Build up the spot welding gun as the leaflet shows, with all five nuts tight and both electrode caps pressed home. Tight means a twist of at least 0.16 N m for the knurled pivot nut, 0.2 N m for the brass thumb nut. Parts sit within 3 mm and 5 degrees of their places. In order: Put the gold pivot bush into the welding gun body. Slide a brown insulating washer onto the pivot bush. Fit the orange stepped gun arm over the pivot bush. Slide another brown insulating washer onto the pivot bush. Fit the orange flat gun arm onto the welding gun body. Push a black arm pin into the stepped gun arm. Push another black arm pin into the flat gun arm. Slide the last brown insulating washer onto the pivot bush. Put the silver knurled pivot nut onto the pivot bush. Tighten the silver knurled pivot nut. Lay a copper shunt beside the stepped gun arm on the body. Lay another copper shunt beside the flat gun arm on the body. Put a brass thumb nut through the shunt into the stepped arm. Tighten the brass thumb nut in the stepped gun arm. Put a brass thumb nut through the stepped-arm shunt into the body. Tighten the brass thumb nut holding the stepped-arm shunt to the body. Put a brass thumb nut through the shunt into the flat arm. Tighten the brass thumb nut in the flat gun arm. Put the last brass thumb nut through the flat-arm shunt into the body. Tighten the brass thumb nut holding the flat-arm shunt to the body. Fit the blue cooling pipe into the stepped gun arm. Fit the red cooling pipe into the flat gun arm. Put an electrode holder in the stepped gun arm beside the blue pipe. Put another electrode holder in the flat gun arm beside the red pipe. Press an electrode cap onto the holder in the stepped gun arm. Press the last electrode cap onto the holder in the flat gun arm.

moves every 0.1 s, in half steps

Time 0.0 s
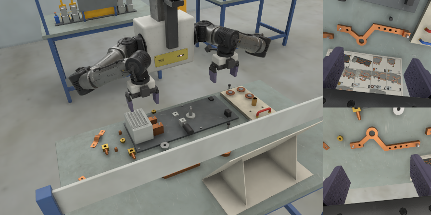C536 R472654458500600500591500540094e407643493 L557652499501600500591500541094e609641552

hold
R500496500 L500496500
R500486500e500486500 L500486500e500486500
R500472500e500470500 L500470500e500470500
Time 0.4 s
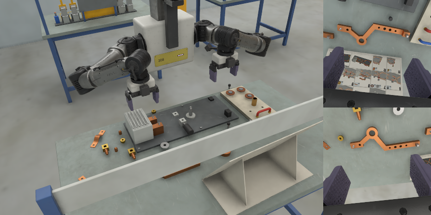C536 R472652458500600500591500540094e407642493 L557650499500600500591500541094e609640552

R500458500e500458500 L500456500e500458500
R500448500e503454500 L500448500e499452499
R500450500e503456500 L500452500e499454499
R500456500e501458499 L500458500e499458499
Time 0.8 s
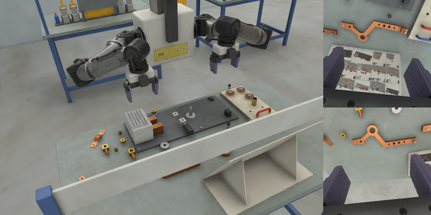C536 R472642458500600500591500540094e407633493 L557640499500600500591500541094e608630552

R500456500e500456500 L500458500e500458500
R500456500e500456500 L500456500e500456500
R501460499e500458500 L500460500e500458500
R500462500e500462500 L500462500e500462500
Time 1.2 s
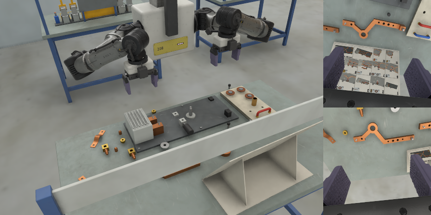C536 R472633458500600500591500540094e407624493 L557631499501600500591500541094e608622552

R500462500e500462500 L500462500e500462500
R500460500e500462500 L500460500e500460500
R500462500e500460500 L500462500e500460500
R500464500e499464501 L500464500e503462500
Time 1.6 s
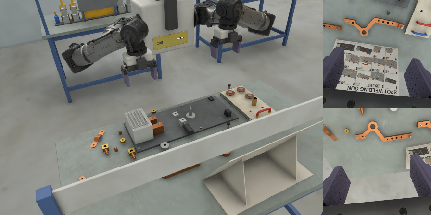C536 R472625458500600500591500540094e407616493 L557623499501600500591500541094e608613552

R500468500e497462500 L500468500e501464501
R500476500e497468503 L500476500e503470500
R499488499 L500490500
hold
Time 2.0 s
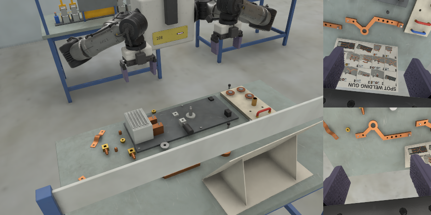C536 R472621458500600500591500540094e407610493 L557619499501600500591500541094e609608552

hold
R501498501
hold
B500499501
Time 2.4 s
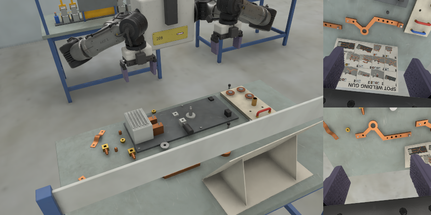C536 R472621458500600500591500540094e407610493 L557619499501600500591500541094e609608552

B500491505
B500477514
B499461524
B498449531
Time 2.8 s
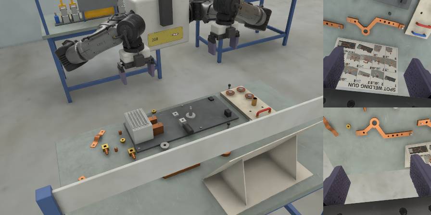C536 R469621453500600500589500545094e404610487 L553619498501600500589500545094e603608553

B497444535
B495446534
B495453530
L501500501 B496466521
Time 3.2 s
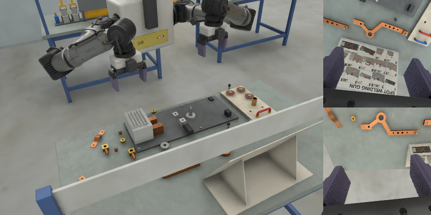C536 R463621444500600500585500553094e395610471 L542619496500600500585500553094e588608556

B497483511
hold
hold
hold
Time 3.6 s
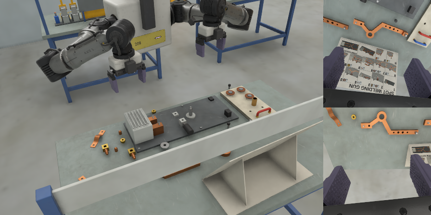C536 R463621443500600500584500554094e394610468 L542619496501600500584499554094e584608557

hold
hold
hold
hold
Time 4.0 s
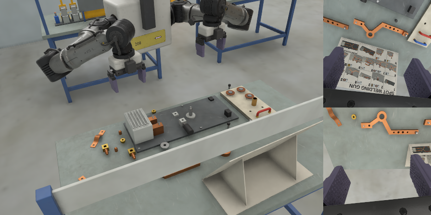C536 R463621443500600500584500554094e394610468 L541619496501600500584500554094e584608557

L519520515500502500460e524494527
L540544528500506500460e544492550
L557564541500508500460e558486573
L559574542500508500500e557484580
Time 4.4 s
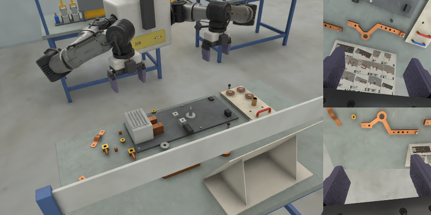C536 R463621443500600500584500554094e394610468 L550629502501600500587499550087e592606565

L562576542500508500460e551496578
L563576540500510500463e542518567
L563578538500510500500
L563582538501510501500
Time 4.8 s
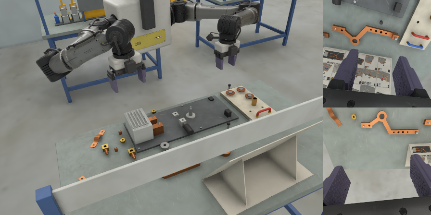C536 R463621443500600500584500554094e394610468 L563645511501600500590500544051e601609580

L562580539500510500500
L565578542500512500500
L563574543500512500500
L563576543500512500500
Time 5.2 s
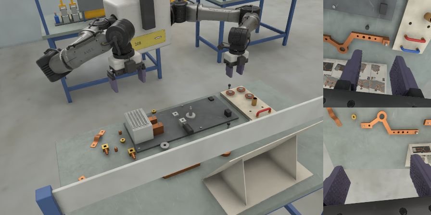C536 R463621443500600500584500554094e394610468 L576661519500600500593500537045e606618593

L562578542500510500500
L562578542500510500500
L562576542500512500500
L562574545500512500500
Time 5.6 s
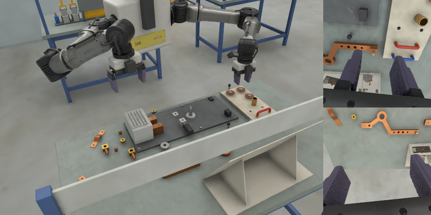C536 R463621443500600500584500554094e394610468 L589678528500600500596500529045e609625606

L560574543500510500500
L563576540499510499500
L563578540499510499500
L563578540501510499500
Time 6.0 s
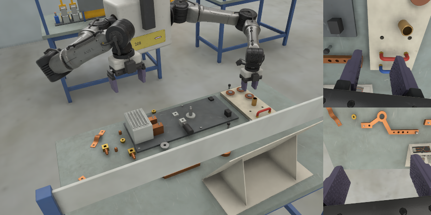C536 R463621443500600500584500554094e394610468 L602694537500600499598500521045e609630616

L562578539501508499500
L559578536500508500500
L546570530500506500500
L531556522499504499500
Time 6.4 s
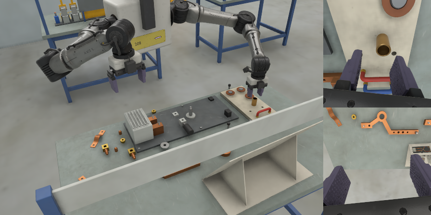C536 R463621443500600500584500554094e394610468 L612709544500600500599500516045e608635620

L516532509
L506514505500502500500
hold
hold
L499500499
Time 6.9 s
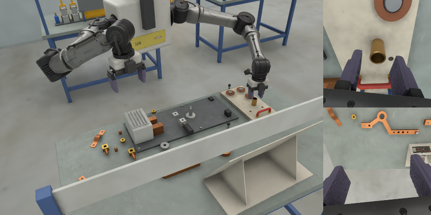C536 R463621443500600500584500554094e394610468 L614712545500600500599500515045e608636621

hold
L501502499
L501516501e500500494
L503534503
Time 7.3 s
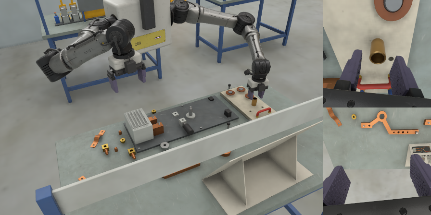C536 R463621443500600500584500554094e394610468 L614713545500600500599500515045e608636620

L501542501
L500540500
L500526500499500499500
L500514500
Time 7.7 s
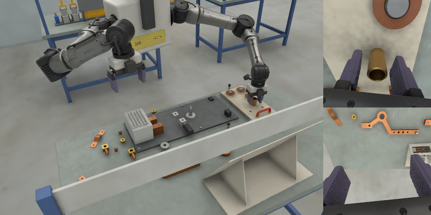C536 R463621443500600500584500554094e394610468 L614721545500600499599500515045e607640618

hold
L500502500
L500500500500500500470
hold
hold
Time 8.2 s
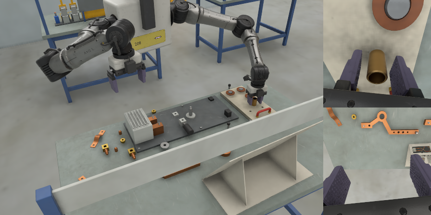C536 R463621443500600500584500554094e394610468 L614722545501600499599499515045e607640618

hold
hold
hold
hold
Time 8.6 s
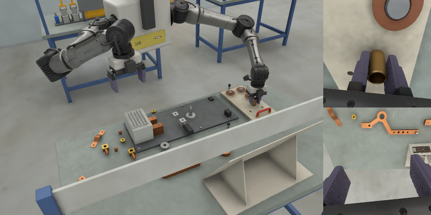C536 R463621443500600500584500554094e394610468 L614722545501600499599499515025e607640618

L500492500
L500484500
L500474500
L501470501
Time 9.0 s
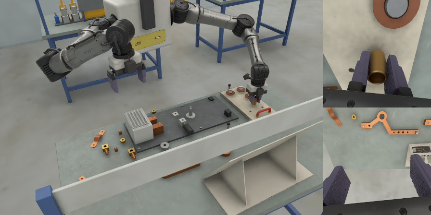C536 R463621443500600500584500554094e394610468 L614719545501600499599499515025e607639619

L501478501
L500490500
L500498500
hold
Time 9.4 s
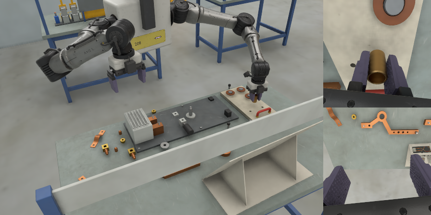C536 R463621443500600500584500554094e394610468 L614716545501600499599499515025e608637620

hold
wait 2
L503500500
hold
hold
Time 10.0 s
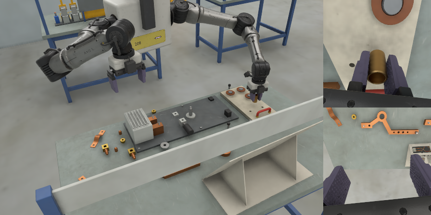C536 R463621443500600500584500554094e394610468 L615716545501600499599499515025e608637620

hold
L467492495
L433484488
L409482485e501496487
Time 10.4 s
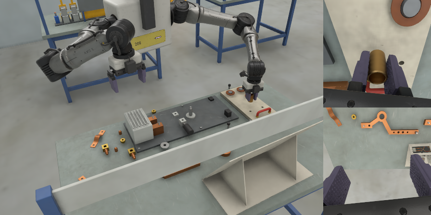C536 R463621443500600500584500554094e394610468 L606714544501600499599499515025e608637620

L401484484
L399484484
L394484486
L394486483
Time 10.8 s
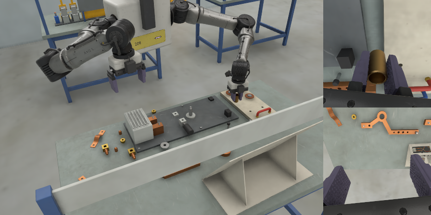C536 R463621443500600500584500554094e394610468 L584710541501600499599499515025e607638616

L393486479501502501500
L393486479e490514445
L394486480e487514443
L397486483e483516439
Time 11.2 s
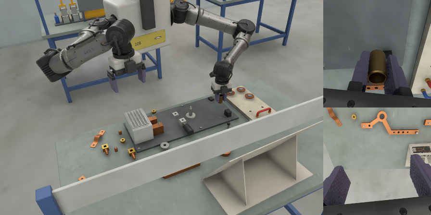C536 R463621443500600500584500554094e394610468 L562708536501600500599499515025e605642605

L397484480
L398486479
L398488479500502500500
L398490481
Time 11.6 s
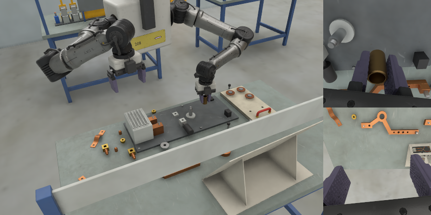C536 R463621443500600500584500554094e394610468 L541705532501600500599499514025e599646591

L403494483
L417504485e460522440
L436512488e466518454
L466510493
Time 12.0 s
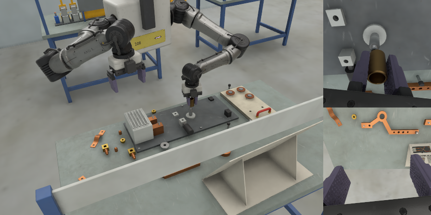C536 R463621443500600500584500554094e394610468 L525706529501600500599499514025e591651578

L489506498
hold
L501500501
hold
hold
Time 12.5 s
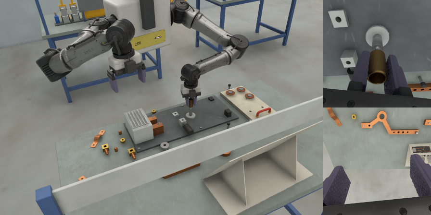C536 R463621443500600500584500554094e394610468 L525706529501600500599499514025e590652577

L501508501
L500518503
L500520503
L499516501
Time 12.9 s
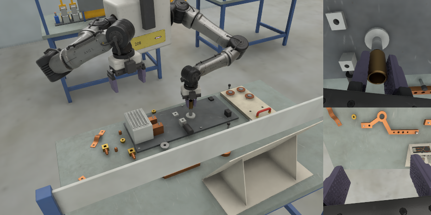C536 R463621443500600500584500554094e394610468 L525709530501600500599499514025e590653578

L500512500499500501500
L500510500
L499510501
L499510501
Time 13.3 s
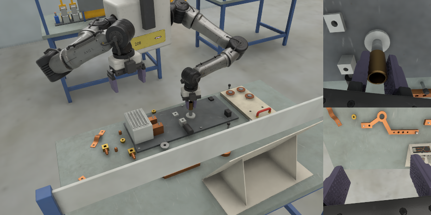C536 R463621443500600500584500554094e394610468 L525712530500600499599500514025e590655579

hold
hold
hold
L499512501
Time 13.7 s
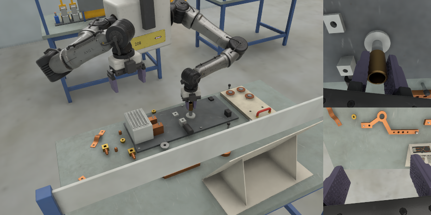C536 R463621443500600500584500554094e394610468 L525713530500600499599500514025e589655579

L499524501
L497530503
L497528503
L497528503
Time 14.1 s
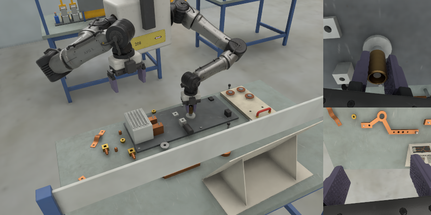C536 R463621443500600500584500554094e394610468 L525719530500600499599500514025e588658580

L497526503
L499520501
L499512501
hold
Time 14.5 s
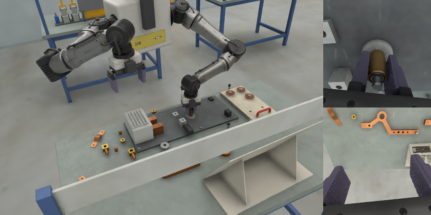C536 R463621443500600500584500554094e394610468 L525722530500600499599500514025e587660580

hold
hold
L499500501501500501514
L499500501501500501511
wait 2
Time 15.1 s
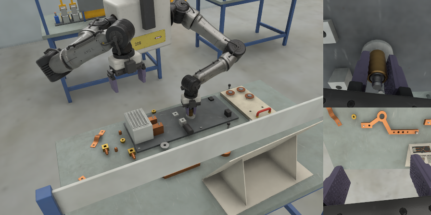C536 R463621443500600500584500554094e394610468 L525722530500600500599500514025e587660580

hold
hold
L499486499
L499460499
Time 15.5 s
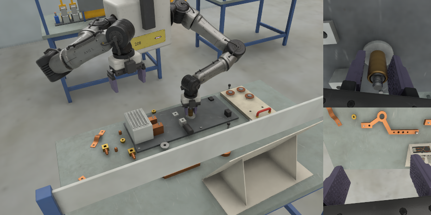C536 R463621443500600500584500554094e394610468 L524721530500600500599500514036e587659580

L500430500e516462488
L504408501
L525414509501496499500
L558440522500494500500
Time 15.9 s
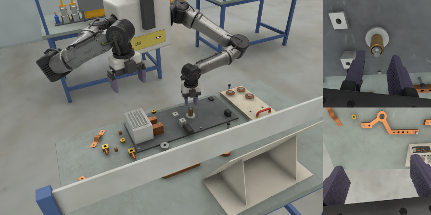C536 R463621443500600500584500554094e394610468 L526705531500600500599500515036e592651579

L587472535500492500530
L601494540500492500500
L603508538500492500500
L601516537501492499500
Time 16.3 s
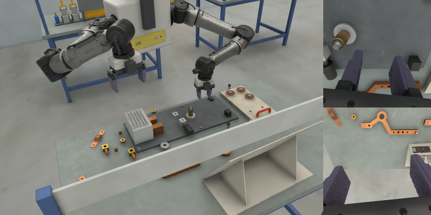C536 R463621443500600500584500554094e394610468 L545702538500600499598500520047e602645597

L601518537501492499500e529472585
L600518538500490500500
L600518538500490500500
L597518541500490500500
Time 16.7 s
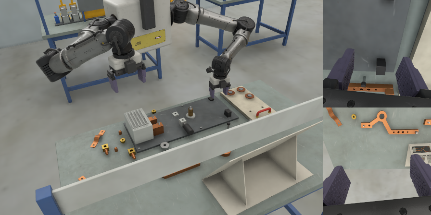C536 R463621443500600500584500554094e394610468 L566706546500600500596500527066e607640614

L598518540500492500500
L601518540500492500500
L601518540501490499500
L600516538500490497500e503474551
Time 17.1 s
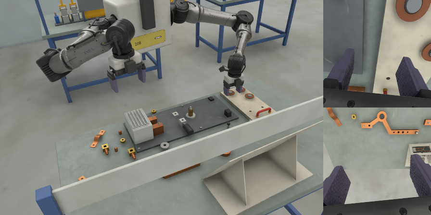C536 R463621443500600500584500554094e394610468 L587709554500600500594500533066e608636629

L598516537499492499500
L601520537500494500500
L590526535500494500500
L569528527500494500500
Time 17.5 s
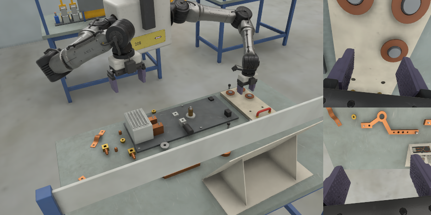C536 R463621443500600500584500554094e394610468 L607714562500600500593500537066e607633636

L542522516
L517514508
hold
L500502500
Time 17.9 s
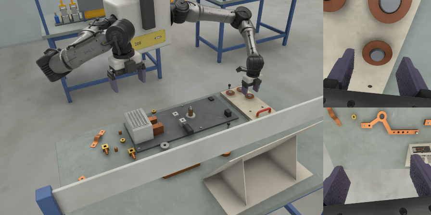C536 R463621443500600500584500554094e394610468 L613717565500600500592500539066e607634637

hold
hold
hold
L501520499
L503538497501500499500
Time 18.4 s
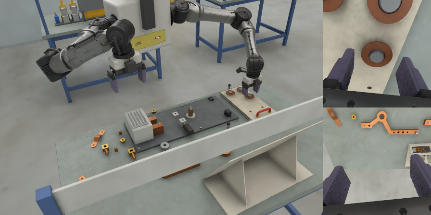C536 R463621443500600500584500554094e394610468 L613720564500600500592500539066e607634637

L501536499
L500520500
hold
hold
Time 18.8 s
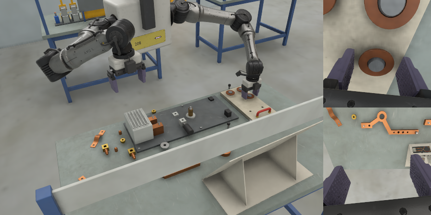C536 R463621443500600500584500554094e394610468 L613723564501600500592499539066e607637635

L499500499500500500475
hold
hold
hold
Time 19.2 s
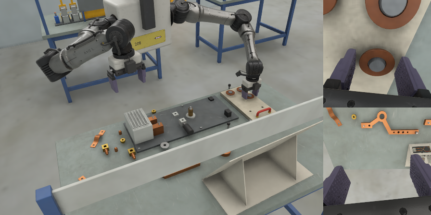C536 R463621443500600500584500554094e394610468 L613723564501600500592499539057e607637635

hold
hold
L501498499
L501492499
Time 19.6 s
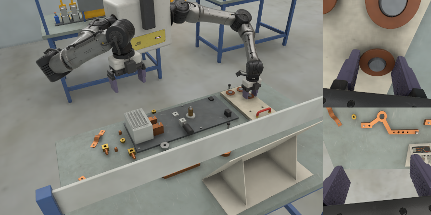C536 R463621443500600500584500554094e394610468 L613723564501600500592499539051e607637635

L501484501
L500474503
L499468501
L499478499
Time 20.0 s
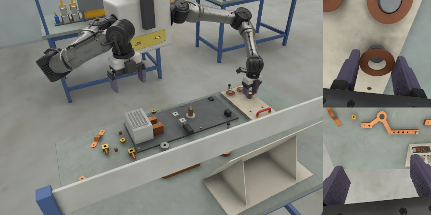C536 R463621443500600500584500554094e394610468 L613718564501600500592499539051e607635636

hold
L500500500
hold
L496498499
L470492486500504500500
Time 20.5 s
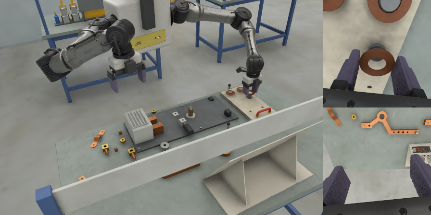C536 R463621443500600500584500554094e394610468 L613717564501600500592499539051e607634637

L438486474500510500500
L412484464499514499500e503504473
L402484463500516500500e502508464
L400484462500516500500e502512456
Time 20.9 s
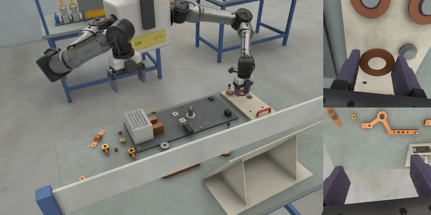C536 R463621443500600500584500554094e394610468 L597714558501600500595499531051e608635632

L400486462500518500500e500516452
L399488460499520501500e497518444
L396488460500520503500
L394486459501520501500
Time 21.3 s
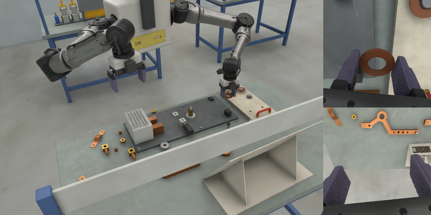C536 R463621443500600500584500554094e394610468 L576711549501600499598499518051e607639620

L394486459500520500500
L394484459500520500500
L394486459500518500500e478522411
L394484459500518500500
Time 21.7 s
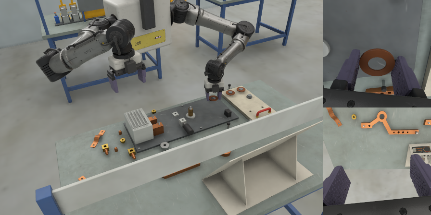C536 R463621443500600500584500554094e394610468 L553708541501600500600499504051e603645603

L394486459500518500500
L396488458500518503500
L402496460500516503500
L423512469500512500500
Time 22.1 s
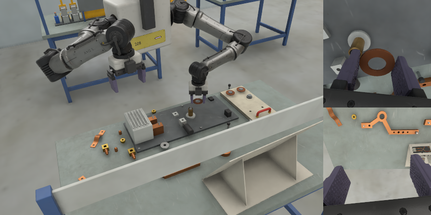C536 R463621443500600500584500554094e394610468 L532706532500600500600500491051e595650584

L446526479500508500500
L474522490e480510477
L491510498
hold
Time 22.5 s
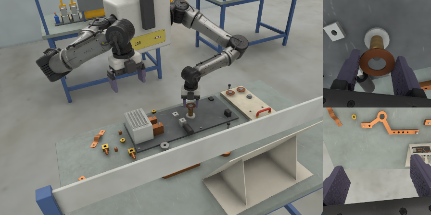C536 R463621443500600500584500554094e394610468 L525710529500600500599500488051e590652578

L501502501
hold
hold
L499510501
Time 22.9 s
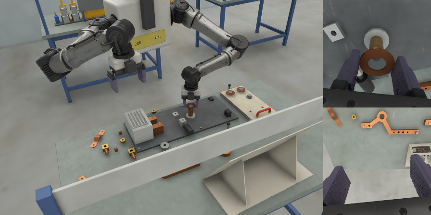C536 R463621443500600500584500554094e394610468 L525710529500600500599500488051e590653578

L496520502
L496522502
L500516500
L503512500
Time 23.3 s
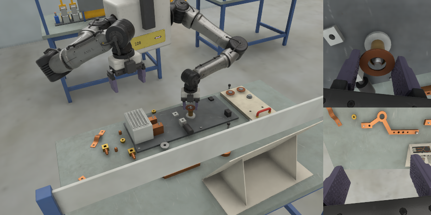C536 R463621443500600500584500554094e394610468 L524714530500600500599500488051e589655578

L503510500
L500508500
L499506501
L500504503
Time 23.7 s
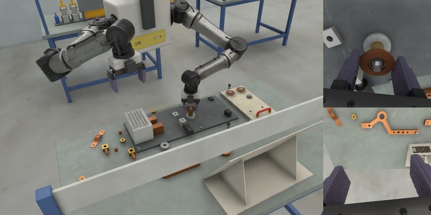C536 R463621443500600500584500554094e394610468 L525715530500600500599500487051e589655578

L500504506
hold
L500504503
L499506501
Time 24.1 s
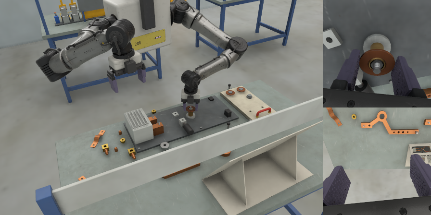C536 R463621443500600500584500554094e394610468 L525716530500600499599500488051e589656579

L500508500
L500508500
L500508500
L500506500
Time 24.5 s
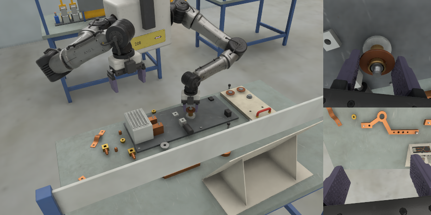C536 R463621443500600500584500554094e394610468 L525718530500600500599500488051e589656579

hold
hold
hold
L500514500497500500500
L500528500494500500500
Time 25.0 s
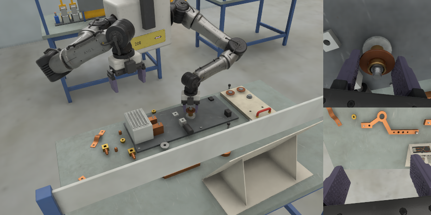C536 R463621443500600500584500554094e394610468 L525719530500600499599500488051e588657579

L499536501494500500500
L500532500
L500522500
L499512501
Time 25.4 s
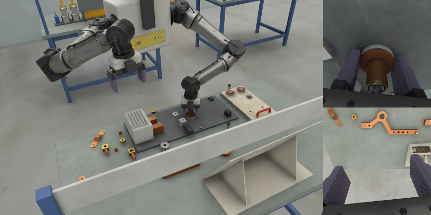C536 R463621443500600500584500554094e394610468 L525725530500600497599500488051e587660581

hold
L500502503
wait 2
L499502501500500500515
L499502501500500500507
hold
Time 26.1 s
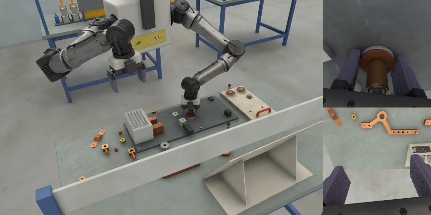C536 R463621443500600500584500554094e394610468 L525726530500600496599499488051e587661581

hold
hold
hold
L501480499
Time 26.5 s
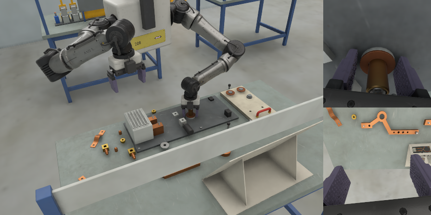C536 R463621443500600500584500554094e394610468 L524726530500600496599499488058e587661581

L503446500
L504414498e520454486
L505396494501500499500
L516408474503500500482
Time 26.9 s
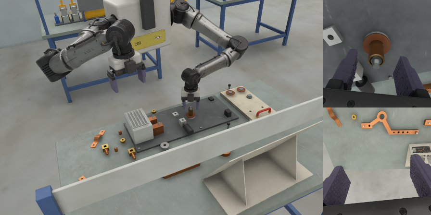C536 R463621443500600500584500554094e394610468 L525711530501600496599499487058e591653579

L534438442
L552478418
L562508410
L563528412501502499500
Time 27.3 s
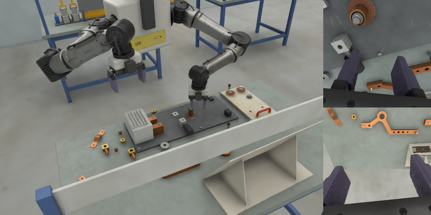C536 R463621443500600500584500554094e394610468 L535704515500600498599500488045e591647575

L563536412
L565538410500500500500e475500465
L565538410500500500500e468502458
L563540412e461508457
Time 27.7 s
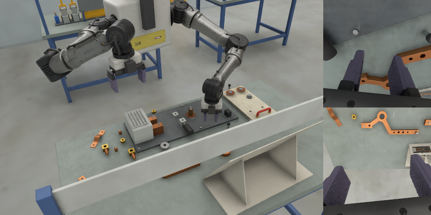C536 R463621443500600500584500554094e394610468 L548711497500600499599500487040e586647568

L561542415e454510453
L554544425
L543542440
L529536462
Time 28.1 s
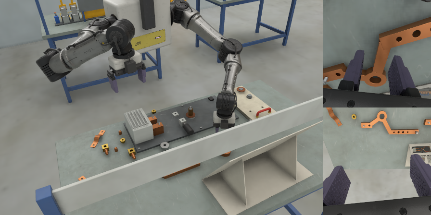C536 R463621443500600500584500554094e394610468 L559720482500600499599500487040e576650558

L512522484
hold
L500502500501500499500
hold
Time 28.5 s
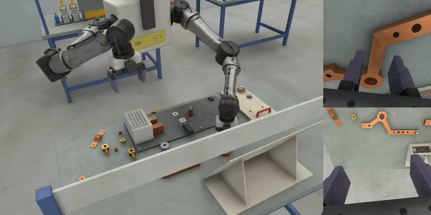C536 R463621443500600500584500554094e394610468 L561723480500600500599500487040e573651556

hold
hold
L499512499
L498524496
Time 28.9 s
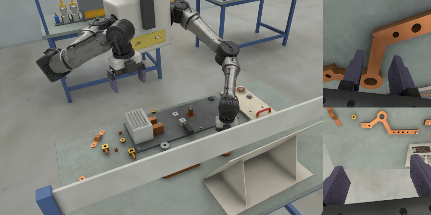C536 R463621443500600500584500554094e394610468 L561723479501600500599499487040e572651556

L497532497
L499530499
L499524501499500499500
L500514500
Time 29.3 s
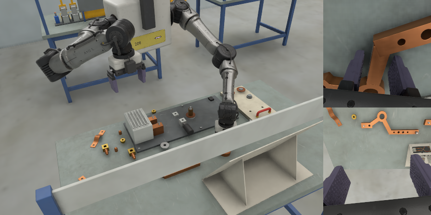C536 R463621443500600500584500554094e394610468 L560729479501600500599499487040e569654555

hold
hold
hold
L499500501499500501471
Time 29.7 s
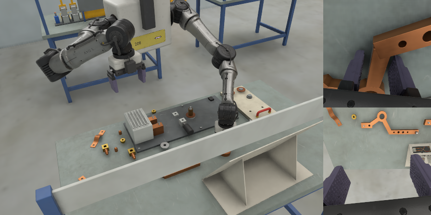C536 R463621443500600500584500554094e394610468 L560730479501600499599499487040e569655555

hold
L501500501500500500500
hold
hold
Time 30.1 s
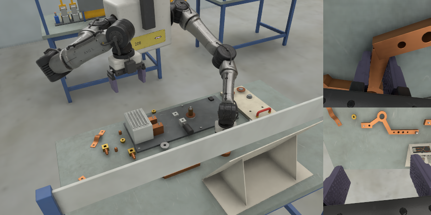C536 R463621443500600500584500554094e394610468 L560730479501600499599499487022e569655555

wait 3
L499498499
L499492499
L500482500
L500470500
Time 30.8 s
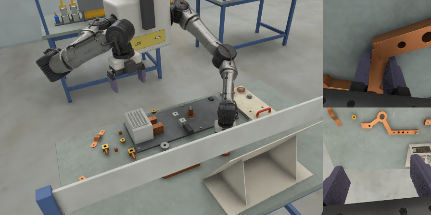C536 R463621443500600500584500554094e394610468 L560730480500600499599500487022e569655556

L503458497
L504448493
L504446493
L503462494
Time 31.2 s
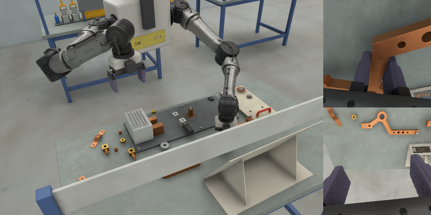C536 R463621443500600500584500554094e394610468 L560722480500600499599500487022e573652557

hold
hold
hold
hold
hold
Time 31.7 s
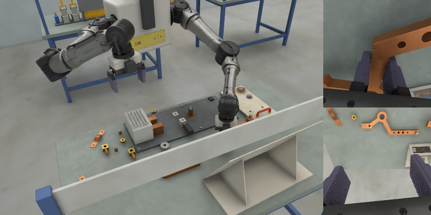C536 R463621443500600500584500554094e394610468 L560722479500600499599500487022e573651557

L504488496501500496500
L504486493
hold
L504488496
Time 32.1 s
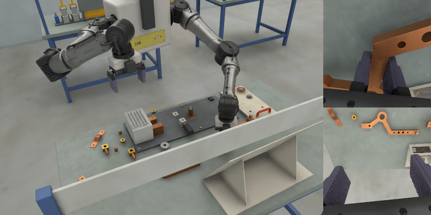C536 R463621443500600500584500554094e394610468 L560721479501600499599499487022e573651556

hold
L503488500
L492474515e522488512
L482458535e543482527
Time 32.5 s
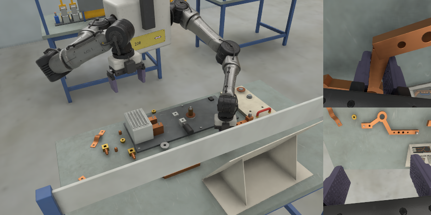C536 R463621443500600500584500554094e394610468 L559719481501600499599499487022e574651557

L471454560e555482544
L462462579e555488552
L455470592e553492555
L454474596e547494553
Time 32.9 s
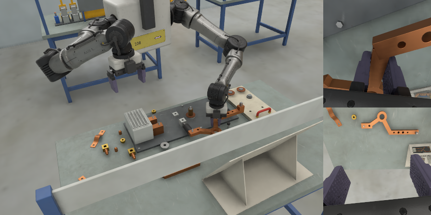C536 R463621443500600500584500554094e394610468 L550714498501600499599499487022e585649567

L456474594e541492550
L457472593e534494546
L455472592e528496544
L455472592e523498540
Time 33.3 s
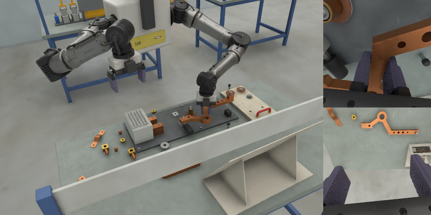C536 R463621443500600500584500554094e394610468 L541710517501600499599499487022e592648578

L455472592e520500537
L457474590e517504534
L455478592e514504529
L456484594e510508528
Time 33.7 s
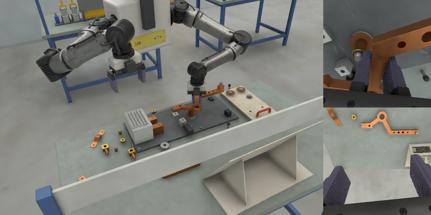C536 R463621443500600500584500554094e394610468 L532706536501600499599499487022e596649585

L463498577e504514522
L475514555e500520518
L487516529e498514509
Le500504503
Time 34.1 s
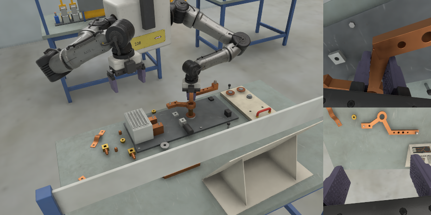C536 R463621443500600500584500554094e394610468 L527710546500600499599499487022e596653590

L501492501
hold
hold
hold
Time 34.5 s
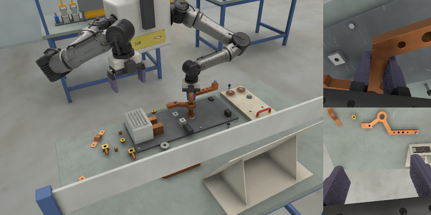C536 R463621443500600500584500554094e394610468 L527710546501600499599499487022e595654590

hold
L503490500
L501490501
L501490501501500499500
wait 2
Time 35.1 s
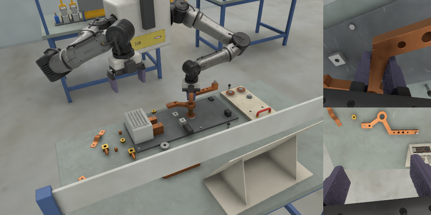C536 R463621443500600500584500554094e394610468 L527710546500600499599500487022e596654590

L501496499
L501502499e500500497
L500504500e500502497
L501502499e500500497
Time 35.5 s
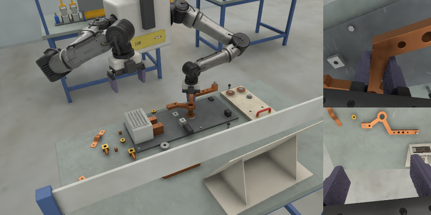C536 R463621443500600500584500554094e394610468 L527712546500600499599500487022e595655590

L501500499e500500497
L503500500e500500497
L501500501e500500497
L503498500e500500497
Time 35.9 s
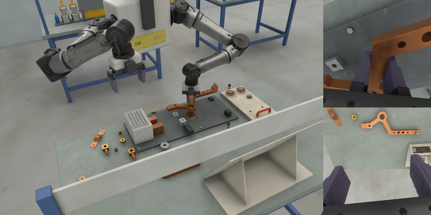C536 R463621443500600500584500554094e394610468 L527715547500600499599500487022e595656591

L501494499e500498497
Le501496496
L501490499
hold
L503492500
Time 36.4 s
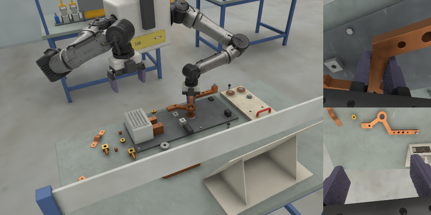C536 R463621443500600500584500554094e394610468 L527715546500600500599500487022e595656591

L503506500
L503520500
L500530500
L499528501
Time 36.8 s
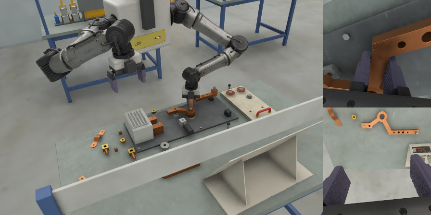C536 R463621443500600500584500554094e394610468 L527722547500600499599500487022e594658591

L500516500e494508497
L500502500e498500496
L503494500e501496496
Le503496497
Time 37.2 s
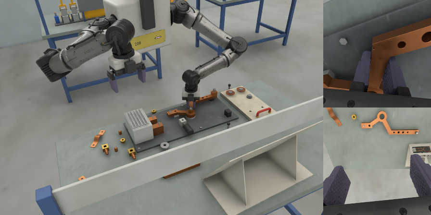C536 R463621443500600500584500554094e394610468 L527724547501600499599499487022e593660591

hold
hold
L500502500500500500515
L500502500500500500512
hold
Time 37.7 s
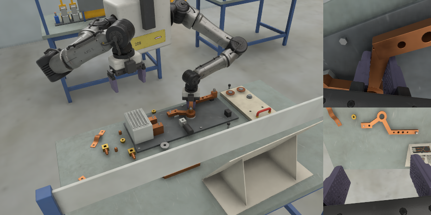C536 R463621443500600500584500554094e394610468 L527724547500600499599499487023e593660592

hold
hold
L501500501
L501494501
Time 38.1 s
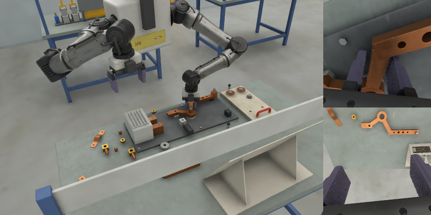C536 R463621443500600500584500554094e394610468 L527724546501600499599499487034e593660591

L501466501
L506436503e517466496
L530426514500494500500e532452518
L558434528500484500532e542448552
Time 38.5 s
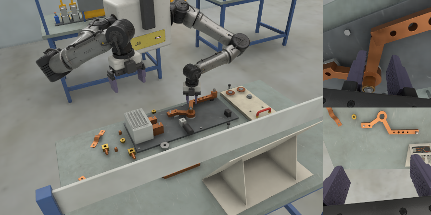C536 R463621443500600500584500554094e394610468 L529714547501600499599499488034e596654593

L583456545501478501500e547450588
L598472550500476500500e544448607
L603484550500476500500
L602486548500474500500
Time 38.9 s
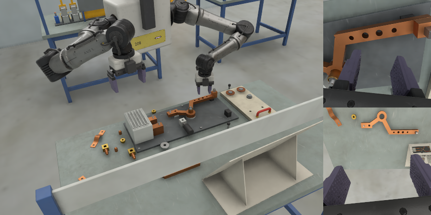C536 R463621443500600500584500554094e394610468 L548707557500600499600500505052e605644613

L599488546500474500500
L597490541500474500500
L599494543500474500500
L600500547501474499500
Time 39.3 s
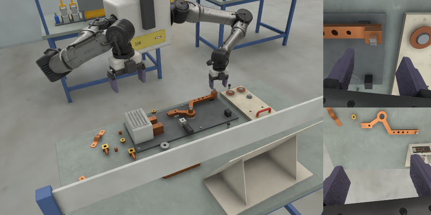C536 R463621443500600500584500554094e394610468 L569705566500600499597500523066e607634634

L597518547501476499500
L586536539500480500500
L558552525500486500500
L532556512500492500500
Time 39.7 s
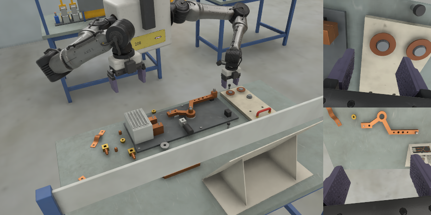C536 R463621443500600500584500554094e394610468 L586711575500600500593500537066e606631646

L512538505500496500500
L503516503
hold
hold
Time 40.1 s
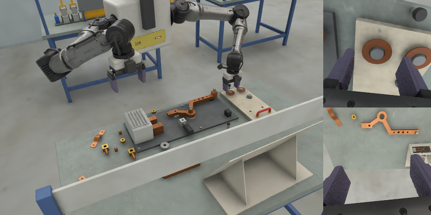C536 R463621443500600500584500554094e394610468 L588716575500600500592500539066e606632646

hold
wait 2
L497500500
hold
hold
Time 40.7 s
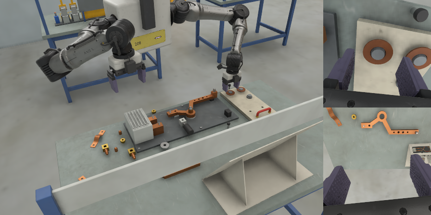C536 R463621443500600500584500554094e394610468 L587716575500600500592500539066e606632645

hold
L503512500e502498491
L504524501
L506530500
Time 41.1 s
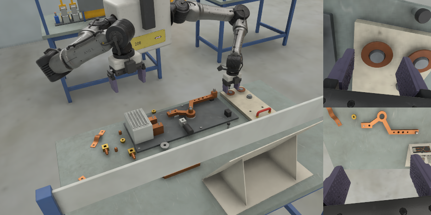C536 R463621443500600500584500554094e394610468 L588719575500600500592500539066e606633644

L501528501
L500522503
L500512500
L501506499
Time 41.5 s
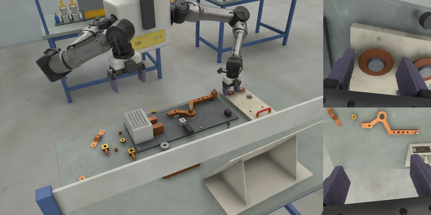C536 R463621443500600500584500554094e394610468 L588723575500600500592500539066e606635643

hold
hold
L500500500501500499475
hold
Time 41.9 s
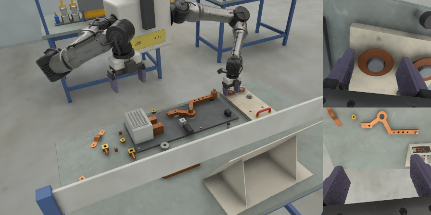C536 R463621443500600500584500554094e394610468 L588724575501600500592499539064e606635643

hold
hold
hold
hold
L501498501
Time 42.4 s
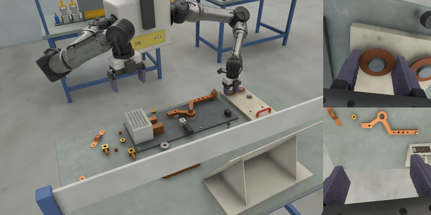C536 R463621443500600500584500554094e394610468 L588724575501600500592499539051e606635642

L499490501
L499482501
L500472500
L500468500
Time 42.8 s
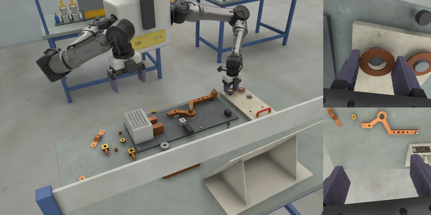C536 R463621443500600500584500554094e394610468 L588719575501600500592499539051e606633644

L499476499
hold
hold
L500500500
L499494499
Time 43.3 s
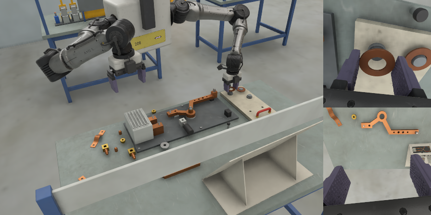C536 R463621443500600500584500554094e394610468 L588717575501600500592499539051e606632645

L490470493
L476446481
L451444462
L428458446
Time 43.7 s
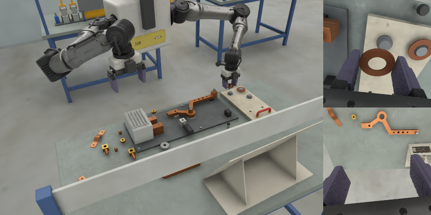C536 R463621443500600500584500554094e394610468 L583709572501600500592499539051e606631643

L413476438
L410488438e505532410
L409496437499500501500e499534400
L411498434e492536396
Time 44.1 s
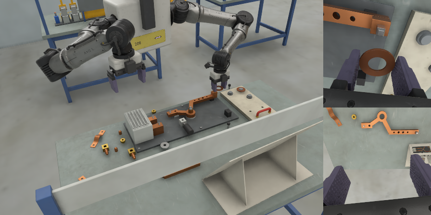C536 R463621443500600500584500554094e394610468 L564705559501600500592499539051e607638625

L407498433e483540390
L407496433e476540389
L410496433e468536388
L413498433e460534392
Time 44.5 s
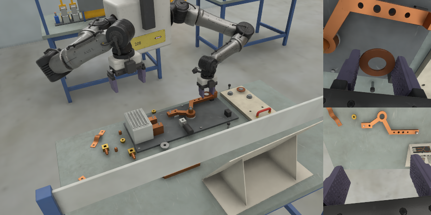C536 R463621443500600500584500554094e394610468 L546705545501600500592499539051e603646602

L409504434e453534396
L410510438e447532404
L429524453
L454534467
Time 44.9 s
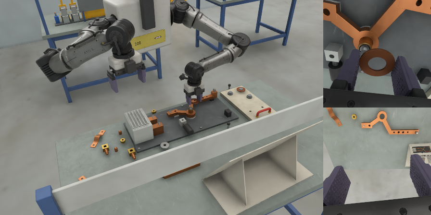C536 R463621443500600500584500554094e394610468 L528707532501600500592499539051e592653582

L479528484
L494514495
hold
hold
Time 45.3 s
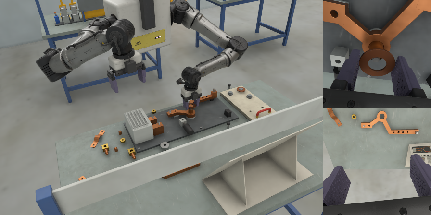C536 R463621443500600500584500554094e394610468 L525711530501600500592500539051e590655580

hold
L499508499
L497514497
L496518499
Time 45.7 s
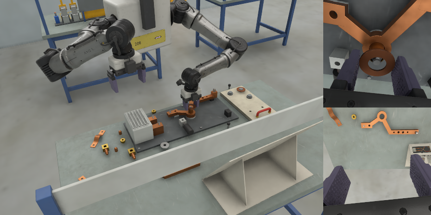C536 R463621443500600500584500554094e394610468 L525713530500600500592500539051e589656580

L499516499
L500514500
L499510501
L499508501
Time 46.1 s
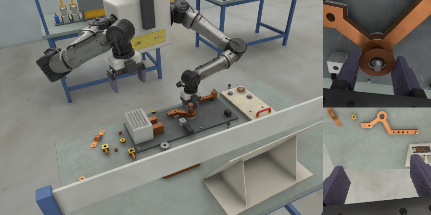C536 R463621443500600500584500554094e394610468 L525715530501600500592500539051e588658580

hold
L499502501
L499502504
L499502504
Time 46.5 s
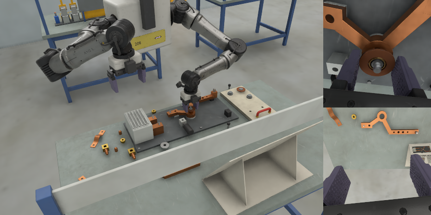C536 R463621443500600500584500554094e394610468 L525716530501600499592500539051e588658580

L499504501
L499506501
L499508501
L500510500
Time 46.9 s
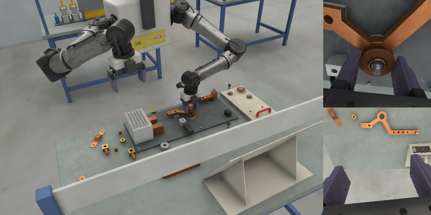C536 R463621443500600500584500554094e394610468 L525717530501600500592500539051e588658580

L500512500
hold
hold
hold
L500508500
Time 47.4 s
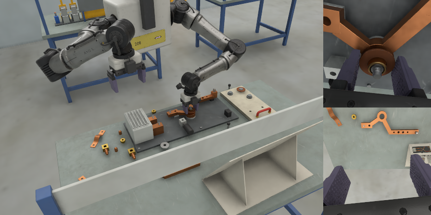C536 R463621443500600500584500554094e394610468 L525718530500600500592500539051e588659580

L500514500
L499514501
L500508503
hold
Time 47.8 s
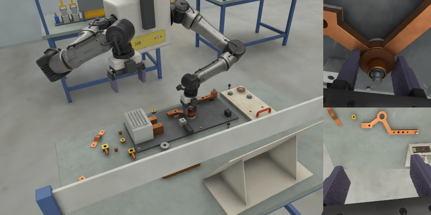C536 R463621443500600500584500554094e394610468 L525720530501600500592500539051e587660581

hold
R507532498500498500460e493502502 L500502500500502500514
R512564495500494500460e489496503 L500496500500502500507
R515588495500492500460e489504503 L501466501
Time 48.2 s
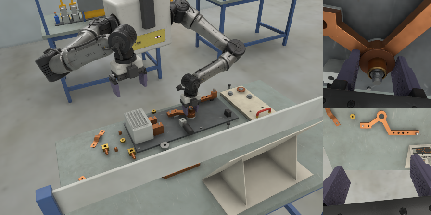C536 R465627442500600500583500555094e392610468 L525720530501600499592500538051e587660581

R517594493500490500500e494522500 L507430504e519466493
R519600493500490500460e501536499 L530414514e536448514
R522602496500490500460 L558422528500500500472e547444540
R521606495500488500468 L582448544e555452571
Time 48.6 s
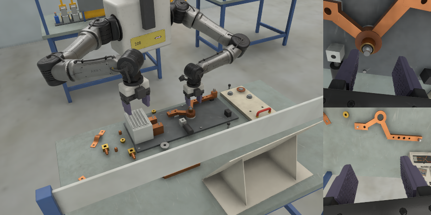C536 R468648441500600500579500561063e393616468 L531705533501600499592500538049e594651584

R519606493499488499500 L593470552e554456589
R519604493499488499500 L599484551
R521604495500488500500 L602490551
R521606495500488500500 L602490551
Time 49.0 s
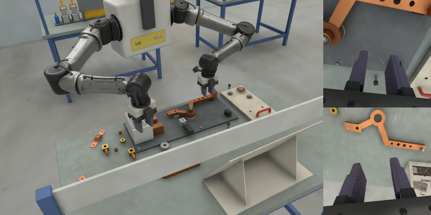C536 R473670440500600500573500568040e396625468 L551701543500600499592500538030e604643604

R519610493500488500500 L598492550
R519608490500488500500e527542503 L585492544
R522606490500488500500e533540502 L568494535
R521602492499490499500e534542504 L539496519
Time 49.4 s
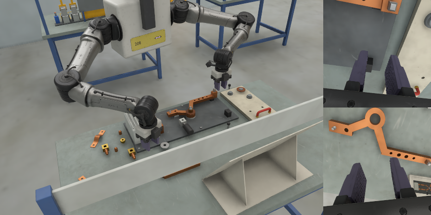C536 R477692438500600500567500574040e402635468 L568699553500600499592500538030e608636622

R520602496499490499500e534546507 L516500506
R517600496499490499500 L500500500
R514598494500490500500
R512584492500494500500
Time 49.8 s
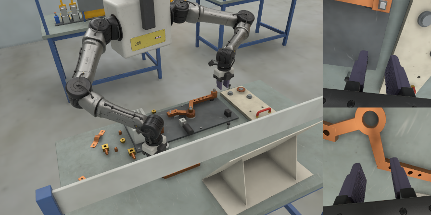C536 R481713437500600500562500579040e410644470 L570699554501600499592500538030e608635624

R511566494500496500500
R505536497499498499500
R501514499
hold
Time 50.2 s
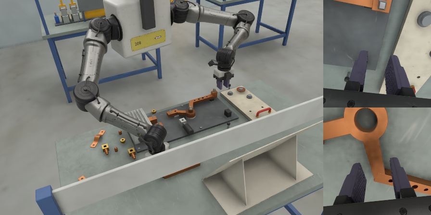C536 R482723436500600500560500580040e414649472 L570699554501600499592500538030e608635624

hold
hold
R500510500
R500522500
R501528501
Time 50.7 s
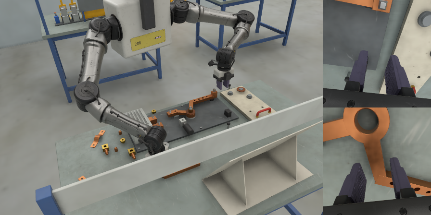C536 R482725436500600500560500580040e414650472 L570699553501600499592500538030e608635624

R501526501
R501520499
R500514500
hold
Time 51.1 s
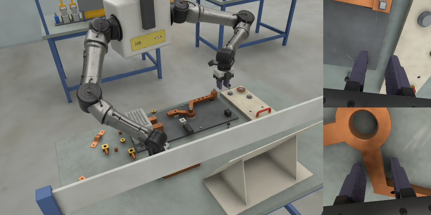C536 R482729436500600500560500580040e416652473 L570699554501600499592500538030e608635624

hold
R500498500500500500471
hold
hold
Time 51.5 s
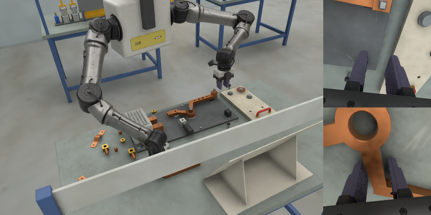C536 R482729436500600500560500580030e416653473 L570699554501600499592500538030e608635624

hold
hold
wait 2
R501496501
R503488500
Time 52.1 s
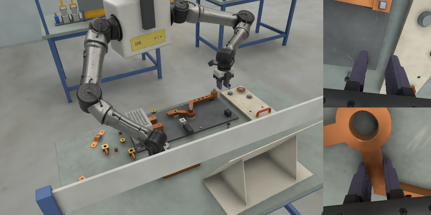C536 R482729436500600500560500580022e416653473 L570699554501600499592500538030e608635624

R503478500
R501466499
R501452493e489474488
R502450491e487470488
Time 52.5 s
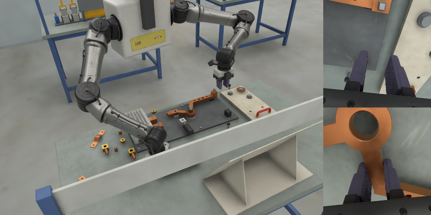C536 R482724437500600500560500580022e414650472 L570699554501600499592500538030e608635624

R503454494 L501500496
hold
hold
hold
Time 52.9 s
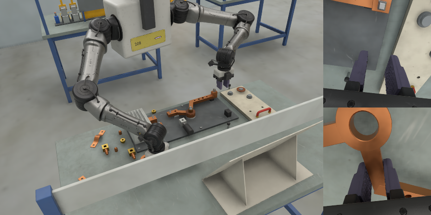C536 R482721437500600500560500580022e413648471 L570699554501600500592500538030e608635624

hold
hold
R501488496
R503488494501500499500
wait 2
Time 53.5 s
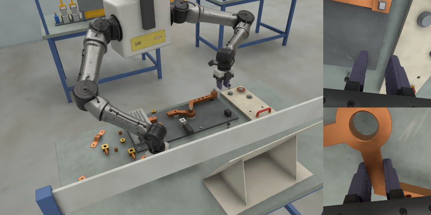C536 R482721436500600500560500580022e414648471 L570699554501600500592500538030e608635624

hold
R518480522
R538470550
R555466573
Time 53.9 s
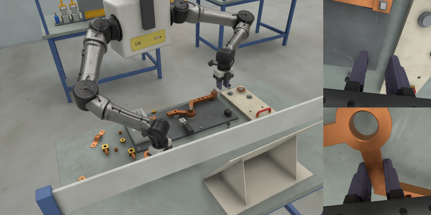C536 R487718443500600500560500580022e414648471 L570699554501600499592500538030e608635624

R558470579
R560472583
R560472586e537502501
R560472586e543500501
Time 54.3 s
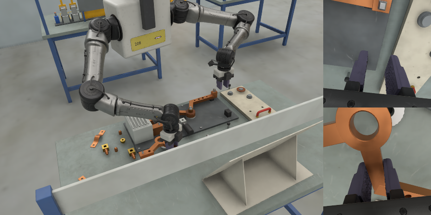C536 R499714461500600500561500580022e420649471 L570699554501600500592500538030e608635624

R560472586e545502503
R560472583e551506506
R561472584501498499500e554506508
R561472584e559504510
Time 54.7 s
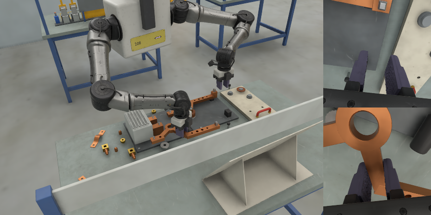C536 R511711479500600500560500580022e430650473 L570699554501600500592500538030e608635624

R561472584e563504514
R558472585e566504516
R559470587e568504520
R560472586e571502523
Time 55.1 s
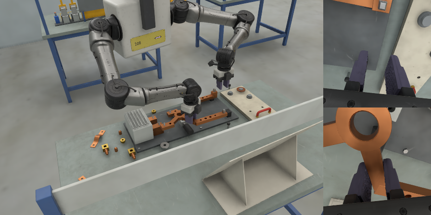C536 R523707497500600500560500580022e443652476 L570699554501600500592500538030e608635624

R563474586e574502529
R561478584501498499500e575504533
R557482586e571506537
R545500567e556510534
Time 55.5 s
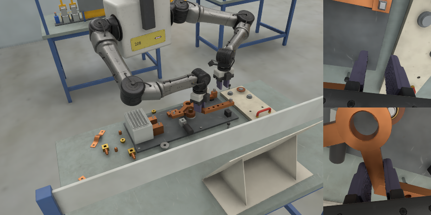C536 R535705515500600500560500580022e458653484 L570699554501600500592500538030e608635624

R529514545e537512528
R514512518e516510515
R504500504e506502505
Re501498499
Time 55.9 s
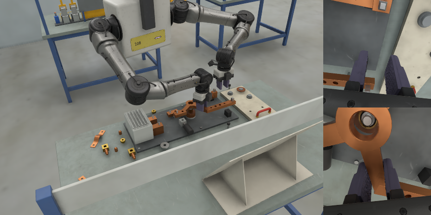C536 R538708520500600500560500580022e463655488 L570699554501600499592500538030e608635624

hold
hold
hold
R500502497
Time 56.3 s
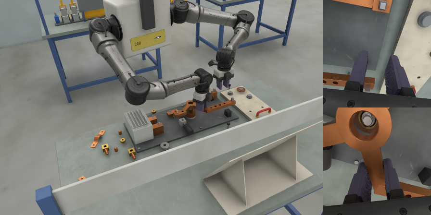C536 R538708519500600500560500580022e463655488 L570699554501600499592500538030e608635624

R500512497
R499516499
R501508501
R503502500
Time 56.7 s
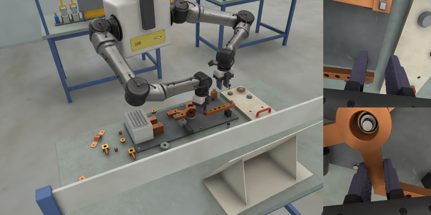C536 R537713520500600500560500580022e463658489 L570699554501600499592500538030e608635624

R503498497
R503498497
R501500499499500499500
hold
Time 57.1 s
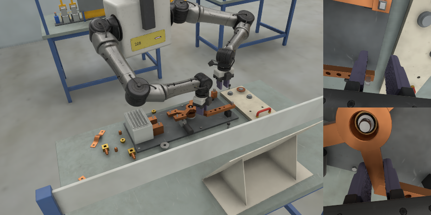C536 R538715520500600500560500580022e463658489 L570699554501600499592500538030e608635624

hold
hold
R501502496
R500514497
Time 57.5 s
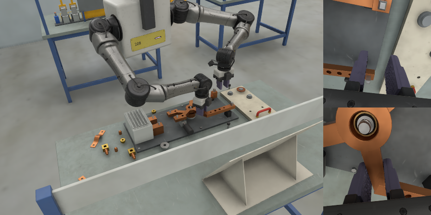C536 R538716520501600500560500580022e463659489 L570699554501600499592500538030e608635624

R500514497
R500502497
hold
hold
R501504496500500500514
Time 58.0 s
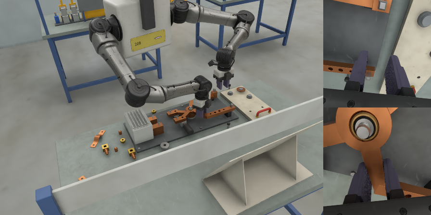C536 R538718520501600500560500580022e462660490 L570699554501600499592500538030e608635624

R501504496500500500512
hold
hold
hold
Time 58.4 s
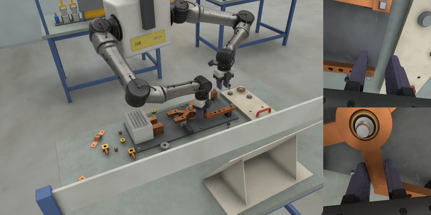C536 R538718519501600500560500580031e463660490 L570699553501600499592500538030e608635624

R499504501
R497484503e504486493
R497450500
R481434483
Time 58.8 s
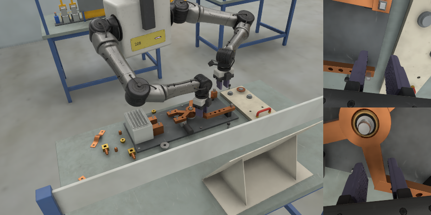C536 R538714519501600500560500580034e463658489 L570699554501600499592500538030e608635624

R448448459
R419468441499500501526 L498504482500506500500
R406482434 L496512451500518500500
R404486433e400478453 L499516421500530500500
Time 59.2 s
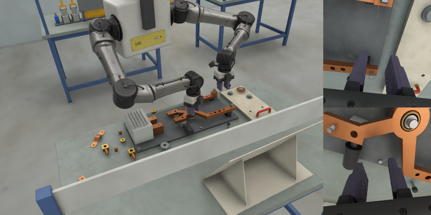C536 R524706509501600499560500580034e448654479 L570700549501600499594500533030e608636620

R404486433501500501500 L501518412500536500500
R406484434 L502520413500540500500e487508419
R407486436 L501522415500540500500
R410486435 L501522418500540500500
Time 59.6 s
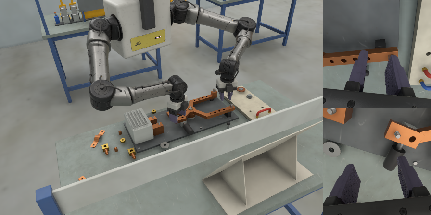C536 R504703495501600500560500580060e426649472 L571704531500600500600500506030e605639603

R409486434 L498524418500540500500
R407484433 L498530418499540499500
R406484431 L500534416499540499500
R407484433e401460503 L500540425500536500500
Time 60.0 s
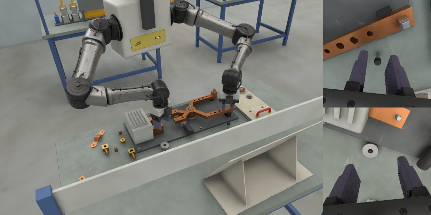C536 R485700481500600500560500580060e405643470 L570710514500600500597500477030e599642587

R406486434 L500546441500526500500
R407490436 L501540463499516499500
R409494437 L499524486
R420498442
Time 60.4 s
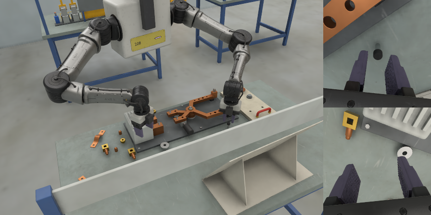C536 R466698467500600500560500580060e386636473 L570718505500600500593500464030e594646579

R438506452
R459510468
R481508485
hold
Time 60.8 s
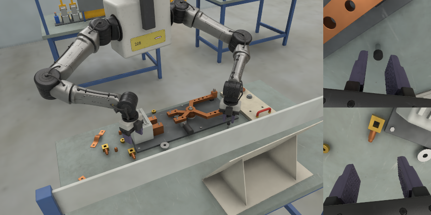C536 R456699460500600500560500580060e378634476 L570718505500600499593499464030e594646579

hold
hold
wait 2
R500500503
R499500504
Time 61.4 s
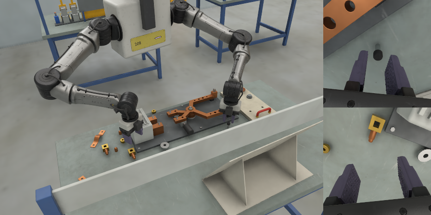C536 R456699460500600500560500580060e378634476 L570718505500600499593499464030e594646579

hold
hold
hold
L501520499
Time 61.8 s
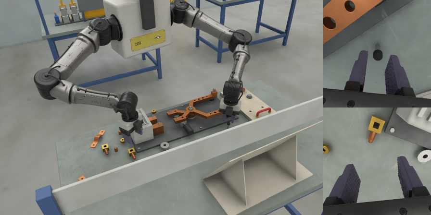C536 R456699461500600500560500580060e378634476 L570718505500600499593499464030e594646579

L503536497501500501500
L501534499
R500500500 L500516497e495502493
L501506499
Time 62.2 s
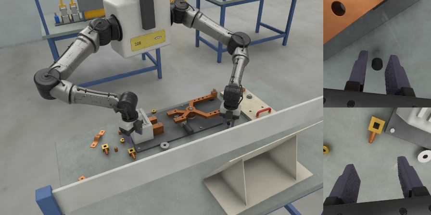C536 R456699461500600500560500580060e378634476 L571724505500600500593500464030e592649578

hold
hold
L500500500500500500478
hold
L500498500
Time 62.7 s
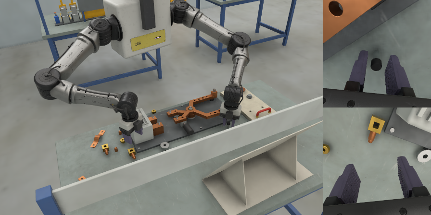C536 R456699461500600500560500580060e378635476 L571724505500600500593500464030e592649578

hold
hold
hold
hold
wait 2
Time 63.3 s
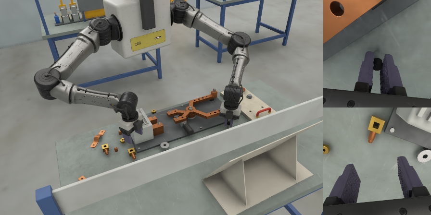C536 R456699461500600500560500580060e378635476 L571724505500600500593500464014e592649578

L500492500
L500484500
L501472499
L500470500
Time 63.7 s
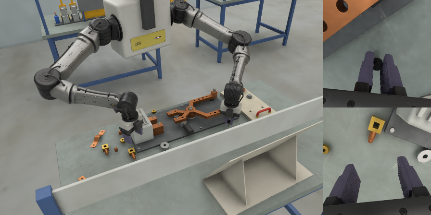C536 R456699461500600500560500580060e378635476 L571720505500600500593500464014e593647578

L500478500
L500492500
hold
hold
L492466503500504500500
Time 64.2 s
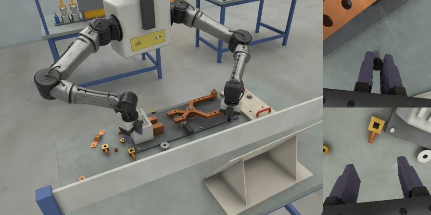C536 R456699461500600500560500580060e378635476 L571718505500600500593500464014e594646579

L482432508500506500500
L457422518500512500500
L431438529500518500500e511470502
L407462538500522500500
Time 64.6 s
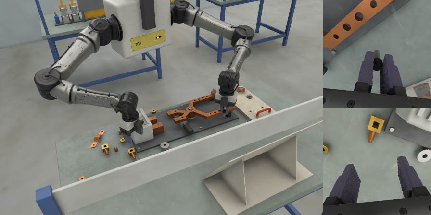C536 R456699461500600500560500580060e378635476 L562704508500600499590500457014e597640580

L397482542500522500500
L396498547501524501500
L398502548501524501500
L396502547500524500500
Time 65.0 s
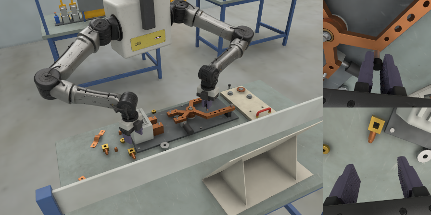C536 R456699461500600500560500580060e378635476 L541702517500600499581500442014e595641577

L395500545500524500500e473514465
L393502544501526501500e466514456
L396504544501524501500
L398514545500522500500
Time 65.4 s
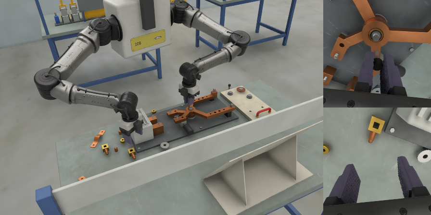C536 R456699461500600500560500580060e378635476 L520703527500600500570500429014e588645569

L406526545500520500500
L431540535500514500500
L460548521500508500500
L484534509500504500500
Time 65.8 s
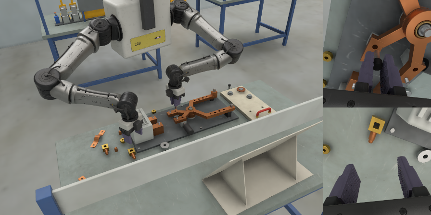C536 R456699461500600500560500580060e378635476 L505710534500600499562499422014e580653564

L496516502
hold
hold
hold
hold
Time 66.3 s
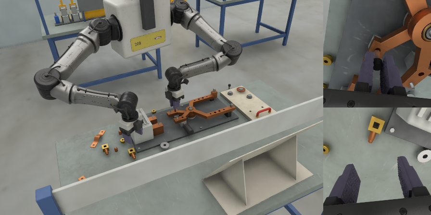C536 R456699461500600500560500580060e378635476 L504712534500600499561499421014e579654564

L500502497501500501500
L501506496
L500510497
L500510500
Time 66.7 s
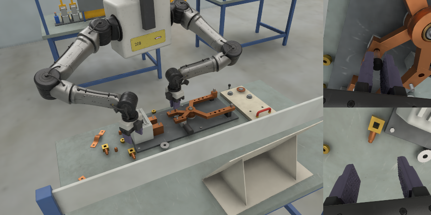C536 R456699461500600500560500580060e378635476 L504713533500600500561500421014e579654564

L500510500
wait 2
L500500500
hold
L500502500
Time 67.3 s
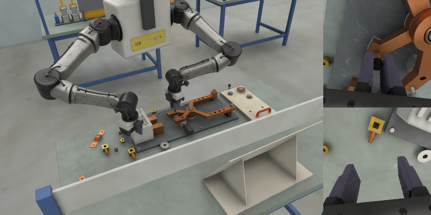C536 R456699461500600500560500580060e378635476 L504715533500600500561500421014e579655564

L500510500
L500518500
L499522499
L499522499
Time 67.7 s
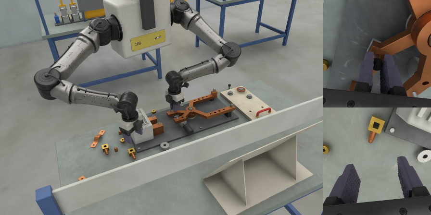C536 R456699461500600500560500580060e378635476 L504718533500600500561500421014e578657565

L500516497
L500510497
hold
hold
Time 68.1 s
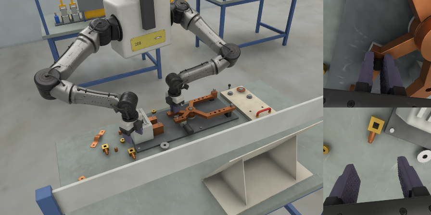C536 R456699461500600500560500580060e378635476 L504720534500600500561500421014e578658565

hold
L500500497499500501514
L500500497499500501512
hold
hold
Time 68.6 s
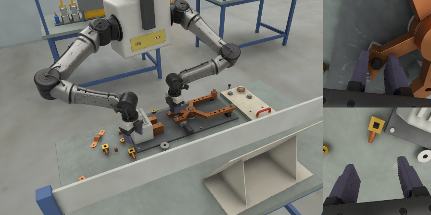C536 R456699461500600500560500580060e378635476 L504720533499600500561500421028e578658565

hold
hold
L501480501
L501446501499502499500e511466488
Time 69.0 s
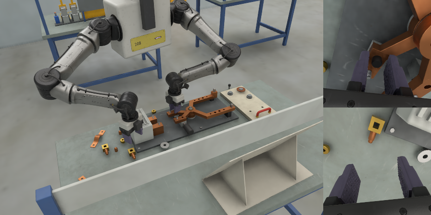C536 R456699461500600500560500580060e378635476 L504717533499600500561500421026e578657565

L521430513499514499500
L552442538500530500500
L580466561503542500504
L593482570501548499500
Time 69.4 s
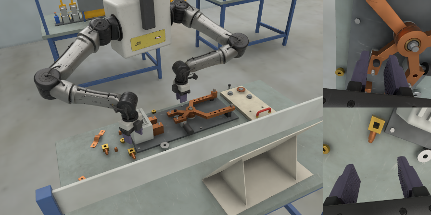C536 R456699461500600500560500580060e378634476 L516707542500600500542500409026e588647570

L593492567500552500500
L593496567500554500500
L592498569501556499500
L590496567501558499500
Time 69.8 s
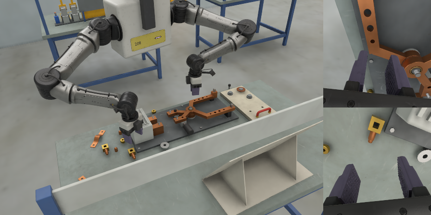C536 R456699461500600500560500580060e378634476 L535706556500600499504499400030e602637591

L590496565500558500500e543442608
L591498563500558500500
L593498564501558499500
L590496565501558499500
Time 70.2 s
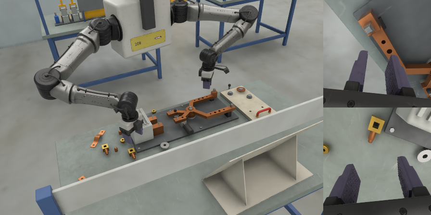C536 R456699461500600500560500580060e378635476 L554705570500600500463500407030e610626615

L590496565500558500500e501474643
L594496566500558500500e487482644
L593500567500558500500e476486640
L594502566500556500500e469486625
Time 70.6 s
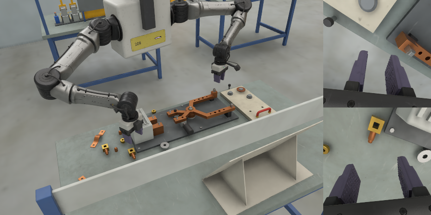C536 R456699461500600500560500580060e378635476 L573705583499600500429499430030e608621644

L591514566501554499500
L587532562501550499500
L569550549500540500500
L543560530500526500500
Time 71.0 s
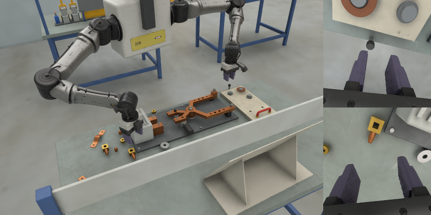C536 R456699461500600500560500580060e378634476 L589712595499600500410499455030e602620661

L519552512499514499500
L506528503
L500508500500502500500
hold
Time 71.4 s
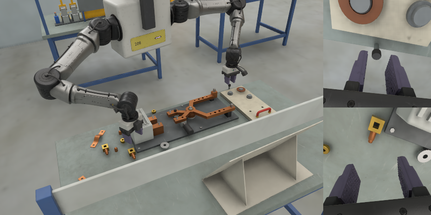C536 R456699461500600500560500580060e378634476 L590718596499600500409499460030e603621659

L500500500
hold
hold
L501518501500500497500
L501536501
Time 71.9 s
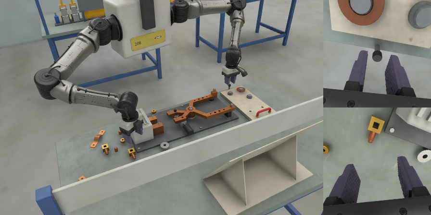C536 R456699461500600500560500580060e378634476 L591720596500600500409500459030e603621658

L500534500
L500518500
hold
hold
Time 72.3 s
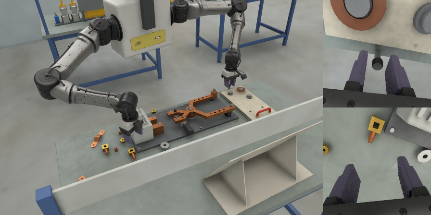C536 R456699461500600500560500580060e378634476 L591724596500600500409500459030e604623655

L500500500500500500478
hold
hold
hold
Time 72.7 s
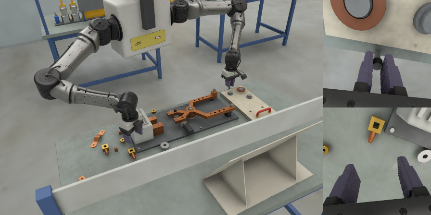C536 R456699461500600500560500580060e378634476 L591724596500600500409500459015e604623655

hold
hold
L500498500
L500492500
L500484500
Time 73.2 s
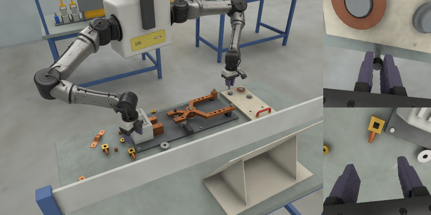C536 R456699461500600500560500580060e378634476 L591723596500600500409500460015e604623656

L501474499
L503468500
L501476501
hold
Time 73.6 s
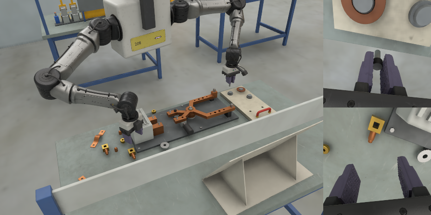C536 R456699461500600500560500580060e378634476 L591717596500600500409500459015e602621659

hold
hold
hold
L497468497500496500500
L491434489500492500500
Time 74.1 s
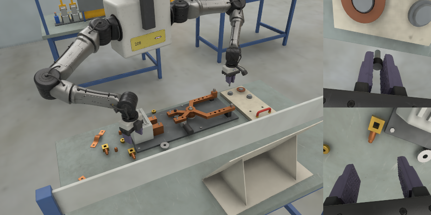C536 R456699461500600500560500580060e378634476 L591716596500600500409500459015e602621660

L479414476500484500500
L464416459501476501500
L446436443501472501500
L434462430500470500500
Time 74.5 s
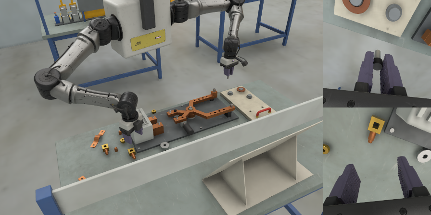C536 R456699461500600500560500580060e378634476 L584699588500600500416500445015e602619660

L426488423500468500500
L426500420500466500500
L428504419500464500500
L426504418499464501500
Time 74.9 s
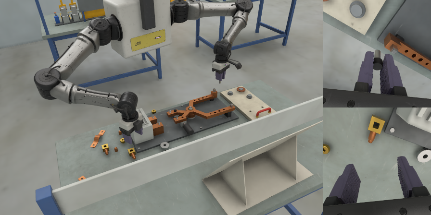C536 R456699461500600500560500580060e378634476 L569698572500600501432501427015e609623636

L423504418499464501500e507520366
L423504421500462500500e496524367
L425502419500462500500e486526372
L425502422499462501500
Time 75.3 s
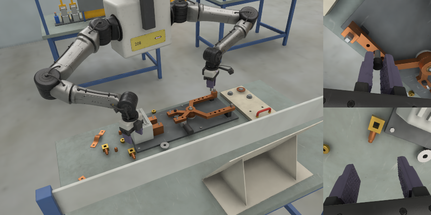C536 R456699461500600500560500580060e378634476 L553699555500600501454500411015e609628609

L423502421499464501500
L423504421500464500500
L423506418500464500500
L422508416499464499500
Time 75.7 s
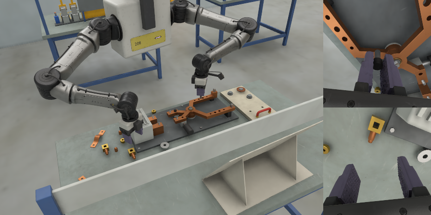C536 R456699461500600500560500580060e378634476 L537699538500600500478500402015e601634585

L423506418500466500500
L425506419499468501500e437520409
L428508422499470501500
L431516427497472500500
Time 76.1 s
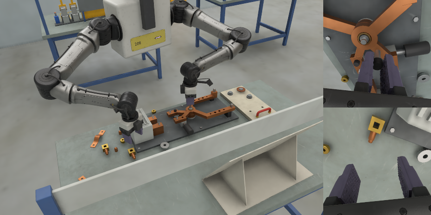C536 R456699461500600500560500580060e378634476 L521701521500600500502500400015e588640566

L443526444499480499500
L461534462499486499500
L483526482
L497512495
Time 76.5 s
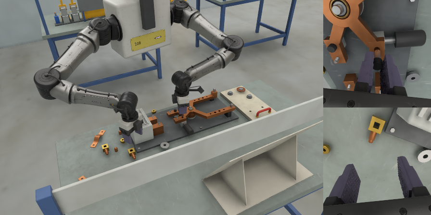C536 R456699461500600500560500580060e378634476 L512707513500600500513500401015e578645558

hold
hold
hold
L499500501
L497500503500500503500
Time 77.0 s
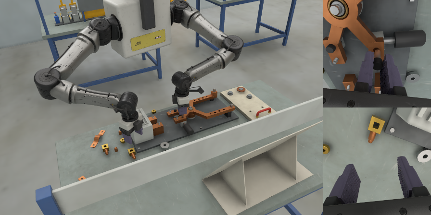C536 R456699461500600500560500580060e378634476 L513707513500600499513499401015e578645558

L499504504
L500508503
L500512500
L499510499
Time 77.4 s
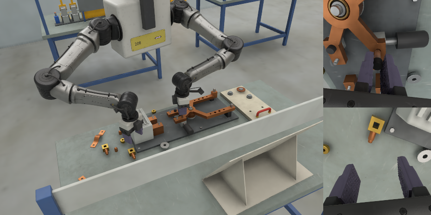C536 R456699461500600500560500580060e378634476 L512708513499600500513500401015e579646559

L499506501
L499502501
hold
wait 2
L500508500
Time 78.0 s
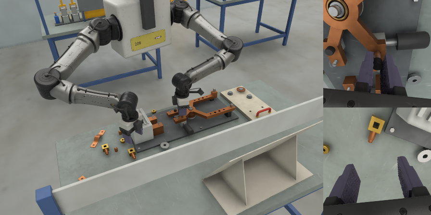C536 R456699461500600500560500580060e378634476 L512709513499600499513500401015e578647559

L499518501
L500524500
L500524500
L499518499
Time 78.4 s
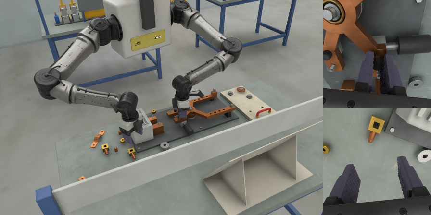C536 R456699461500600500560500580060e378634476 L513713513499600500513500401015e578649559

L499510499
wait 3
L497500500500500500514
L497500500500500500511
hold
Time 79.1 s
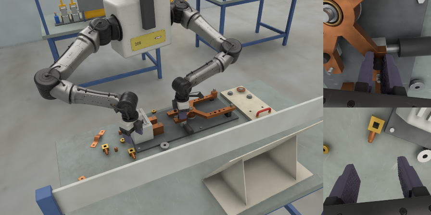C536 R456699461500600500560500580060e378634476 L512715513500600500513500401015e577649559

hold
hold
hold
L504484501
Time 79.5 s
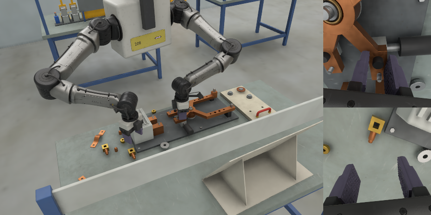C536 R456699461500600500560500580060e378634476 L512715513499600500513500401026e577650559

L510454504
L529444518500498500500
L556462542500496500500
L578486559500494500540e567478569
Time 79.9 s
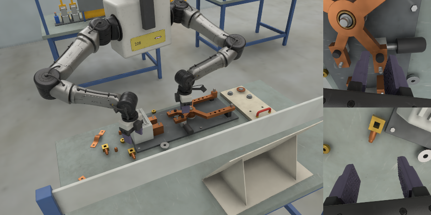C536 R456699461500600500560500580060e378634476 L518706517499600499514499401026e584645564

L586496566500494500500e568480580
L587498565501492499500e566478586
L589500566501492499500
L590502567500492500500
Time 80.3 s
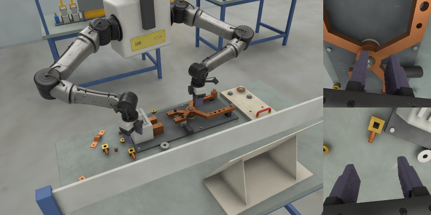C536 R456699461500600500560500580060e378634476 L536705530500600499520499402032e597640581

L589504566501494501500
L587502565501492501500
L586502563500492500500
L587504565501492499500
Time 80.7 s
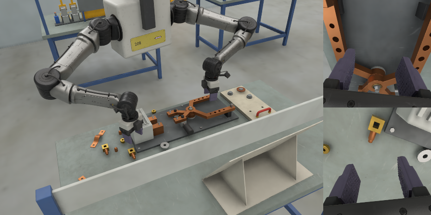C536 R456699461500600500560500580060e378634476 L554706544499600499525499403066e606636603

L586504566501492499500
L587502565500492500500e515466603
L587502565500492500500
L587502562500492500500
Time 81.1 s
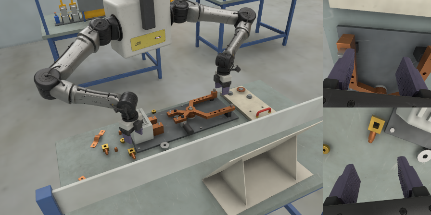C536 R456699461500600500560500580060e378634476 L572706558499600499530500405066e609630625

L587504565500492500500
L586504566501492499500
L586508566501492499500
L586514563500494500500
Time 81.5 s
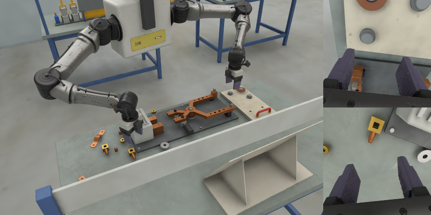C536 R456699461500600500560500580060e378634476 L590707571500600500536500407066e607626643

L584522562500494500500
L569532549
L544544532500496500500
L521540516
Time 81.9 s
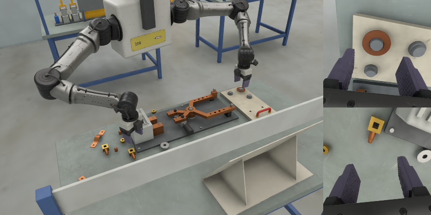C536 R456699461500600500560500580060e378634476 L604714582499600500539500408066e605625651

L505524507
hold
hold
hold
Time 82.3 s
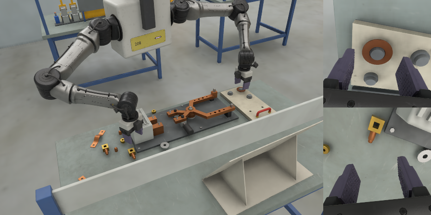C536 R456699461500600500560500580060e378634476 L605717583499600500539500408066e605626651

L500520500500500497500
L501536501
L500534500
L501518499
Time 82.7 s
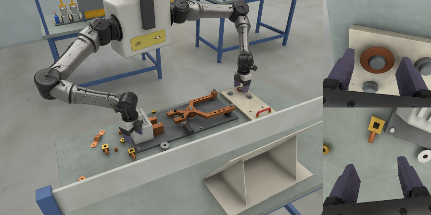C536 R456699461500600500560500580060e378634476 L605723583500600500539499408066e606628648

hold
hold
L500500500500500500475
hold
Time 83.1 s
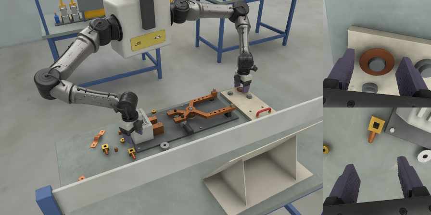C536 R456699461500600500560500580060e378634476 L605723583501600500539499408065e606628648

hold
hold
hold
hold
L500498500
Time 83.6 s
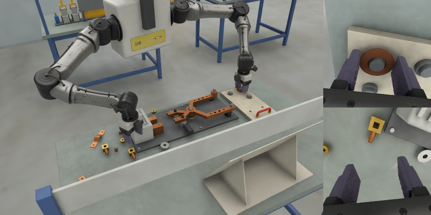C536 R456699461500600500560500580060e378634476 L605723583501600500539499408051e606628648

L497492500
L497482500
L500472500
L501468499
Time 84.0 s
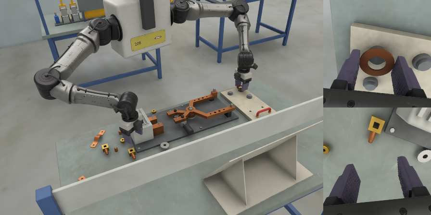C536 R456699461500600500560500580060e378634476 L605719583501600500539499408051e605627650

L499478499
hold
L500500500
hold
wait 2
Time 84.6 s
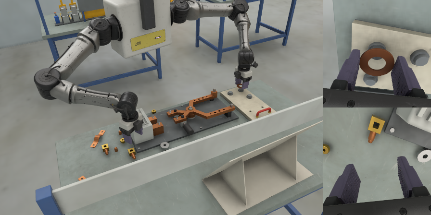C536 R456699461500600500560500580060e378634476 L605717582500600500539499408051e605626651

L481474488e503488497
L459452474
L435454455
L415474445
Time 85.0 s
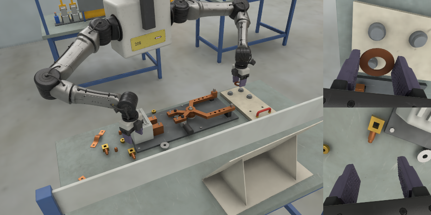C536 R456699461500600500560500580060e378634476 L598710578501600499539499408051e606624649

L403484437
L400488435
L399492436e511524407
L399494436
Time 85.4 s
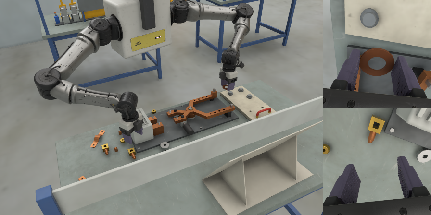C536 R456699461500600500560500580060e378634476 L577707564501600500539499408051e609629632

L400494435
L401496433
L403494434
L403494437e477526388
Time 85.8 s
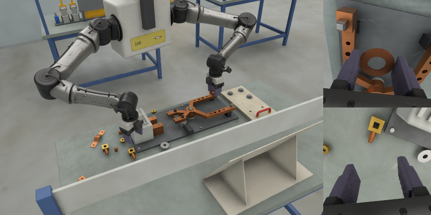C536 R456699461500600500560500580060e378634476 L557706551501600500539499408051e607636610

L402492439
L402494439
L402500439
L408506441
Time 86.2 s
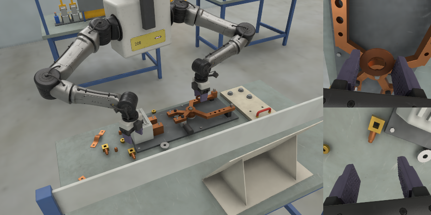C536 R456699461500600500560500580060e378634476 L536705538501600500539500408051e599642587

L428520452
L451528464
L478524483
L494512495
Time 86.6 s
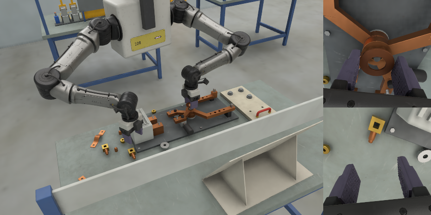C536 R456699461500600500560500580060e378634476 L525709530501600500539500408051e591647575

hold
hold
hold
L499508501501502499500
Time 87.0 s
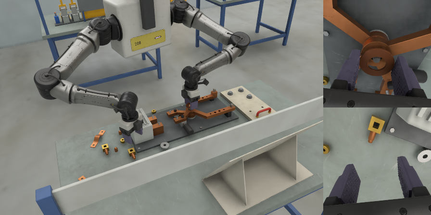C536 R456699461500600500560500580060e378634476 L525710530501600500539499408051e591648575

L496516502
L497518500e495502493
L500516500
L501512499
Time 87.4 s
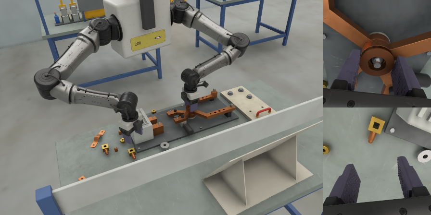C536 R456699461500600500560500580060e378634476 L525714530501600500538500408051e590648574

L500510500
L499508501
hold
L501504501
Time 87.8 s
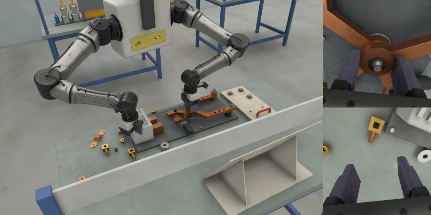C536 R456699461500600500560500580060e378634476 L525715530501600500538500408051e590649575

L504502501
L501502501
hold
hold
R517508505500472500500 L499502501500500500514
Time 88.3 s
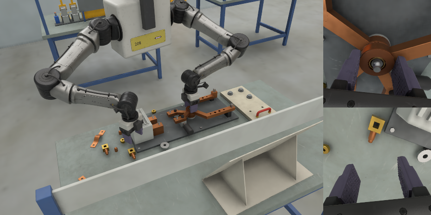C536 R456699461500600500560500580060e378634476 L525715530501600500538499408051e590649575

R533514511500446500500 L503500503500500500507
R539520513500432500500e537506485 L518488510
R533520511500432500500 L538474523
R533520511500434500500 L563468535
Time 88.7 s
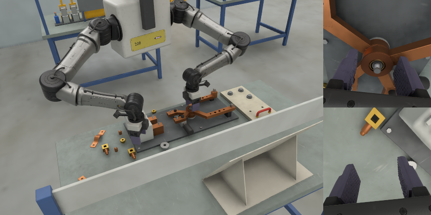C536 R463702463500600500521500598060e385636474 L528713532501600500538499408058e593647578

R530520511500434500500 L580470542500500500480
R529520510500432500500 L586472545
R529520510500432500500 L586472545
R530518511500434500500 L587472541
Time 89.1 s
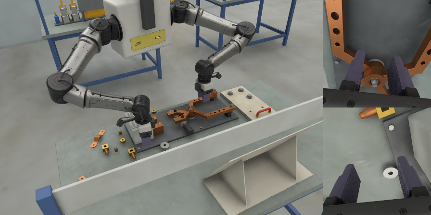C536 R469707465500600500472500596060e391638472 L545706541501600500538499408038e603640595

R529518510500434500500 L587472541501500501500
R527518508500434500500e532500491 L586474542
R529516510500432500500 L582476544499500501500
R527516508500432500500 L570480536
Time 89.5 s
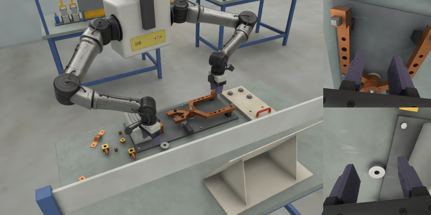C536 R475710467500600500431500572060e398639470 L563701550500600500538500408038e609632614

R526516510500432500500 L552484525
R525516509500434500500 L529492513
R527518508500434500500
R527520508500434500500 L500500500
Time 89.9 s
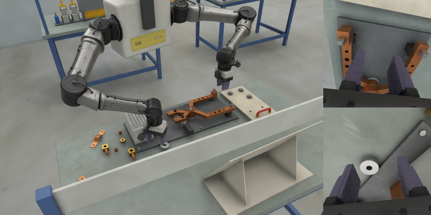C536 R481714469500600500405500532060e404640470 L570699554500600499538499408038e609629622

R529520510500432500500e537500495
R530522511500432500500
R530524511500434500500
R528530511500438500500
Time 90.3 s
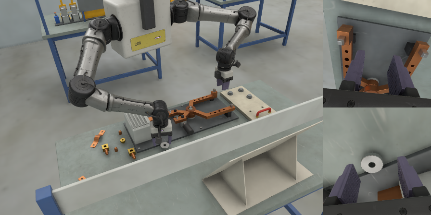C536 R487719472499600500401499484060e412641469 L570699554500600499538499408038e609629622

R525530509500446500500
R514522505500468500500
R504510501
hold
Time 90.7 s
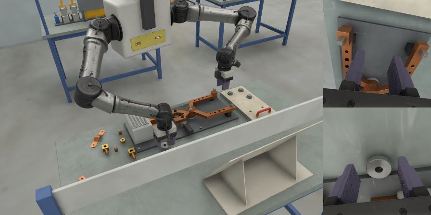C536 R490723473499600500409499459060e416643469 L570699554500600499538499408038e609629622

L500500500
hold
hold
R503522500501498499500
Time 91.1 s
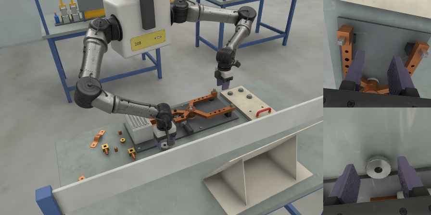C536 R490723473499600500408500460060e416643469 L570699554500600499538499408038e609629622

R504540498
R504538501
R503518500
R501506499
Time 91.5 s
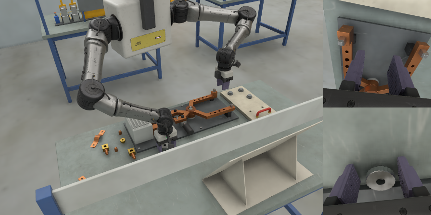C536 R491730473500600501409500459060e418647471 L570699554500600499538499408038e609629622

hold
hold
R500500500500500500473
hold
hold
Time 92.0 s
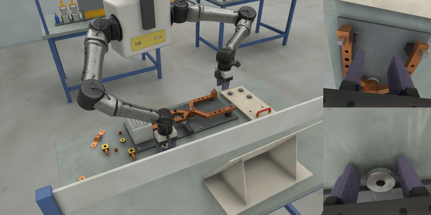C536 R491730473500600501409500459060e418647471 L570699554500600499538499408038e609629622

hold
hold
hold
hold
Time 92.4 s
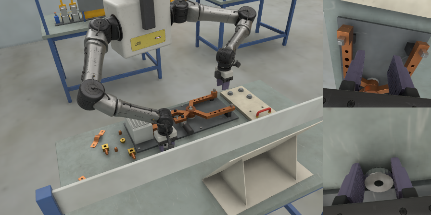C536 R491730473500600501409500459042e418647471 L570699554500600499538499408038e609629622

hold
R499498501
R499492501
R499484501
R499472501500500500500
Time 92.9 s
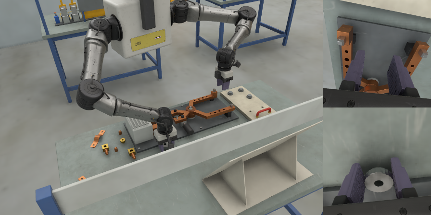C536 R491728473500600501409500459042e417646470 L570699554500600499538499408038e609629622

R499464501
R501472499
R501488499
hold
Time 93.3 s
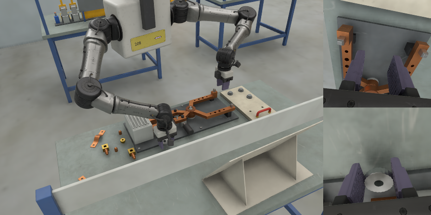C536 R491723473500600500409500459042e416644470 L570699554500600499538499408038e609629622

hold
R502468504500496500500e501478493
R508438512500492500500 Le501492496
R523424529500480500500
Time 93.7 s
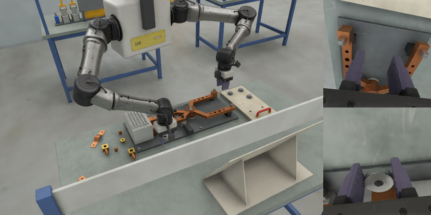C536 R492715475500600500411500455042e416640468 L570699554500600499538499408038e609629622

R535436550500470500500
R546454565500464500500
R546474571501464501500
R546488571501464501500
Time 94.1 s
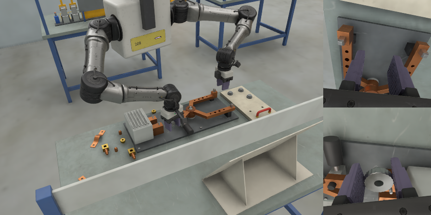C536 R501707488500600500425500434042e424636468 L570699554500600499538499408038e610628621

R545494573500464500500
R546498571500462500500
R546498568500462500500
R546498565500464500500e567498515
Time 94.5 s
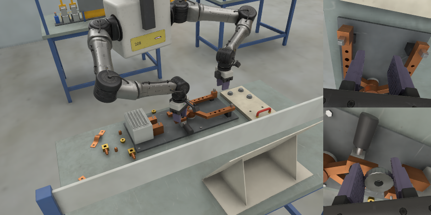C536 R510707503500600500445500416042e437637470 L570699554500600499538499408038e609628621

R545498567500464500500
R545498567500464500500
R546498571500464500500
R548498575500464500500
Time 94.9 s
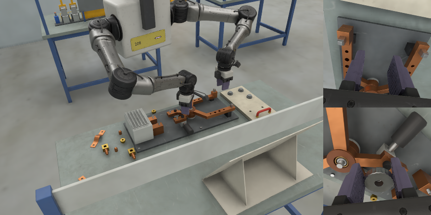C536 R520706517500600500469500405042e451638474 L570699554500600499538499408038e610628621

R548502575500466500500
R543510566501472499500
R535516550501480499500
R518514527500488500500
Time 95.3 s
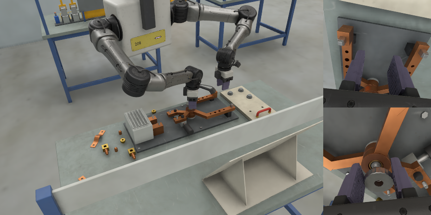C536 R528709530500600500487500401042e464640481 L570699554500600499538499408038e610628621

R506508508
hold
hold
hold
hold
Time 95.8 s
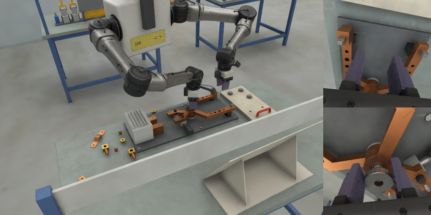C536 R528710530500600500488500401042e465641482 L570699554500600499538499408038e609628621

Re507484498
Re517464499
Re524448500
Re527442503
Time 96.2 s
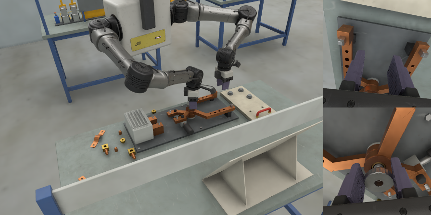C536 R528710530500600500488500401042e468635482 L570699554500600499538499408038e609628621

hold
hold
hold
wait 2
R500502500
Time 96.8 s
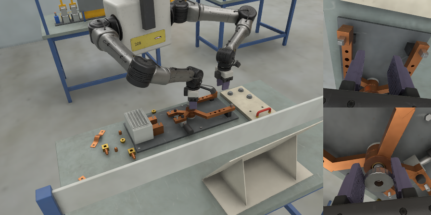C536 R528710530500600500488500401042e470630482 L570699554500600499538499408038e610628621

R500506500
R500508500
R500508500
R500508500
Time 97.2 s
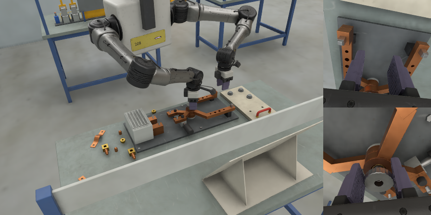C536 R528711530500600500488500401042e470631483 L570699554500600499538499408038e610628621

R500508500
hold
hold
R500504500500500500514
R500504500500500500509
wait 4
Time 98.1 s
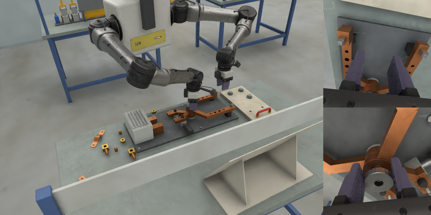C536 R528712530500600500488500401042e470632483 L570699554500600499538499408038e610628621

hold
hold
R494496500
R487492502
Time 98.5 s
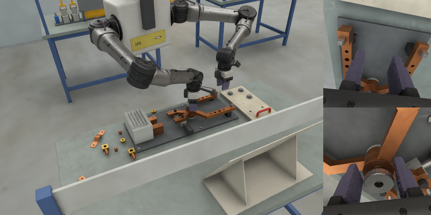C536 R528712530500600500488500401051e470632483 L570699554500600499538499408038e610628621

R482494502
R485502502
R490506502
hold
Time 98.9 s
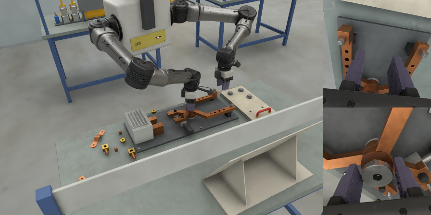C536 R525712530500600500488500401051e469632482 L570699554500600499538499408038e610628621

R500500500
R500500500500500500482
hold
R500500500
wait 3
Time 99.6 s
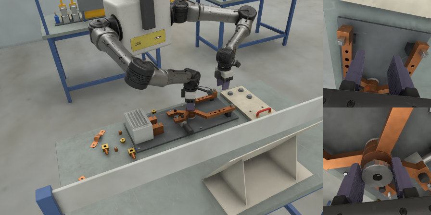C536 R525712530500600500488500401042e469632482 L570699554500600499538499408038e610628621

hold
hold
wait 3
R500502500500508500500
R500502500500544500500e497506500
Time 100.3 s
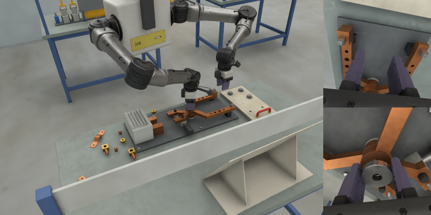C536 R525712530500600500486500401042e468632482 L570699554500600499538499408038e610628621

R500502500500584500500
R500502500500606500500
R500502500500608500500
R500502500500608500500e487526499
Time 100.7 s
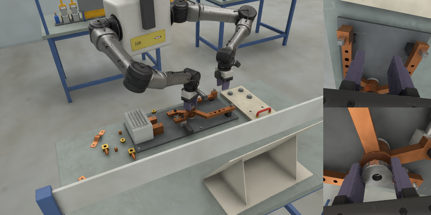C536 R525712530500600500427500431042e466636481 L570699554500600499538499408038e609628621

R500502500500610500500
R500502500500610500500
R500502500500610500500
R500502500500610500500
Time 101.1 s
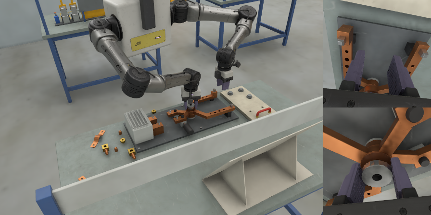C536 R525712530500600500400500503042e463643482 L570699554500600499538499408038e610628621

R500502500500610500500e486530504
R500502500500608500500
R500502500500608500500
R500500500500610500500
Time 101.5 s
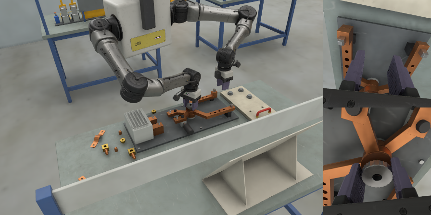C536 R525712530500600500431500572042e460649483 L570699554500600499538499408038e610628621

R500500500500610500500
R500500500500610500500e486532509
R500500500500608500500
R500500500500608500500
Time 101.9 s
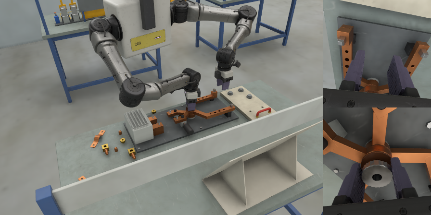C536 R525712530500600500502500600042e457656485 L570699554500600499538499408038e610628621

R500500500500608500500
R500500500500610500500
R500500500500610500500e488536519
R500500500500610500500
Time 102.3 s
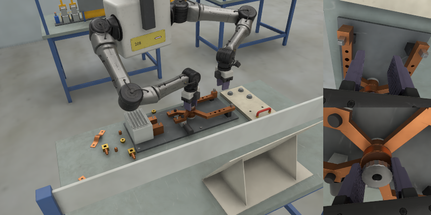C536 R525712530500600500572500569042e454665489 L570699554500600499538499408038e610628621

R500500500500608500500
R500500500500608500500
R500500500500608500500e490538529
R500500500500610500500
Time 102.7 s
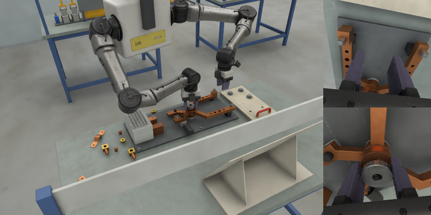C536 R524712530500600500600500498042e451673494 L570699554500600499538499408038e610628621

R500500500500602500500
R500500500500566500500
hold
R500498500500504500500
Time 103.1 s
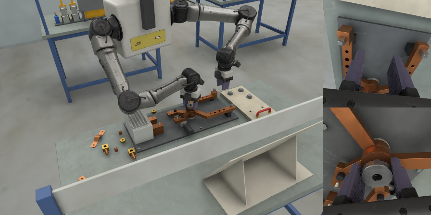C536 R524712530500600500587500451042e450679499 L570699554500600499538499408038e609628621

hold
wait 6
R500498500500498500514
R500498500500492500509
R500498500500454500500
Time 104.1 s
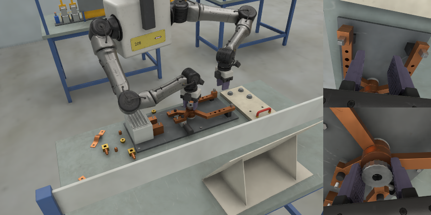C536 R524712530500600500588500453042e450679499 L570699554500600499538499408038e609628621

R500498500500412500500e511462467
R500498500500390500500
R501498499500386500500
R500500500500386500500
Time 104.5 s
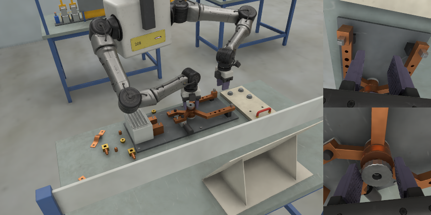C536 R525712530500600500598500521051e452671492 L570699554500600499538499408038e610628621

R500500500500386500500e515452471
R500500500500386500500
R501498499500386500500
R500500500500388500500
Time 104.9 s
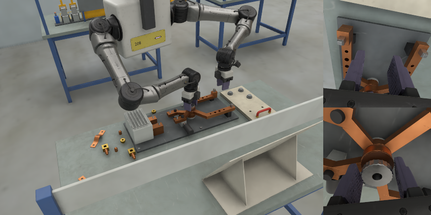C536 R525712529501600500551500586051e455662487 L570699554500600499538499408038e609628621

R500500500500388500500
R500500500500386500500e518456483
R500498500500386500500
R500498500500386500500
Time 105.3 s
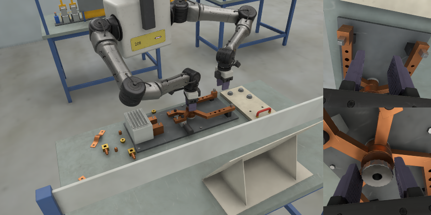C536 R525712530501600500472500596051e459653484 L570699554500600499538499408038e609628621

R500500500500386500500
R500500500500386500500
R500500500500386500500
R500500500500386500500e518462495
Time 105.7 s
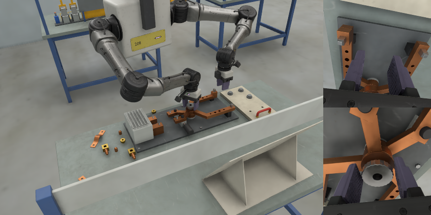C536 R525712530500600501411500545051e461646482 L570699554500600499538499408038e609628621

R500500500500388500500
R500498500500388500500
R500498500500386500500
R500500500500386500500
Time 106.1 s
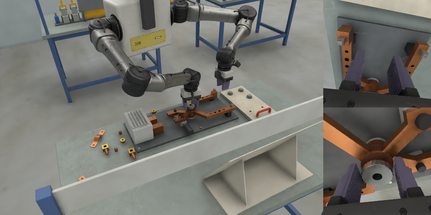C536 R525712530500600501406500466051e465639481 L570699554500600499538499408038e609628621

R500500500500386500500e518464500
R500500500500386500500
R500500500500386500500
R499500499500386500500
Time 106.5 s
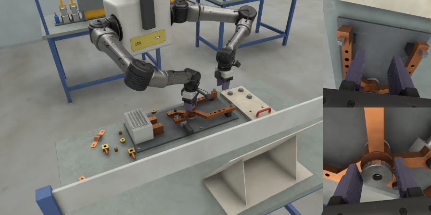C536 R525712530499600500460500408051e468633482 L570699554500600499538499408038e609628621

R500500500500394500487
R500500500500432500500
R500500500500472500500
hold
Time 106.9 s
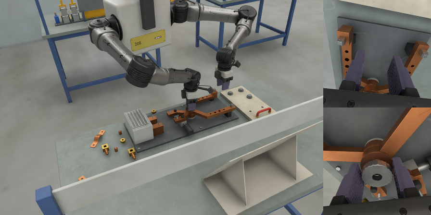C536 R525712530500600500511500401043e470630482 L570699554500600499538499408038e610628621

hold
hold
R500500500500500500494
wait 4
R499502499
hold
hold
R499502499500546500500
R499502499500594500500e491516498
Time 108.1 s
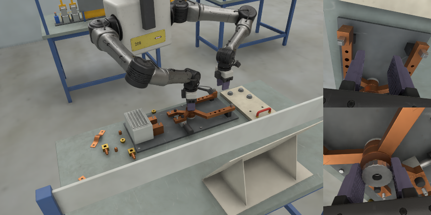C536 R525712530500600500490500400043e469631482 L570699554500600499538499408038e610628621

R497502500500616500500
R497502500500616500500
R497500500500616500500
R499500499500618500500
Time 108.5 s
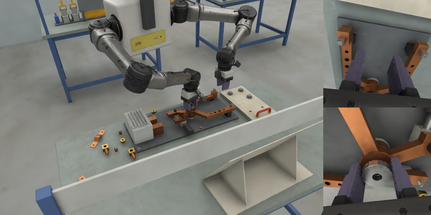C536 R525712530500600500420500440043e466636481 L571699554500600499538499408038e610628621

R499500499500616500500
R499500499500616500500
R499500499500616500500e485530502
R500500500500616500500
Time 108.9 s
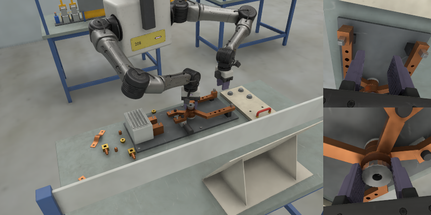C536 R525712530500600500402500520043e463643482 L570699554500600499538499408038e610628621

R500500500500616500500
R500500500500616500500
R500498500500618500500e483536507
R500498500500616500500
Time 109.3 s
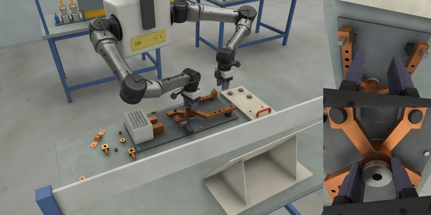C536 R525712530500600500449500586043e460650483 L570699554500600499538499408038e609628621

R500498500500616500500
R500498500500616500500e485534511
R500498500500616500500
R500498500500616500500
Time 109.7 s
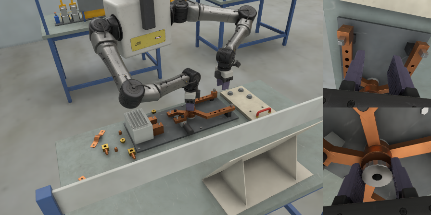C536 R525712530500600500529500596043e457658485 L570699554500600499538499408038e610628621

R500498500500616500500
R500498500500616500500e485538519
R500498500500618500500
R500498500500616500500
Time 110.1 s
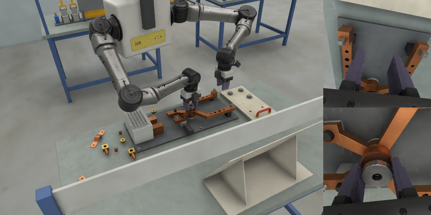C536 R524712530500600500591500542043e454667490 L570699554500600499538499408038e610628621

R500498500500616500500
R500498500500616500500e487542529
R500498500500616500500
R500498500500608500514
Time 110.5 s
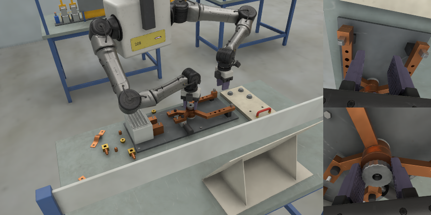C536 R524712530500600500592500461042e451676496 L570699554500600499538499408038e610628621

R500498500500570500508
R499498499499528499500
hold
R500498500500500500500
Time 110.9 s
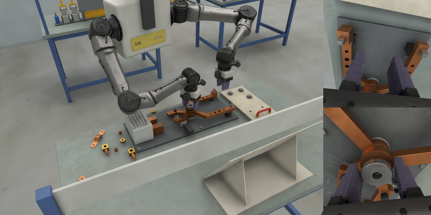C536 R524712530500600499582500442050e450680500 L570699554500600499538499408038e610628621

hold
hold
hold
hold
R500500500500454500500e506476478
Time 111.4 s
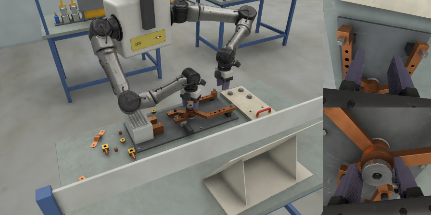C536 R524712530500600500582500442050e450680500 L570699554500600499538499408038e610628621

R501500499500408500500
R501500496500386500500
R499500499500384500500
R497500503500382500500e514452467
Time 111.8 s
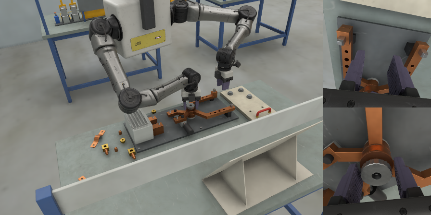C536 R525712529500600499599500511050e452671493 L570699554500600499538499408038e609628621

R499500501500384500500
R501500499501384501500
R500500500501384501500
R500500500500384500500e517456478
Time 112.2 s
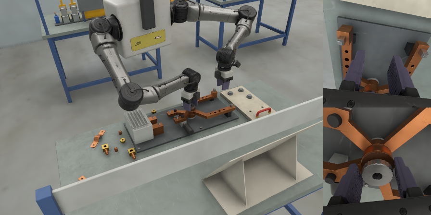C536 R525712529500600500558500581050e455662487 L570699554500600499538499408038e609628621

R500500500500384500500
R500498500500384500500
R501498501500384500500
R500500500500384500500
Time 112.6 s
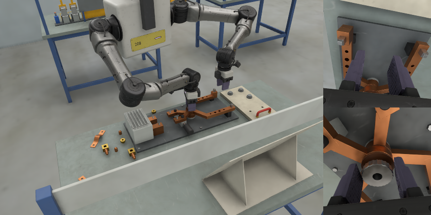C536 R525712530501600500479500598050e458654484 L570699554500600499538499408038e610628621

R500500500501384501500e518458489
R500498500500384500500
R501498499500384500500
R500500500500384500500
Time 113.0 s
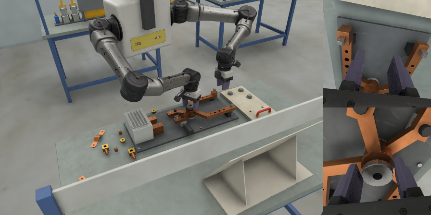C536 R525712530500600500413500550050e462646482 L570699554500600499538499408038e610628621

R500500500500384500500
R499500501500384500500e518462498
R500500500500384500500
R501500499500384500500
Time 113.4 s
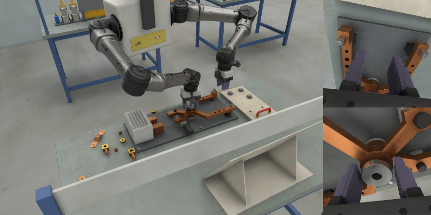C536 R525712530500600500405500469050e465639481 L570699554500600499538499408038e610628621

R500500500500386500500
R500500500500384500500
R500500500500384500500
R500500500500384500500
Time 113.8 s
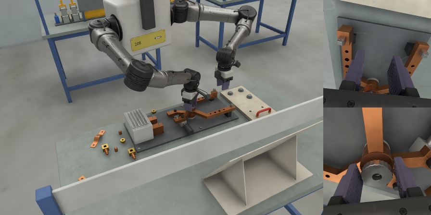C536 R525712530500600500459500409050e468633482 L570699554500600499538499408038e609628621

R500498500500392500488e516470503
R500498500500430500500
R500500500500472500500
hold
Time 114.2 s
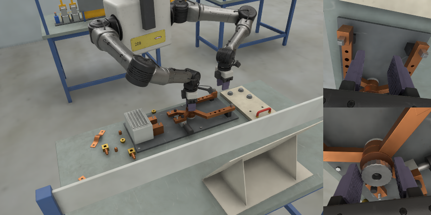C536 R525712530500600500510500400050e470629482 L570699554500600499538499408038e610628621

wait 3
R500500500500500500493
R500500500500500500504
hold
hold
R500500500500546500500
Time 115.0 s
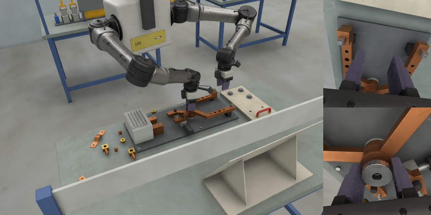C536 R524712530500600500508500400043e470629482 L570699554500600499538499408038e610628621

R499500499500594500500
R500500500500616500500
R500500500500616500500
R500500500500616500500e487524499
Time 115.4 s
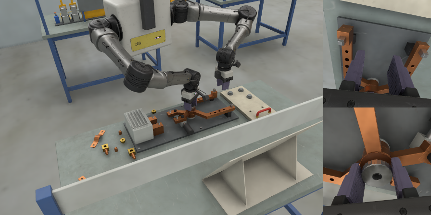C536 R525712530500600500433500426043e467635481 L570699554500600499538499408038e610628621

R500500500500616500500
R500498500500616500500
R500498500500616500500
R500498500500616500500
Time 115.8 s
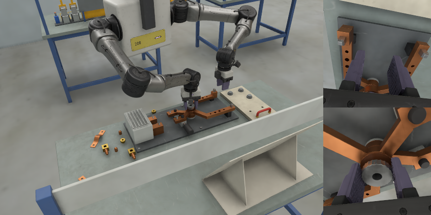C536 R525712530500600500400500500043e464641482 L570699554500600499538499408038e609628621

R499498499500616500500e486526501
R499498499500616500500
R499496499500616500500
R500496500500616500500
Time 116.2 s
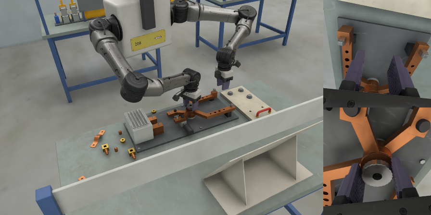C536 R525712530500600500433500574043e461648482 L570699554500600499538499408038e610628621

R500496500500616500500
R500498500501616499500
R500498500501618499500e484534509
R499496501500618500500
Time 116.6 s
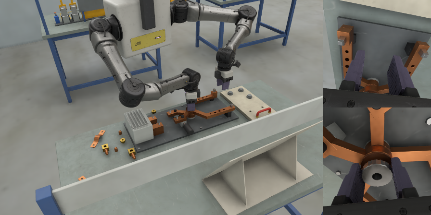C536 R525712530501600500510500599043e458656485 L570699554500600499538499408038e610628621

R500496500500616500500
R500496500500616500500
R500496500501616499500e485538519
R500496500501616499500
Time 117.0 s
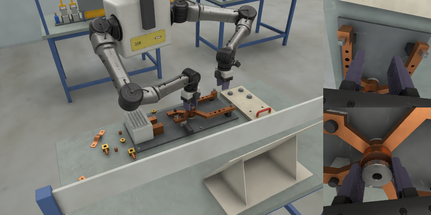C536 R525712530500600499581500559043e455664488 L570699554500600499538499408038e610628621

R500498500501616499500
R500498500500616500500
R499498499500616500500e487542529
R500498500500616500500
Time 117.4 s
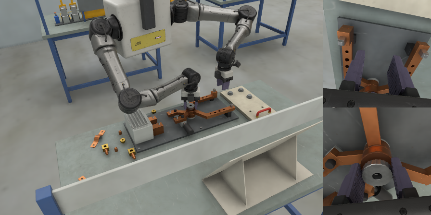C536 R524712530500600499598500480043e452673494 L570699554500600499538499408038e609628621

R500498500500610500514
R500498500501570499508e493524520
R500498500501528499500
hold
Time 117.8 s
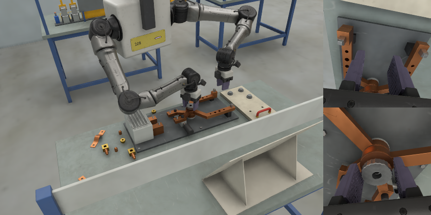C536 R524712530500600500581500441051e450679499 L570699554500600499538499408038e610628621

hold
hold
hold
hold
R500500500500454500500
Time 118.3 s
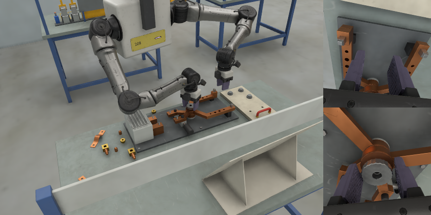C536 R524712530500600500581500442051e450679499 L570699554500600499538499408038e610628621

R500500500500408500500
R500498497499386501500
R499500499500384500500e514450464
R500500500500384500500
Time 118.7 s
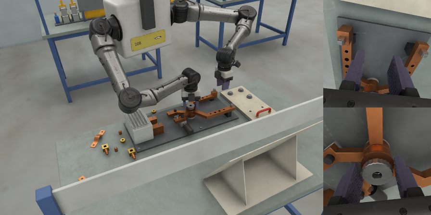C536 R524712530500600500599500511051e452671492 L570699554500600499538499408038e609628621

R500500500500384500500
R500500500500384500500
R500500500500384500500
R500498500500384500500e517454478
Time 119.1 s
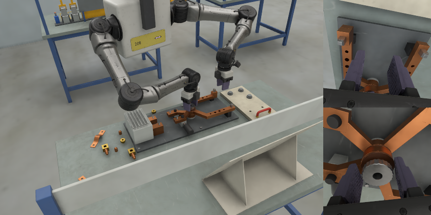C536 R525712529501600500559500581051e455662487 L570699554500600499538499408038e610628621

R501498501501384501500
R501500501501384501500
R500500500500384500500
R499500499500384500500
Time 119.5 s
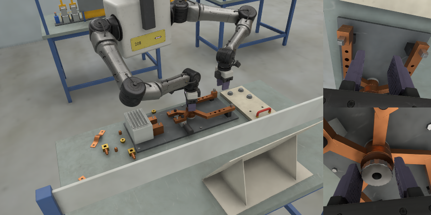C536 R525712530500600500479500598051e458654484 L570699554500600499538499408038e609628621

R499498499500384500500e518458489
R501498499500384500500
R501498499500384500500
R500500500500384500500
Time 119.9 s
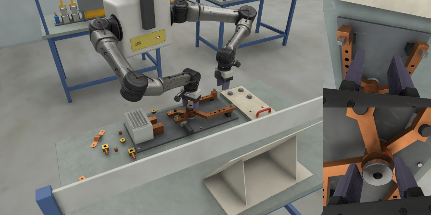C536 R525712530500600500414500550051e462646482 L570699554500600499538499408038e610628621

R500500500500384500500e517464496
R499500501500384500500
R500498500500384500500
R499498501500384500500
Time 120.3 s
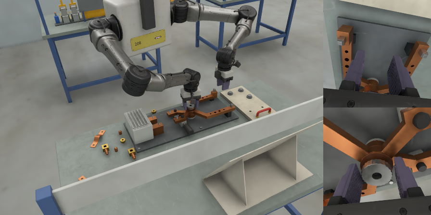C536 R525712530500600500405500470051e465639481 L570699554500600499538499408038e609628621

R501500501500384500500
R501500501500384500500e517468502
R500500500500384500500
R499500499500384500500
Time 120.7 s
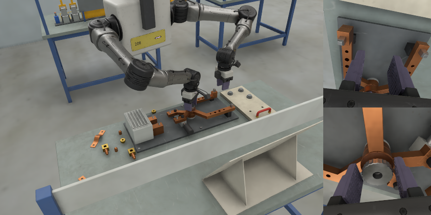C536 R525712530500600500458500409051e468632482 L570699554500600499538499408038e609628621

R500500500500390500487
R501500501500430500500
R500500500500472500500
hold
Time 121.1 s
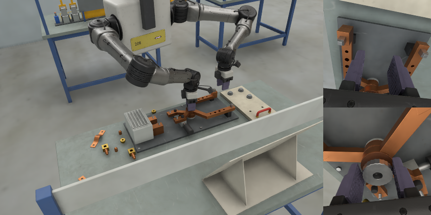C536 R525712530500600500510500400044e470629482 L570699554500600499538499408038e609628621

hold
hold
R500498500501500501493
R500498500501500501504
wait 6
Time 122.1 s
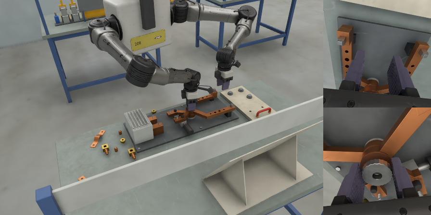C536 R525712530499600500510500400044e470629482 L570699554500600499538499408038e609628621

R500498500500546500500e499502499
R500498500500594500500
R500498500500616500500
R500498500500616500500
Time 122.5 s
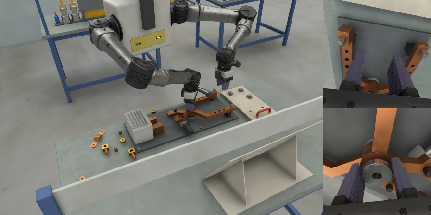C536 R525712530499600500458500409044e468632482 L570699554500600499538499408038e610628621

R500498500500616500500
R500496500500616500500
R500496500500616500500
R500496500500616500500e486526501
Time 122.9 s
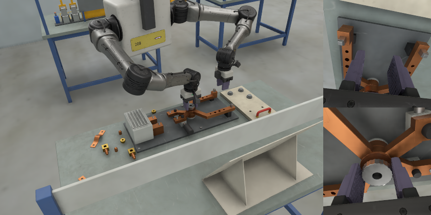C536 R525712530500600500405500470044e465639481 L570699554500600499538499408038e610628621

R500496500500616500500
R500496500500616500500
R500496500500616500500
R500496500500616500500e486528504
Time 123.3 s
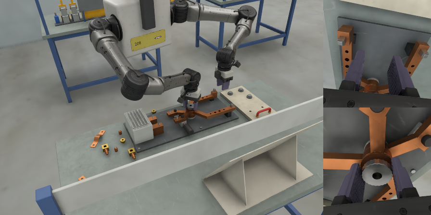C536 R525712530500600500413500550044e462646482 L570699554500600499538499408038e609628621

R500496500500616500500
R500496500500616500500
R500496500500616500500
R500496500500616500500
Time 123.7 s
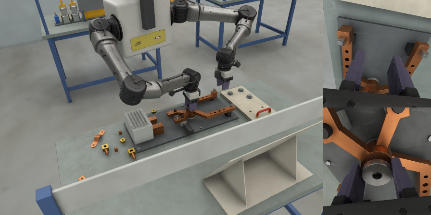C536 R525712530500600500479500598044e459653484 L570699554500600499538499408038e609628621

R500496500500616500500e485534511
R501496499500618500500
R501496499500618500500
R501496499500616500500
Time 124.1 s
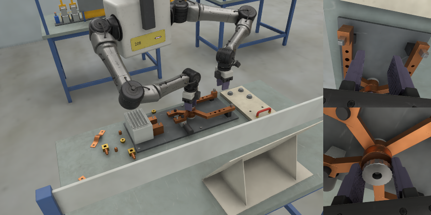C536 R525712530500600500559500581044e456661487 L570699554500600499538499408038e610628621

R500496500499616499500e485538519
R500496500499616499500
R500496500500616500500
R500496500501616499500e486540528
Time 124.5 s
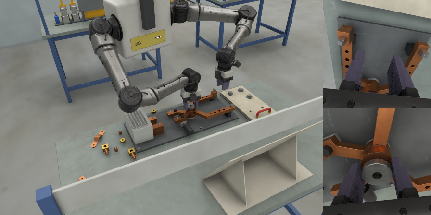C536 R524712530500600499599500511044e453670492 L570699554500600499538499408038e610628621

R500496500501616499500
R500496500500608500515
R500496500500570500507
R500496500500528500500
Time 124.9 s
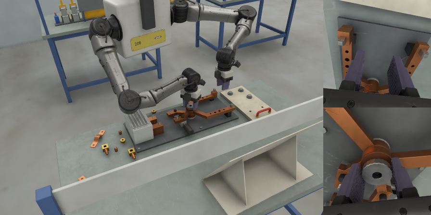C536 R524712530500600500582500443044e450678498 L570699554500600499538499408038e610628621

hold
R500498500500500500500
hold
hold
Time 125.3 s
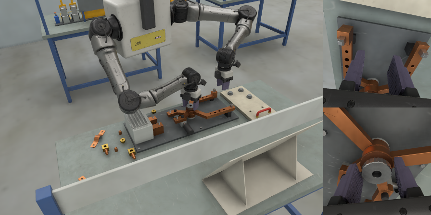C536 R524712530500600500581500441051e450678498 L570699554500600499538499408038e609628621

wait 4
R500502500
hold
hold
hold
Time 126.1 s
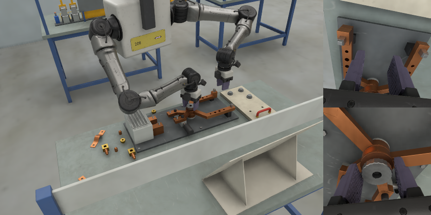C536 R524712530500600500581500442051e450678499 L570699554500600499538499408038e609628621

R500500500500454500500e505478480
R500500500500408500500
R501498499500386500500
R500500500500386500500e514454467
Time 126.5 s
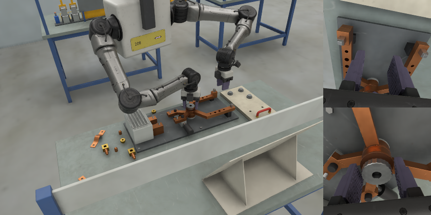C536 R525712530500600499599500490051e452672494 L570699554500600499538499408038e609628621

R500500500500386500500
R500500497500384500500
R501498499501384501500
R500500500501386501500e514458478
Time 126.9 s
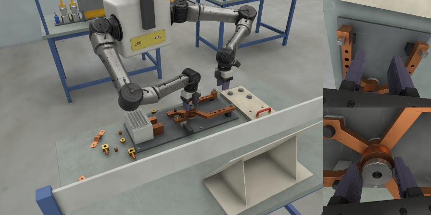C536 R525712529500600499575500566051e455663488 L570699554500600499538499408038e609628621

R499500501500386500500
R499498501500384500500
R500498500500384500500
R500498500501384501500e518456486
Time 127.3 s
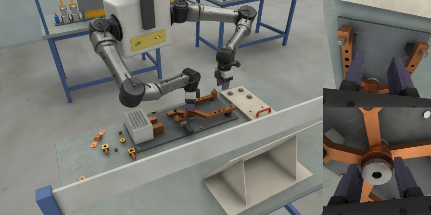C536 R525712530500600500502500600051e458655484 L570699554500600499538499408038e609628621

R500500500500386500500
R500500500500386500500
R500500500500384500500
R500500500500384500500
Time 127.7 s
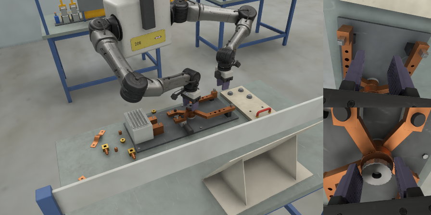C536 R525712530500600500428500569051e461647482 L570699554500600499538499408038e610628621

R500500500500386500500e518462495
R500500500500386500500
R500498500500384500500
R500500500500384500500
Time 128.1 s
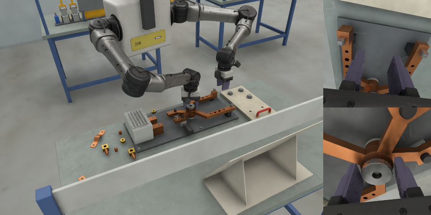C536 R525712530500600500400500493051e464640481 L570699554500600499538499408038e609628621

R500500500500386500500
R500500500500386500500
R500498500500384500500e517466502
R500498500500384500500
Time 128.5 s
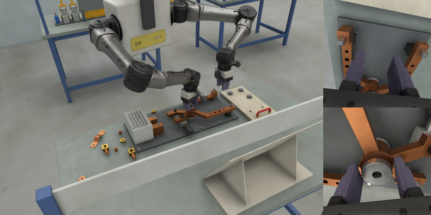C536 R525712530500600500437500422051e467634481 L570699554500600499538499408038e609628621

R501500499500384500500
R500500500500394500479
R500500500500430500500
hold
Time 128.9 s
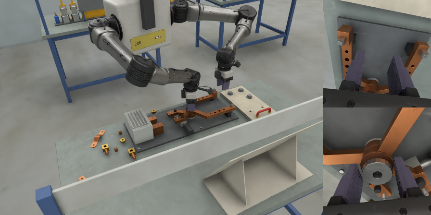C536 R525712530500600500503500400051e470629482 L570699554500600499538499408038e609628621

hold
R499500501500500500500
hold
hold
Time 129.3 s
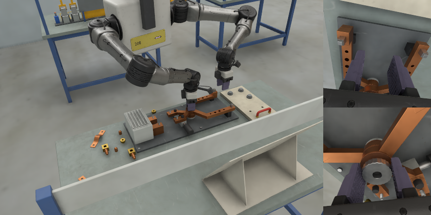C536 R525712530500600500505500400043e470629482 L570699554500600499538499408038e609628621

hold
hold
R500500500500546500500
R500500500500590500500e491516498
R500500500500610500500
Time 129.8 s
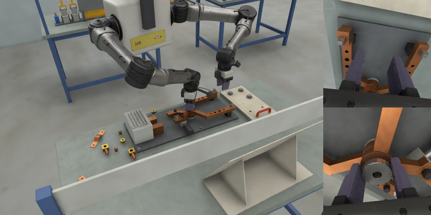C536 R525712530500600500465500406043e469631482 L570699554500600499538499408038e609628621

R500500500500612500500
R500500500500612500500
R500498500500612500500e486526498
R500498500500612500500
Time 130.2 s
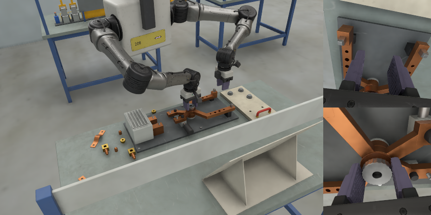C536 R525712530500600500408500460043e466637481 L570699554500600499538499408038e609628621

R500498500501612501500
R500498500500612500500e487528502
R500498500500612500500
R500498500500612500500
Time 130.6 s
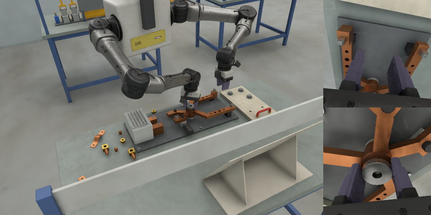C536 R525712530500600500408500538043e463643482 L570699554500600499538499408038e610628621

R500498500500612500500e486530504
R500498500500612500500
R500498500500612500500
R500498500501612499500
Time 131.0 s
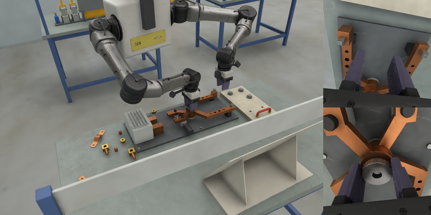C536 R525712530500600500464500593043e460650483 L570699554500600499538499408038e610628621

R500498500501612499500e485532508
R500498500500612500500
R500498500500612500500
R500498500500612500500
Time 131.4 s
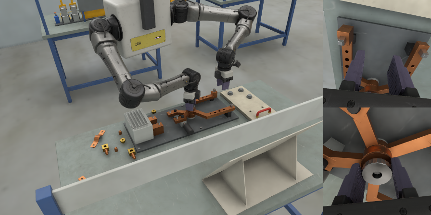C536 R525712530500600500542500591043e457658485 L570699554500600499538499408038e610628621

R500498500500612500500e485536516
R500498500500612500500
R500498500501612499500
R500498500501612499500e486540522
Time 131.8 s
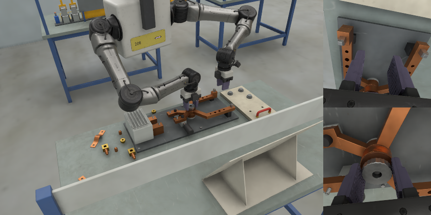C536 R525712529500600500594500534044e454666489 L570699554500600499538499408038e609628621

R500498500500614500500
R499498501500616500500
R500500503500608500500
R499500501500570500500e494524519
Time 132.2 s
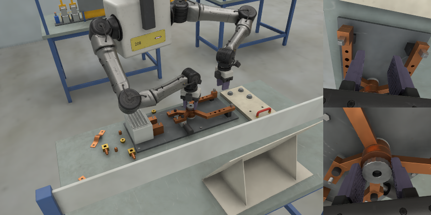C536 R524712530500600500591500459043e451675495 L570699554500600499538499408038e609628621

hold
R499500499500506500500
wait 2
R499500499500502500514
R499500499500502500509
hold
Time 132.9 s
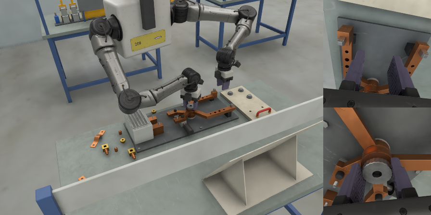C536 R524712530500600500590500455043e451675496 L570699554500600499538499408038e610628621

hold
R500496500
R500466500
R493434496
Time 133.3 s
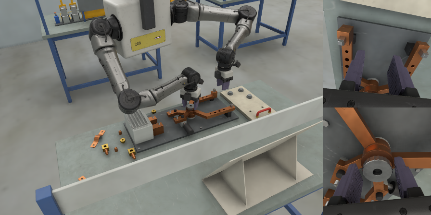C536 R524710530500600500589500455051e451675495 L570699554500600499538499408038e610628621

R462430485500498500500
R426448474499498501491e444480458
R400472464499496501500e415466439
R392490459500494500500e396464442
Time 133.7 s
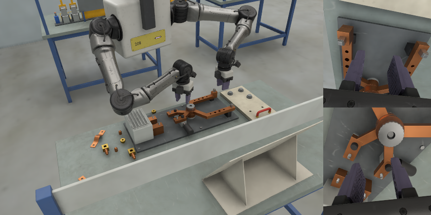C536 R511698525500600499590500456042e442670487 L570699554500600499538499408038e609628621

R389500456501494501500e383476457
R386504459501494501500e377482470
R386504459e371478479
R386502457500496500500e369470487
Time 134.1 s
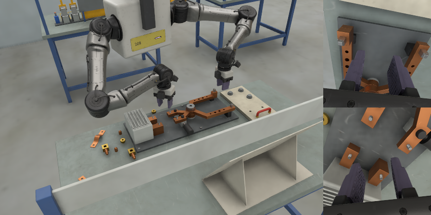C536 R488698516500600500591500460042e416665480 L570699554500600499538499408038e609628621

R386500457499494501500e366462493
R384502458500492503500e364454502
R389502462501494501500e366448512
R392502462500494500500e368446524
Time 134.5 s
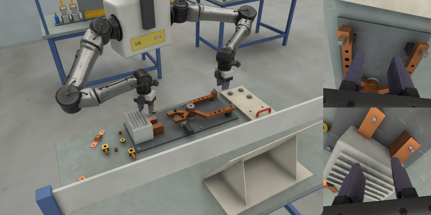C536 R465699508500600500593500464042e388656480 L570699554500600499538499408038e610628621

R392502465500494500500e372444535
R391500466500494500500
R389500471500496500500
R387502474499496501500
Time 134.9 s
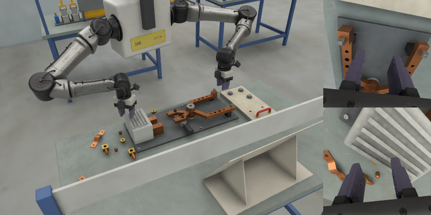C536 R442699501501600500595499467042e362642488 L570699554500600499538499408038e609628621

R386504481499494501500
R383506487501494501500
R385518494501494501500
R394536499500496500500
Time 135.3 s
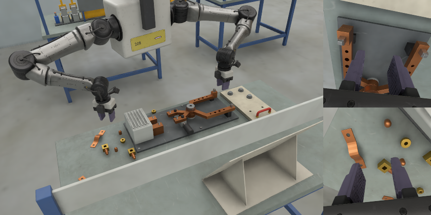C536 R418701497500600500596500472042e344622501 L570699554500600499538499408038e610628621

R421566501500496500500
R449588500500496500500
R476590500500496500500
R489574501
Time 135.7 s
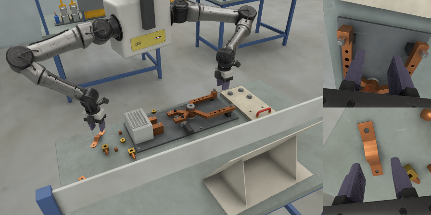C536 R406717497500600500597500474042e342620504 L570699554500600499538499408038e610628621

R496544502
R500518500
hold
hold
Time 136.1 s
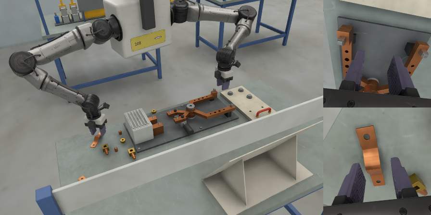C536 R405723497500600500597500475042e343624503 L570699554500600499538499408038e610628621

hold
R488498495
R478496488
R482498490
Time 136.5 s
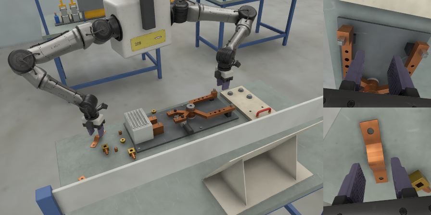C536 R402722496500600500597500474042e342623504 L570699554500600499538499408038e610628621

hold
R501502499
R500502500
hold
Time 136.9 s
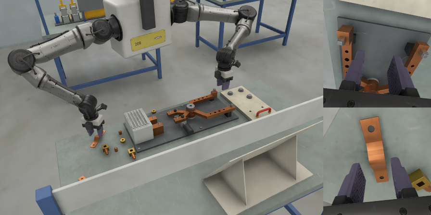C536 R402722496500600500597500475042e342622504 L570699554500600499538499408038e610628621

hold
R501514501
R503526503
R503534503
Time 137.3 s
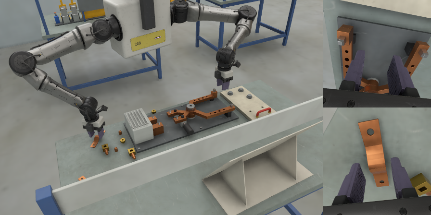C536 R403726496500600500597500475042e343624503 L570699554500600499538499408038e610628621

R500532503
R499524501
R501512501
hold
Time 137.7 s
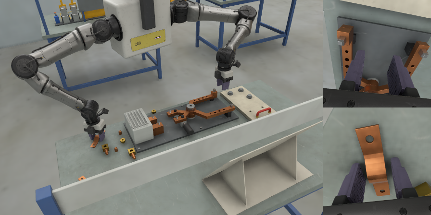C536 R403730496500600500597500475042e344628502 L570699554500600499538499408038e610628621

R500502500
R500502500500500500475
R500500500
hold
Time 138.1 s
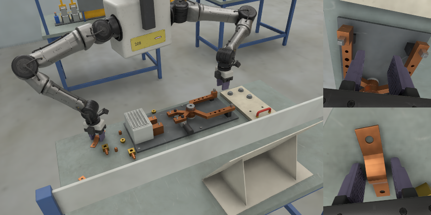C536 R403730496500600500597500474039e344628502 L570699554500600499538499408038e610628621

hold
hold
hold
hold
R500492500
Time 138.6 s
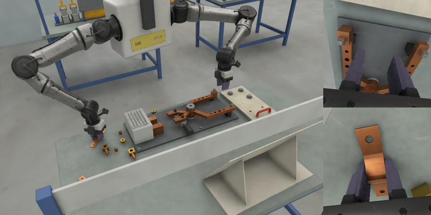C536 R403730496500600500597500475025e344628502 L570699554500600499538499408038e610628621

R500482500
R500470500
R500464500
R500474500
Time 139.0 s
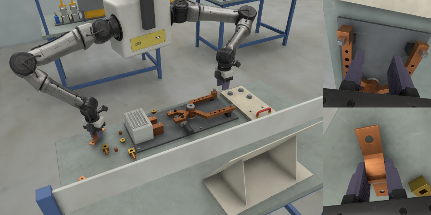C536 R403725496500600500597500475025e343624503 L570699554500600499538499408038e610628621

hold
hold
hold
R503466500500494500500
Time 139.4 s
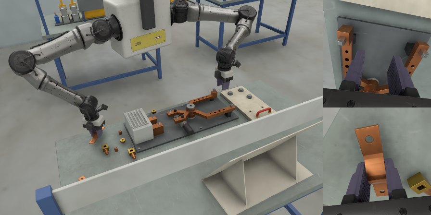C536 R403723497500600500597500475025e343624503 L570699554500600499538499408038e610628621

R508430500500488500500
R525408493500472500500
R547410486500458500500
R573426482500448500500
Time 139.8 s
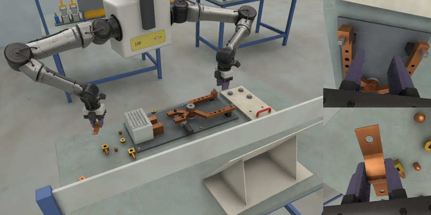C536 R410705495500600499600500497025e341617505 L570699554500600499538499408038e610628621

R589446478500444500500
R602464479500442500500
R610474483500440500500e567576437
R613478494500438500500
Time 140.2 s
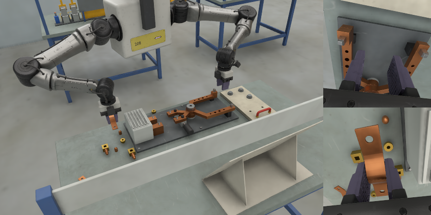C536 R431698491500600500592500539025e350630495 L570699554500600499538499408038e610628621

R612478504500436500500
R606480523500436500500
R602480536500436500500
R596480549500436500500
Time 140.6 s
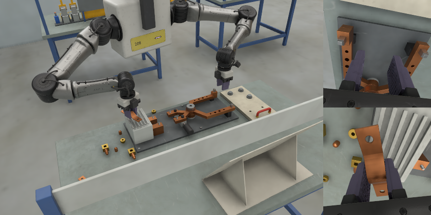C536 R453694496500600500565500576025e370643483 L570699554500600499538499408038e609628621

R590480559500436500500
R583480569501438499500e613534464
R581482575501438499500e620528471
R579488576500438500500e629528479
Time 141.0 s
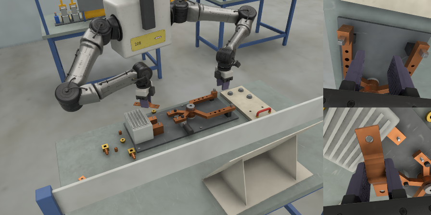C536 R471690510500600500524500597025e394651476 L570699554500600499538499408038e610628621

R576500577500438500500
R569526570500442500500
R557554559501444499500
R536580541501446499500
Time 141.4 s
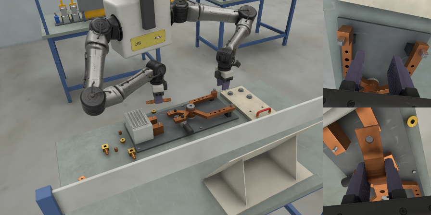C536 R484697524500600500482500598025e417659476 L571699554500600499538499408038e610628621

R518594522500452500500
R505588507500466500500
R501572501501480499500
R500544497
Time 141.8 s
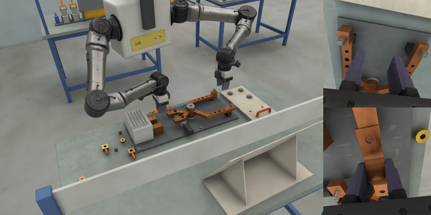C536 R486714526500600501461499592025e419665480 L570699554500600499538499408038e610628621

R500518497
hold
R500500500
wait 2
R501502499499500501500
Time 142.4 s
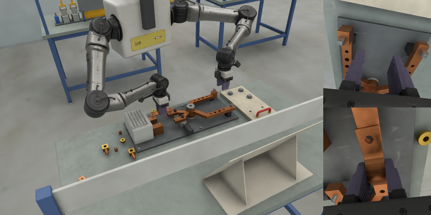C536 R486715526501600501461500592025e418665480 L570699554500600499538499408038e609628621

R501504496
R501506499
R500510500
R500516500
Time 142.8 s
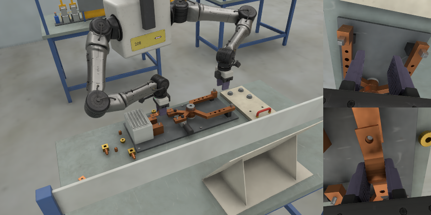C536 R486717525500600500461500592025e418666480 L570699554500600499538499408038e610628621

R500522500
R501518499
R501508499
R501502499
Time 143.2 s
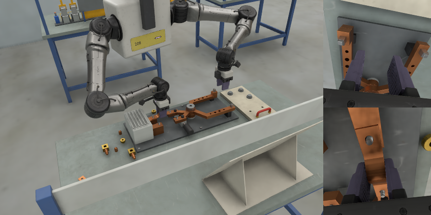C536 R486720525500600500461500592025e418667481 L570699554500600499538499408038e609628621

hold
hold
R501502499500500500515
R501502499500500500509
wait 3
R500502500
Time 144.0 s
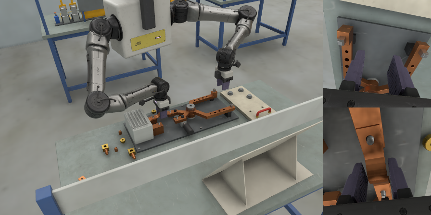C536 R486720525500600500461500592034e418667481 L570699554500600499538499408038e610628621

R500482500
R499448499
R497416495499504499500e507462477
R494400489500512500500
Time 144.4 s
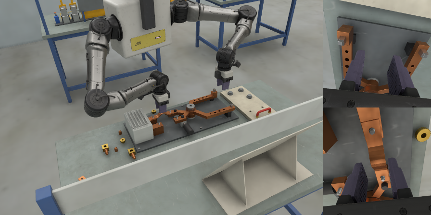C536 R486708525501600500463501593034e419663479 L570699554500600499538499408038e610628621

R480406471500518500507
R457432446500522500500
R436462421500526500500
R427488408501528501500
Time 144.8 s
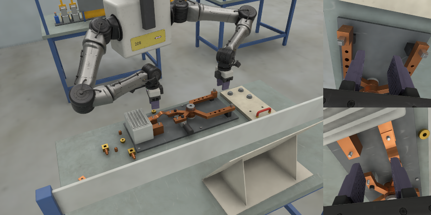C536 R476696512501600500479501598041e407654474 L570699554500600499538499408038e609628621

R427502405501528501500
R428508409500530500500
R431510412500530500500
R431510412500530500500
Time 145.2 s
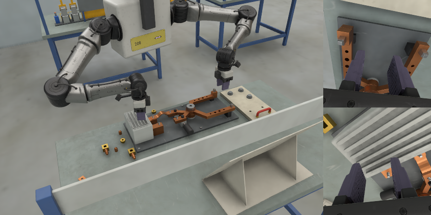C536 R462697493500600500500500600041e384645477 L570699554500600499538499408038e610628621

R431510409499530501500
R428508409499532501500
R428506409500532500500
R430506408499532499500
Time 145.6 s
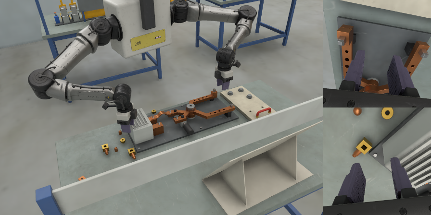C536 R447699474500600500522500597041e369638482 L570699554500600499538499408038e610628621

R431506409499532499500
R431508409500532500500
R431508409500530500500e475476513
R431510409499530501500e481480510
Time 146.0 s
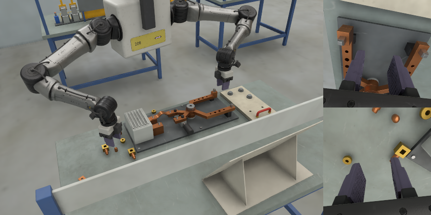C536 R433700455500600500544499590041e361633486 L570699554500600499538499408038e609628621

R431508409499530501500e485486508
R428508409500530500500e495494503
R430512410499528499500e500500500
R433522413497528500500e507504495
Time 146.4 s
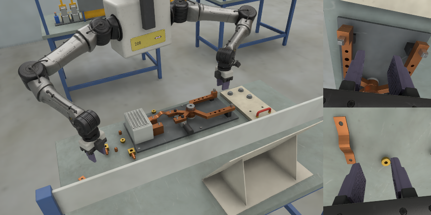C536 R418703436501600500562500579041e359631487 L570699554500600499538499408038e609628621

R439542424499526501500
R448564435500524500500
R462580455500520500500
R482580476499514501500
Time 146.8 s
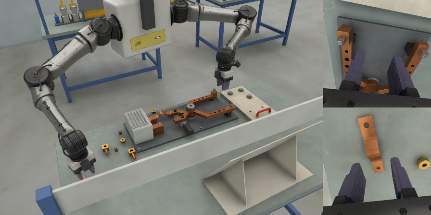C536 R408716424501600500574499567041e364636485 L570699554500600499538499408038e609628621

R494562492499506501500
R501534499
hold
hold
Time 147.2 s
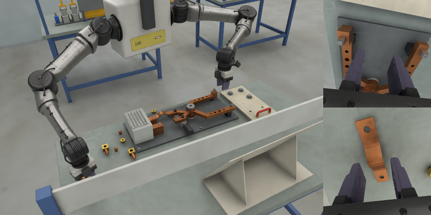C536 R408722423500600500575500566041e367640484 L570699554500600499538499408038e610628621

hold
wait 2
R497504500500494500500
R493508499500490500500
R494516500500492500500
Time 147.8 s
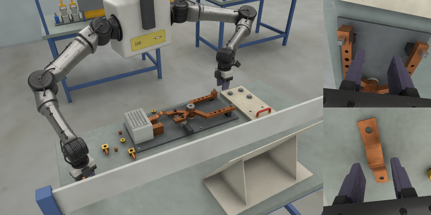C536 R407723423500600500572500569041e367640484 L570699554500600499538499408038e609628621

R497526500
R499530501
R500528500
R500520500
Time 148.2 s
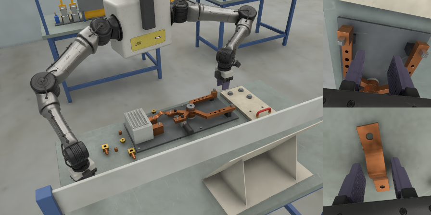C536 R407728423500600500571500570041e368643484 L570699554500600499538499408038e610628621

R500514500
hold
hold
R500500500500500500475
hold
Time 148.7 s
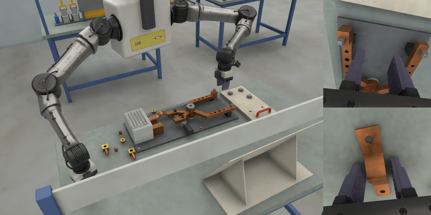C536 R407730423500600500571500570041e369644484 L570699554500600499538499408038e609628621

hold
hold
hold
hold
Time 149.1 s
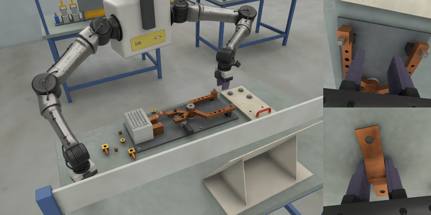C536 R407730423500600500571500570025e369644484 L570699554500600499538499408038e609628621

R500498500
R501492499
R501482499
R500470497
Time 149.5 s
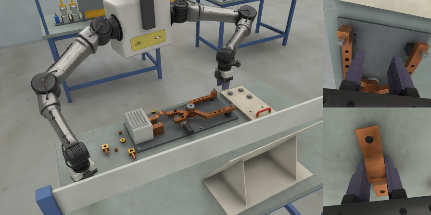C536 R407728423500600500571500570025e369643484 L570699554500600499538499408038e610628621

R499464499
R497474500
hold
hold
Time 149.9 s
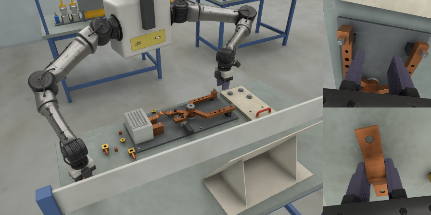C536 R407724423500600500571500570025e367641485 L570699554500600499538499408038e609628621

hold
R521478519500494500500
R543456539500488500500
R566450559500482500500
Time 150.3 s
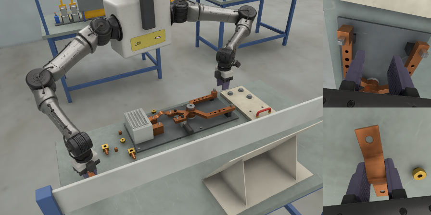C536 R412718428500600499567501574025e365639485 L570699554500600499538499408038e610628621

R576458571501478499500e489478501
R584464578500474500500
R584464578500470500500
R585468579503468500500
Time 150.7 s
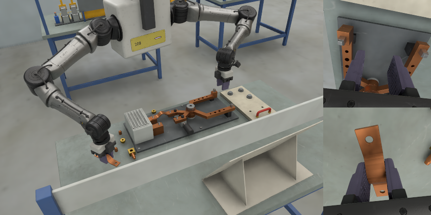C536 R429710444500600499552501586025e364636485 L570699554500600499538499408038e610628621

R585468579503468500500
R584468578500468500500
R584468578500466500500
R583470575500466500500
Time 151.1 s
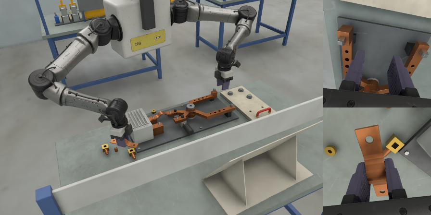C536 R447704461500600500530500595025e369638482 L570699554500600499538499408038e610628621

R583470575500466500500e552512474
R583470575500466500500e561510471
R586470575503466500500
R586470577503466500500
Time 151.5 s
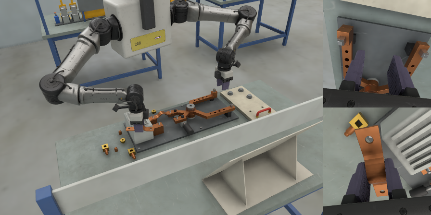C536 R464698476500600500506500600025e381641476 L570699554500600499538499408038e610628621

R585468579500466500500
R585468576500468500500
R583472575500468500500
R583484575500470500500
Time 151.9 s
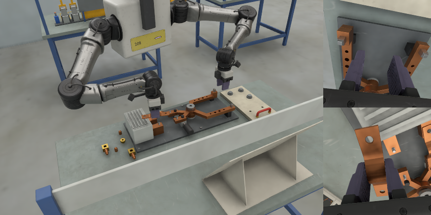C536 R482692492500600500482500598025e400645472 L570699554500600499538499408038e610628621

R580502572500470500500
R566540562501472499500
R545574546501474499500e555538514
R521586527500482500500
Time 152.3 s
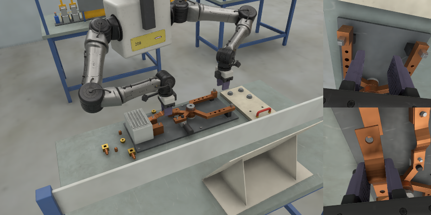C536 R494702504500600500463500593025e418652473 L570699554500600499538499408038e610628621

R508572510500490500500
R500544500
R500516497
R500502497
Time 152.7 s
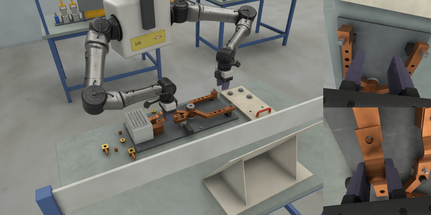C536 R495710505500600500461500592025e419656475 L570699554500600499538499408038e610628621

hold
hold
R497502500
R497504500500498500500
R497506500
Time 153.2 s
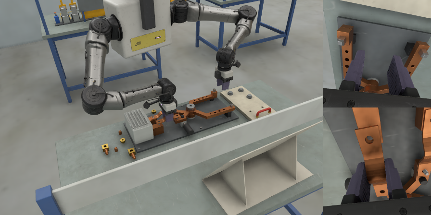C536 R494710505500600500460500592025e419656475 L570699554500600499538499408038e610628621

R497508500
R499514501
R500520500
R499522499
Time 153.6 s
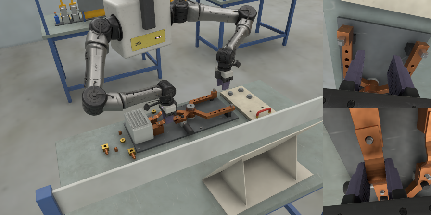C536 R494714505500600500460500592025e418658476 L570699554500600499538499408038e610628621

R499512499
hold
hold
R499502499500500500514
R499502499500500500509
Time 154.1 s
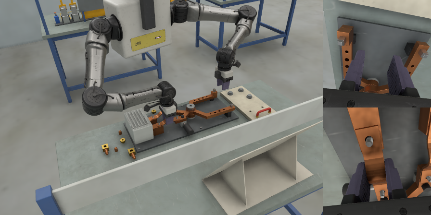C536 R494715505500600500460500592025e418658476 L570699554500600499538499408038e610628621

hold
hold
R501494501
R501466501
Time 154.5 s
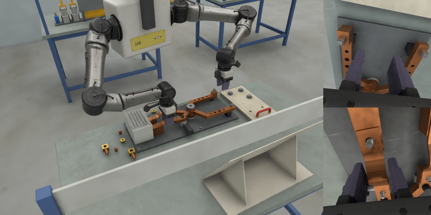C536 R494715505500600500460500592034e418658476 L570699554500600499538499408038e609628621

R499436499
R491416486500496500500
R479416470500492500503
R457444446500488500500
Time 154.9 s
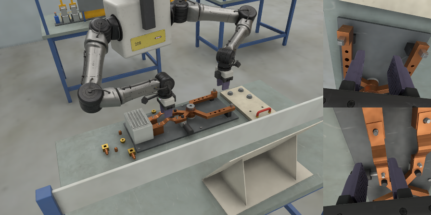C536 R492699502501600500458500591034e416651472 L570699554500600499538499408038e610628621

R439478427500486500500
R429504417500484500500
R430512416500482500500
R430518419500482500500e423470508
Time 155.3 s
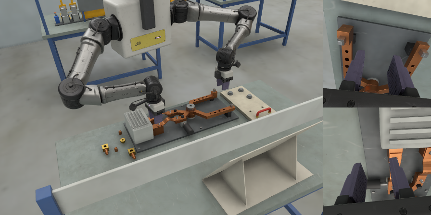C536 R479698486501600500448500585037e398644472 L570699554500600499538499408038e609628621

R430520419499482501500
R427518416499482501500
R429516412500482500500
R429516412500484500500
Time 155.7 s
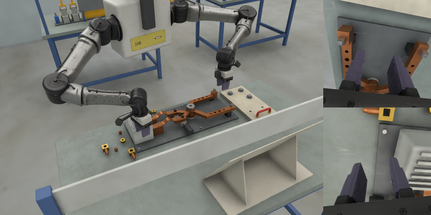C536 R464701468500600500437500578037e384639475 L570699554500600499538499408038e609628621

R427518413500482500500
R429520415500482500500
R427520413500482500500
R429524415500484500500
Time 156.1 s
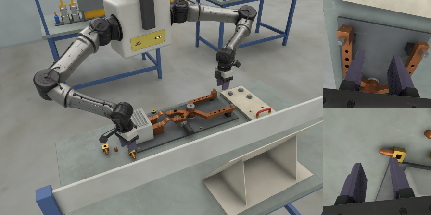C536 R449705450500600501428500569037e376636478 L570699554500600499538499408038e609628621

R429530417497484500500e483492507
R436544424497486500500
R445556435500486500500
R465564458500490500500
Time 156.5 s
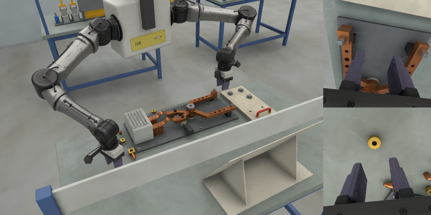C536 R436714434500600501421500561037e374637478 L570699554500600499538499408038e610628621

R485560478
R497540495499498501500
R501518499
hold
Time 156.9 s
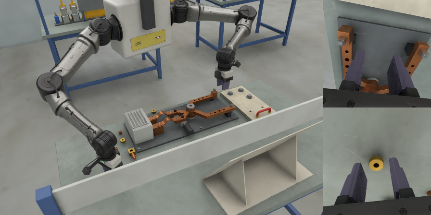C536 R434723431500600501419500559037e377640478 L570699554500600499538499408038e610628621

hold
hold
R504502504
R509508505499500499500
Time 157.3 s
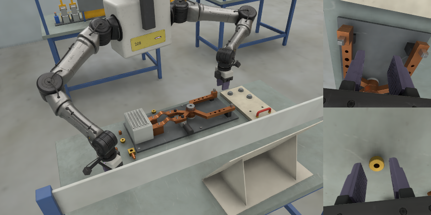C536 R434723432500600500419500559037e377641478 L570699554500600499538499408038e610628621

R507522504
R503534503
R500530500
R500516500
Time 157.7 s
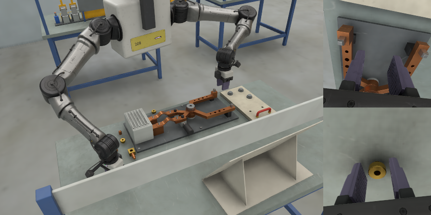C536 R435729432500600500419500559037e379643478 L570699554500600499538499408038e610628621

hold
R500502500
R500500500500500500478
hold
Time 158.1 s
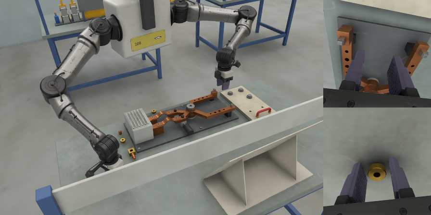C536 R435729432500600500419500559037e379644478 L570699554500600499538499408038e610628621

hold
R500500500
hold
hold
hold
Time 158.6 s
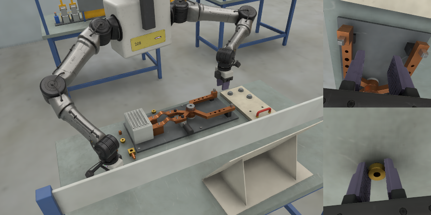C536 R435729432500600500419500559025e379644478 L570699554500600499538499408038e610628621

R500492500
R500484500
R500470500
R500462500
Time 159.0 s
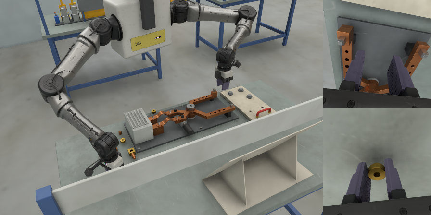C536 R435725432500600500419501559025e378642478 L570699554500600499538499408038e610628621

R500472500
hold
hold
hold
R503464503500494500500
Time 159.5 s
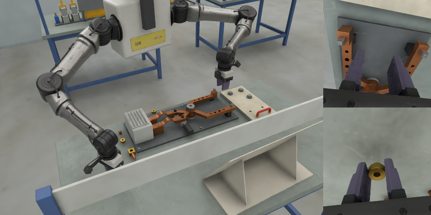C536 R435722432500600500419500559025e377641478 L570699554500600499538499408038e610628621

R508430510500486500500e482466500
R517408526500472500500e476454500
R529412545501458499500
R546430568503450500500
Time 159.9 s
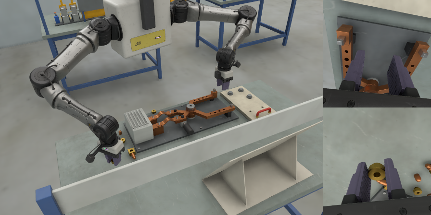C536 R438706437501600499410501543025e372633479 L570699554500600499538499408038e609628621

R556452585501446501500
R562472593500444500500
R561484597500442500500
R561490597501442501500
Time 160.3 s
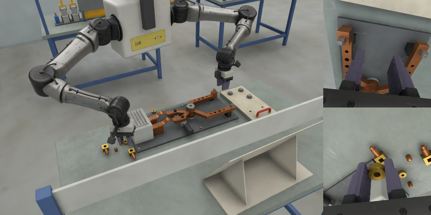C536 R450699456500600499400500504025e373632478 L570699554500600499538499408038e610628621

R563492594501442501500
R563492591501440499500e544508481
R559492590501440499500
R556490590500440500500
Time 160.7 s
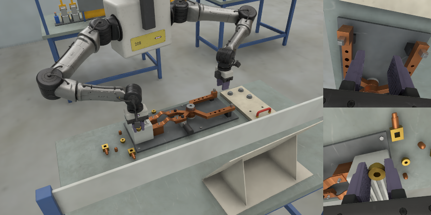C536 R463697475500600500407500462025e382634474 L570699554500600499538499408038e609628621

R559490590501442501500
R559490593501442501500
R557490592500440500500
R558490595500440500500
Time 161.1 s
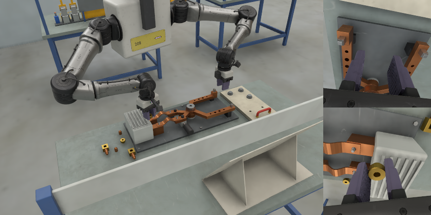C536 R474695495500600500432500427025e397638470 L570699554500600499538499408038e610628621

R560490594500442500500
R563488594501442499500
R563488597501442499500
R561502597500444500500e621512506
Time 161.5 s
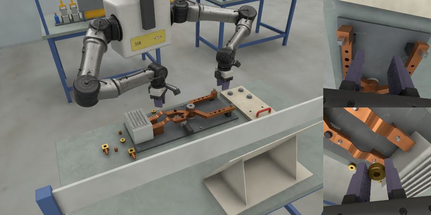C536 R487692515500600500468500405025e419641469 L570699554500600499538499408038e610628621

R556524590500446500500
R545560570500450500500
R530586548500454500500
R516588525500466500500
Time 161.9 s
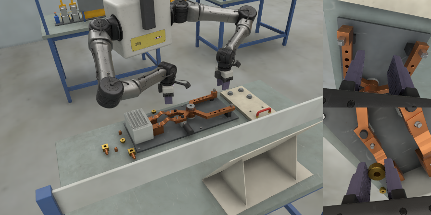C536 R496703530500600499504499400025e438648473 L570699554500600499538499408038e610628621

R506572508501480499500
R500544500501492499500
R499520499
R500504497500500500500
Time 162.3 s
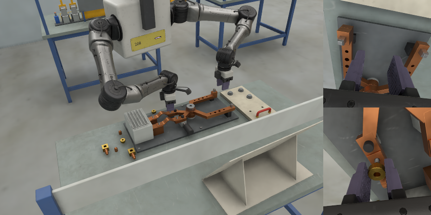C536 R497714531500600500513500401025e439652475 L570699554500600499538499408038e610628621

hold
R500498500
hold
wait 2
Re510484495
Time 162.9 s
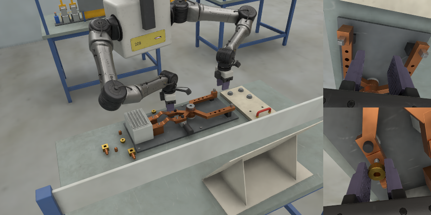C536 R497714531500600500514500401025e439652475 L570699554500600499538499408038e610628621

Re529452489
Re543428485
Re552414487
Re555418496
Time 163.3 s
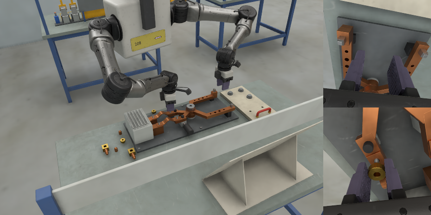C536 R497714531500600500514500401025e447640473 L570699554500600499538499408038e610628621

Re558414501
Re560414508
Re560420517
Re564420525
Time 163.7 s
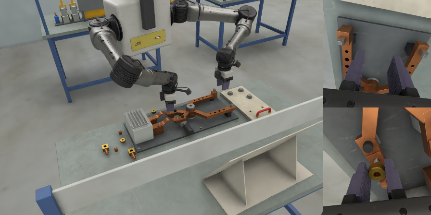C536 R497714531500600500513500401025e459622474 L570699554500600499538499408038e610628621

Re565422532 Le500500500
Re547442526
hold
hold
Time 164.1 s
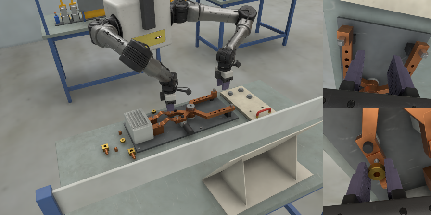C536 R497714531500600500513500401025e468611479 L570699554500600499538499408038e610628621

hold
hold
R500504500
R499508501e494522497
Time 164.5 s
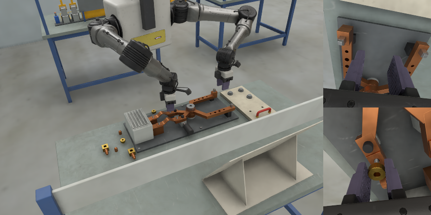C536 R497714531500600500513500401025e468611479 L570699554500600499538499408038e610628621

R500510503e488526492
R500510503e488530495
R500512503e487530494
R501510501500508500500e485528492
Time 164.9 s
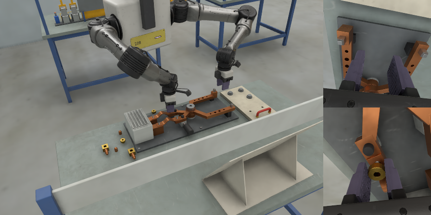C536 R497716531500600500513500401025e465617478 L570699554500600499538499408038e609628621

R499508501500546500500e475538489
R500504503500588500500e461550484
R499504501500610500500
R499502501500616500500
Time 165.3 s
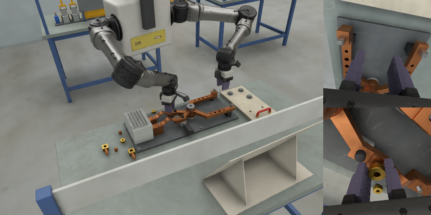C536 R497716531500600500454500411025e458626475 L570699554500600499538499408038e610628621

R499502501500618500500
R499502501500618500500
R499502501501618499500e464548498
R499502501501618499500
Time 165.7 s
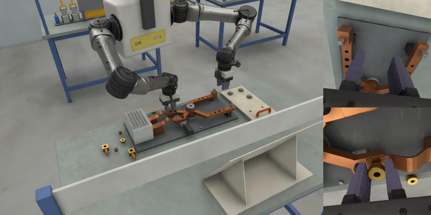C536 R498716531500600500403500475025e451636474 L570699554500600499538499408038e609628621

R499502501500616500500
R499502501500616500500
R497502500501618499500
R497502500501618499500
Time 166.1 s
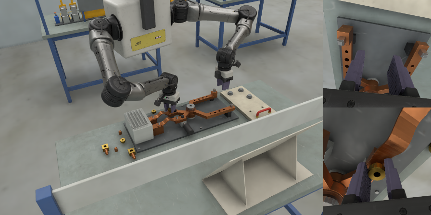C536 R498716531501600500416501555025e443647475 L571699554500600499538499408038e609628621

R497502500501616501500e471546511
R496502502501616501500
R496502502500618500500
R496502502500618500500
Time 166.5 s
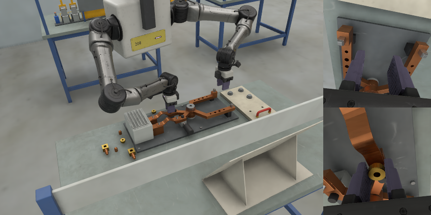C536 R498717531501600499484501599025e437657477 L571699554500600499538499408038e610628621

R497502503501616501500e474546520
R497502503501616501500
R497502503500618500500
R497500503501616499500
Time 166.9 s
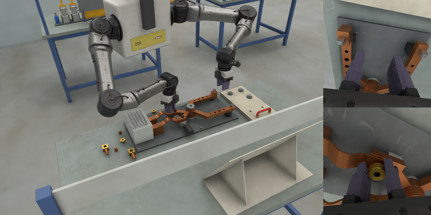C536 R497717530500600499562501578025e432667482 L570699554500600499538499408038e609628621

R497500503501616499500e475546531
R497500503501616499500
R499502504501616499500
R499502504501610499500e482546538
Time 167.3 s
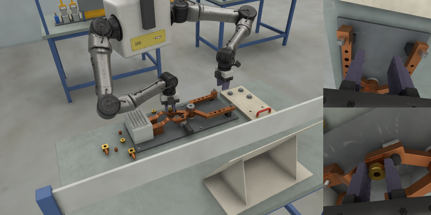C536 R497717530500600499600500508024e427677489 L570699554500600499538499408038e609628621

R499502504501572499500
hold
hold
hold
R499502504501500501514
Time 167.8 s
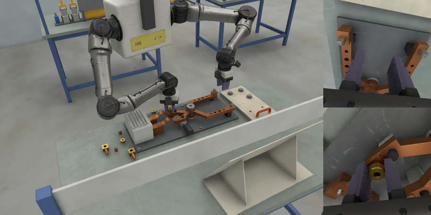C536 R497717531500600499599500486024e426680492 L570699554500600499538499408038e610628621

R499502504501492501507
R500502503501456499500
R500502503501416499500
R501500499500396500500
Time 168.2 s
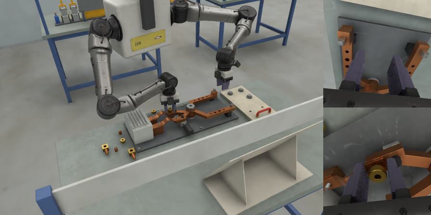C536 R497717531500600500597500525031e427677490 L570699554500600499538499408038e610628621

R501500499500392500500e522450463
R500500500500392500500
R499498499500392500500
R500498500500392500500
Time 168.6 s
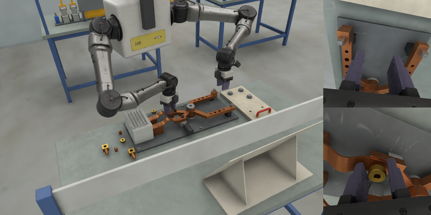C536 R497717531501600500551500586031e431668483 L570699554500600499538499408038e610628621

R500498500501392501500e527452473
R500500500501392501500
R499500499500392500500
R499500501500392500500
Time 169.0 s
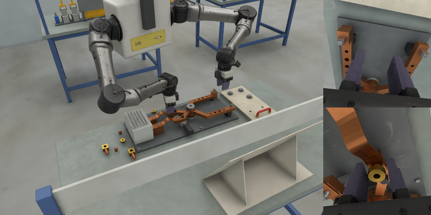C536 R497717531500600500476500597031e436658478 L570699554500600499538499408038e610628621

R500498500500394500500e529452483
R501500499500394500500
R501500499500392500500
R500500500500392500500
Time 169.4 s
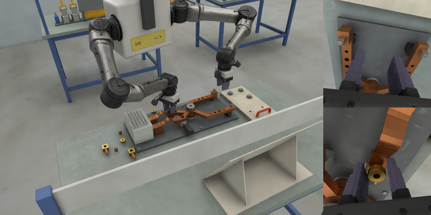C536 R497717531500600500415500553031e442649475 L570699554500600499538499408038e610628621

R500498500500392500500
R500500500500392500500e535448494
R501500501500392500500
R501500501500392500500
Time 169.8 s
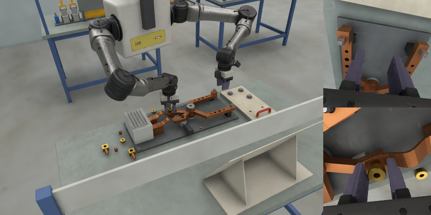C536 R497717531500600500402500478031e449639474 L570699554500600499538499408038e609628621

R500500500500392500500
R499498499500392500500
R500498500500392500500
R500500500500392500500
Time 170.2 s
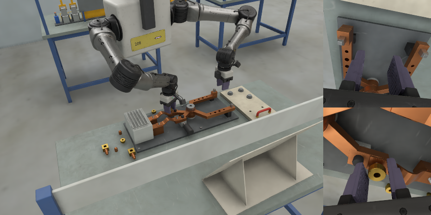C536 R497717531500600500446500416031e456629474 L570699554500600499538499408038e610628621

R500500500500392500500e522474506
R499500499499392501500e511484502
R497500500499400501488e503502503
R500500500500434500500
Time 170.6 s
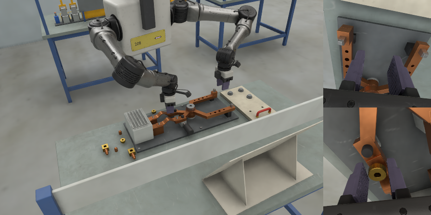C536 R497717531500600499516499401031e459625475 L570699554500600499538499408038e610628621

R500500500
hold
R500498503500500500500
hold
R500498503500500500493
R500498503500500500504
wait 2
Re504494501
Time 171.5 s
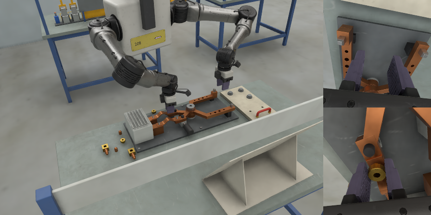C536 R497717531500600499521499402025e459625475 L570699554500600499538499408038e609628621

Re525470509
Re542448516
Re545448522
Re528466514
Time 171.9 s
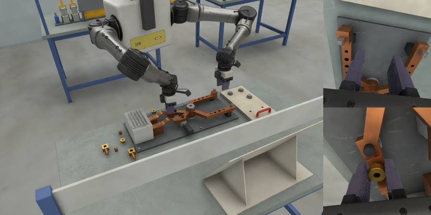C536 R497717531500600499521499402025e466618478 L570699554500600499538499408038e610628621

hold
hold
hold
R500498503500548500500e471532485
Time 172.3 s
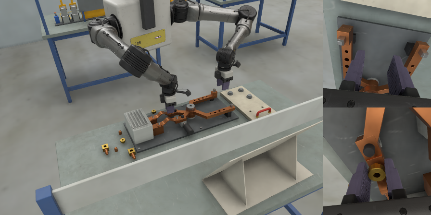C536 R497717531500600499521499402025e467616479 L570699554500600499538499408038e609628621

R500498503500594500500
R500498503501616499500
R500498503501616499500
R499498501501618499500
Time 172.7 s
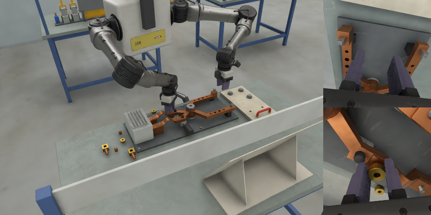C536 R497717531500600499450499413025e458627475 L570699554500600499538499408038e609628621

R500498500501618499500
R500498500500618500500
R500498500501618501500
R500498500500618500500e465550501
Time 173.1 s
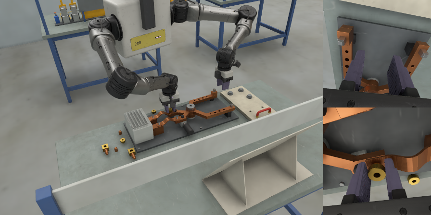C536 R497717531500600500402500478025e450638474 L570699554500600499538499408038e610628621

R500498500500618500500
R500498500500616500500
R499498499501616499500e466546507
R497498500500618500500
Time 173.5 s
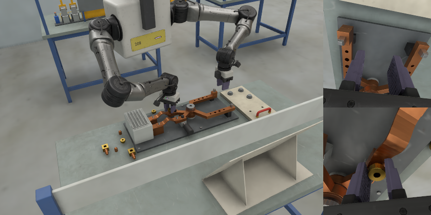C536 R498717531500600500419500558025e443648475 L570699554500600499538499408038e610628621

R497498500500618500500
R497498500500618500500
R497498500500616500500e471546517
R496498502501616501500
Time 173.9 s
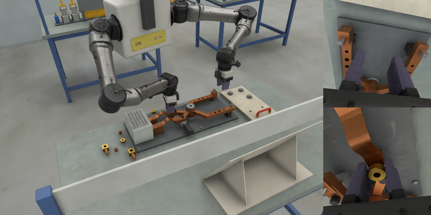C536 R498717531500600499489501599025e437658478 L571699554500600499538499408038e610628621

R496498502503616500500
R496498502501616499500
R497498503500618500500e476546527
R497498503501618501500
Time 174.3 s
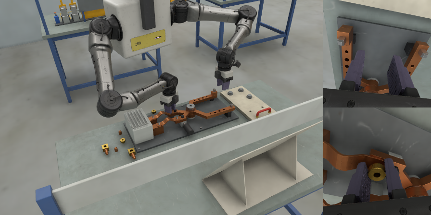C536 R497717530501600499566500575025e431668483 L570699554500600499538499408038e610628621

R497498503501616501500
R497498503500616500500
R497498503501616499500e479546538
R499498504501616499500
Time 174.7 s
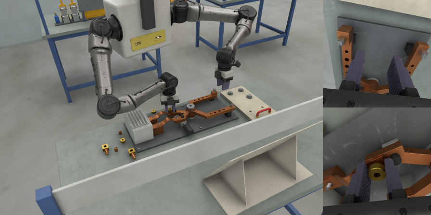C536 R497717530500600499600500501025e426678490 L570699554500600499538499408038e610628621

R499498504501610499515
R499498504500572500507
R499498501
hold
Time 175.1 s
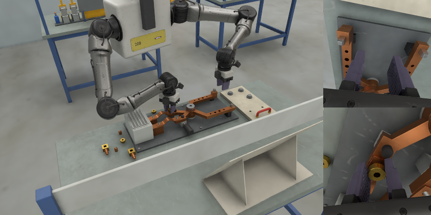C536 R497717531500600499587500451026e424685497 L570699554500600499538499408038e610628621

hold
R500500500500500500500
hold
hold
hold
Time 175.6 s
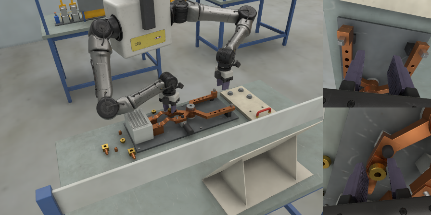C536 R497717531500600499587500451032e424685497 L570699554500600499538499408038e610628621

R500500500500454500500e507476477
R500500500500408500500
R500500497500386500500
R500500500501386501500e520452456
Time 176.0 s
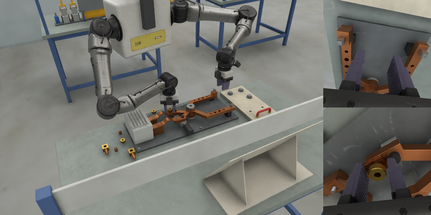C536 R497717531500600499599500511032e426678491 L570699554500600499538499408038e610628621

R500498503501386501500
R500498500500386500500
R500500500500384500500e522450466
R500500500501384501500
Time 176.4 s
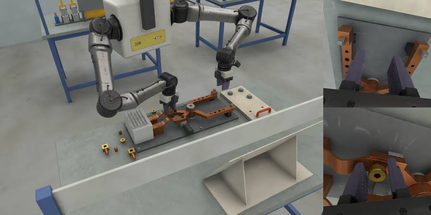C536 R497717531500600499559500580032e431668483 L570699554500600499538499408038e610628621

R501500501501386501500
R500500500500386500500
R500500500500386500500e527450476
R499500499500384500500
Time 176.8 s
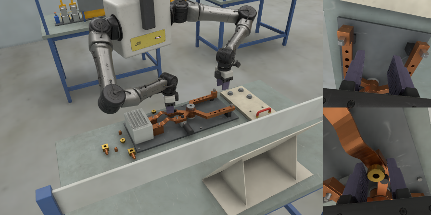C536 R497717531500600500481500598032e436658478 L570699554500600499538499408038e610628621

R500500500500384500500
R499498501501386501500
R500498500501386501500e533448487
R501500499500386500500
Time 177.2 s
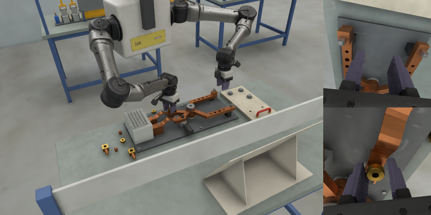C536 R497717531500600500415500553032e442648475 L570699554500600499538499408038e610628621

R501500499500386500500
R499498501500384500500
R500498500500384500500
R500500500500386500500e538446499
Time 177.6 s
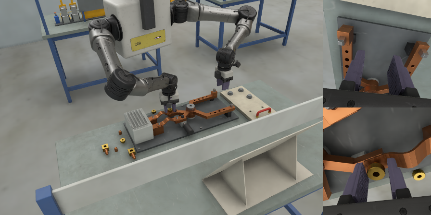C536 R497717531500600500404500473032e449638473 L570699554500600499538499408038e610628621

R500500500500386500500
R500498500500386500500
R500500500500386500500
R501500499500386500500e526468507
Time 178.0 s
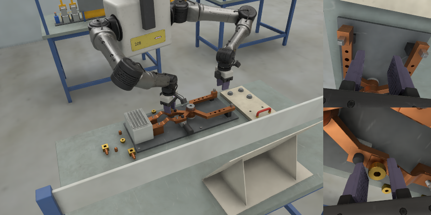C536 R497717531500600500454500411032e457628474 L570699554500600499538499408038e609628621

R501500499500386500500e513482504
R500498500500392500488e500498500
R500498500500430500500
R500500500500472500500
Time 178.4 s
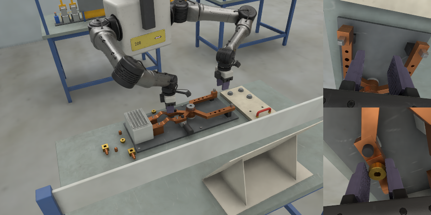C536 R497717531500600500514500401026e459626475 L570699554500600499538499408038e609628621

R501500501
hold
hold
R501500501500500500493
R501500501500500500504
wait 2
Re507496504
Re525470509
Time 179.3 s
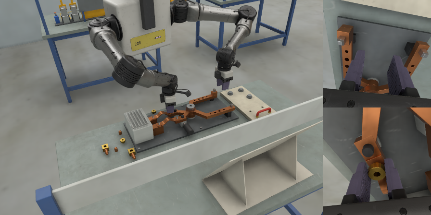C536 R497717531500600500515500401025e459625475 L570699554500600499538499408038e610628621

Re541454518
Re545450522
hold
hold
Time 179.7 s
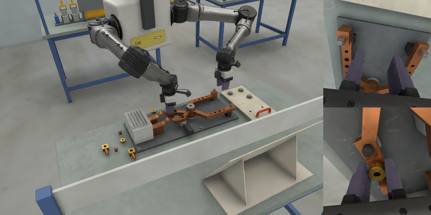C536 R497717531500600500515500401025e467616478 L570699554500600499538499408038e610628621

hold
hold
R502500504500546500500e451560477
R502500504500594500500e422594467
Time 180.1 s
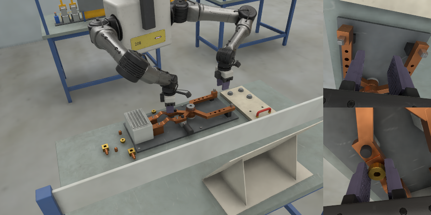C536 R497717531499600499494499400025e463620477 L570699554500600499538499408038e610628621

R500500503501616499500
R499500501501618499500
R500500500501618499500
R500500500500618500500
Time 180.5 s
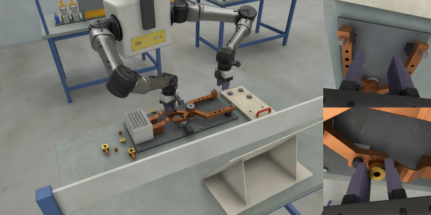C536 R497717531500600500422500438025e452635474 L570699554500600499538499408038e610628621

R500500500500616500500
R500500500500616500500
R499500499500616500500
R497500500501616499500
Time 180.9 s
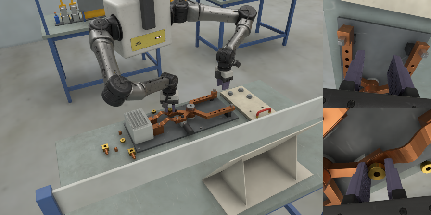C536 R498717531500600500401500516025e444646474 L571699554500600499538499408038e610628621

R497500500501616499500e469544510
R497500500500618500500
R497500500501616501500
R497500500501616501500
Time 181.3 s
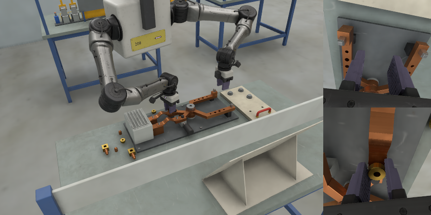C536 R498717531501600500446500584025e438656477 L571699554500600499538499408038e610628621

R497500500500616500500
R497502500500616500500
R497502500500616500500e480536520
R499500501501616501500
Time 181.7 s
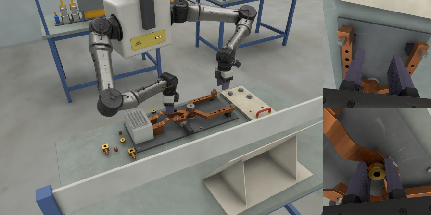C536 R498717530500600499526500597025e432665481 L571699554500600499538499408038e609628621

R499502501501616501500e481538524
R499500501500616500500
R499500501500616500500
R499500501500616500500e478548537
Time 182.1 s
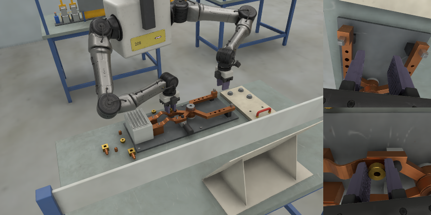C536 R497717530500600500589501545025e428674487 L570699554500600499538499408038e610628621

R497500503501616499500
R499500501501616499500
R500500503500616500500e483546546
R500500503500608500515
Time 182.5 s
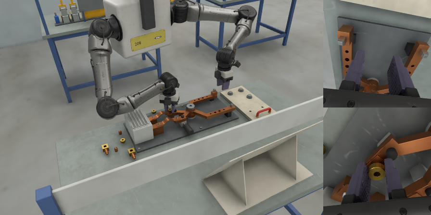C536 R497717531500600500594500465025e424684496 L570699554500600499538499408038e610628621

R500500503500570500507
R500498503500528500500
hold
R500500500
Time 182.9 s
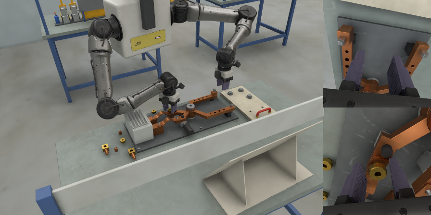C536 R497717531500600500584500446033e423688501 L570699554500600499538499408038e609628621

hold
R499500501500500500500
hold
hold
hold
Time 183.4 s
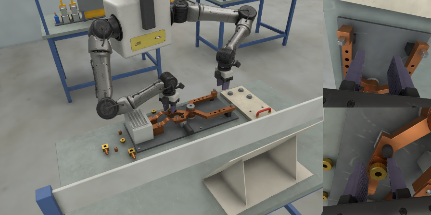C536 R497717531500600500584500446032e423688501 L570699554500600499538499408038e609628621

R503500500500484500500
R504500498500464500500
R503500497500432500500e511468464
R501500499500406500500
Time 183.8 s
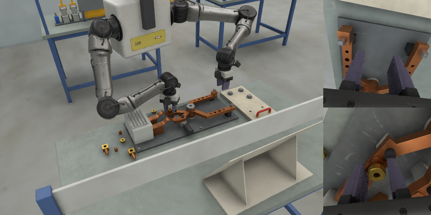C536 R497717531500600499597500478032e424685497 L570699554500600499538499408038e610628621

R499498499500392500500
R499500501500388500500
R499500501500388500500e520452456
R500500500501388501500
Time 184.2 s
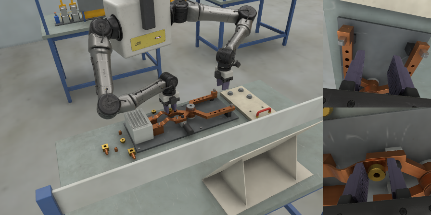C536 R497717531500600499584500554032e428675488 L570699554500600499538499408038e610628621

R500498497501388501500
R501498499501388501500
R500500500500388500500e524450470
R501500501500388500500
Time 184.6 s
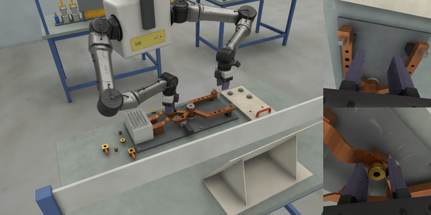C536 R497717531500600499519500598032e433665481 L570699554500600499538499408038e610628621

R501500499500388500500
R501500499500388500500
R499500499501388501500
R500500500501390501500e529452483
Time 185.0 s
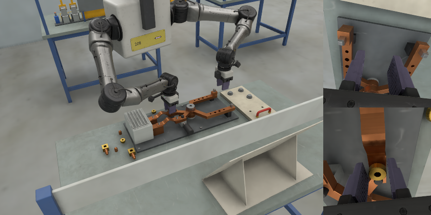C536 R498717530500600500442500582032e438656477 L570699554500600499538499408038e609628621

R500500500500388500500
R500498500500388500500
R500498500500388500500
R500500500500388500500e532450491
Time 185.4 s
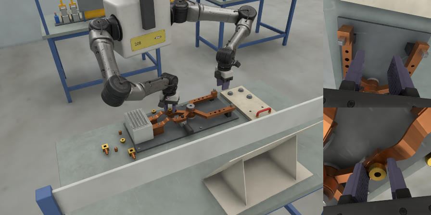C536 R498717531500600500401500515032e444646474 L570699554500600499538499408038e609628621

R500500500500388500500
R500498500500388500500
R500500500500388500500
R500500500500388500500
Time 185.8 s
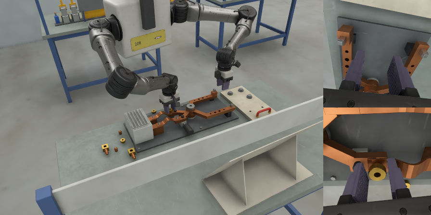C536 R497717531500600500421500439032e451636473 L570699554500600499538499408038e610628621

R500500500500388500500
R500500500500388500500
R500500500499388501500
R500498500499396501488e519474503
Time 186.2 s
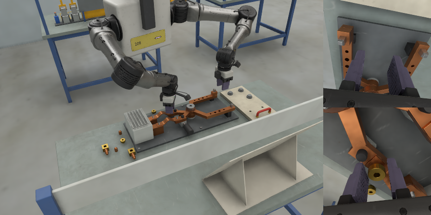C536 R497717531500600499489499401032e458626475 L570699554500600499538499408038e610628621

R500498500501432501500
R499500501
R500500500500496500500
hold
hold
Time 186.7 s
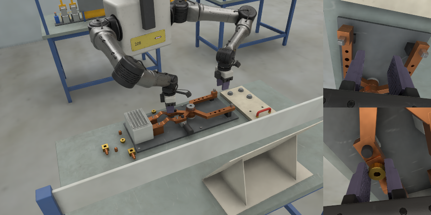C536 R497717531499600500509500400025e459625475 L570699554500600499538499408038e609628621

R501502501500500500493
R501502501500500500504
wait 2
Re509490502
Re526472510
Re539456516
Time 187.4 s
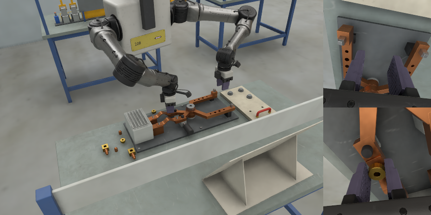C536 R497717531499600500509500400025e461623476 L570699554500600499538499408038e609628621

Re545450522
hold
hold
hold
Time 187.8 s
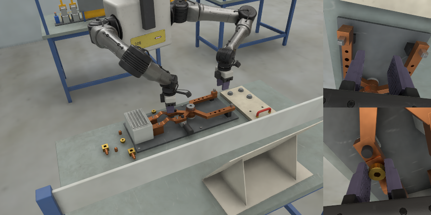C536 R497717531499600500510500400025e467616478 L570699554500600499538499408038e609628621

hold
R501500501500546500500e449560476
R500500500500594500500e423592469
R499500501500616500500
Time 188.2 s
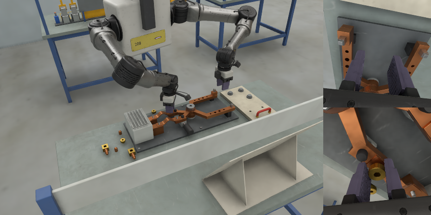C536 R497717531499600500468500405025e459626475 L570699554500600499538499408038e610628621

R499500501500616500500
R499500501500618500500
R500500500500618500500
R500500500500618500500
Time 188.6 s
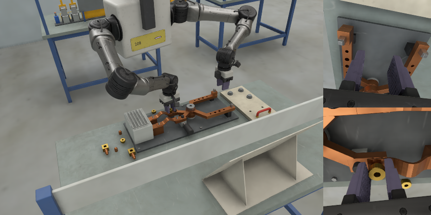C536 R498717531499600500409499459025e450637474 L570699554500600499538499408038e610628621

R500498500500618500500
R500498500500618500500
R500498500500616500500
R500498500501616499500
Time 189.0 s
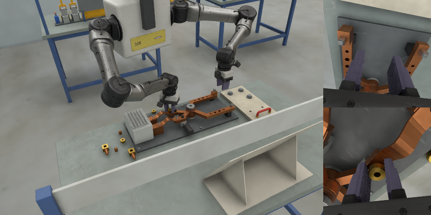C536 R498717531500600500409500541025e443648475 L570699554500600499538499408038e610628621

R500500500501616499500
R501498501500616500500
R501498501500616500500
R501498501500618500500
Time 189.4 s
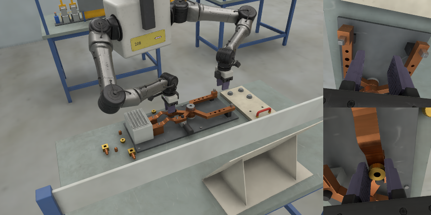C536 R497717531500600500469500595025e436658478 L570699554500600499538499408038e610628621

R501498501500616500500e476544521
R501498501500616500500e481534518
R503498500501616499500e484532518
R503498500501616499500
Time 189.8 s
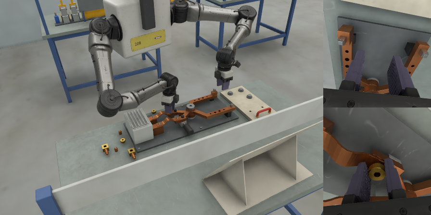C536 R497717530500600500550500586025e432667482 L570699554500600499538499408038e609628621

R500498500500616500500
R500498500499616499500
R500498500499616499500e479544535
R500498500500616500500
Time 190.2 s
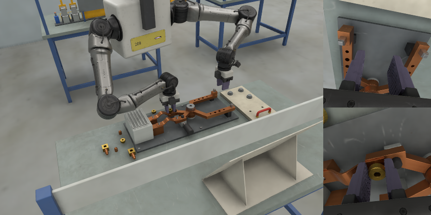C536 R497717531500600499598500521025e427677489 L570699554500600499538499408038e610628621

R500498500501616499500
R500498500501616499500e480546546
R500498500500608500515
R499498499500570500507
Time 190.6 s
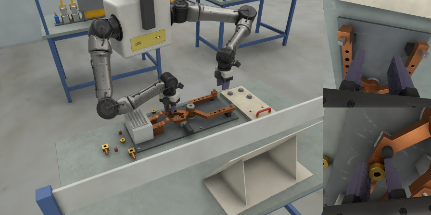C536 R497717531500600500584500445025e424686499 L570699554500600499538499408038e610628621

R499498499500528500500
hold
hold
hold
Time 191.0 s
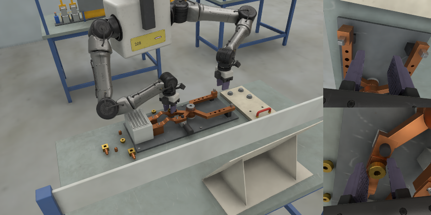C536 R497717531500600500581500441032e423688501 L570699554500600499538499408038e609628621

hold
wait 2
R501500501500456500500
R501500501500414500500e513462458
R500500497500394500500
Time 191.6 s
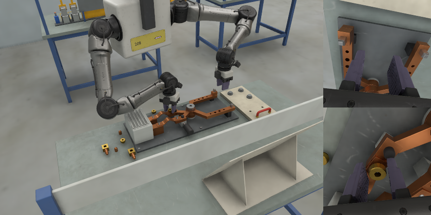C536 R497717531500600500595500467032e424684497 L570699554500600499538499408038e610628621

R500500497500392500500
R499500501500390500500e517454457
R500500503500390500500
R500498500501392501500
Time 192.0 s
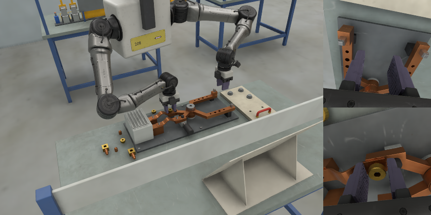C536 R497717531501600499590500544032e428675488 L570699554500600499538499408038e609628621

R500500500501392501500
R500500500500392500500e524452468
R501500499500392500500
R501498499500392500500
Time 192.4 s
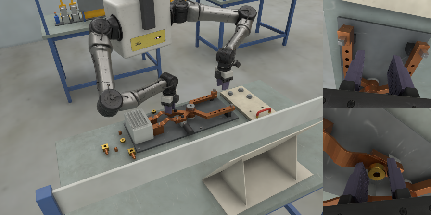C536 R497717530501600500533500594032e433665481 L570699554500600499538499408038e610628621

R500498500500390500500
R500498500500390500500
R500498500500392500500e529450480
R500500500500392500500
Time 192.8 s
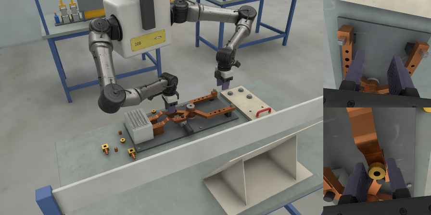C536 R498717531501600500457500590032e438656477 L570699554500600499538499408038e610628621

R500500500500392500500
R500500500500392503500
R500500500499390501500
R500500500500392500500
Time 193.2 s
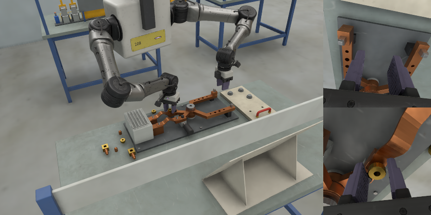C536 R498717531500600500406500533032e444647474 L570699554500600499538499408038e610628621

R500498500500392500500e531450493
R500498500501392501500
R501500499501390501500
R500500500500390500500
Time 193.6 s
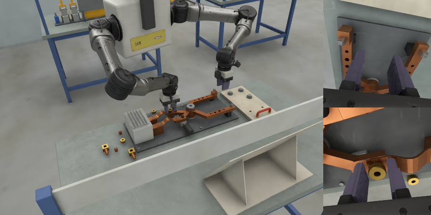C536 R498717531499600500410500457032e450637474 L570699554500600499538499408038e610628621

R500500500500392500500
R500498500500392500500
R501498499500392500500e539448508
R500498500500390500500e530462508
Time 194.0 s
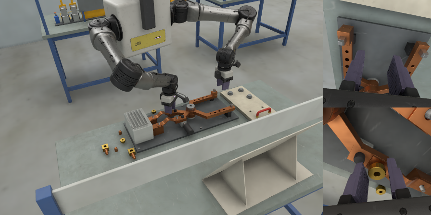C536 R497717531500600500466500406032e458627475 L570699554500600499538499408038e610628621

R499500501500398500480e514482505
R499500501501434501500
hold
R501500499500496500500
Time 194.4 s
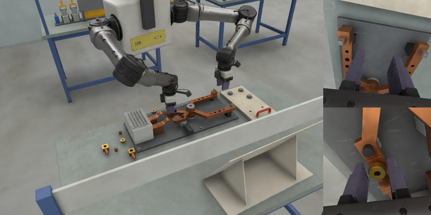C536 R497717531499600500515500401029e460624475 L570699554500600499538499408038e609628621

R500500500
hold
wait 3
Re507494504
Re526468510
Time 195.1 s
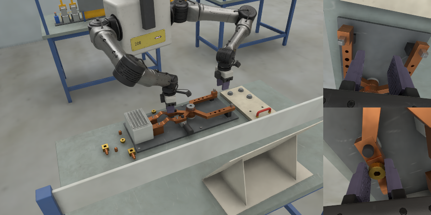C536 R497717531499600500515500401025e460624475 L570699554500600499538499408038e609628621

Re542452519
Re545448522
hold
hold
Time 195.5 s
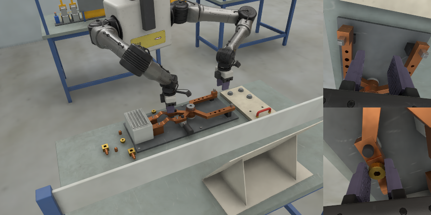C536 R497717531500600500515500401025e468615479 L570699554500600499538499408038e610629621

hold
hold
R501500501500544500500e452560476
R501500501500590500500e422596465
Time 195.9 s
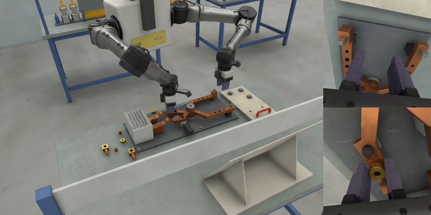C536 R497717531499600500504500400025e465619477 L571699554500600499538499408038e610629621

R500500500500614500500
R500500500500616500500
R500500500500616500500
R500500500500616500500
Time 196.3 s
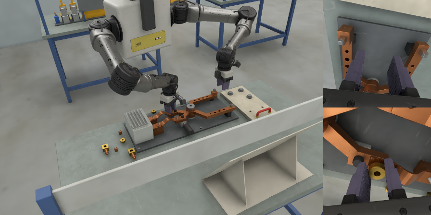C536 R498717531499600500430500429025e453634474 L570699554500600499538499408038e610629621

R500500500500614500500
R500500500500614500500
R500500500500614500500
R500500500500614500500
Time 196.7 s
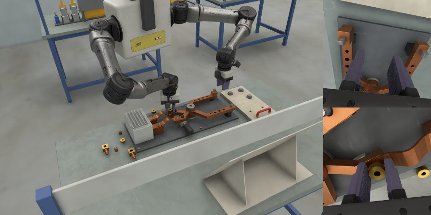C536 R498717531500600500400500503025e446644474 L570699554500600499538499408038e610629621

R500500500500614500500
R500500500500616500500
R500500500500614500500
R500500500500614500500e474544514
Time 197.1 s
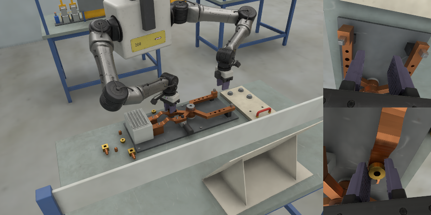C536 R498717531500600500434500575025e439655476 L570699554500600499538499408038e610629621

R500498500500614500500
R500498500500614500500
R500498500499614499500
R500498500500614497500e480532517
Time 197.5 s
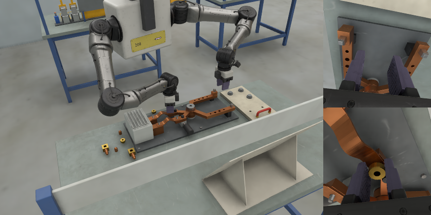C536 R498717530500600500510500600025e434664480 L570699554500600499538499408038e610629621

R500498500501614499500
R500498500500614500500e483536522
R500498500500616500500
R500498500500614500500
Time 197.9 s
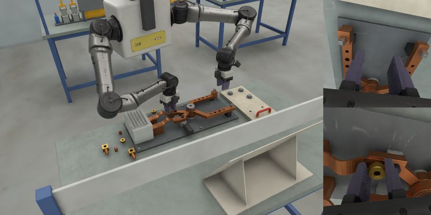C536 R497717530500600499580500560025e430672485 L570699554500600499538499408038e610629621

R500500500500614500500
R500500500500616500500e481544536
R500500500499616499500
R500500500499608499500
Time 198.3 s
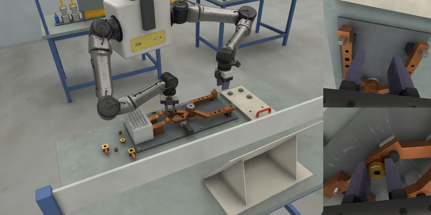C536 R497717530500600500599500483025e426681493 L570699554500600499538499408038e610629621

R499500501500570500500
R500502500500530500500
hold
hold
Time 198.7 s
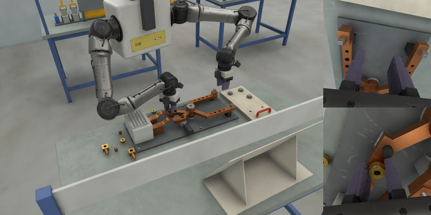C536 R497717531500600500589500454025e424686497 L570699554500600499538499408038e610629621

R500502500500528500500e498508509
R500502500500552500500
R500502500500542500500
R501500501500518500500
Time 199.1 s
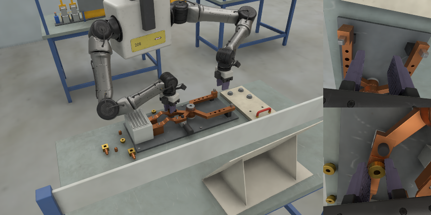C536 R497717531500600500575500434025e424688500 L570699554500600499538499408038e610629621

hold
hold
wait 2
R500500500500502500514
R500500500500502500507
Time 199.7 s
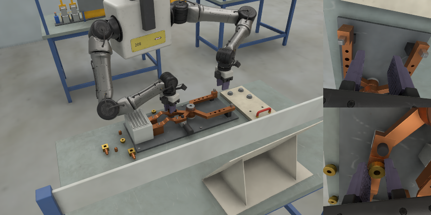C536 R497717531499600500574500433024e424688500 L570699554500600499538499408038e610629621

hold
hold
R500482500
R497448497
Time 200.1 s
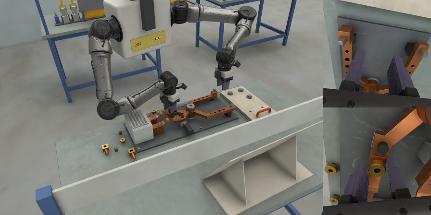C536 R497714531499600500574500432031e424688500 L570699554500600499538499408038e610629621

R482428481
R455434457e462468461
R427452437500500500506e425462454
R411468431e400460462
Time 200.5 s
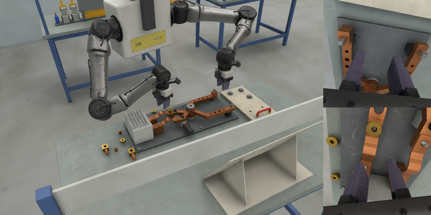C536 R486702521500600500574500432031e417683493 L570699554500600499538499408038e610629622

R410480433e389458471
R413484430e387450476
R417488428499494501500e389444483
R420490434499484501500e396438487
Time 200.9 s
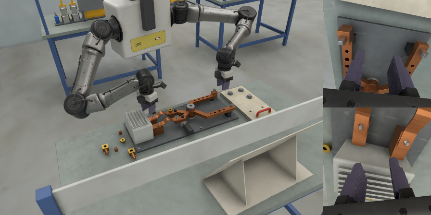C536 R468699507500600499576500435037e394673488 L570699554500600499538499408038e610629622

R428492446500466500500
R441492458500448500500
R453490466500436500500
R460492470500430500500
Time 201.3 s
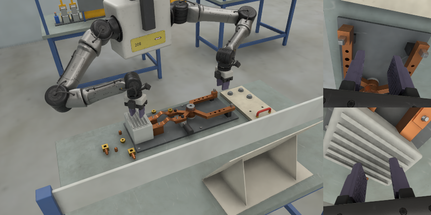C536 R457697498500600500595499468037e378660487 L570699554500600499538499408038e610629621

R462492471500430500500
R460494475500430500500
R461494478500430500500
R461494478499430501500
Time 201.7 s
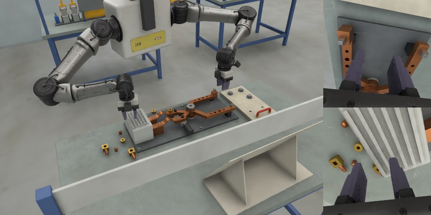C536 R449695493501600500598500518037e368650487 L570699554500600499538499408038e610629621

R461496478499430501500
R461498481500428500500
R461502484500430500500
R461510487500430500500
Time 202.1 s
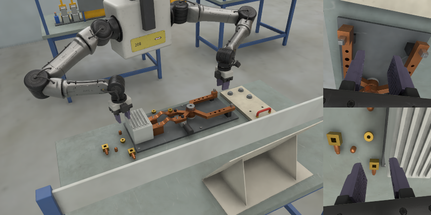C536 R441695489501600499577500563037e360642490 L570699554500600499538499408038e610629621

R465522488500430500500
R471530490500430500500
R478536491500430500500
R484542494500430500500
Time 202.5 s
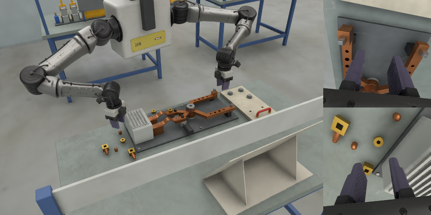C536 R435702487501600500537500593037e355638492 L570699554500600499538499408038e610629621

R490546496499430501500
R493548499499428501500
R497550500500428500500
R499552499500430500500
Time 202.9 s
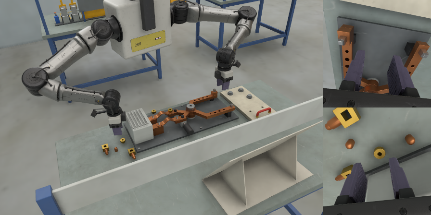C536 R434712487501600500487500599037e356641493 L570699554500600499538499408038e610629621

R499556499500440500500e512516495
R499558499500456500500
R499546499500474500500
R499524501
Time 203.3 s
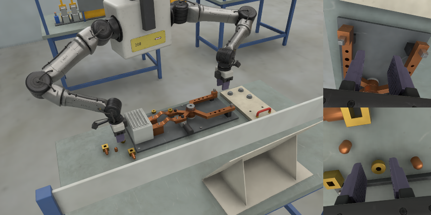C536 R434723486500600501460500591037e358645492 L570699554500600499538499408038e610629621

R500506500
R501500499499500499500
hold
R500500500500500500500
hold
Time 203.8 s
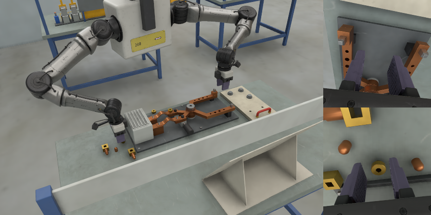C536 R434723486501600500459500591037e358645492 L570699554500600499538499408038e610629621

R500510500
R501526501
R500534503
R500524503
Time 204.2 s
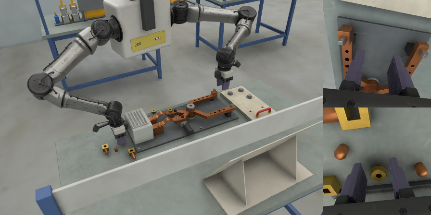C536 R434727487500600500459500591037e360648493 L570699554500600499538499408038e610629621

R501510501
hold
R500500500
R500500500500500500478
hold
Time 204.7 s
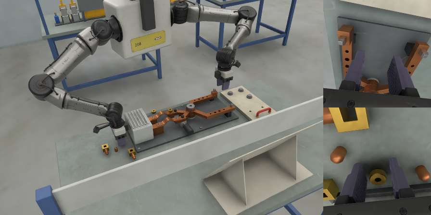C536 R434729487500600500459500591037e360648493 L570699554500600499538499408038e610629621

hold
R500500500
hold
hold
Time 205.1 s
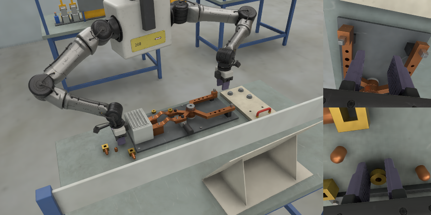C536 R434729487500600500459500591025e360648493 L570699554500600499538499408038e610629621

hold
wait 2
R500494500
R500484500
R500472500
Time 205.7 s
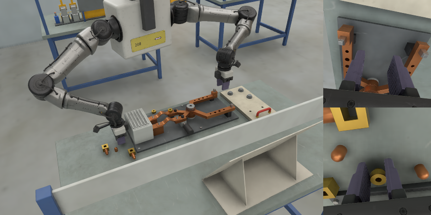C536 R434727487500600500459500591025e360648493 L570699554500600499538499408038e610629621

R499466499
R499474499
R500490500
hold
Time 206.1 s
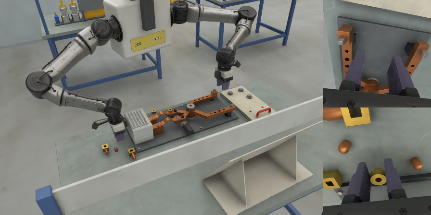C536 R434722487500600500460500591025e358645492 L570699554500600499538499408038e610629621

hold
R500462500500494500500
R501424501500486500500
R507398504500472500500
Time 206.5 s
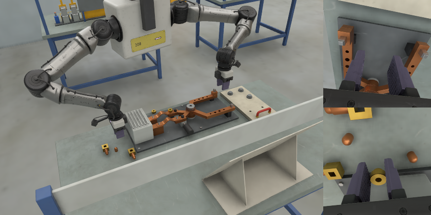C536 R434715487501600500455500589025e357642492 L570699554500600499538499408038e610629621

R519396512501456501500
R541404526501446501500
R562420539500442500500
R578442551500440500500
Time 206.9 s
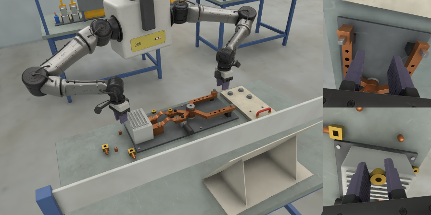C536 R442695492500600500427500569025e361639488 L570699554500600499538499408038e610629621

R584462556500440500500e592542451
R585474561500440500500
R584478562500440500500
R583478566501440501500
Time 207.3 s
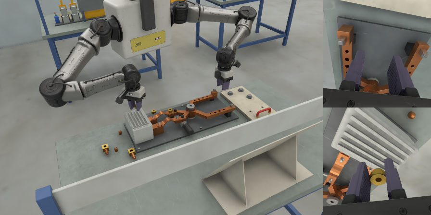C536 R459689504500600500405500531025e381648479 L570699554500600499538499408038e610629621

R582484568501440501500
R573518563500440500500
R558558549501442499500
R534590531501446499500
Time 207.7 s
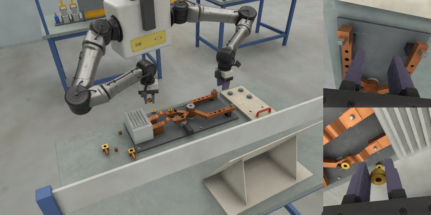C536 R474692517499600500401499489025e404657476 L571699554500600499538499408038e610629621

R516602512501450499500
R503596503500464500500
R499576499500480500500
R499546499499492499500
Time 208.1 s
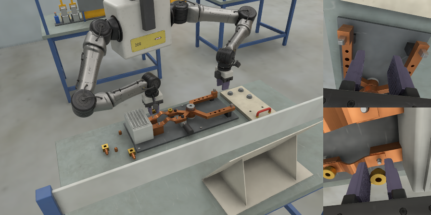C536 R476711519499600500407499463025e405663479 L570699554500600499538499408038e610629621

R499518499
R499504499500500500500
R499500499
hold
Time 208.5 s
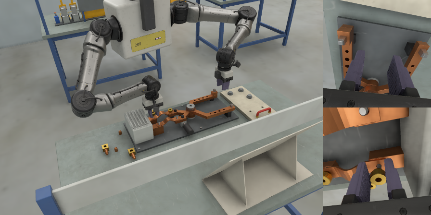C536 R476713519499600500408499461025e404664480 L570699554500600499538499408038e610629621

hold
R497502500
R497506500501500499500
R497510500
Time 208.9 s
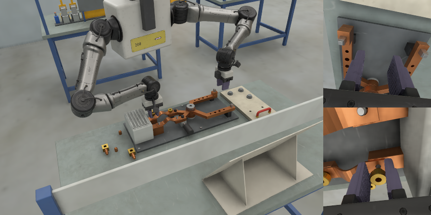C536 R476714519500600501408500461025e403664480 L570699554500600499538499408038e610629621

R497510500
R499510499
R500510500
hold
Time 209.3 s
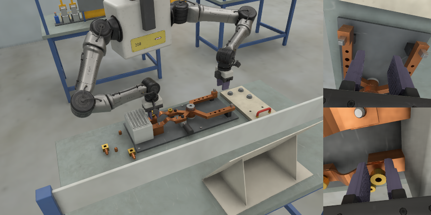C536 R476716519500600501408500462025e403665480 L570699554500600499538499408038e610629621

hold
R497502500499500499515
R497502500500500500507
hold
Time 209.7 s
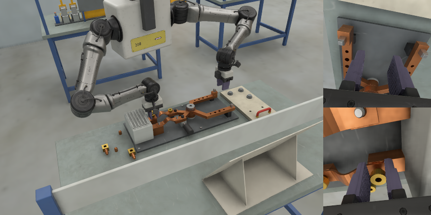C536 R476716519500600501408501462025e403665480 L571699554500600499538499408038e610629621

hold
hold
hold
hold
R499496507
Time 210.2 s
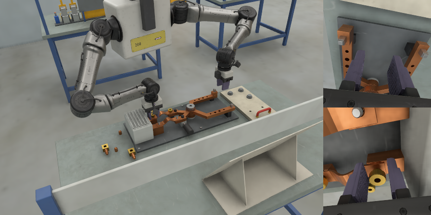C536 R475716519500600501408500462032e403665481 L570699554500600499538499408038e610629621

R495492514
R495498514
R496506510499500501500
hold
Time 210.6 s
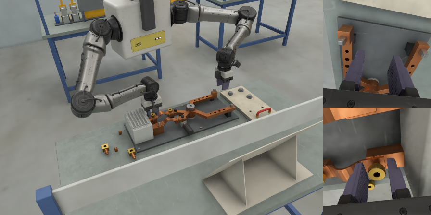C536 R474716521500600500408500462032e403666481 L570699554500600499538499408038e610629621

hold
hold
R500500500500500500484
hold
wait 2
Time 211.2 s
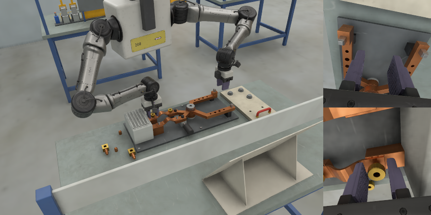C536 R474716521500600500408500462028e403666481 L570699554500600499538499408038e610629621

hold
hold
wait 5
R499502499500508500500
R499502499500542500500
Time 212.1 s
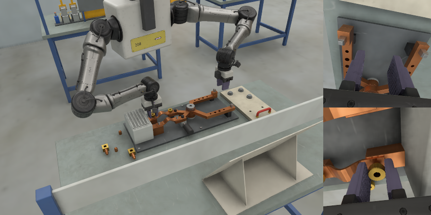C536 R474716521500600500407500463025e403666481 L570699554500600499538499408038e610629621

R499502499500582500500
R499502499500604500500
R499502499500608500500
R499502499500610500500
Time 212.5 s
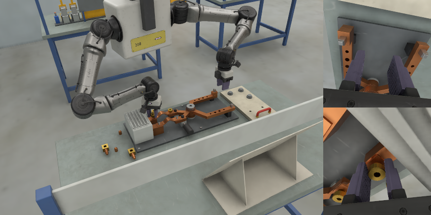C536 R475716521500600500404500528025e400672486 L571699554500600499538499408038e610629621

R499502499500610500500
R497502497500608500500
R497502497500608500500
R497502497500610500500
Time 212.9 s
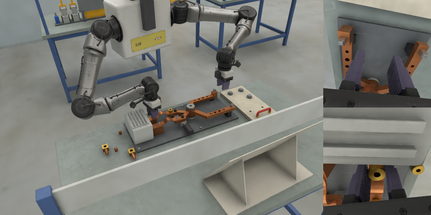C536 R475716521501600500450500587025e398680494 L571699554500600499538499408038e610629621

R496502499500610500500
R496502499500608500500
R497500500500608503500e497522527
R497502500500610503500e500508508
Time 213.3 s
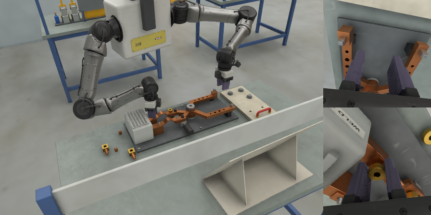C536 R475716521501600500526500597025e396686502 L571699554500600499538499408038e610629621

R497502500500610500500e499504504
R497502500500608500500e497506506
R496500502500608500500e497502503
R496500502501608501500e497500503
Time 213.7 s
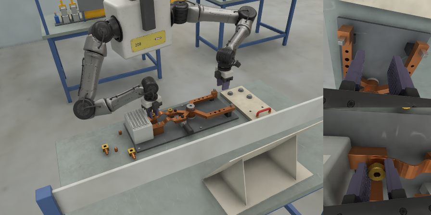C536 R474717521501600499586500551025e396687502 L570699554500600499538499408038e610629621

R496502502501608501500e497502506
R497500500500608500500e497504506
R497500500500610500500e497502503
R497500500500610500500e498512517
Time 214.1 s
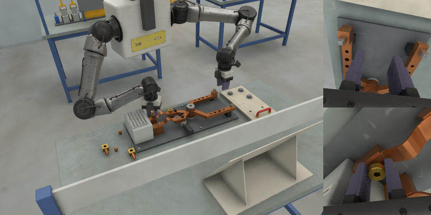C536 R474717521500600500597500476025e396688503 L571699554500600499538499408038e610629621

R497500500500602500500
R497500500500564500500
R497500500500526500500
hold
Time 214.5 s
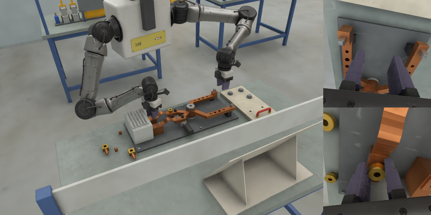C536 R474717521500600500574500433025e396691509 L571699554500600499538499408038e610629621

hold
R497500500500498500514
R499500501500490500507
R499500501500452500500
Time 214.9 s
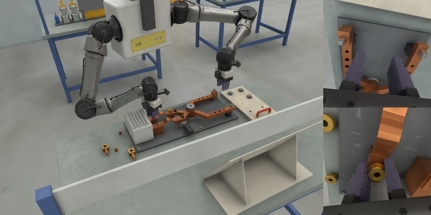C536 R474717521500600500575500434025e396691509 L571699554500600499538499408038e610629621

R499500501500410500500e503464449
R499500501500388500500
R499500499500384500500
R501500499500386500500
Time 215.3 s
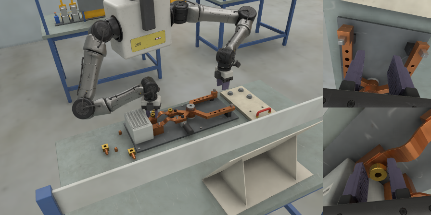C536 R474717521500600500600500499032e396684498 L570699554500600499538499408038e610629621

R500500500500386500500
R500500500500386500500e512458454
R500500500500386500500
R501500499501388501500
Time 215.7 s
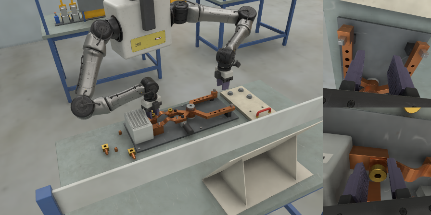C536 R474717521501600499569500572032e399676489 L570699554500600499538499408038e610629621

R500500500501388501500
R500500500500388500500
R500498500500386500500
R500498500500386500500e518458468
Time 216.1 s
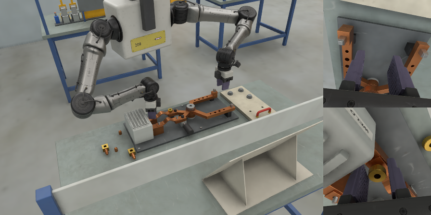C536 R474717521500600500495500600032e402668483 L570699554500600499538499408038e610629621

R500500500500386500500
R500500500500386500500
R500500500500388500500
R500498500500388500500
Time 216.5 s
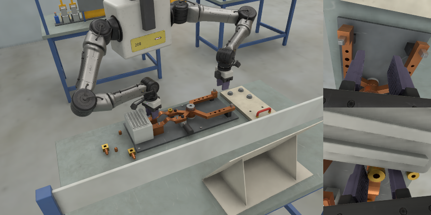C536 R474717521500600500424500565032e406660477 L570699554500600499538499408038e610629621

R500500500500386500500
R500500500500386500500e527458476
R500500500501388501500
R501498499501388501500
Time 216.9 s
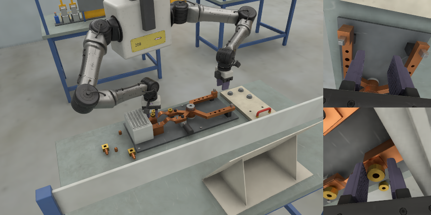C536 R474717521500600500401500489032e411652472 L570699554500600499538499408038e610629621

R501498499500386500500
R500500500500386500500
R499500501500386500500
R500500500500386500500
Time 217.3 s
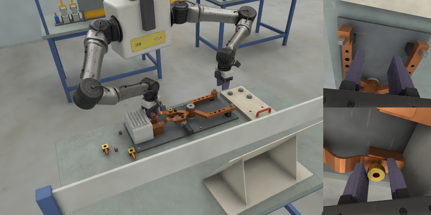C536 R474717521500600500440500420032e417644469 L570699554500600499538499408038e610629621

R500500500500388500500
R500500500500388500500
R500498500500394500488
R500498500500432500500
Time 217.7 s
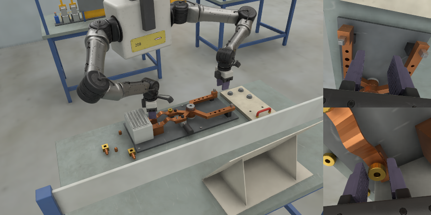C536 R474717521500600500516500401032e425635467 L570699554500600499538499408038e610629621

R500500500500472500500
hold
R500500500
hold
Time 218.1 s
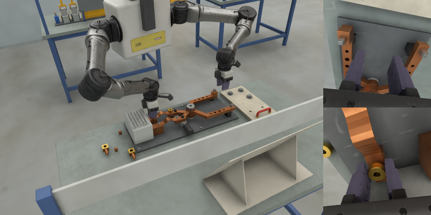C536 R474717521500600499528500404025e426633467 L570699554500600499538499408038e610629621

hold
R500500500500500500493
R500500500500500500504
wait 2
R500500500500548500500
R500500500500594500500
R500500500501614499500
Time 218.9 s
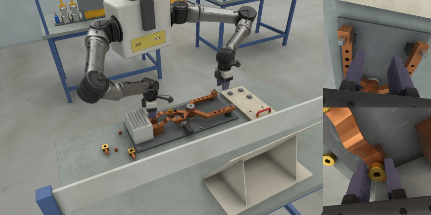C536 R474717521500600500496499400025e423637467 L570699554500600499538499408038e610629622

R500500500501616499500
R500500500500616500500
R499500499500616500500e470538513
R500500497500616500500
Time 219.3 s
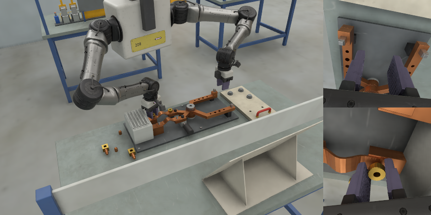C536 R474717522500600500423500436025e415646470 L570699554500600499538499408038e610629622

R500500497500616500500
R500500497500616500500
R498500496500616500500
R498500496500616500500
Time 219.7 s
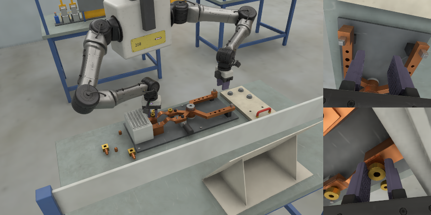C536 R475717522500600500401500513025e409655474 L571699554500600499538499408038e610629622

R498500496500618500500
R497500497500616500500
R497500497500616500500e479534524
R496498499501616501500
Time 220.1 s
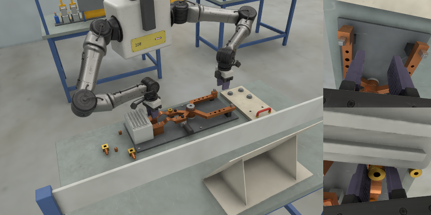C536 R475717521501600500444500583025e404663479 L571699554500600499538499408038e610629622

R496498499501616501500
R496498499501616501500
R494498500501616501500
R496498499501616501500
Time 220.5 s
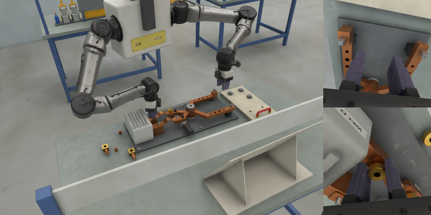C536 R474717521501600500524500597025e400671485 L571699554500600499538499408038e610629621

R497498500499616501500e489534530
R499498499499616501500
R499498499500616500500
R499498499500616500500
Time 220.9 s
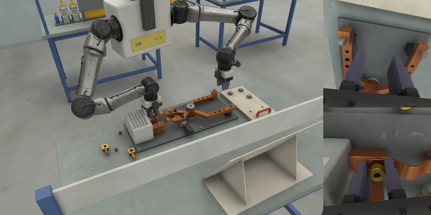C536 R474717521500600500588500548025e398679493 L571699554500600499538499408038e610629621

R499498499500616500500
R499498499500616500500e492538544
R499498499500616500500
R499498499500616500500
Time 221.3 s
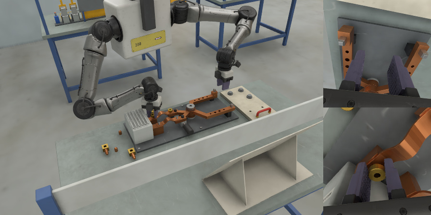C536 R474717521500600500594500467025e396687503 L571699554500600499538499408038e610629621

R497498497500608500515
R497498497500570500507
R496498499500528500500
hold
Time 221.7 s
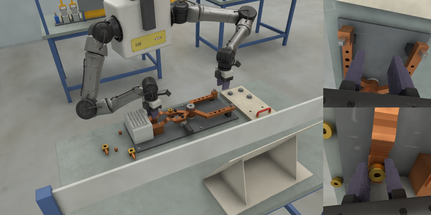C536 R474717521500600500565500424029e396693511 L571699554500600499538499408038e610629621

hold
hold
hold
hold
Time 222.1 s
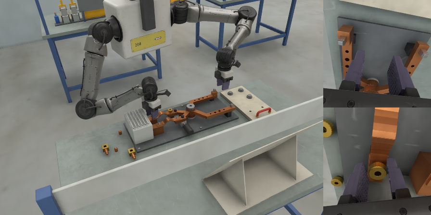C536 R473717521500600500565500424032e396693511 L570699554500600499538499408038e610629621

hold
R503500500500484500500e503490484
R504500501500464500500
R504498498499434499500
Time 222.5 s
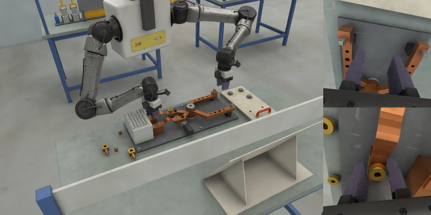C536 R474717521500600500574500432032e396691508 L570699554500600499538499408038e610629621

R501498499500406500500
R499500499500390500500
R499500499500388500500e504456445
R500500500500388500500
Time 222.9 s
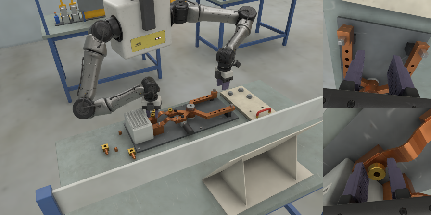C536 R474717521500600499600500499032e397684498 L570699554500600499538499408038e610629621

R500498500500388500500
R500500500501388501500
R500500500501386501500
R500500500500388500500e513458461
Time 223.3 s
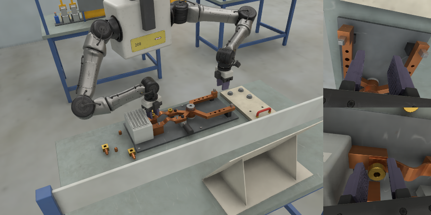C536 R474717521500600500569500572032e399676490 L570699554500600499538499408038e610629621

R500500500500388500500
R500500500500388500500
R500500500500388500500
R500500500500388500500
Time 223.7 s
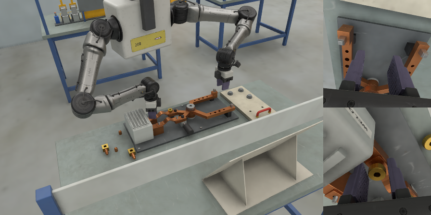C536 R475717521501600500496500600032e402668483 L570699554500600499538499408038e610629621

R501500499501386501500
R501500499501386501500
R500498500500388500500e523458472
R500498500500388500500
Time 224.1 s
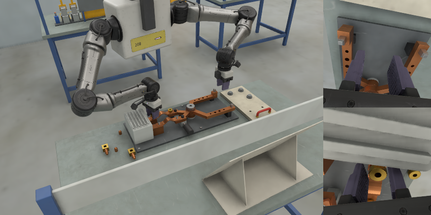C536 R475717521500600500425500566032e406660477 L570699554500600499538499408038e610629621

R500498500500388500500
R500500500500388500500
R499500501500388500500
R500500500500388500500
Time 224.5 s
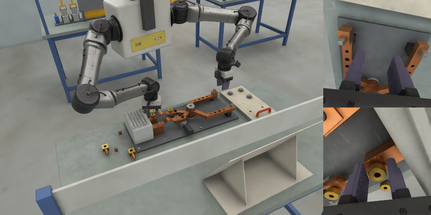C536 R475717521500600500400500491032e411652473 L570699554500600499538499408038e610629621

R500500500500388500500
R501500501500386500500
R501500501500388500500
R500500500501388501500
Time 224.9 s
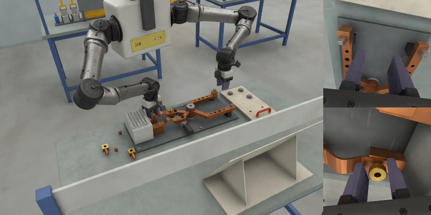C536 R475717522500600500438500422032e417644469 L570699554500600499538499408038e610629621

R499498499501388501500e540446485
R501498499500386500500
R501498499500394500488
R500500500500432500500
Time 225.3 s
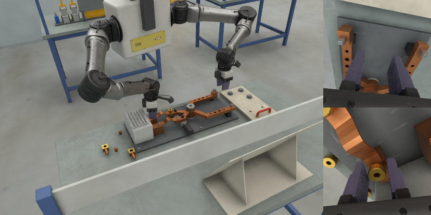C536 R474717521500600500513500401032e426634467 L570699554500600499538499408038e610629621

R500500500500474500500
hold
hold
hold
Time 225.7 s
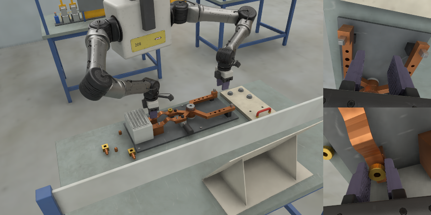C536 R474717521500600500524500403025e427632467 L570699554500600499538499408038e610629621

hold
R500500500500500500493
R500500500500500500504
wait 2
R501500499500546500500
R501500499500594500500
R499500499500616500500
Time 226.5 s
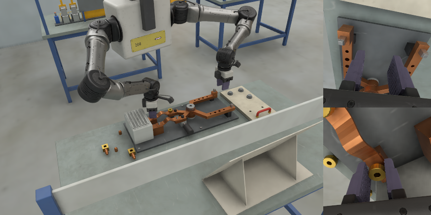C536 R474717521499600500493500400025e424636467 L570699554500600499538499408038e610629621

R499500499500616500500
R500500500500616500500
R500500500500616500500
R500500500500616500500
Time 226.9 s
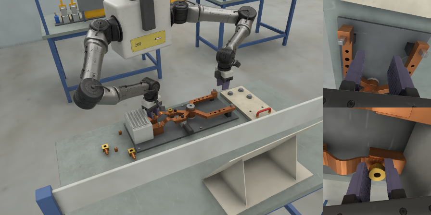C536 R475717521500600500421500439025e416646470 L570699554500600499538499408038e610629621

R500500500500616500500
R500500500500616500500
R501500501500616500500
R501500501500616500500
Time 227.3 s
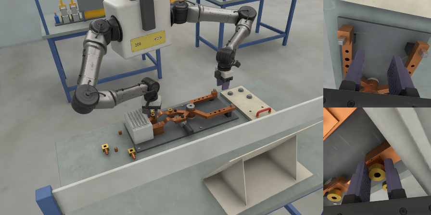C536 R475717521500600500402500518025e409655474 L570699554500600499538499408038e610629621

R501500501500614500500
R501500501500616500500
R503500500500616500500
R503500500500616500500e484534524
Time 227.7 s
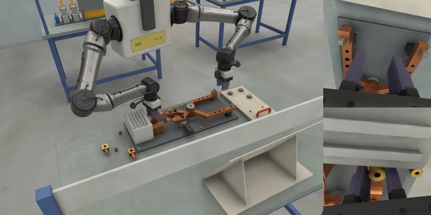C536 R474717521500600500447500585025e404664479 L570699554500600499538499408038e610629621

R503498500500616500500
R503498500500616500500
R503498500499616499500
R503500500499616499500
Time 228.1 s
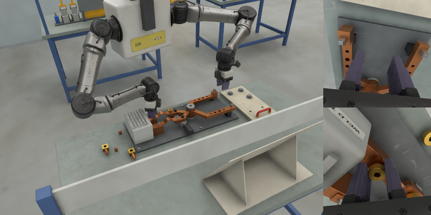C536 R474717521500600500527500596025e401671485 L570699554500600499538499408038e610629621

R503500500500616497500
R503498500500616497500e488534535
R503498500500616500500
R503498500500616500500
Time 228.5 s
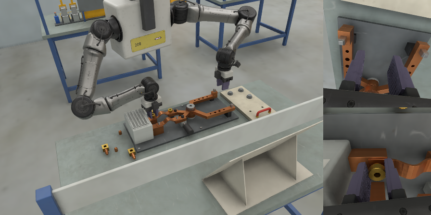C536 R474717521500600500589500545025e398679493 L570699554500600499538499408038e610629621

R501498499500616500500
R501498499500616500500
R501498499499616499500e494538548
R501498499499616499500
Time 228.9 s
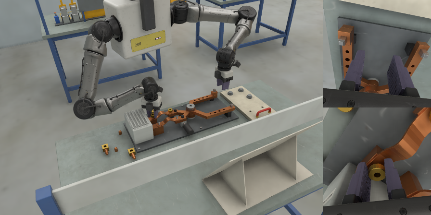C536 R474717521500600500593500464025e396688503 L570699554500600499538499408038e610629621

R501498499500608500515
R500498497500570500507
R499498499500528500500
hold
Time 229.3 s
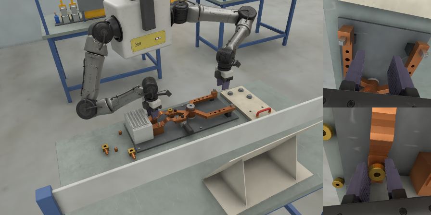C536 R474717521500600500562500422030e396693511 L570699554500600499538499408038e610629621

R500500500
hold
hold
hold
hold
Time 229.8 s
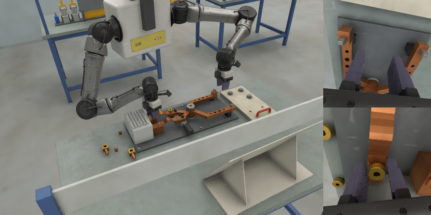C536 R474717521500600500563500422032e396693511 L570699554500600499538499408038e610629621

R500500500500454500500e498480469
R500500500500408500500
R500498497499386499500
R499498499500384500500
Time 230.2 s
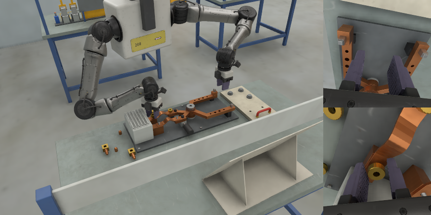C536 R474717521500600499593500463032e396688503 L570699554500600499538499408038e610629621

R499500501501384501500e507454444
R500500500501384501500
R501500499501384499500
R500500500501384499500
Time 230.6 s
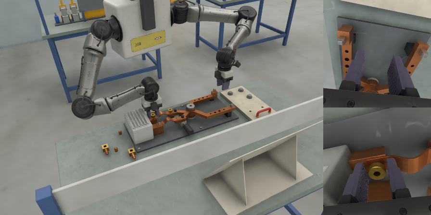C536 R474717521500600500589500545032e398679493 L570699554500600499538499408038e610629621

R499500501500384500500
R499500499500384500500
R501498499500386500500e518458462
R500498500500386500500
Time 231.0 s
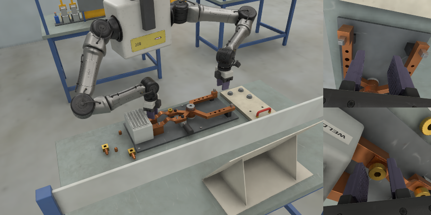C536 R474717521501600500527500596032e401671485 L570699554500600499538499408038e610629621

R500498500500384500500
R500500500501382501500
R501500499500384500500
R503500500500384500500
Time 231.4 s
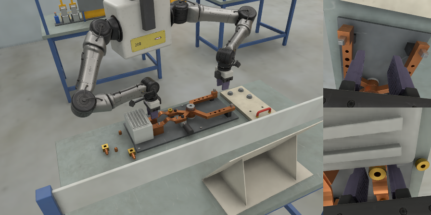C536 R475717521500600500447500585032e404663479 L570699554500600499538499408038e610629621

R500500503500384500500e525458472
R499500501500384500500
R499498499500384500500
R500498500500384500500
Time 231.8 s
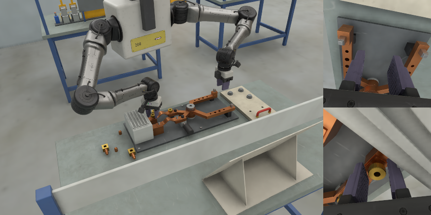C536 R475717521500600500402500518032e409655474 L570699554500600499538499408038e610629621

R500500500500384500500
R500500500500384500500
R501500499500384500500
R501498499500384500500
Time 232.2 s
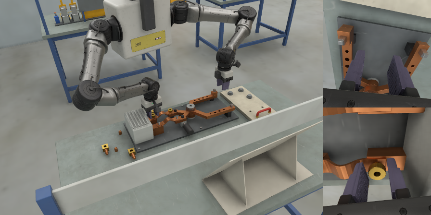C536 R474717521500600500421500439032e415646470 L570699554500600499538499408038e610629621

R500498500500384500500
R500500500500392500488e539452487
R500500500500430500500
R501500499500472500500
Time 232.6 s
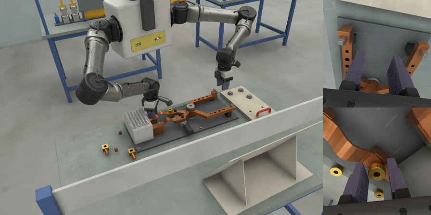C536 R474717521500600500480500402031e422638468 L570699554500600499538499408038e610629621

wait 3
R500500500500500500493
R500500500500500500504
hold
hold
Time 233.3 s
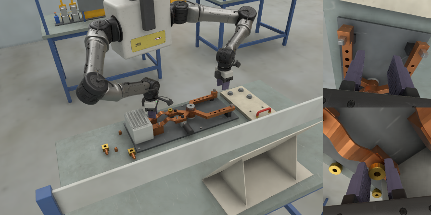C536 R474717521500600500482500402025e422637467 L570699554500600499538499408038e610629621

R500500500500548500500
R500500500500594500500
R500500500500616500500
R500500500500616500500
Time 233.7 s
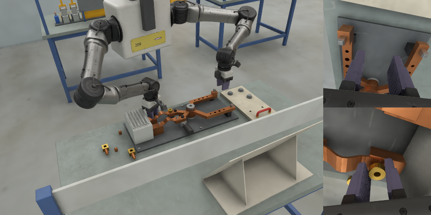C536 R475717521500600500428500431025e417644469 L570699554500600499538499408038e610629622

R500500500500616500500
R501500501500616500500
R501500501500616500500
R501500501501616499500
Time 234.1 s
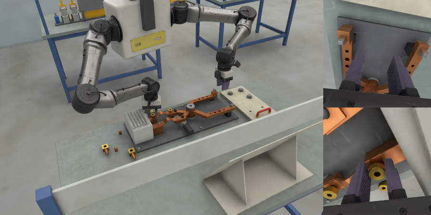C536 R475717521500600500400500507025e411653473 L570699554500600499538499408038e610629621

R501500501501616499500
R501500501500616500500
R501500501500616500500e481534521
R503500500500616500500
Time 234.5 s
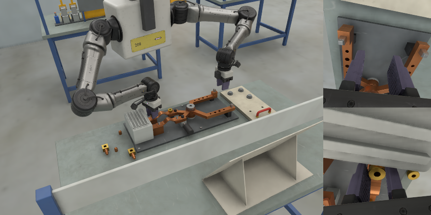C536 R474717521500600500439500579025e406661478 L570699554500600499538499408038e610629621

R503500500501616499500
R503498500500616500500
R503498500500616500500
R503498500499616499500
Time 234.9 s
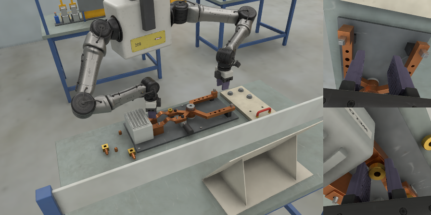C536 R474717521500600500517500599025e402669483 L570699554500600499538499408038e610629621

R503500500499616499500
R503500497499616499500e486534533
R503500497500616500500
R503500497500616500500
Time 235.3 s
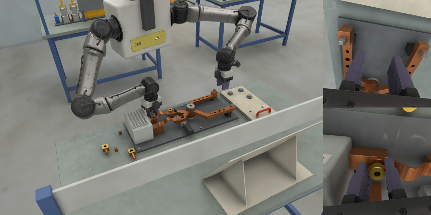C536 R474717521500600500584500554025e399677491 L570699554500600499538499408038e610629621

R503500497499616499500
R501500499499616499500e491538543
R501500499499616499500
R501500499500616500500
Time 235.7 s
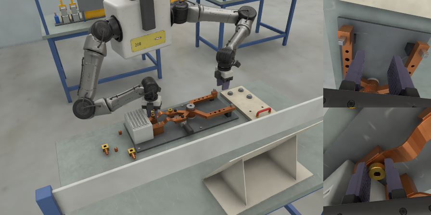C536 R474717521500600500596500474025e397685500 L570699554500600499538499408038e610629621

R501500499500618500500
R501500499500610500515e499538552
R501500499500570500507
R501500499500528500500
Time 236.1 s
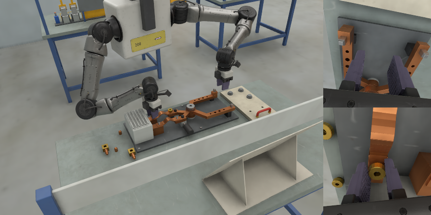C536 R474717521500600500562500422025e396692510 L570699554500600499538499408038e610629621

hold
hold
hold
hold
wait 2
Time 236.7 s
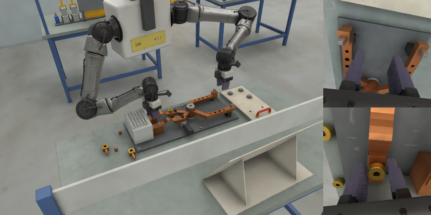C536 R474717521500600500562500421032e396693510 L570699554500600499538499408038e610629621

R500500500500454500500
R499500501500408500500
R499498499500386500500
R499498499500384500500e504454442
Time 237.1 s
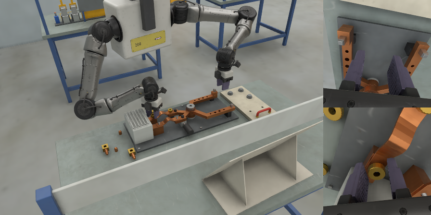C536 R474717521500600500593500463032e397688503 L570699554500600499538499408038e610629621

R500500500500384500500
R500500500500386500500
R500500500501386499500
R500498500503386500500e510458456
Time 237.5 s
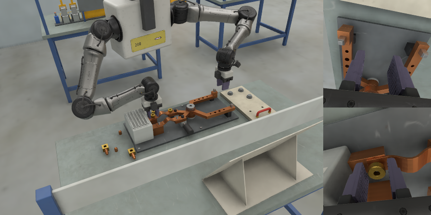C536 R474717521500600499590500543032e398679493 L570699554500600499538499408038e610629621

R500500500500386500500
R501500499500386500500
R500500500500384500500
R500500500500386500500
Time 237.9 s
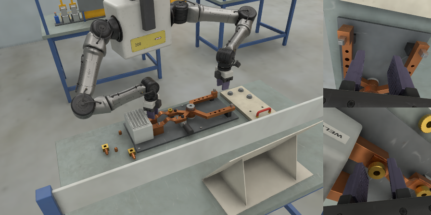C536 R475717521501600500530500595032e401671485 L570699554500600499538499408038e610629621

R500500500500386500500e519458466
R500498500500386500500
R499498499500384500500
R500498500500384500500
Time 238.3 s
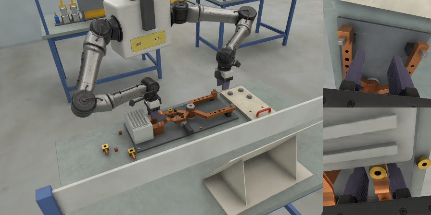C536 R475717521501600500450500586032e405663479 L570699554500600499538499408038e610629621

R500500500500386500500
R501500501500386500500
R500500500500386500500
R500498500500386500500e529456477
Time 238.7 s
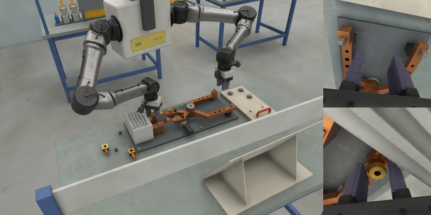C536 R475717521500600500402500522032e409655474 L570699554500600499538499408038e610629621

R500498500500386500500
R500500500500386500500
R500500500500384500500
R500500500500384500500
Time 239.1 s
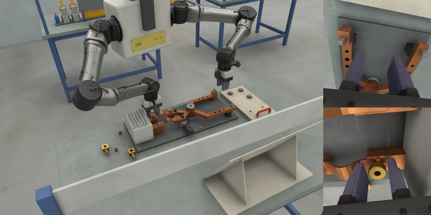C536 R475717521500600500418500443032e415646470 L570699554500600499538499408038e610629621

R500500500500386500500
R500500500500394500479
R500500500500430500500
R500498500
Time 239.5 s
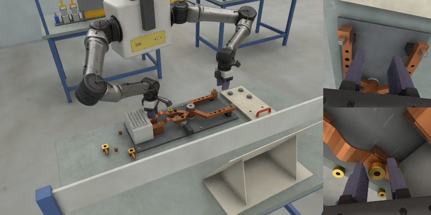C536 R474717521500600500474500403032e421639468 L570699554500600499538499408038e610629621

hold
R500500500500500500500
hold
hold
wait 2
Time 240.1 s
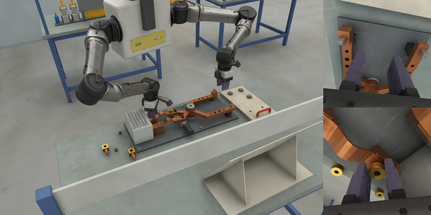C536 R474717521500600500476500403025e421638468 L570699554500600499538499408038e610629621

R500500500500546500500
R500500500500590500500
R501500501500610500500
R501500501500612500500
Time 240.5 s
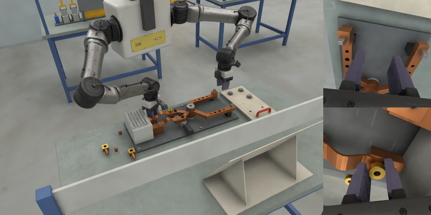C536 R474717521500600500432500426025e417644469 L570699554500600499538499408038e610629621

R501500501500612500500
R501500501500612500500e477534514
R501500501500612500500
R501500501500610500500
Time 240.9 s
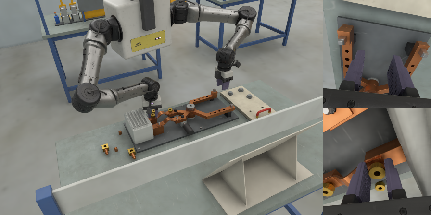C536 R475717521500600500400500498025e411652473 L570699554500600499538499408038e610629621

R501500501500610500500
R501500501500612500500
R503498500501612499500
R503498500501612499500
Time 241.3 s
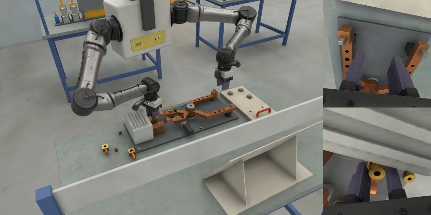C536 R475717521500600500429500570025e406660477 L570699554500600499538499408038e610629621

R503498500500612500500
R503498500500612500500
R503498500500612500500e484532524
R503498500500612500500
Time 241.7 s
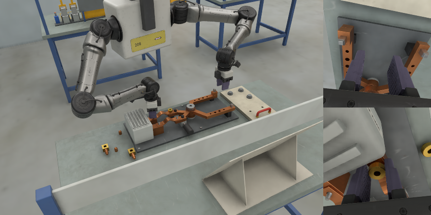C536 R474717521500600500501500600025e402668483 L570699554500600499538499408038e610629621

R503500500499612499500
R503500500499612499500
R503500500499610499500
R503500500500610500500e489534533
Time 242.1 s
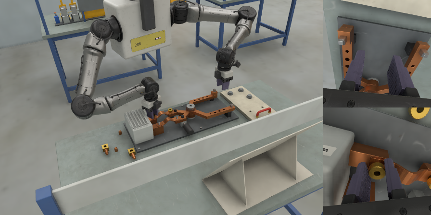C536 R474717521500600500573500569025e399676490 L570699554500600499538499408038e610629621

R501500499500612500500
R501500499500612500500
R501500499500612500500
R501500499499612499500
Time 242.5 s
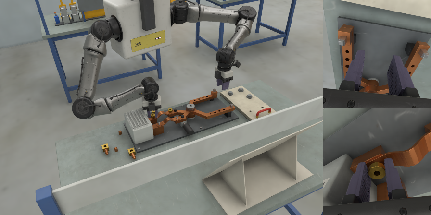C536 R474717521500600500600500496026e397684498 L570699554500600499538499408038e610629621

R500500500499614499500e496538550
R501500501500606500500
R501500501500568500500
R501500501500528500500
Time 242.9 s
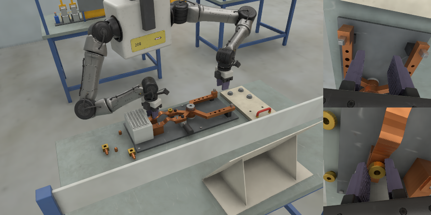C536 R474717521500600500575500433025e396691507 L570699554500600499538499408038e610629621

hold
hold
R500500500500530500500
R500500500500554500500
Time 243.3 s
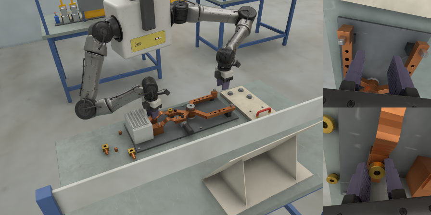C536 R474717521500600500568500427025e396692509 L570699554500600499538499408038e610629621

R501500501500542500500
R501500499500518500500
hold
hold
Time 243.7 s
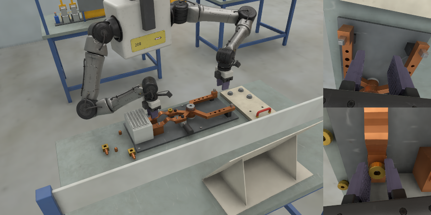C536 R474717521500600500554500416025e396694512 L570699554500600499538499408038e610629621

R500500500500502500514 L464506498500486500500
R500494500500502500507 L426512496500472500500
R500468500500500500500e511494485 L398518494500460500500
R500432497500496500500e522476455 L391520493500452500500
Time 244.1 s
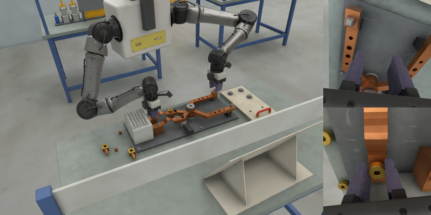C536 R474715521500600500553500415028e397694512 L558701553500600499553499415038e608633614

R498400496499486499500e530444409 L386522489500448500500
R494398489500476500512e528414382 L386522489500446500500
R477410469501468501500e498390383 L386524492500444500500
R460432446501464501500e456376402 L386526495499442501500
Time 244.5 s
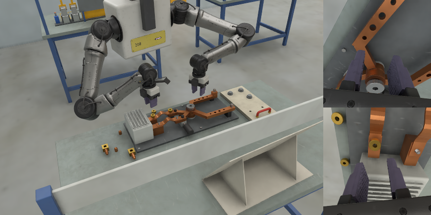C536 R473695518500600499566499425032e401678491 L535706551501600500581499442038e601646596

R444464425501462501500e417390439 L385528494499440501500
R435490417501460501500e398412476 L385526494500440500500
R436508418500460500500 L385526496501440501500
R440514420500462500500 L385524499501442501500
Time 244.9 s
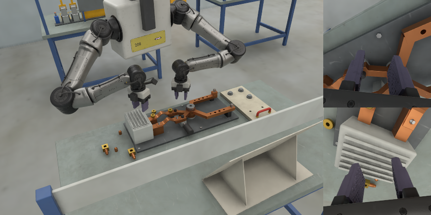C536 R460691502500600499584500446044e382659483 L511711550501600500598499481038e586664581

R440516420500462500500 L387526498500444500500
R436516418500462500500 L386526495499444499500
R433516419500462500500 L386528492499448501500e394568469
R435518420500462500500 L391530493499452501500e394558477
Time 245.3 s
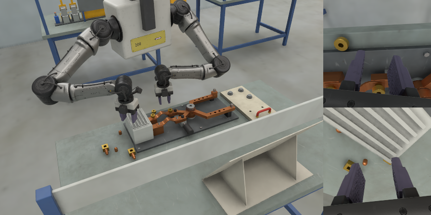C536 R447695485500600500595500470044e366647487 L487717549501600500598499520038e564680573

R436518418500464500500 L412532496500462500500e410546489
R438516420500466500500 L433532499500474500500
R444514428499472499500 L466522499500486500500
R456512442499480499500 L490510499
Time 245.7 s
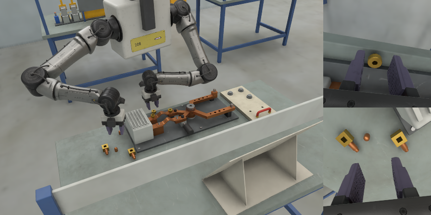C536 R434698469500600500600500494044e357638491 L472723548501600500592499540038e550687572

R476508467500488500500
R494502489
hold
hold
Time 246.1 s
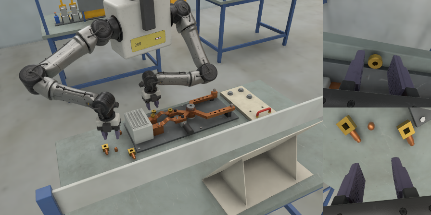C536 R431699464500600500600500499044e356637491 L472723548501600500592499540038e550687572

L500520497499500501500
L501538496
L503536497
L503520497
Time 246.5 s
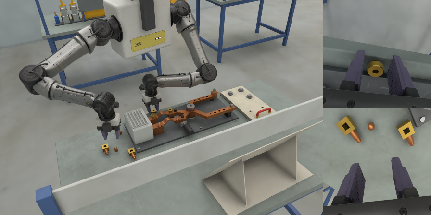C536 R431699464500600500600500499044e356637491 L473729548500600500592500540038e550688574

hold
hold
L500500500500500500478
hold
hold
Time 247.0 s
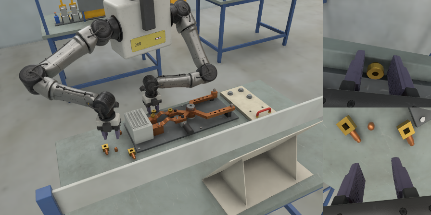C536 R431699464500600500600500499044e356637491 L473729547500600500592500540038e550689574

hold
hold
hold
L500498500
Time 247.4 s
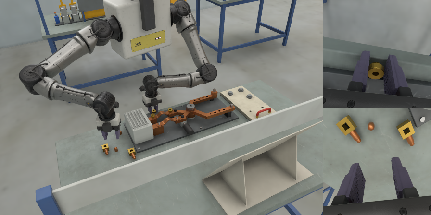C536 R431699464500600500600500499044e356637491 L473729547500600500592500540025e550689574

L500492500
L500482500
L500470500
L499464499
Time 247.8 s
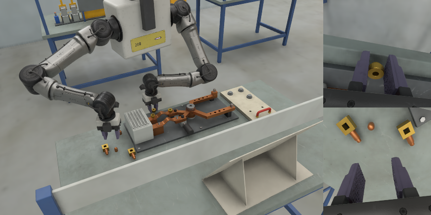C536 R431699464500600500600500499044e356637491 L473726547500600500592500540025e550688573

L499474499
hold
hold
hold
hold
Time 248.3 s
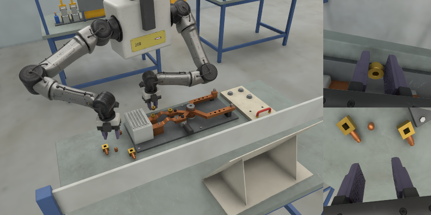C536 R431699464500600500600500499044e356637491 L473723547500600500592500540025e550687572

L505474494500498500500e505488486
L515448484e516466464
L535438461499494499500e538434443
L549448445500488500500e551424446
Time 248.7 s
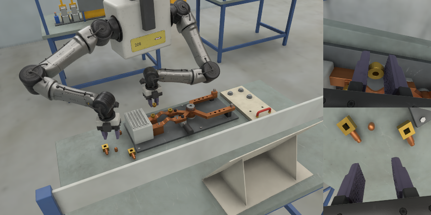C536 R431699465500600500600500499044e356637491 L476715544500600499591500542025e554681566

L560464436500484500500e551440470
L563476433500484500500
L564482429500486500500
L564484426500484500500
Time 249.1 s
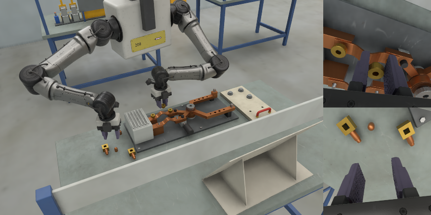C536 R431699465500600500600500499044e356637491 L489708530500600500586500552025e563671562

L565490424500484500500
L563496427500486500500
L551504441500490500500e515478495
L534508456499494499500
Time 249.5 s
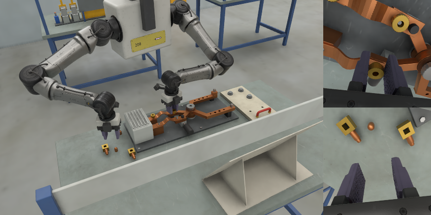C536 R431699464500600500600500499044e356637491 L501707515500600500580500560025e568666562

L519510476
hold
hold
L500500500
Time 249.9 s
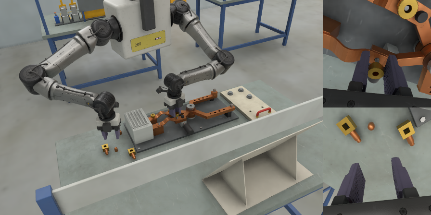C536 R431699464500600500600500499044e356637491 L503709512501600500579500561025e569665562

hold
hold
L501502501500498500500
L504506501
L504508501
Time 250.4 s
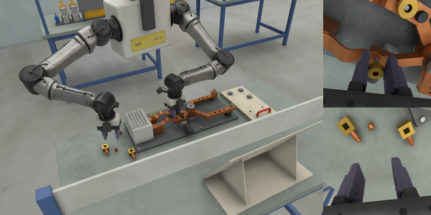C536 R431699464500600500600500499044e356637491 L504710512501600500579500562025e569666562

L503510500
L501510501
L500510500
L500508500
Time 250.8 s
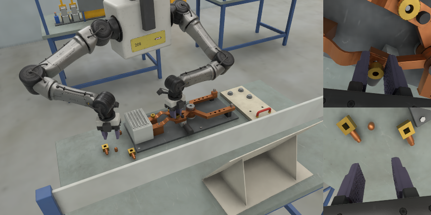C536 R431699464500600500600500499044e356637491 L504712512501600500579500562025e569666563

hold
hold
L501502501500500500514
L501502501500500500507
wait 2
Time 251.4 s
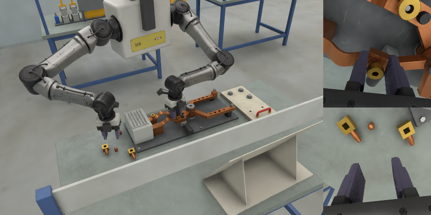C536 R431699464500600500600500499044e356637491 L504712512501600500579500562033e569667563

hold
hold
L501496496
L507490490
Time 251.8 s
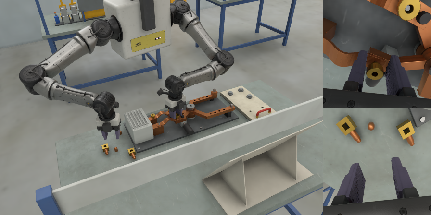C536 R431699464500600500600500499044e356637491 L504712512501600500579500562032e569667563

L509490487
L509498490
L505504494
L503504497
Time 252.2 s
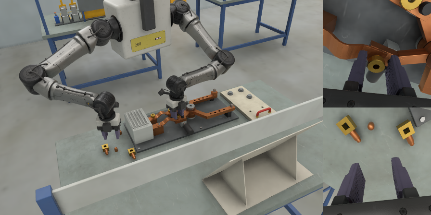C536 R431699464500600500600500499044e356637491 L506711510501600500579500562032e569666562

hold
hold
L500500500500500500484
hold
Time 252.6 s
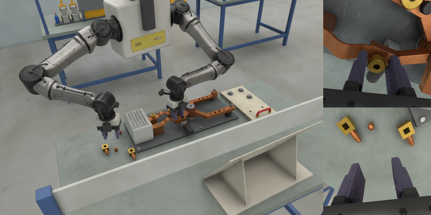C536 R431699464500600500600500499044e356637491 L506711510501600500579500562031e569666562

hold
hold
hold
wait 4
L501502501500508500500
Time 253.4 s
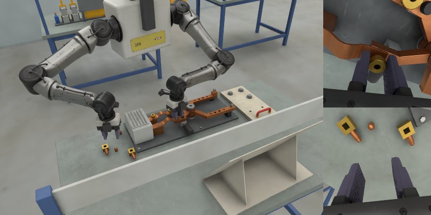C536 R431699464500600500600500499044e356637491 L506711510500600500579500562025e569666562

L501502501500546500500
L501502501500586500500
L501502501500610500500e515460481
L501502501501614499500
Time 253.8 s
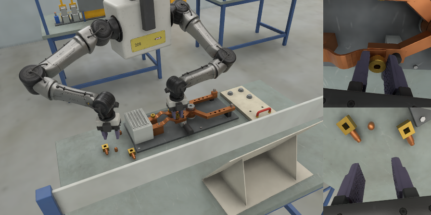C536 R431699464500600500600500499044e356637491 L506711510500600499599500515025e571661560

L501502501501614499500
L501502501500614500500
L501502501500616500500
L503502500499616499500e503460481
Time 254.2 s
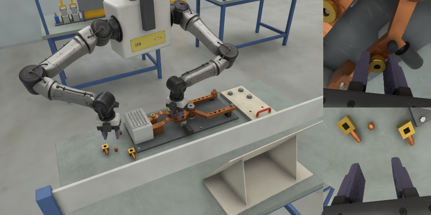C536 R431699464500600500600500499044e356637491 L506711510500600500579500438025e572654557

L503502500499616499500
L503502500499614499500
L503500500499614499500
L503500500499616499500
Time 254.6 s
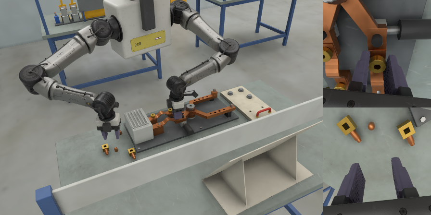C536 R431699464500600500600500499044e356637491 L506711510499600500509500400025e573646553

L503500500499616499500
L503500500499614499500e499462483
L504500498499614499500
L504500498499616499500
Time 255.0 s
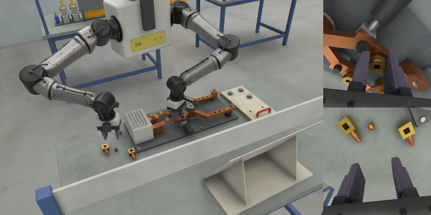C536 R431699464500600500600500499044e356637491 L506711510499600500433499426025e573640550

R500500500 L504500498499616499500
L504500498499616499500
L504500498499614499500
L503500500500614500500
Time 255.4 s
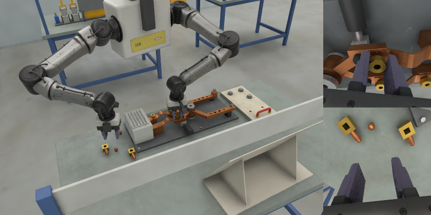C536 R431699465500600500600500499044e356637491 L506711510499600500400499498025e572635548

L501500499500614500500e492470488
L501500499500608500500
L501500499500570500500
L501500499500528500500
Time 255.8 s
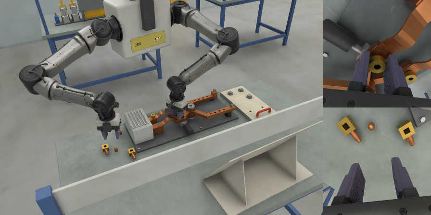C536 R431699464500600500600500499044e356637491 L506711510500600501422499563025e570630546

hold
hold
L501500499500500500514
L501500499500492500507
L501500499500454500500
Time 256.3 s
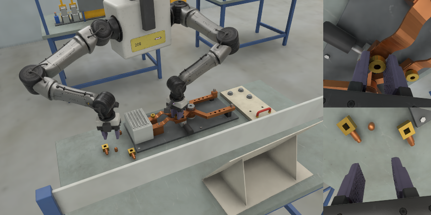C536 R431699465500600500600500499044e356637491 L506711510500600501422499563025e570630546

L501500499499414499500
L503500497499392499500
L500502500500386500500e503524508
L500502500500386500500
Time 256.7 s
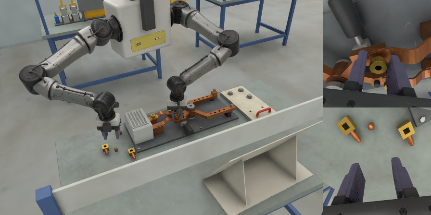C536 R431699464500600500600500499044e356637491 L506711510500600500400500498032e572634548

L499500501500386500500
L499500501500386500500
L499500501500386500500e503524511
L499500499500386500500
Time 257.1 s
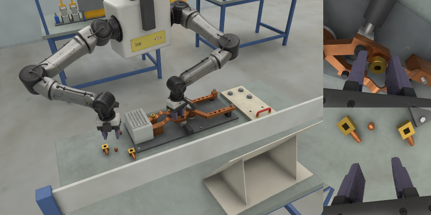C536 R431699465500600500600500499044e356637491 L506711510500600500433500426032e572640550

L499500499500386500500
L500502500500386500500
L501502501500386500500
L501500501500386500500e502526513
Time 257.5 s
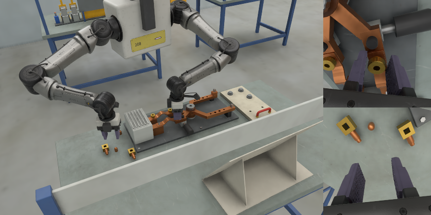C536 R431699465500600500600500499044e356637491 L506712510500600500508500400032e573647553

L500498500500388500500
L499500499500388500500
L500502500500386500500
L499502501500386500500
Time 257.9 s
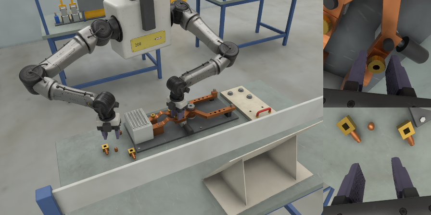C536 R431699464500600500600500499044e356637491 L506711510500600500578500438032e572653556

L499500501500386500500
L500500500500386500500e492532515
L500500500500386500500
L500500500500386500500
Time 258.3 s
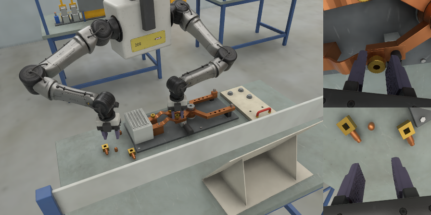C536 R431699464500600500600500499044e356637491 L506711510500600500599500515032e571660560

L499500501500386500500
L499500501500386500500e485536516
L499500499500388500500
L501500499500388500500
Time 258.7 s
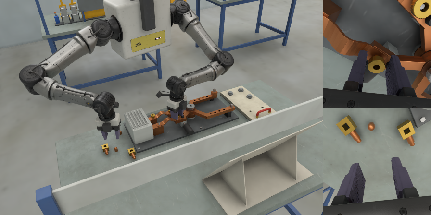C536 R431699464500600500600500499044e356637491 L506711510500600500557500582032e568668564

L500500500500386500500
L499502501500386500500e474540520
L499502501500394500488
L500500500501432499500
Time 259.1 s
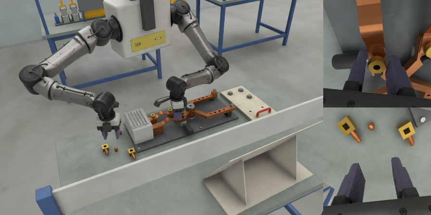C536 R431699464500600500600500499044e356637491 L506712510500600500481500598032e563677568

L500500500500472500500
hold
L501500499
hold
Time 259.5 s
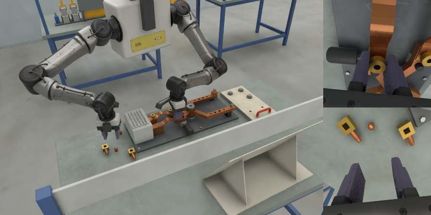C536 R431699464500600500600500499044e356637491 L506711510500600501469499595025e562678569

L501500499499502499494
hold
hold
L501500499500544500500
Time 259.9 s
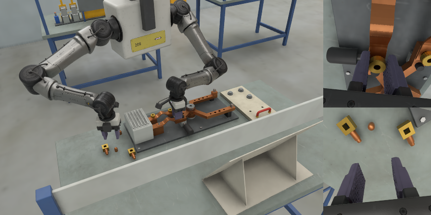C536 R431699465500600500600500499044e356637491 L506711510500600500469500595024e562678569

L501500499500590500500e524464482
L501500499500612500500
L500500500499614499500
L500500500499614499500e523456478
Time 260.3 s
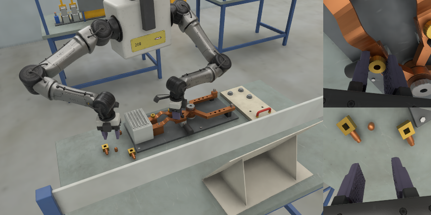C536 R431699464500600500600500499044e356637491 L506711510500600500539500592024e566671565

L500500500500616500500
L501500499500614500500
L501500499500614500500
L501500499500614500500e513458479
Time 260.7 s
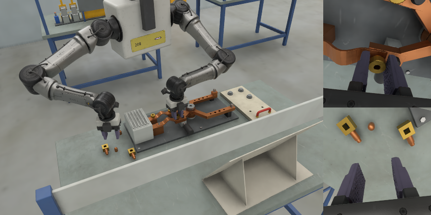C536 R431699465500600500600500499044e356637491 L506712510500600500594500534024e570662561

L501500499500614500500
L501500499500614500500
L501500499500614500500
L501500499500614500500e506462481
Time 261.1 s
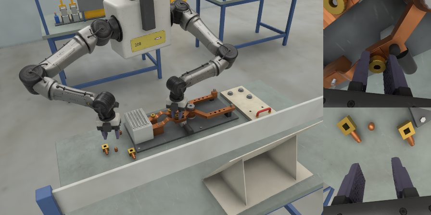C536 R431699465500600500600500499044e356637491 L506712510500600500589500454024e572655557

L500500500500612500500
L500500500499614499500
L501500499499614499500
L501500499500614500500
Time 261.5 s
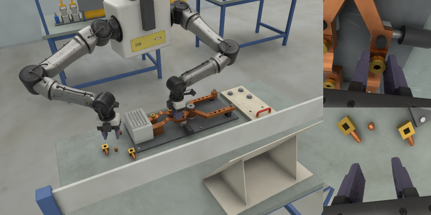C536 R431699464500600500600500499044e356637491 L506712510500600500528500404024e573648554

L501500499500614500500e499462483
L501500499499614499500
L501500499499614499500
L501498499500614500500
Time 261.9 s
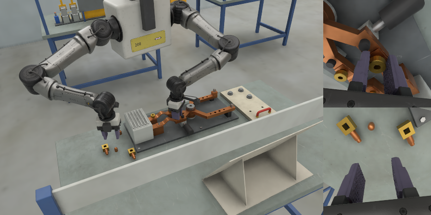C536 R431699464500600500600500499044e356637491 L506712510500600500449500414024e572641551

L501498499500614500500
L500498500500614500500
L500498500500614500500e495468488
L500498500500614500500
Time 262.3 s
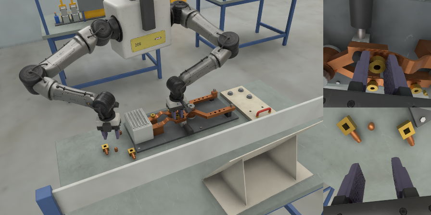C536 R431699464500600500600500499044e356637491 L506712510500600501402500478024e571635548

L500498500500614500500
L500498500499614501500
L500498500500606500514
L500498500500568500507
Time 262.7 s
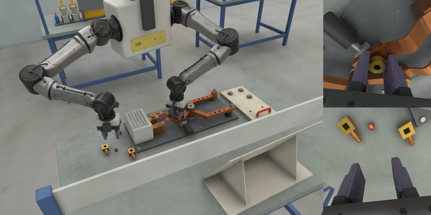C536 R431699464500600500600500499044e356637491 L506712510500600500416500555024e570631546

L501498499500528500500
hold
hold
hold
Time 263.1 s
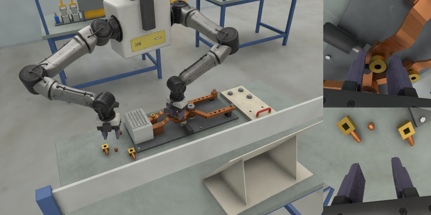C536 R431699464500600500600500499044e356637491 L506711510500600500424500565031e570630546

hold
hold
hold
L500500500500454500500e501504501
L500500500500410500500
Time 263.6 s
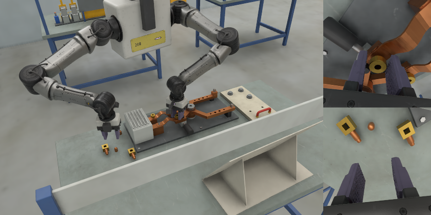C536 R431699464500600500600500499044e356637491 L506711510500600500412500547031e570630546

L499502501500388500500
L499502501500386500500
L500500500500386500500e505522510
L501500499500386500500
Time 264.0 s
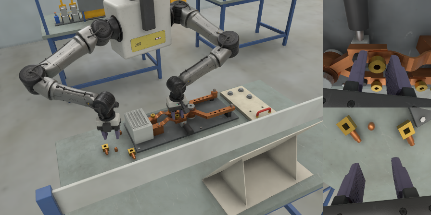C536 R431699464500600500600500499044e356637491 L506711510500600500405500469031e572635548

L500500500500386500500
L499502501500386500500
L499500501500386500500
L500500500500386500500e502524510
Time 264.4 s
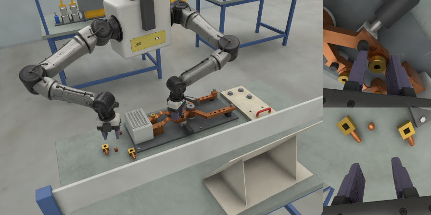C536 R431699464500600500600500499044e356637491 L506712510499600500458500409031e572641551

L501500499500386500500
L500500500500386500500
L500500500500386500500
L499500501500386500500
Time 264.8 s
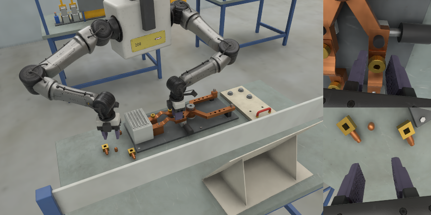C536 R431699464500600500600500499044e356637491 L506712510500600500538500407031e573647554

L500500500500386500500e496530513
L500500500500386500500
L501500499500386500500
L500500500500386500500
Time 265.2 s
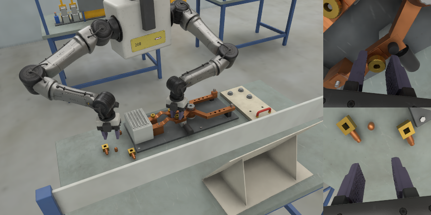C536 R431699464500600500600500499044e356637491 L506711510500600499593500464031e572654557

L500500500500386500500e492534515
L499502501500386500500
L500500500500386500500
L500500500500386500500
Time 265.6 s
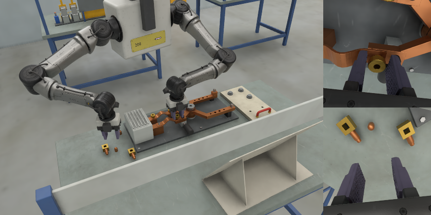C536 R431699464500600500600500499044e356637491 L506711510500600500590500544031e570662561

L500500500500386500500e485534516
L500500500500386500500
L500500500500386500500
L500502500500386500500
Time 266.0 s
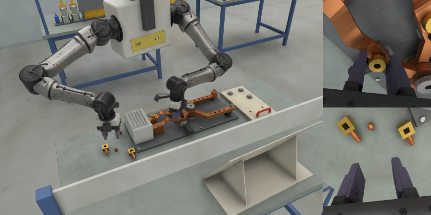C536 R431699464500600500600500499044e356637491 L506711510500600500528500596031e567670565

L500500500500386500500e477538520
L500500500500394500488
L500500500499432499500
L499500501500472500500
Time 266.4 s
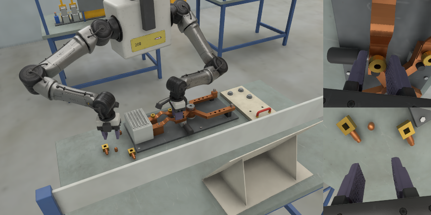C536 R431699464500600500600500499044e356637491 L506711510500600500468500595031e562677568

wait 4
L500500500500500500494
hold
hold
L500500500499546499500
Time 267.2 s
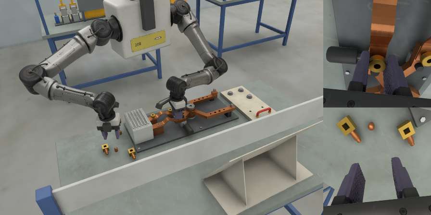C536 R431699464500600500600500499044e356637491 L506711510500600501468499595025e562678569

L500500500499592499500e524464479
L500500500500612500500
L500500500500612500500
L500500500500614500500
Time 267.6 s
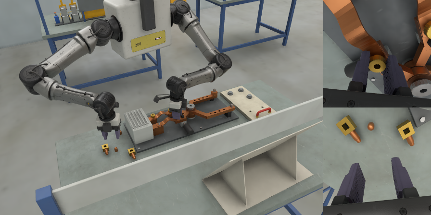C536 R431699464500600500600500499044e356637491 L506711510500600500538500593024e567670565

L500500500501614499500e520454478
L501500501501614499500
L501500501500614500500
L501500501500614500500
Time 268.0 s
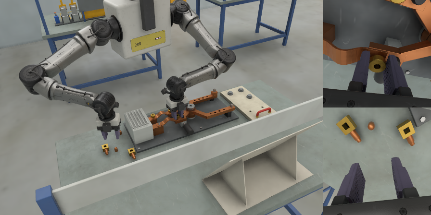C536 R431699464500600500600500499044e356637491 L506711510500600500594500535024e570662561

L501500501500614500500e510460480
L501500501500614500500
L501500501500614497500
L501500501500614497500
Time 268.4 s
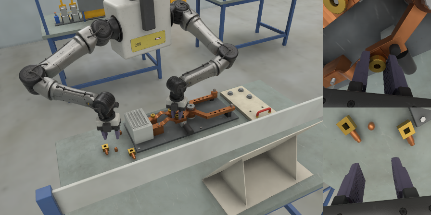C536 R431699464500600500600500499044e356637491 L506711510500600499590500456024e572654557

L503500500500616500500
L503500500500614500500e502462483
L501500501499614499500
L501500501499614499500
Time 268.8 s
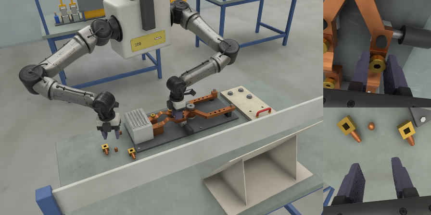C536 R431699464500600500600500499044e356637491 L506712510499600500529500404024e573647554

L501500501499614499500
L501500501499614499500
L501500501500616500500e496466483
L503500500500614500500
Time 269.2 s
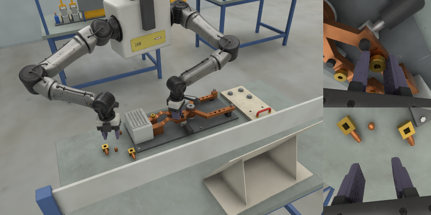C536 R431699464500600500600500499044e356637491 L506712510499600500449500414024e573641551

L503500500499614499500
L503500500499614499500
L501500499500614500500
L501500499500614500500e492474488
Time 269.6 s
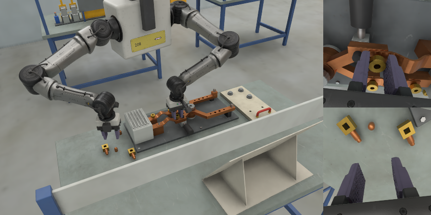C536 R431699464500600500600500499044e356637491 L506712510499600500402499478024e572635548

L501500499500614500500
L501500499499616499500
L501500499499608499515
L501500499500568500507
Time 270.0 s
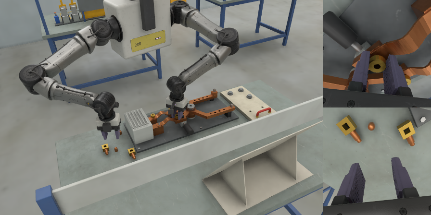C536 R431699464500600500600500499044e356637491 L506712510500600501417499555024e570630546

L501500499500528500500
hold
hold
hold
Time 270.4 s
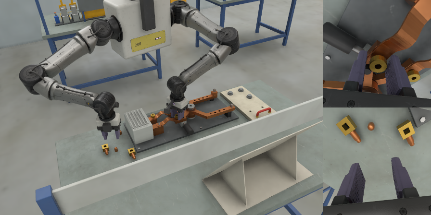C536 R431699464500600500600500499044e356637491 L506712510500600501424499565031e570630546

hold
hold
hold
L497500500500484500500e497498497
L497500500500464500500
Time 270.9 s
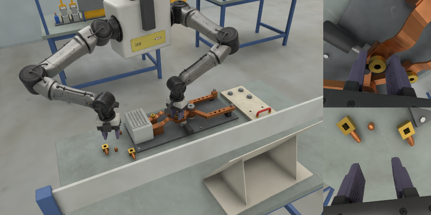C536 R431699464500600500600500499044e356637491 L506712510500600501419499559031e570630546

L500500500500432500500
L500500500500404500500
L500500500500390500500
L500500500500386500500e503522508
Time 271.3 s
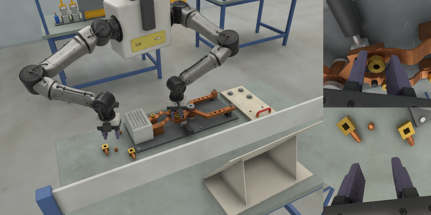C536 R431699464500600500600500499044e356637491 L506712510499600500400499495031e571634547

L501500501500386500500
L500500500500388500500
L500500503500388500500
L500500500500386500500
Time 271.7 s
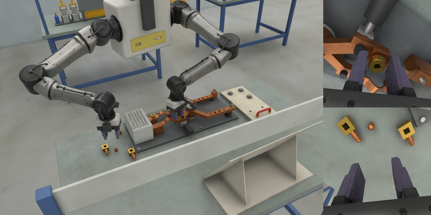C536 R431699464500600500600500499044e356637491 L506711510499600500435499424031e572639550

L500500500500386500500e502524510
L500500500501386499500
L500498500500388500500
L500502500500388500500
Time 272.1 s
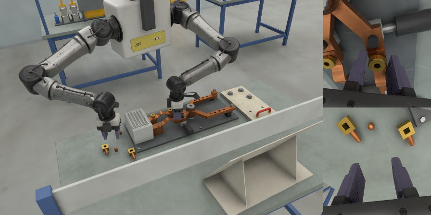C536 R431699464500600500600500499044e356637491 L506711510500600499510499401031e573644552

L500502500500386500500
L499502499500386500500e498528511
L500500500500388500500
L500500500500386500500
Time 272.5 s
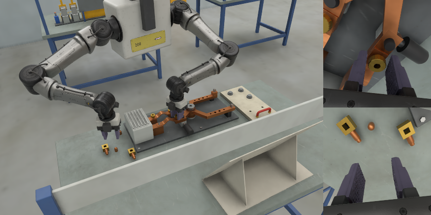C536 R431699464500600500600500499044e356637491 L506711510500600499579500439031e572651555

L500500500500386500500
L500500500500386500500
L500500500500388500500e494532516
L500500500500388500500
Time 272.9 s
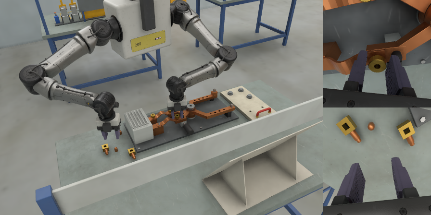C536 R431699464500600500600500499044e356637491 L506711510500600500599500516031e571659559

L500500500500386500500
L500500500500386500500
L500500500500388500500e487536518
L500500500500388500500
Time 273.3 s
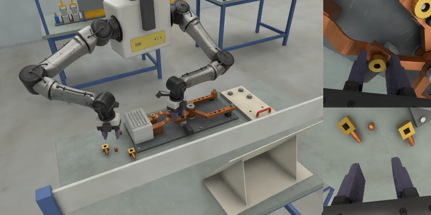C536 R431699464500600500600500499044e356637491 L506711510500600500556500583031e569666563

L500500500500386500500
L499500501500394500488
L499500501500432500500e488520511
L500500500499472499500
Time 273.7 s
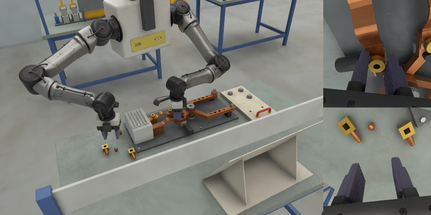C536 R431699464500600500600500499044e356637491 L506711510500600501499499600025e565674566

L501500499
hold
L501500499500502500500
L501500499500502500493
L501500499500500500504
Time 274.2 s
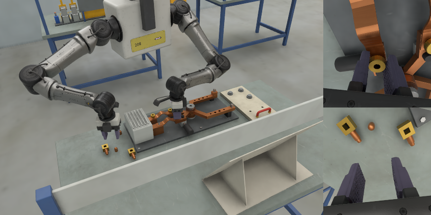C536 R431699465500600500600500499044e356637491 L506711510500600500498500600025e565673566

hold
hold
L500500500500546500500
L500500500500594500500
L500500500500616500500
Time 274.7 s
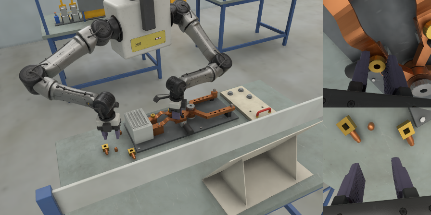C536 R431699465500600500600500499044e356637491 L506711510500600500540500592025e567671565

L501500499500616500500e520456478
L501500499500616500500
L501500499500616500500
L501500499499616499500e513458479
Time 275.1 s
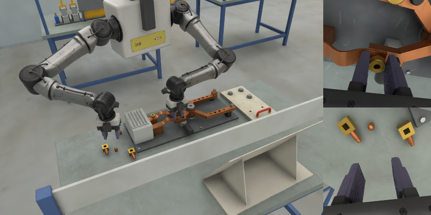C536 R431699465500600500600500499044e356637491 L506711510500600500595500533024e570662561

L501500499499616499500
L499500499500616500500
L499500499500616500500
L499500499500616500500e505460480
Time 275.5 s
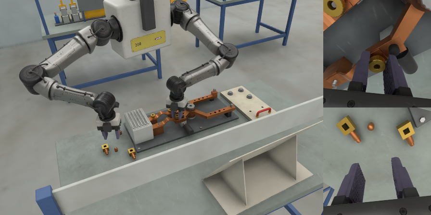C536 R432699465500600500600500499044e356637491 L506712510500600500588500452024e572654557

L499500499500616500500
L499498499500616500500
L499498499500616500500
L497498500500616500500
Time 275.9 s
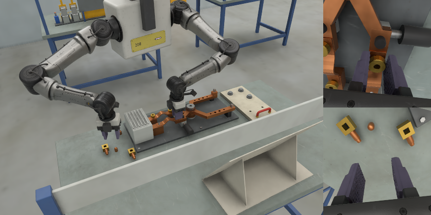C536 R431699465500600500600500499044e356637491 L506712510500600500524500403024e573647553

L497498500500618500500e501462484
L497498500500618500500
L497498500500616500500
L497498500500616500500
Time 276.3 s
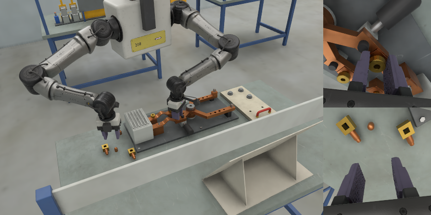C536 R431699464500600500600500499044e356637491 L506712510500600500444500417024e572640550

L497498500500616500500
L497498500500616500500e494470486
L497498503500616500500
L497498503501616501500
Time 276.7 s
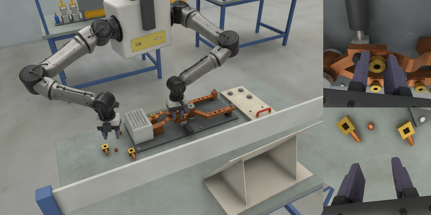C536 R431699464500600500600500499044e356637491 L506712510500600500401500486024e571635548

L499498501501616501500
L499498501500618500500e492470488
L499498501500610500514
L499498501500570500507
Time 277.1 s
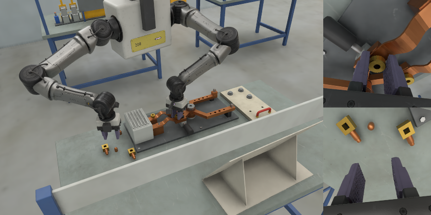C536 R431699464500600500600500499044e356637491 L506712510500600500420500561024e570629546

L500498500500528500500
L500498500
hold
hold
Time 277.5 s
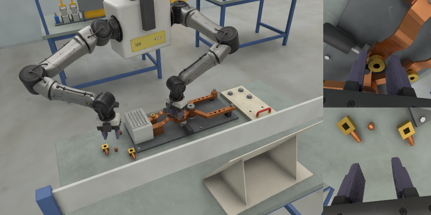C536 R431699464500600500600500499044e356637491 L506711510500600500424500565031e570629545

hold
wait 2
L500500500500454500500
L500500500500408500500
L500500500500388500500
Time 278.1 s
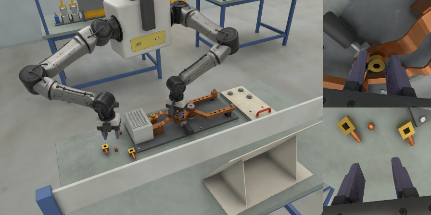C536 R431699464500600500600500499044e356637491 L506711510500600500407500538031e570631546

L501500501500386500500e508518510
L500500500500386500500
L500500500500386500500
L500500500500386500500
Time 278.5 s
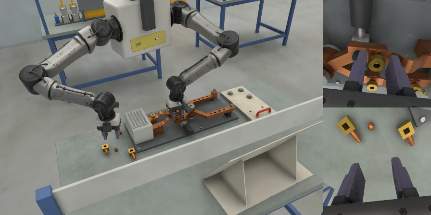C536 R431699464500600500600500499044e356637491 L506711510500600500409500458031e572636548

L500502500500384500500
L500500500500384500500e503526511
L500500500500386500500
L500500500500386500500
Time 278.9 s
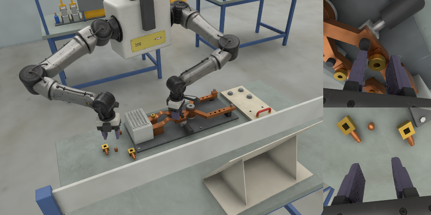C536 R431699464500600500600500499044e356637491 L506711510499600500469500405031e573641551

L500500500500386500500
L500500500500386500500e501530514
L500500500500386500500
L500502500500384500500
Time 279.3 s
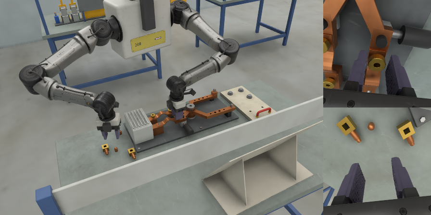C536 R431699464500600500600500499044e356637491 L506711510500600499548500412031e573648554

L500502500500384500500e498530514
L500500500500386500500
L500500500500386500500
L499502501500386500500
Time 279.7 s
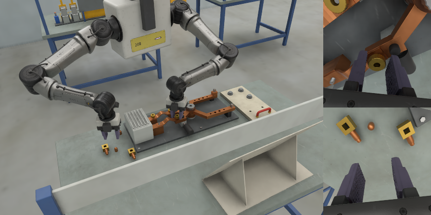C536 R431699464500600500600500499044e356637491 L506711510500600500597500476031e572655557

L500500500500386500500
L500500500500384500500e491534516
L500500500500384500500
L500500500500386500500
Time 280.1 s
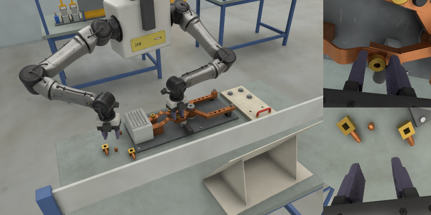C536 R431699464500600500600500499044e356637491 L506711510500600500583500556031e570663561

L500500500500386500500
L500502500500386500500e482538517
L500502500500394500480
L500500500500430500500
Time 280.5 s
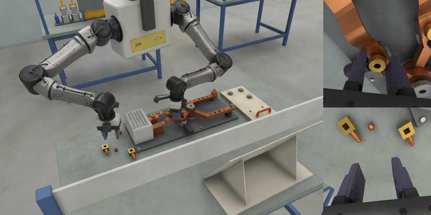C536 R431699464500600500600500499044e356637491 L506712510500600500518500598031e566671565

hold
L500498500499496499500
hold
hold
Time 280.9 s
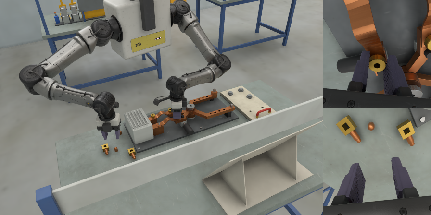C536 R431699464500600500600500499044e356637491 L506711510500600500505500600024e566673566

hold
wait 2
L499500499500544500500
L499500499500588500500
L499500499500610500500e520456478
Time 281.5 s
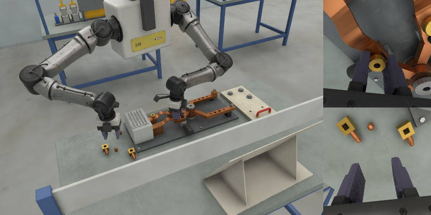C536 R432699465500600500600500499044e356637491 L506711510500600500544500590024e567670564

L499500499500612500500
L499500499500612500500
L499500499500612500500
L500500500500612500500e512458481
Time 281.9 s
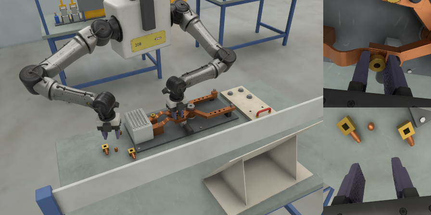C536 R431699465500600500600500499044e356637491 L506711510500600500595500530024e570661560

L500498500500610500500
L500498500500610500500
L500498500500612500500
L500500500500612500500
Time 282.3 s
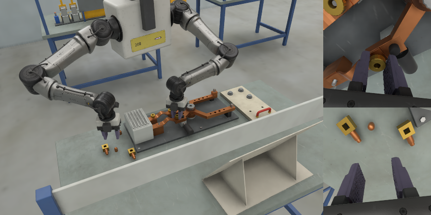C536 R431699464500600500600500499044e356637491 L506712510500600500588500453024e572654557

L500500500500612500500e505462483
L500500500500612500500
L500500500500612500500
L500500500500612500500
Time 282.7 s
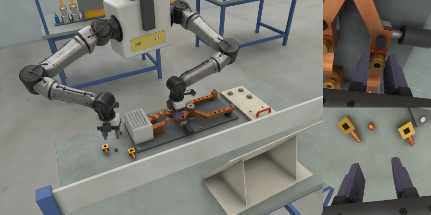C536 R431699464500600500600500499044e356637491 L506712510500600500528500404024e573647553

L500498500500612500500
L499498499500612500500e498466485
L499498499500612500500
L499498499500612500500
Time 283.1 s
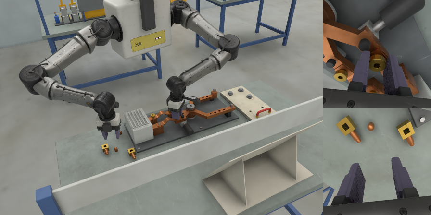C536 R431699465500600500600500499044e356637491 L506712510499600500450500413024e572640550

L499498499500610500500
L499498499500612500500e494472486
L500498500500612500500
L500498500500612500500
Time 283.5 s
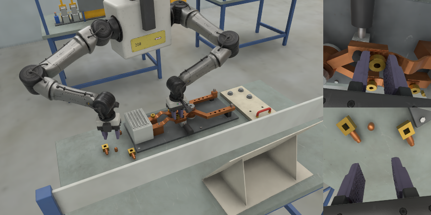C536 R431699465500600500600500499044e356637491 L506712510500600500403500475024e571635548

L500500500500612500500e494474489
L500500500500614500500
L500498500500608500500
L500498500500568500500
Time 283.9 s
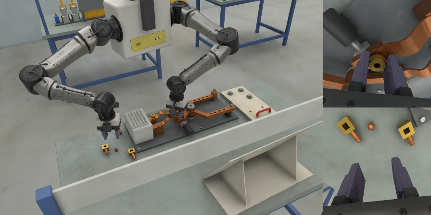C536 R431699464500600500600500499044e356637491 L506712510500600501412500548025e570630546

L499498499500528500500
hold
hold
L500500500500530500500
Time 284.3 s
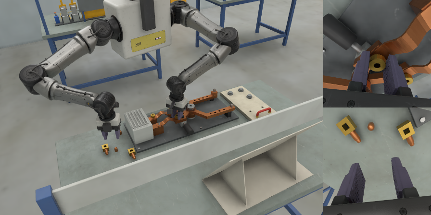C536 R431699465500600500600500499044e356637491 L506712510500600501415500553025e570630546

L500500500500554500500
L500500500500544500500
hold
L500500500500504500500
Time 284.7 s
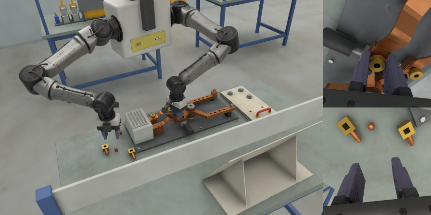C536 R431699464500600500600500499044e356637491 L506712510500600501431500572024e570629545

hold
hold
L500500500500500500514
L500500500500500500507
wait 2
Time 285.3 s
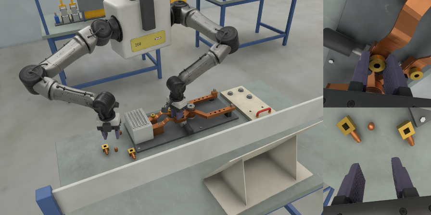C536 R431699464500600500600500499044e356637491 L506712510500600501431500573029e570629545

hold
hold
L500494500e501488499
L497472503500494500500
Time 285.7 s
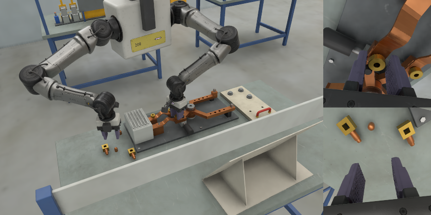C536 R431699465500600500600500499044e356637491 L506711510500600500431500573031e570628545

L490448505500486500500
L477450511500464500500
L461468516500444500506
L452484521501434501500
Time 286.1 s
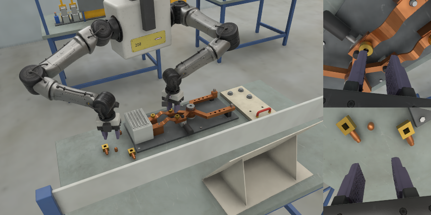C536 R431699464500600500600500499044e356637491 L500702513500600500413500549031e569624544

L451488518500432500500
L454490515500430500500
L457490515500430500500e475506486
L457494518500430500500e472510486
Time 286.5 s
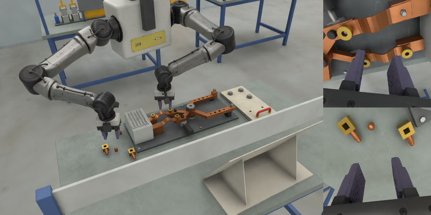C536 R431699464500600500600500499044e356637491 L491700516500600500400500502037e564626541

L459494519500432500500
L459494519500432500500
L460494515500432500500
L460496515500430500500
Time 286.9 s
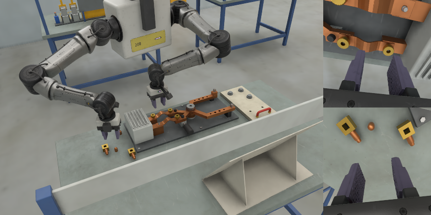C536 R431699464500600500600500499044e356637491 L482699520500600500411500454037e559630539

L460494515500430500500
L460494518500432500500
L461494516500432500500
L461494516500430500500
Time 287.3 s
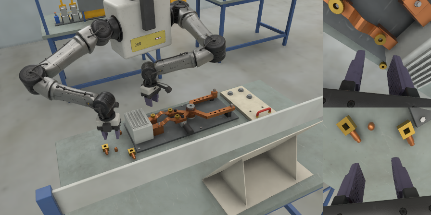C536 R431699464500600500600500499044e356637491 L474697523500600500444500417037e553635537

L461496513500430500500
L461496513500432500500
L461494513500432500500e468518493
L461494516500430500500
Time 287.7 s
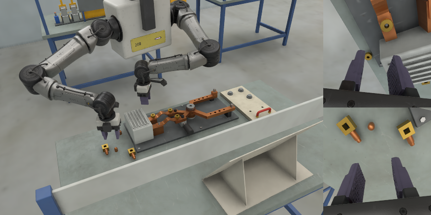C536 R431699464500600500600500499044e356637491 L466696526500600500490500400037e547639536

L461496516500430500500
L461496516500432500500
L463498515500432500500
L461500513500432500500
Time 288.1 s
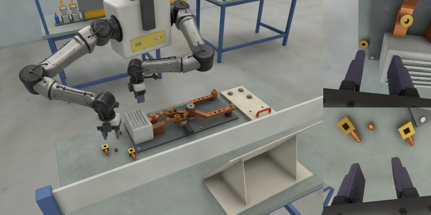C536 R431699464500600500600500499044e356637491 L458696529500600500539500408037e540645536

L460504515500430500500
L461510516499430501500
L464516516499432501500
L468524514500432500500
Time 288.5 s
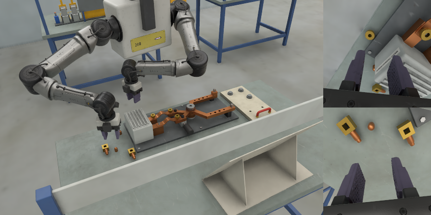C536 R431699464500600500600500499044e356637491 L450698532500600499578500438037e533652537

L470530513500432500500
L474536511500432500500
L479538508500432500500e480542520
L488544505500430500500e486542522
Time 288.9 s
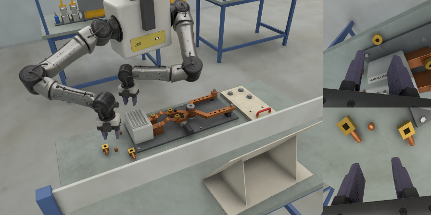C536 R431699465500600500600500499044e356637491 L445706534500600500598499483037e527662541

L492548503500430500500
L496552502500432500500
L499554501500434500500
L500556500500448500500
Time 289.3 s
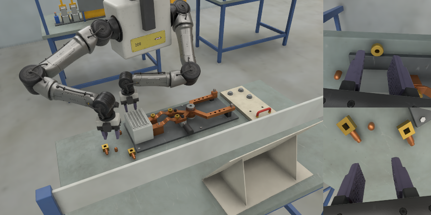C536 R431699464500600500600500499044e356637491 L444717535501600500595499531037e525672547

L499554501499466501500
L500536500499484501500
L500516500500494500500
hold
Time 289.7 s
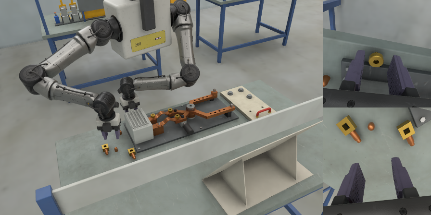C536 R431699464500600500600500499044e356637491 L444723535501600500591499541037e524677551

L500500500
hold
hold
L500520500
L500536500
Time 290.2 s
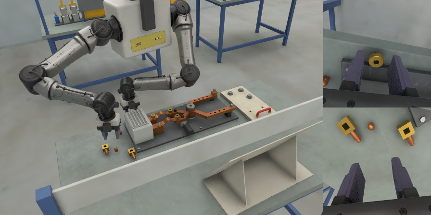C536 R431699464500600500600500499044e356637491 L444724535500600500591500541037e524677551

L501534501
L501518501
hold
L500502500
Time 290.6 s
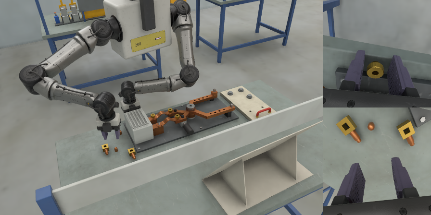C536 R431699464500600500600500499044e356637491 L444729535501600500591499541037e524679553

L500500500500500500478
hold
hold
hold
hold
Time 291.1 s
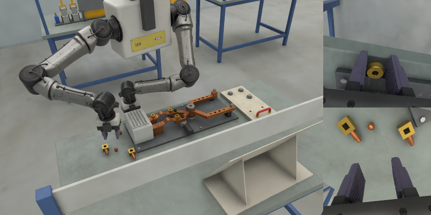C536 R431699464500600500600500499044e356637491 L444729535501600500591499541025e524679553

hold
hold
L500494500e501492493
L500484500
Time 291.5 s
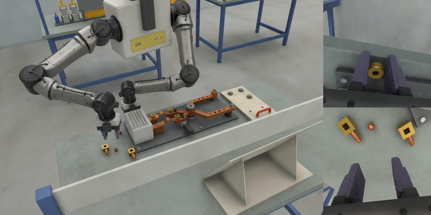C536 R431699465500600500600500499044e356637491 L444728535501600500591499541024e524678553

L500470497
L501464499
L500474500
hold
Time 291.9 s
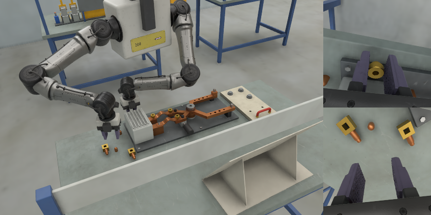C536 R431699464500600500600500499044e356637491 L444723535501600500591499541024e525676551

hold
hold
hold
L499466501
L499430501
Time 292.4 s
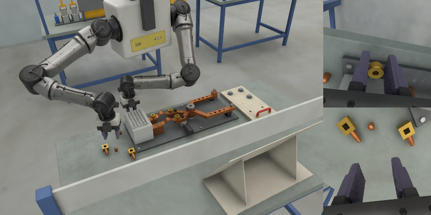C536 R431699465500600500600500499044e356637491 L444718535500600500591500541024e525676550

L500406497
L504402493e501462472
L515402484500502500500e513440458
L531410471e531422453
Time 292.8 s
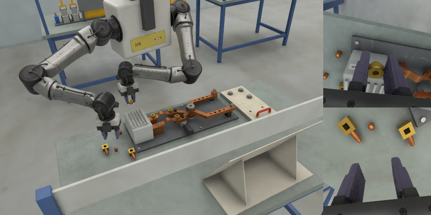C536 R431699465500600500600500499044e356637491 L446698533500600500592500540024e526667544

L554438455e553416459
L571468442e568434478
L579498436
L579514436500502500500
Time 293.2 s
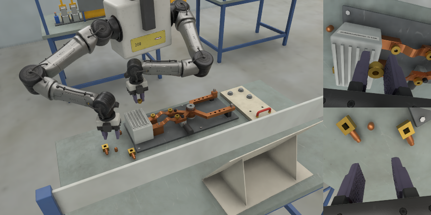C536 R431699464500600500600500499044e356637491 L461693521500600500592500540024e538654539

L579522433
L580526432
L576536434
L568546443
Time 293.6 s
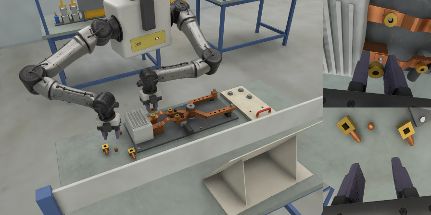C536 R431699464500600500600500499044e356637491 L476699507500600500592500539024e549654543

L549552461
L529552477e510512509
L512536489
hold
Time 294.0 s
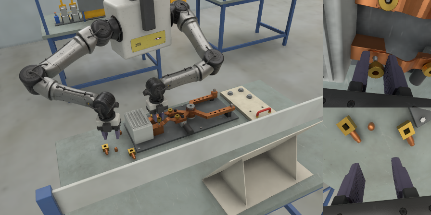C536 R431699465500600500600500499044e356637491 L482708503500600500592500539024e552656545

L500502500
hold
hold
hold
L499502499
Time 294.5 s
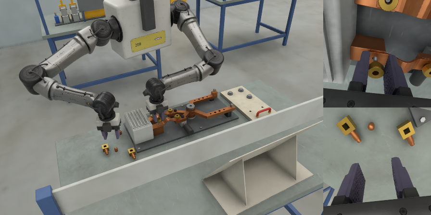C536 R431699464500600500600500499044e356637491 L482708503500600500592500539024e552656545

L499506499500502500500
L497510500
L499512499
L500512500
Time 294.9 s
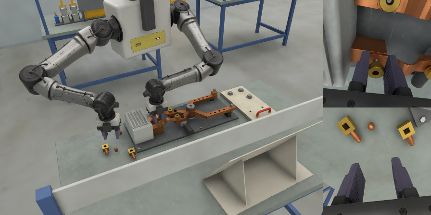C536 R431699464500600500600500499044e356637491 L482710503500600500592500538024e551657545

L500510500
L500510500
hold
hold
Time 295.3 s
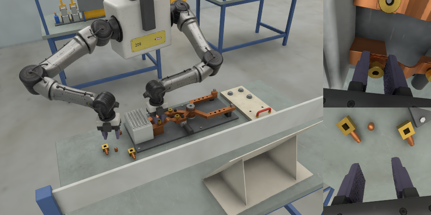C536 R431699465500600500600500499044e356637491 L482711503501600500592500538024e551657545

L499502499500500500514
L499502499500500500507
hold
hold
hold
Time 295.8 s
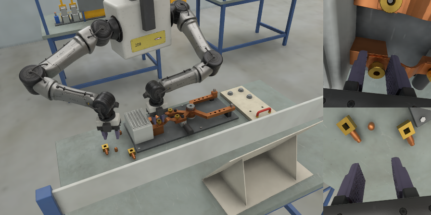C536 R431699464500600500600500499044e356637491 L482712503501600500592500538031e551658545

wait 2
L503494494
L505492488
L506496487
L505502488
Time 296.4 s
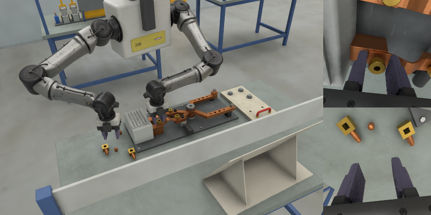C536 R431699464500600500600500499044e356637491 L483711501501600500592499538031e551657545

L503504494
L500502497
hold
L500500500500500500484
hold
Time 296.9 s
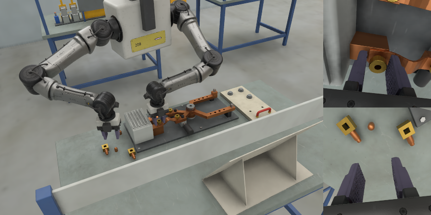C536 R431699464500600500600500499044e356637491 L483711500501600500592500538031e551657545

hold
hold
hold
hold
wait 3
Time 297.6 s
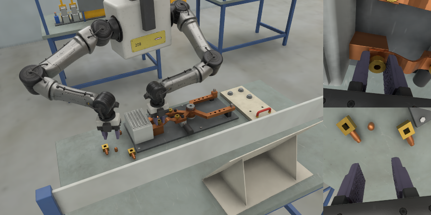C536 R431699464500600500600500499044e356637491 L483711500501600500592499538024e551657545

L499502499500506500500
L499502499500544500500
L499502499500584500500
L500502500500606500500e504468487
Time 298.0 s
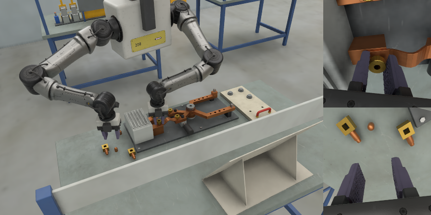C536 R431699465500600500600500499044e356637491 L483711500501600500600499501024e551655544

L500502500500612500500
L500502500500612500500
L500502500500610500500e501470487
L500502500500610500500
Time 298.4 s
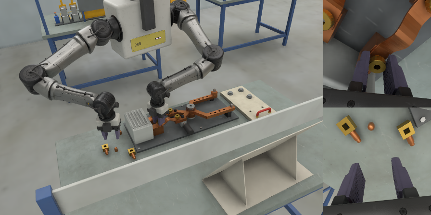C536 R431699464500600500600500499044e356637491 L483711500500600500570500429024e552648541

L500502500500612500500
L500502500500610500500
L500502500500610500500e497474489
L500502500500610500500
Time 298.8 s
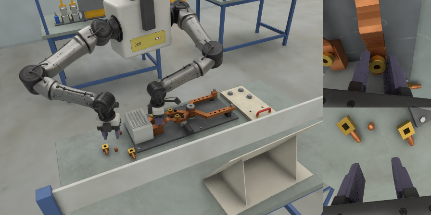C536 R431699464500600500600500499044e356637491 L483711500499600500498500400024e551643539

L500502500499610499500
L500502500499610499500
L500500500500612500500e497476492
L500502500500610500500
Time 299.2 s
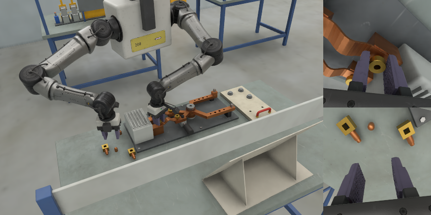C536 R431699464500600500600500499044e356637491 L483711500500600500427500431024e551639537

L500502500500610500500
L500502500500610500500
L500502500500610500500e497480495
L499502499500610500500
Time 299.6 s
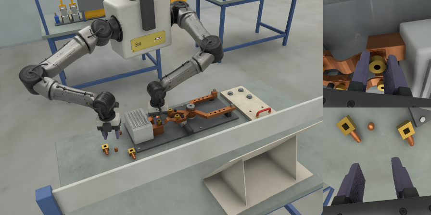C536 R431699464500600500600500499044e356637491 L483711500500600500400500503024e550635536

L499502499500610500500
L499502499500612500500
L499502499500604500500e496486496
L499502499500566500500
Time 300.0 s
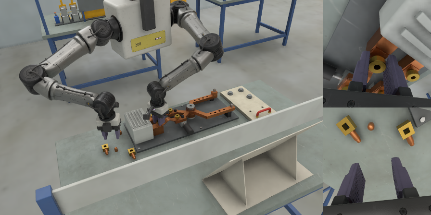C536 R431699465500600500600500499044e356637491 L483711500500600501429500570024e549632535

L499502499500526500500
hold
hold
L497500500499498501514
L497500500499490501507
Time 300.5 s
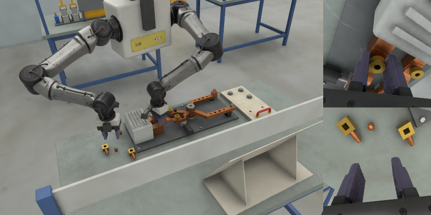C536 R431699465500600500600500499044e356637491 L483711500500600500432500574024e549631535

L497500500500454500500
L499500499500414500500
L500500500500390500500e504512504
L503500500500386500500
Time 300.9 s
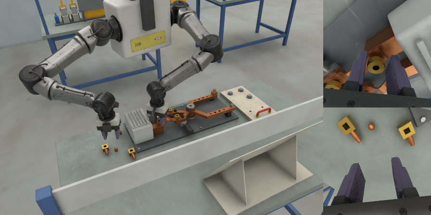C536 R431699464500600500600500499044e356637491 L483711500500600500405500530031e549633535

L500500500500386500500
L499500499500386500500e503514505
L499500499500386500500
L501498499500386500500
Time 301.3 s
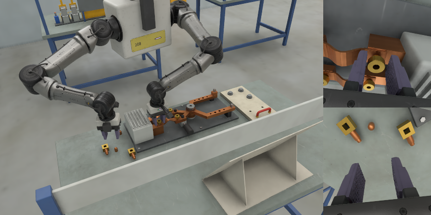C536 R431699464500600500600500499044e356637491 L483711500500600500413500452031e550636537

L501500501500388500500
L500500503500388500500e503518505
L500502500500386500500
L499500499500386500500
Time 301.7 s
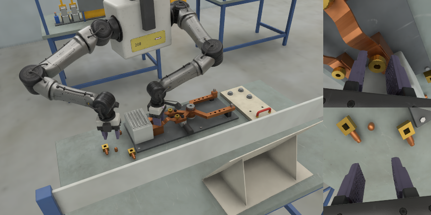C536 R431699464500600500600500499044e356637491 L483711500499600500475500403031e551641538

L500502500500388500500
L500500500500386500500e502520507
L501502499500386500500
L501500499500386500500
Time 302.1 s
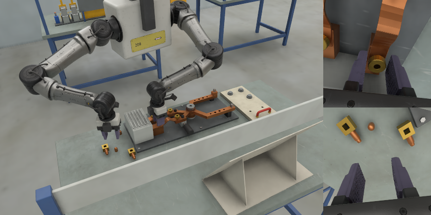C536 R431699465500600500600500499044e356637491 L483711500500600499553499415031e551646540

L500500500500386500500
L499500501500388500500e499524510
L499500501500388500500
L499500501500386500500
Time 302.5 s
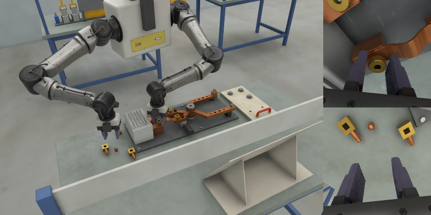C536 R431699464500600500600500499044e356637491 L483711500500600500598500481031e551651542

L499500501500386500500
L499502501500388500500e495530514
L500502500500386500500
L501500499500386500500
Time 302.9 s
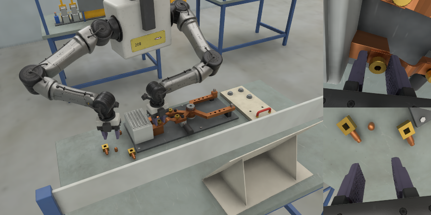C536 R431699464500600500600500499044e356637491 L483711500501600500581500558031e550658545

L500502500500386500500e492534517
L500502500500386500500
L500500500499388499500
L500498500499396499488
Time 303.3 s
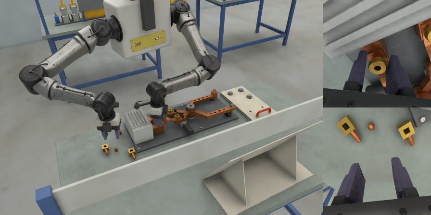C536 R431699464500600500600500499044e356637491 L483712500500600500513499599031e548666549

L500500500500432500500e492518509
L500500500500472500500
L501500499
hold
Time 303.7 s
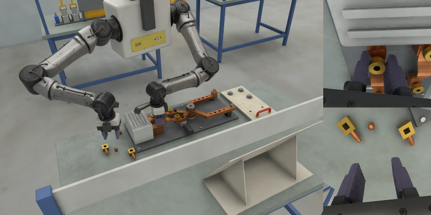C536 R431699464500600500600500499044e356637491 L483712500500600501482500598025e547668551

hold
L500500500500500500494
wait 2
L501500499500546500500
L503500500500592500500
L503500500500612500500
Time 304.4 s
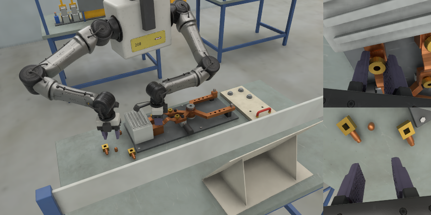C536 R431699465500600500600500499044e356637491 L483712500500600500513500599024e548666549

L503500500500614500500e515460481
L501500499500614500500
L501500499500614500500
L501500499499614499500e509462481
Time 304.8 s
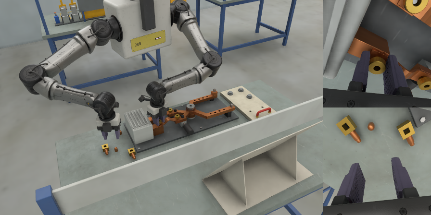C536 R431699465500600500600500499044e356637491 L483712500500600500581500558024e550659546

L501500499499614499500
L500500497500614500500
L500500497500614500500
L499500499500614500500e502464486
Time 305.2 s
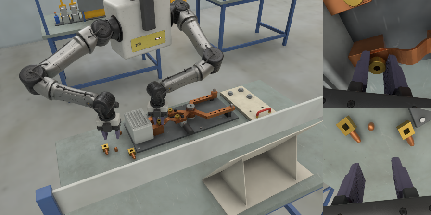C536 R431699465500600500600500499044e356637491 L483712501500600500598500481024e552652543

L499500499500614500500
L497498497500614500500
L497498497500614500500
L497498497500614500500
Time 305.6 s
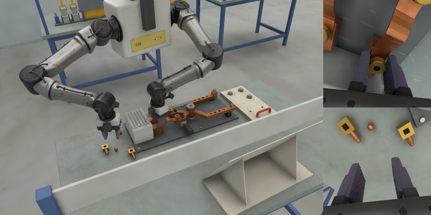C536 R432699465500600500600500499044e356637491 L483712500500600500554500416024e551646540

L497498500500614500500e497472489
L497498500500614500500
L497498500500614500500
L496498502500614500500
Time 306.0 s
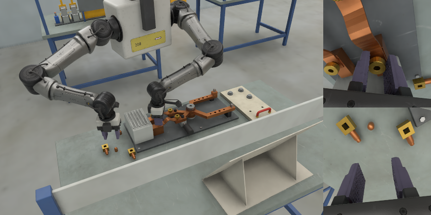C536 R431699464500600500600500499044e356637491 L483712500500600500476500403024e551641538

L496498502500614500500e495474490
L496498502500614500500
L496498502500614500500
L497498500500614500500
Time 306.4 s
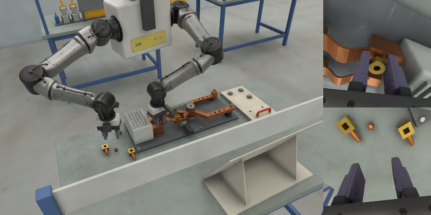C536 R431699464500600500600500499044e356637491 L483712500500600500413500451024e550637537

L499498501500614500500e495478493
L499498501500614500500
L499498501500614500500
L499496501501614499500
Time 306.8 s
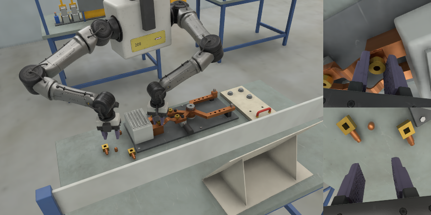C536 R431699464500600500600500499044e356637491 L483712500500600500405500531024e549633535

L499496501501606499515e494482495
L500496500500568500507
L501496501500528500500
hold
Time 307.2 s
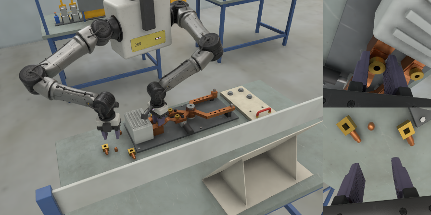C536 R431699464500600500600500499044e356637491 L483712500500600500432500573026e548631535

hold
hold
hold
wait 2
L500500500500456500500
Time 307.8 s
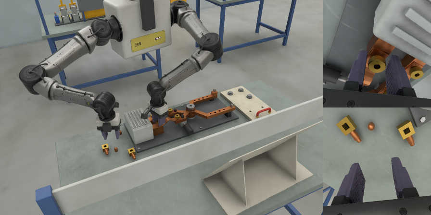C536 R431699464500600500600500499044e356637491 L483711500500600500432500573031e549631535

L500500500500410500500
L500500500500388500500e504512504
L499502499500386500500
L499500499500386500500
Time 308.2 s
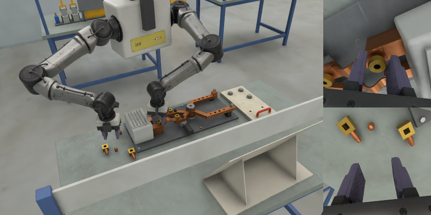C536 R431699465500600500600500499044e356637491 L483711500500600500401500511031e549634536

L499500501500388500500e506512505
L499500501500388500500
L500502500500386500500
L500502500500386500500
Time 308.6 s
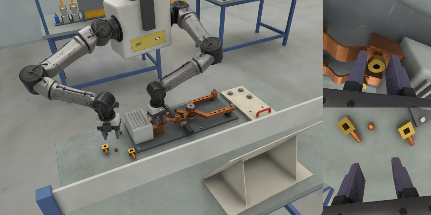C536 R431699464500600500600500499044e356637491 L483711500499600500424500435031e550637537

L501500501500386500500e505516507
L500500500500386500500
L500500500500388500500
L500500500500388500500
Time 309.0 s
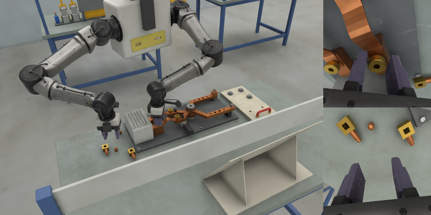C536 R431699464500600500600500499044e356637491 L483712500499600500495500400031e551642538

L500500500500386500500e502520507
L500500500500386500500
L500500500500388500500
L500500500500388500500
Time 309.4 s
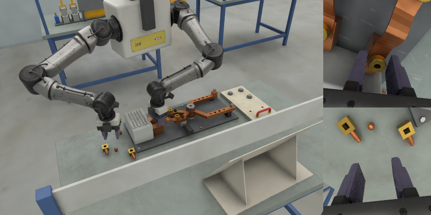C536 R431699464500600500600500499044e356637491 L483711500500600499569500427031e552647540

L500502500500386500500e499526510
L500502500500386500500
L500500500500386500500
L500500500500388500500
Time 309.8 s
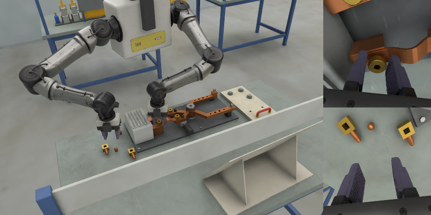C536 R431699464500600500600500499044e356637491 L483712500500600500600500501031e551653543

L500500500500388500500e495528512
L500500500500388500500
L500500500500386500500
L500500500500386500500
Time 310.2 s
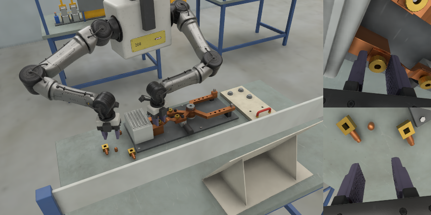C536 R431699464500600500600500499044e356637491 L483711500500600500568500573031e550659546

L500500500500388500500e491532516
L500500500500388500500
L501500501500394500488
L499500501500432500500
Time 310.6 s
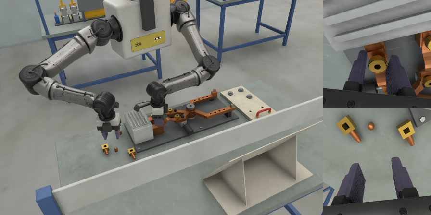C536 R431699464500600500600500499044e356637491 L483711500500600501496499600031e548667550

L499500501499472499500
hold
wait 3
L500500500500500500494
hold
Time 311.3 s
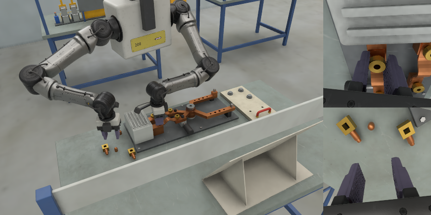C536 R431699464500600500600500499044e356637491 L483711500501600500483500599024e547668551

hold
L500502500500546500500e509478490
L500502500500592500500
L500502500500612500500
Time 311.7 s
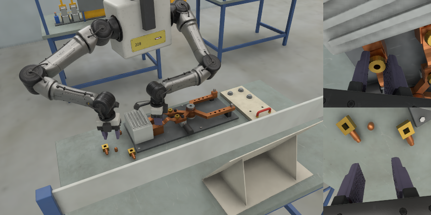C536 R432699464500600500600500499044e356637491 L483711500500600500524500597024e549664549

L500502500500612500500
L500502500500614500500e510462480
L500502500500614500500
L500502500500614500500
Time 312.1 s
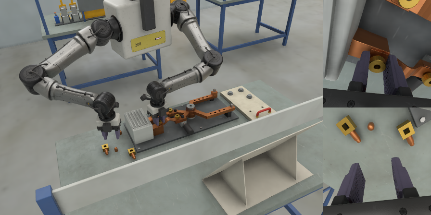C536 R431699464500600500600500499044e356637491 L483711500500600500587500549024e551657545

L500502500499614499500
L499500499499614499500e502464483
L499500499500612500500
L499500499501614499500
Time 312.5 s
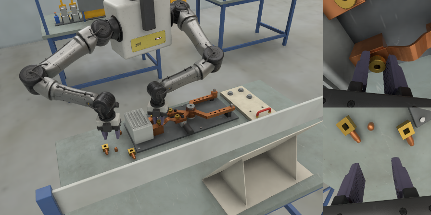C536 R431699465500600500600500499044e356637491 L483711500500600500596500471024e552651542

L499500499499614499500
L499500499499612499500e498470487
L499500499500614500500
L499500499500614500500
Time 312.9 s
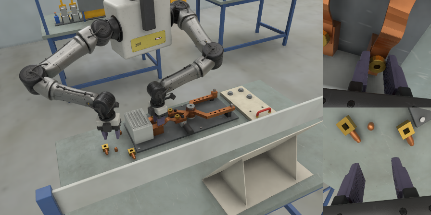C536 R431699464500600500600500499044e356637491 L483711500500600500544500410024e551645540

L499500499500614500500
L497500500500614500500e494474489
L497500500500612500500
L497500500500614500500
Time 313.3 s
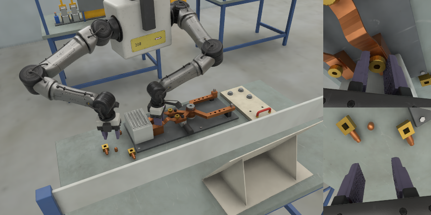C536 R432699464500600500600500499044e356637491 L483712500500600500465500406024e551640538

L497500500500614500500
L497500500500612500500e492476490
L499500501500612500500
L499500501500614500500
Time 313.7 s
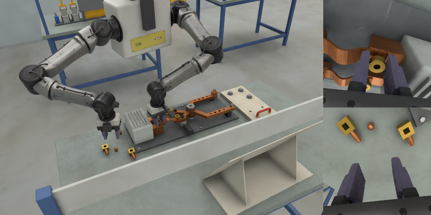C536 R431699464500600500600500499044e356637491 L483712500500600500408500461024e550636536

L499500501500614500500
L499500501500614500500
L499500501500614500500e497478495
L499500501500614500500
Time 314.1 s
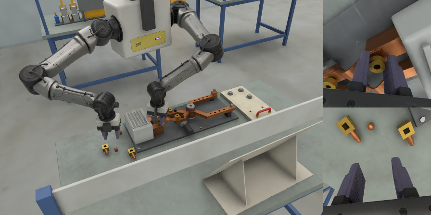C536 R431699464500600500600500499044e356637491 L483712500500600500409500540024e549633535

L499500501500606500514
L500500500500568500507
L500498500500528500500
hold
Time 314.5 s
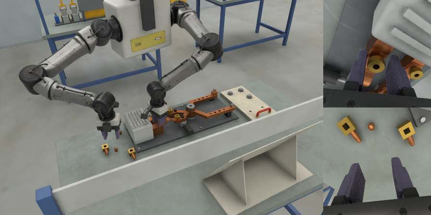C536 R431699465500600500600500499044e356637491 L483711500500600500433500574031e548631535

hold
hold
hold
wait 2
L500500500500454500500
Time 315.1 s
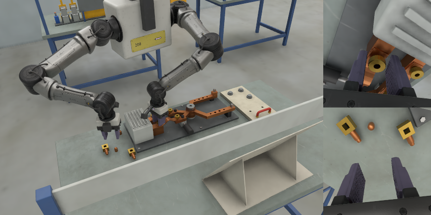C536 R431699464500600500600500499044e356637491 L483711500500600500430500572031e549631535

L500500500500406500500e503506503
L499500501500384500500
L499500501500384500500
L500502500500384500500
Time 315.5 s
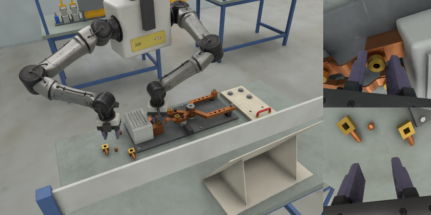C536 R431699464500600500600500499044e356637491 L483711500500600500400500499031e549633536

L501500499500384500500e506512505
L500500500500384500500
L500500500500384500500
L500500500500384500500
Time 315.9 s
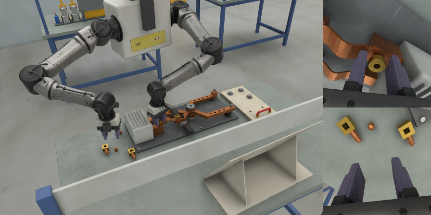C536 R431699464500600500600500499044e356637491 L483711500499600500434500425031e550637537

L500500500500384500500e503516505
L500500500500384500500
L499500499500384500500
L499500501500382500500
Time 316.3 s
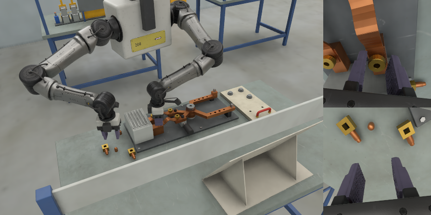C536 R431699464500600500600500499044e356637491 L483711500500600500511500401031e551641538

L500502500500384500500e503520508
L500502500500384500500
L501500499500384500500
L500500500500384500500
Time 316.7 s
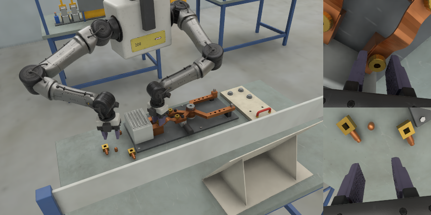C536 R431699464500600500600500499044e356637491 L483711500500600499581500441031e551646540

L500500500500384500500
L499500501500384500500e499524510
L500500500500384500500
L500500500500384500500
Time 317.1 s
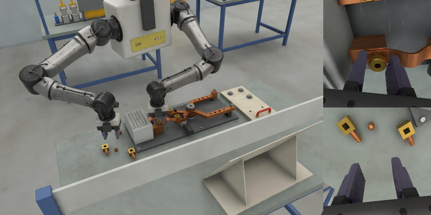C536 R431699464500600500600500499044e356637491 L483711500501600500598499521031e551652543

L500502500500384500500
L499500501500384500500e495532514
L500500500500384500500
L500500500500384500500
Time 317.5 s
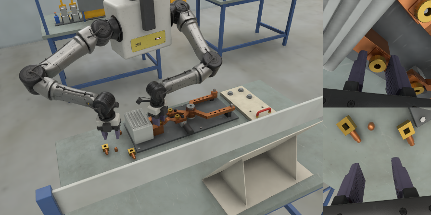C536 R431699464500600500600500499044e356637491 L483711500500600500550500587031e550659546

L500502500500392500488e491532516
L500500500499430499500
L501500499499470499500
hold
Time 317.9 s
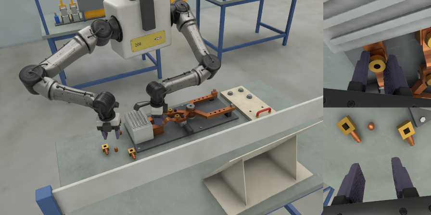C536 R431699465500600500600500499044e356637491 L483711500501600500510500600025e549664548

L499500499
hold
L499500499500502500493
L499500499500502500504
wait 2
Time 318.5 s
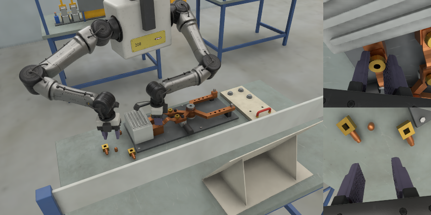C536 R431699465500600500600500499044e356637491 L483711500501600500510500599025e549664548

L499500499500546500500
L499500499500592500500
L500500500500614500500e510462482
L501500499500616500500
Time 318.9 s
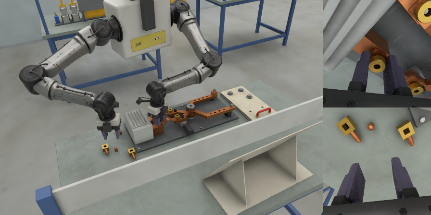C536 R431699465500600500600500499044e356637491 L483711500501600500566499575024e550659546

L501500499500618500500
L500500497500618500500
L500500497500618500500e506462484
L500500497500616500500
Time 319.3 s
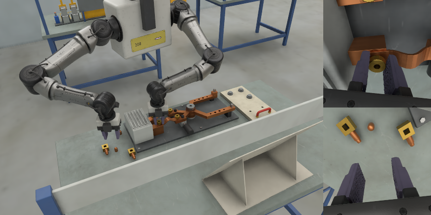C536 R431699465500600500600500499044e356637491 L483711500500600500600500501024e551652543

L500500497500616500500
L500500497500616500500
L500500497500616500500e496470486
L499500499500616500500
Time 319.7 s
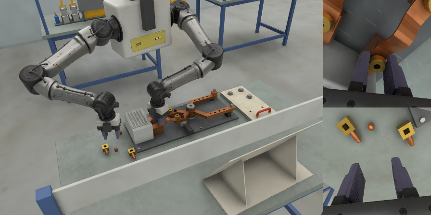C536 R431699465500600500600500499044e356637491 L483712500500600500568500426024e552646540

L499500499499616499500
L499498499499618501500e497472489
L499498499499618501500
L499498499500616500500
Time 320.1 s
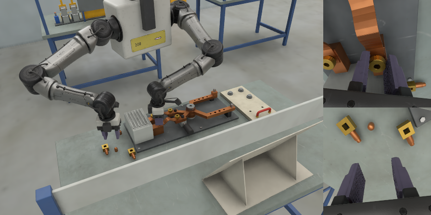C536 R431699464500600500600500499044e356637491 L483712500499600500490500400024e551641538

L499498499499616499500
L497500500500616500500e497474492
L497500500500616500500
L497500500500616500500
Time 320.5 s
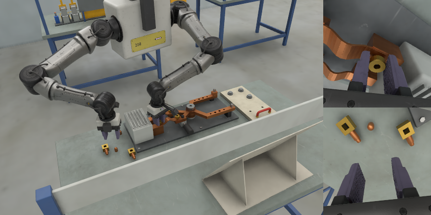C536 R432699464500600500600500499044e356637491 L483712500500600500420500440024e550637536

L499498501500616500500
L499498501500618500500e497478495
L500498500500618500500
L500498500500616500500
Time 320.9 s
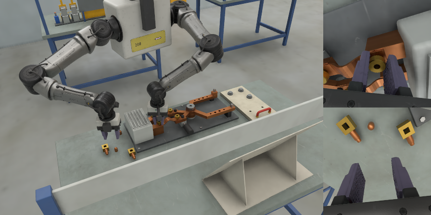C536 R431699464500600500600500499044e356637491 L483712500500600500402500520024e549633535

L500498500500616500500
L500498500500608500515e494484495
L500498500500570500507
L500498500500528500500
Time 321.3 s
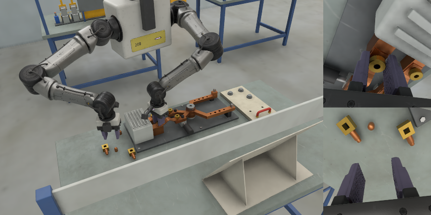C536 R431699464500600500600500499044e356637491 L483712500500600500431500573024e548631535

L500498500500506500500
hold
hold
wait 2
L500500500500456500500
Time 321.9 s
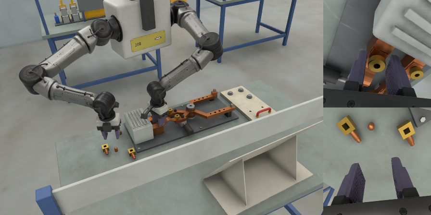C536 R431699464500600500600500499044e356637491 L483711500500600500432500574031e548630535

L500500500500412500500
L501500501500390500500e503512503
L501500501500388500500
L500500500500388500500
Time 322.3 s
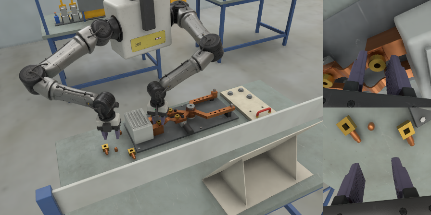C536 R431699465500600500600500499044e356637491 L483711500500600500401500512031e549633535

L500500500500390500500e506512505
L500500500500390500500
L497500500500390500500
L497502500500388500500
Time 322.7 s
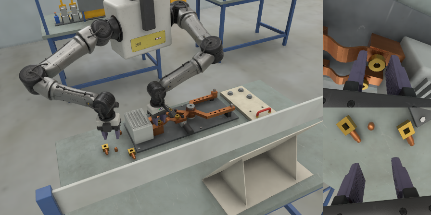C536 R431699464500600500600500499044e356637491 L483711500500600500422500438031e550636536

L500500500500390500500e503516505
L500500500500390500500
L501500499500388500500
L500500500500388500500e506518508
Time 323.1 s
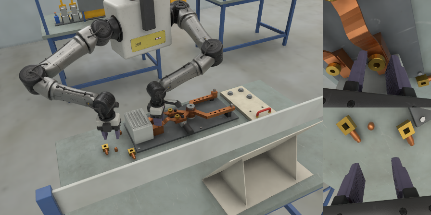C536 R431699464500600500600500499044e356637491 L483711500500600500490500401031e551640538

L500500500500390500500
L500500500500390500500
L500500503500390500500
L500500503500390500500e502522510
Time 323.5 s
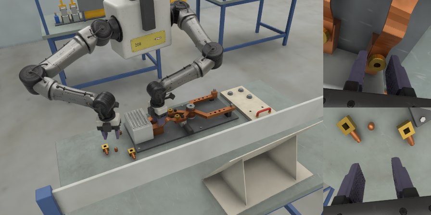C536 R431699464500600500600500499044e356637491 L483711500500600499564499423031e552645540

L500502500500390500500
L500500497500388500500
L500502500500388500500e499526510
L500500500500390500500
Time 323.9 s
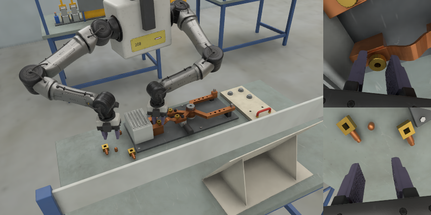C536 R431699464500600500600500499044e356637491 L483711500500600500600499492031e551650542

L500500500500390500500
L500500500500390500500
L499502501500390500500e496530513
L500502500500390500500
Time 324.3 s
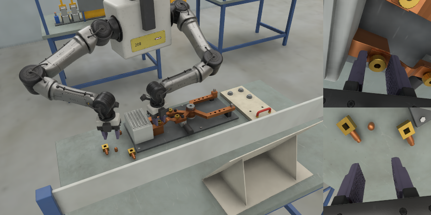C536 R431699465500600500600500499044e356637491 L483712500500600500576499565031e551657545

L501500499499388499500
L500500500500388500500
L499500501500396500480e491530516
L500500500500434500500
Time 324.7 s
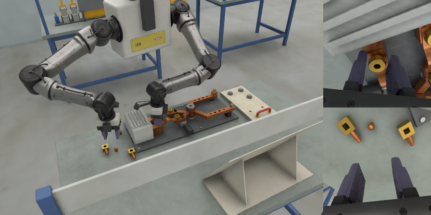C536 R431699465500600500600500499044e356637491 L483712500500600501507499600031e549664548

L501500499499474499500
hold
L499500501500500500500
hold
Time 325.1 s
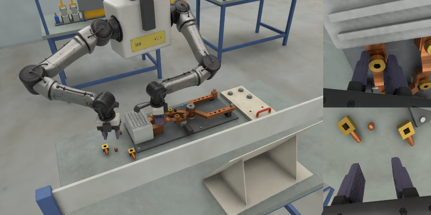C536 R431699465500600500600500499044e356637491 L483712500501600500496500600025e549665549

hold
hold
hold
L500500500500546500500
L500500500500594500500
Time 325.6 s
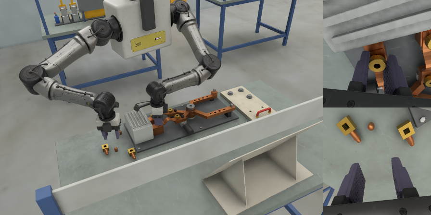C536 R431699464500600500600500499044e356637491 L483712500501600500517500599025e549664548

L500500500500616500500e512460481
L499500499500616500500
L497500500500616500500
L497498500500616500500
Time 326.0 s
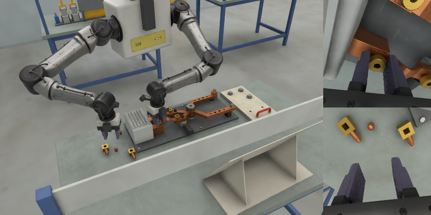C536 R432699464500600500600500499044e356637491 L483712500501600500584500554025e551656545

L499498499500616500500e505462483
L499498499500616500500
L499498499500616500500
L499500499500616500500
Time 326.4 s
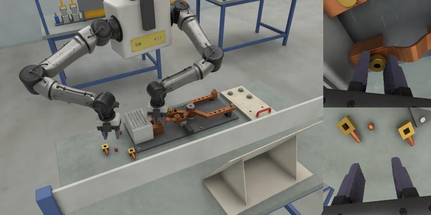C536 R431699465500600500600500499044e356637491 L483712500500600499597500474025e552650542

L499500499500616500500e496470486
L499500499500616500500
L499500499500616500500
L500500500500616500500
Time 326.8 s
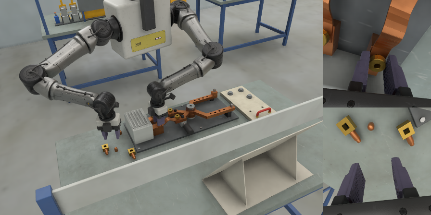C536 R431699465500600500600500499044e356637491 L483712500500600500545500411025e551644539

L500500500500618500500e497472489
L500498500500616500500
L500498500500616500500
L499498499499616499500
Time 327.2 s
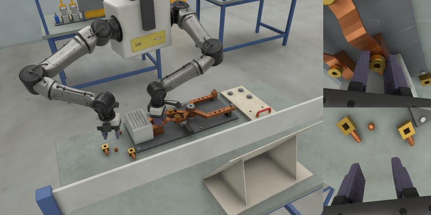C536 R431699464500600500600500499044e356637491 L483712500499600500464500407025e551639538

L499498499499618499500e492474490
L499498499500616500500
L500498500500616500500
L500498500500616500500
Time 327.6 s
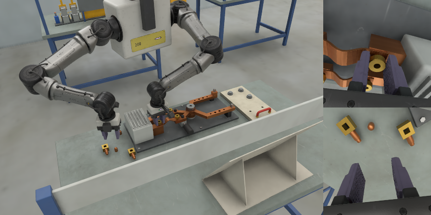C536 R431699464500600500600500499044e356637491 L483712500500600500407500464025e550635536

L500498500500616500500e497480495
L499498499500618500500
L499498499500618500500
L499498499500612500500
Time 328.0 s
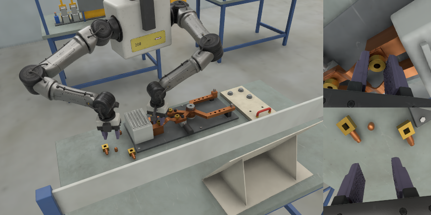C536 R431699464500600500600500499044e356637491 L483712500500600500410500544025e549632535

L499498501500572500500e496488496
L499498501500528500500
hold
hold
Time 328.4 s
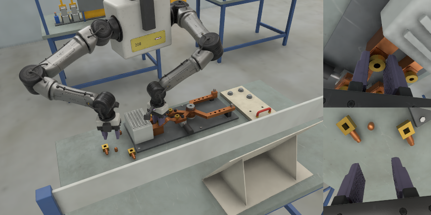C536 R431699464500600500600500499044e356637491 L483712500500600500421500562024e548631535

R500480500 L500498500500502500515
R500464500 L500496500500502500507
R500470500 L500478500
L500456500
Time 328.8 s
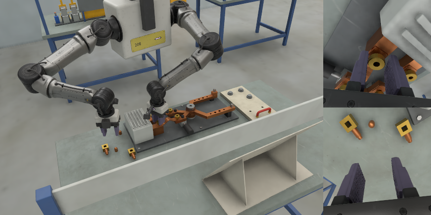C536 R431694465500600500600500499044e356635491 L483709500500600500422500562031e549630535

L501434499
L503434500
R500500500 L500442500
L499456501
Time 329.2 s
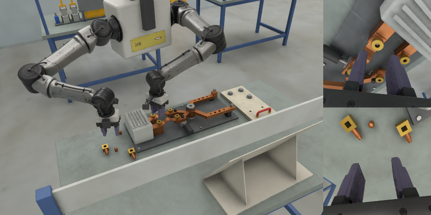C536 R432694465500600500600500499044e356635491 L483696500500600500422500562031e551622535

L500478503e503480500
L500492500
hold
hold
B501501500
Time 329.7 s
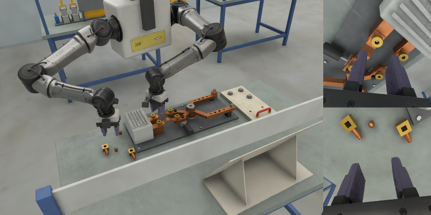C536 R432694465500600500600500499044e356635491 L483694500500600500422500562031e551620534

B502509500
B504523500
B506539500
B509551500
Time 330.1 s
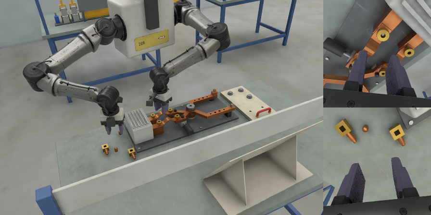C536 R438694467500600500600500499044e363635494 L490694503500600500422500562031e559620538

B510557499
B510556499
B508548500
B506535500
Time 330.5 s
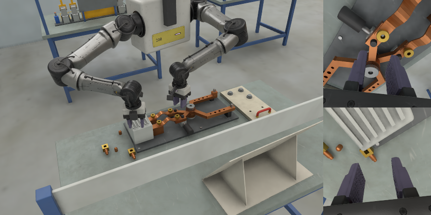C536 R461694477500600500600500499044e384635503 L512694513500600500422500563031e580620546

B503519500
hold
hold
hold
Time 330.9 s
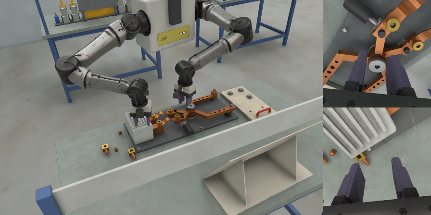C536 R465694479500600500600500499044e389635505 L516694514500600500422500563031e585620548

hold
hold
hold
hold
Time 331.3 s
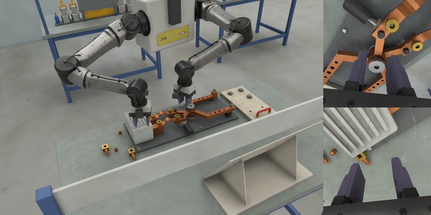C536 R465694478500600500600500499044e389635505 L516694514500600500422500563031e584620548

L533502500500482500503
L568506499500464500500
L595510499500448500500
L600514499500440500496
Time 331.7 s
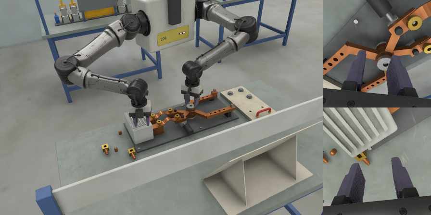C536 R465694478500600500600500499044e389635505 L528695514500600500410500544034e593620552

L602516497500434500500e569500540
L599516497500434500500
L595516496500434500505
L593516498500434500500
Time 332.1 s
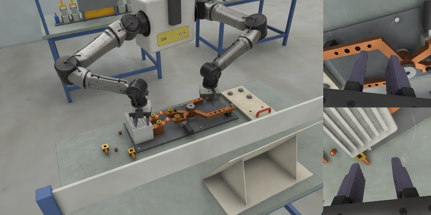C536 R465694478500600500600500499044e389635505 L548699514500600500400500498029e607621561

L592514496501434499500
L590512495501434499500e542502537
L588512495500434500500e539504538
L586512497500436500500e538506539
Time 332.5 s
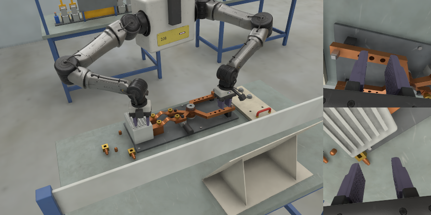C536 R465694478500600500600500499044e389635505 L567701513500600500412500452029e616622569

L588512498500434500500e533504535
L588510498500434500500
L589510499499434499500
L589512499500434500500
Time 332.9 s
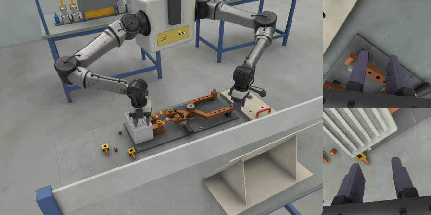C536 R465694478500600500600500499044e389635505 L585704512499600500444500417029e623624577

L589512499500434500500
L593510498500434500500
L598512496501436499500e514506520
L603516496501436499500e511506518
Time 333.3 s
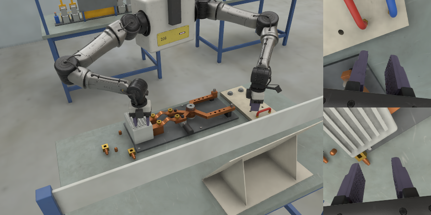C536 R465694479500600500600500499044e389635505 L605706512499600500489500401029e627626583

L603518493499436499500e508512515
L600522496499438499500e505520512
L581524497500452500500e499522504
L558528498500466500500e494522497
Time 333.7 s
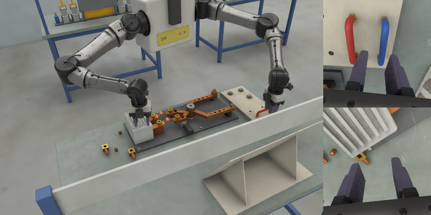C536 R465694479500600500600500499044e389635505 L625711511499600500531500405029e628630585

L530518497499482499500
L508510500
hold
hold
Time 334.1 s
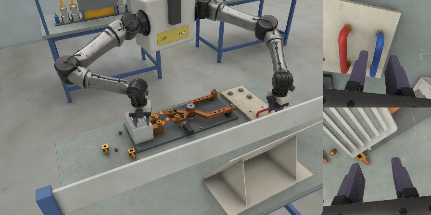C536 R465694479500600500600500499044e389635505 L628713511500600499539500408029e627631585

hold
L499510499
L499522499
L499530499
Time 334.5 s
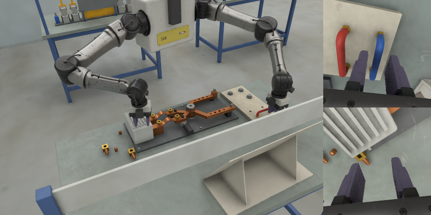C536 R465694479500600500600500499044e389635505 L628716511500600499539499408029e626633584

L500528497
L500522497
L500514500
hold
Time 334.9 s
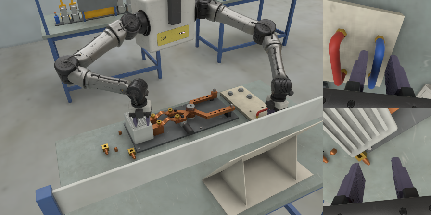C536 R465694478500600500600500499044e389635505 L628720511500600499538499408029e625636583

L501502501
hold
L500500497500500500477
L499500499
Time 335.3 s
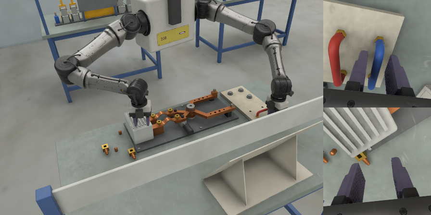C536 R465694478500600500600500499044e389635505 L628720511500600499539499408029e625636583

hold
hold
hold
hold
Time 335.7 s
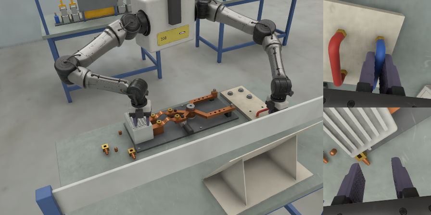C536 R465694479500600500600500499044e389635505 L628720511500600499538499408011e625636583

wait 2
L500496500
L501488501
L501472501
L500456500
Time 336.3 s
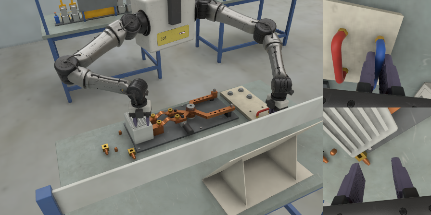C536 R465694479500600500600500499044e389635505 L628718511500600499538499408011e626635584

L500458497
L500476497
L499494501501500501500
L499500501
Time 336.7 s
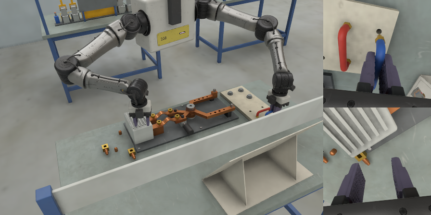C536 R465694478500600500600500499044e389635505 L628712511500600500539500408011e627632585

hold
L497482500
L490450505e515462511
L474430517e524448524
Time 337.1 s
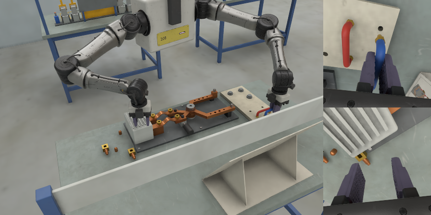C536 R465694479500600500600500499044e389635505 L627708511500600500539500408011e628628586

L451432534e527446535
L426452549e525456535
L410478556
L403496558
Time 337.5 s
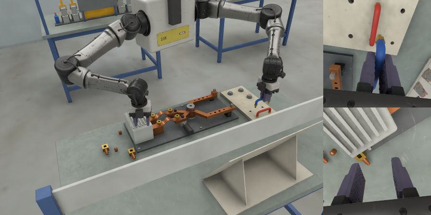C536 R465694478500600500600500499044e389635505 L614698520500600499538499408011e633619592

L400502561
L400504561e503494505
L399506562e500496500
L397506561e495500490
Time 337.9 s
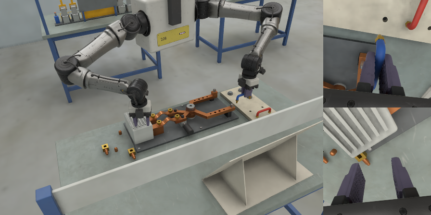C536 R465694479500600500600500499044e389635505 L593698532500600499539499408011e634618594

L396508562
L400510563
L403506561
L404508559
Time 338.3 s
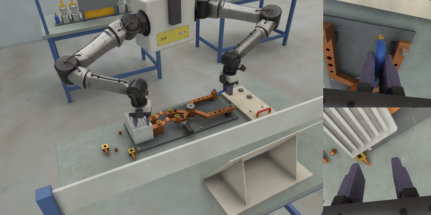C536 R465694479500600500600500499044e389635505 L572700545500600499539499408011e632621590

L404510556
L404514556e465534452
L407522556e459542450
L425534548e459548458
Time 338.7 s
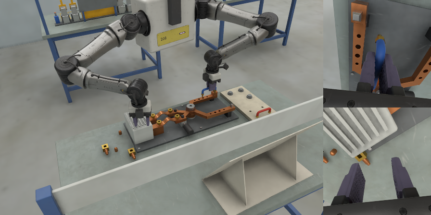C536 R465694478500600500600500499044e389635505 L553703557500600500538500408011e625628581

L451548534
L474542520
L490524508
hold
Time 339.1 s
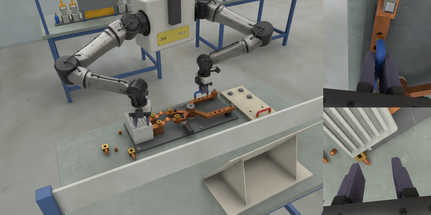C536 R465694479500600500600500499044e389635505 L545711562500600500539500408011e621637578

hold
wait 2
L497502500
L497506500500502500500
L497508500
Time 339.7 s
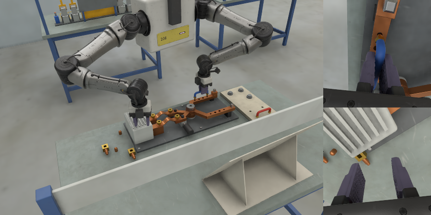C536 R465694478500600500600500499044e389635505 L545711562500600500538500408011e620637577

L497510500
L497516500
L499522501
L499524501
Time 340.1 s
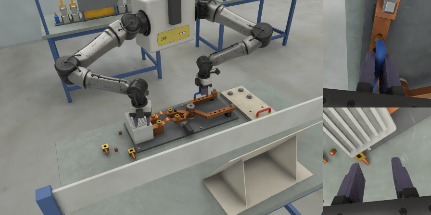C536 R465694478500600500600500499044e389635505 L546713561500600499538499407011e620638577

L495520503500500500500
hold
hold
hold
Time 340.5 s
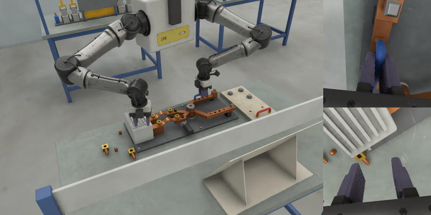C536 R465694478500600500600500499044e389635505 L545716562501600499538499408011e619640577

hold
L497502500501500501514
L497502500501500501511
hold
hold
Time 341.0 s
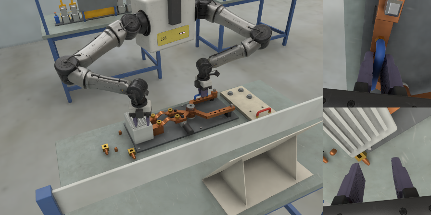C536 R465694478500600500600500499044e389635505 L545716562500600500538500408020e619640577

L499500501
hold
L501482501
L501452501
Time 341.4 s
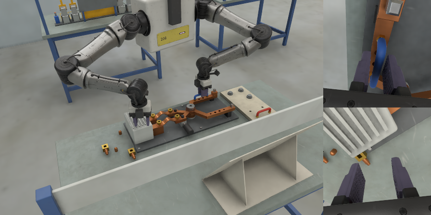C536 R465694479500600500600500499044e389635505 L545713562500600500538500408022e620640577

L521438492
L558450474
L588474458500500500508
L599494449e542452549
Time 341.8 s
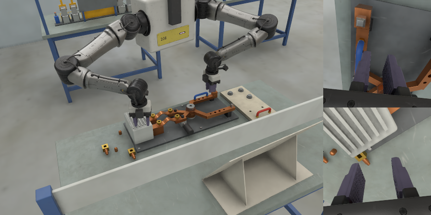C536 R465694479500600500600500499044e389635505 L558705556500600500538500408022e627629583

L598506448
L598506448
L601506451
L605510449
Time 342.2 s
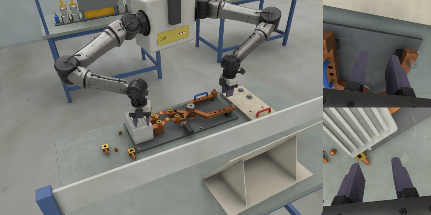C536 R465694479500600500600500499044e389635505 L578706545500600500538500407030e633623592

L605512449
L601510451
L599506449e506490511
L598504451
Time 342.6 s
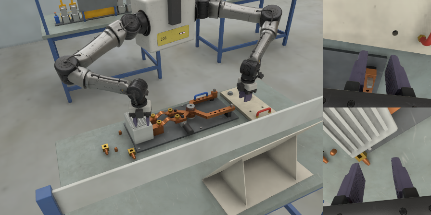C536 R465694479500600500600500499044e389635505 L600708535499600500538500407030e635622596

L599506449
L601512451
L590518457499498499500
L569524465
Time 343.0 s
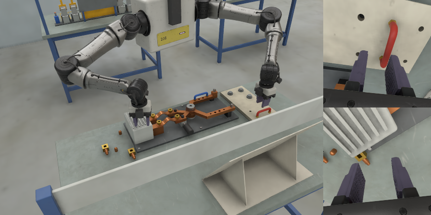C536 R465694478500600500600500499044e389635505 L619711526500600500539500408030e635625596

L541522478
L516514491
hold
L500502500
L500502500500500500500
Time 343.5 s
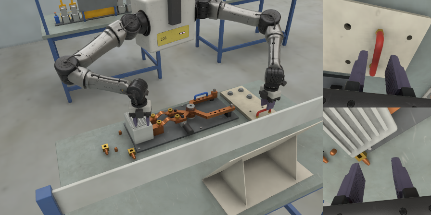C536 R465694479500600500600500499044e389635505 L623713524500600499539499408030e633627594

hold
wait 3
L497500500
hold
hold
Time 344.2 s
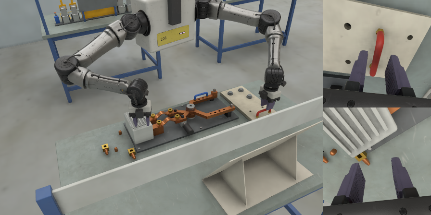C536 R465694478500600500600500499044e389635505 L623713524500600499539500408030e633627594

hold
L501512501
L503524503e495508493
L501530501
L501526499
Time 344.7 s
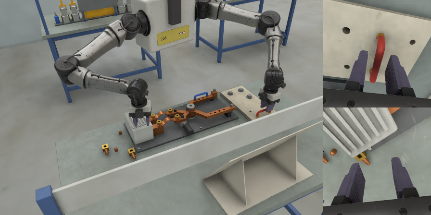C536 R465694479500600500600500499044e389635505 L623717524500600500539500408030e633629593

L500520500
L500512500
L500506500
hold
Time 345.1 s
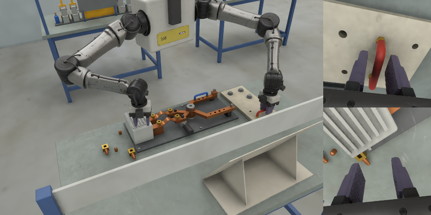C536 R465694479500600500600500499044e389635505 L623720524500600500539500408030e632631592

hold
L500500500500500500476
hold
hold
hold
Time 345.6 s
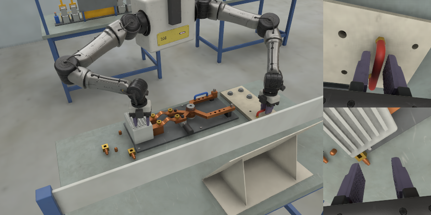C536 R465694478500600500600500499044e389635505 L623720524500600500539500408019e632631592

hold
hold
hold
hold
L500494500
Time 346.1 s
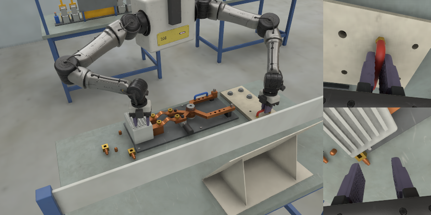C536 R465694478500600500600500499044e389635505 L623720524500600500539500408011e632631592

L500488500
L500474500
L500458500
L501458501
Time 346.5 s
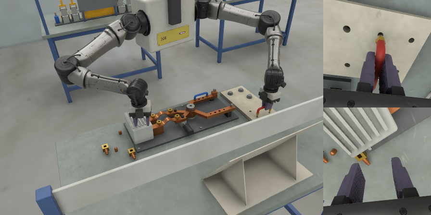C536 R465694479500600500600500499044e389635505 L623714524500600499539499408011e633628594

L501476499
hold
hold
hold
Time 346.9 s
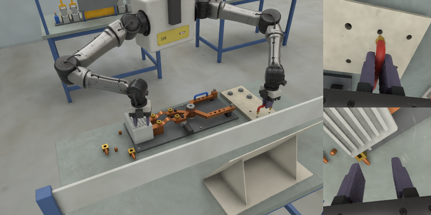C536 R465694478500600500600500499044e389635505 L623712524500600500539500408011e634627594

L472488502
L439476502e498478490
L415468499e495472485
L405466498e489478474
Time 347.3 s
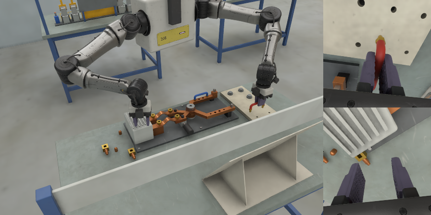C536 R465694478500600500600500499044e389635505 L610708524500600499539499408011e633623593

L399464496e487478472
L399466496e481484464
L398468497e478484462
L398468497e474484458
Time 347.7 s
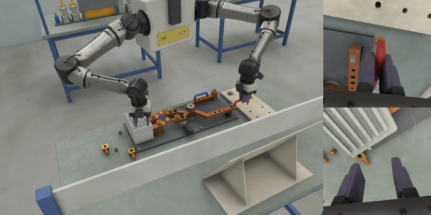C536 R465694478500600500600500499044e389635505 L589701523500600499539499408011e630619586

L397474499e469486454
L397476499e466494454
L399496498e459504447
Re500500500 L408518498e456518450
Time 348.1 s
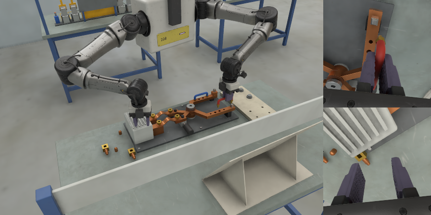C536 R465694478500600500600500499044e389636505 L568698522500600499539499408011e623618576

L436540499
L467548500
L492540500
L499514501
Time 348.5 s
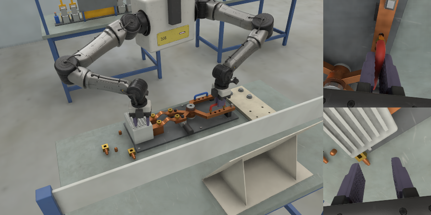C536 R465694479500600500600500499044e389635505 L561706523500600500539500408011e617624571

L501502499
hold
hold
hold
hold
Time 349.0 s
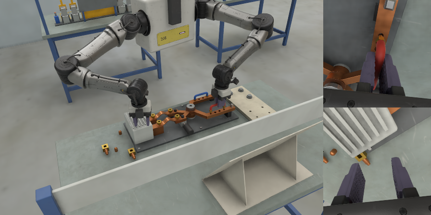C536 R465694479500600500600500499044e389635505 L562706523500600500539500408011e617624571

hold
L500502500
L500508500
L499518501
L499524501
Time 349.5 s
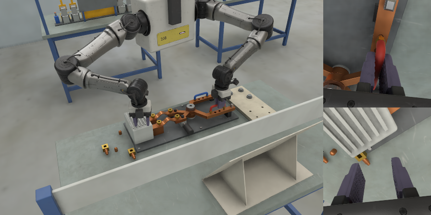C536 R465694478500600500600500499044e389635505 L562708522500600499539499408011e617625570

L499520501
L499510501
hold
hold
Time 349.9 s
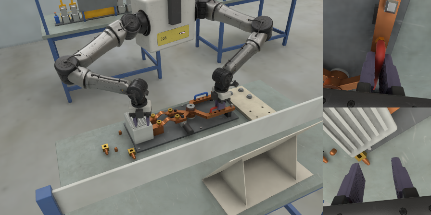C536 R465694478500600500600500499044e389635505 L562710522500600499539499408011e616627570

R494504492501472501486 L499502501500500500514
R489508485503446500500 L499496501500500500511
R488512481503432500500 L500472503
R486514482503432500500 L507448507
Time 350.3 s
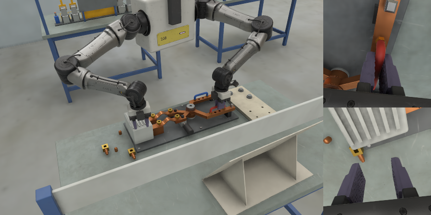C536 R463696476500600502596500529039e389635505 L562708523500600499538499408011e617626571

R488514484503432503500 L537450525e534456531
R489512485503432503500 L570470544
R491512486503432503500 L588486555
R489512485501432501500 L587492556
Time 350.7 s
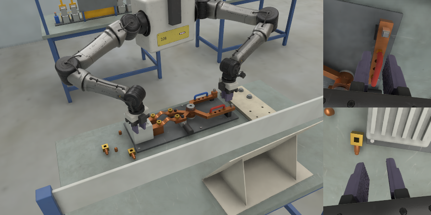C536 R461698472497600503570500571030e390636505 L574701530500600499539499408022e627619581

R486512482500432503500 L585496555
R489510482500432503500 L586496553e544484580
R491512484502432504500 L589498553e540480581
R492512485502432504500 L591496552e534484582
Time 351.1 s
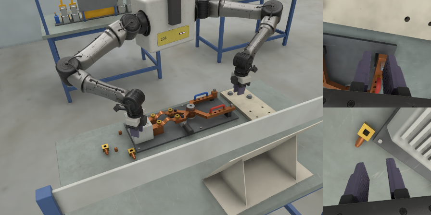C536 R459701469494600502529500596030e390636504 L591700542500600499538499408022e636616598

R489512485500432503500 L591498552
R488512486500432503500 L589498556
R489512488499432504500 L588496558
R494514486499432504500 L585494555
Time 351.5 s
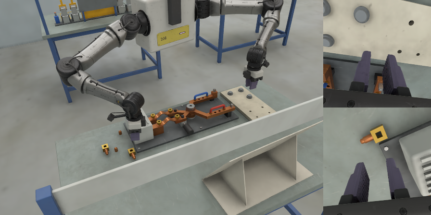C536 R457703466492600499480500598030e391637504 L610699553500600499538499408022e642615618

R494514486497432503500 L572496546
R492514485499432501500 L556498534
R491516486497432503500 L532500518
R492516485497432503500
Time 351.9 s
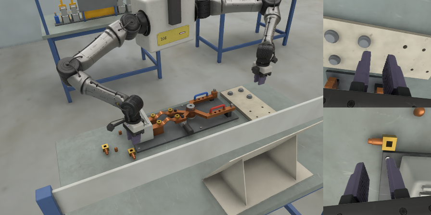C536 R455706463492599493436500577030e391637504 L622699560500600499539499408022e644614629

R495516488497432503500
R495516488497432503500
R495518488496432502500
R497520489497432500500
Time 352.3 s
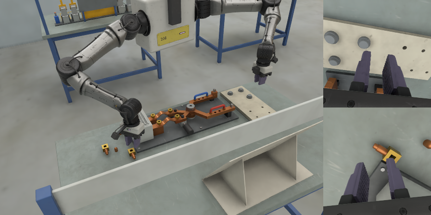C536 R454710461495599487407500537030e390637505 L622699560500600499539499408022e644614629

R497522492497432500500
R497522492497432500500e496494502 L500500500
R497524495497432500500e497492500 Le500494494
R498526493496436499500
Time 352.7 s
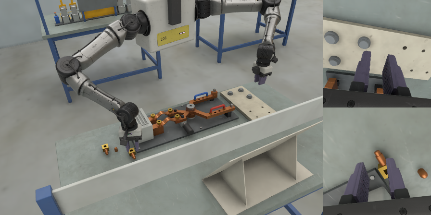C536 R454715459501599485401500489030e389636505 L622699561500600499539499408022e644614629

R498532496496450499500
R497538497499466499500
R500528500500484500500
R500512500
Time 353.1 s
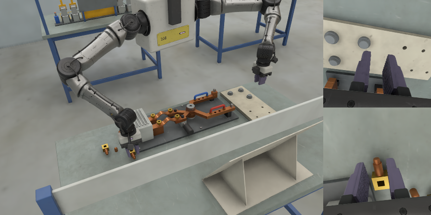C536 R453722459506599484407500463030e390638505 L622699560500600499539499408022e644614629

R500502500
R500500500500500500500
R500500500
hold
hold
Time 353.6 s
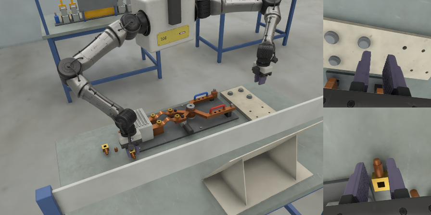C536 R453722459506599484407500463030e390638505 L622699560500600499539499408022e644614629

hold
hold
R499500499
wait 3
R501512501
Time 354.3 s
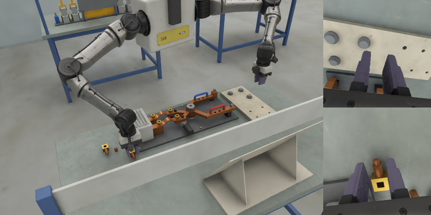C536 R453722458506599484407500463030e390638505 L622699560500600499539499408022e644614629

R503526503500498500500
R503532503
R501528501
R500522500
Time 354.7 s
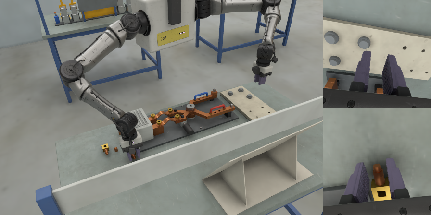C536 R454728459506599484407500462030e392641505 L622699560500600499539499408022e644614629

R500514500
R500506500
hold
R500500500500500500479
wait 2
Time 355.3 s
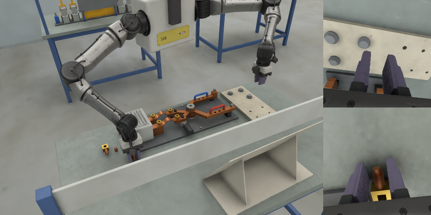C536 R454729459506599484407500462030e392642505 L622699560500600499539499408022e644614629

hold
hold
hold
hold
R499492499
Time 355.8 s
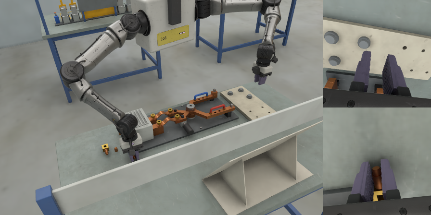C536 R454729459506599484407500462015e392642505 L622699560500600499539499408022e644614629

R499484499
R499472499
R500466500
R500474500
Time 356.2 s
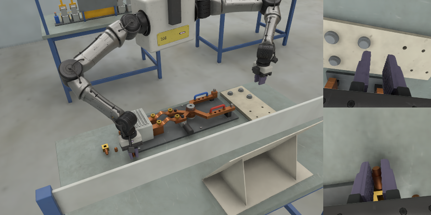C536 R453724459506599484407500462015e391639505 L622699560500600499539499408022e644614629

hold
hold
hold
R500464500
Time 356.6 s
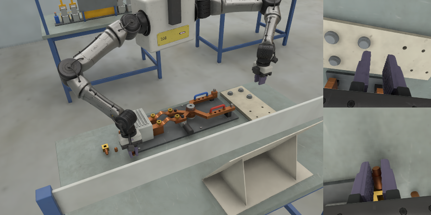C536 R453723459506599484407500462015e390639505 L622699560500600499539499408022e644614629

R500428500
R503400500
R509394502
R523396513
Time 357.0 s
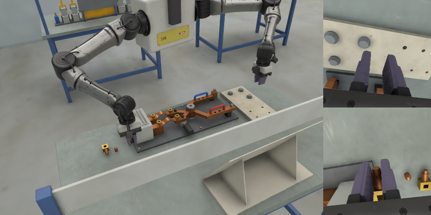C536 R455703460506599484407500462015e386631507 L622699560500600499539499408022e644614629

R541410526
R563436543
R580464561
R589488569
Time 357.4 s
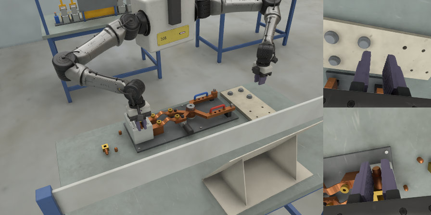C536 R468691470506599484407500462015e388630505 L622699560500600499539499408022e644614629

R589502569
R589508566e559542464
R590510567e567546464
R592508569e575548465
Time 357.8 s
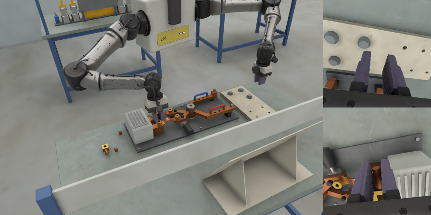C536 R486693484506599484407500462015e400639498 L622699560500600499539499408022e644614629

R589508572
R588508573
R586512572
R586512575
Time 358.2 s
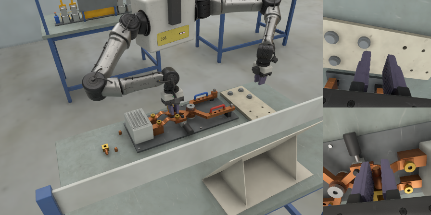C536 R505695499506599484407500462015e418650492 L622699560500600499539499408022e644614629

R585510576
R582508579
R581508578500498500500
R582510579
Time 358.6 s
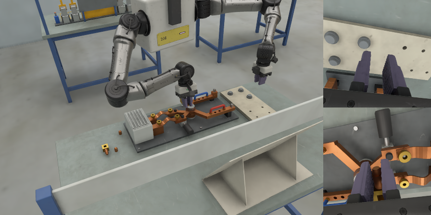C536 R522697515506598484408500462015e440660491 L622699560500600499539499408022e644614629

R582510579
R581510581e614514511
R580508582e618490506
R579508579e618486512
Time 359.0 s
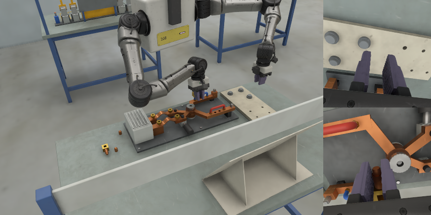C536 R538699532506598484408500462015e465664494 L622699560500600499539499408022e644614629

R581510578e611502529
R578512578e605500535
R578512578e603490538
R576512577e597494547
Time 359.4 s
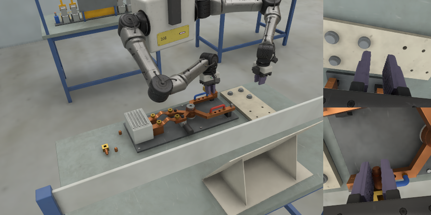C536 R555702548506598484408499462015e487663501 L622699560500600499539499408022e644614629

R573512574
R560520565
R545524549
R525518523
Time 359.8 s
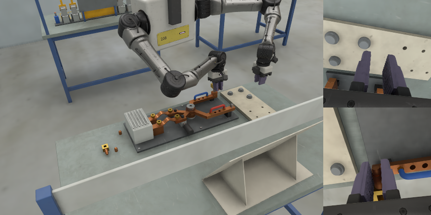C536 R567706560506598484408499462015e502664512 L622699561500600499539499408022e644614629

R510508507
hold
hold
hold
R497502500
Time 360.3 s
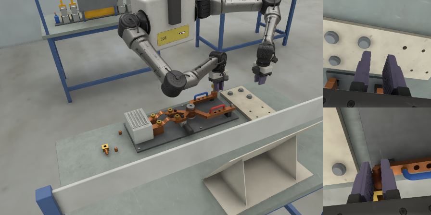C536 R567707560506599484408500461015e503665513 L622699560500600499539499408022e644614629

R497508500
R497510500
R497510500
R500512500
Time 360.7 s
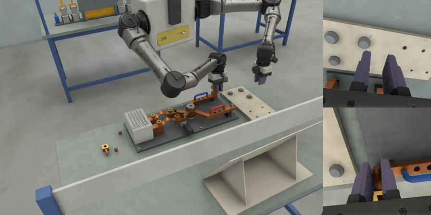C536 R566709560507599484408500462015e502666513 L622699560500600499539499408022e644614629

R500518500
R500522500
R499520501
R499514501
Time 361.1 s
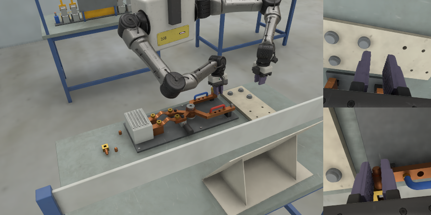C536 R567713560507598484408500462015e502667514 L622699560500600499539499408022e644614629

R499508501
R499504501
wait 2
R499506501500500500514
R499506501500500500509
hold
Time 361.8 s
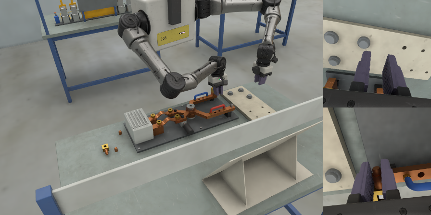C536 R567714560506599484408500462018e502668514 L622699560500600499539499408022e644614629

hold
hold
hold
hold
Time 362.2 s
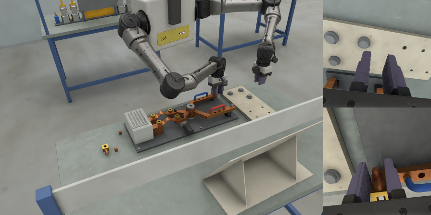C536 R567714560506599484408500462024e502668514 L622699560500600499539499408022e644614629

hold
R499492499
R499476499
R500466500
R500462500
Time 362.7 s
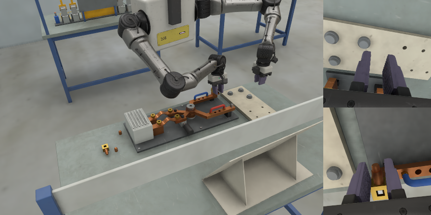C536 R566710560506599484408500462024e502666513 L622699560500600499539499408022e644614629

R493458493500504500500
R474450482500510500500
R447454466503520500500e469464448
R419470452503534500500e451450429
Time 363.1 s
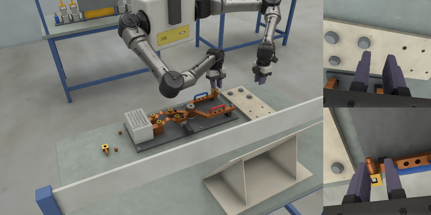C536 R561701557506599485405501468024e499662507 L622699561500600499539499408022e644614629

R405484441501544501520e432450426
R398494443503550503500e417466437
R398500446503552503500e404486449
R399504445504554501500
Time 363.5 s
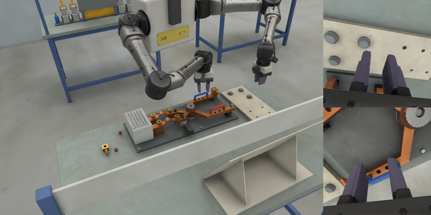C536 R541699545500599485400501502037e483655494 L622699560500600499539499408022e644614629

R401504443504556501500
R401502443504558501500
R401500446503560500500
R401500446503560500500
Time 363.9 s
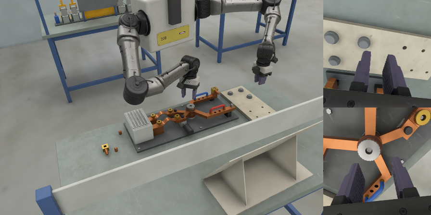C536 R521699533495599489409500542044e458656489 L622699560500600499539499408022e644614629

R401500446503560500500
R401498446503560500500
R404498446501562499500
R405500447501562499500
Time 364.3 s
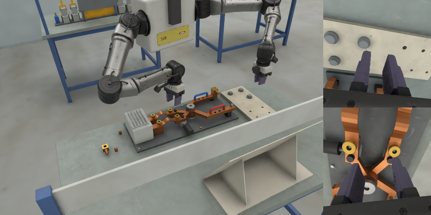C536 R500699522493600494436500577044e430652489 L622699560500600499539499408022e644614629

R407502448501562499500
R407502448503560497500
R405502447501560496500
R404500449500562497500
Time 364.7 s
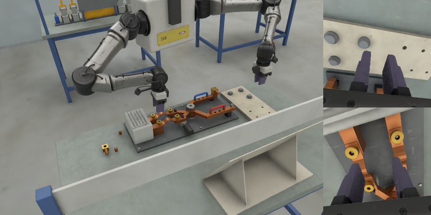C536 R481699511493600498475500597044e404643497 L622699560500600499539499408022e644614629

R402498450500562497500
R402498447500560497500
R402498447500560497500
R401500449500560497500
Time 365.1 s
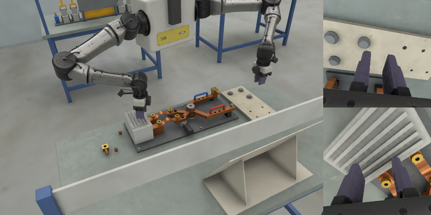C536 R460699500495600501519500598044e385629508 L622699560500600499539499408022e644614629

R401500449500560497500
R401500449499560499500
R404500449499558499500
R404502449497556497500
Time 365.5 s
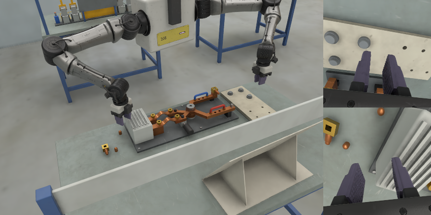C536 R439699489498600502559500581044e374616519 L622699560500600499539499408022e644614629

R405512450497554497500
R408530453499552499500
R423558460499550499500
R443582471497546500500
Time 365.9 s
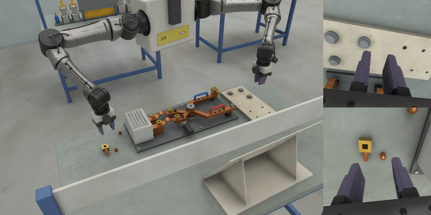C536 R421705479500600501585499553044e371611523 L622699560500600499539499408022e644614629

R465590485497538500500
R486580495497526500500
R497556497497512500500
R501528499500504500500
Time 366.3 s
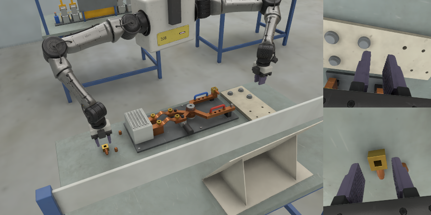C536 R416721477500600500594500535044e374618519 L622699560500600499539499408022e644614629

R501508499
hold
hold
hold
R503514497
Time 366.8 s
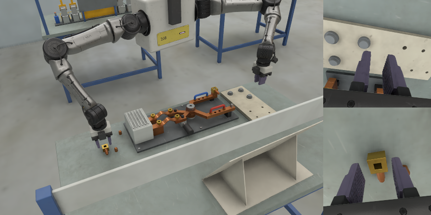C536 R416722477500600500594500535044e375619518 L622699560500600499539499408022e644614629

R504526496
R504532498
R501530499
R500522500
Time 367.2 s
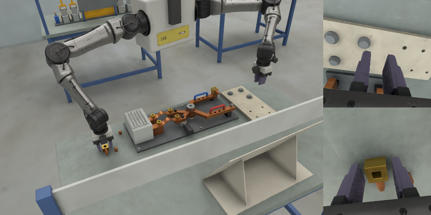C536 R416728476500600500594500535044e376623516 L622699560500600499539499408022e644614629

R500512500
R500504500497500500500
hold
hold
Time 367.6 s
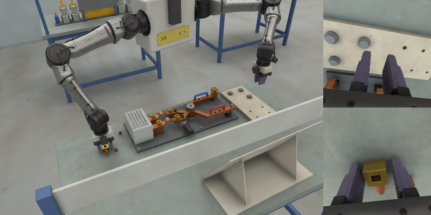C536 R417729476500600499594500535044e377624516 L622699560500600499539499408022e644614629

R500500500500500500476
hold
hold
hold
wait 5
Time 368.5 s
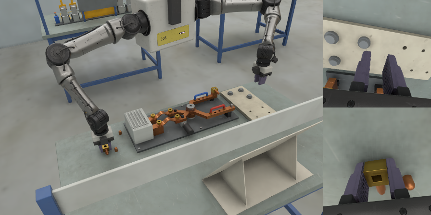C536 R416729476500600499594500535030e377624516 L622699560500600499539499408022e644614629

hold
R500498500
R500492500
R500482500
R499470499
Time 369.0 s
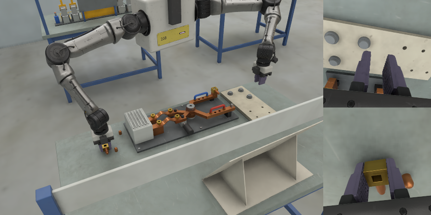C536 R417728476500600499594500535029e376623516 L622699560500600499539499408022e644614629

R499464499
R499472499
hold
hold
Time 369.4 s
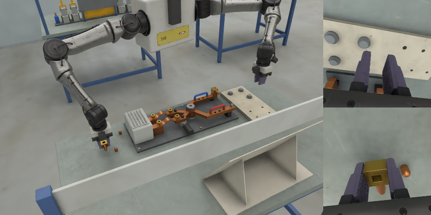C536 R416723476500600499594500535029e375620518 L622699560500600499539499408022e644614629

hold
hold
R500464500500494500500
R503428503500486500500
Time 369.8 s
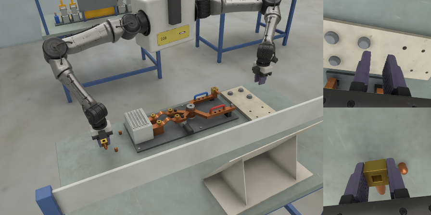C536 R417718476500600499593500538029e374619519 L622699561500600499539499408022e644614629

R513400504500474500500
R529398507500460500500e483462528
R558410517500452500500e490482518
R581430527500450500500
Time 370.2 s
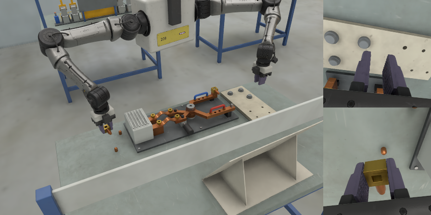C536 R425699479500600499578501562029e371611524 L622699560500600499539499408022e644614629

R597462533503448500500
R604486534503446500500
R609500534500444500500
R611502532499442499500
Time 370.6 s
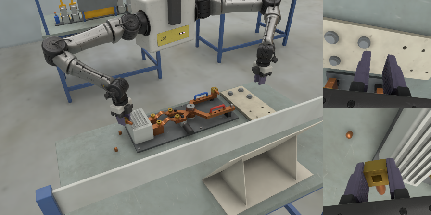C536 R446696486500600500548500588029e375618517 L622699560500600499539499408022e644614629

R611502535500442500500
R610500537500440500500
R610502537501440499500e572562441
R610502537501440499500
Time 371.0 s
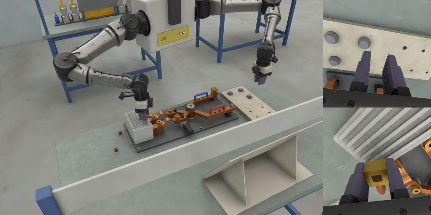C536 R469696494501600500507500600029e388631505 L622699560500600499539499408022e644614629

R607500534500440500500
R604500534500438500500
R604502534500438500500
R604502534500440500500
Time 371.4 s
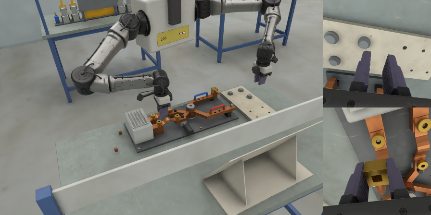C536 R492697501500600500463500593029e407643495 L622699560500600499539499408022e644614629

R607500534499440499500
R608498535501440499500e620528468
R611498535501438499500e622520472
R611500535500438500500e625516480
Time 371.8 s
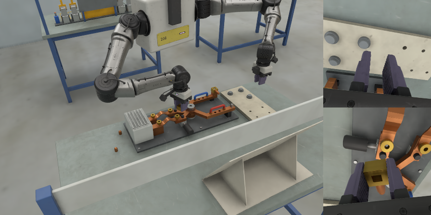C536 R514697508500600501427500568029e432650488 L622699560500600499539499408022e644614629

R611502535499440499500e625514489
R612500536499440499500
R609498534501442499500
R609496534501442499500
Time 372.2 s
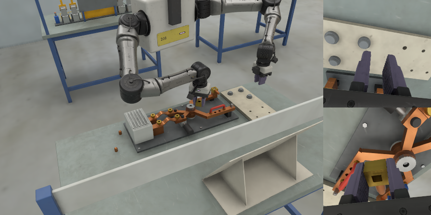C536 R537697516500600501405500531029e457652487 L622699560500600499539499408022e644614629

R609498534500444500500
R610500537499444499500
R610502537499446499500
R608504535500450497500
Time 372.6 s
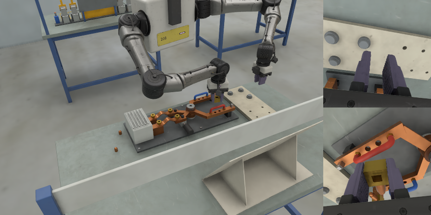C536 R560697524500600500400500491029e481651491 L622699560500600499539499408022e644614629

R607514534501452499500
R598526532500456500500
R573540523499466499500
R545546513500480497500
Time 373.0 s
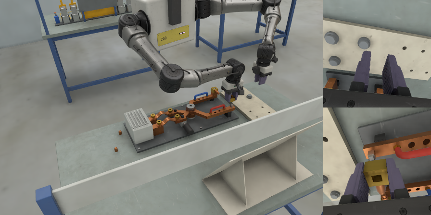C536 R578704530500600500407500464029e500650501 L622699561500600499539499408022e644614629

R519534503501492499500
R504516498500498500500
hold
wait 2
R500502500
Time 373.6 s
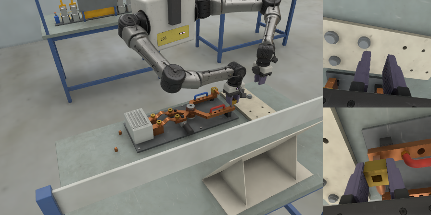C536 R579707530500600500408500462029e502652503 L622699560500600499539499408022e644614629

R500504500
R500508500
R499510499
R499514499
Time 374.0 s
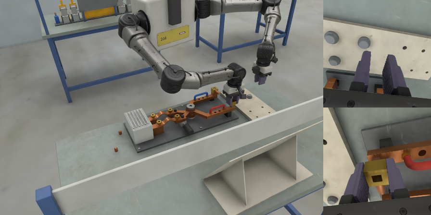C536 R579709530500600500408500462029e502653504 L622699560500600499539499408022e644614629

R501518499
R500522500
R499522499
R499516499
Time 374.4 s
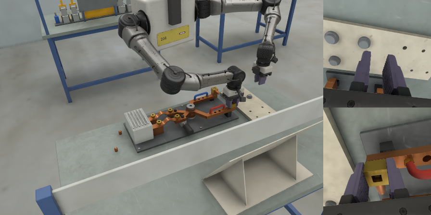C536 R579713530500600500408500462029e502655505 L622699560500600499539499408022e644614629

R499510499
hold
hold
R499506499500500500514
R499506499500500500509
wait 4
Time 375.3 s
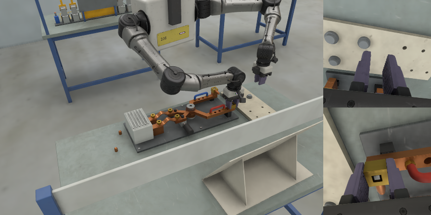C536 R579714530500600501408500462029e502656505 L622699560500600499539499408022e644614629

hold
hold
R500494500
R500464500
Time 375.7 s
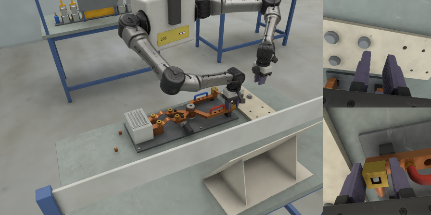C536 R579714530500600501408500462038e502656505 L622699560500600499539499408022e644614629

R499432499
R487414491494500497500e488452468
R468414479490500496493
R437438468486500495500
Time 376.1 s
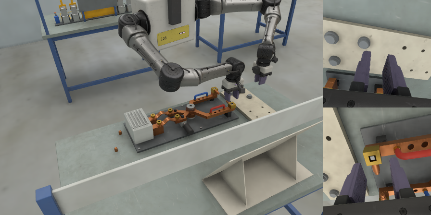C536 R576698528502600497408500462038e499647499 L622699560500600499539499408022e644613629

R413468457486500495500
R398490452484500494500
R398500449483500495500
R398504449481500494500
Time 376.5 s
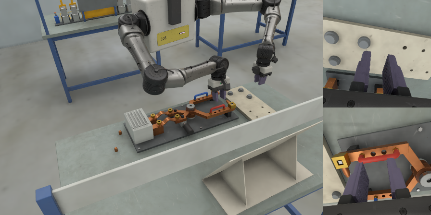C536 R557694518506599485408500462031e481644488 L622699560500600499539499408022e644614629

R399506447481500494500
R398504446483500492500
R399502447483500492500
R398502449480498493500
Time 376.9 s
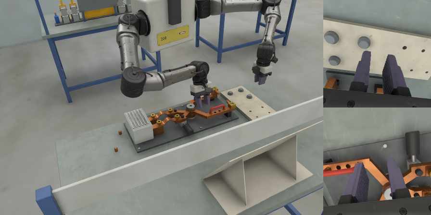C536 R536695507512595472408501462031e458642483 L622699560500600499539499408022e644614629

R400504453480498493500
R398506452480500493500
R398504449480500493500
R398502449480500493500
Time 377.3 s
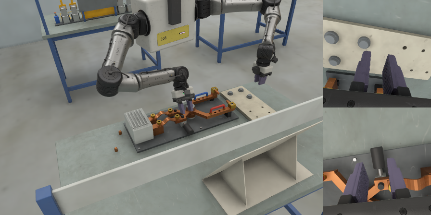C536 R515696497518589459408500461031e433639484 L622699560500600499539499408022e644614629

R398500452480500493500
R400500456480500493500
R401500457480500493500
R399500460480500490500
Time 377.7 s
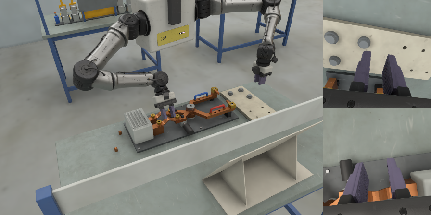C536 R494696487523581446408500461031e408634492 L622699560500600499539499408022e644614629

R395500462480500490500
R393500463480500493500
R393500463480498493500
R391498466481498491500
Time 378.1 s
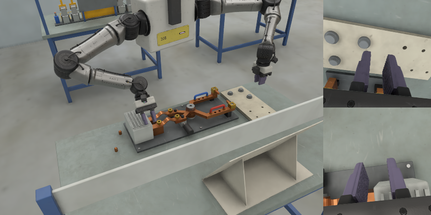C536 R472696480528571436408500460031e386627506 L622699560500600499539499408022e644614629

R387500471481500491500
R385500475483500492500
R390502479483500492500
R396518482483500492500e463472556 Le501500499
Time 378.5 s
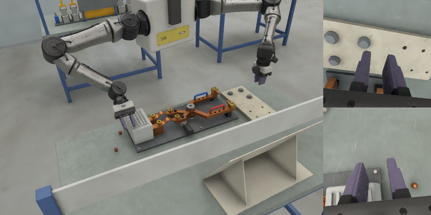C536 R449696474532561427408500460031e372617523 L622699560500600499539499408022e644614629

R404542484483500492500
R427570486484500494500
R449588491486500495500
R477586496488500495500
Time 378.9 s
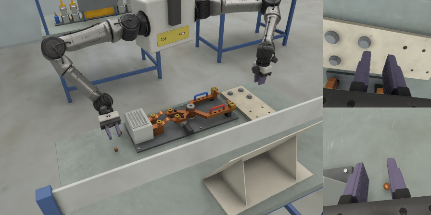C536 R432709471535550421408500460031e371619523 L622699560500600499539499408022e644613629

R492570500493500496500e536544451
R497542500
R500516497
hold
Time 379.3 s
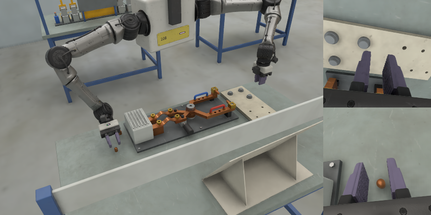C536 R431719471536547419409500460031e376625517 L622699560500600499539499408022e644613629

hold
R500500500
hold
R500502500
R501514501
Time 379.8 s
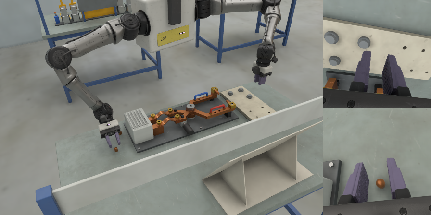C536 R431719471536547419408500460031e377625516 L622699560500600499539499408022e644613629

R504526501
R504532501
R500530500
R499522501
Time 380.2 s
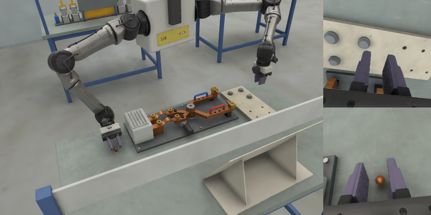C536 R432725471536547419408500460031e380629513 L622699560500600499539499408022e644613629

R499514501
hold
hold
R499500499500500500477
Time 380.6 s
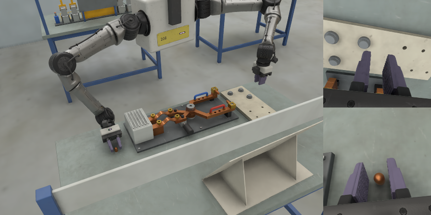C536 R431726472536547419408500460031e381631512 L622699560500600499539499408022e644613629

hold
hold
hold
hold
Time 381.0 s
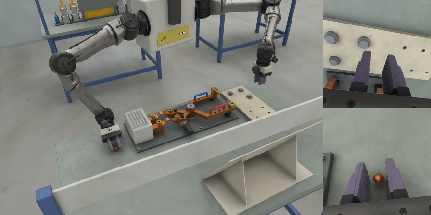C536 R431726471536547419409500460024e381631512 L622699560500600499539499408022e644613629

hold
hold
hold
R500498500
R500492500
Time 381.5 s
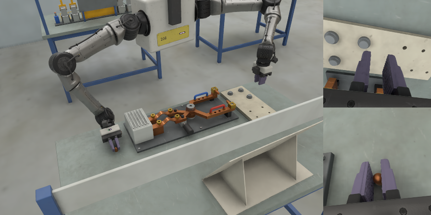C536 R431726471536547419409500460015e381630513 L622699560500600499539499408022e644613629

R500482500
R500470500
R500464500
R500474500
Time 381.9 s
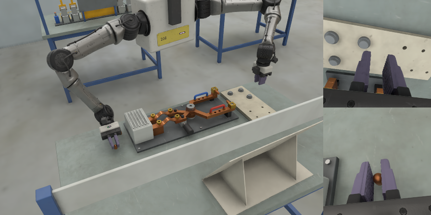C536 R431721471535547419408500460015e378627515 L622699560500600499539499408022e644613629

R500490500
hold
hold
R499466501501500501500
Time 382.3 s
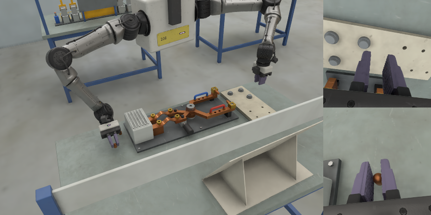C536 R431720471536547419409500460015e377626516 L622699560500600499539499408022e644613629

R497430503506500503500
R499404501512500505500
R507400501517500508500
R530402503522500509500
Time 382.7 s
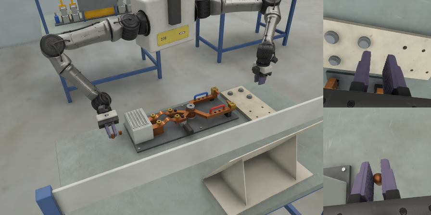C536 R431702472533555423408500460015e368614528 L622699560500600499539499408022e644613629

R553412504522500509500
R578442508522500509500
R597474512523500510500
R607500518526498510500
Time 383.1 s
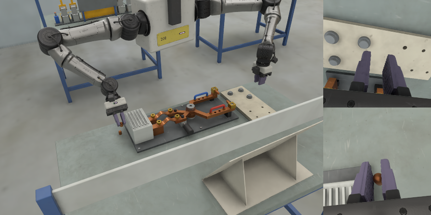C536 R446690473529568433408500460015e369612527 L622699560500600499539499408022e644613629

R609512525528498511500
R604518537528500511500
R603520547526502513500
R601522553526500513500
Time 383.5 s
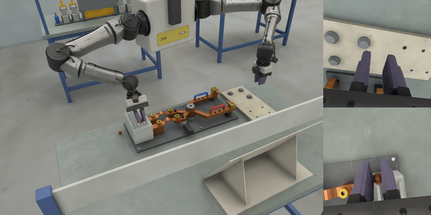C536 R468692481523582448408500460015e381625511 L622699560500600499539499408022e644613628

R598522556529500513500e591558423
R592524556529500513500e601554429
R592526556528502511500
R593526562528502511500
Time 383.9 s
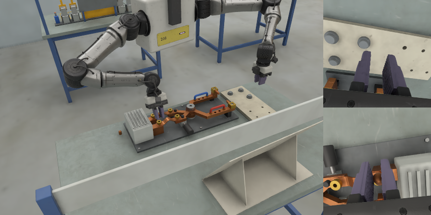C536 R488697492515593465408500460015e402637496 L622699560500600499539499408022e644613628

R593522564529500513500
R591518563529500513500
R591518563529500513500
R590516567528500511500
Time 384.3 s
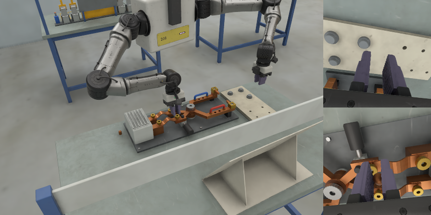C536 R507702505506599485408500461015e426648488 L622699560500600499539499408022e644613628

R590516570528500511500
R587516570528500511500
R587514570528500511500
R590514570528500511500
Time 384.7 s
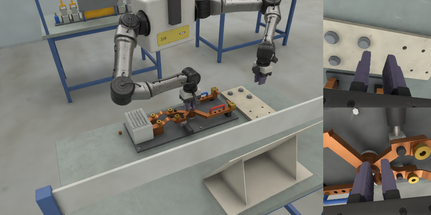C536 R525705520497600505408499460015e450656488 L622699560500600499539499408022e644613628

R592516569526502510500
R590516567526502510500
R590516567525500509500
R591514566525500509500
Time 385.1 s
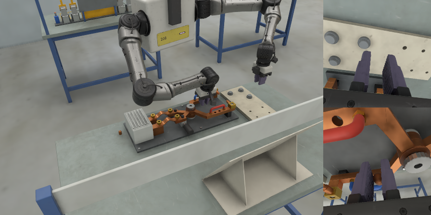C536 R544708534490597523408500461015e472662494 L622699560500600499539499408022e644613628

R591514566523500510500
R590514565522500509500
R586518563520502507500
R569522551517502505500
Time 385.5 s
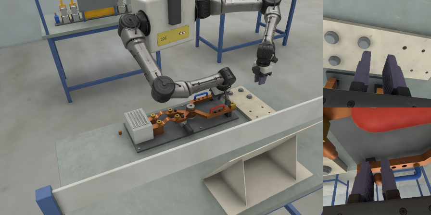C536 R563711548483591539408499461015e492667506 L622699560500600499539499408022e644613628

R550526537511500502500
R526518518504500501500
R509510505
hold
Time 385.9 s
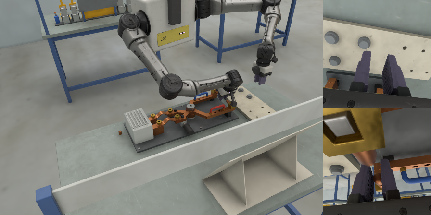C536 R570715553482588543408500461015e499668512 L622699560500600499539499408022e644613629

hold
hold
hold
R500498500
R499498504
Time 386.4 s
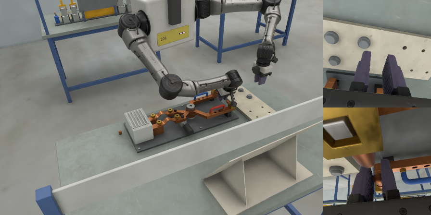C536 R570715553482588543408500461015e499668512 L622699560500600499539499408022e644613629

R496498507
R495500512
R495502509
R498502509
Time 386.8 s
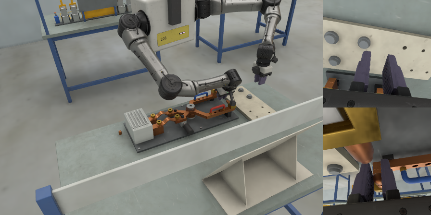C536 R569715555482588543408500461015e499669512 L622699560500600499539499408022e644613629

hold
hold
hold
R497500503
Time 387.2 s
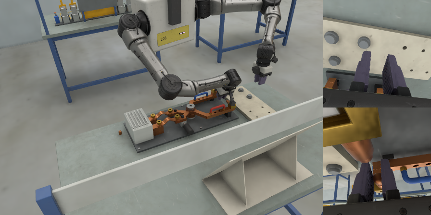C536 R569715555482588543408500461015e499669513 L622699560500600499539499408022e644613629

R496500507
R496500507
R497500506
hold
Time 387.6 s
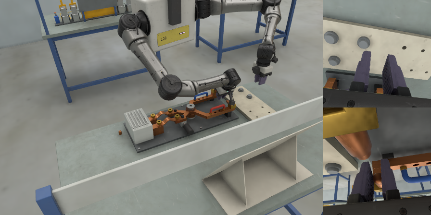C536 R568715556482588543408500462015e498670513 L622699560500600499539499408022e644613629

R497502506
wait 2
R499502501
R499502499
R501502496
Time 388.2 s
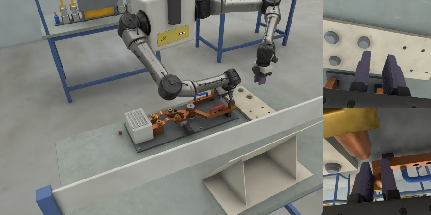C536 R568715556482588544408500461015e498670513 L622699560500600499539499408022e644613629

R501502493
hold
R501500493
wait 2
Re505484488
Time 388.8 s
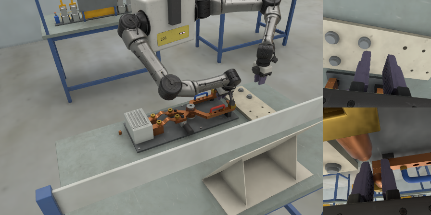C536 R569715556482588544408500461015e498669513 L622699561500600499539499408022e644613629

Re509464478
Re514452472
Re516450474
Re514454478
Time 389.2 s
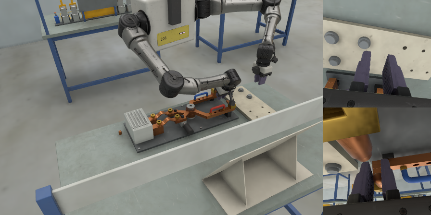C536 R569715556482588544408500461015e501662508 L622699561500600499539499408022e644613629

R501500493
hold
hold
hold
R500500497
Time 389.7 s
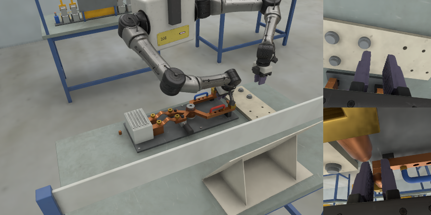C536 R569715556482588544408500461015e502658507 L622699561500600499539499408022e644613629

R499500501500500500514
R499500501500500500512
hold
R499500501
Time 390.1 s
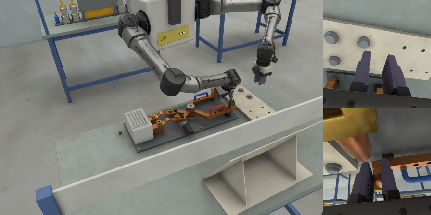C536 R569715556482588544408500462016e502658507 L622699560500600499539499408022e644613628

hold
hold
R500494500
R499470499
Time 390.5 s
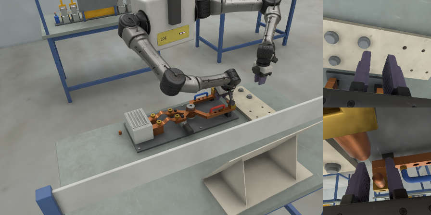C536 R568715556482588544408500461027e502658507 L622699560500600499539499408022e644613629

R493444493499500499500
R469446469493498496500e471462458
R440464441488498495505e442462442
R418480424484496494500e419464435
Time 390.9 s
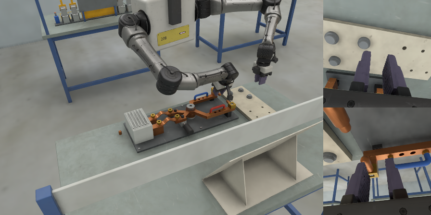C536 R562705550484590539408500461027e496652499 L622699560500600499539499408022e644613629

R412484418483496492500
R413484420480496493500
R418486421478496491500
R419490422478496491500
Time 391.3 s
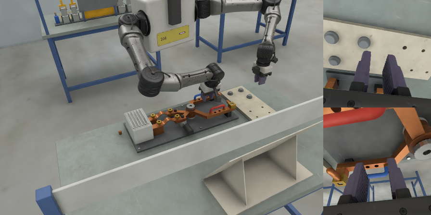C536 R544702533489596526409500458032e476645487 L622699560500600499539499408022e644613629

R418490421478494491500
R418488421477494490500
R416488422475496489500e394462480
R415486424475496489500e393462487
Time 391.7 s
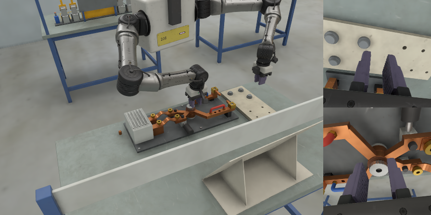C536 R527700517496600509411500455032e455638482 L622699560500600499539499408022e644613629

R417486425475494489500e391466496
R418486424477494487500e386468505
R418486424477496487500
R414486425475496489500
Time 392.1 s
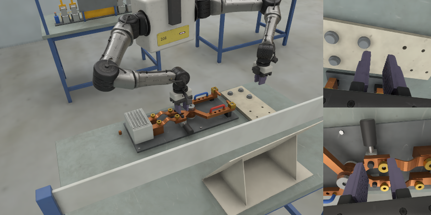C536 R510697501505600492412501452032e431631482 L622699560500600499539499408022e644613629

R412486427474496487500
R411486431475494486500
R411484434475494486500
R407484438475496486500
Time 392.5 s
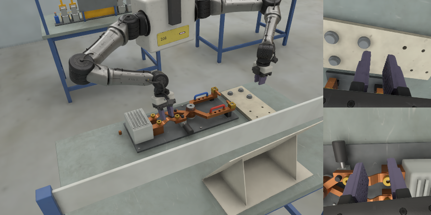C536 R491693487516595475414500448032e406626491 L622699560500600499539499408022e644613629

R405484444475496486500
R400484453477496487500
R397482462476494484500
R395482479476494484500
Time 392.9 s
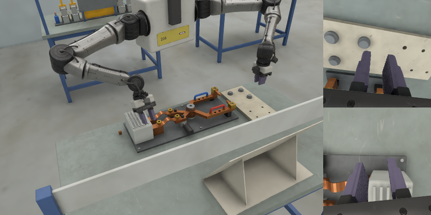C536 R471690476527588460416500445032e383621508 L622699560500600499539499408022e644613629

R395482500476496484500
R402484528478496486500
R414484551478496486500e430466626 Le501500499
R423486568478496486500e438470632
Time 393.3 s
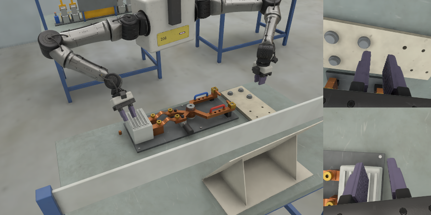C536 R450686481537576447418500443032e366614532 L622699560500600499539499408022e644613629

R431490577479496484500e451486641
R436508577479496484500e460506647
R443528570481496485500e474534646 Le501502501
R463536547487496491500
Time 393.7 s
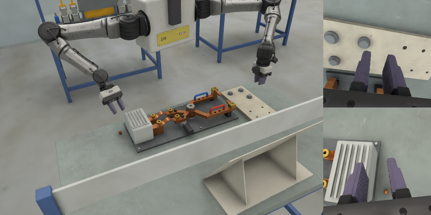C536 R437688496546563438420500440032e358615562 L622699560500600499539499408022e644613629

R484532521493496493500
R495526503496498496500e501530520
R495524503497500497500e501524514
R495524506497500497500e500524518
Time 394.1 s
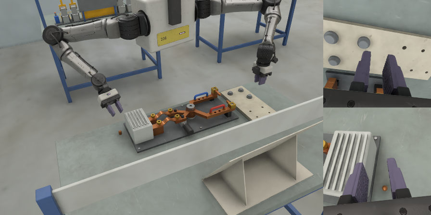C536 R434694499549559436421500439032e357622570 L622699560500600499539499408022e644613629

R495526506496500496500e502528518
R495526503496500499500e500508494
R493526505496500499500e499482459
R489528501496500502500e503446398
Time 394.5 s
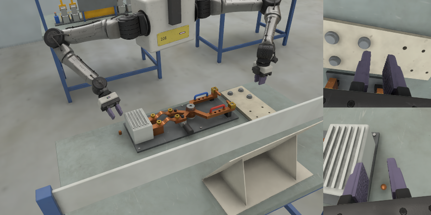C536 R433699501550556434421500439032e358624569 L622699561500600499539499408022e644613629

R499530501496498496500e515440358
R510528501494496492500e523466370
R510528501495498493500e525492404
R503532503496500496500e525502418
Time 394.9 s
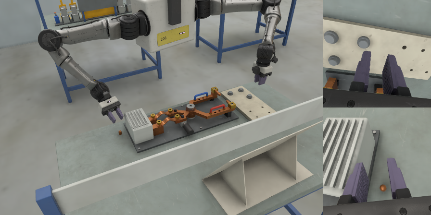C536 R433705501553552433422500438032e361616544 L622699560500600499539499408022e644613629

R500532503496500496500e528506421
R500534500496498496500e534514420
R501546499497498497500
R501556499497500497500
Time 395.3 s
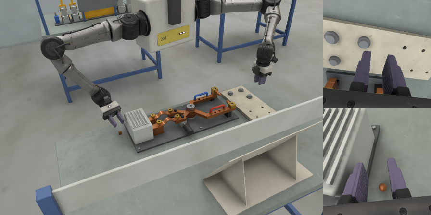C536 R433713501555549432422500437032e369619528 L622699560500600499539499408022e644613629

R500542500
R499520501
hold
hold
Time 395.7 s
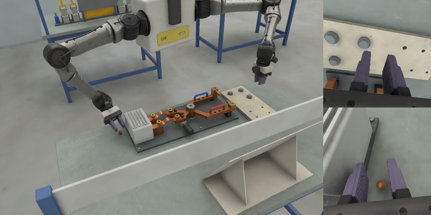C536 R433719501555547431422500438032e374624520 L622699560500600499539499408022e644613629

hold
hold
R499504504500498500500
R498508509499498499500
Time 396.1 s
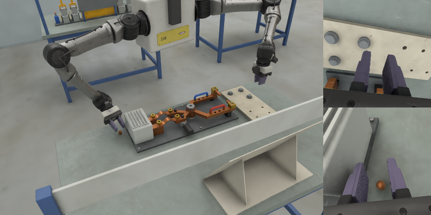C536 R433719501555548432422500437032e374624520 L622699560500600499539499408022e644613629

R499516507e511516491
R499522504
R497526503
R500526500
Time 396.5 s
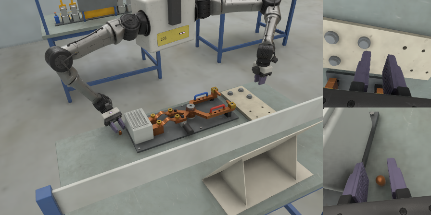C536 R433723503556547432423500437032e377628517 L622699560500600499539499408022e644613629

R500522500
R500516500
hold
hold
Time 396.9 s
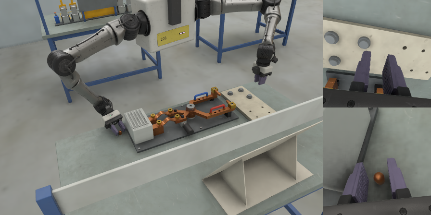C536 R433726503556547432423500437032e379631514 L622699560500600499539499408022e644613629

hold
R500500500499500501476
hold
R500500500500500500500
hold
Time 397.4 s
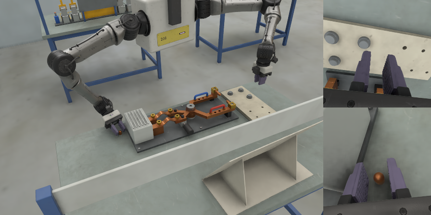C536 R433726503556547431422500437028e379631514 L622699560500600499539499408022e644613629

hold
hold
hold
hold
R500496500
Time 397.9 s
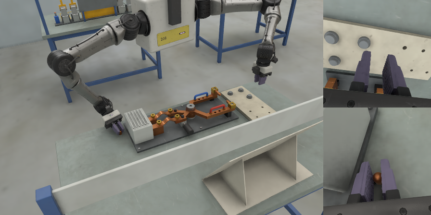C536 R433726503556547431422500437015e379631514 L622699560500600499539499408022e644613629

R500488500e487490515
R500476500e477480525
R499466501
R499468499
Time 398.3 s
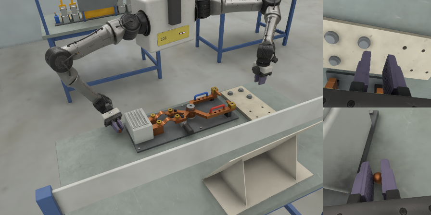C536 R433722503556547431422500437015e375627518 L622699560500600499539499408022e644613629

R500482500
hold
hold
hold
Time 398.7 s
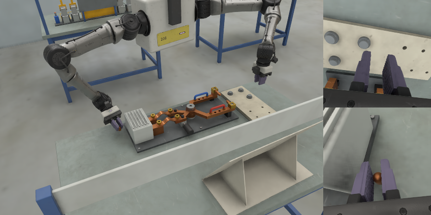C536 R433720503556547431422500437015e374625520 L622699560500600499539499408022e644613629

R499464499501504501500
R498426496503508503500
R498404485509522505500
R502402467512534508500e472424555
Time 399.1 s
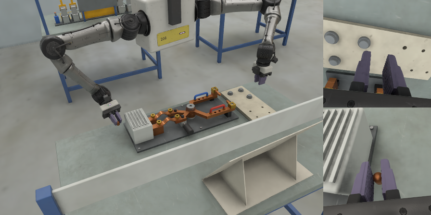C536 R432708501549550429418500443015e368615529 L622699560500600499539499408022e644613629

R514416445515540508500e484450536
R522440428517540508500e496482510
R526466411519542506500e510518480
R529486402520546507500
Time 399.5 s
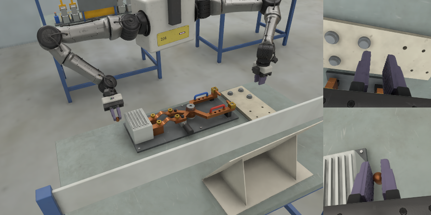C536 R436694487525561425405500469015e367609532 L622699561500600499539499408022e644613629

R534500396523550504500
R535508395524552503500
R547508400524552500500
R562504410524554500500
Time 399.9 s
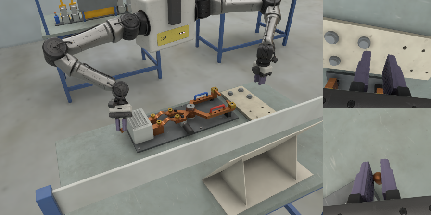C536 R444695466498573432400500504015e377621516 L622699560500600499539499408022e644613628

R583502440525556496500
R601504475525556493500
R608506511524556492500
R608506535522556490500e608542433
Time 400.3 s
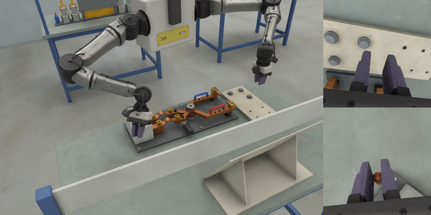C536 R464695459478585452410500543015e398632497 L622699560500600499539499408022e644613628

R602506551522556487500e599530446
R598504558522558485500e590532460
R594504566519558482500e581536473
R592506572519558479500
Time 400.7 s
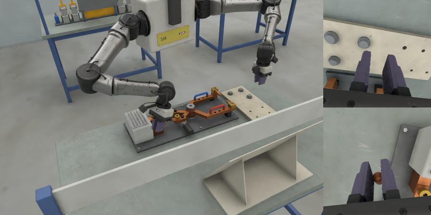C536 R485696470472593476434500575015e417639489 L622699560500600499539499408022e644613629

R592506577516558476500
R593504576513558477500
R593502576509556475500
R592504574507558474500
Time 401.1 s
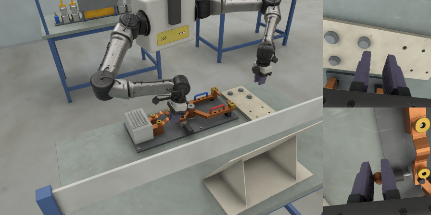C536 R504697486482598494470500595015e430648487 L622699560500600499539499408022e644613628

R592502577506558473500
R592502580503556473500e557542508
R591500579499556475500e560542511
R589500577496556475500e563544516
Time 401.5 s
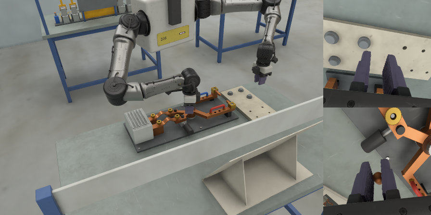C536 R523697502500600500511500599015e442657489 L622699560500600499539499408022e644613629

R589500577494554473500
R589502577493554475500
R589502577490552478500
R589502577489552479500
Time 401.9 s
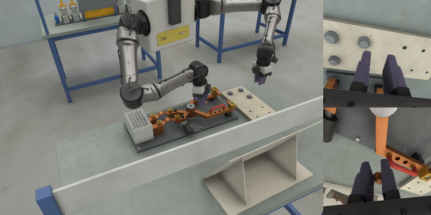C536 R541697518515598491548500588015e458667495 L622699560500600499539499408022e644613628

R588500576486550480500
R585498576485550481500
R583504575484548485500
R583514575484546485500e604526572
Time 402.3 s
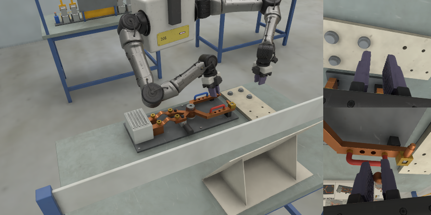C536 R559697534522594474576500565015e480676508 L622699560500600499539499408022e644613628

R572538567484542488500e585524573
R558564555482540490500e564530576
R536578535487530494500e533530559
R517574518493518496500e509524538
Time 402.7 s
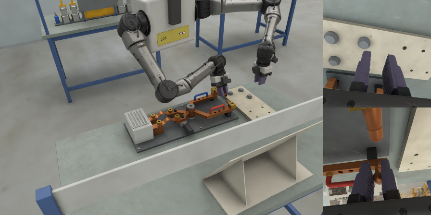C536 R571709546519589458591500542015e494681522 L622699561500600499539499408022e644613628

R503548500
R500522497
hold
R500502500500500500500
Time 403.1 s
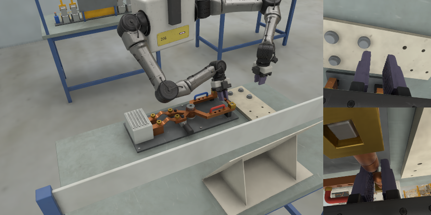C536 R572715546518588457592500539015e494683525 L622699560500600499539499408022e644613629

hold
hold
R501498496
R504496493
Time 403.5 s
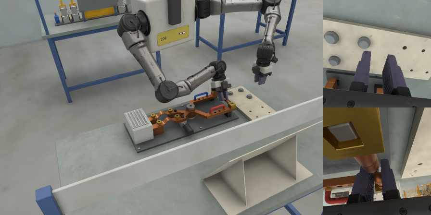C536 R572715546518588457592500539015e494683525 L622699560500600499539499408022e644613629

R504498490
R504498490
R502500491
R502500491
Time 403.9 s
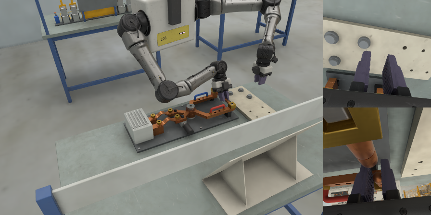C536 R573715544518588457592500539015e494683524 L622699560500600499539499408022e644613629

R501500493
hold
hold
hold
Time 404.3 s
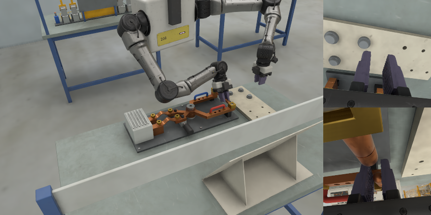C536 R573715543518588457592500539015e494683523 L622699560500600499539499408022e644613629

R503500497
R504500493
R504500490
R504500490
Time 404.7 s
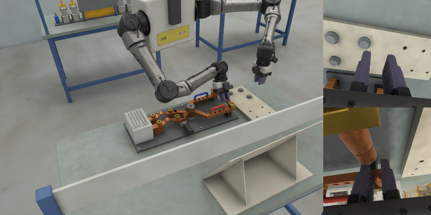C536 R573715542518588457592500539015e494682523 L622699561500600499539499408022e644613629

R502500491499500499500
hold
hold
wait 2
R500500497
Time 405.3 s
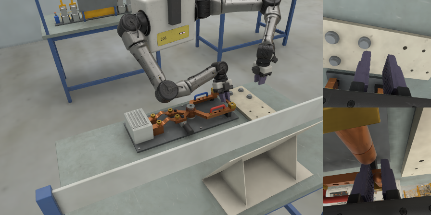C536 R573715542518588457592500539015e494682523 L622699561500600499539499408022e644613629

R497500500
R497500503
R495500506
hold
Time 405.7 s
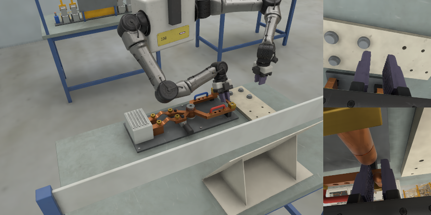C536 R573715542519588456592500539015e494683523 L622699560500600499539499408022e644613629

hold
hold
R499500501
R500498497500502500514
R500498497500502500512
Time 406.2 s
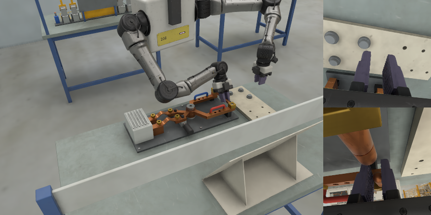C536 R573715542519588456592500539015e494682523 L622699561500600499539499408022e644613629

hold
R500500497500500500500
hold
R499500499
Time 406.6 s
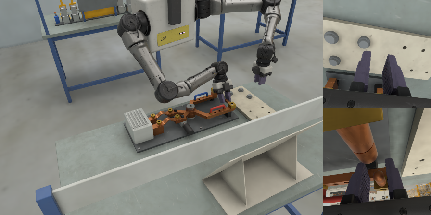C536 R573715542519588456592500539027e493682523 L622699560500600499539499408022e644613629

R500494500
R500472500
R497448497501498501500
R481434488507486504500e491476465
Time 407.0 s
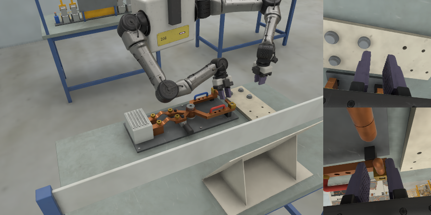C536 R573707542519589458592500540027e494681522 L622699560500600499539499408022e644613629

R463436475515474508500e469474445
R444448461521460513500e447474433
R435460455525452517533e433474431
R432468456527446521500e432454423
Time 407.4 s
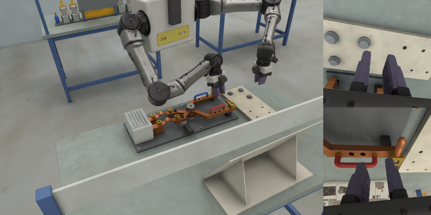C536 R561697534520595477576500565027e485676509 L622699560500600499539499408022e644613629

R432470456524446524500e438438423
R432470453520446526500e444426425
R432470453518448527500e448424432
R437474457516458525500e455438449
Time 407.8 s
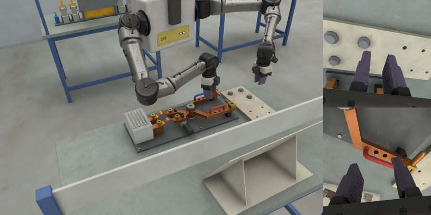C536 R548691524507600496547501588053e473662494 L622699560500600499539499408022e644613629

R449480465511468518500e463450464
R471488482506482511500e478470480
R490496493e494486492
hold
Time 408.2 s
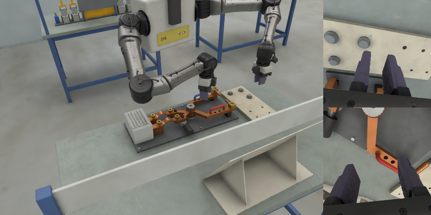C536 R542689521500600500537500593060e468655489 L622699560500600499539499408022e644613629

hold
hold
hold
hold
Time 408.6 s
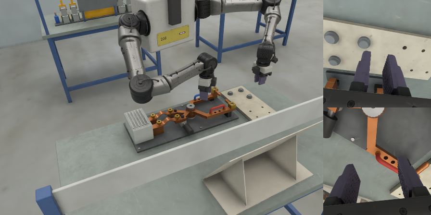C536 R542689521500600500537500593060e468655489 L622699560500600499539499408022e644613629

hold
hold
hold
hold
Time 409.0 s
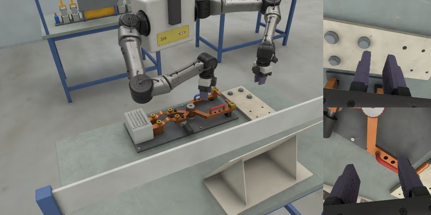C536 R542689521500600500537500593060e468655489 L622699560500600499539499408022e644613629

done
